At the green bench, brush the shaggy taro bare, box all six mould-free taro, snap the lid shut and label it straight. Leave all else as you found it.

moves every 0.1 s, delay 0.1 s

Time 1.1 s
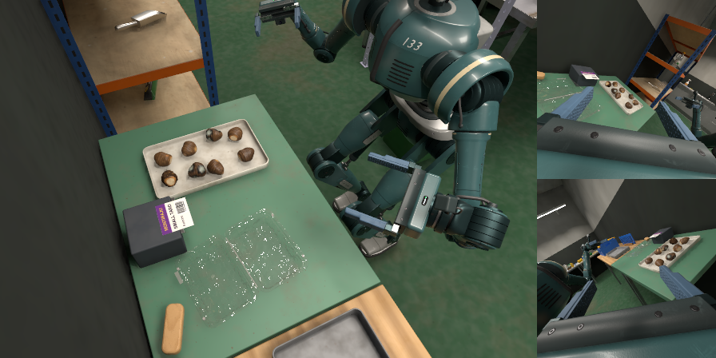C553 R510652501496506400404528506110e561706558 L545638349412507547544474586110e623694358

hold
L498503495499497498500
L496507487498493494500
L494511479497489489500
L493515471495485485500
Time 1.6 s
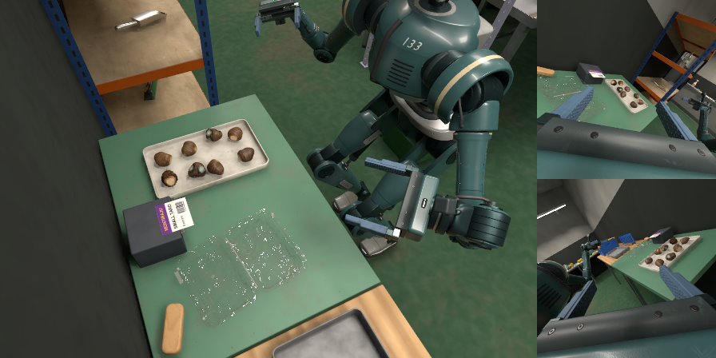C553 R510652501496506400404528506110e561706558 L544640345409513540536474589110e624693358

L492517467494483484500
L492517466494482484500
L493517465494482483500
L493517465494482483500
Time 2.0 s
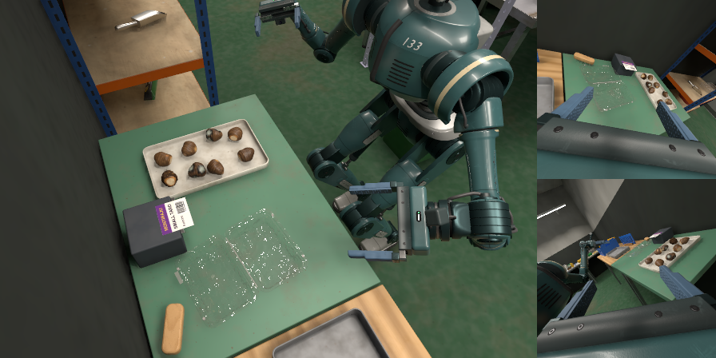C553 R510652501496506400404528506110e561706558 L540647331408537515506476597110e630685351

L493516466495482483500e504473485
L494516466495482483500e501473486
L495516467494482483500
L496516467494483484500
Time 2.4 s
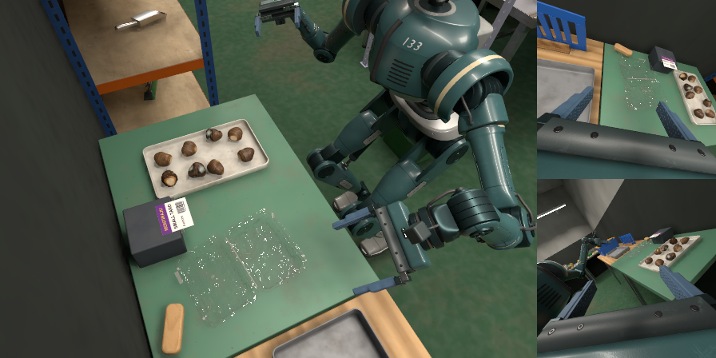C553 R510652501496506400404528506110e561706558 L537654316421560488475486596110e633673345

L497513471495485486500
L498509478496488489500
L499505488497493494500
L499502496499497498500
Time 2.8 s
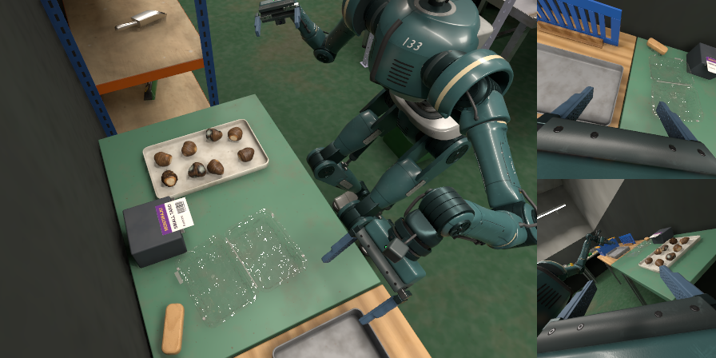C553 R510652501496506400404528506110e561706558 L536659305437572469455499589110e629664341

hold
hold
hold
B503500494
B510499480
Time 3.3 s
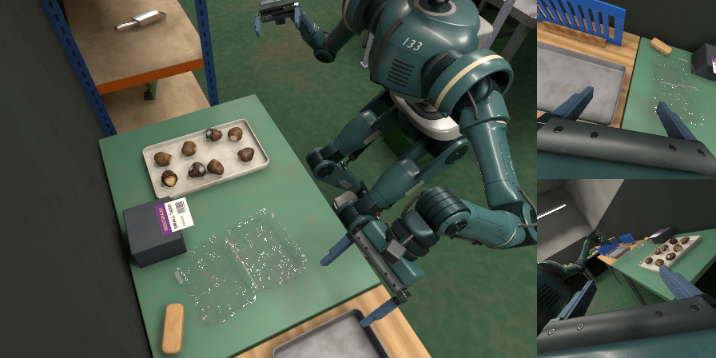C553 R510652501496506400404528506110e561706558 L536659305438572468454500589110e628664341

B518498462
B525497448
B529496441
B529496442
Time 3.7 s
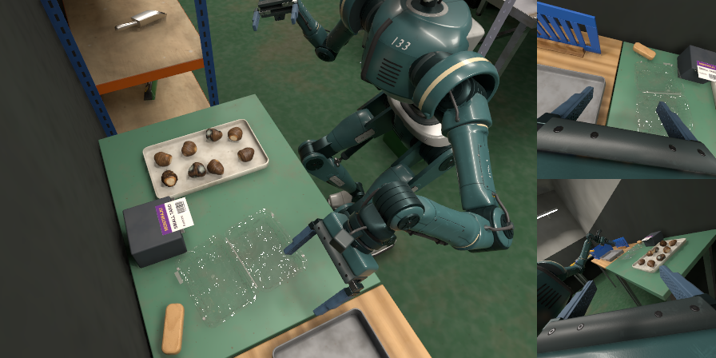C553 R506652511483506402406528518110e564706562 L508659313435572476465500594110e599664337

B525497451
B517498466
B507499484
hold
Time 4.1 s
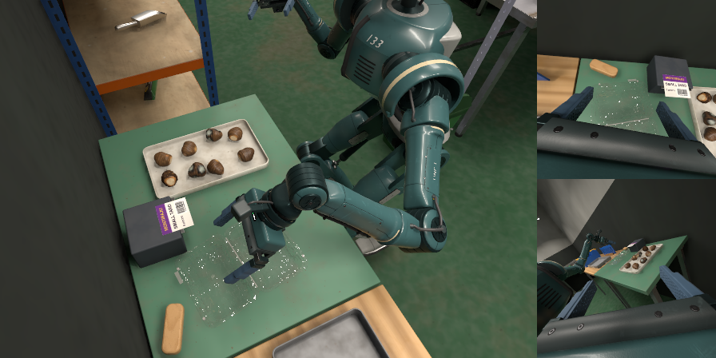C553 R502652522471506404409528529110e566706565 L480659326433572484477500597110e578664338

hold
hold
hold
hold
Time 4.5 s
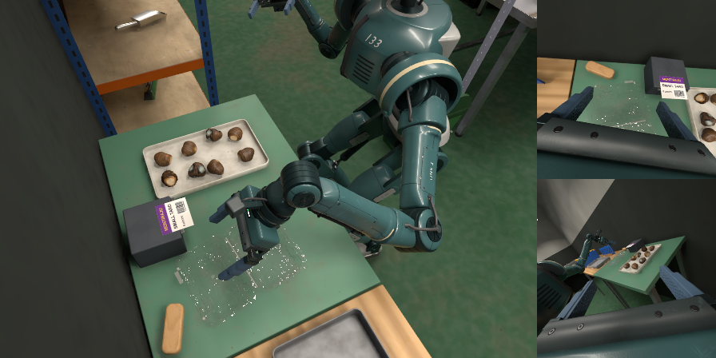C553 R503652522471506405409528530110e567706565 L479659326432572485477500597110e577664338

L508508494500496500460
L514515487500491499460
L509518481501484499460
L498519480501478499460
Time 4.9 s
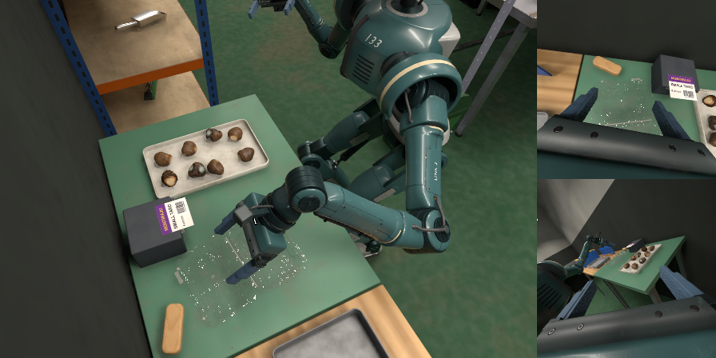C553 R503652522471506405409528530110e567706565 L483663323434572479469500595091e581664337

L487518480501475499468
L481513482501474499500
L477510484501474499500
L475509486500474498500
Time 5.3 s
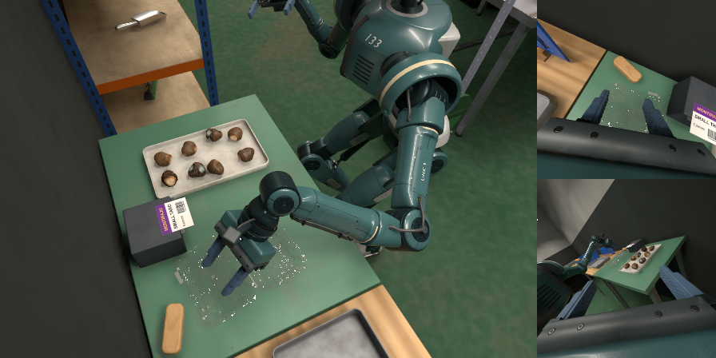C553 R503652522471506405409528530110e567706565 L475671313450574456433498574054e568667342

L473509486500474498500e455491516
L472508487500474499500e456481516
L473506487500474499500e455475519
L474506489500475499500e453473525
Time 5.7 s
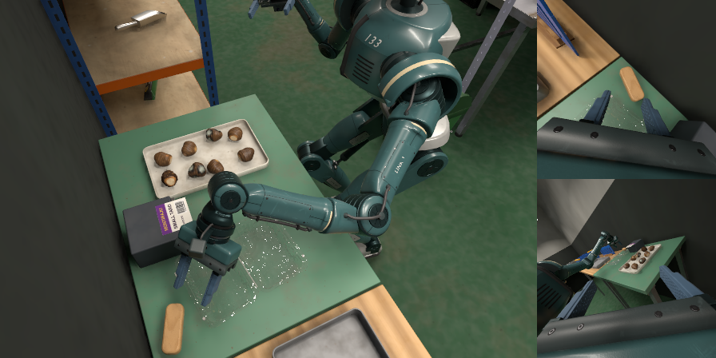C553 R503652522471506405409528530110e567706565 L465674308469576443412499547054e553663347

L479504490500480499500e460473525
L485503493500486500500e470476521
L492501496500492501500
hold
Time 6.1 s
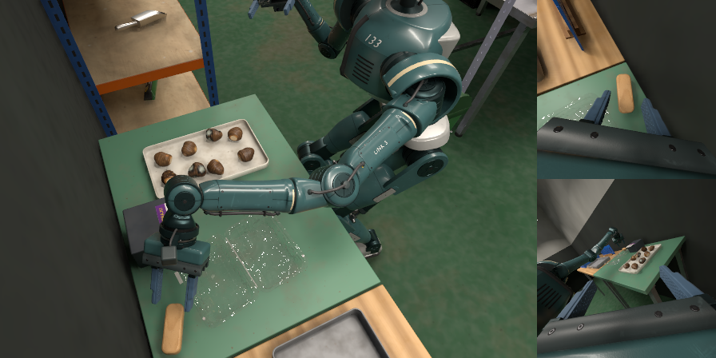C553 R503652522471506405409528530110e567706565 L457676304487577437402500521054e535651358

hold
L500500500
L500502500
L499509498
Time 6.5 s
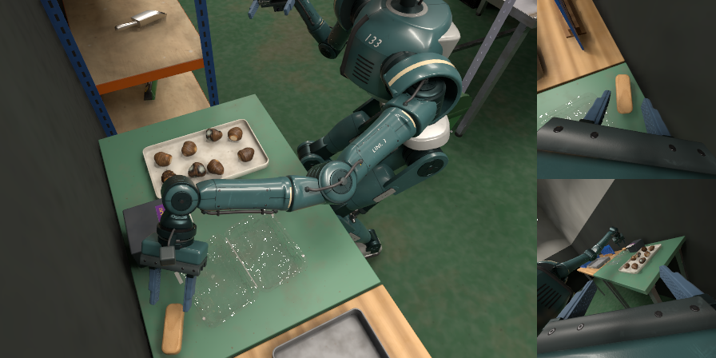C553 R503652522471506405409528530110e567706565 L457676304486577437402500521054e535651358

L499518495e499501499
L499523493e500500499
L499521492e498499500
L498519493e497499502
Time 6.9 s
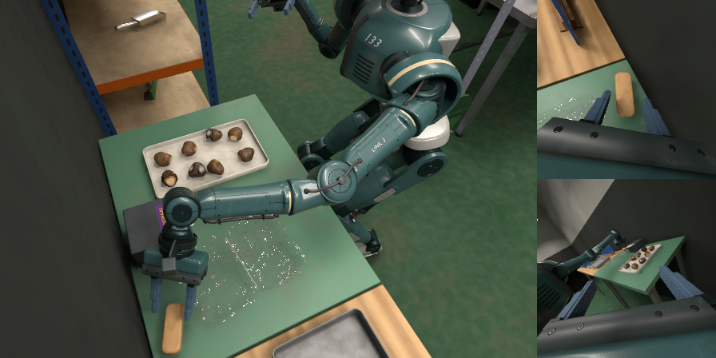C553 R503652522471506405409528530110e567705565 L456684302487577437402500521054e535651358

L498516493500500500500e496499504
L499514492e495497505
L499512493e494496505
L499507496
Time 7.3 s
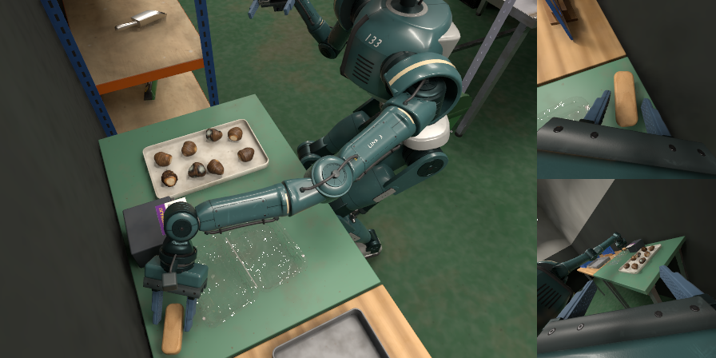C553 R503652522471506405409528530110e567706565 L456691299487577437402500521054e533651360

hold
hold
L500500500500500500471
hold
L500500500
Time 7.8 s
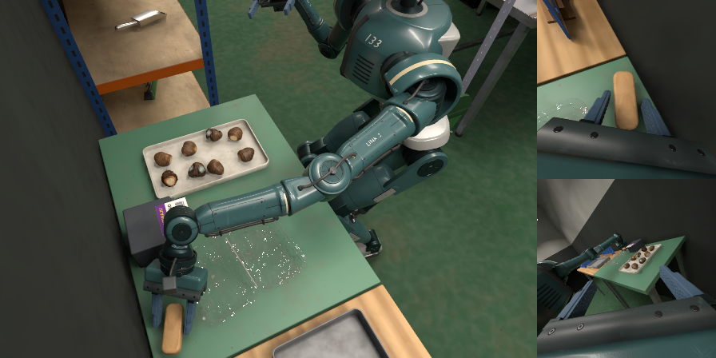C553 R503652522471506405409528530110e566706565 L455692298487577437402500521050e533650361

hold
hold
hold
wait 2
L500487500
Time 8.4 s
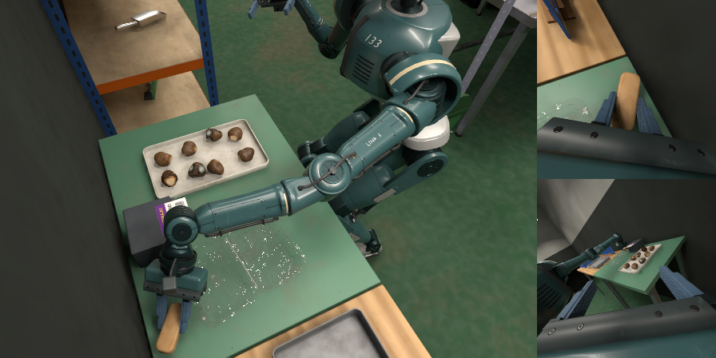C553 R503652522471506405409528530110e566706565 L455692298486577437402500521035e533650361

L499474502500501500500
L497466511500505501500e512488486
L494467522499511502500e519493478
L491470534499517503500e524496476
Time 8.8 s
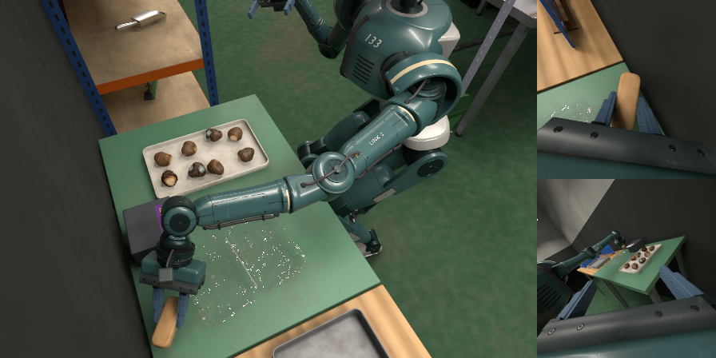C553 R503652522471506405409528530110e567706565 L455683300484576438403499524035e535647358

L489473545499522503500e524500479
L489475551498524503500e522500483
L491477552498524503500
L493480553499524503500
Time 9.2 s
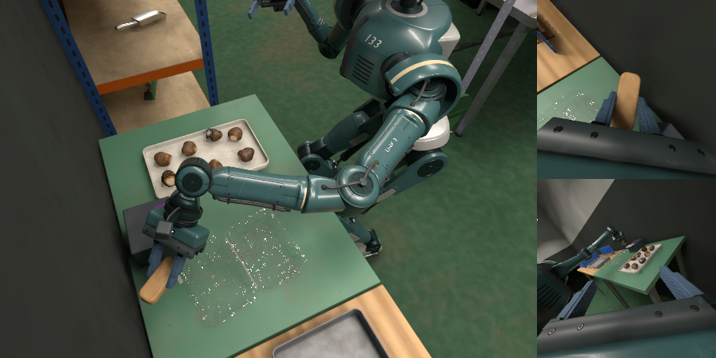C553 R503652522471506405409528530110e566706565 L451670318463573443414496552035e545646349

L496483555499524502500
L500485556499524502500
L503487556499524501500
L506490557499524500500
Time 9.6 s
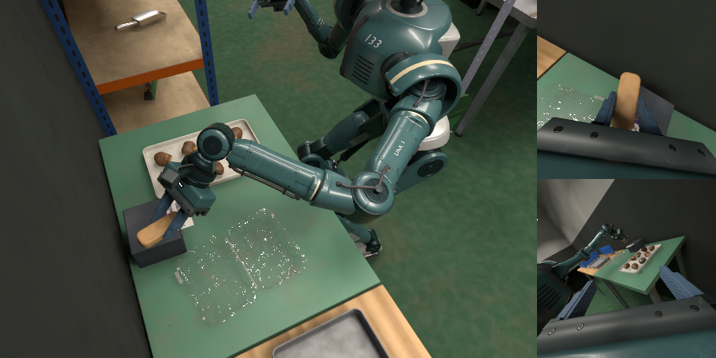C553 R503652522471506405409528530110e566706565 L450662344440570461441495581035e551646344

L508492558499524500500
L512494557499524500500
L515496556499523499500
L518498556499523499500
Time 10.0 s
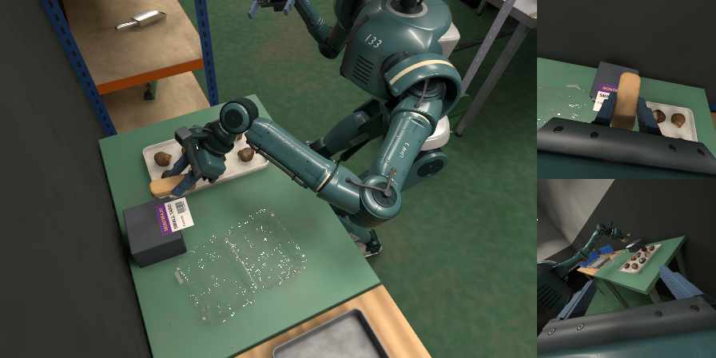C553 R503652522471506405409528530110e566706565 L453659365431569479468497595035e553646343

L520500555499523499500
L523501554500522498500
L523502552500521498500
L520502543499518498500
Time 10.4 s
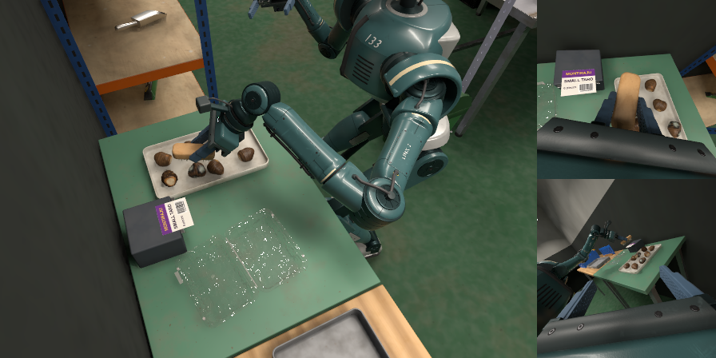C553 R503652522471506405409528530110e566706565 L462658389429571501501499600035e554647343

L515502532499514499500
L508500518500508499500
hold
hold
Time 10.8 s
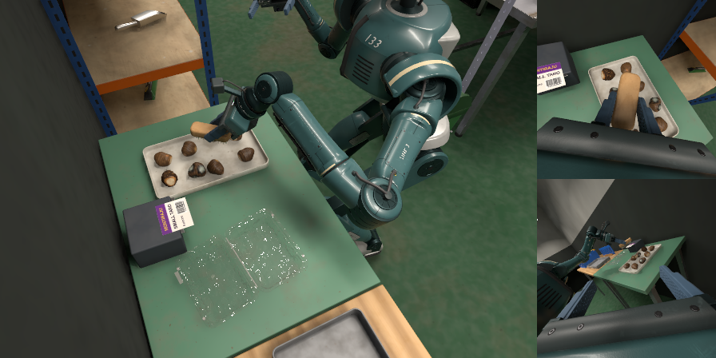C553 R503652522471506405409528530110e566706565 L469659403432572515521500598035e553647343

hold
hold
B499502500
B499507500
B498512500
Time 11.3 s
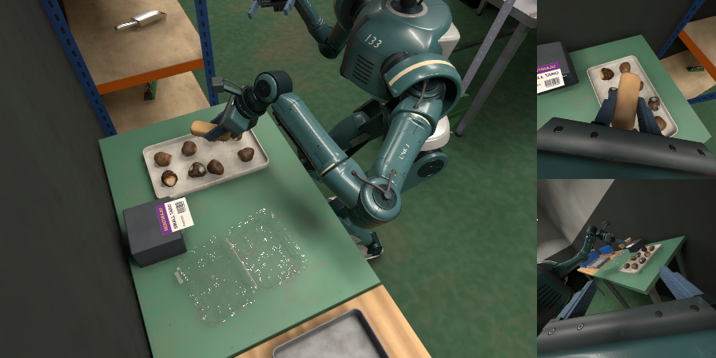C553 R503652522471506405409528530110e567706565 L469659403432572515521500598035e553647343

B498517500
L500500500 B497521500
B496525500
B496529500
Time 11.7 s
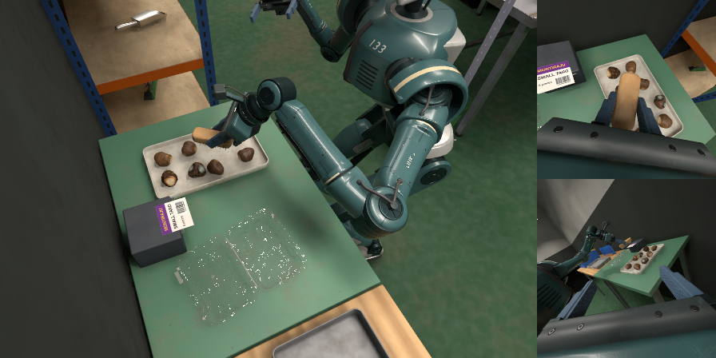C553 R505652516471506405409528530110e568706558 L471659396432572514521500598035e555647337

B496532500
B495534500
B495535499
B495537499
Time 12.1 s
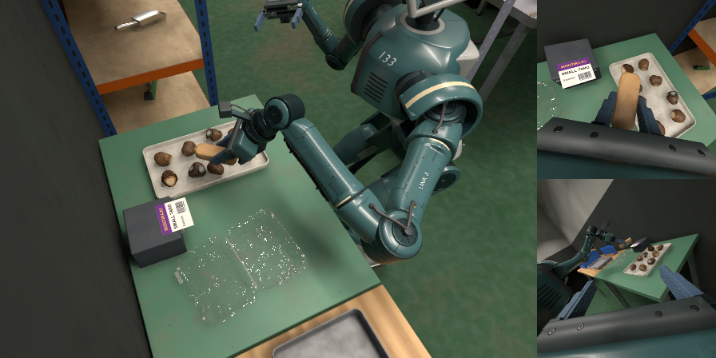C553 R508652503471506405409528530110e572706545 L474659383432572515521500598035e559647324

B495537500
B495537500
B495537500
B495535500
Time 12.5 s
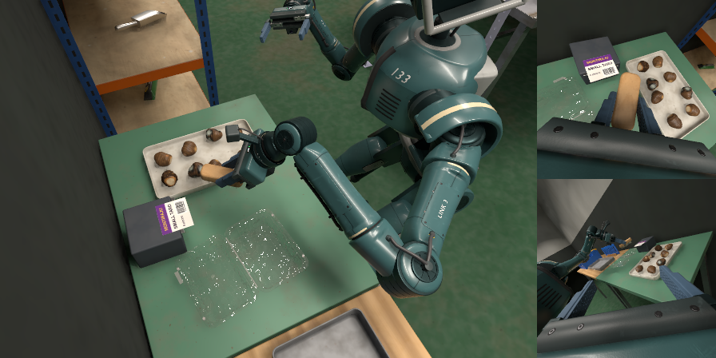C553 R513652487471506405409528530110e577706530 L479659368432572515521500598035e563647308

B495533500
B496530499
B496527499
B497523500
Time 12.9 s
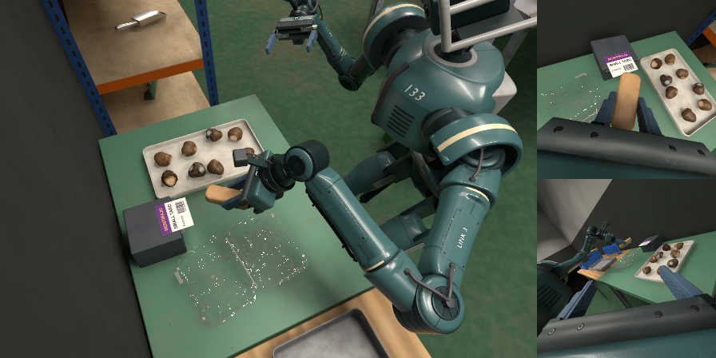C553 R517652473471506405409528530110e581706516 L483659354432572515521500598035e567647294

B497519500
B498515500
B498510500
B499505500
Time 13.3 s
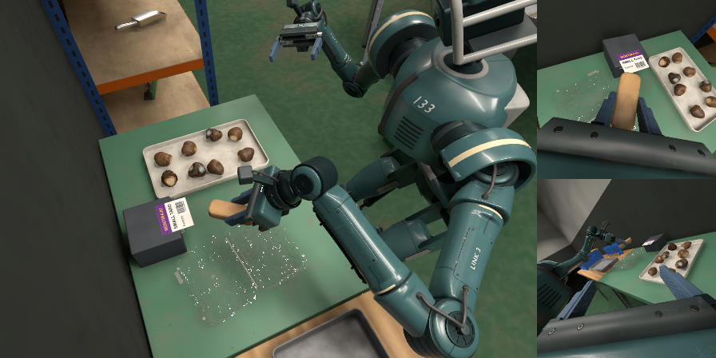C553 R520652465471506405409528530110e583706507 L485659345432572515522500598035e569647286

hold
hold
hold
hold
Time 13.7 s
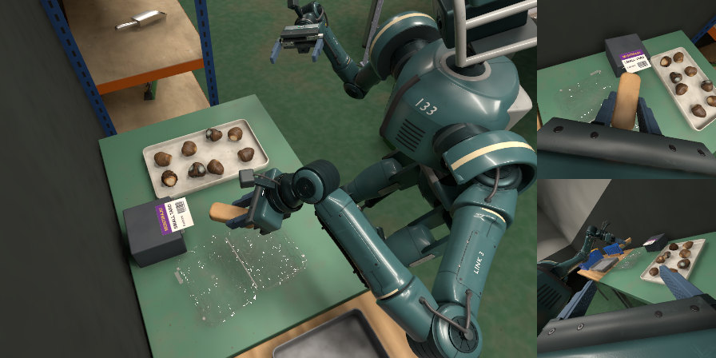C553 R520652464471506405409528530110e584706506 L485659344432572515522500598035e570647284

R490504491503499502460
R479508481506498503460
R469511473509497505460
R464513468511496506460
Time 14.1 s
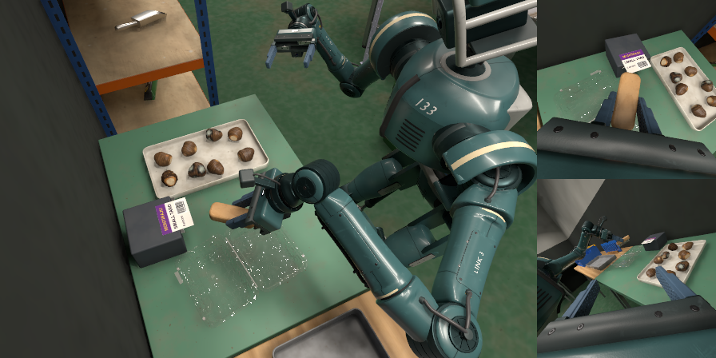C553 R514654458472511405407523529094e580705507 L485659344432572515521500598035e570647285

R461514466512496506465
R461514466512496506500e460487495
R460514466512496507500e459487490
R460514466512496507500e460486486
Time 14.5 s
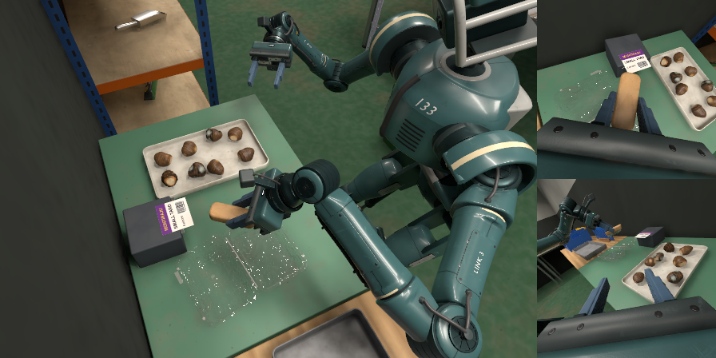C553 R495661442478527406403508525054e560698506 L485659344432572515521500598035e569647284

R460514466512496506500e461485483
R460514466512496506500e462484480
R460514466512497507500e463483477
R460514466512497507500e465482474
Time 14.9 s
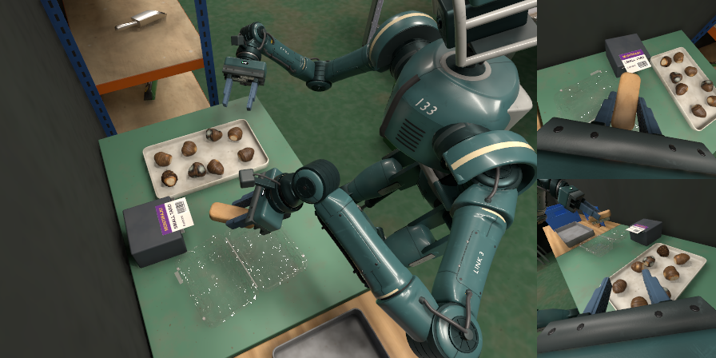C553 R480667429481540410402497519054e547693500 L485659344432572515521500598035e569647284

R460514466512496507500e466480471
R459514466512496507500e468477469
R459514466512496507500e470475467
R460513466512497507500e472472465
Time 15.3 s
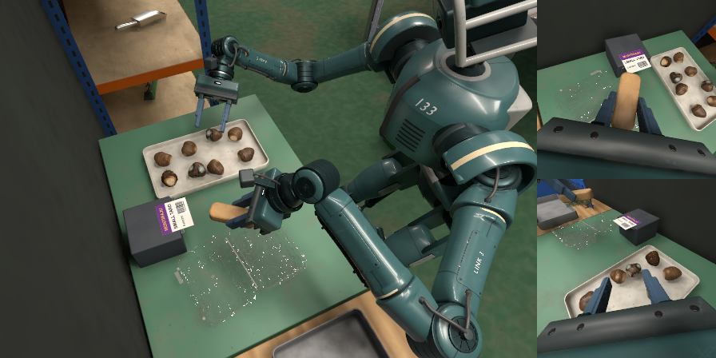C553 R463673414482554418402484511054e533684488 L485659344432572515521500598035e569647284

R460513466512497506500e475469462
R460513467512496506500e478465459
R467511473510497506500
R476508480507498505500
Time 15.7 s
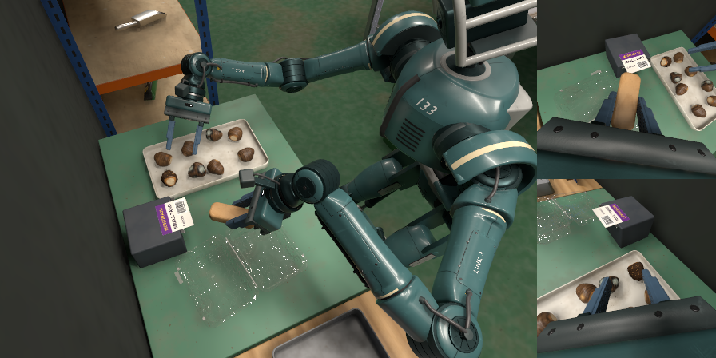C553 R447679400482566427403475501054e522671471 L485659344432572515521500598035e570647284

R487504489504499503500
R495501496
hold
hold
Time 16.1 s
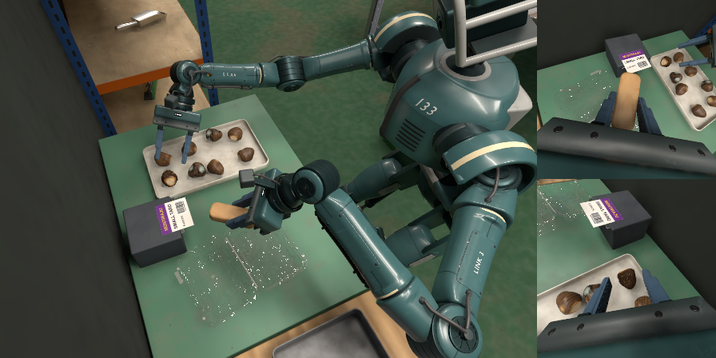C553 R442680396481569430404472499054e519664463 L485659344432572515522500598035e569647284

hold
R498508498500502498497
R496517497501503496500
R496520495501503496507
R497518493500502497500
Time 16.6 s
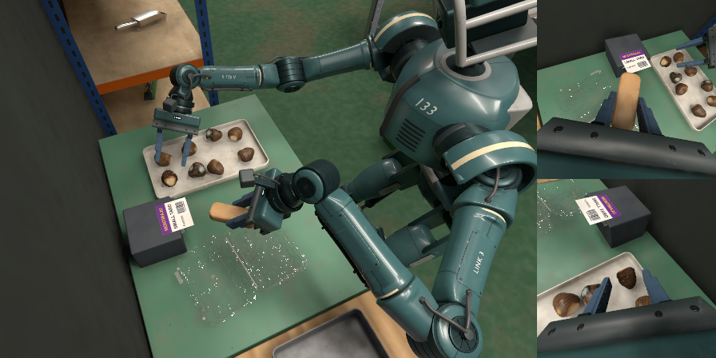C553 R441684396481570431403474501054e519664462 L485659344432572515521500598035e570647284

R498516492500501498500
R497513492500501499500
R498511493
R498510494
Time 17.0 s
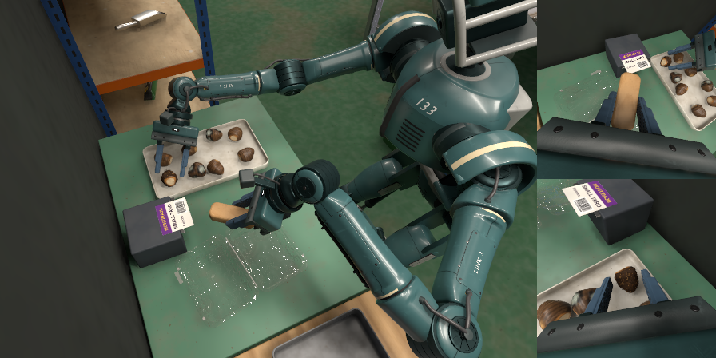C553 R440691392482570431403478503051e519663458 L485659344432572515521500598035e570647284

R499507496
hold
hold
R500500500500500500471
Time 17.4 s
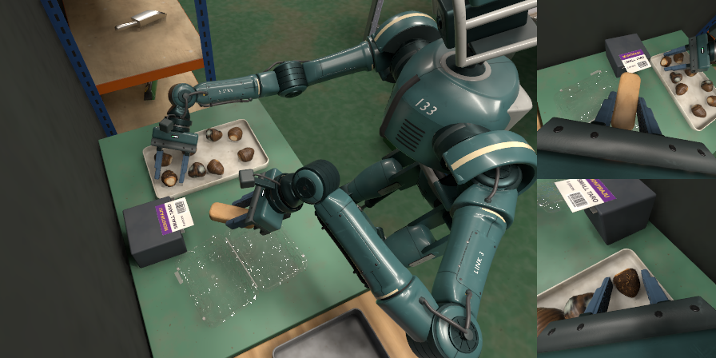C553 R439694391482570431403478503051e519663456 L485659344432572515522500598035e570647284

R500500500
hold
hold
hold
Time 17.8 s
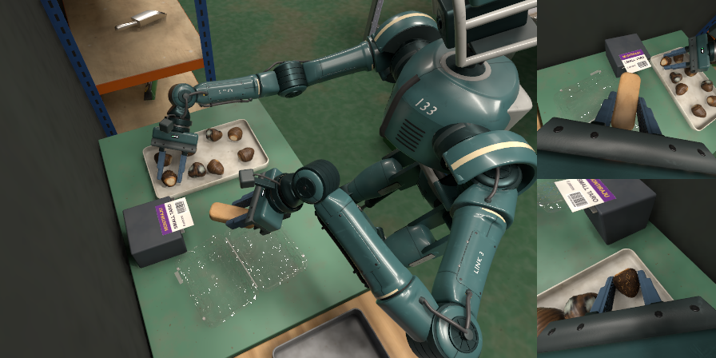C553 R439694391482570431403478503038e519663456 L485659344432572515522500598035e570647284

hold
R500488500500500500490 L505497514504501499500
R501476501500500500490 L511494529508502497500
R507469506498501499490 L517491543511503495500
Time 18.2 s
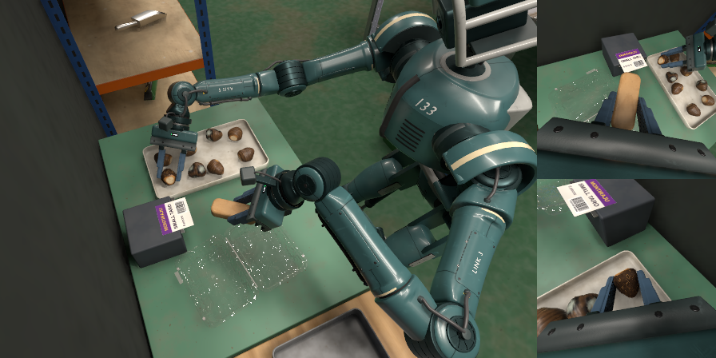C553 R439689391482570431403478503037e518661457 L488658350434572520523494597035e568648286

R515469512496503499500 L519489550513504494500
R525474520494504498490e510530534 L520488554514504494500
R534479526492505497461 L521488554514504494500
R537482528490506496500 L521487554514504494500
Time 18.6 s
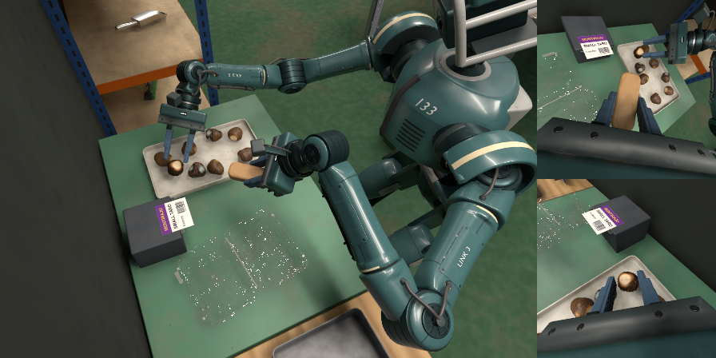C553 R447678397479566428402480509033e520668466 L495654370441573536526475593035e561648290

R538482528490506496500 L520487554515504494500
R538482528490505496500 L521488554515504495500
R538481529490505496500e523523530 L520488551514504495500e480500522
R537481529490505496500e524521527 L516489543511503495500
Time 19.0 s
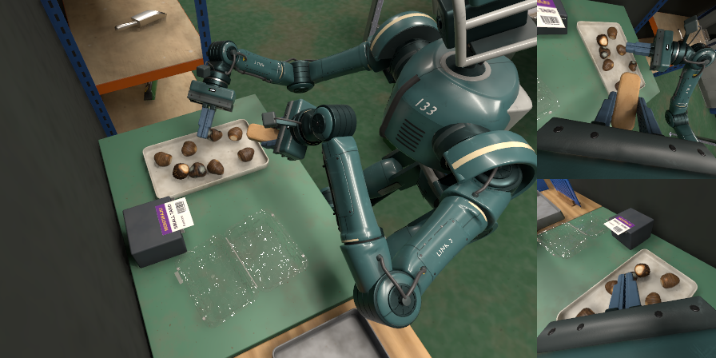C553 R465669411475555420403488522000e531683486 L505648395451567556528452583035e549648302

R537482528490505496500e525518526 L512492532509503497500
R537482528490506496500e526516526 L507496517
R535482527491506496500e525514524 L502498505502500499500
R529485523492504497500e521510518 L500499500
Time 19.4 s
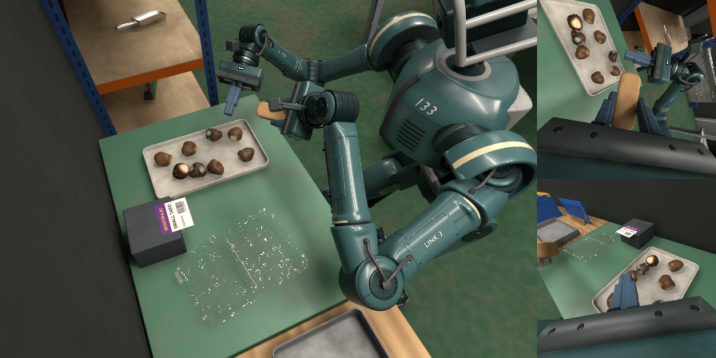C553 R479662422470546416405495531000e540689494 L509646404454563562529444578035e546649306

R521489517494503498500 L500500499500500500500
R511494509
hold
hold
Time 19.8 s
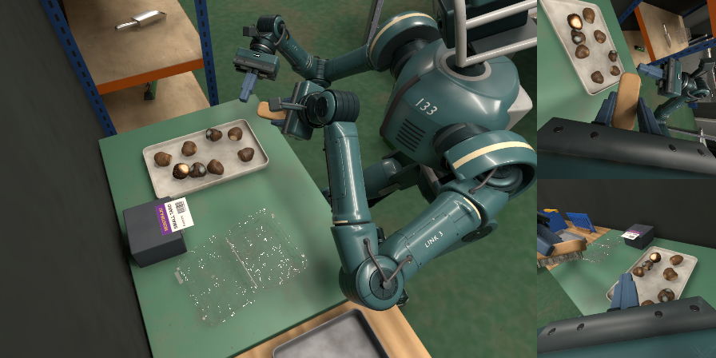C553 R487658428468541415406500535000e547692500 L509646404454563562529444578035e546649306

hold
R492504494504504498540 L505500487
R484508487508509496540 L510500474
R478511479512513494540 L513500469
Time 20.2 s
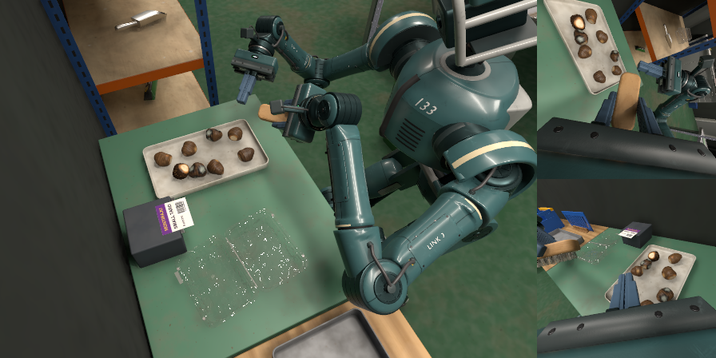C553 R485659426466545418408500539005e545691500 L510646400454563562529444578035e547649304

R473514476515516492540 L512500474
R471515476517518492536 L507500485
R472515476517519492500e470479466
R472515476517519492500e472478460 L500500500
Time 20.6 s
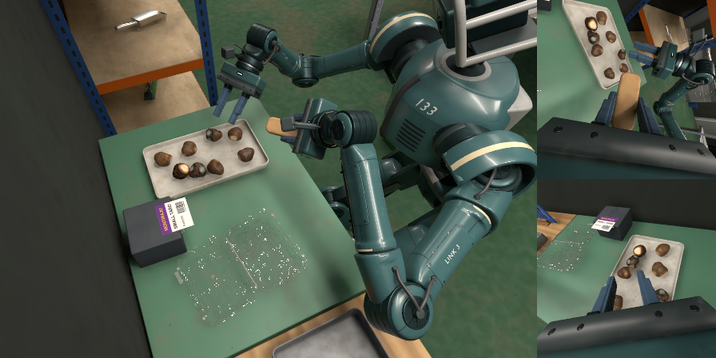C553 R473665416455566440419499559041e534683492 L514646391454563562529444578035e555650295

R472514476517518492500
R473514476517518493500
R474514476517518492500e479462459
R475514476517518492500e481454459
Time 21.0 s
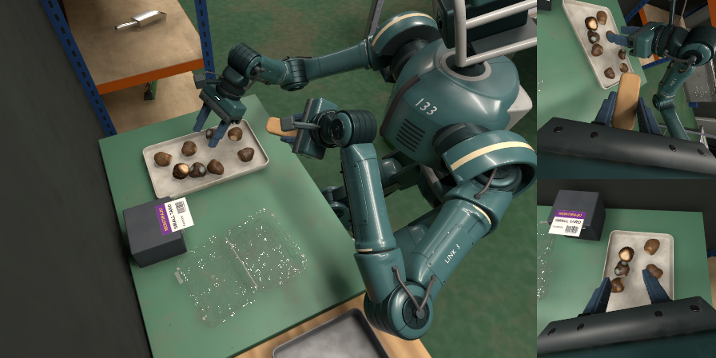C553 R462671405452583471437490577054e522672474 L514646391454564562529444578035e555650295

R475512477516518493500e487452456
R480510482513514494500e493459456
R486506487510510496500
R493503493505505498500
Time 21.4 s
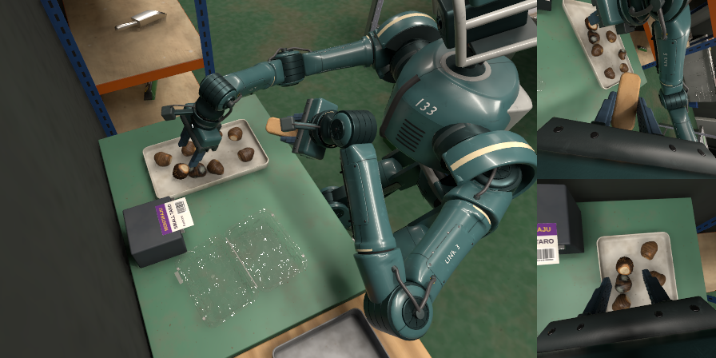C553 R452676396458591503456476587054e517651452 L514646391454564562529444578035e555650295

hold
R500501500500500500500 L500500500
hold
R500502500
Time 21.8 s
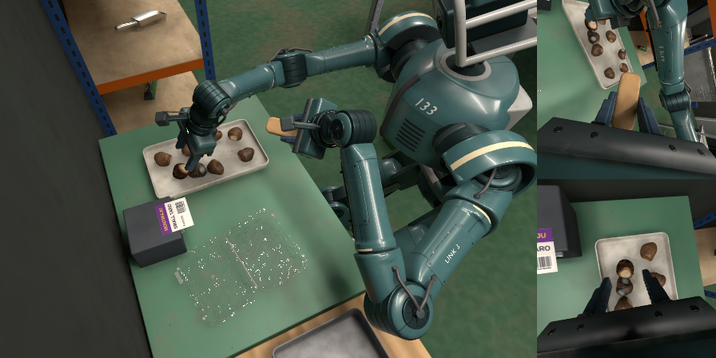C553 R451676396458591505457475587054e517650450 L514646391454564562529444578035e555650295

R498508500499498499500
R495516501499496499500
R494520502500495499500
R494519501500496499500
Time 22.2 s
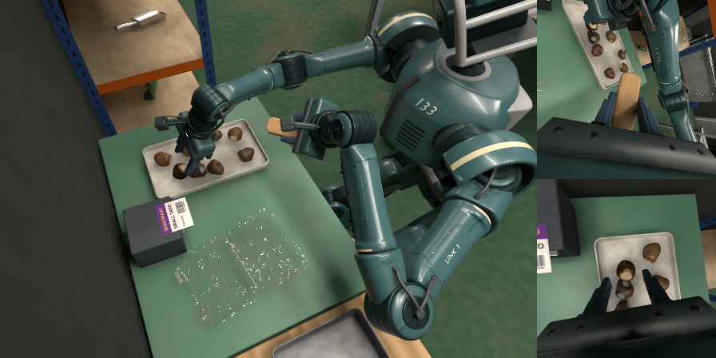C553 R450681396459591503454476585054e517651451 L514646391454564562529444578035e555650295

R494517500
R495515500
R496513500
R497512500
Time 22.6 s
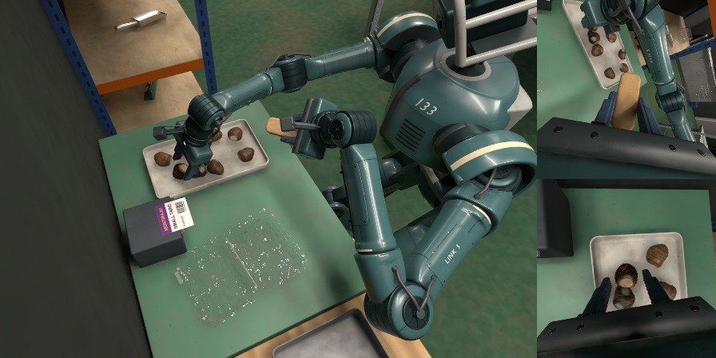C553 R447688396460592502451477584054e518654451 L514646391454564562529444578035e555650295

R498508500
hold
hold
R500499500500500500472
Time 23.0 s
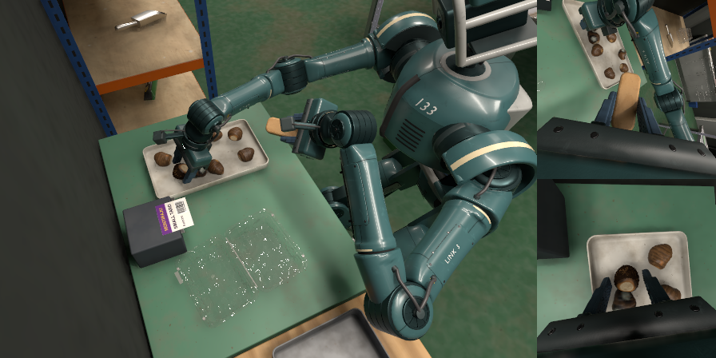C553 R447691396460592502451477584054e518655450 L514646391454564562529444578035e555650295

hold
hold
hold
hold
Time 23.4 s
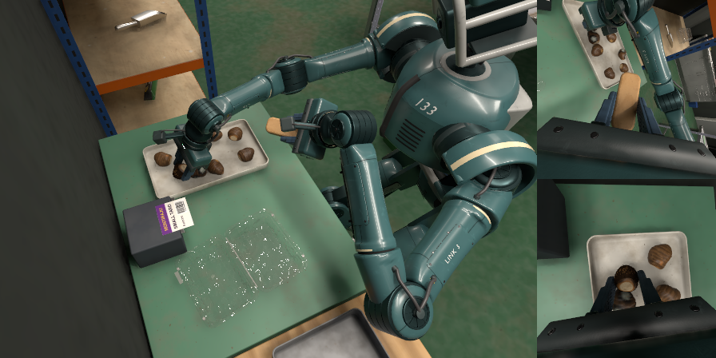C553 R447691396460592502451477584038e518655450 L514646391454564562529444578035e555650295

hold
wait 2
R500489500
R501478501499499500500
R506470504497496501500
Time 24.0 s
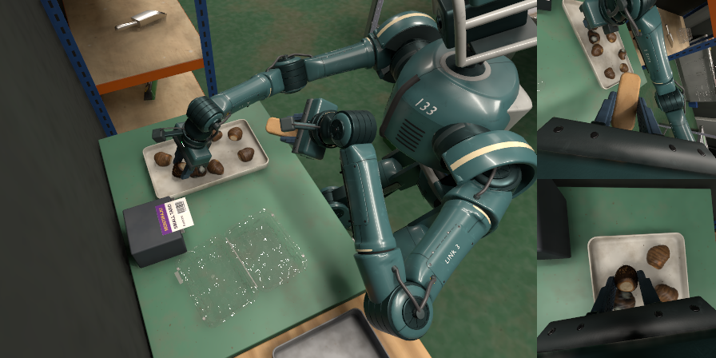C553 R447688396460592502451477584037e518654450 L514646391454564562529444578035e555650295

R511470510493493503500
R518476516489490505500
R524482520486487506500 L500500501
R528485523484484507500e512531559 L496499511
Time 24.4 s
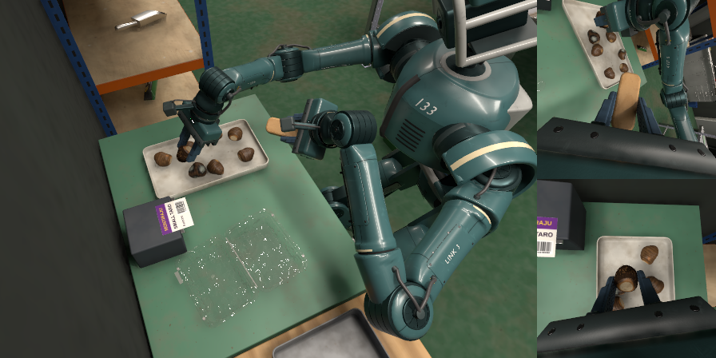C553 R453676401455588486443484580037e517655463 L514646391454563562529444578035e556650295

R530485524483483507500 L491498524500499501500
R531485525482483507500 L488498530
R532484525482483508500 L489498528500499501500
R533483525482483508500 L493499518
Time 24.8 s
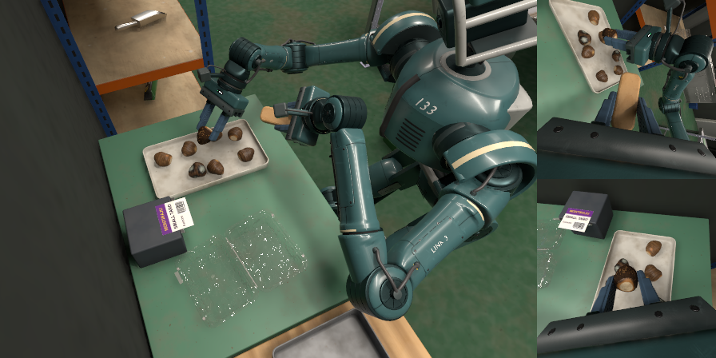C553 R465669411453575453426495567037e524667488 L510645401454563562528444578035e549649302

R533482524482483507500 L498499507501500501500
R532482524483483507500
R532483524483483508500
R527485521485486507500 L500500500
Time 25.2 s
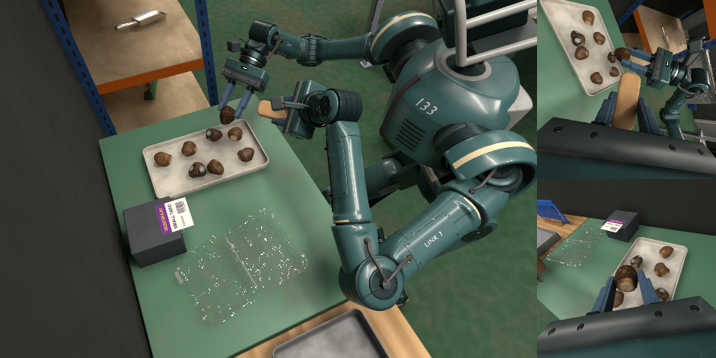C553 R479662422461554426412500547037e538675508 L509645404453562562529444578035e546649306

R520489516489489505500
R511494509494494502500
R504498503497498501500
hold
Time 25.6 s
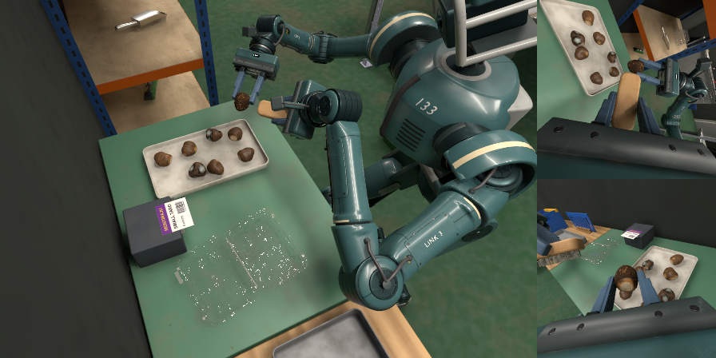C553 R487658428468541414406500535037e549679517 L509645404453562562529444578035e546649306

hold
hold
B499503500
B497509500
B495516500
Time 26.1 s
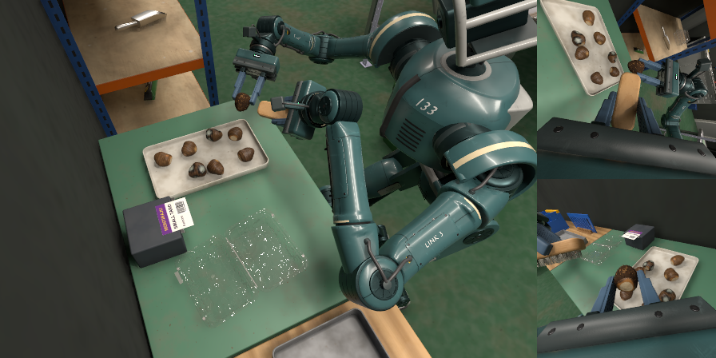C553 R487658427468540414406500535037e550679516 L509645404453562562529444578035e546649306

B493523500
B492528500
B491532499
L500500500 B490533499
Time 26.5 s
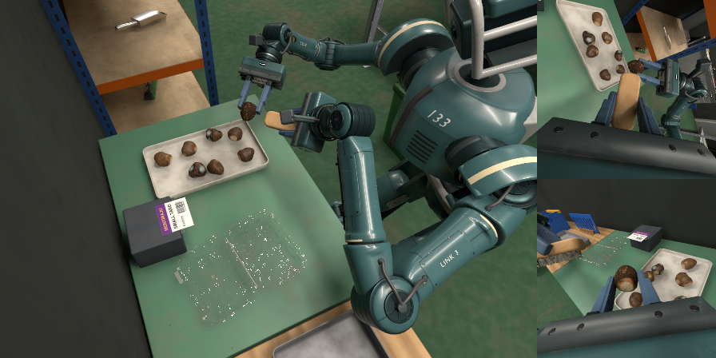C553 R492658417468540414406500535037e553679508 L514645394453562562529444578035e550649297

B490533500
B491530500
B492526500
B494521500
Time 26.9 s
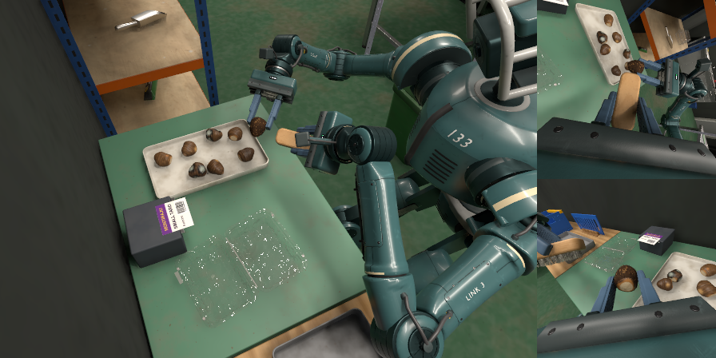C553 R498658404468540414406500535037e560679494 L520645381453562563529444578035e556649284

B496515500
B498507500
R499500501
hold
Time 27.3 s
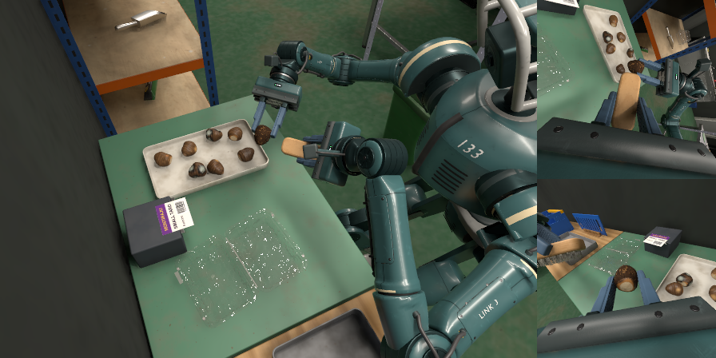C553 R500658399468540414406500535037e563679488 L522645375453562563529444578035e558649277

hold
hold
hold
R500500500498503494500 L491501506495500502500
R500500500495506488500 L480502513490500504500
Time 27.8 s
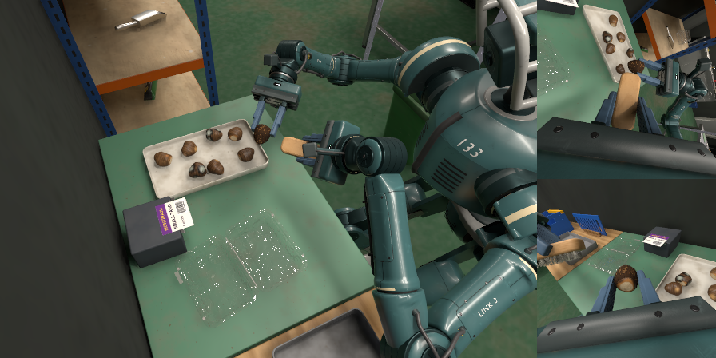C553 R500658399468540414406500535037e562679488 L522645376453562562529444578035e558649278

R500500501494507485500 L471502520485500505500
R500500500495506486500 L466503523483500506500
R500500500497504491500 L471504525485500506500
R500500500 L478506524489500505500
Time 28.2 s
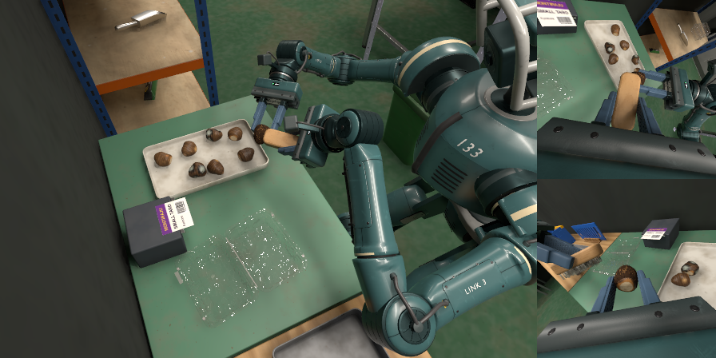C553 R500658399468540414412520543037e562679488 L511646384449570549532463587035e550641290

L476506522494500503500
L471505517
L480503510
L493502503
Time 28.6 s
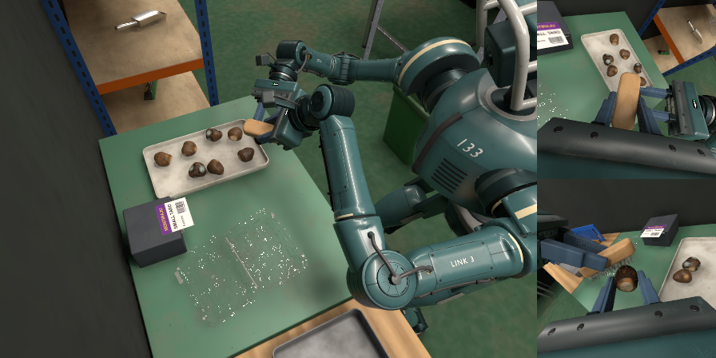C553 R500658399468541415413523544037e562678488 L499648393446573542534474590035e546637303

hold
hold
R500498500502497507500 L485502506
R500498500504493514500 L475502510499500500500
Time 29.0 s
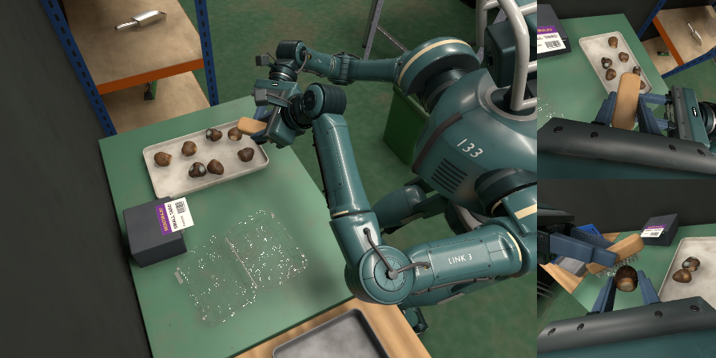C553 R500658399468541415413522544037e562678488 L497648394445573542534473590035e546637304

R500499500505492517500 L494503503
R501499499505492517500 L522503492
R501498499506492517500 L537502486
R499498500506492516500 L534502487
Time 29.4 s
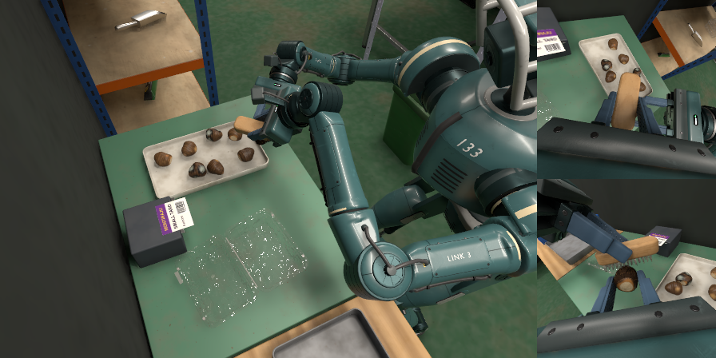C553 R500658399468541414406496533037e562679488 L498648394445572541534474590035e545637305

R499499500505493516500 L508503497500500498500
R500500500505492517500 L480503507502500498500
R500500500508490522500 L464502509506500497500
R500499500510487528500 L466502503511500496500
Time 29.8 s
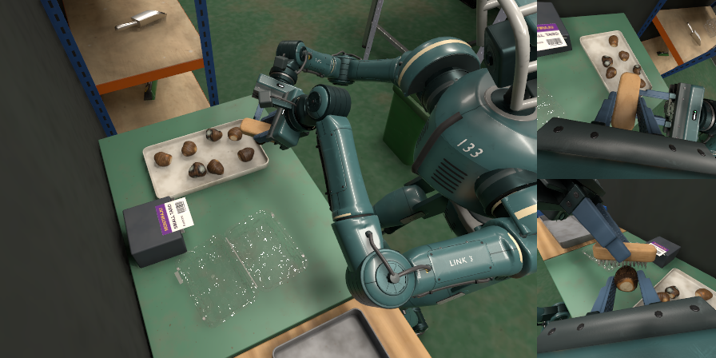C553 R500658399468540414407469520037e562679488 L497648393446572543534472590035e546638302

R501499499511485530500 L491504493514500495500
R500501500512486530500 L520506485514500495500
R500500500512486530500 L535507483514500495500
R500500500512485531500 L533510486513500495500
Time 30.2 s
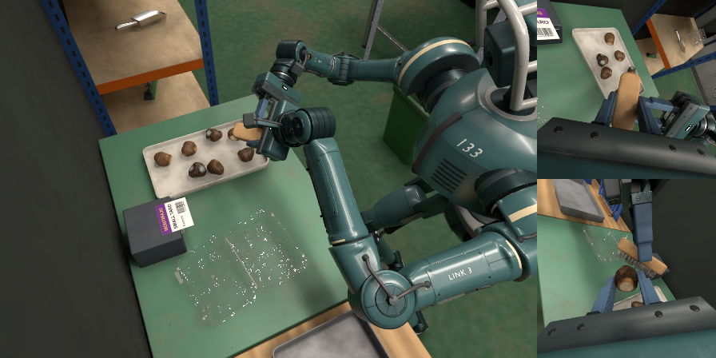C553 R500657399468541415433427491037e562678488 L499650389451565558530450581035e549648294

R500500500513483535500 L507509497509501496500
R500499500513482540500 L480506508505501497500
R500499500513481541500 L465505515
R500499499514481540500e499504496 L468503515
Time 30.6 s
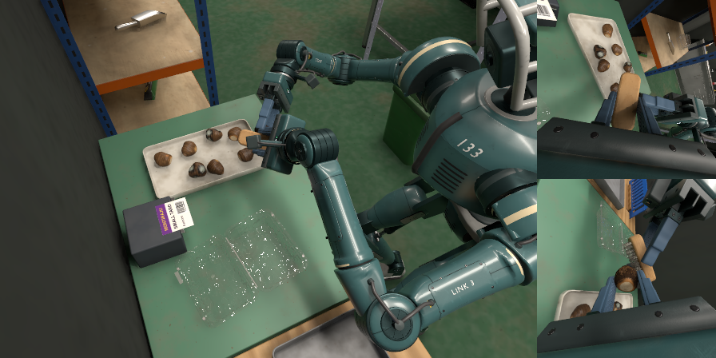C553 R500658400467541415487409462037e563679489 L494653390454561564528442576035e550652294

R500498498515481540500 L494502504
R501498498514481538500 L522501494
R500498498508488525500 L537498492498500501500
L534494496495501501500
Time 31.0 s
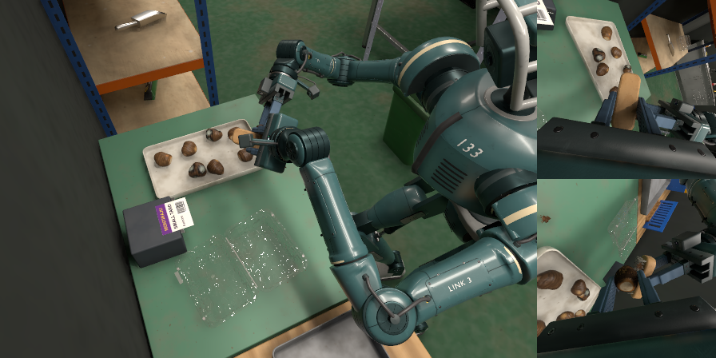C553 R500658399468541414541425449037e562679488 L499652389453561563529443577035e551652292

R499500500497504493500 L509496505494501501500
R500500500493509482500 L481499512495500501500
R500500500491511477500 L466500515496500501500
R500498499491511477500 L469500513496500501500
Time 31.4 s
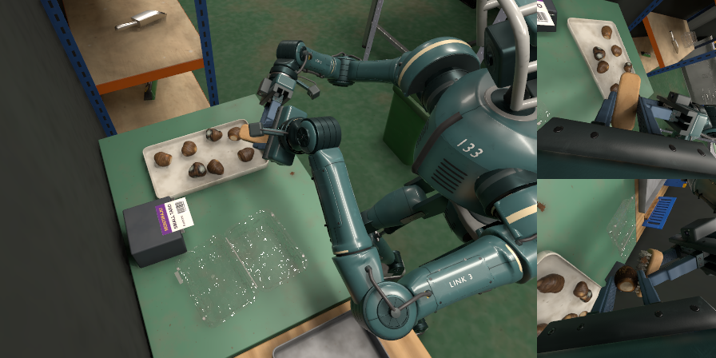C553 R500658399468541415524416451037e562679488 L497651392452564559530448580035e549649295

R500498499491510477500 L495500504496500501500
R500498499490510478500 L522500494497500502500
R500498499490511478500 L536500488497500502500
R500498499492510481500 L533502488497500501500
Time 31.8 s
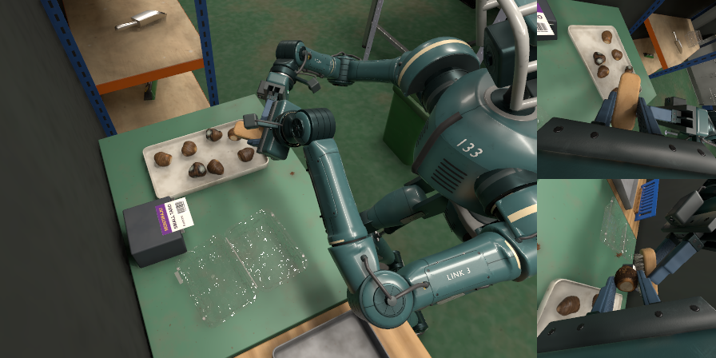C553 R500658399468540414487409462037e562679488 L498650392450566556531453583035e547646298

R499499500501499504500 L506505492501501498500
R499499500510487529500 L476508496506501496500
R499500500515481540500 L462514503509500495500
R500500500514482536500 L467515508510500496500
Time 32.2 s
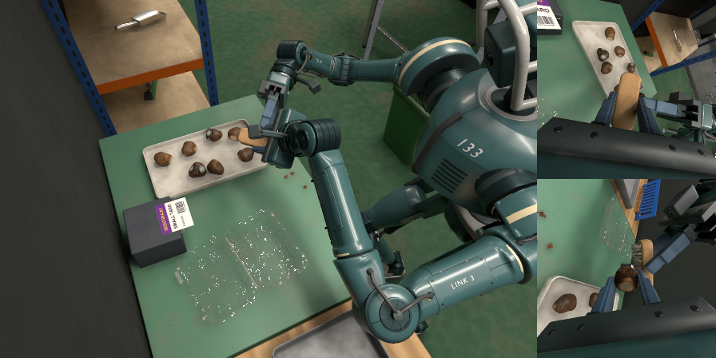C553 R500657399467540414505410456037e562679488 L496652389452565559530448580035e549649294

R501499500503496508500 L494510501507500498500
R501499499491511477500e500503497 L522504492e508506481
R500499498485518462500 L537499488
R499500499484519459500 L535499489
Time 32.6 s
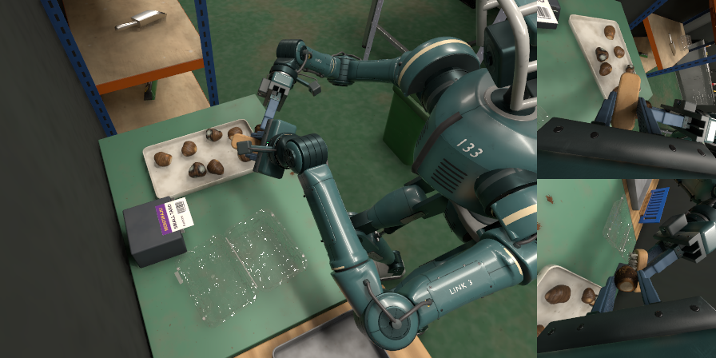C553 R500657399468541415504410456037e562679488 L496655387453561564528442576035e551654292

R499501499484520459500 L509499499
R499500499484520458500 L480499510
R500501499483520457500 L465499516
R500500499483521456500 L468499514
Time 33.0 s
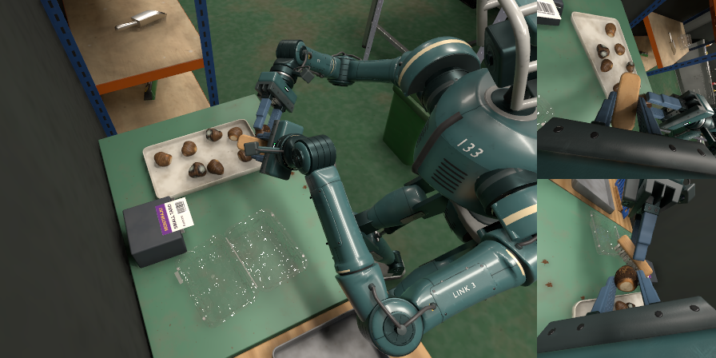C553 R499658400468541415441421484037e562679488 L496655388454561564528442576035e552654290

R501499498483521455500 L494499505
R501499498482521454500 L521500494
R500499499482522454500 L536501489
R499499499482523454500 L534501490
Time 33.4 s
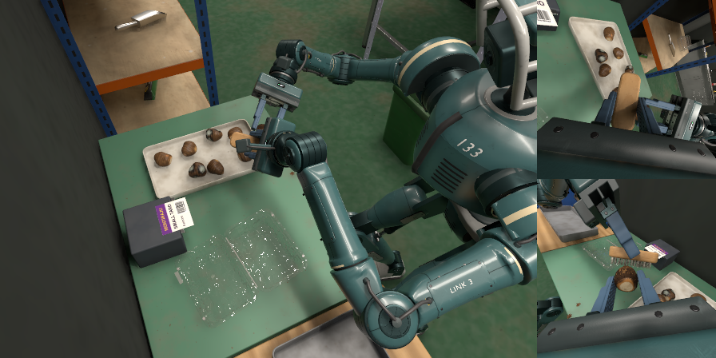C553 R500658399468541414405483527037e562678489 L498654387453561564528442576035e552654290

R499500499483522455500 L508501500
R500500499484520458500e500502499 L482501509
R500500499489512473500 L481501510
L493501505
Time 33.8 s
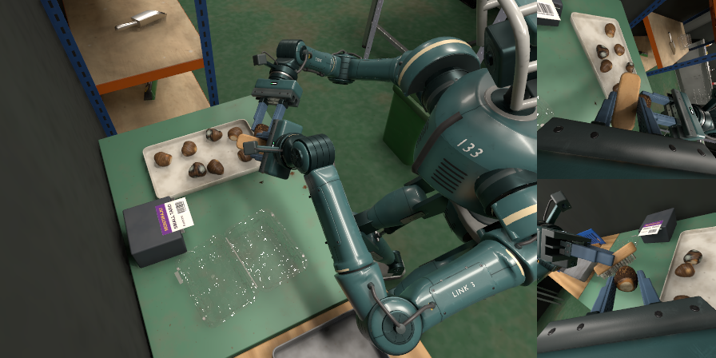C553 R500658400468541415421538548037e563678489 L496654388454561564528442576035e551654291

R501500498499501498500
hold
R500500498499500499500
R500500498498501496500 L498500503
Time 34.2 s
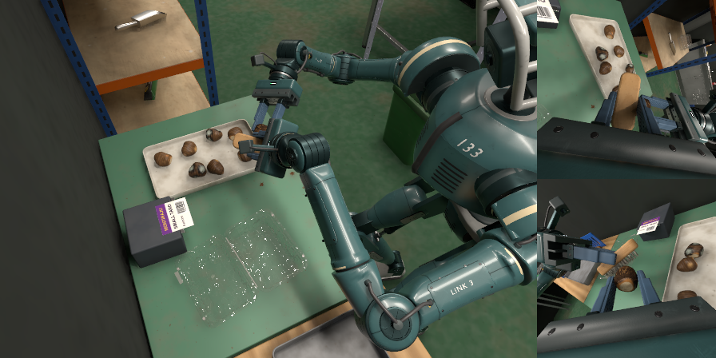C553 R500658400467541415423541549037e563678489 L495654388454561564528442576035e551653292

R501500498493507483500 L486501508
R501500499487515468500 L477502512
R500500499485518462500 L496502505
R501499498485518461500 L522501494
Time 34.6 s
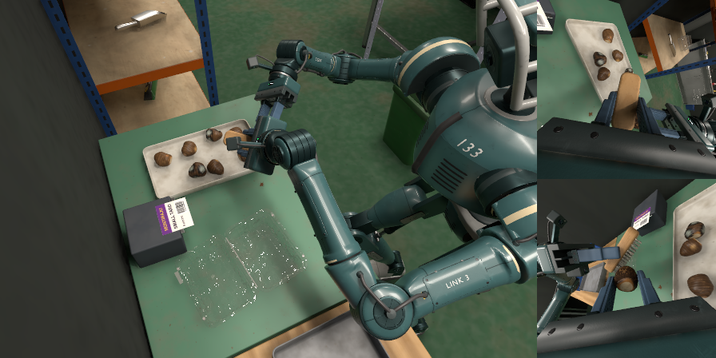C553 R500658400467541415448568552037e563678489 L489655390455562564528441576035e549653296

R500499498485518461500 L537501488
R499500499485519461500 L535502490
R499500499484520459500 L509502499
R500499499484520459500e500502499 L482501509
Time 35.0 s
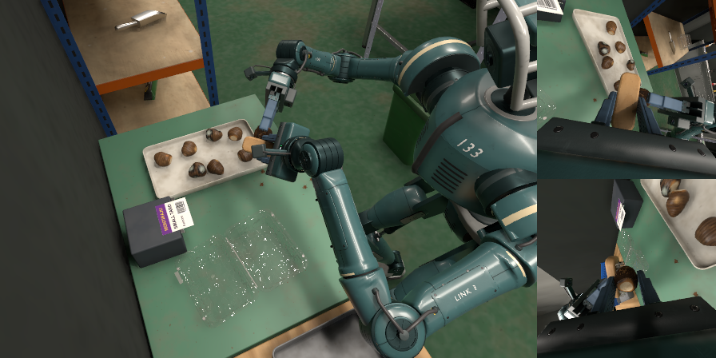C553 R500658399468541415516591537037e563677490 L500655386453561564528442576035e553655289

R500500499486517464500 L466500513
R500500499488513470500 L468499511
R500500499490512473500 L494500503
R500500499490512474500 L523501495
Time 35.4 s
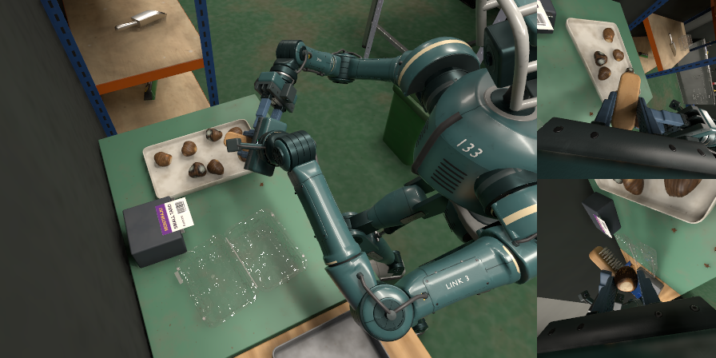C553 R500657399468540414558580515037e563678489 L489655390455562564528441576035e549653296

R501500499490513472500 L538501490
R500500499489515470500 L536501490
R499500500488515469500 L509500499
R499500500488515469500 L481500509
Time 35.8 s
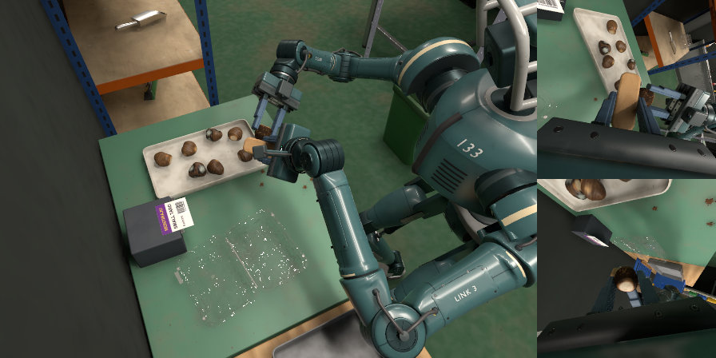C553 R500657399468541415587549491037e563677490 L502656386453561564528442576035e553655288

R499501500488515468500 L466500515
R500500499490512473500 L469498514
R501500498499500499500 L496493504500500501500
R501500498509487527500 L524489495
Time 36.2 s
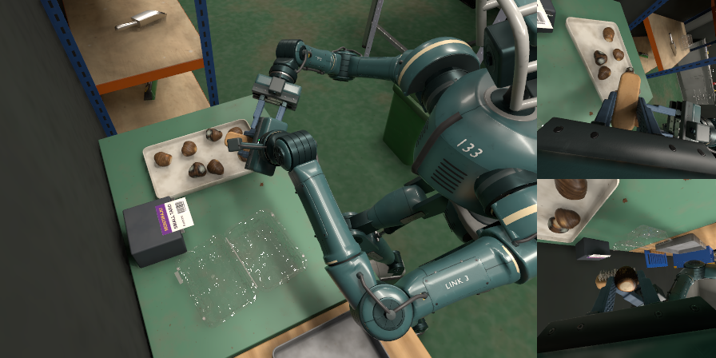C553 R500657400468541415595510469037e563676490 L490656390455562564528442576035e549654296

R500500498515481542500 L539488494499500501500e507494481
R499500499515482540500e499504496 L538491499
R499500500506492517500 L512495507496501501500
R499499499497503493500 L483498514495501501500
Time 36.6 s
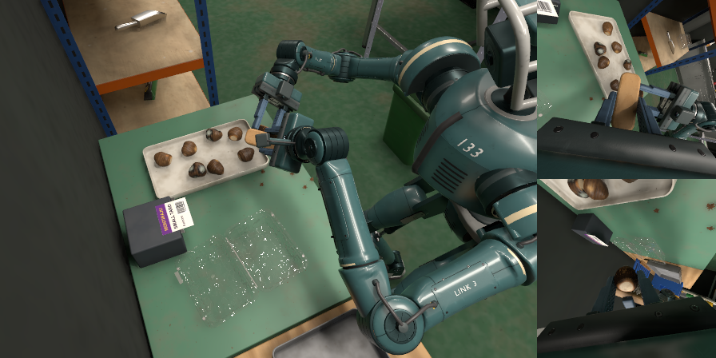C553 R500658399468541415581558498037e563677489 L502651389452562562529444578035e551650291

R500498499492509482500 L466501516
R500498499491510479500 L468502513
R501497499491510479500 L494502503501500500500
R501497499491510479500 L521502493
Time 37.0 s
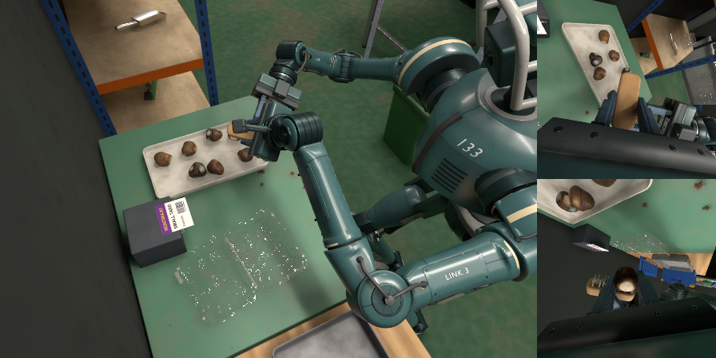C553 R500658399468541415592535482037e563677490 L491650394453564561530446579035e547648299

R500497499491511479500 L536502487
R499498499492510480500 L533503488500500499500
R499498500494506487500 L507507495502500498500
R499498500498502497500 L478511502504501497500
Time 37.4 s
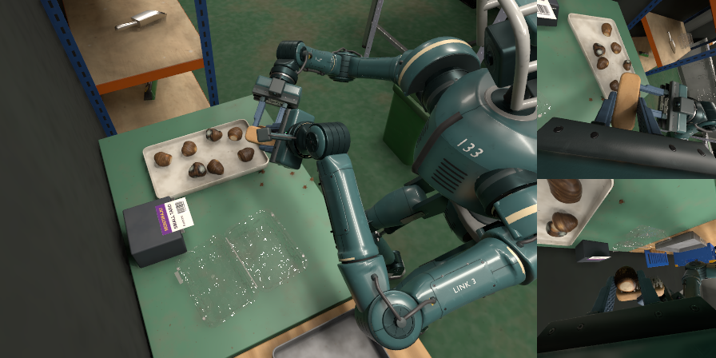C553 R500658399468541415594504467037e563677490 L503650389452562562529445578035e550650292

R499498500503495512500 L464510509
R500497499508488524500 L469506511
R501498499510486529500 L496501505
R501498498510485531500 L522501494
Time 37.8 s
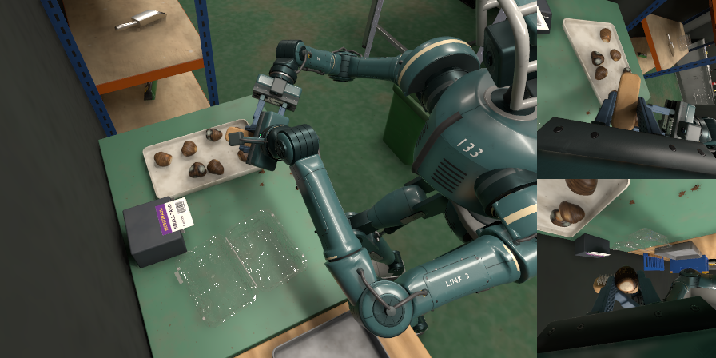C553 R500658400468541415594526477037e563676490 L490653391454562564528442576035e549652296

R500498498510486531500 L537502489
R499498498510486531500 L535501490
R498498499511486531500 L511498503497501500500
R498499499510486530500 L485495516494501501500
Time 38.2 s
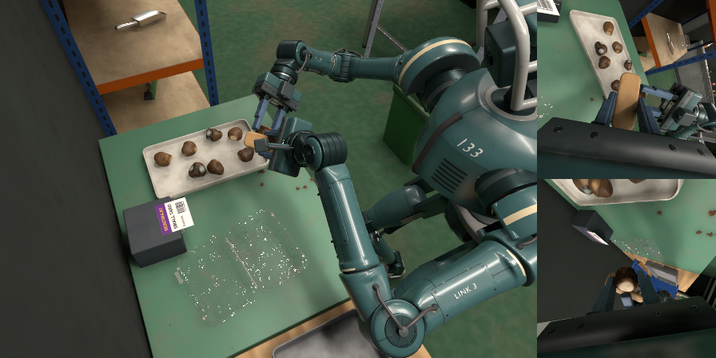C553 R500658399468541414575566503037e563677490 L502653387453561564528442576035e552653290

R500499499508488525500 L470496521494501501500
R501498498506491520500 L471499517496501501500
R501497498505492517500 L494501504498500501500
R500498498505492516500 L521501494498500502500
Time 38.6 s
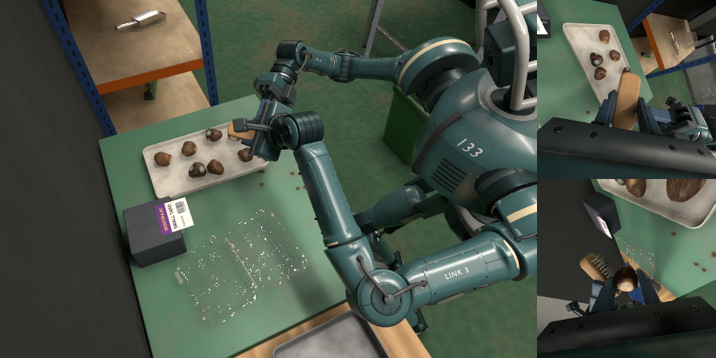C553 R500658399468541415545586524037e563677490 L492650393453565560530448580035e547647299

R500498499505493515500 L536501488497500501500
R499498500505494515500 L534502489497500500500
R499498500504494515500 L509502499497500500500
R499498500504494514500 L483502508497501500500
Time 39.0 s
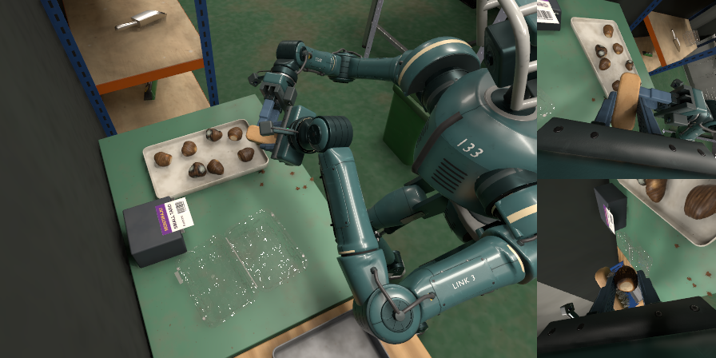C553 R500658399468541415526591534037e563677490 L503650389450565558530451582035e549648293

R500498500502496509500 L481502509
hold
R501497498500499501500 L500502501
hold
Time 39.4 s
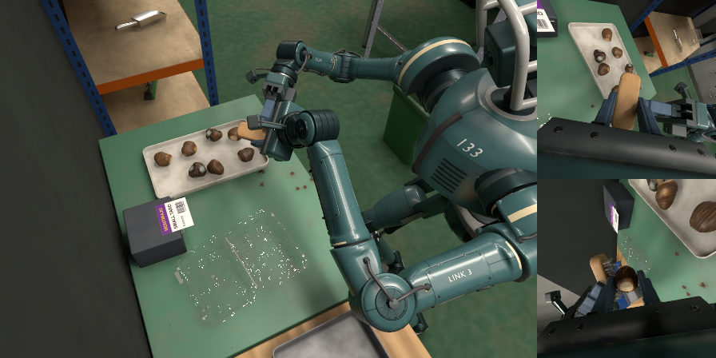C553 R500658400467541415515591538037e563677490 L498650392451566557531452582035e548646297

L500503501499500500500
R501498499498501498500 L498503502500500500500
R501498499493507484500e500503498 L483507503506500497500
R500498499489512475500 L473511503512500495500
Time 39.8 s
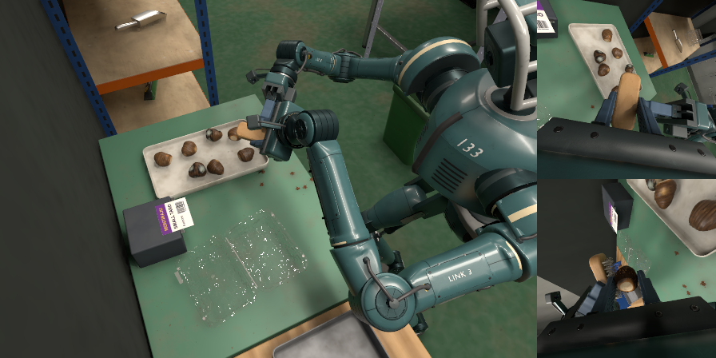C553 R500658400468541415520591536037e563677490 L496650392451566558531451582035e548646297

R500498499497502496500 L492510497509500496500
R501497499508488525500 L521504491
R500496499514482539500 L536501489
R499498499514481541500 L533501490498500500500
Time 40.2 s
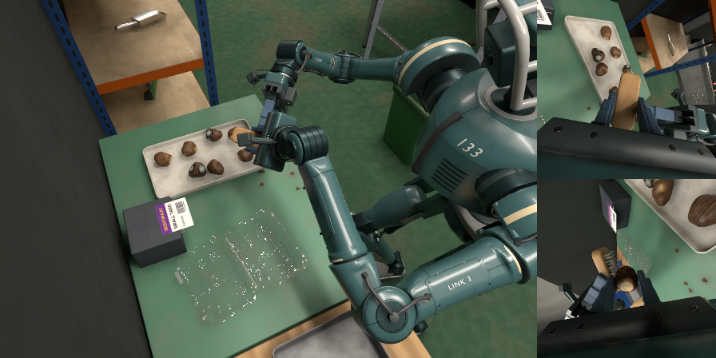C553 R500658399468541414512591539037e563678489 L496652390453561564529442576035e550652294

R499499499514481540500 L508500500496501501500
R499499500513482539500 L481499511496501501500
R500499499512484535500 L466500516496501500500
R500498499511485531500 L469501514497500501500
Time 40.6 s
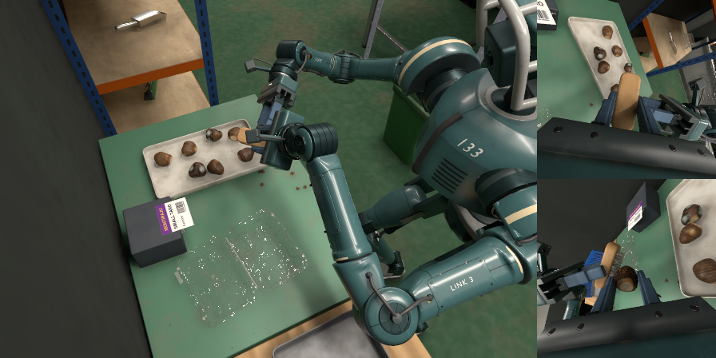C553 R500658400468541415452571552037e563678489 L496652390453563561529446579035e550651294

R501497498511485532500 L495500504498500501500
R501497498511484534500 L522501494498500501500e505497485
R500497498512483535500 L537501489e509499476
R499498499512483536500 L536501490e508502481
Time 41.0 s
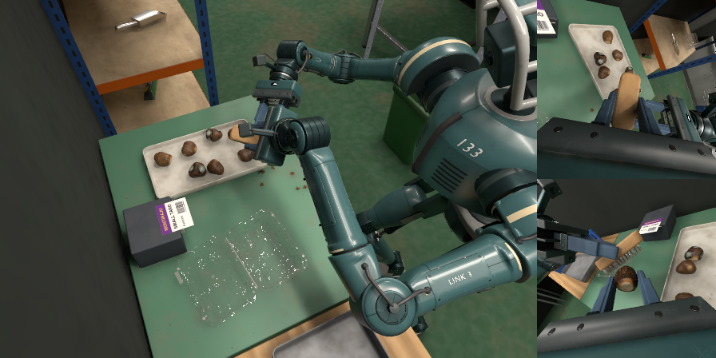C553 R500658399468541415413523544037e563678489 L498651389451564559530449580035e549648293

R498499499512483536500 L511502499
R499499499512483536500 L482503509
R500498499513482537500 L467502515501501499500
R501498498512483535500 L470502513
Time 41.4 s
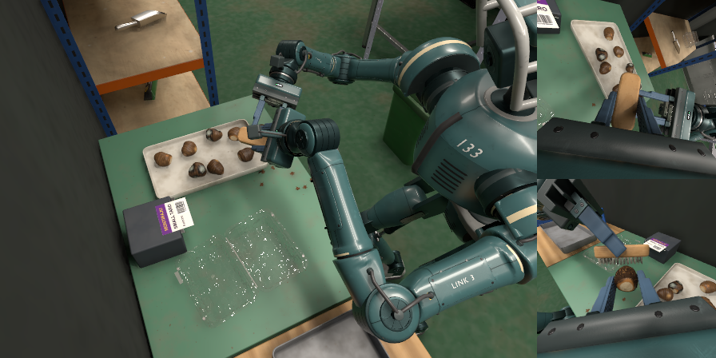C553 R500658400468541415406475524037e562678489 L496651390452565559530448580035e549648294

R501498498507489522500 L493497498501500500500
L518493482501500500500
L537490475502499500500
L545490476
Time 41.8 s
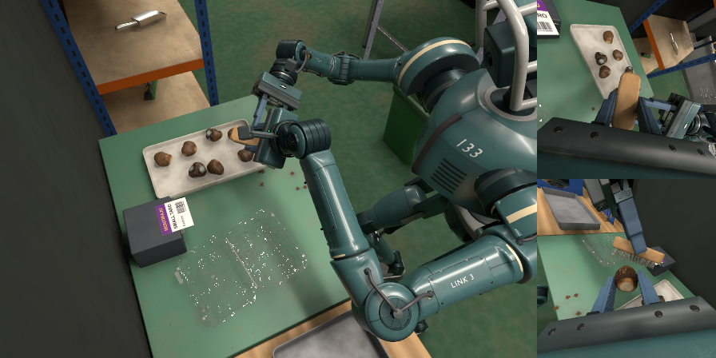C553 R500657399468540414414450509037e562678489 L496649387452564561530447579035e549648294

L548491479501500499500
L547492480
L540494483501501499500
R500500500500500501500 L529495487
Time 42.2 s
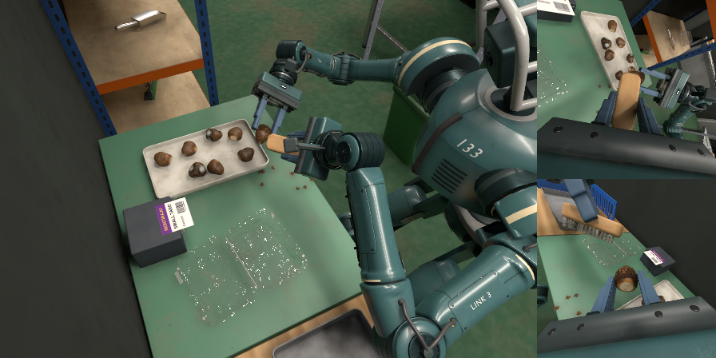C553 R500657399468540414414450509037e562678489 L516646378452563562529445578035e556648282

L516498493
hold
hold
hold
R500500500498503494500 L491500506496500501500
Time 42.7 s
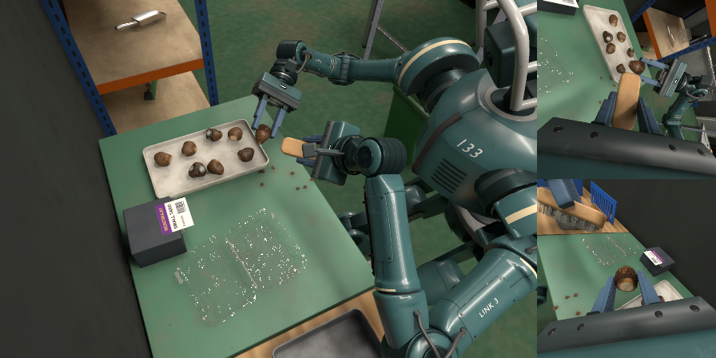C553 R500658399468540414414449509037e563679489 L522645376453563562530445578035e559648277

R500500500496505488500 L481500513491500503500
R499500500495506487500 L472502519487500505500
R500500500495506488500e500502497 L467502522485499507500
R500500500497504492500 L472504524486499506500
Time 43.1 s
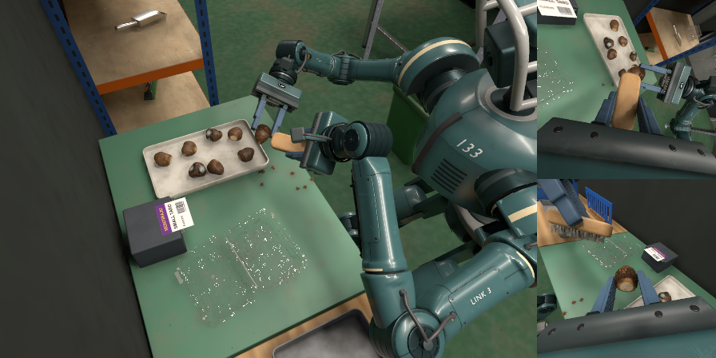C553 R500658399468540414408464518037e562679488 L513646382450569553532458585035e551641289

L479505525489500505500
L476506522494500503500
L471506518
L480504511
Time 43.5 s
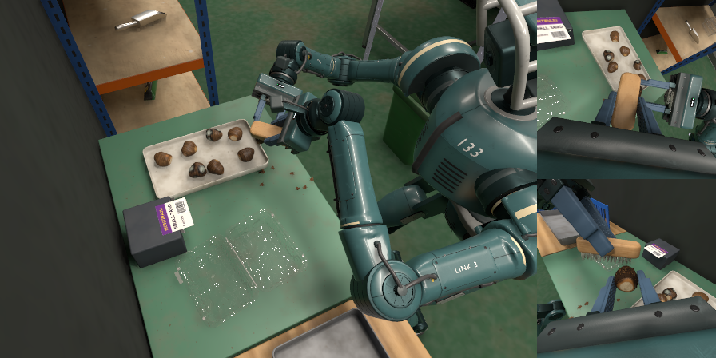C553 R500658399468540414407469520037e562679488 L503647391446572543534472590035e547637299

L493502504
hold
hold
R501498499498502496500 L485503506
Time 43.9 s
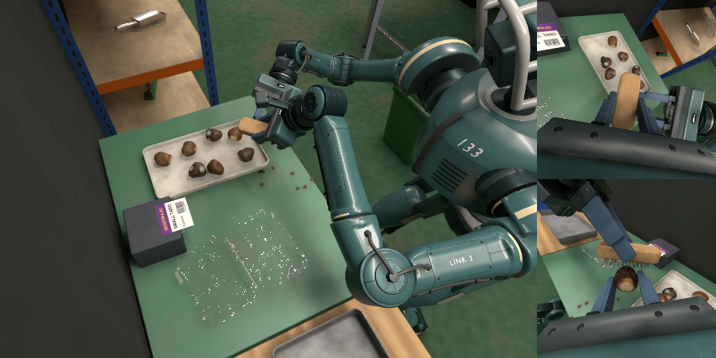C553 R500658399468541415407469520037e562679488 L498648393446572543534471590035e546637303

R501498499496504491500 L474503510
R500499500495505489500 L493503503
R500498500495505489500 L521503493501500500500
R500498500495506489500 L536502486
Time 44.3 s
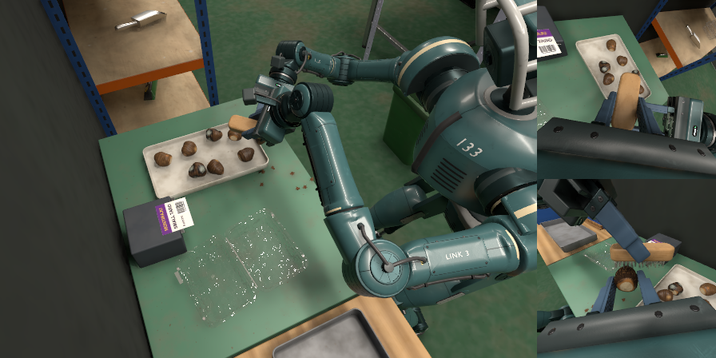C553 R500658399468541414405485528037e562679488 L496648394445572544534471590035e546638304

R499498500495506489500 L534503487
R499499500495506488500 L508503498
R500499500495506488500 L480503508500501498500
R500500500495505489500 L465504514
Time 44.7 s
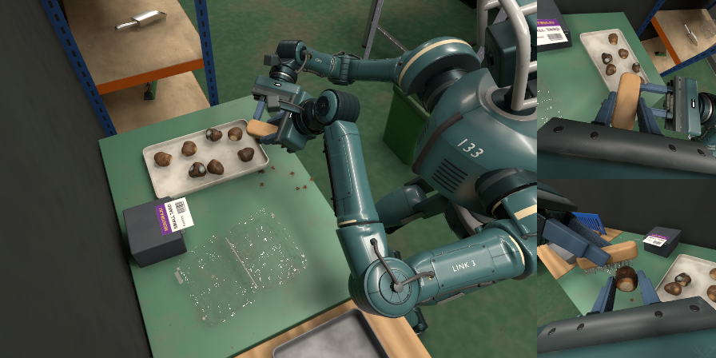C553 R500658399468541415407501536037e562678488 L501648392445571544534470589035e547638300

R500499499495505489500 L468504512501500499500
R501498499495505489500 L494503503
R501498499494506487500 L521502492502500500500
R500498499490512475500 L534500482505500498500
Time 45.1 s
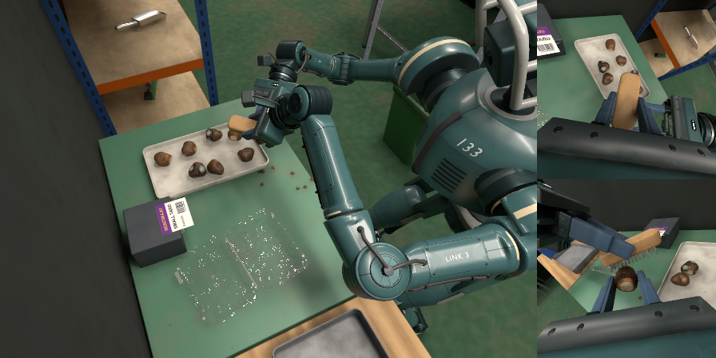C553 R500658399468541415412520542037e562678488 L494648395446571545533469589035e545638305

R499498500485519462500 L530499479507500496500
R499500500483522455500 L505501490508500496500
R500501500483522453500 L479503505509500496500
R500502501483521453500 L467508515509500496500
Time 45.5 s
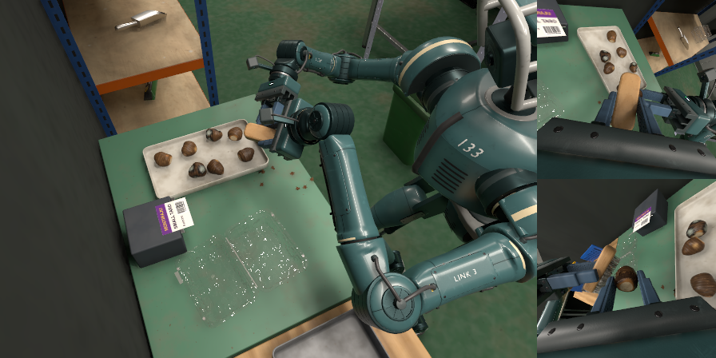C553 R500657399467540414451570552037e563678489 L500648390449568552532458585035e548642296

R500501501484520456500e500502499 L471509516508500497500
R501500500488515468500 L497507505506500498500
R501498498492509482500 L521504495504500500500
R500497498496504492500 L522503493
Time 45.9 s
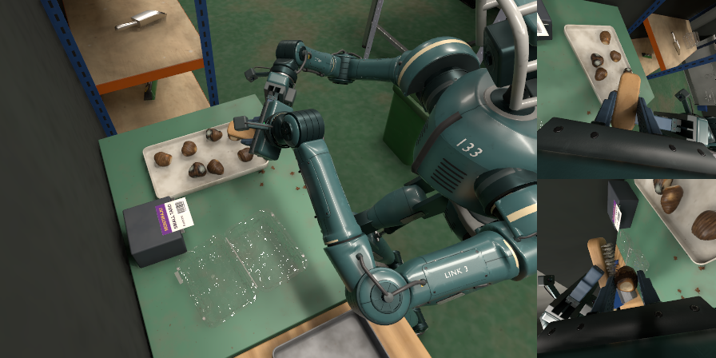C553 R500658399468541415512591539037e563678489 L495650392451564560530448580035e548648297

L510503498500501499500
hold
hold
hold
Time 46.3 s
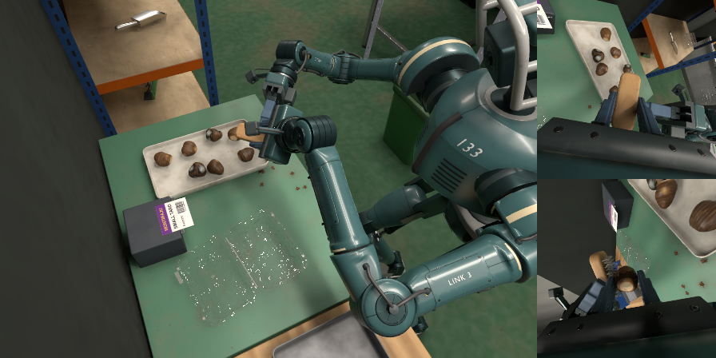C553 R500658399468541415515591538037e563678489 L497651392452564560530447580035e549649296

L503503501
R499497499499501500500 L505503500
R499497499497503496500 L518503495
R499497499495505491500 L527502491501501499500e507502484
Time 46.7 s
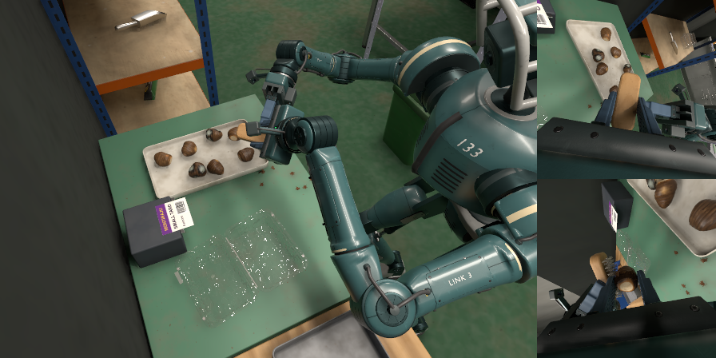C553 R500658399468542415517591538037e562678489 L498651391451564560530448580035e549649296

R499497499494506489500 L508502497e503501493
R499498499494506488500 L481503508501501498500e496498509
R500499500494506487500 L466504514e492499520
R501498499494506486500 L470503513501500499500e492499521
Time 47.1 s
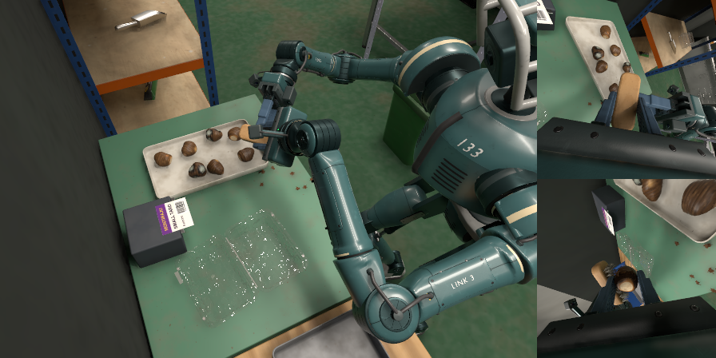C553 R499658400468541415539588527037e563678489 L495651392453563562530445578035e548648296

R501498499494507486500 L495502503502500499500
R501498499494506487500 L521501492
R500498499496504492500 L530497482
L528494477
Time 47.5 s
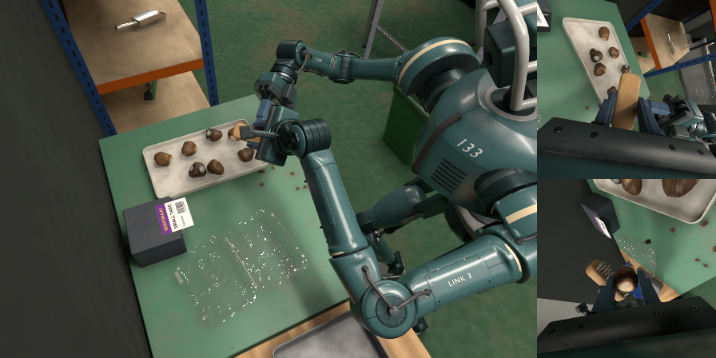C553 R500658399468540414556581517037e563678489 L497651391453562563529444577035e549649296

L529491476
L535491479
L538491481
R500500500 L537492481
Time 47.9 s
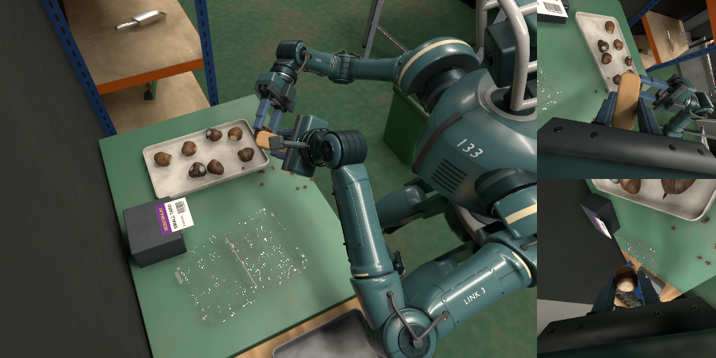C553 R500658399468540414557581516037e563678489 L510647382453562563529444577035e554649285

L530494484
L521496489499500500500
L511498495
L504499498
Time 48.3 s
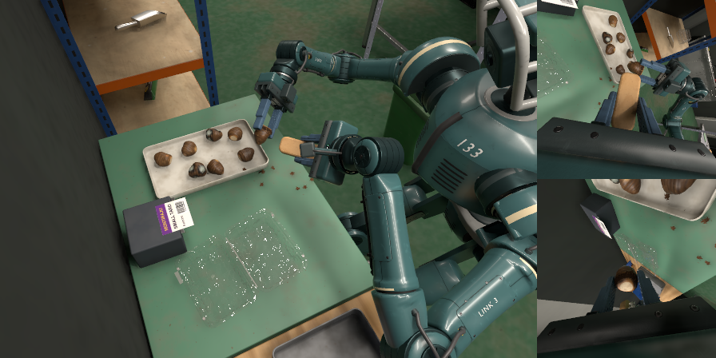C553 R500658399468540414557581517037e563678489 L521645376453563562530445578035e558648278

hold
hold
R500500500507491519500 L502502487499503502500
R500500500515482539500 L505504472497506504500
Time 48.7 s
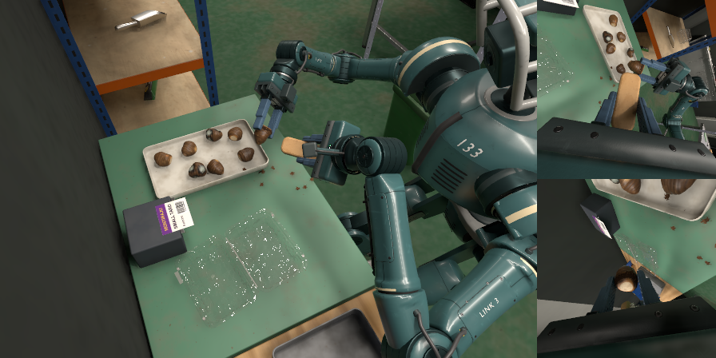C553 R500658399468540414554582518037e563678489 L522645375453563562530445578035e559648277

R500499499518478547500 L507505459495509505500
R500499500517478547500 L508507452494511506500
R500500500517478547500 L508508448493511507500
R500500500518478547500 L508508448493511507500
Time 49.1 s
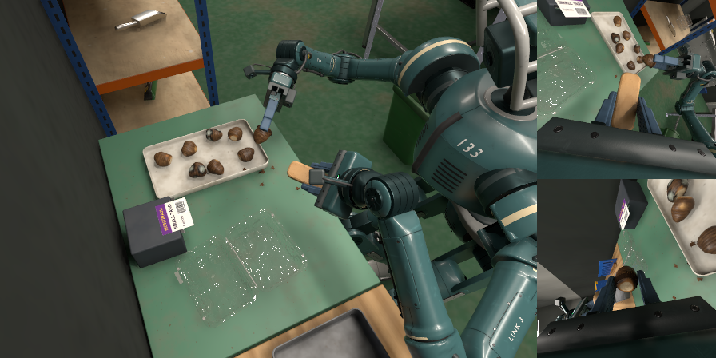C553 R500657399468540414482586547037e562678489 L525648357457564564545454577035e571651264

R501500500518478547500 L508508448493512507500
R500501498516478544500 L508508448493512507500
R500504488510480530500 L508508448493511507500
R501508475505483514500 L508509448493511507500
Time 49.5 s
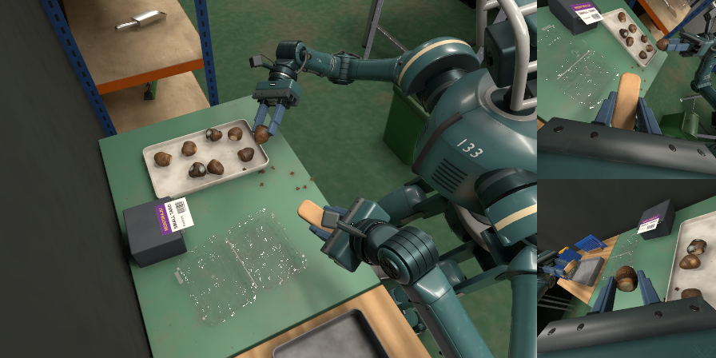C553 R500658398469540414422541547037e562678489 L529651334460566564562468572035e592652252

R501512464503481508500 L508509447493512507500
R501515458503477507500 L508508447493512507500
R500516461504475507500 L508508448493511507500
R500516467504475508500 L508509448493511507500
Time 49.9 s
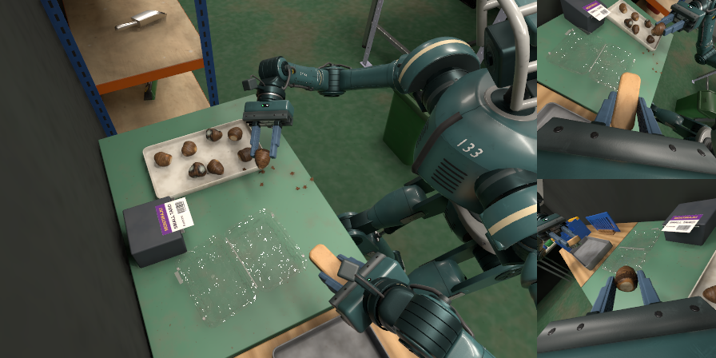C553 R500663382492542410406528521037e553681477 L532655311464568564576482563035e611648246

R499516476503475508500 L508508448493512507500
R498517483503475508500 L508508449493511507500
R496517492504475508500 L507507458494509506500
R494517500504474508500 L505505469495507504500
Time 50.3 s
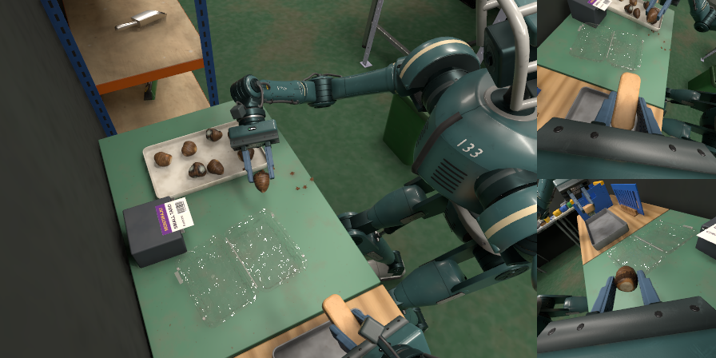C553 R499671373520547414402516486037e543679462 L535658289467571562586496551035e624641245

R493518509504474508500 L502503484497504502500
R493519515504475508500
R493523517503479507500
R494527514502483506500 L500500500
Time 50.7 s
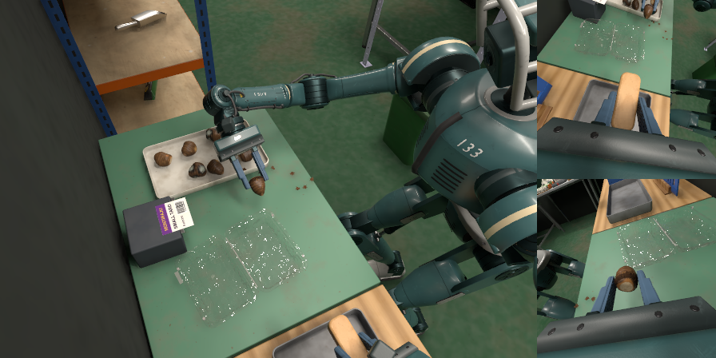C553 R497679377545555430413507451037e536671452 L536659284468572562589500546035e626639245

R496529508502490504500e496495492
R498526503e500501498
R499520501e502505501
R500515500500500500519
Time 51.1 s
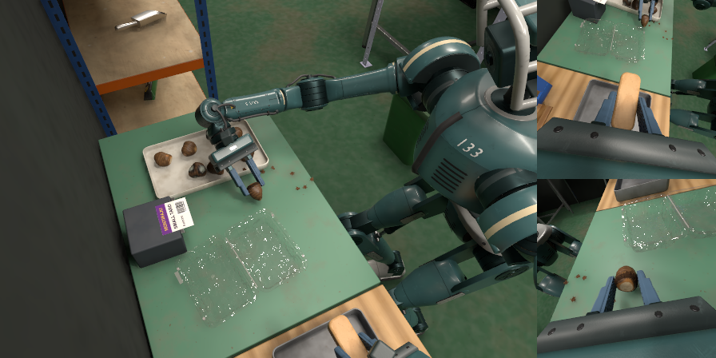C553 R495690380550559437420505441037e534668448 L536659283468572562589500546035e626639245

R500508500
hold
hold
hold
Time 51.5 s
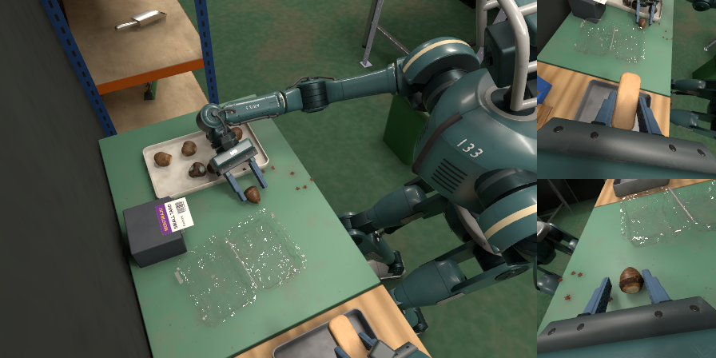C553 R495693380550559437420505441056e535670448 L536659283468572561589500546035e626639245

hold
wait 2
R501498499507499505500
R501497498515499511500
R501495497522498515500
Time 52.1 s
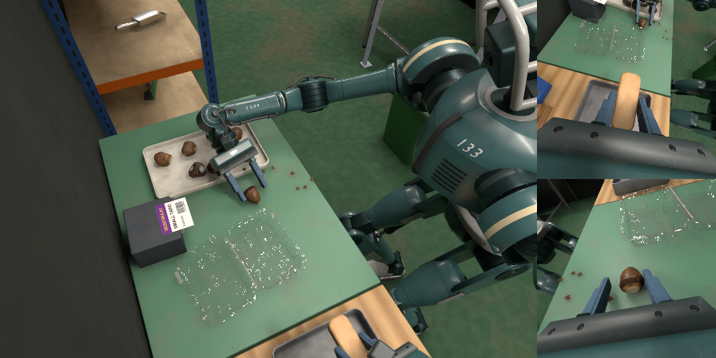C553 R495693380549562439420505440056e534669448 L536659284468572561589500546035e626639245

R501494498526498518500
R500492498528498519500e490468494
R500492499529498520500e489460491
R500492499529497520500e491459486
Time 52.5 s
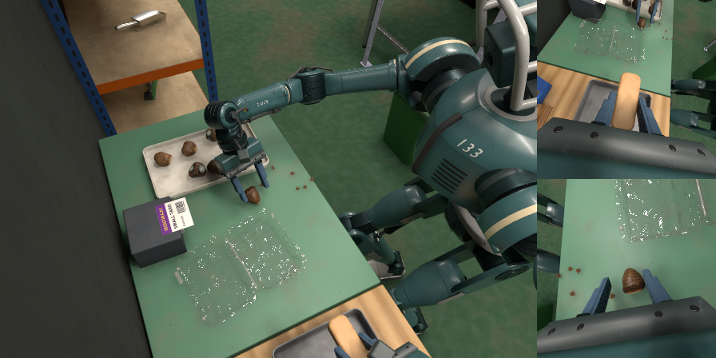C553 R496690379531590469420507440056e531659447 L536659284468572562589500546035e626639245

R501494498528497519500e493460479
R502495497528497519500e496456474 Le500500500
R502497497528498519500e500455469
R503498496528498520500e504458461
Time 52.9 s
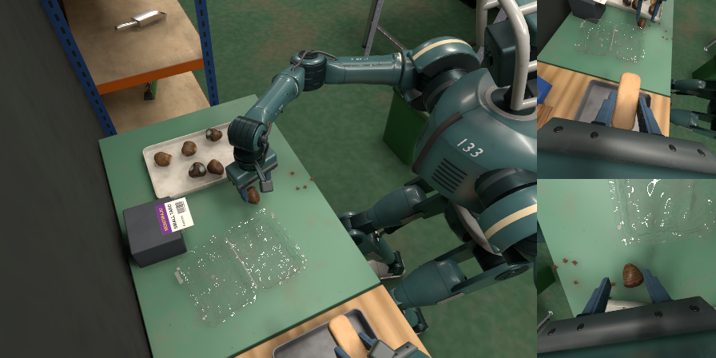C553 R496688378503599511420509440056e528641439 L536659284468572561589500546035e626639245

R503499496528497519500e509462454
R504499495528497519500e514468446
R504498495527498519500e519476444
R503497496523498516500e517491453
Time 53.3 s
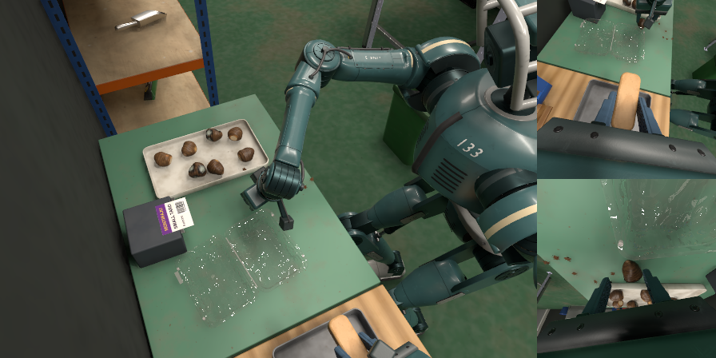C553 R497687376475583550420511442056e532625419 L536659284468572561589500546035e626639245

R502498497517499511500e512503469
R501499498509499506500
hold
hold
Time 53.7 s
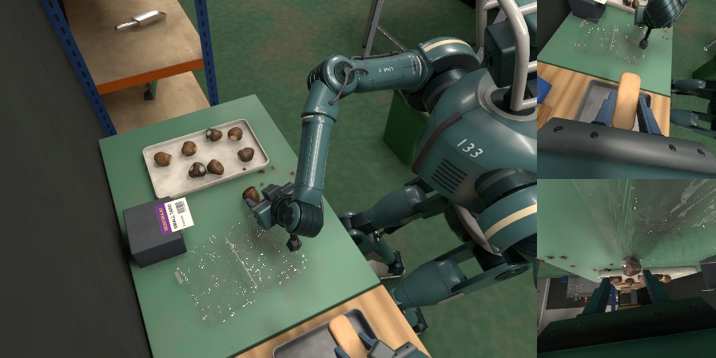C553 R498686375460561568419511443056e537623404 L536659283468572561589500546035e626639246

hold
R500492500497502503503
R500483501493506508500
R499480501486515518495
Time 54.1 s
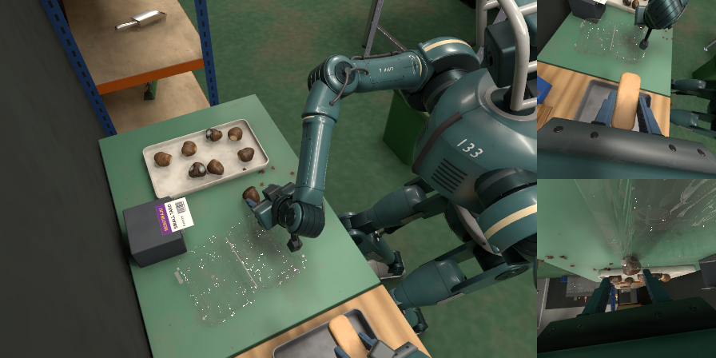C553 R498685375460561568418509443059e537622405 L536659283468572562589500546035e626639245

R499484500481523527500
R499490500477528531500
R500495500476530533500
R499497501475531533500
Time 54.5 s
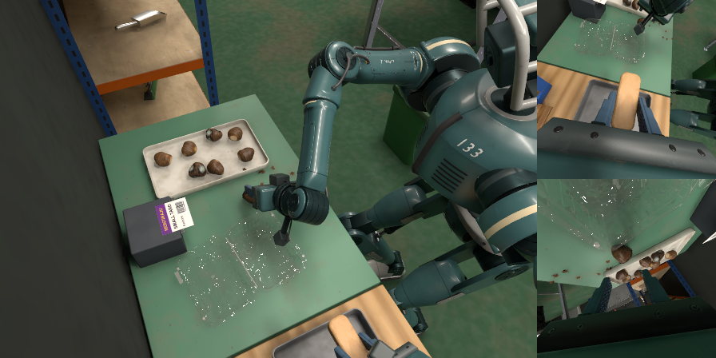C553 R498678375457564564410467473054e537617409 L536659283468572562589500546035e626639245

R499498500475532533500
R499498500474532532500
R500499500474532531500e501493505
R500498501474532531500e505485502
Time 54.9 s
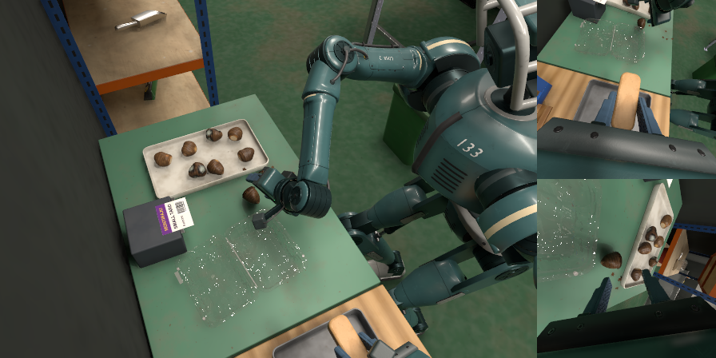C553 R498677375455566560438428532054e536616412 L536659283468572562589500546035e626639245

R500497501474532531500
R500497500473533530500
R499499500473533529500
R499502500473533529500
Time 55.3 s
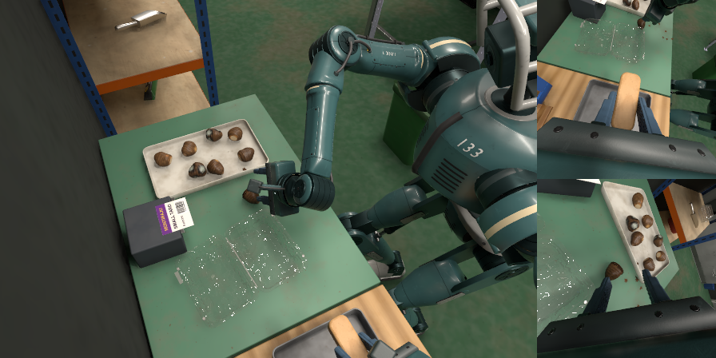C553 R498676375453568556498435576054e537612413 L536659283468572562589500546035e626639245

R499506500472533529500
R499508500472533528500
R500509501473532526500
R500510501477526521500
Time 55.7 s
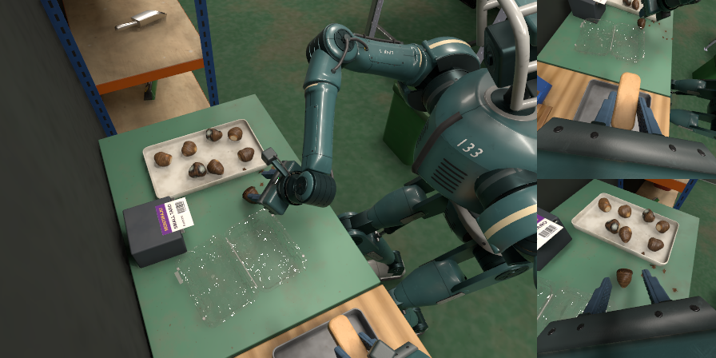C553 R497678375450569552563488577054e536614417 L536659284468572562589500546035e626639245

R499510500483518515500
R500507500491509508500
hold
R500500500
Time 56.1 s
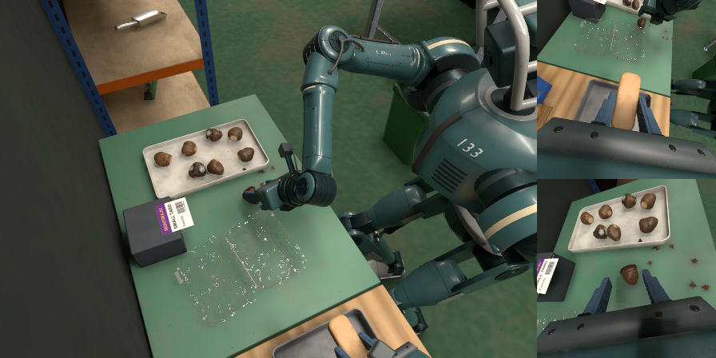C553 R497682375448570549578516560054e535615418 L536659283468572562589500546035e626639245

hold
R499501500500500500503
R497508502
R495515505499499499496
R494517507
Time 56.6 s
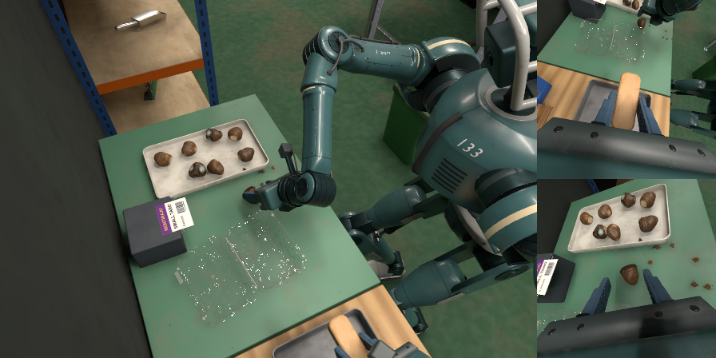C553 R497683376448570549578516560057e534616418 L536659283468572562589500546035e626639245

R493516507499499499500
R494515506
R494513505
R494512505
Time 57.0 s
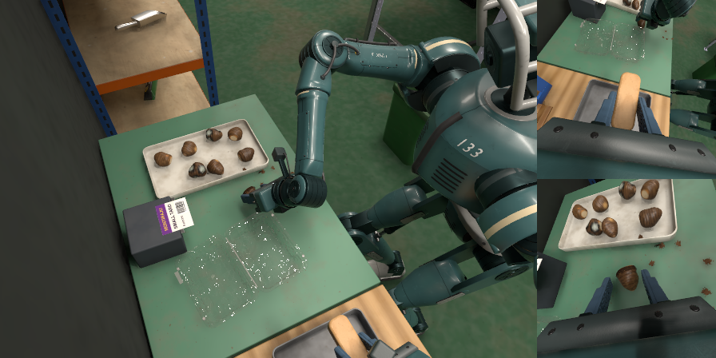C553 R493691379448571547577516561051e532620420 L536659284468572562589500546035e626639245

R495510505
R497506503
hold
hold
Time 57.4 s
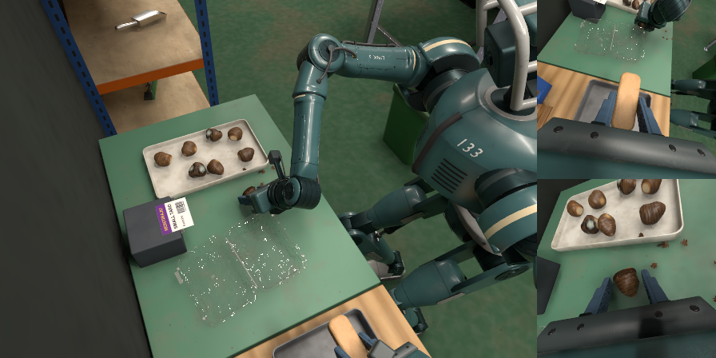C553 R492694380448571547577516561051e532622421 L536659284468572561589500546035e626639245

R500500500500500500471
hold
hold
hold
hold
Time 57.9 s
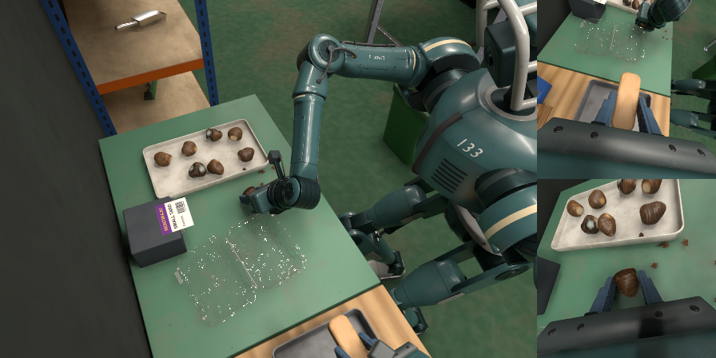C553 R492694380448571547577516561040e532622421 L536659283468572562589500546035e626639245

hold
R500488500500500500490e503489500 L498498514502497498500
R500475500499499500490e504482506 L495495529504494496500
R501469503493496500490e503477524 L494493541505491495500
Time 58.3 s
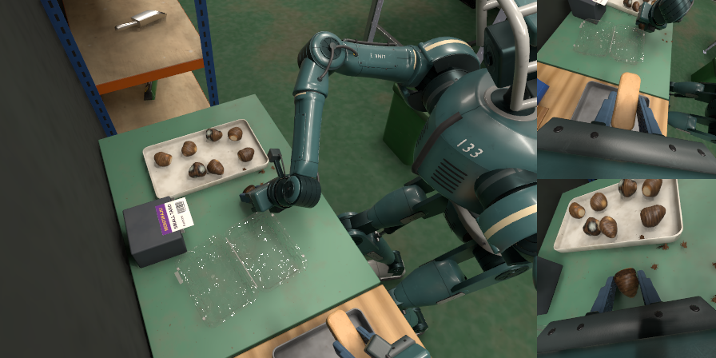C553 R492689380448572546577516562038e533618422 L535658289467571562586496550035e624641245

R502471508486492499500 L492492549506490494500
R502476511480489499500 L492491553507489493500e473515501
R503483511477488499500 L492491553507488493500e469514503
R504486511476487499500 L492491552507488493500e465513505
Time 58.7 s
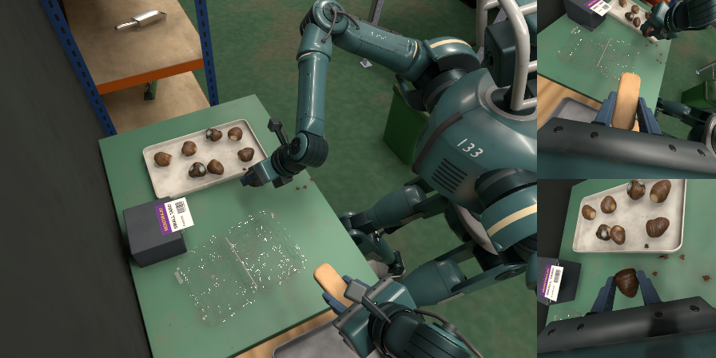C553 R493679384444581517568533566038e534611445 L532655311464569563576482563035e613647246

R505486511475486499500 L492491552507489493500
R505485511475486499500 L492491553507489493500
R505485511475487499500 L492491553507488493500
R505484511475487499500 L492492552507488493500
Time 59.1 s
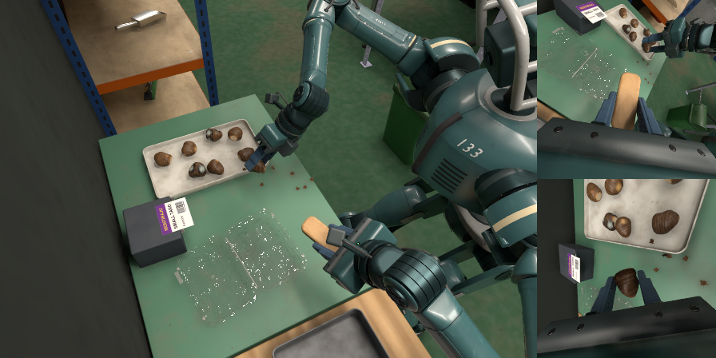C553 R494673388444581481556554563038e540614468 L529652331461567564564470571035e600651249

R505484512475486499500e532523553 L492492552507488493500
R506483512476486499500 L492491552508488493500
R507482512476486499500 L492491552508488493500
R507482512476486499500 L492492551507489493500
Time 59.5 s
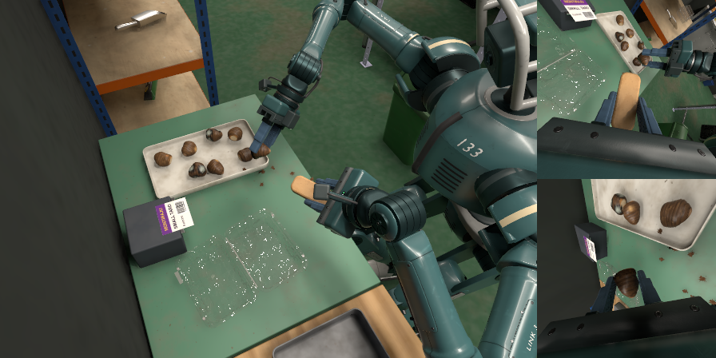C553 R497666393453567443545574550038e553624491 L525648354457564563547456576035e579652259

R506482512476487500500 L492493548506489493500
R504484511480489500500 L494494540505491494500
R504487508485492500500 L496495531505493496500
R503493504491495500500 L498497517503496498500
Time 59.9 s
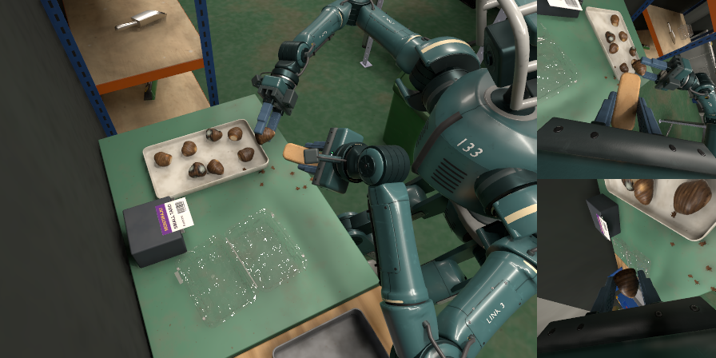C553 R499659399466545417539587531038e565634502 L523645373454563562532446578035e561649274

R501498501
hold
hold
R500500500502498504500 L490505504501500500500
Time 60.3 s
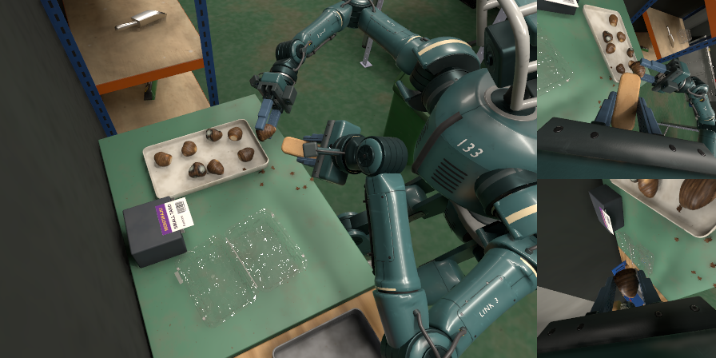C553 R500658399468540414538588527038e566637503 L522645376453563562529444578035e558648277

R500500500503496508500 L478510509
R500500500503496509500 L468515513501500499500
R500500500503496508500 L464517516502500499500
R500500500502498505500 L470518518
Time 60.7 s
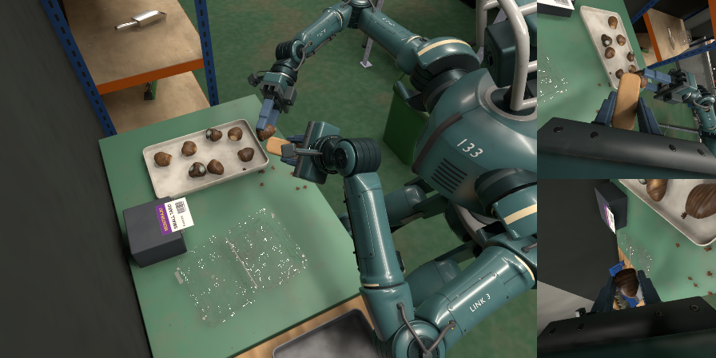C553 R500657399468540414525591533038e566638503 L510650381454562564528442577035e555652283

L476516520501500500500
L475509522
L472503520
L481500513
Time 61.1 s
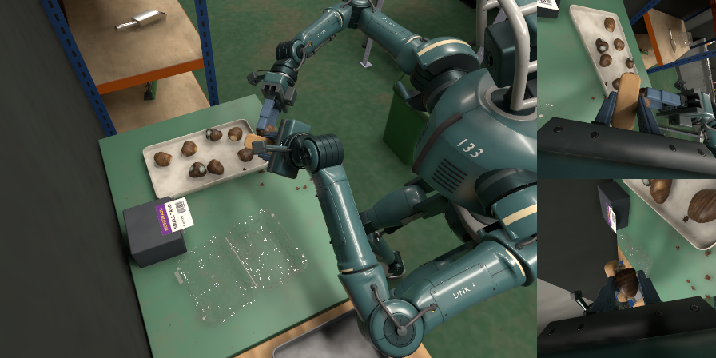C553 R499657399468540414524591534038e566638503 L500655388455562564528442576035e552654290

R501500498500499500500
hold
hold
R501501498501498503500 L486497508
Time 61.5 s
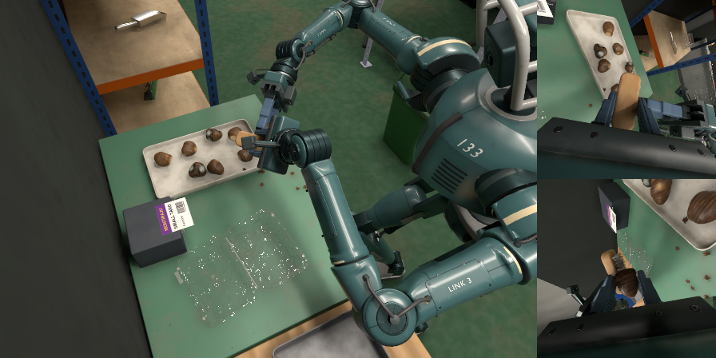C553 R500657400468541414524591534038e567638503 L496655390454562563528442577035e550653294

R501501498502497506500 L476495512
R500501498502496507500 L495493506
R501501497503496507500 L523492495
R500501497503496507500 L538492490502500500500e509500477
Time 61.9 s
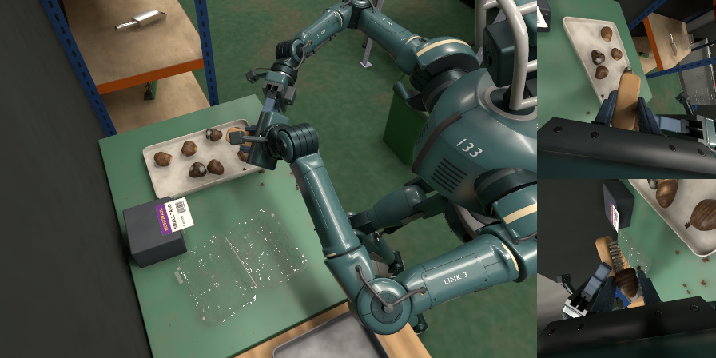C553 R500657400468540414514592538038e567638504 L492654392454562563528443577035e548652297

R499500498503496508500 L535496491
R499499499503496509500 L510497502
R499499499504495512500 L483495512
R500500498508488525500 L467488515499502500500
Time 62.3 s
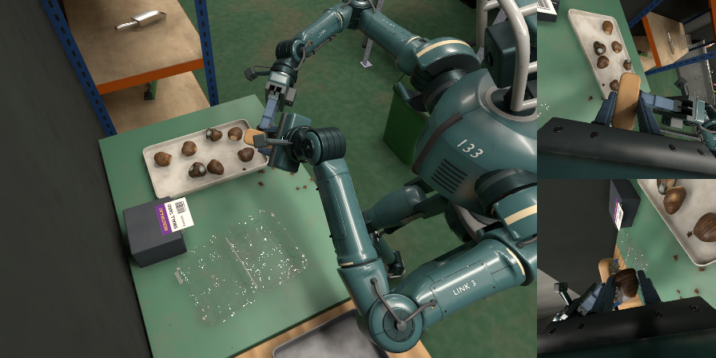C553 R500658400468541415501590543038e566639503 L500651390453562564528442576035e551651291

R500499498513481539500 L468482511498501501500
R500500499516479545500 L497482507498500501500
R501500500517478545500e500503500 L529487507498499502500
R501503499517479545500 L547492512498500502500
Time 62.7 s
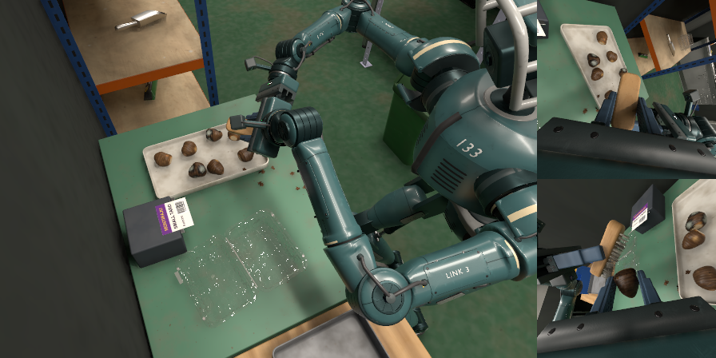C553 R500657400469540414442564551038e566641503 L493646394453563562529445578035e547646299

R499500499516480543500 L543500513
R499500500510487528500 L513502514498500500500
R500500500504494512500 L484501513
L481501508
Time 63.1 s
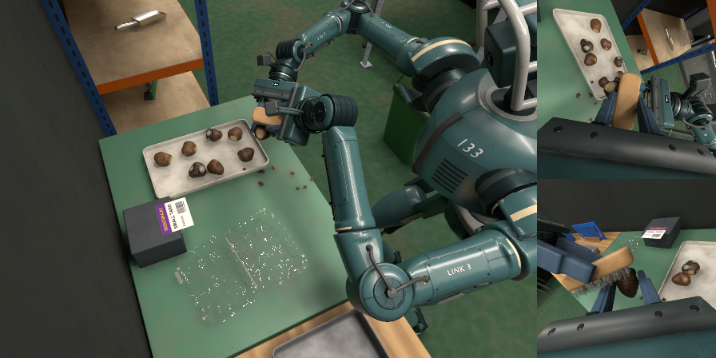C553 R500658399468541414410516541038e566642503 L503645400453565560529448580035e546643302

hold
hold
L500500500
L497501501
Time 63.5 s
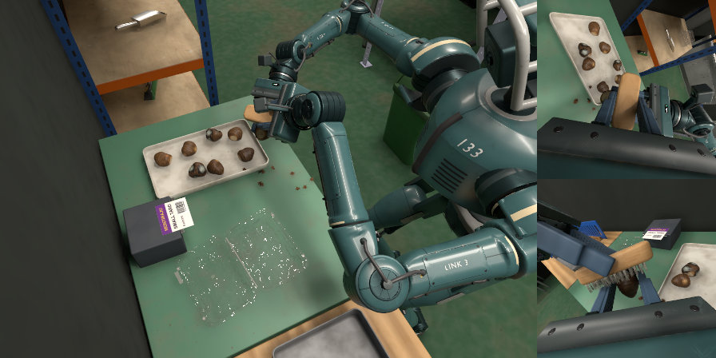C553 R500658399468541414410516541038e566642503 L501645401453564560529447580035e546643303

R500499500500500501500 L484502506
R500499500501499503500 L476503509
R500499500501498504500 L495503502
L521502492
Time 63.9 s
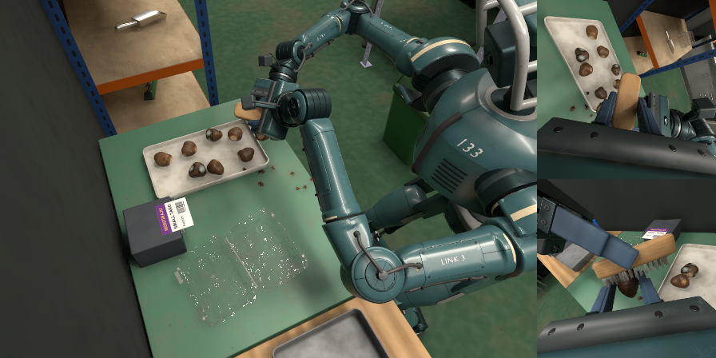C553 R500658399468541414409513540038e566642503 L495646404453564560529447580035e545643307

R500498501501499503500 L535501486
R499498501501499504500 L533502488
R499499501501499503500 L507502497
R500499501501498504500 L479502507
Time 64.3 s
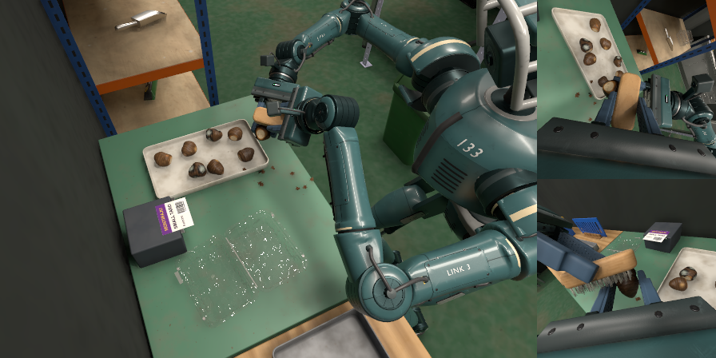C553 R500658399468541414408508538038e566643503 L507645399452563561530447579035e547644300

R500499500503495510500 L464502512
R501499500505493515500 L466502510
R501498500504494513500 L492502500
R501498500502497507500 L517502492
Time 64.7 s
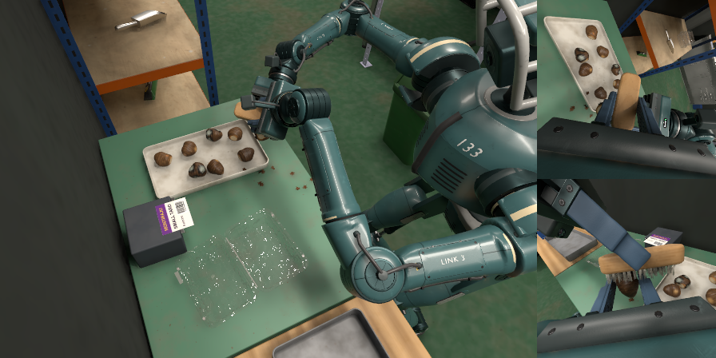C553 R500658399468541414405492531038e566643503 L495645403453564561529447579035e545643307

R500498501501499503500 L519502491
R500498501 L508503496
hold
L501503499
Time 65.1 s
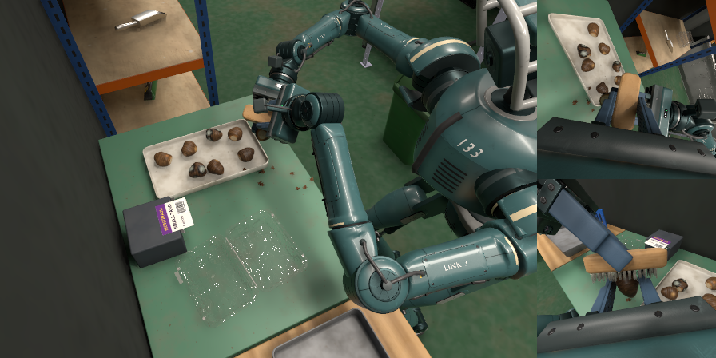C553 R500658399469541415405488529038e566643503 L500645401452563561530447579035e546644303

R500498500499500501500 L503503498
R499498501500499502500 L516503493
R500498501501499503500 L525503490
R500498500501499504500 L506502496
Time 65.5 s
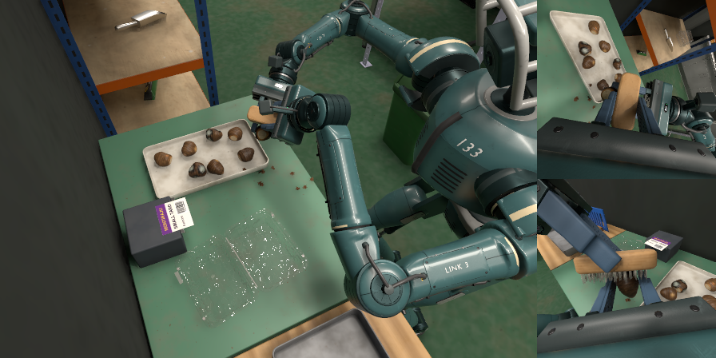C553 R500658399469541414405486528038e566644503 L505645400452563561530447579035e546644302

R500499501501498505500 L479503506
R500500501501497504500 L463504512
R501499500501498504500 L466504511
R502498499501498504500 L492503501
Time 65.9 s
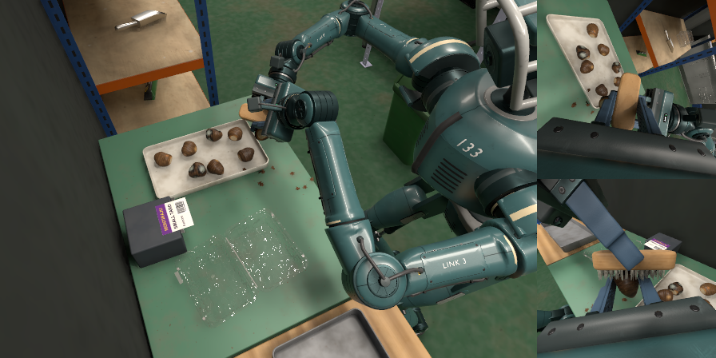C553 R499658399468541415405480525038e566644503 L497645402453564561530447579035e545643304

R502498499501497506500 L520503489
R500498500505493515500 L532502475501500499500
R500498501509488525500e501499501 L526503467502500498500
R500499501511486530500 L499505474502500498500
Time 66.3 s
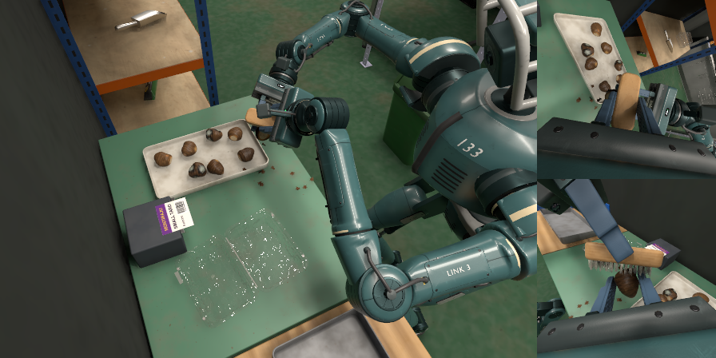C553 R500657399468541414409463516038e566644503 L503645396452563561529446579035e547644300

R500501500511485530500 L473507489502500499500
R500503500511485530500 L462514503503501498500
R501501500510486529500 L468519509503500499500
R503497497507488522500 L494516502
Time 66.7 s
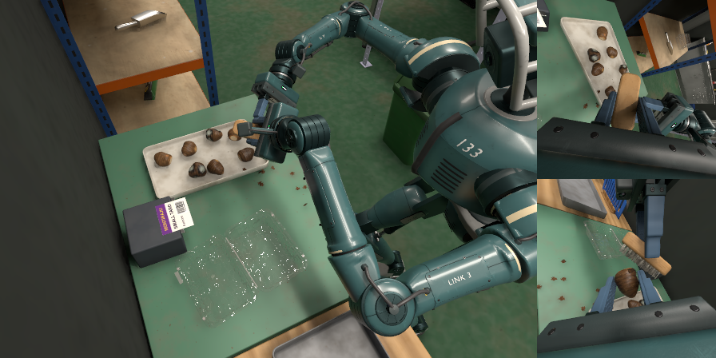C553 R499658400468541415433426490038e566645503 L493649392455562565529441576036e548649296

R501500499505493513500 L519508493
R500499498501497507500 L521503493
R499499499 L511502499
hold
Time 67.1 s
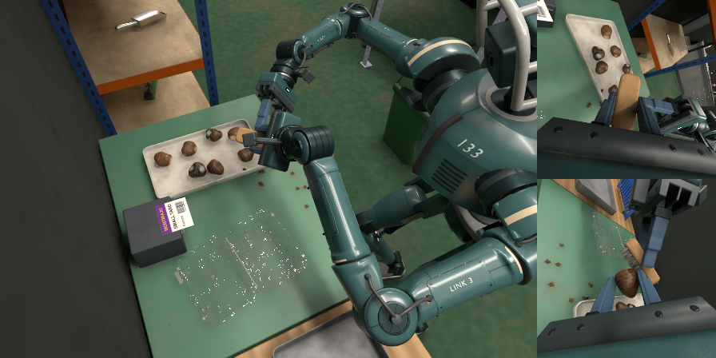C553 R500658399469541414450416479038e566646503 L497652390453561564528442576035e550652294

hold
R499499499501499503500 L518503495
R498499499502498506500 L528505491
R499498498502497508500 L510505498
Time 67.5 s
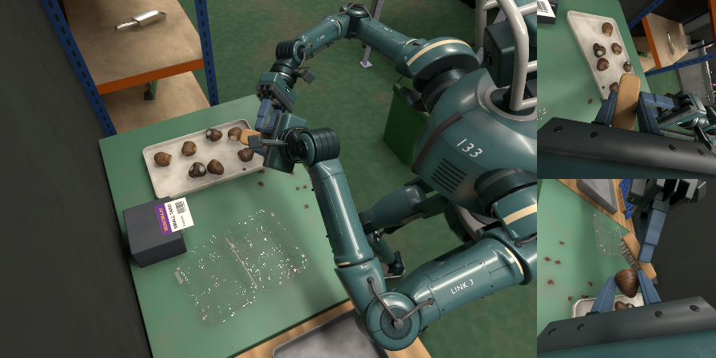C553 R500658400469541414454415476038e566646503 L502653388453561563527442577035e552653290

R499499499502497508500 L482504510e494496512
R499501499502496507500 L467505517
R500501498502496507500 L470503514
R501500497 L493496499
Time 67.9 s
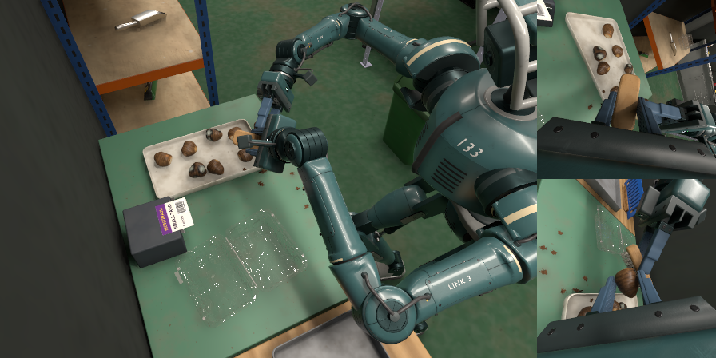C553 R499657400468541414464411471038e566646503 L493655391454562564528442577035e550652294

R501500497500499501500 L519489483
L537484475500500501500
L545485476498500500500
L548486479
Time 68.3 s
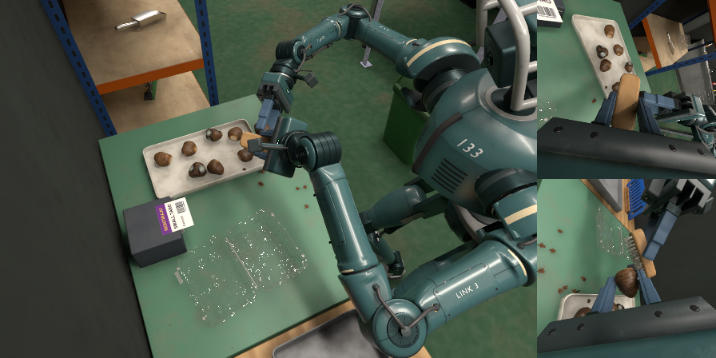C553 R500657399469540414467410470038e566647503 L504650383453562563528443577035e553650286

R500500501 L547486480498501500500
L539489483
L529492487499500500500
L516496493
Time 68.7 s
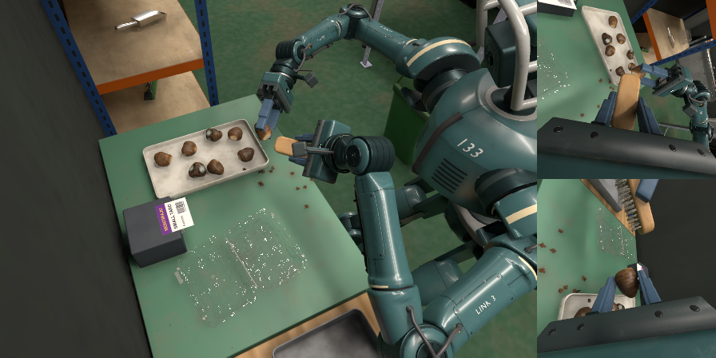C553 R500657399469540414467411470038e566647503 L519646377454563562529444578035e557648279

L506499498
hold
hold
R500500500493509481500 L499502487497498501500
R500500500486519461500 L498505473494495501500
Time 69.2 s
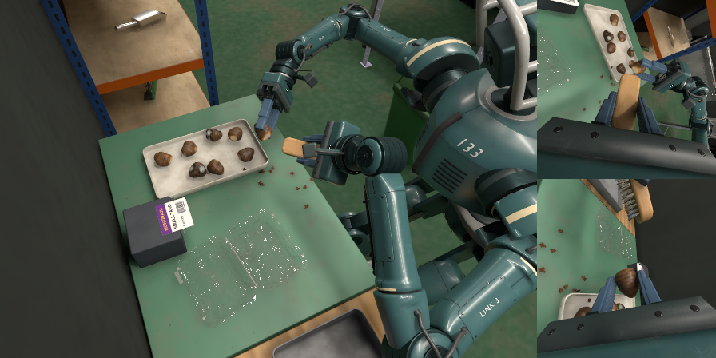C553 R500657399469540414467411470038e566647503 L522645376453563562528444578035e559648277

R500499500484522454500 L497507460492492501500
R500501498485522456500e498492499 L496509452490490502500
R498505490490519469500 L495509448489489502500
R496508479496515483500 L495509449489489501500
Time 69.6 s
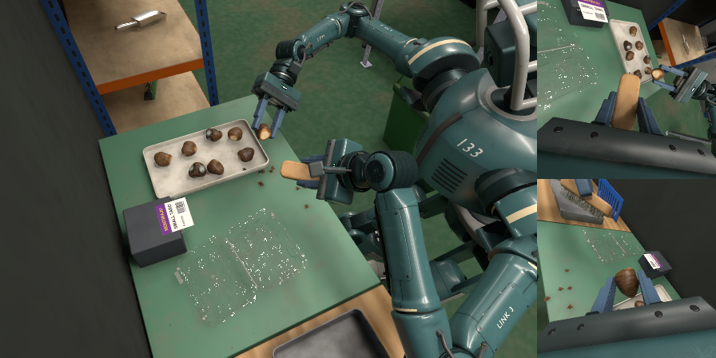C553 R499658399467541415414450509038e565644502 L521649357445569547519456588035e569646266

R495511472500515489500 L496509453490490501500
R494512469501516490500 L497508457490491501500
R494513467501518489500 L497507457490491502500
R492515463501521487500 L496508453490490502500
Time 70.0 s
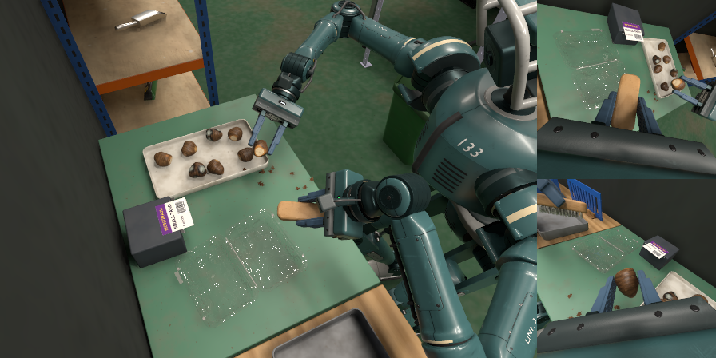C553 R497662388458547422411464526038e557642497 L519652339439573530508468595035e576645260

R491515460501523486500 L496509449489490501500e527495484
R491515459501523486500 L497509447488490501500
R492516460501523486500 L497508447489489502500
R493517459501523486500 L497508449489489502500
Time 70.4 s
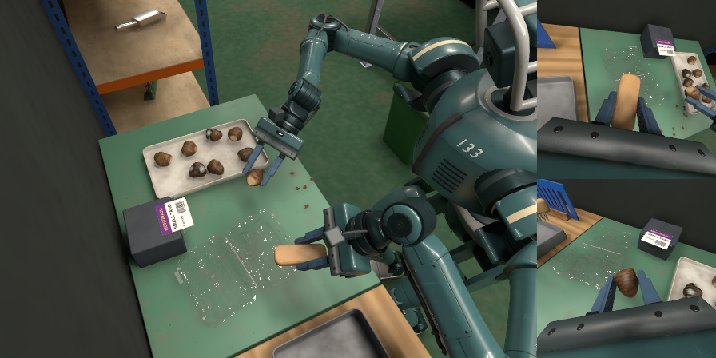C553 R494669371447558438417480553038e540643478 L517655318434575508494484599035e587644253

R493517459501523486500 L497508454490490502500
R494517460501523486500 L498506463492492501500
R495515464501520488500 L499503476495495501500
R497512472501515490500e495498455 L500501489497498500500
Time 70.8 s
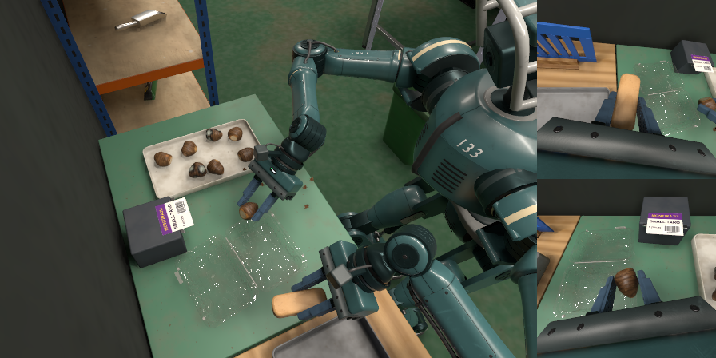C553 R491676353442570458437495578038e530645451 L516659298432573488480498598035e597644249

R498507482500510493500
R499503492500505497500 L500500501
hold
hold
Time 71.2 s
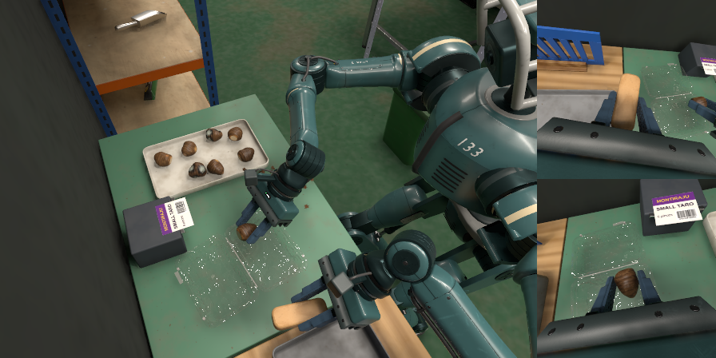C553 R490680345444577468451500587038e528645437 L516659295433572485478500598035e598644249

hold
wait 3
R499499500
hold
hold
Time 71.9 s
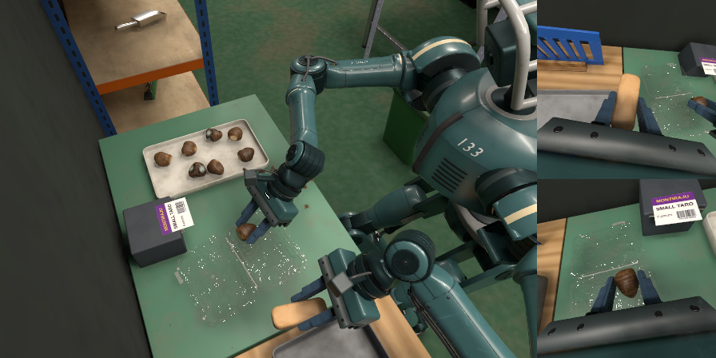C553 R490680345444577468451500587038e528645437 L516659296433572485478500598035e598644249

hold
R499507501500506500500
R499516502500512500500
R499524501500509500500
R500527501500504500500
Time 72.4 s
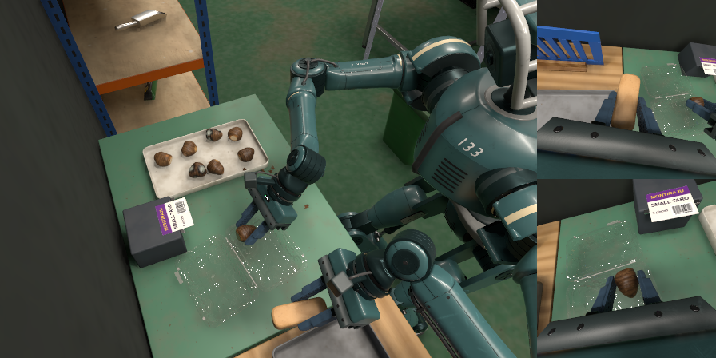C553 R489683345442577473458500591038e528646435 L516659296433572485478500598035e598644249

R500523501
R500516500500500500514
R501508498500500500509
R501503497
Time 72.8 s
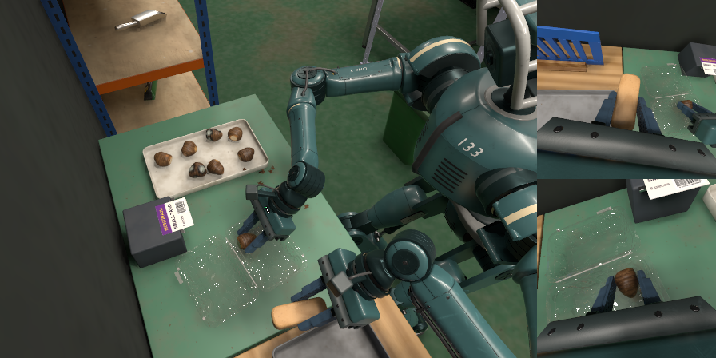C553 R489692345441577475462500592038e529651434 L516659296433572485478500598035e598644249

hold
hold
hold
hold
hold
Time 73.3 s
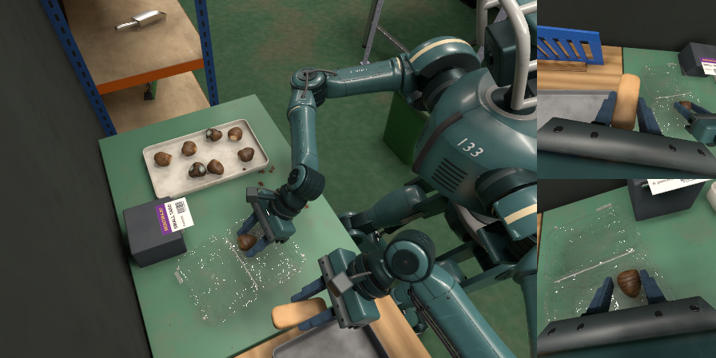C553 R490693345441577476462500592047e529652433 L516659296433572485478500598035e598644249

R500486500
R500472503500500500508
R501468514500498500500
R501473529500495500500
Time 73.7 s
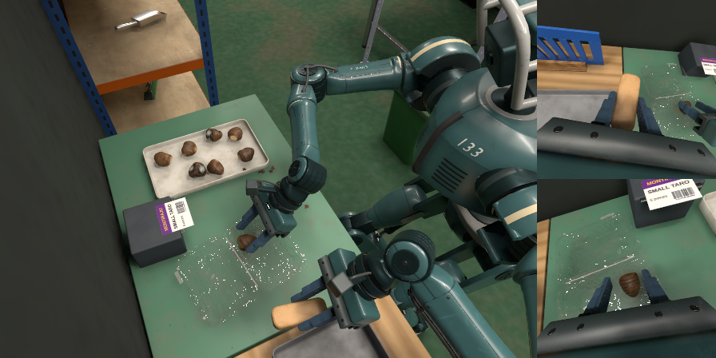C553 R490686346441577475461500592055e529649434 L516659296433572485478500598035e598644249

R500484542500493500500
R501495550500492500500
R502501553500492500500e513499560
R501501554500492500500
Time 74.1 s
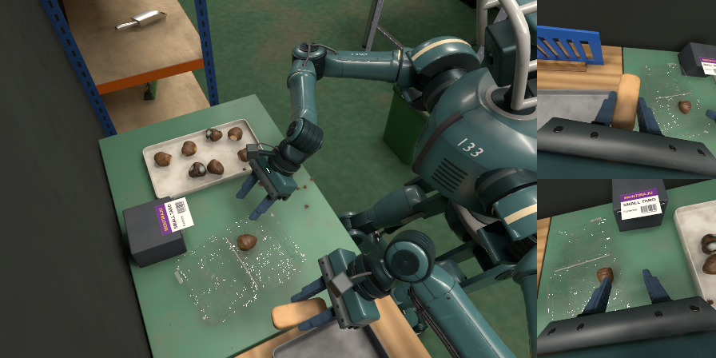C553 R490680364443576469452500588055e530646452 L516659296433572485478500598035e598644249

R501500554500491499500
R501500554500491499500
R502501554500491500500
R502501553500491500500e536495547
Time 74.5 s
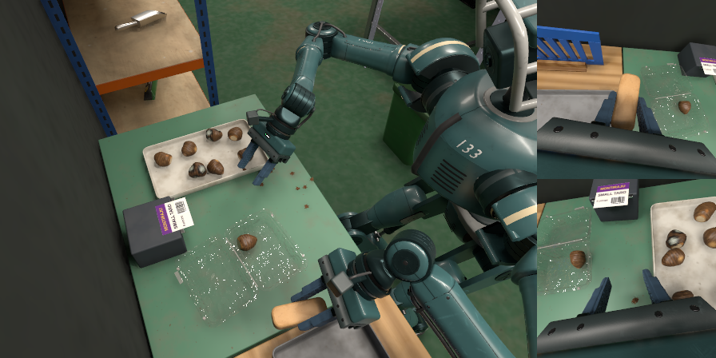C553 R491680388448576462441500580055e540646478 L516659296432572485478500598035e598644249

R501501553500492500500
R501501552501492500500
R502501543501493500500
R501500532500495500500
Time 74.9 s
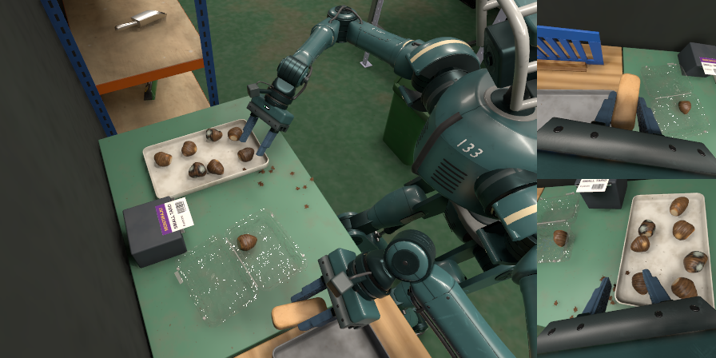C553 R492680412453576455430500572055e560645499 L516659296433572485478500598035e598644249

R500500517500497499500
hold
hold
hold
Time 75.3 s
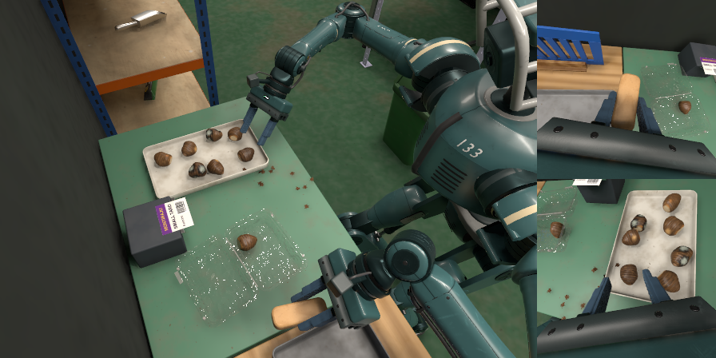C553 R492680417455577454428500570055e563644501 L516659296433572485478500598035e598644249

R498508498500504500500
R496517496500507500500
R495520495500507500500
R494518495500505501500
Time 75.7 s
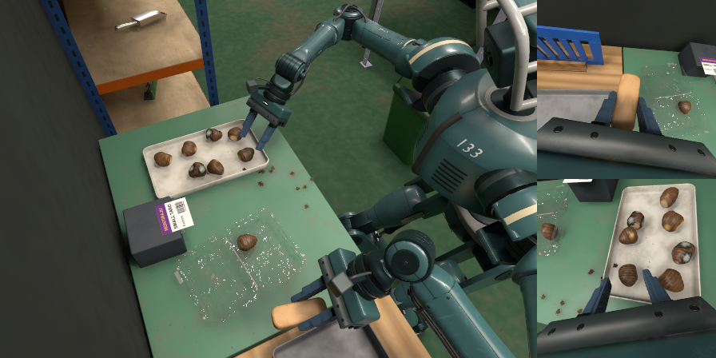C553 R491685416453577457433500574055e562646500 L516659296433572485478500598035e598644249

R494517495500503500500
R494514495500502500500
R495512495
R496511496
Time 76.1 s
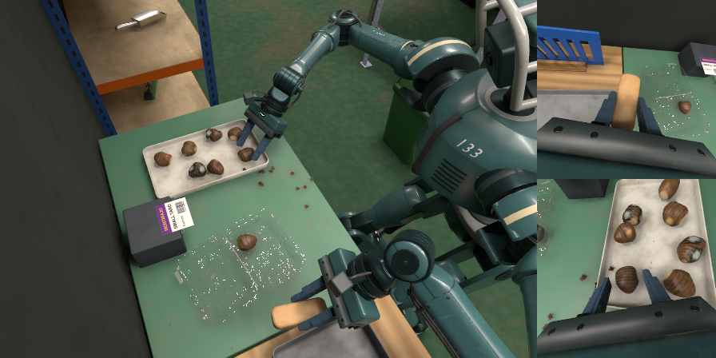C553 R488692413450577459437500577055e559648498 L516659296433572485478500598035e598644249

R497507497
hold
hold
R500500501500500500471
hold
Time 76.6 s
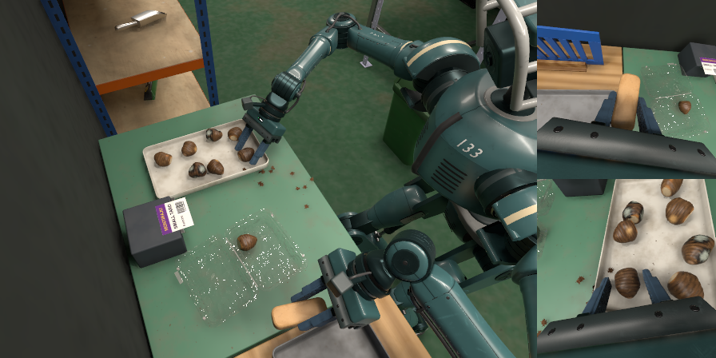C553 R487694412450577459437500577055e557650497 L516659296433572485478500598035e598644249

R500500500
hold
hold
hold
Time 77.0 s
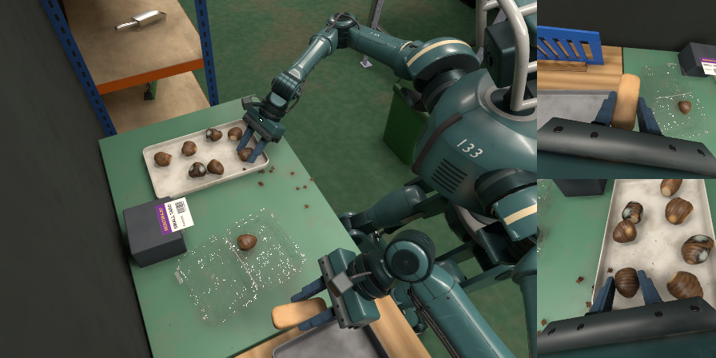C553 R487694412450577459437500577039e558650497 L516659296433572485478500598035e598644249

hold
hold
R500487500
R501474497
R503471484e489489492
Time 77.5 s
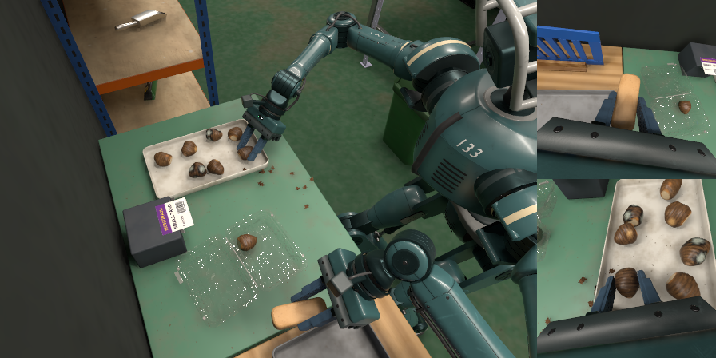C553 R487690412450577459437500577038e557649497 L516659296433572485478500598035e598644249

R505477468e479491482
R506486455
R508494449500501500500
R509498447
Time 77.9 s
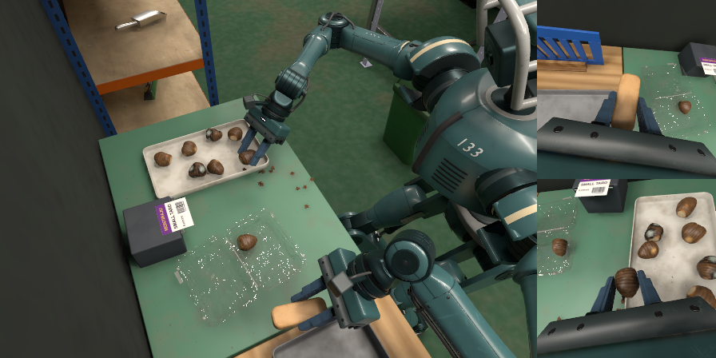C553 R489682397450577459437500577038e550646490 L516659296433572485478500598035e598644249

R509497447500501500500
R508497447e473497455
R508498446499501501500
R509498446
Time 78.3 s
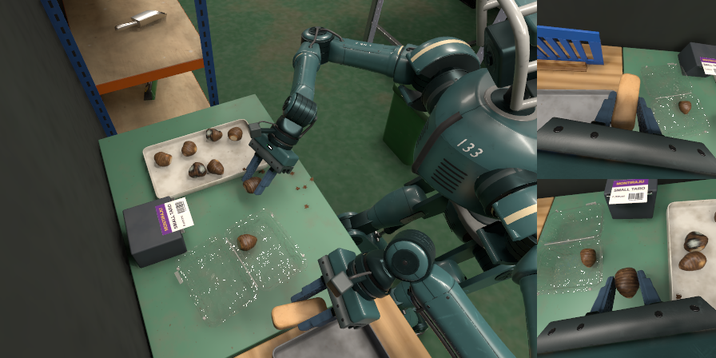C553 R493681374450577460438500578038e537647472 L516659296433572485478500598035e598644249

R509497447500501500500
R509497447500501500500
R509498446500501500500
R509498447
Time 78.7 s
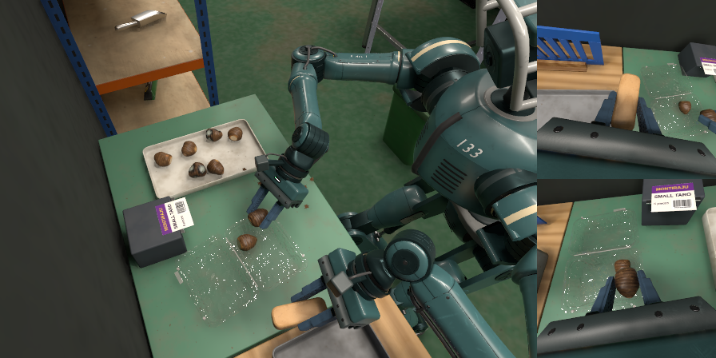C553 R497680351449577461439500579038e529647450 L516659296433572485478500598035e598644249

R508498449500501500500e499494449
R507498457
R505498468
R503499484499500501500
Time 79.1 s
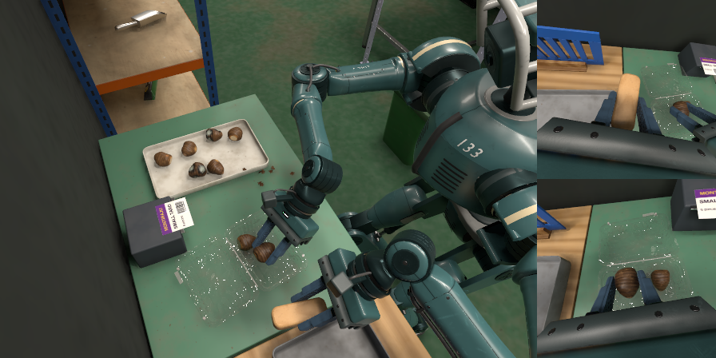C553 R500680331449577462440500580038e529645428 L516659296433572485478500598035e598644249

R501499495
hold
R500500500
R500501500500499500500
R501507499500494500500
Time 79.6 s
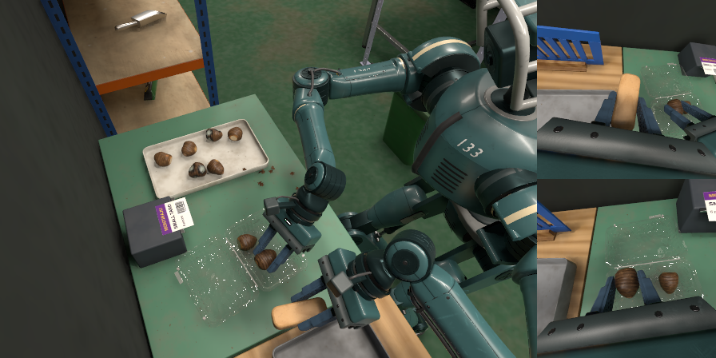C553 R501680328448576461440500580038e529645424 L516659296433572485478500598035e598644249

R501515499500489500500
R501523499500491499500
R501526500
R500523500500499500500
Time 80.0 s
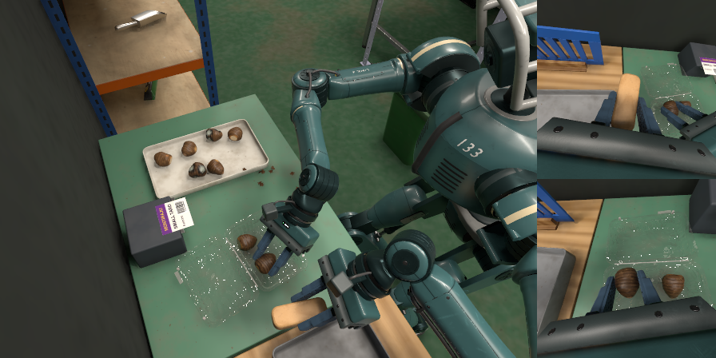C553 R501687327454577456431500573038e529650427 L516659296433572485478500598035e598644249

R499516500500500500514
R499508501500500500509
R499503502
hold
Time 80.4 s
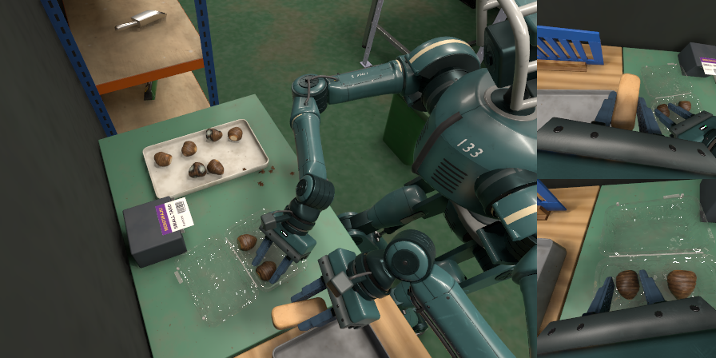C553 R501693328454577456431500573047e530652427 L516659296433572485478500598035e598644249

hold
hold
hold
hold
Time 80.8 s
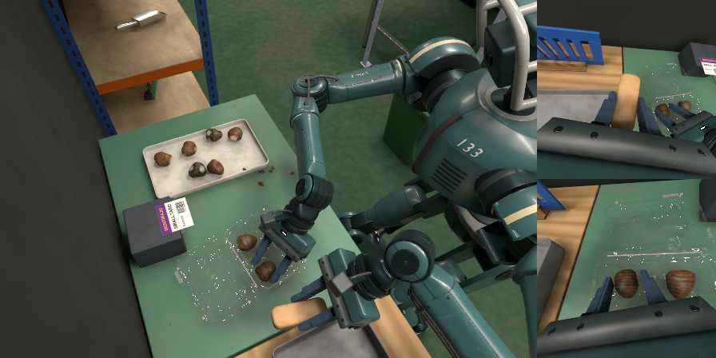C553 R500693328454577456431500572047e530652428 L516659296433572485478500598035e598644249

hold
R500487500
R499474502500501500504
R494470515500507500500
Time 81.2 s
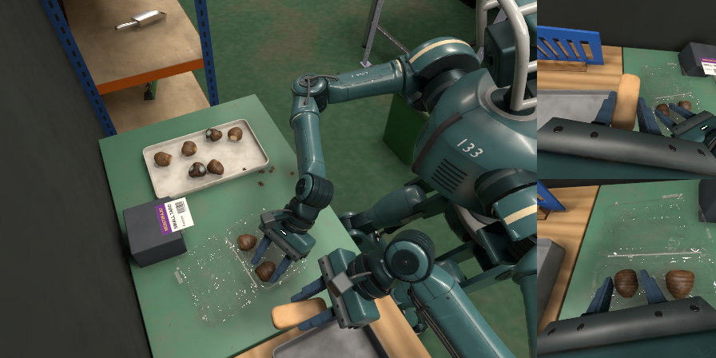C553 R500689328454577456431500573049e529650428 L516659296433572485478500598035e598644249

R487474529500514500497
R482484541500520500500
R479495549500524500500
R478500553500525500500e500497526
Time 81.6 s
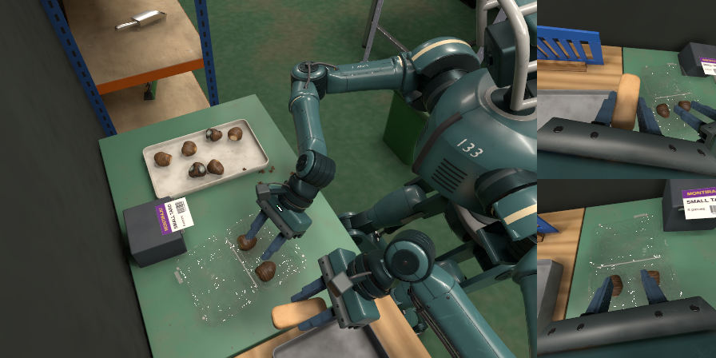C553 R496680339446577465446500584049e528646433 L516659296432572485478500598035e598644249

R478501554500526500500e500495522
R478501553501526500500 Le500500500
R479501553501526500500
R480499554500526500500
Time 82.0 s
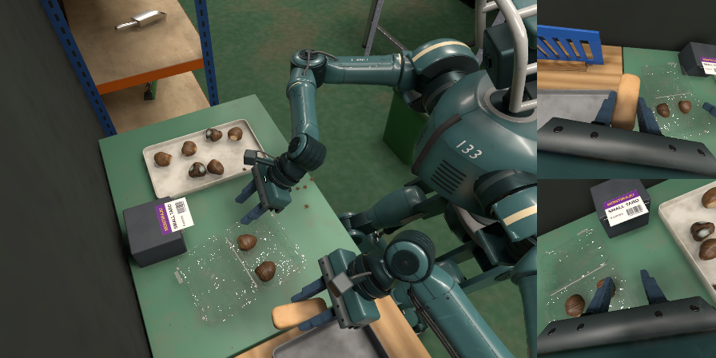C553 R486681362437577488481500598049e528644444 L516659296433572485478500598035e598644249

R481502554500525500500
R480501553501525500500
R481501551501525500500
R485500542500521500500
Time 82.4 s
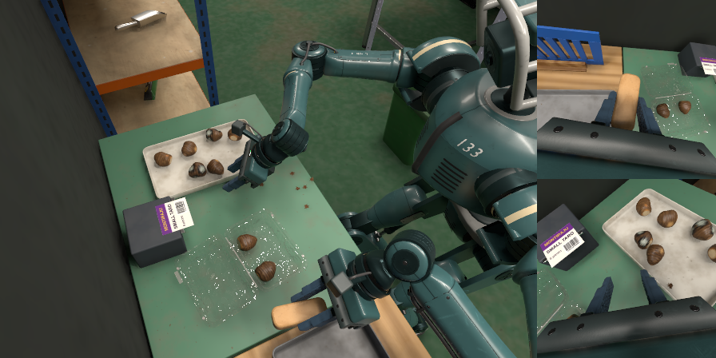C553 R478681385437577512519500598049e530644452 L516659296433572485478500598035e598644249

R489500531500515500500
R494500517500508500500
hold
hold
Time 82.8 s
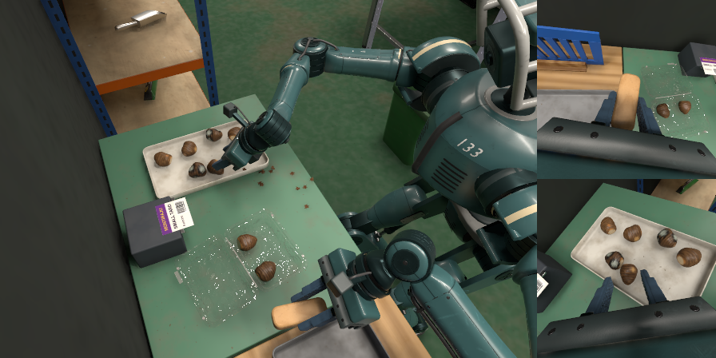C553 R473681399441577526541501591049e531645456 L516659296433572485478500598035e598644249

hold
hold
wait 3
R497510501500500500506
R494520504
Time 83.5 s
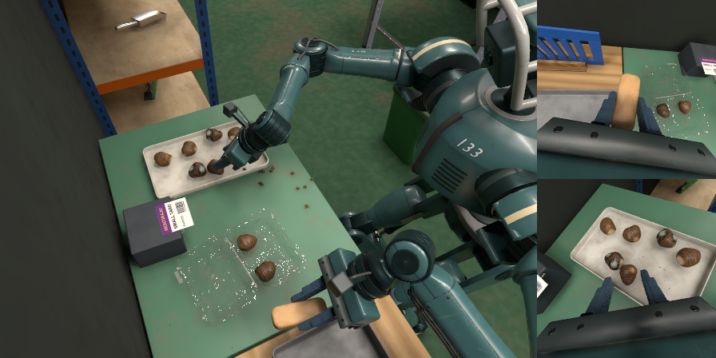C553 R473681399441577526541501591049e531644456 L516659296433572485478500598035e598643249

R492523505
R491520505
R491517504
R492515503
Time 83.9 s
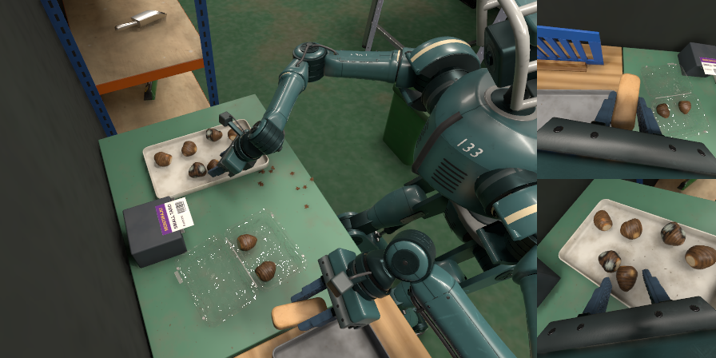C553 R469690401441577526541500591055e531648456 L516659296433572485478500598035e598644249

R496509502
R499503500500500500500
hold
R500500500500500500470
hold
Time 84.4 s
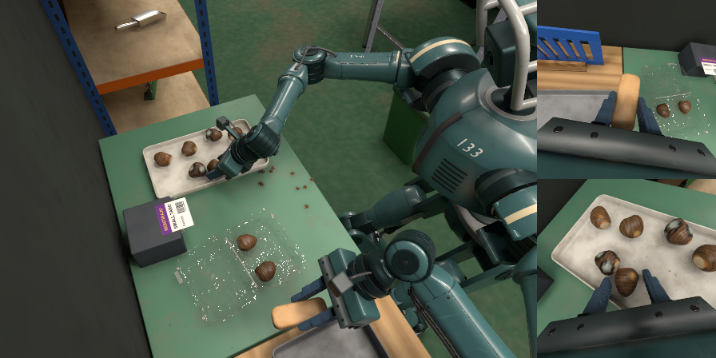C553 R468694402441577526541500591055e531650456 L516659296433572485478500598035e598643249

hold
hold
hold
hold
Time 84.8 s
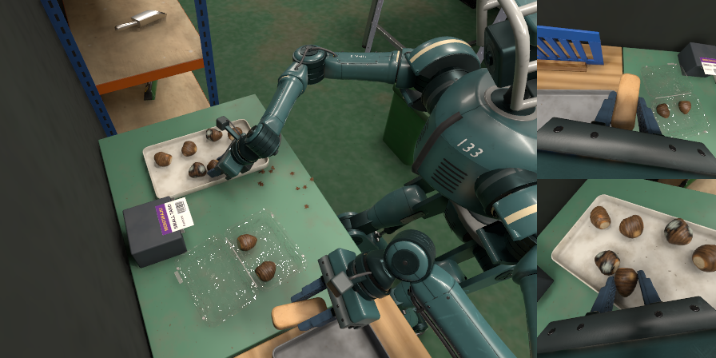C553 R468694402441577526541500591038e531650456 L516659296433572485478500598035e598644249

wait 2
R500488500
R501476498500499500500
R507472488500494499500
R514476477501489498500
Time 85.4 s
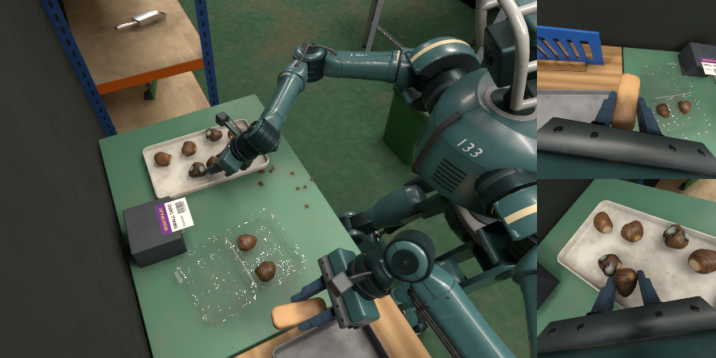C553 R468688402441577526541500591037e531648456 L516659296433572485478500598035e598643249

R519484465501484497500
R524493457501480497500
R526498455500478497500
R527499454500477497500
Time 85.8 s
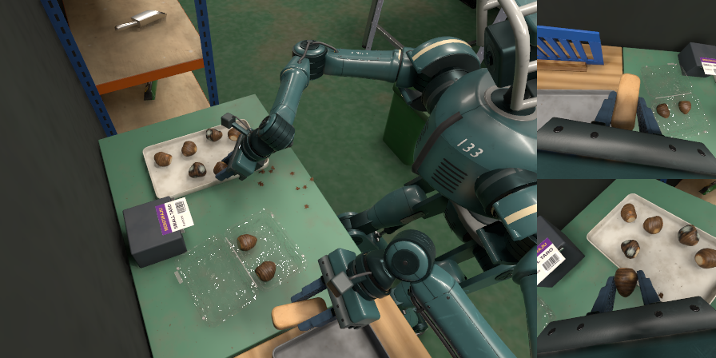C553 R476682388440579514519498598037e530645452 L516659296433572485478500598035e598644249

R527499455501478496500
R527498454501478496500
R527498455500478496500
R528498455500477496500
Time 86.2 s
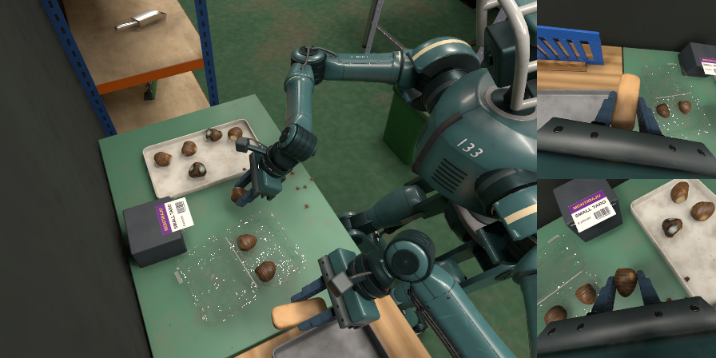C553 R489681365444582492482497598037e528644443 L516659296433572485478500598035e598644249

R528498455500478497500
R527498455500478497500
R528499456500478497500
R527499458500479497500
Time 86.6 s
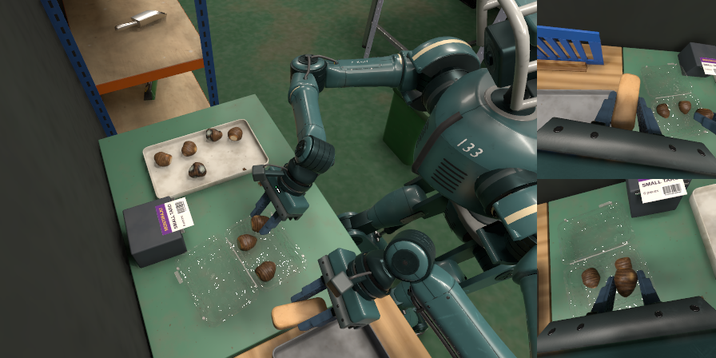C553 R500680346453585475450498587037e528644433 L516659296433572485478500598035e598643249

R522498465500483497500
R516498475500487498500
R509499487500493499500
R503500496
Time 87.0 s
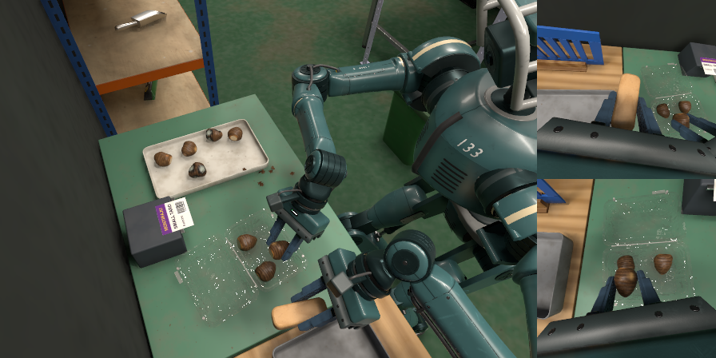C553 R509680333463586466432500574037e529644426 L516659296433572485478500598035e598643249

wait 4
R500500501
hold
hold
hold
R500511501
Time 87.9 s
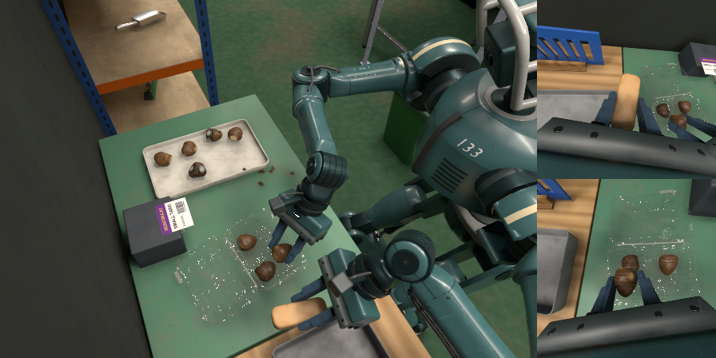C553 R509680332464587466431500573037e529644426 L516659296433572485478500598035e598644249

R500521502
R500525502
R501524502
R501520501
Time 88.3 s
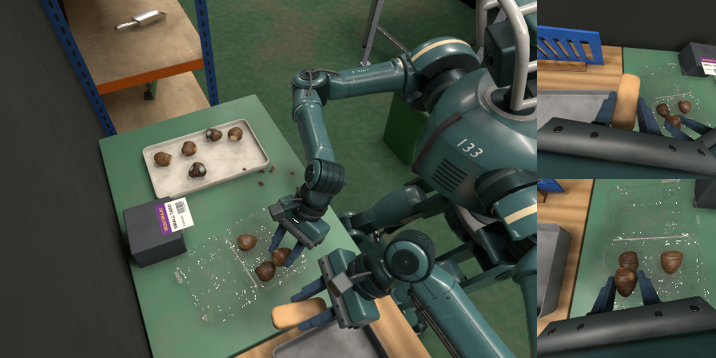C553 R509688333464587466431500573037e529649427 L516659296433572485478500598035e598644249

R500515500500500500515
R499507501500500500509
R499502501
R499500501
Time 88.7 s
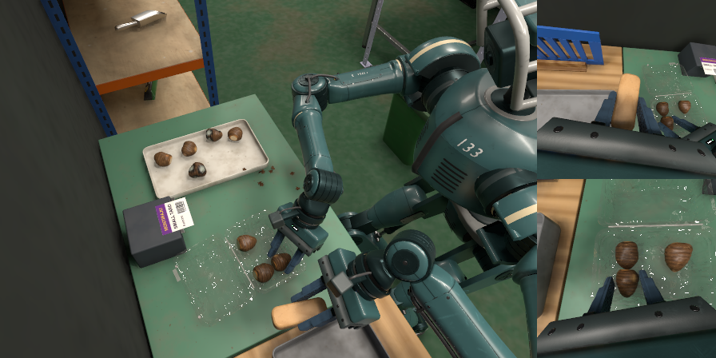C553 R509693333463587466431500573047e529652427 L516659296433572485478500598035e598643249

hold
hold
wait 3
R500488500
R499475502500500500507
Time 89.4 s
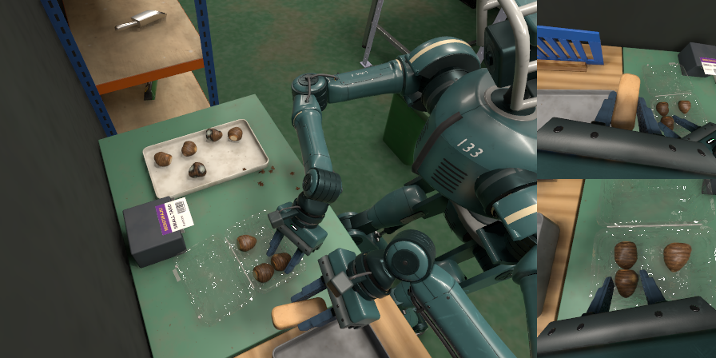C553 R509693334464587466431500573046e529651427 L516659296433572485478500598035e598644249

R492469508500502501500
R483471517500506501500
R474482527499509501500
R467494534499511502500
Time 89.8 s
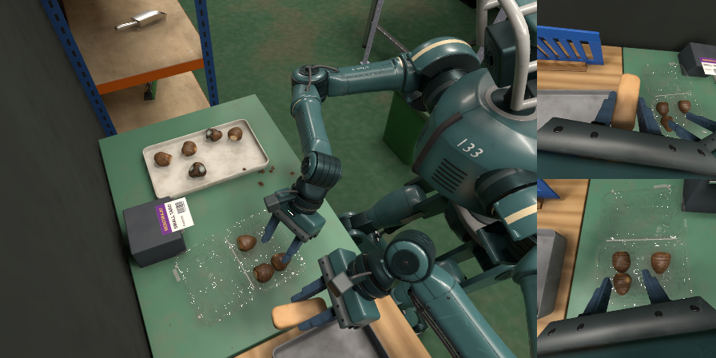C553 R506682337461586467434499575053e529646430 L516659296433572485478500598035e598644249

R463500537499512503500
R463500538499512503500e500496525
R463500538499512502500
R463500538499513502500
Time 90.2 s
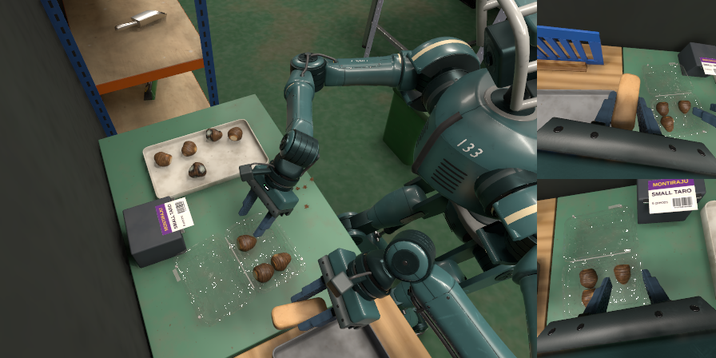C553 R491680353453584473448499585053e528645441 L516659296433572485478500598035e598644249

R464500538500513503500
R464501538500512503500
R464501537499512503500
R463500538499513503500
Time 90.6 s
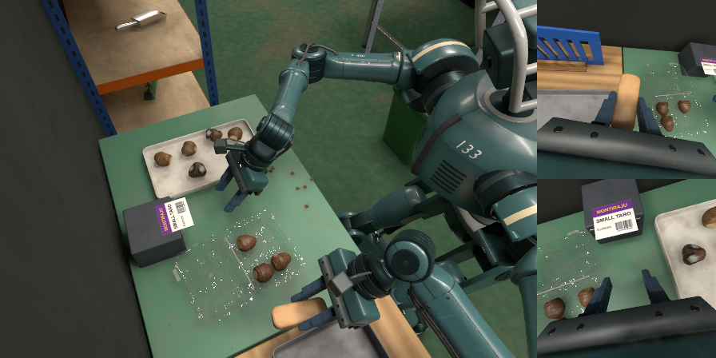C553 R473680371445582483467498594053e530645452 L516659296433572485478500598035e598644249

R464500538499513502500
R464500538499512502500
R464500538499512503500
R464500538499512503500
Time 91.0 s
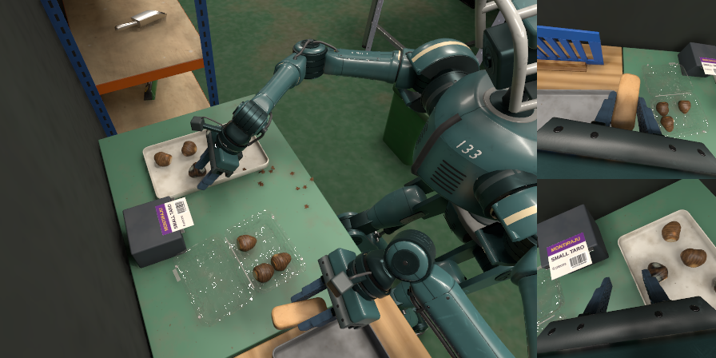C553 R459680386441580491483499599053e530645455 L516659296433572485478500598035e598644249

R464500537499512503500
R466500536500512503500
R472500530500510502500
R480499522500507502500
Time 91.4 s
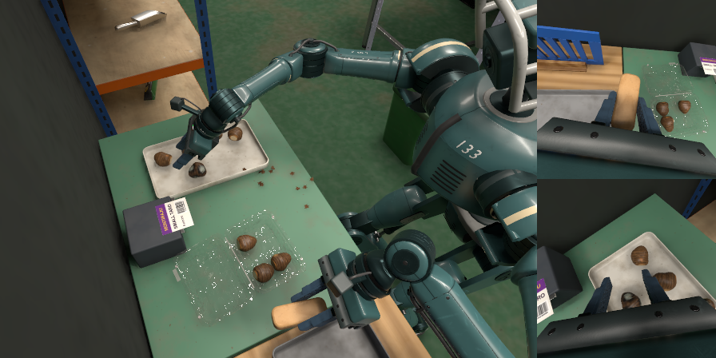C553 R444681402437578501501500600053e531645456 L516659296433572485478500598035e598644249

R490499511
R497500503500501501500
hold
R500500500
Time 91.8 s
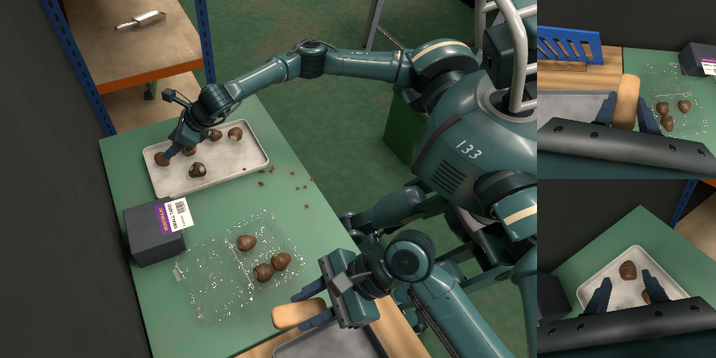C553 R438680408436577505508500600053e530645455 L516659296433572485478500598035e598644249

hold
hold
hold
R500499499
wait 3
R497508501500504500500
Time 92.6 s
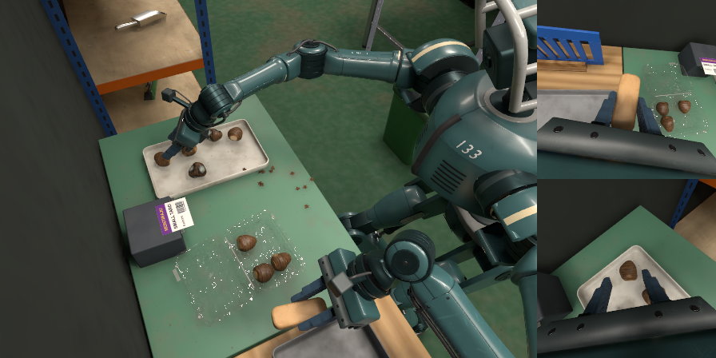C553 R438680408436576505508500600053e530645454 L516659296433572485478500598035e598644249

R494516501500507500500
R492520501500507500500
R491518501500505500500
R492516502500503500500
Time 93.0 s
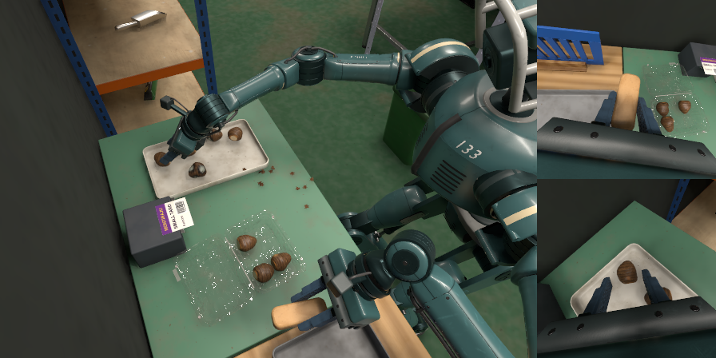C553 R436687408437577510516500599053e530647450 L516659296433572485478500598035e598644249

R493514501
R493512501
R494510501
R497507501
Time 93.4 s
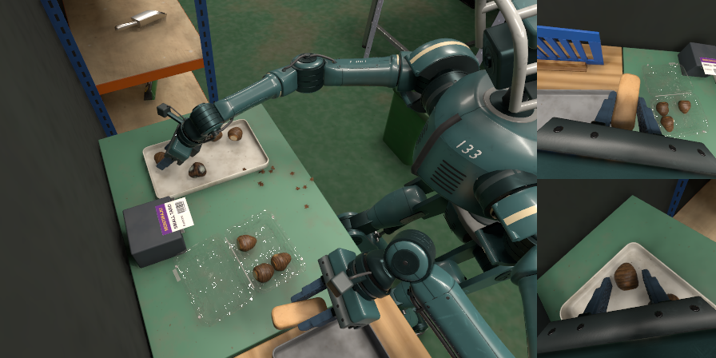C553 R433692409437577512518500598053e529650446 L516659296433572485478500598035e598644249

hold
hold
R500499500500500500471
hold
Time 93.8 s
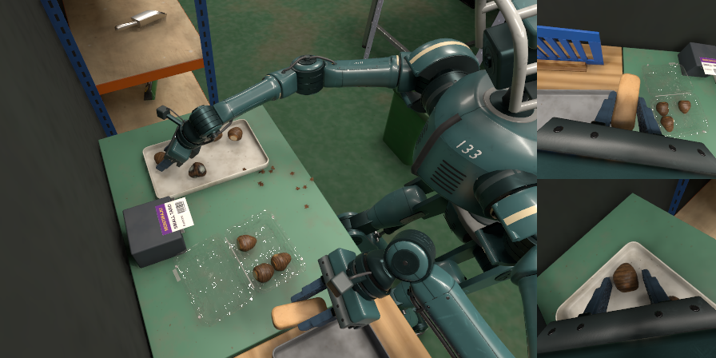C553 R432694409437577511518500598053e529650445 L516659296433572485478500598035e598644249

hold
hold
hold
hold
R500486500500500500490
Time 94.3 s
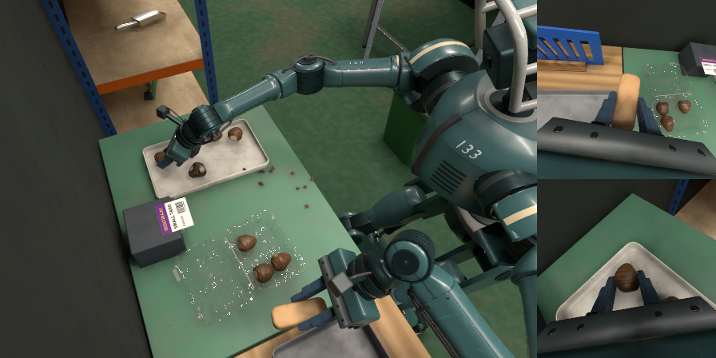C553 R432694409437577511518500598037e529650445 L516659296433572485478500598035e598644249

R502473498500500500490
R513471488500496499490
R526478477500491498500
R536487469501487497500
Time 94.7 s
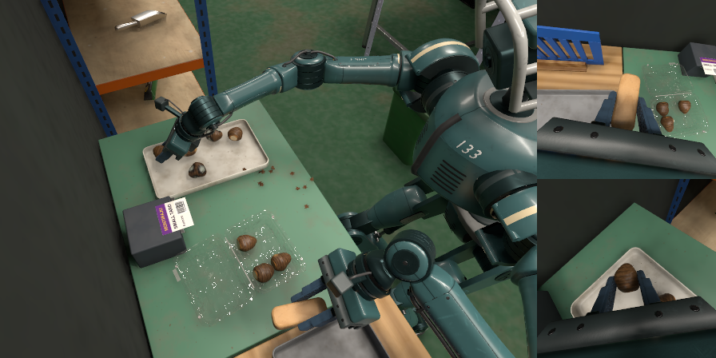C553 R434685407437577510515500599037e529647447 L516659296433572485478500598035e598644249

R542495464501486497500
R544499462501485497500
R544499462501485496500
R544499462501485496500
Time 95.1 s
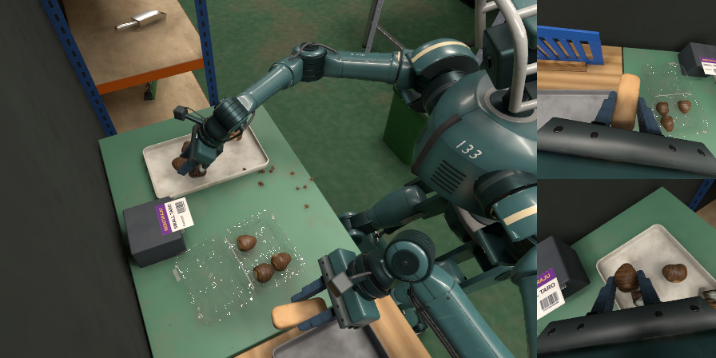C553 R451681392439579498495498600037e530646453 L516659296433572485478500598035e598644249

R544499462500485496500
R544499462500485496500
R544499462501485496500
R544499462501485496500
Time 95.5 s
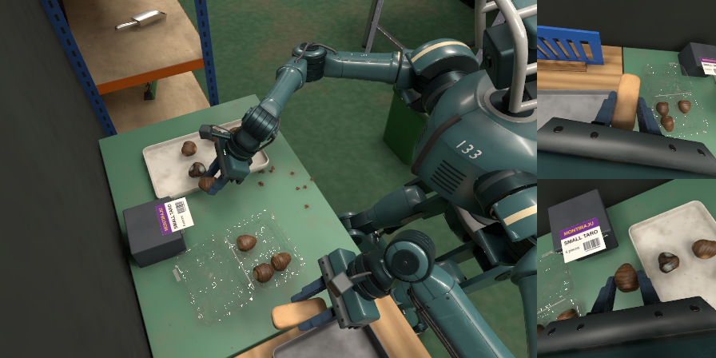C553 R470681376445582486473498596037e530646452 L516659296433572485478500598035e598644249

R544499462501485497500
R544498463501485497500
R543498464500485497500
R536498470500488497500
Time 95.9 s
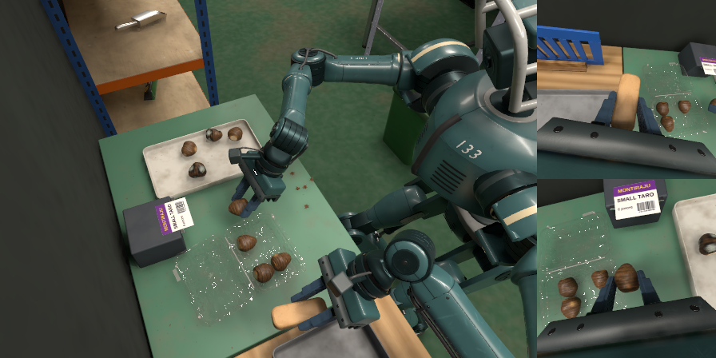C553 R489680360453585476452498588037e529646446 L516659296433572485478500598035e598644249

R527500478500491497500
R514500488500495499500
R504500496
hold
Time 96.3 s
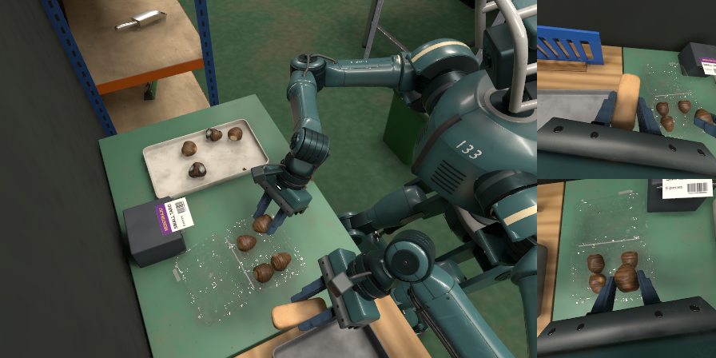C553 R501680350459586470441500581037e528646440 L516659296433572485478500598035e598644249

hold
hold
R500510500
R499520500
R499525500
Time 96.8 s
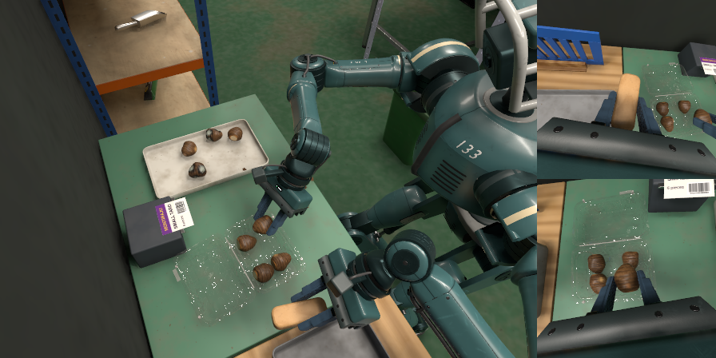C553 R501681350459586470441500581037e528647440 L516659296433572485478500598035e598644249

R499524500
R500520500e501507501
R500515500500500500514
R501507499500500500509
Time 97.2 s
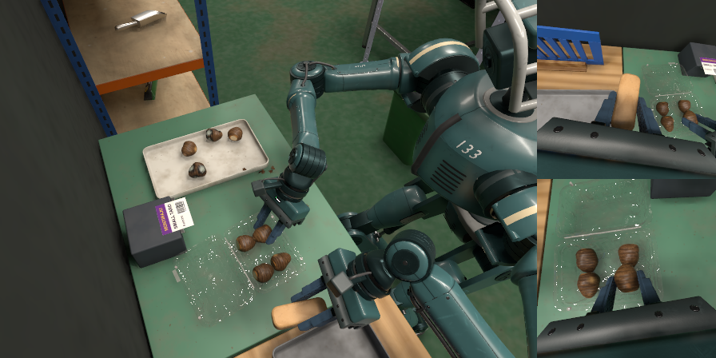C553 R500691350459586470441500581037e529652440 L516659296433572485478500598035e598644249

R501503499
R501500499
hold
hold
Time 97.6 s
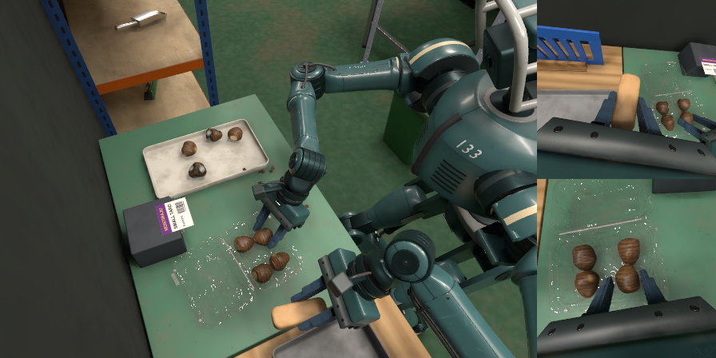C553 R500693349459586470441500581046e529652440 L516659296433572485478500598035e598644249

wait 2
R500487500
R499475502500499500510
R494468509
R487471520499498500500
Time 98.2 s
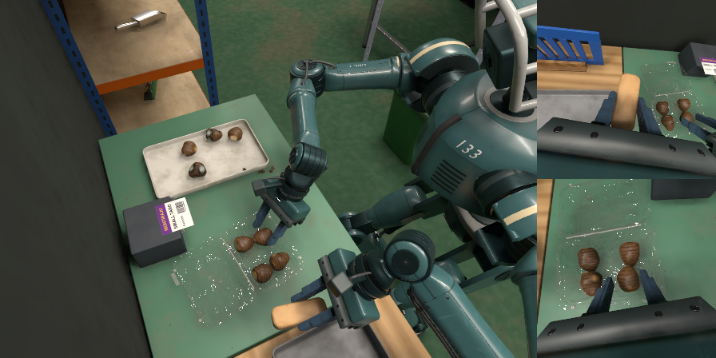C553 R500688349460586470440500580050e529650440 L516659296433572485478500598035e598644249

R479482531498496501500
R474494539498495502500
R472500542498494502500
R472501543498494502500
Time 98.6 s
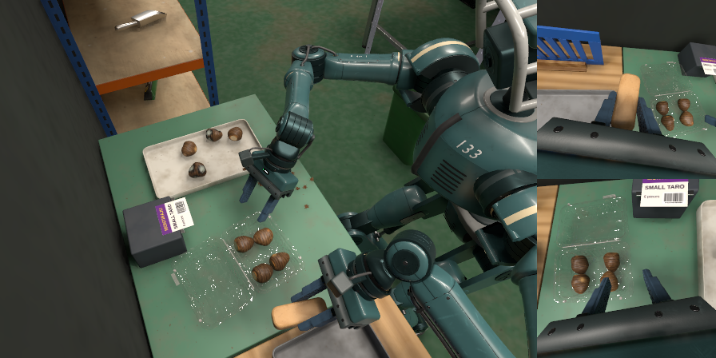C553 R492680362460585466436501577056e530647453 L516659296432572485478500598035e598644249

R472501543498495502500
R472501543498495502500
R472500542498495502500
R471500542498495502500
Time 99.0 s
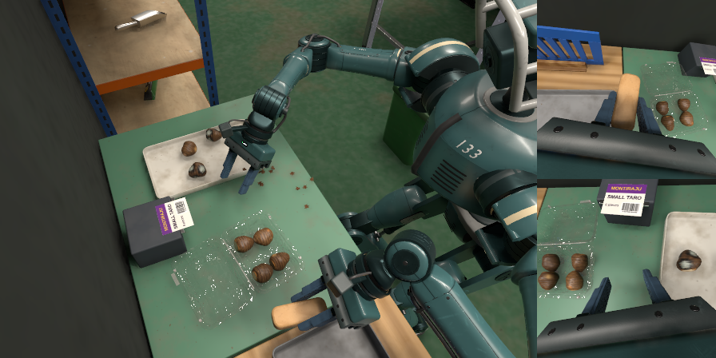C553 R479680383461582459429501571056e537650471 L516659296433572485478500598035e598644249

R472500542498494502500
R472500543498494502500
R472500543498495502500
R472501542498495502500
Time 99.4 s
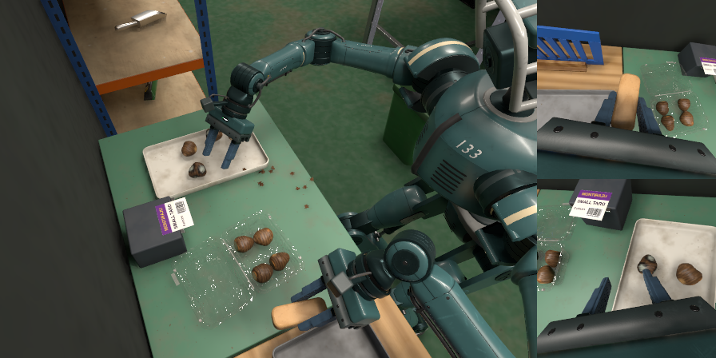C553 R468680399462580454424501565056e540651477 L516659296433572485478500598035e598644249

R472500542498495503500
R473500541498495503500
R478501534499495502500
R484501524499496501500
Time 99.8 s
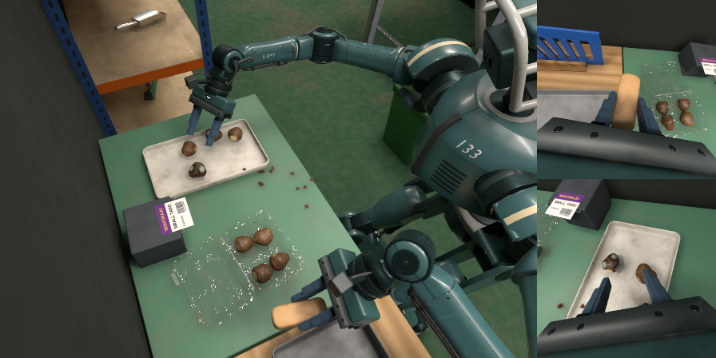C553 R456680417463577449419501559056e542652480 L516659296433572485478500598035e598644249

R491500513
hold
hold
hold
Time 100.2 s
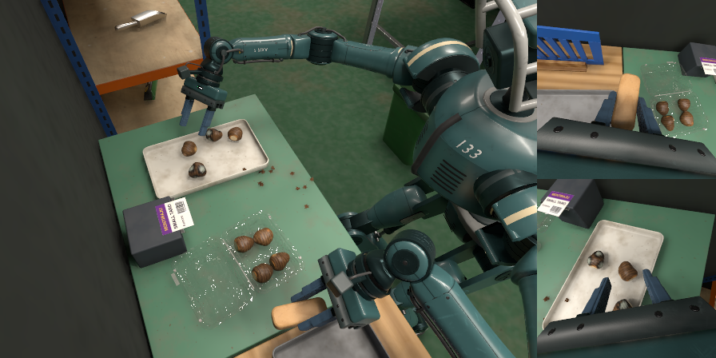C553 R452680424464576446417501556056e541652478 L516659296433572485478500598035e598644249

R498508497500497500503
R495516495500494500500
R494520493500493500500
R495518493500494500496
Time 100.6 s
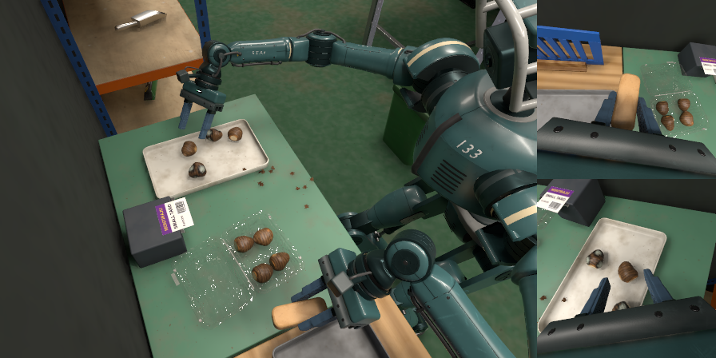C553 R451684423466577445415501553059e540653476 L516659296433572485478500598035e598644249

R496516493
R496515493
R496513494
R497511494
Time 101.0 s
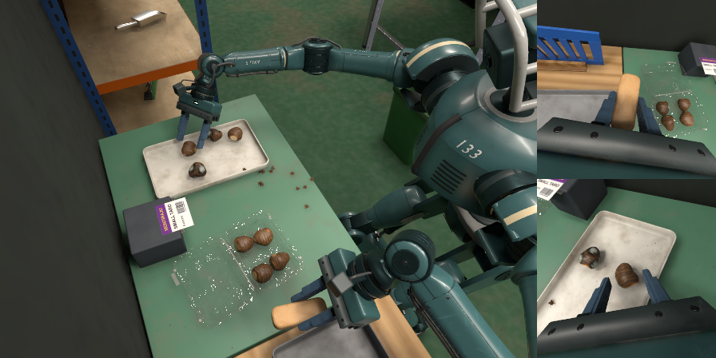C553 R449691420470577443412501548055e538655471 L516659296433572485478500598035e598644249

R498506497
hold
R500500500
R500500500500499501471
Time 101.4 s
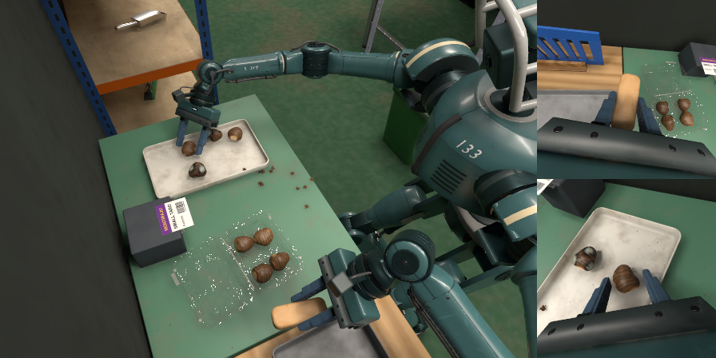C553 R448694418469577443412501548055e537656469 L516659296433572485478500598035e598644249

R500500500
R500500500500500500500
hold
hold
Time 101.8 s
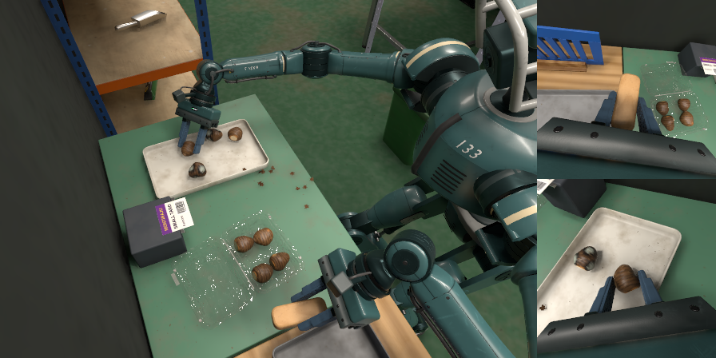C553 R448694418469576443412500547040e537657469 L516659296433572485478500598035e598644249

hold
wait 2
R500487500
R501475498499500500500
R508470486495498502500
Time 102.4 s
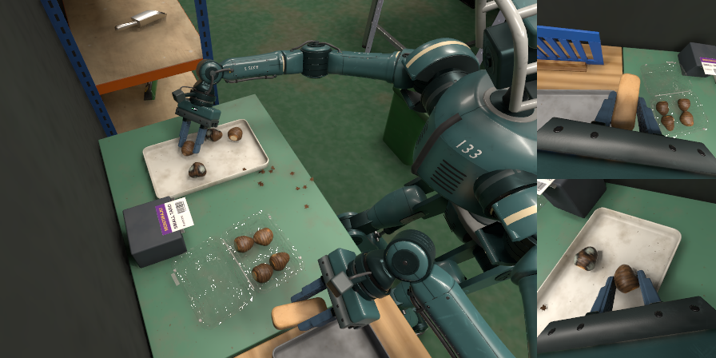C553 R448692418469576443412500547038e537656470 L516659296433572485478500598035e598644249

R515475472490495505500
R521483460486493507500
R525490453484492507500
R527494451485491506500
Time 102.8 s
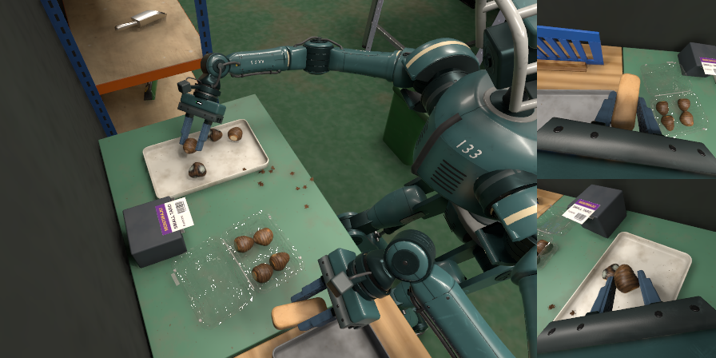C553 R453682407469567432409500542038e539657473 L516659296433572485478500598035e598644249

R528495452487491506500
R528496452491491504500
R528496453495491503500e497506491
R528497454499491501500
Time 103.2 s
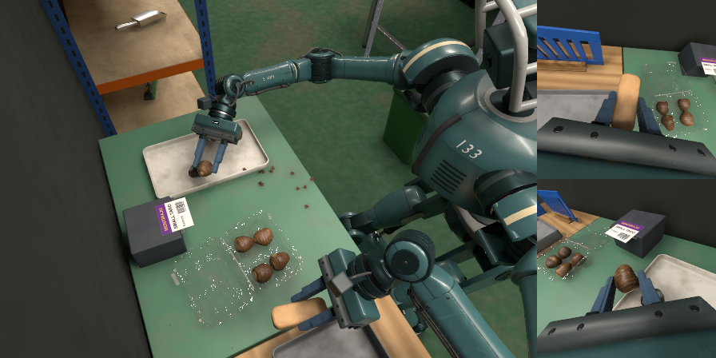C553 R467679384475550417404499529038e541665472 L516659296433572485478500598035e598644249

R528498455502491500500
R528499455506491499500
R528501456511491498500
R528501456515492498500
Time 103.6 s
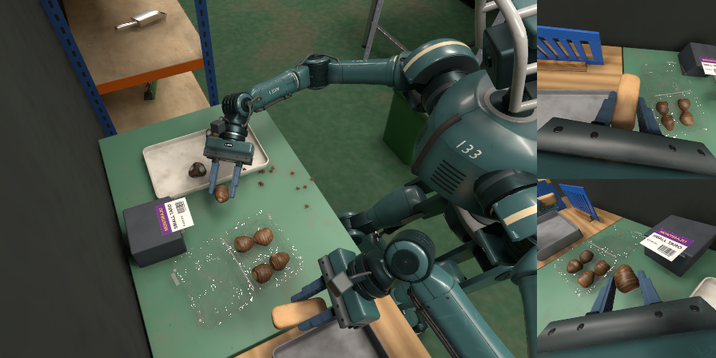C553 R479679364486554417401498515038e535662462 L516659296433572485478500598035e598644249

R528502458519492499500
R528502459522491498500
R526502461523492498500
R522501468520493499500
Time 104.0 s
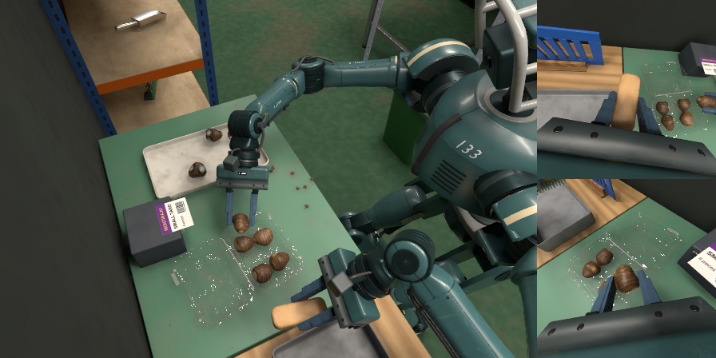C553 R489679348496573432400498503038e530654448 L516659296433572485478500598035e598644249

R516500477514495500500
R508500489507498500500
R503500497
R500500500
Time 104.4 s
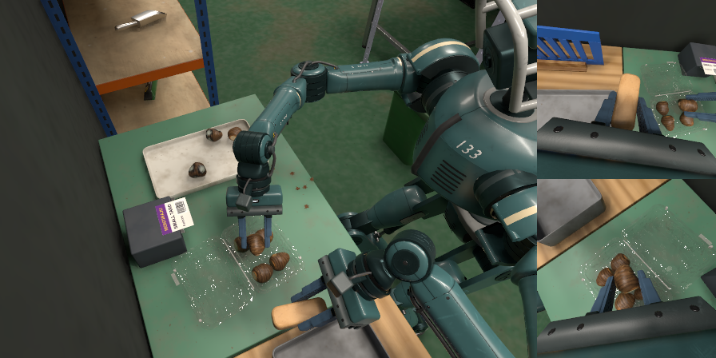C553 R496680337501587450400499496038e528645431 L516659296433572485478500598035e598644249

hold
R500502500
R500510500
R500520499
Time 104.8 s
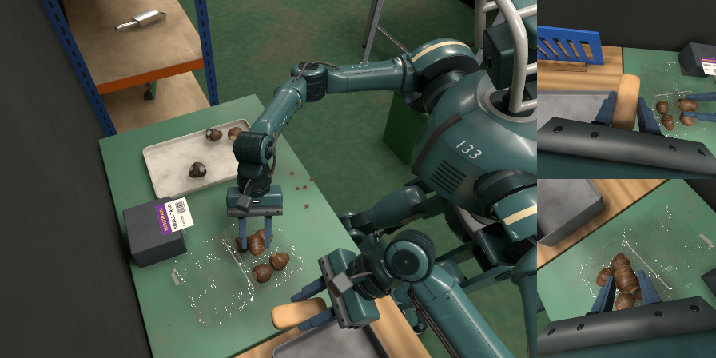C553 R496681337502586450400499496038e528646432 L516659296433572485478500598035e598644249

R500525499
R500525500
R500520500
R500515500501500499514
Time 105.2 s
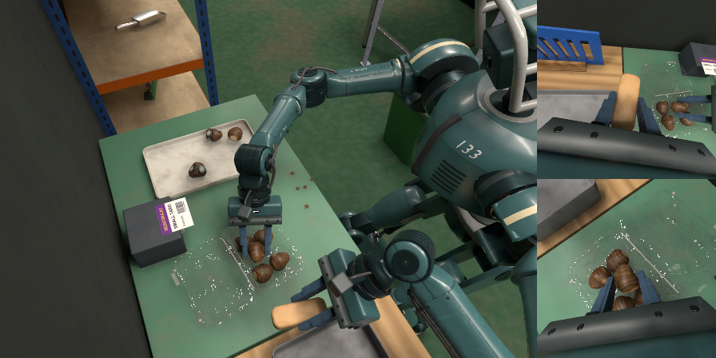C553 R497691337502586450400500496038e529652432 L516659296433572485478500598035e598644249

R501508500500500500509
R502503500500500500500
hold
hold
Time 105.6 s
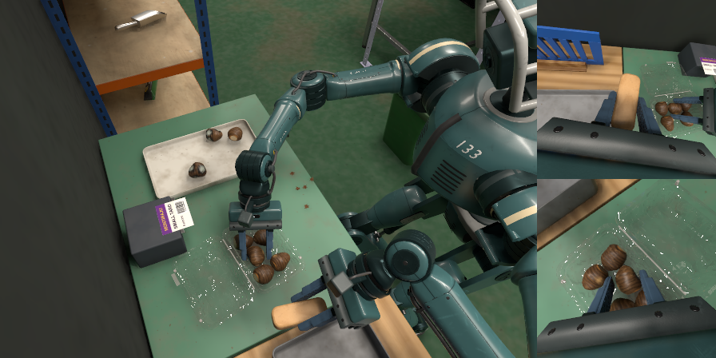C553 R497693337502586449400500496045e529652432 L516659296433572485478500598035e598644249

hold
hold
hold
R501489501
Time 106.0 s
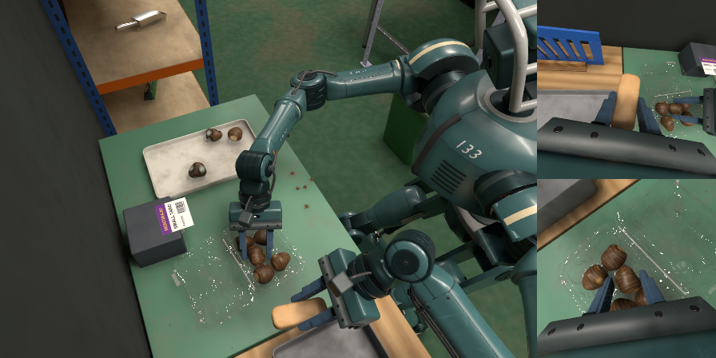C553 R497693337502586450400500496045e529652432 L516659296433572485478500598035e598644249

R501476502501500500512
R498467511499501500500
R497469523499504500500
R495481537498507501500
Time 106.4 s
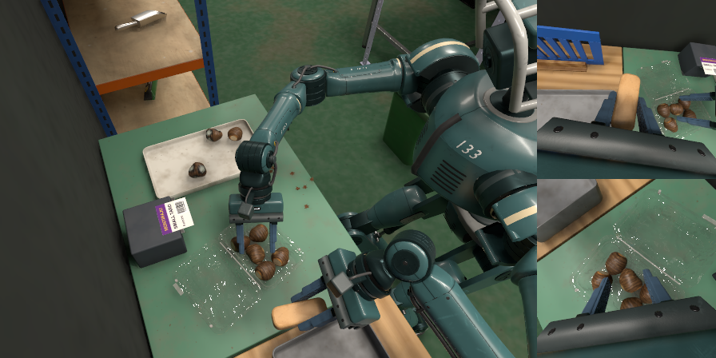C553 R497685339502586450400500497057e528648434 L516659295433572485478500598035e598644249

R494493546498508501500
R493500551498509500500
R493501551497509500500
R493501550497509500500
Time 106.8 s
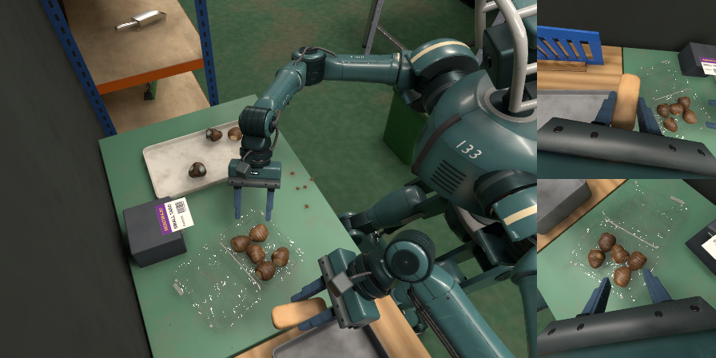C553 R494680360493584447401499511057e531648458 L516659296433572485478500598035e598644249

R493501551498509500500
R493501551498509500500
R493500551498510501500
R493500551498510501500
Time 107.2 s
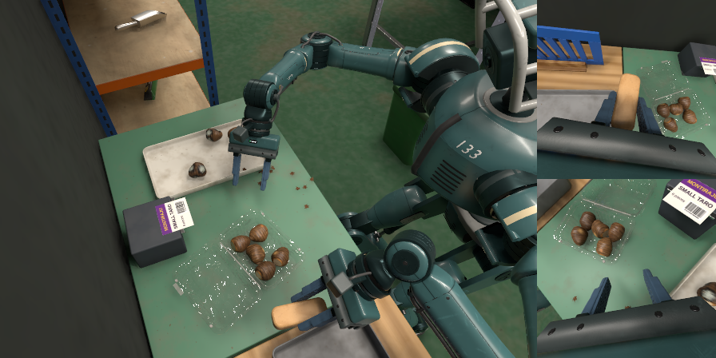C553 R491680379486582445403499523057e537650473 L516659296433572485478500598035e598644249

R492501551498509500500
R492501551497509500500
R493501551497509501500e528496531
R493500551498509501500
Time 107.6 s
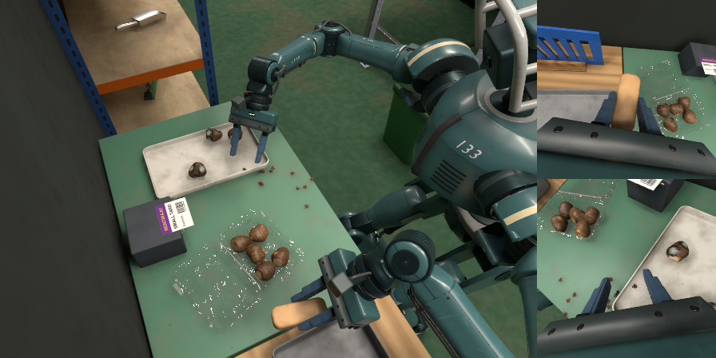C553 R488680402477580445407499537057e549650488 L516659296433572485478500598035e598644249

R493500551498509500500
R493501551498510500500
R493500549498509501500
R494500541498507501500
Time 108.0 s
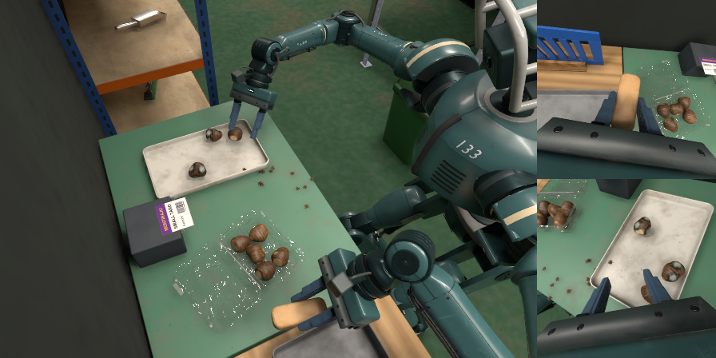C553 R485680424469578446413499549057e561649500 L516659296433572485478500598035e598644249

R495500530498506500500
R497501516
hold
hold
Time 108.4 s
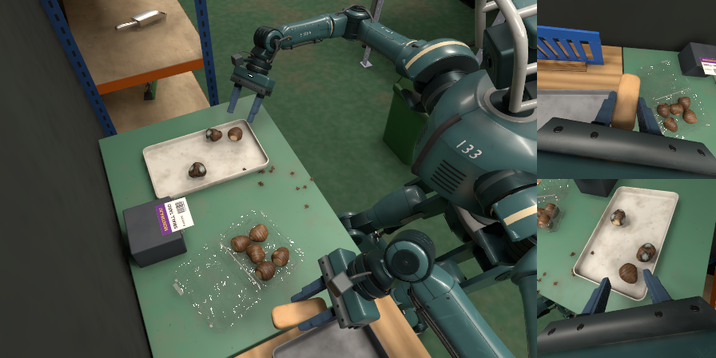C553 R483680437464576447418500557057e568648504 L516659296433572485478500598035e598644249

hold
hold
R498507497500496500503
R496515494500493500500
R496519493500493500497
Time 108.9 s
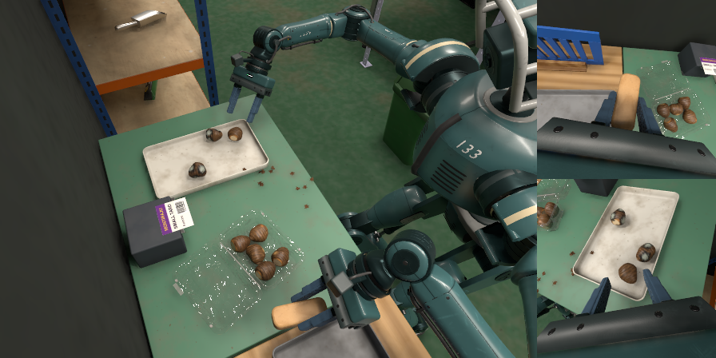C553 R483681437465576446416500555059e567648504 L516659296433572485478500598035e598644249

R496517493500495500500
R496515493500497500500
R496514493
R496512494
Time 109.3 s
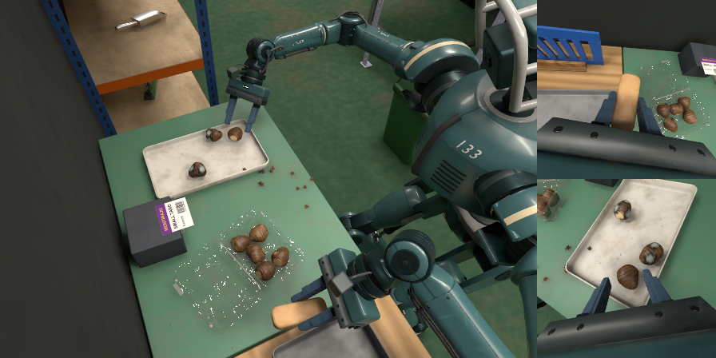C553 R481689434469576443412500548056e564651501 L516659296433572485478500598035e598644249

R497510495
R499506497
R500502499
R500500500
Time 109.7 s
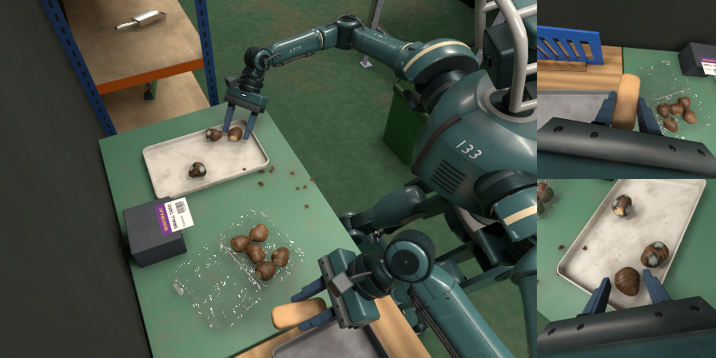C553 R480693432469576443412500548056e562653500 L516659296433572485478500598035e598644249

R500500500500500500471
R500500500
hold
hold
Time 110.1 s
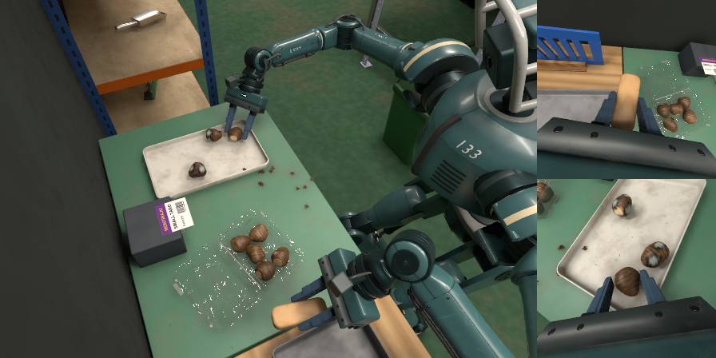C553 R480693432469576443412500548042e562653500 L516659296433572485478500598035e598644249

hold
hold
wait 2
R500487500
R500475498500501500500
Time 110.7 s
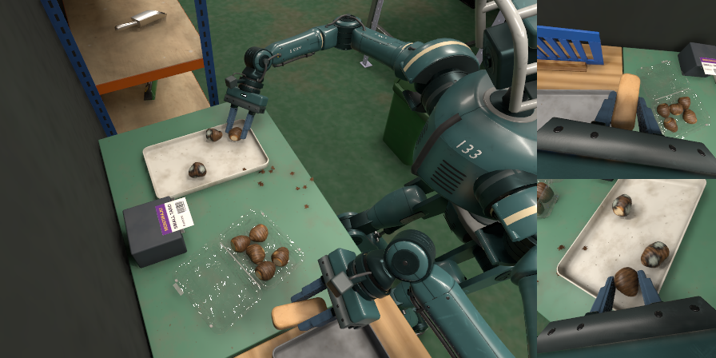C553 R480693432470577443412500548039e562653500 L516659296433572485478500598035e598644249

R503471486501505499500
R507477471502509497500
R510486459503513496500e484492489
R512494453503516495500e478493483
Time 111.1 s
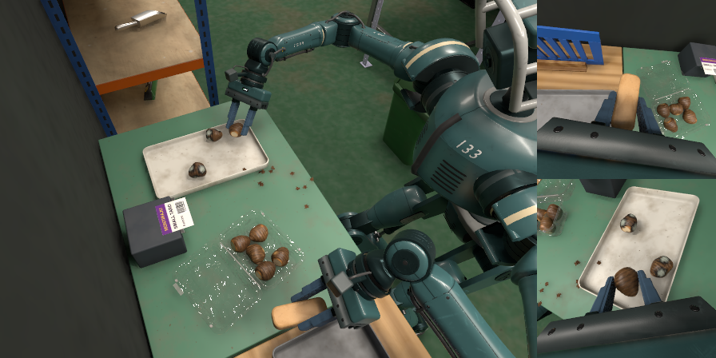C553 R482682421466579449419502558039e558649497 L516659296433572485478500598035e598644249

R513498451503517495500e474494478
R512499451503517495500
R512498451503517495500
R513498450503517495500
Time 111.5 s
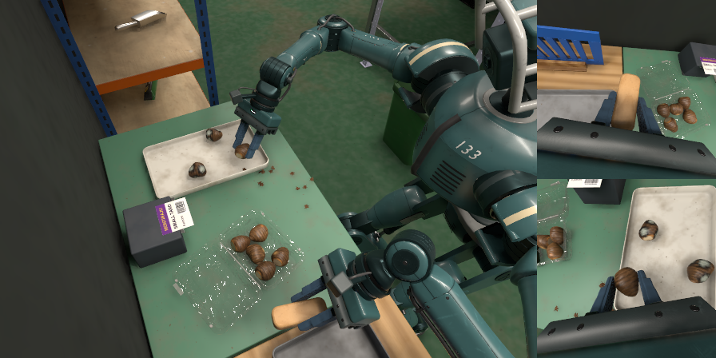C553 R487681402461584461434504575039e549648489 L516659296433572485478500598035e598645249

R513498451503517495500
R513498451502517495500
R513499451502517495500
R514499451503517495500
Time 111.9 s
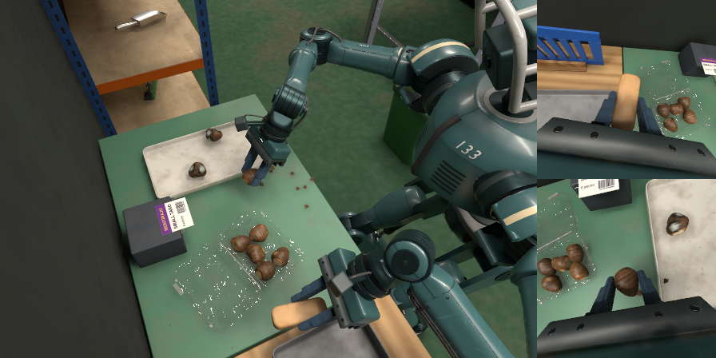C553 R493681378460588476458505590039e533645463 L516659296433572485478500598035e598645249

R514498451503517495500
R514498451503517495500
R514498451503517495500
R514498453503516496500
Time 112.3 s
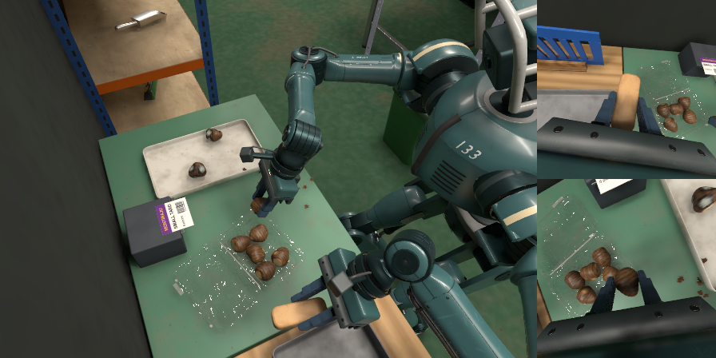C553 R498680359462592489479503598039e528642443 L516659296433572485478500598035e598645249

R512498460502513497500
R509499471501509497500
R504499485500505498500
R501499495
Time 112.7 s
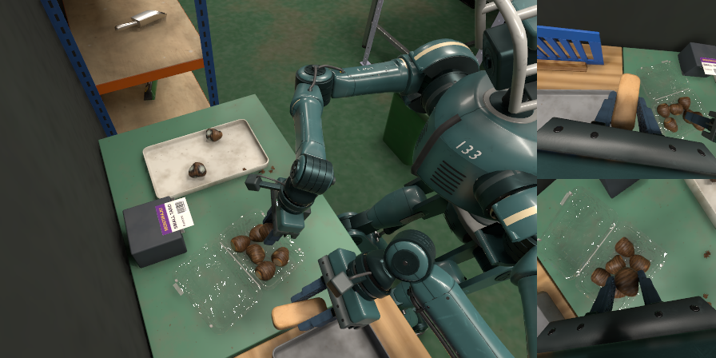C553 R503679344466594499497500600039e530639418 L516659296433572485478500598035e598645249

hold
hold
R500509500
R500517500
R500520500
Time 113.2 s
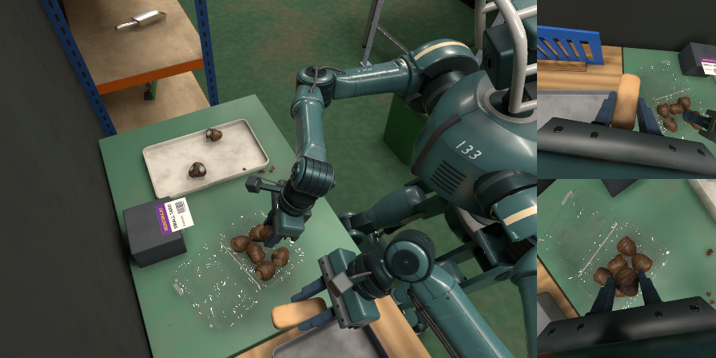C553 R503680344466594499497500600039e530640418 L516659296433572485478500598035e598645249

R500519500
R500516500
R500512500500500500515
R500506500500500500509
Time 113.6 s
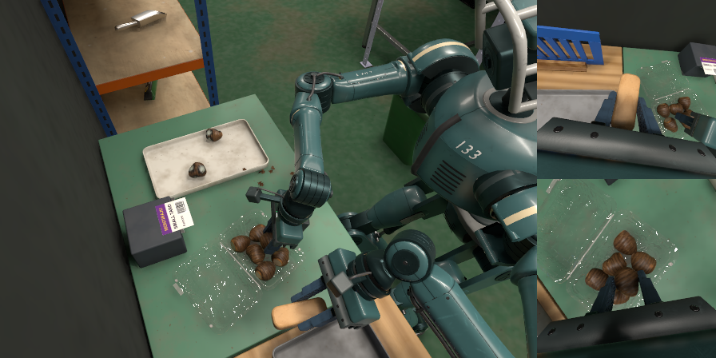C553 R503689344466594499497500600039e530644419 L516659296433572485478500598035e598645249

hold
hold
hold
hold
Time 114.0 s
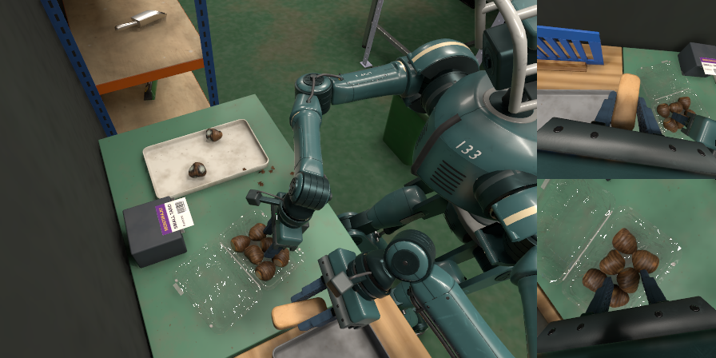C553 R503690344466594499497500600048e530645419 L516659296433572485478500598035e598645249

R500488500
R500476502500499501500
R497469510499494503500
R493470522498488505500
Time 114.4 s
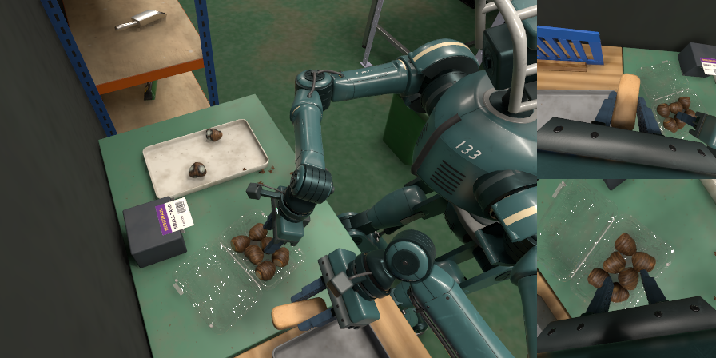C553 R503682345464593497493501600048e530641421 L516659296432572485478500598035e598645249

R489474533496483507500
R487480539495479509500
R487482542495477510500
R488484542495477510500
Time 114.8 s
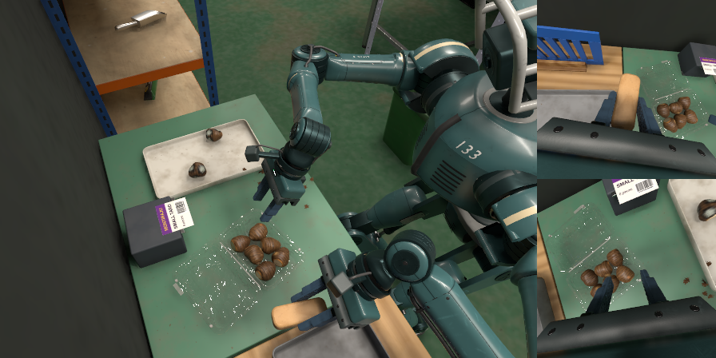C553 R498673359457588482468504595048e528639439 L516659296432572485478500598035e598645249

R488483541495477510500
R488483541495477509500
R489483541495478509500
R489484539495479509500e526505549
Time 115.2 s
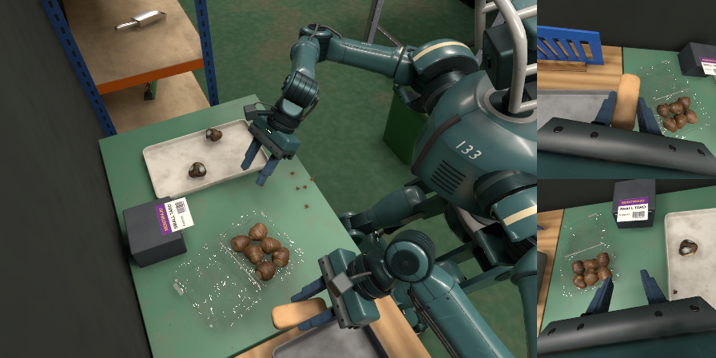C553 R493665377454579460438504578048e534642467 L516659296432572485478500598035e598645249

R491487532496482508500e524503539
R494490523497487506500
R497495512499493503500
hold
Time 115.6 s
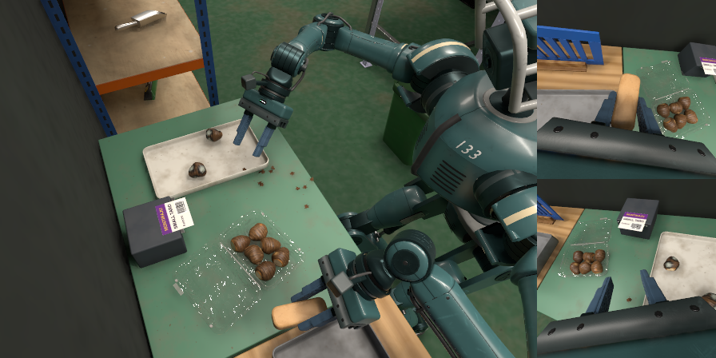C553 R490660390458572445421500561048e545644484 L516659296433572485478500598035e598645249

hold
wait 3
R500501500
hold
hold
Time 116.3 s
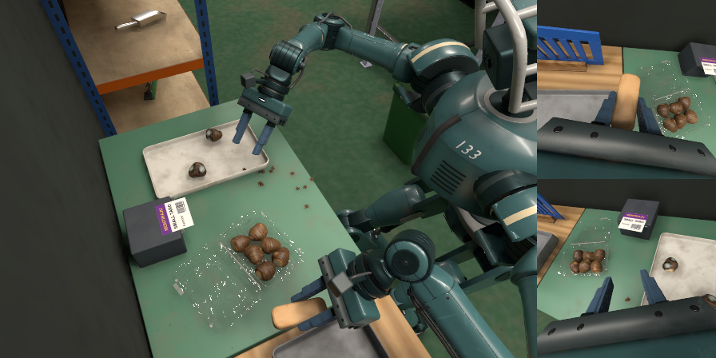C553 R490660390458572445421500561048e545644484 L516659296433572485478500598035e598645249

hold
B501498500
B502493500
B505485500
B507478500
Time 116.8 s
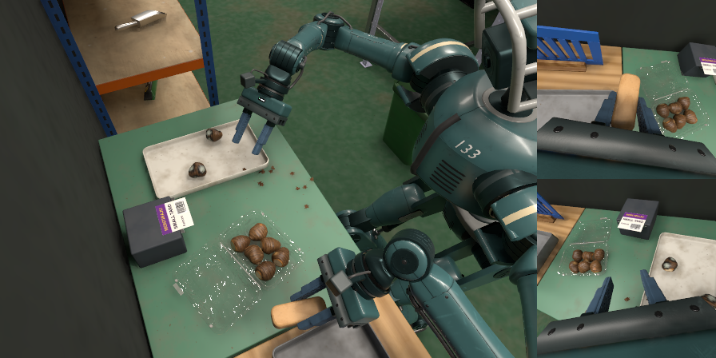C553 R489660391458572445421500561048e544644485 L515659296432572485478500598035e597645250

B509473500
B510469500
B511467500
B511468500
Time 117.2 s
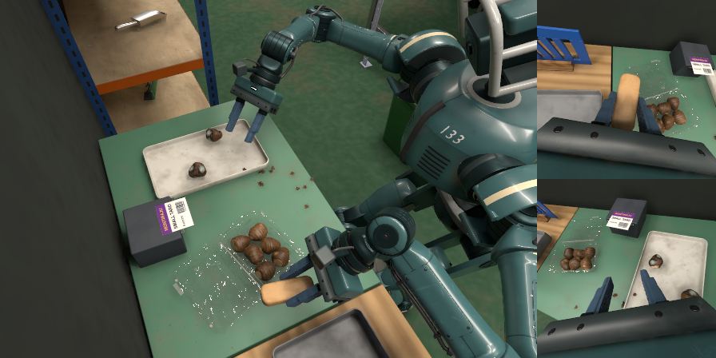C553 R484660401458572445421500561048e539644496 L510659307433572485478500598035e592645260

B510470499
B509474499
B507479500
B505486500
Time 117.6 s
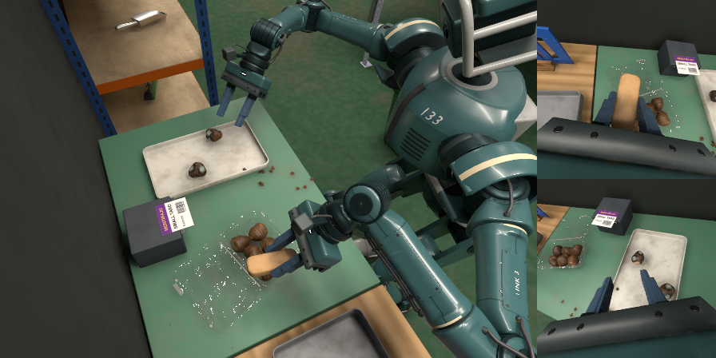C553 R478660414458572445421500561048e533644508 L504659320433572485479500598035e586645273

hold
hold
hold
hold
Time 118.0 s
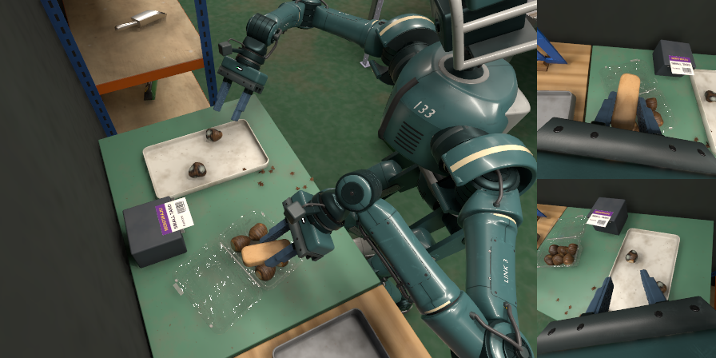C553 R476660417458572445421500561048e531644512 L502659323432572485479500598035e584645276

hold
hold
L490504495500493500500
L479509489500486500500
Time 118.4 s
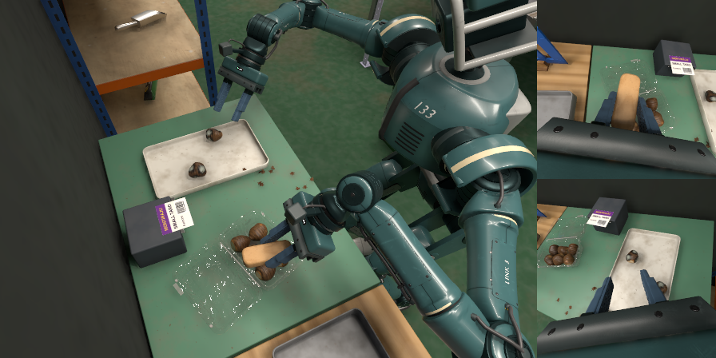C553 R476660417458572445421500561048e531644512 L502659323433572484477500597035e582645277

L470514483501479499500
L465516479501475499500
L462517478501473499500
L462517479500473499500
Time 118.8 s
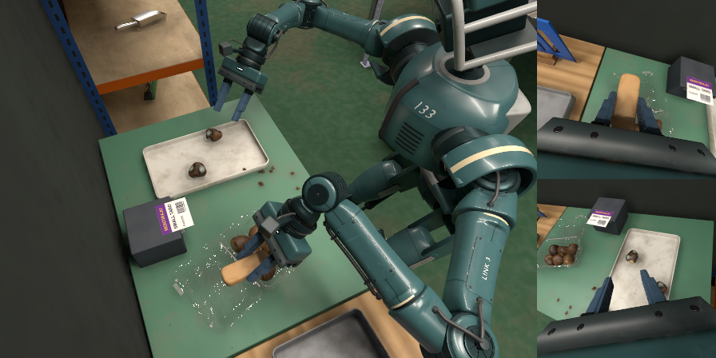C553 R476660417458572445421500561048e531644512 L490664316440574468452499588035e572647282

L463517480500473499500
L463517480500473500500e465497528
L462517480501472500500e465492532
L463516480501473500500e464490537
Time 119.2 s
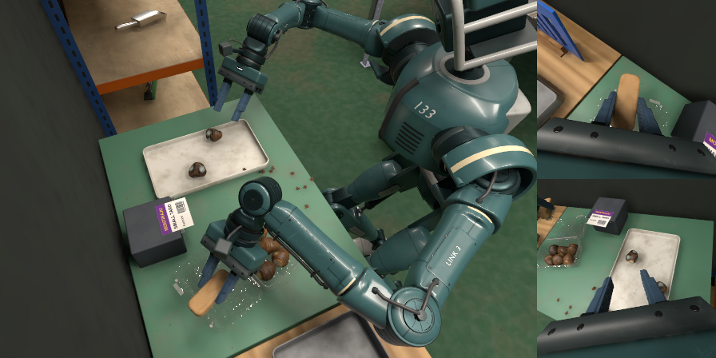C553 R476660417458572445421500561048e531644512 L474672307459575448421500562035e555649293

L468516483500477500500e469489537
L473514486500480500500
L478516489500484500500
L486525493500490500500
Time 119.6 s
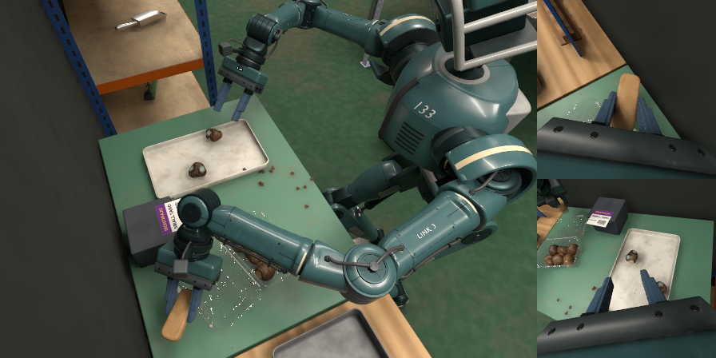C553 R476660417458572445421500561048e531644512 L460679300481576438405500530035e541645310

L494528496500495500500
L498523498
L499515500500500501515
L500507501
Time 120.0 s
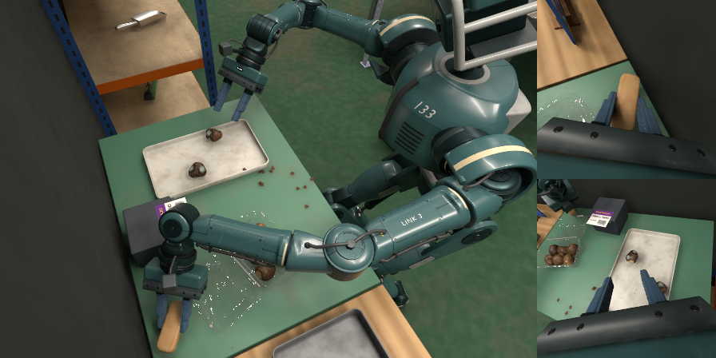C553 R476660417458572445421500561048e531644512 L456690298488577437402501520035e537648318

L500502500
hold
hold
hold
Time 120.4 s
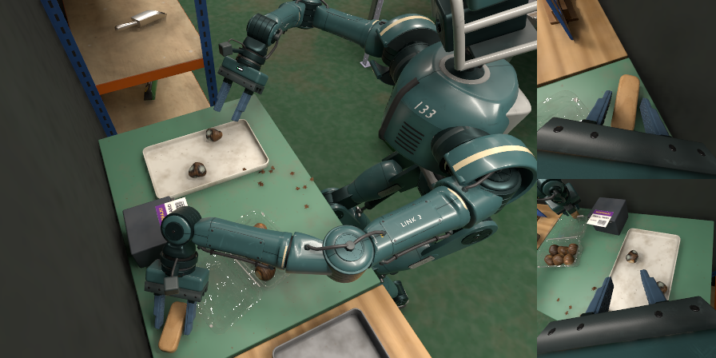C553 R476660417458572445421500561048e531644512 L456691298487576437402500520050e537649318

L500487500
L501475500500501500460
L505471499500508500460
L510477498501516499460
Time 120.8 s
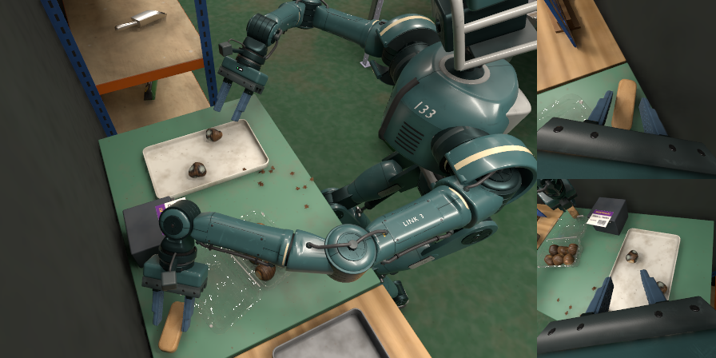C553 R476660417458572445421500561048e531644512 L457683298484576437403500525038e539646314

L514487497501522499462
L516497498500525500500
L518502499500527499500
L518503499501527499500
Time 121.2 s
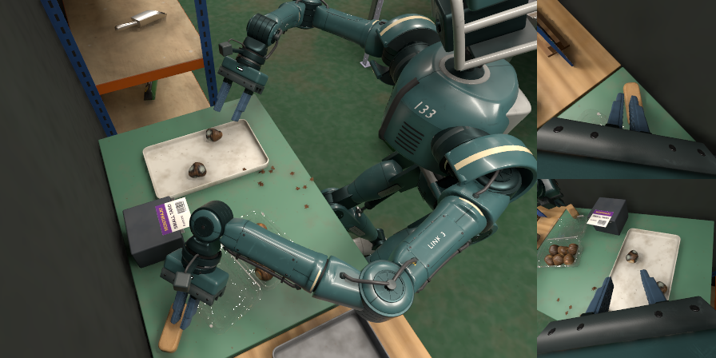C553 R476660417458572445421500561048e531644512 L463680297466576445415500553006e548646300

L518502500501527499500
L518502500501527499500
L519502500501526500500
L519502500501526500500
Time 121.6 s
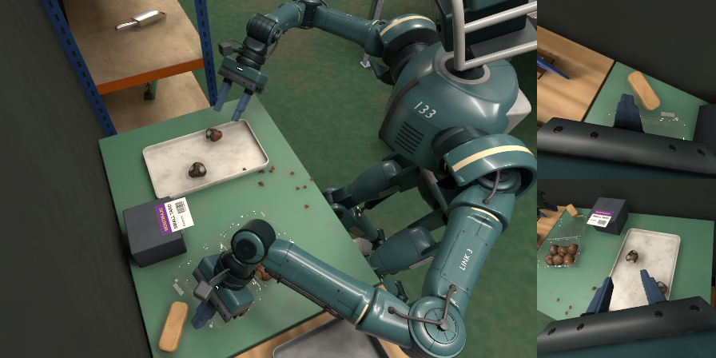C553 R476660417458572445421500561048e531644512 L471680297448577463443501582000e564647286

L519502501501527499500
L519502501500527499500
L520502501500526500500
L520502501501526500500
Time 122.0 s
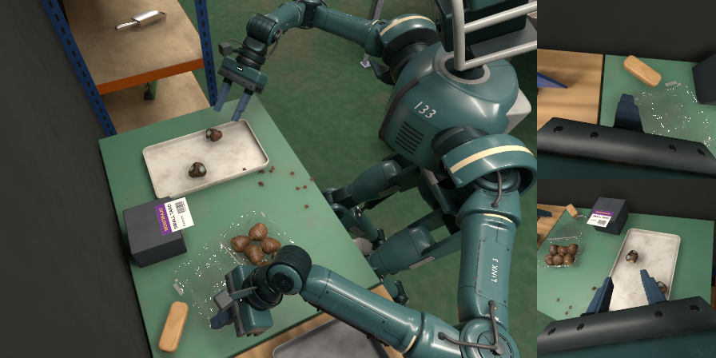C553 R476660417458572445421500561048e531644512 L479681298438577486479501598000e580647278

L521502501501527499500
L521502501501527499500
L522501500500527499500
L521501500500526500500
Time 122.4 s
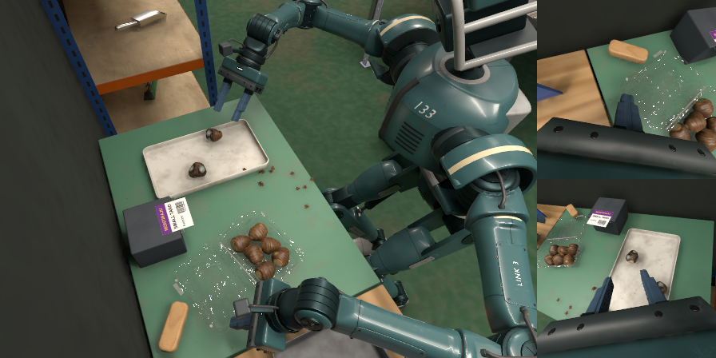C553 R476660417458572445421500561048e531644512 L488682298438578512519500598000e594646274

L517501501501521500500
L513501501500515500500
L507501501500509500500
hold
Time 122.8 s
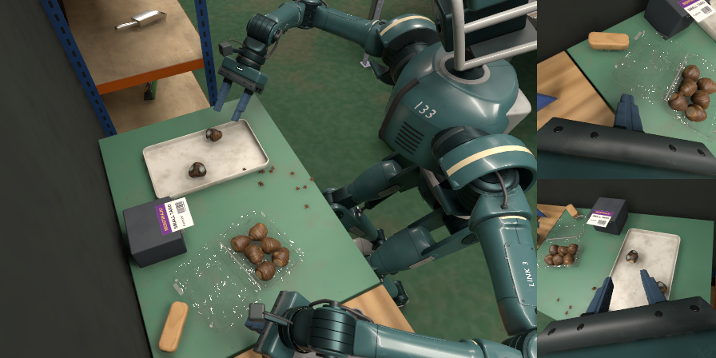C553 R476660417458572445421500561048e531644512 L495682298443578528545500589000e600645273

L500500500
hold
L500501500
L498511501
L497521503
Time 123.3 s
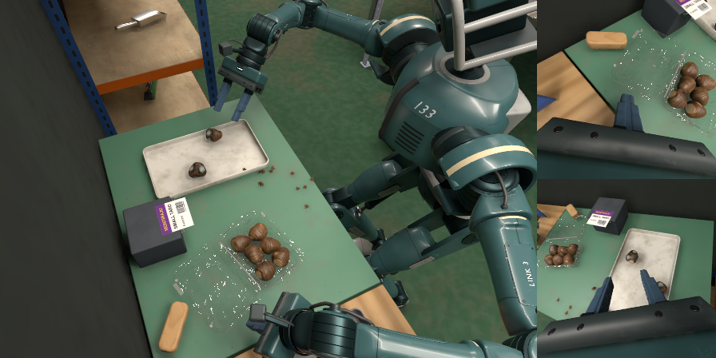C553 R476660417458572445421500561048e531644512 L495683298444577529546500589000e600645273

L495527506
L493526508
L490518511
L489506510
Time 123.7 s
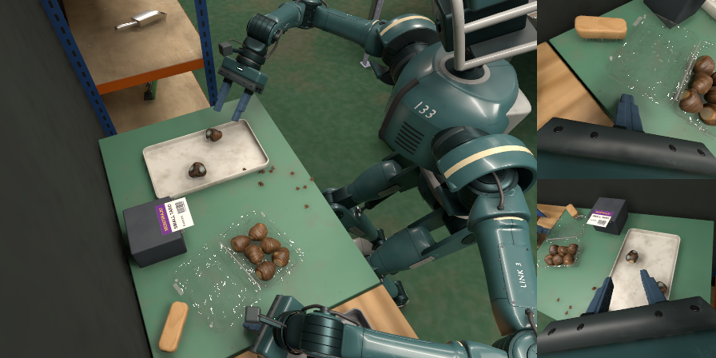C553 R476660417458572445421500561048e531644512 L492694301444577529546500589000e598647273

L491490505
L494476498
L498468499500500501500
L502467503501501502500e505490498
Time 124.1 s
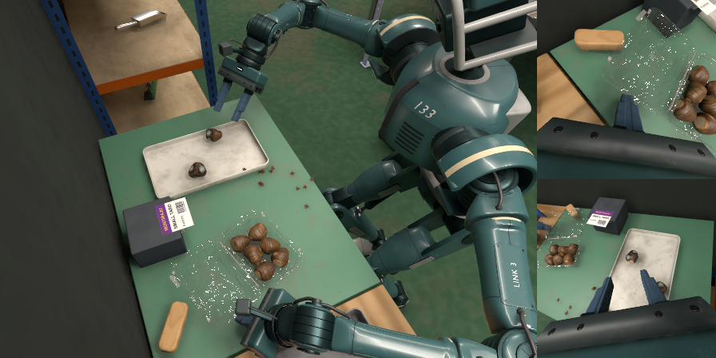C553 R476660417458572445421500561048e531644512 L489688303444577529546500589000e594648274

L507468507503502505500
L511471511504502507500
L515476515505502508500
L518480517505502509500
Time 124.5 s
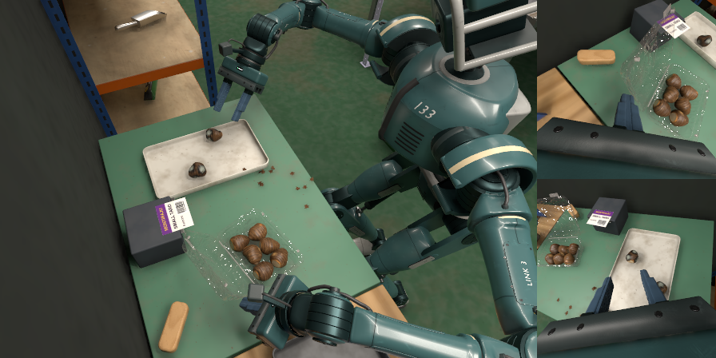C553 R476660417458572445421500561048e531644512 L493675306438571534548500588000e598644273

L521486519505502508500
L519489519504502507500
L498486507
L477481495501501501500
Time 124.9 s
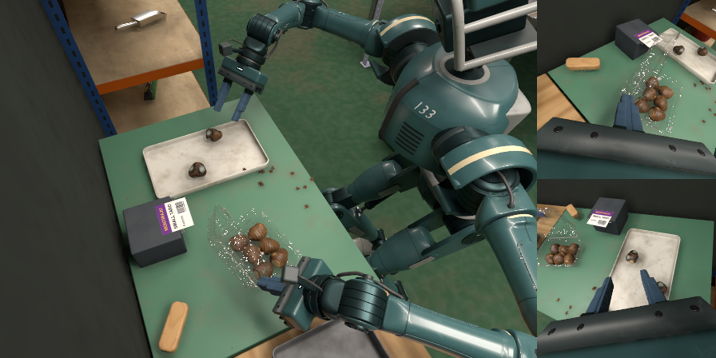C553 R476660417458572445421500561048e531644512 L499667313432562539550501586000e609642273

L473486505
L482493522
L499498531499497499500
L513500531499494498500
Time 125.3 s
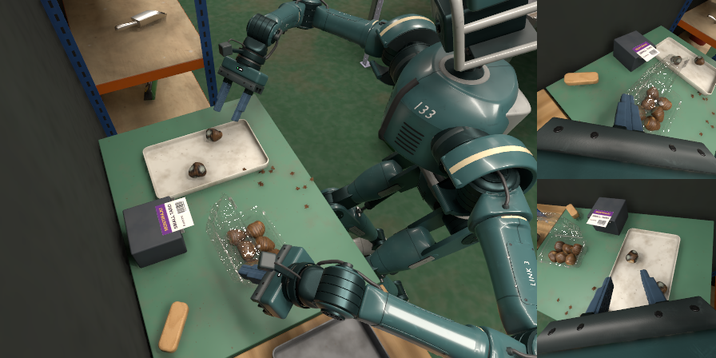C553 R476660417458572445421500561048e531644512 L492663320432562539550500587000e598644273

L518503531499491496500
L517507532498488494500
L514513533497484492500
L512518532497482491500
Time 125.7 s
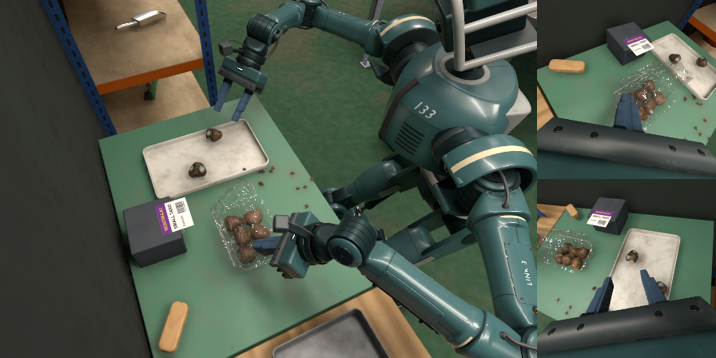C553 R476660417458572445421500561048e531644512 L499667334432569524533500594000e594644274

L508522528498482491500e460502510
L506523523498483492500e460502513
L505518515499490496500
L504514508500496498500
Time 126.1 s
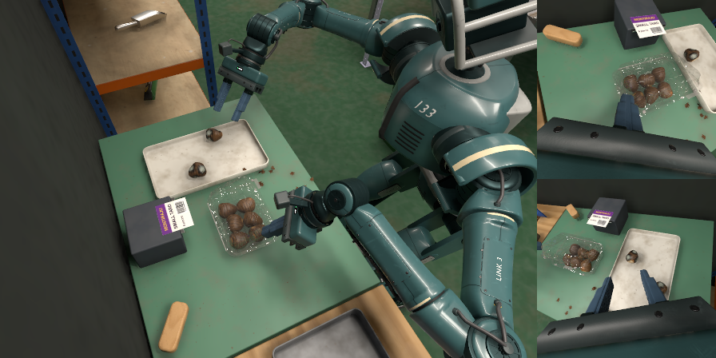C553 R476660417458572445421500561048e531643512 L502674343436576508513500599000e581644277

L503511503
L501509501
L500506500
hold
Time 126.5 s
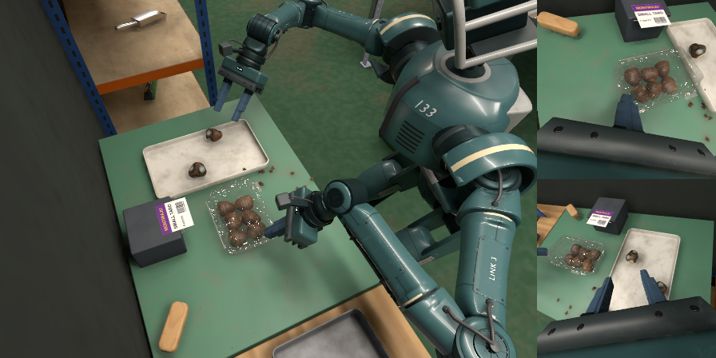C553 R476660417458572445421500561048e531643512 L503679344436577507511500599000e579646278

hold
hold
L498488502500501500500
L495478507
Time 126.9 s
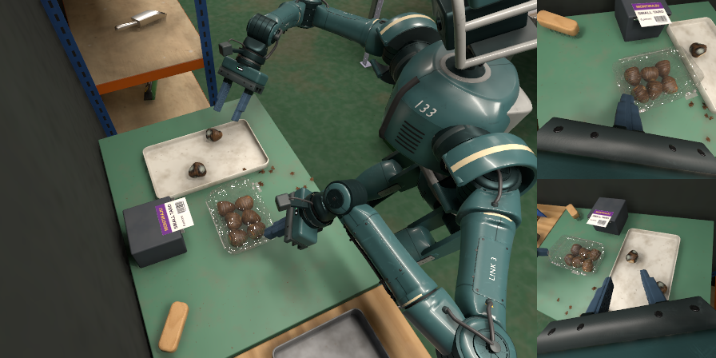C553 R476660417458572445421500561048e531643512 L503677345436577508511500599000e578646278

L485482521500504501500
L476492535500507500500e460497521
L472498541500507500500e457498525
L475501538500507500500
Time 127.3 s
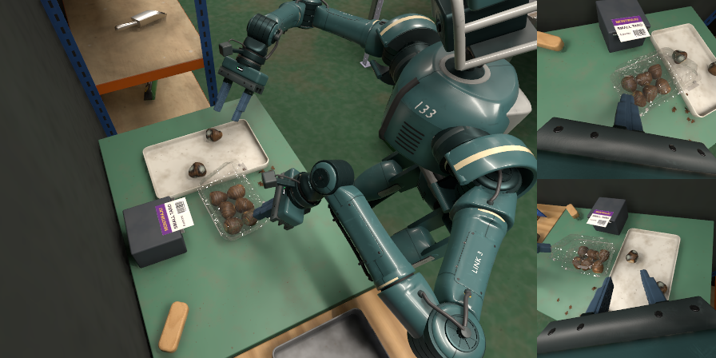C553 R476661417458572445421500561048e531644512 L496673355437577512518500598000e569645283

L484508525500505501500
L493516510
L498516502
L500512501
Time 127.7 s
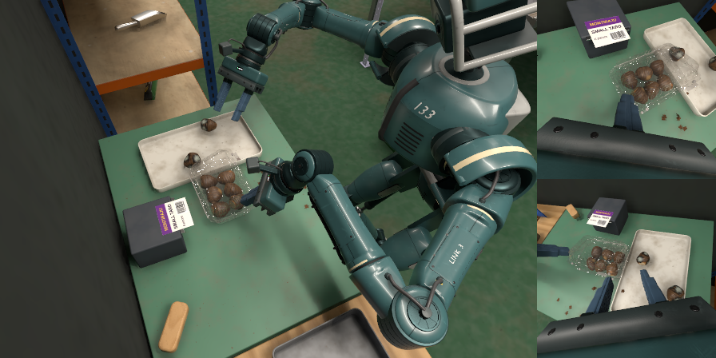C553 R476660417458572445421500561048e531644512 L490677364437577515523500597000e559647290

L500507500
L500503500
hold
hold
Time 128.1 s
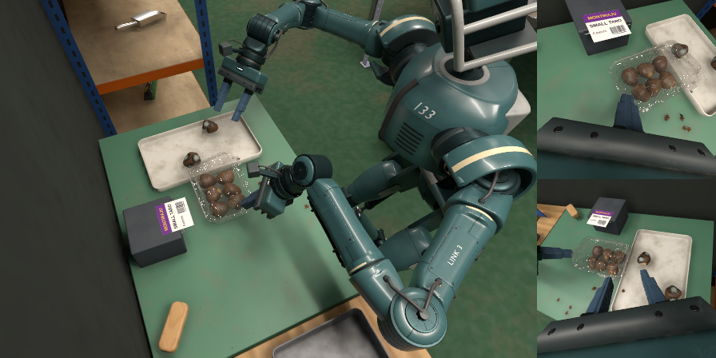C553 R476660417458572445421500561048e531644512 L490679364437576515523500597000e559648290

hold
hold
hold
hold
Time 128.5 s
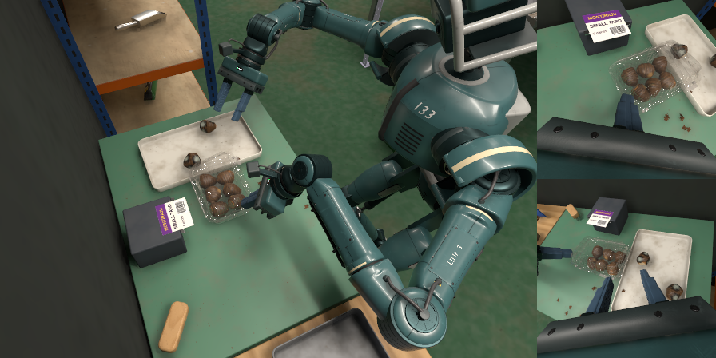C553 R476660417458572445421500561048e531644512 L490679364437576515523500597000e559648290

hold
R499502488501497500460
R499505474501495499460
R498508461502492499460
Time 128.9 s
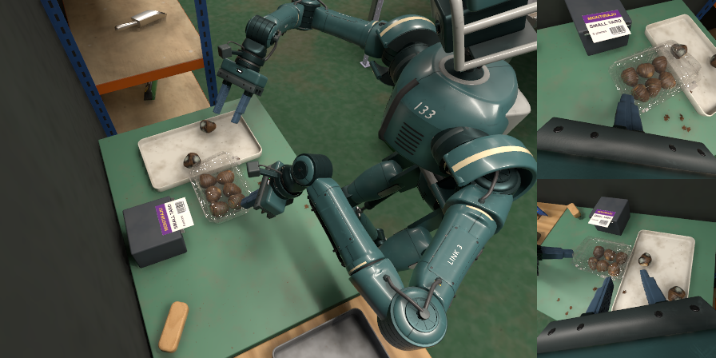C553 R476661414459572444419500559043e530644510 L490679364437576515523500597000e559648290

R498509454502491499462
R498509450502490499500
R498509451502490499500
R499512455502491499500
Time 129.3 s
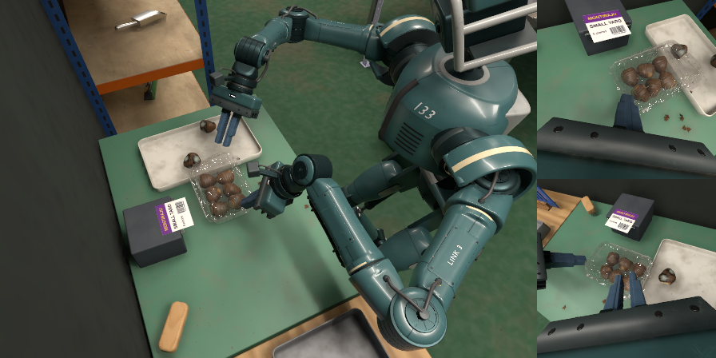C553 R475665394469575442412500547007e521645495 L490679364437576515523500597000e559648290

R501516461502492499500
R503520478501495499500
R505521494
R506520503
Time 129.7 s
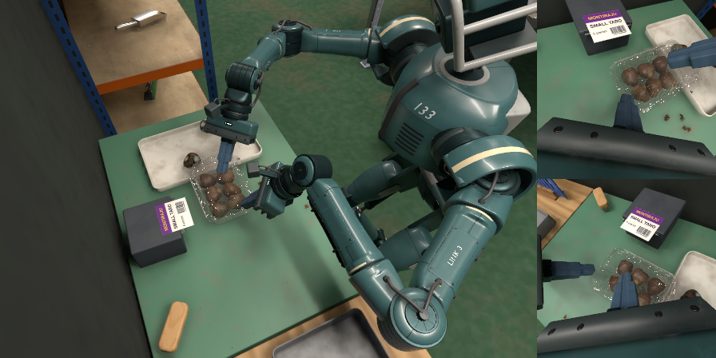C553 R476673381476577441408500538000e517648481 L490679364437576515523500597000e559648290

R506517504
R503514502
R501511501
R500507500
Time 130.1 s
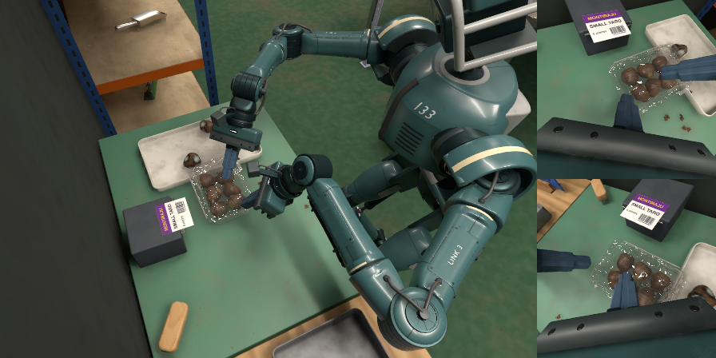C553 R478678382475576440408500539000e518651483 L490679364437576515523500597000e559648290

hold
hold
L505499487
R500506500 L511496474
Re500498500 L516487464
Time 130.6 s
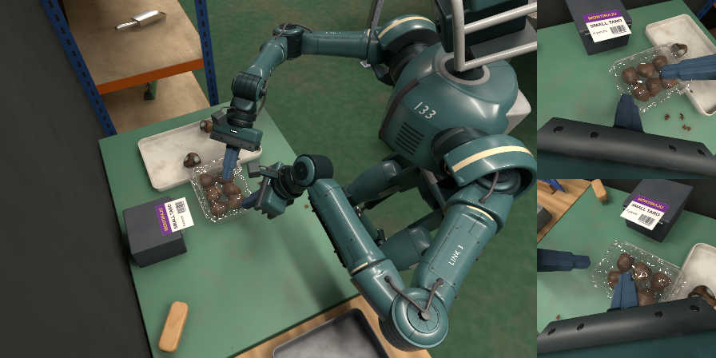C553 R478678382475576440408500539000e518651483 L491679362437576515523500597000e561648289

R501505499 L516478461500502500500
R506505491 L508473458500507500500
R512505482 L498475457501513501500
R517505475 L488478458502519502500
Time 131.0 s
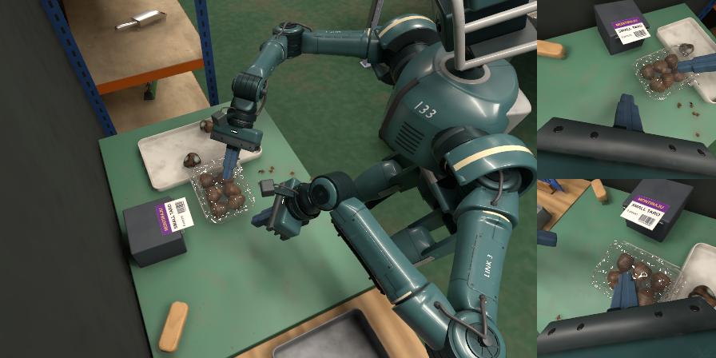C553 R478678381475576440408500539000e518650483 L496671346438576518528500596000e577644279

R519505472 L482481460502523503500
R520505471 L482485466502521504500
R520505471 L487489475501516503500
R521505471 L493495487500509502500
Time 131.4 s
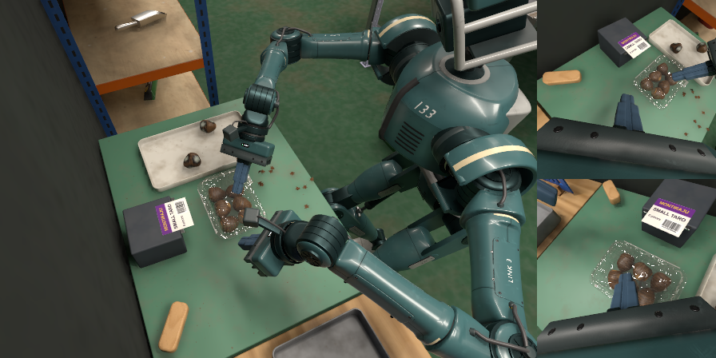C553 R486678368475576440408500539000e516649472 L490661328443572539557499582000e586643276

R520505471 L497499496
R520505472
R520505472 L500500500500500500500
R520505471
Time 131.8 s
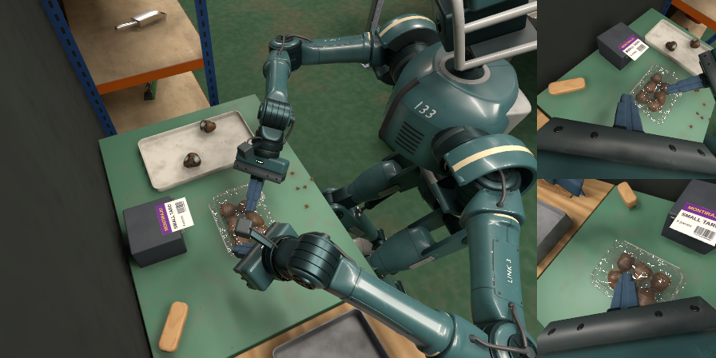C553 R494678358475576440408500539000e515649464 L489661326445572542561500579000e586644276

R520505472
R518505475
R514505479
R509505487
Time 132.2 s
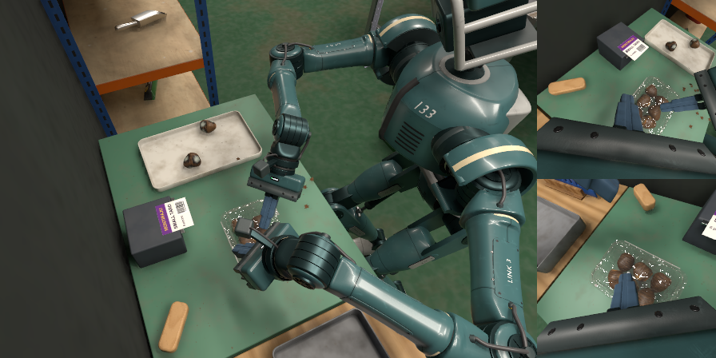C553 R502678345475576441408500539000e516648451 L489660326445572542561500579000e586644276

hold
hold
hold
hold
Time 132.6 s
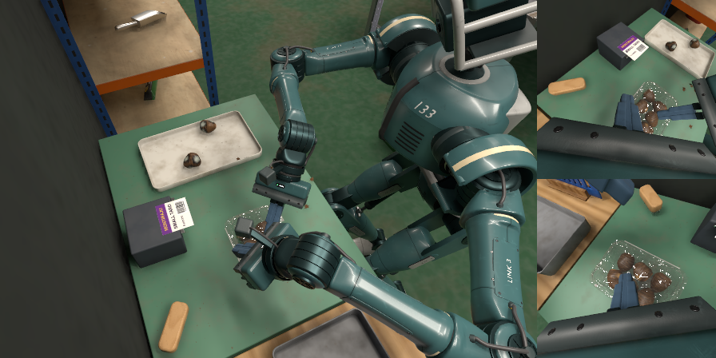C553 R503678343475576440408500539000e516648450 L489660326445572542561500579000e586644276

hold
L499502499
hold
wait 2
R499492500500501498532 L500500499
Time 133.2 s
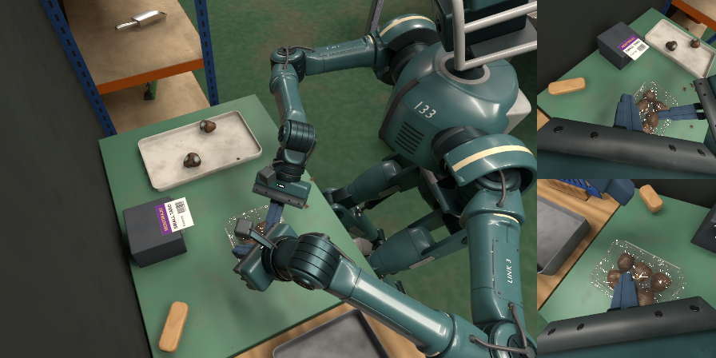C553 R503678343475576440408500539000e516648450 L489661326445572542561500579000e586644276

R495481503498503496500
R486481509493508491500
R478491515489513485500
R473497517488516482500
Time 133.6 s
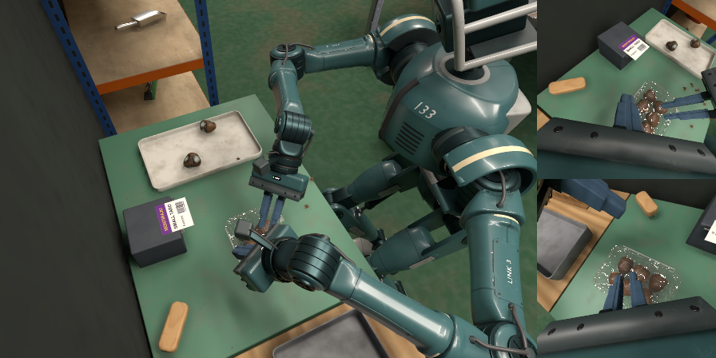C553 R501673345477575438410508544017e516647453 L489661325445572542561500579000e586644276

R473499518487516482500
R474500518487516482500
R473501518487516482500
R472500517487516482500
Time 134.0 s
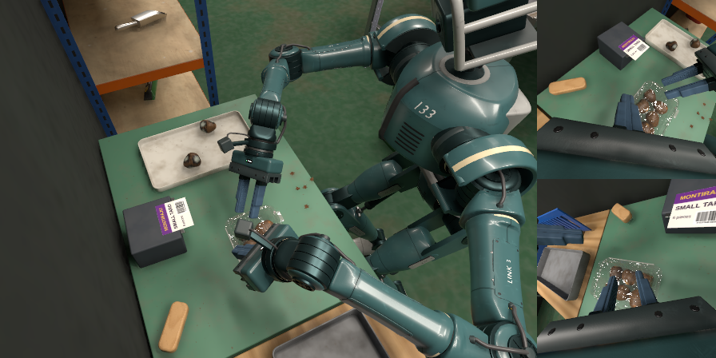C553 R489672353480568430429540559032e516655462 L489661325445572542561500579000e586644276

R472500518487516482500
R472500518487516482500
R472500518487516482500
R473500518487516482500
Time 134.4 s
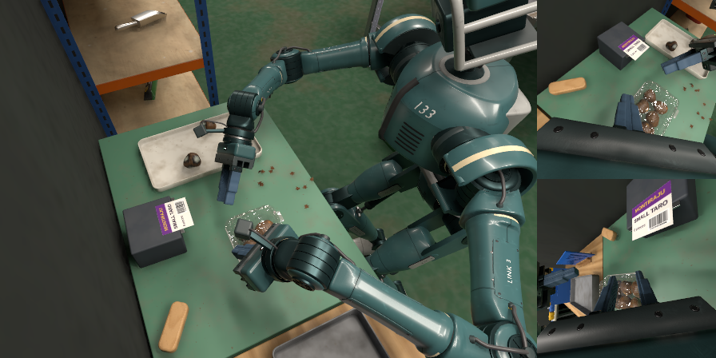C553 R477672361480559422459567562032e518662469 L489661325445572542561500579000e586644276

R472500519487517482500
R472500518487517483500
R472500518488515483500
R477500515490512486500
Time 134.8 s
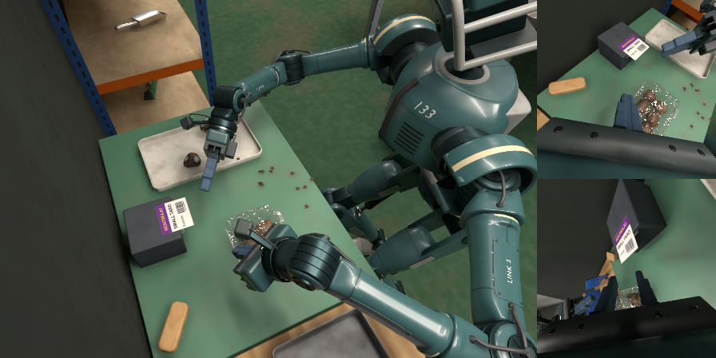C553 R464672370473548416498586550032e520668475 L489661325445572542561500579000e586644276

R484500511493510490500
R492501505496505495500
hold
R500500500500500500500
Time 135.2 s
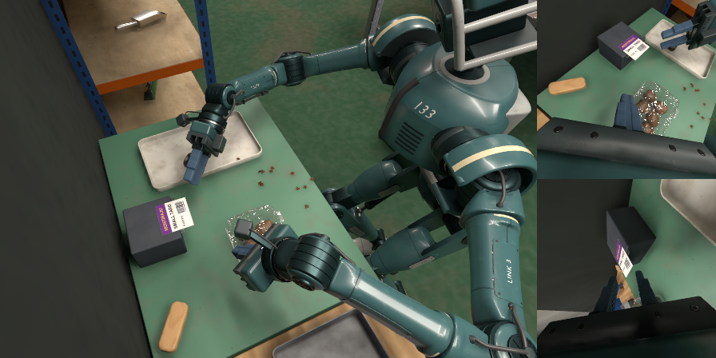C553 R458672374470544415515590541032e521669476 L489661325445572542561500579000e586644276

R500499500
R499501499500500500494
R497509495
R495517490
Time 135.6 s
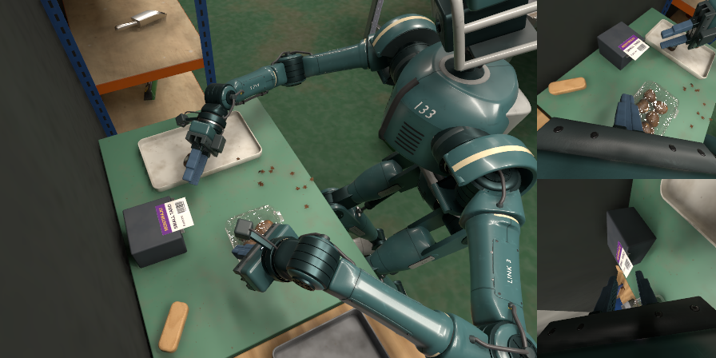C553 R458673373470544415515590541026e521670475 L489661325445572542561500579000e586644276

R494517485
R493512482
R494506482
R494502484
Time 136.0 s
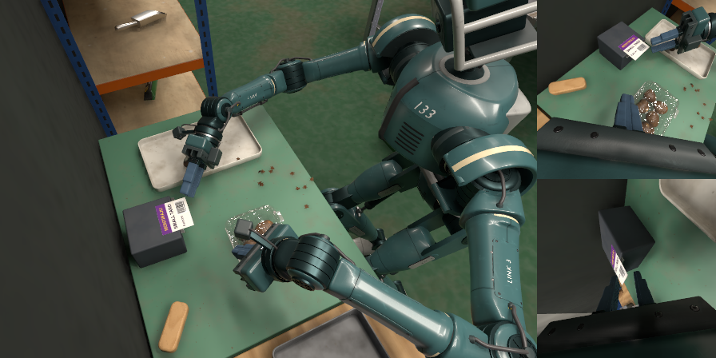C553 R455679368470544415515590541026e521671469 L489661325445572542561500579000e586644276

R496500491
hold
R500500500
R500500500500501500474
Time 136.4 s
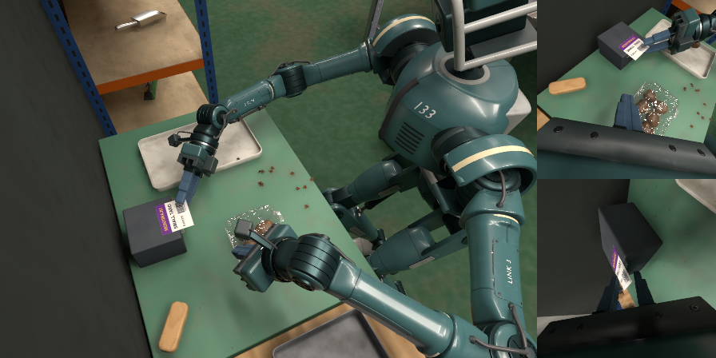C553 R454679363470544415515590541026e520670464 L489661325445572542561500579000e586644276

hold
hold
hold
hold
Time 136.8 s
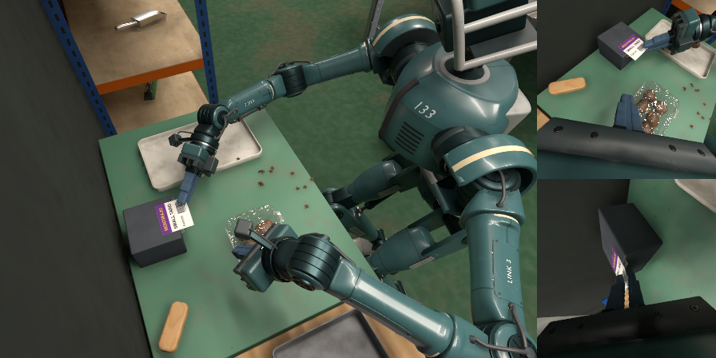C553 R454679363469544416515590541005e520670464 L489661325445572542561500579000e586644276

hold
hold
hold
R501497502 L506498506499500499500
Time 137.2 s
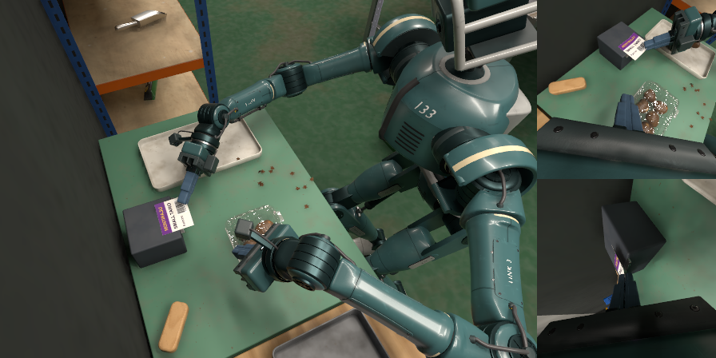C553 R454678363469543415515590540000e520670464 L489661325445572542561500579000e586644276

R502489503 L514495513499499498500
R505477503 L521492519498498497500
R510472501 L524491522497498497500
R522478495500499500500 L521493519498499497500
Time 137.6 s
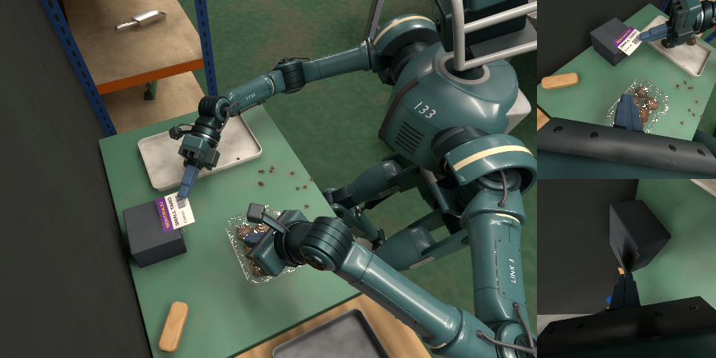C553 R455671364469544415515590541000e519667466 L495659331446574540559500580000e587643275

R536487489499499501500 L516495514499499497500
R545494485498499501500 L508497507
R549498485498499500500 L502499503
R549499484498499500500e503508504
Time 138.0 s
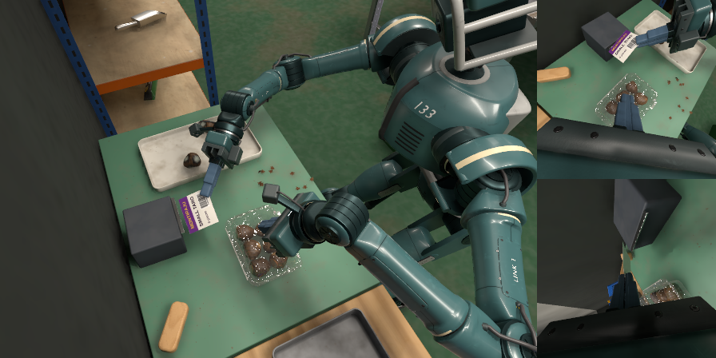C553 R471666359470542414514591540000e519667469 L501657336448577537558500581000e587641275

R549499484498498501500 Le502498500
R549499484498498501500
R547499484498499500500
R539499487498499500500
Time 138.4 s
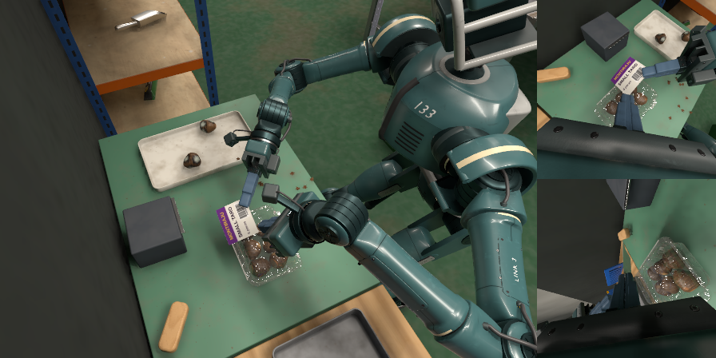C553 R492666352471539413512592537000e521671469 L501657336448577538558500581000e587641275

R528500491
R515500495
hold
hold
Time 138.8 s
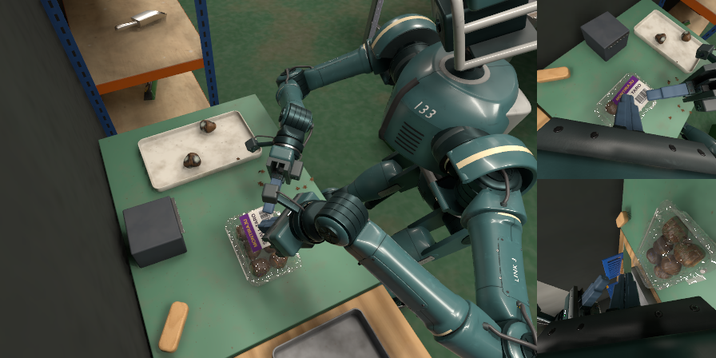C553 R502665349471538412512593536000e522675466 L501657336448577538558500581000e587641275

hold
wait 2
R500500500499500500500
L501499500
hold
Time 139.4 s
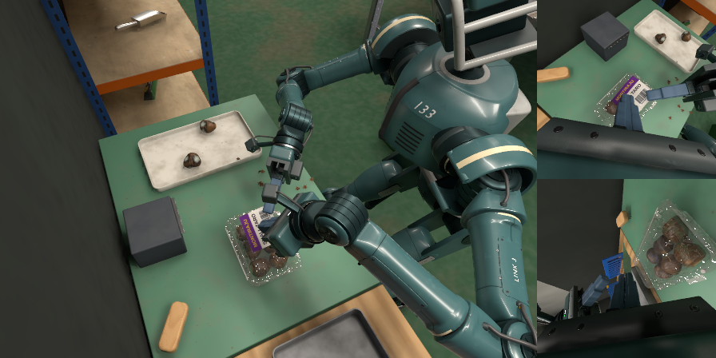C553 R502665349471538412512593536000e523675466 L501657336448577538558500581000e587641275

hold
hold
R500506499501497500500
R500511498501495500500 L499502501
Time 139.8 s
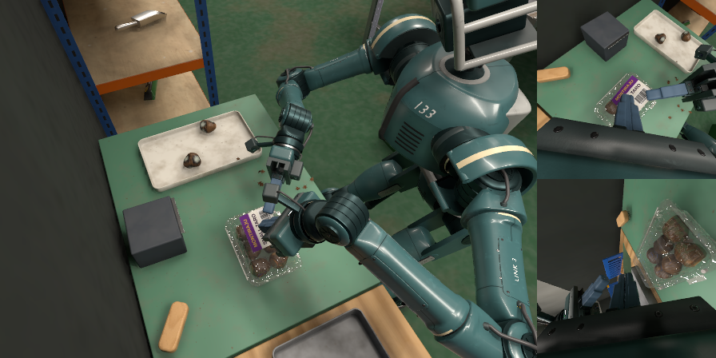C553 R503666348473538411511593536000e523676466 L501656336448577538558500581000e587641275

R500513500 L497510502
R501513502e502504506 L495520504
R502512503 L493530506
R501512503 L492536507
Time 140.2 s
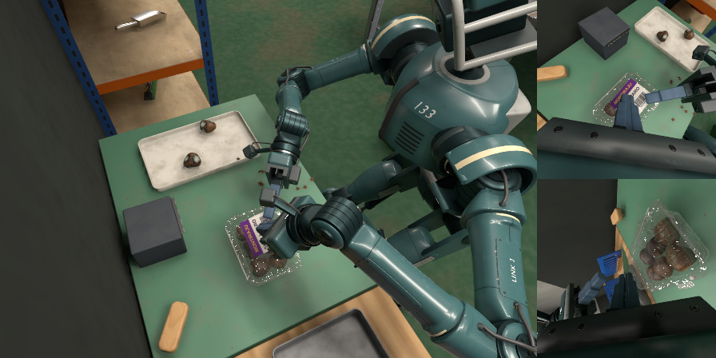C553 R503672349475538411510593536000e523677468 L499664338448577538558500581000e586643275

R501513503 L494533506
R501511503 L497525503
R501506502 L499519501
L500515500
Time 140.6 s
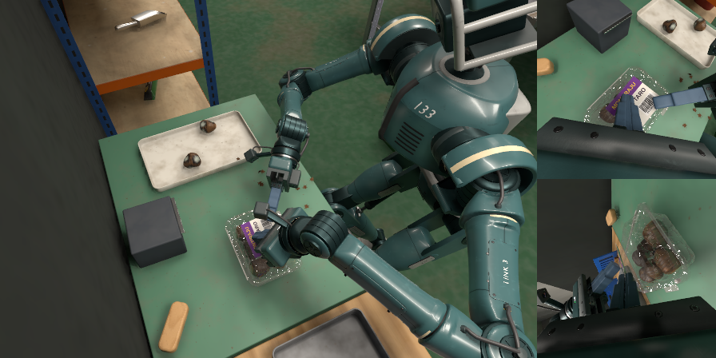C553 R503676350475538411510593537000e525680469 L497675340448577538558500581000e586646276

L500509500
hold
L500506499499501499500
hold
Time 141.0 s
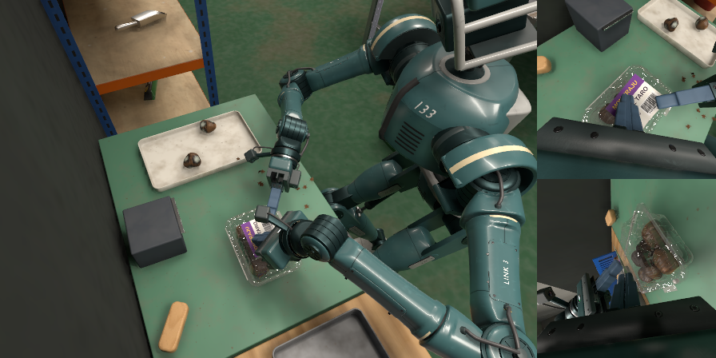C553 R503676350475538411510592537000e525680470 L497677340447576538559500581000e586646276

hold
R500500500499499500514
R500500500499499500508
R500500502500500500504
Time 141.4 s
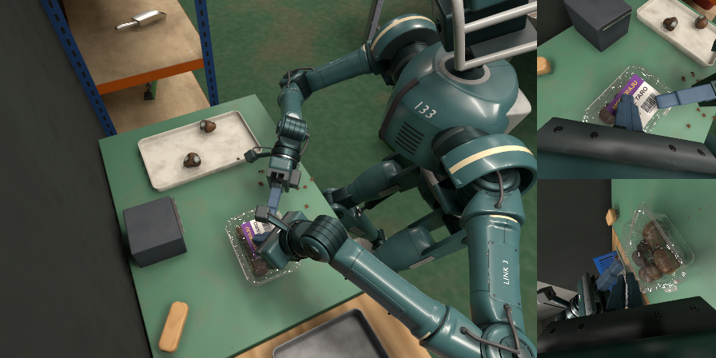C553 R503676350476537410510593536008e525680470 L497677340447576538559500581000e586647276

R502498509
R504494518
R506484527
R508475531e498486528
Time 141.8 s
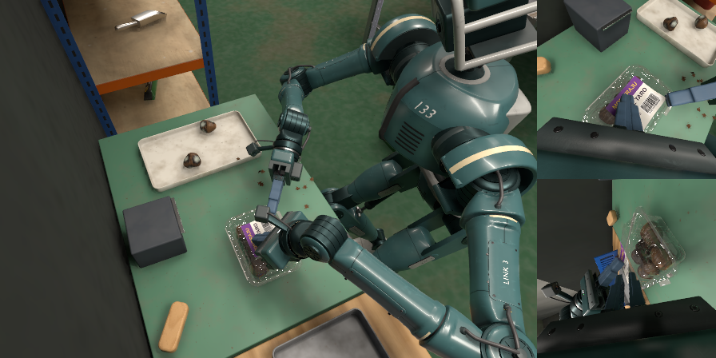C553 R505672357475537411510593536010e526679476 L497677340447576538559500581000e586647276

R507474528
R506479522
R503488512
hold
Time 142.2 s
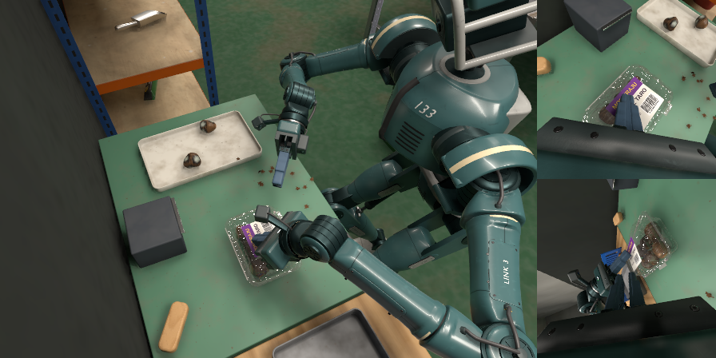C553 R508664367475537411510593536010e525675483 L497677340447576538559500581000e586646276

hold
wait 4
R499500499
hold
hold
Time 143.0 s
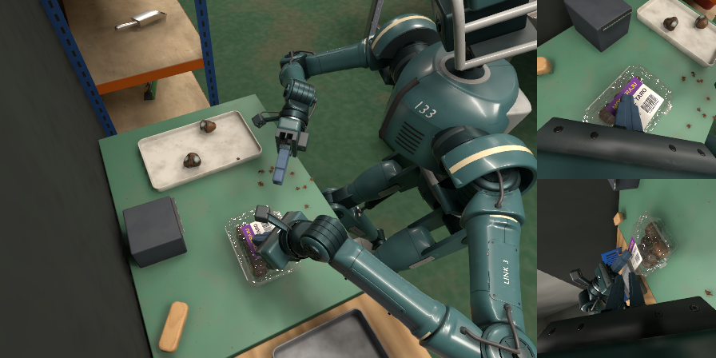C553 R508663367475537411510593536010e525674484 L497677340447576538559500581000e586646276

hold
R497501513505499503540 L500499500
R493500528511498508500 L502493500500500499530
R489499542515497512500 L510491504
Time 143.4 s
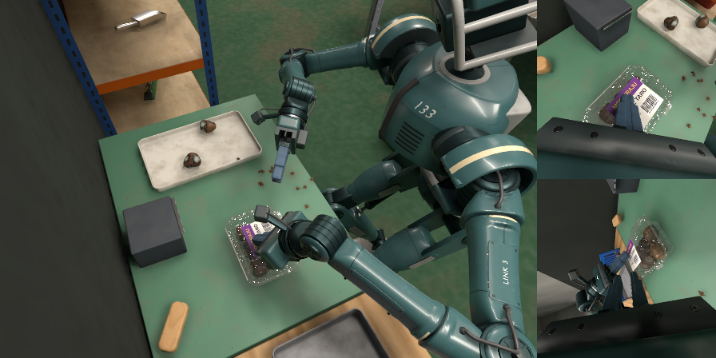C553 R507663370475541412506591541020e525673486 L497677340448576538559500581000e586646276

R488499550518496513500e505468539 L518493507
R487499553519495514500e509467539 L514497506
R487499554520495514500 L505500502
R486499554520496514500 L500507500
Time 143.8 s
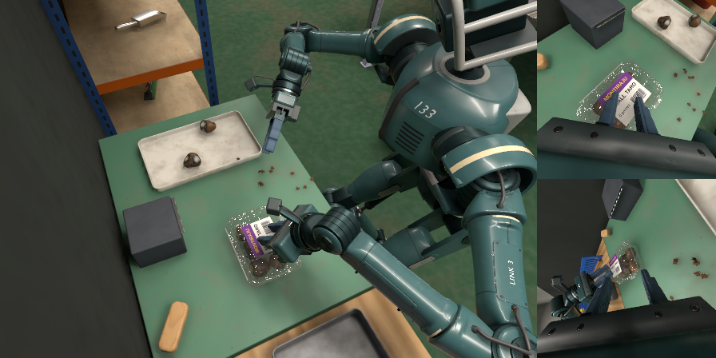C553 R501663395469559426484574565050e529657505 L502674342448576538559500581030e589645275

R485498554520496514500 L500513500
R485498554520495514500 L500510500
R485498555520495514500 L500503500
R485498555519496514500 L500496500
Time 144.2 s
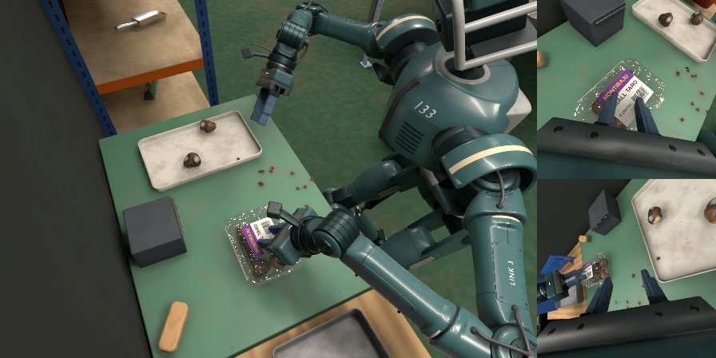C553 R496662415461570440467550580050e534651514 L502677342447576538559500581030e590646275

R485497554519496515500 L498491502
R486496554520496515500 L485491511e477497507
R486496552519496514500 L474498519e464499512
R487497544516496511500 L479506515
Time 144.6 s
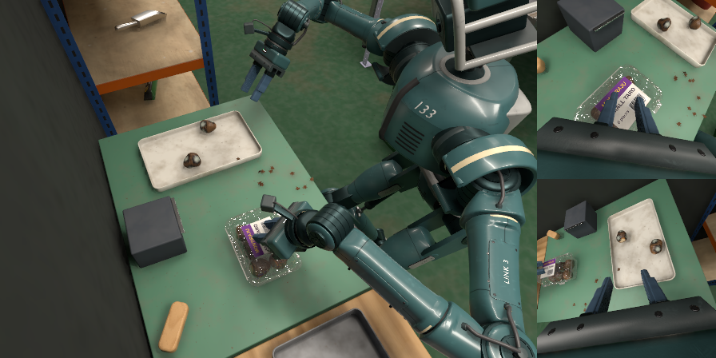C553 R490660439448575458455517587050e545647525 L498674345448576538559500581030e586645276

R491498532512497508500 L493512506
R496498516 L500510500
R499500505502500501500
hold
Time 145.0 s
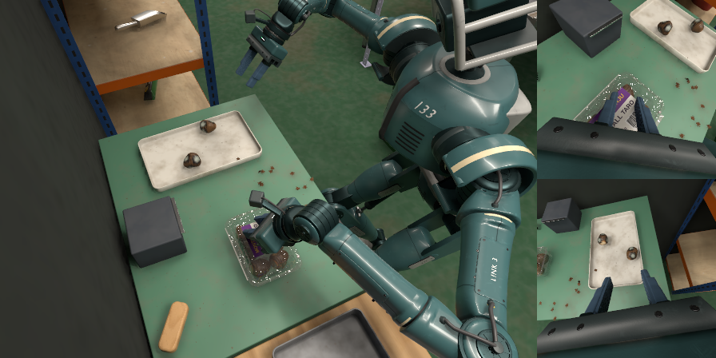C553 R486659451442574467451500587050e552645530 L495677348448576539559500581030e579647278

hold
hold
L501493499
L501482498499498499520
L504472492500492500500
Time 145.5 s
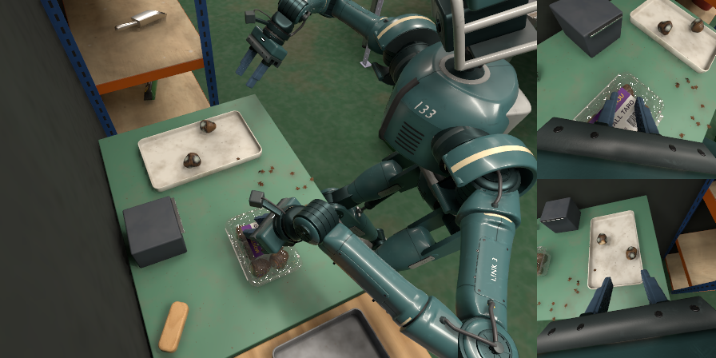C553 R486659451442575467451500587050e552645530 L495676348448576538559500581030e579646278

L508470485501486501500
L511473479501482502500
L512478477500480502500
L511484481500483501500
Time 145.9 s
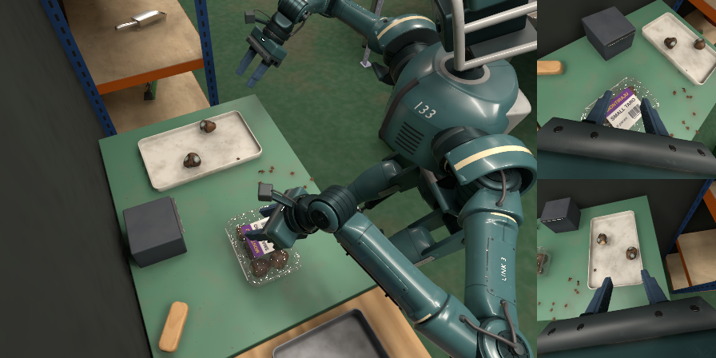C553 R486659451442575467451500587050e552645530 L498664342441575529544500590050e583642276

L508488486500487501500
L504494493
L501498498500498500500
hold
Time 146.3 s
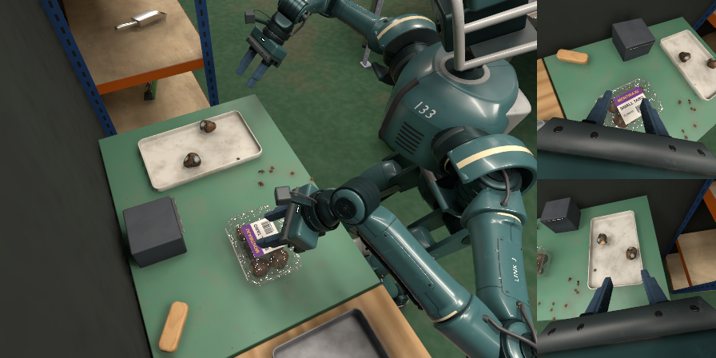C553 R486659451442575467451500587050e552645530 L501659336435574517525500597050e587641275

hold
hold
hold
hold
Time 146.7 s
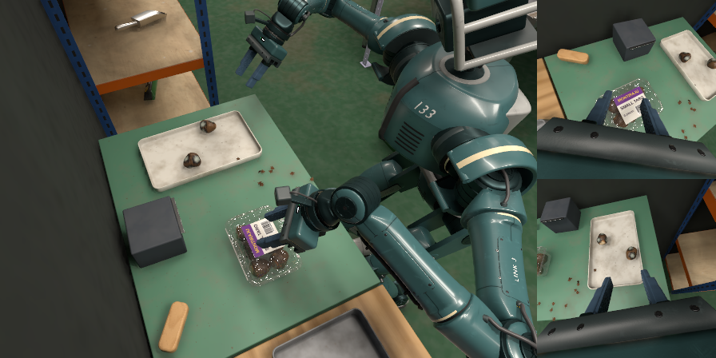C553 R486659451442575467451500587050e552645530 L501659336435574517525500597050e587641275

hold
hold
hold
hold
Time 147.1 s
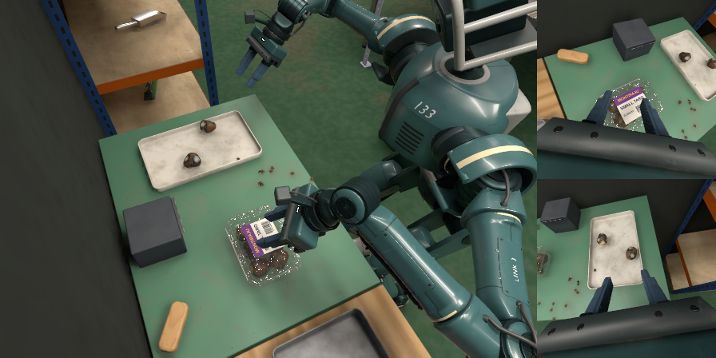C553 R486659451442575467451500587050e552645530 L501659336435574517525500597050e587641275

done
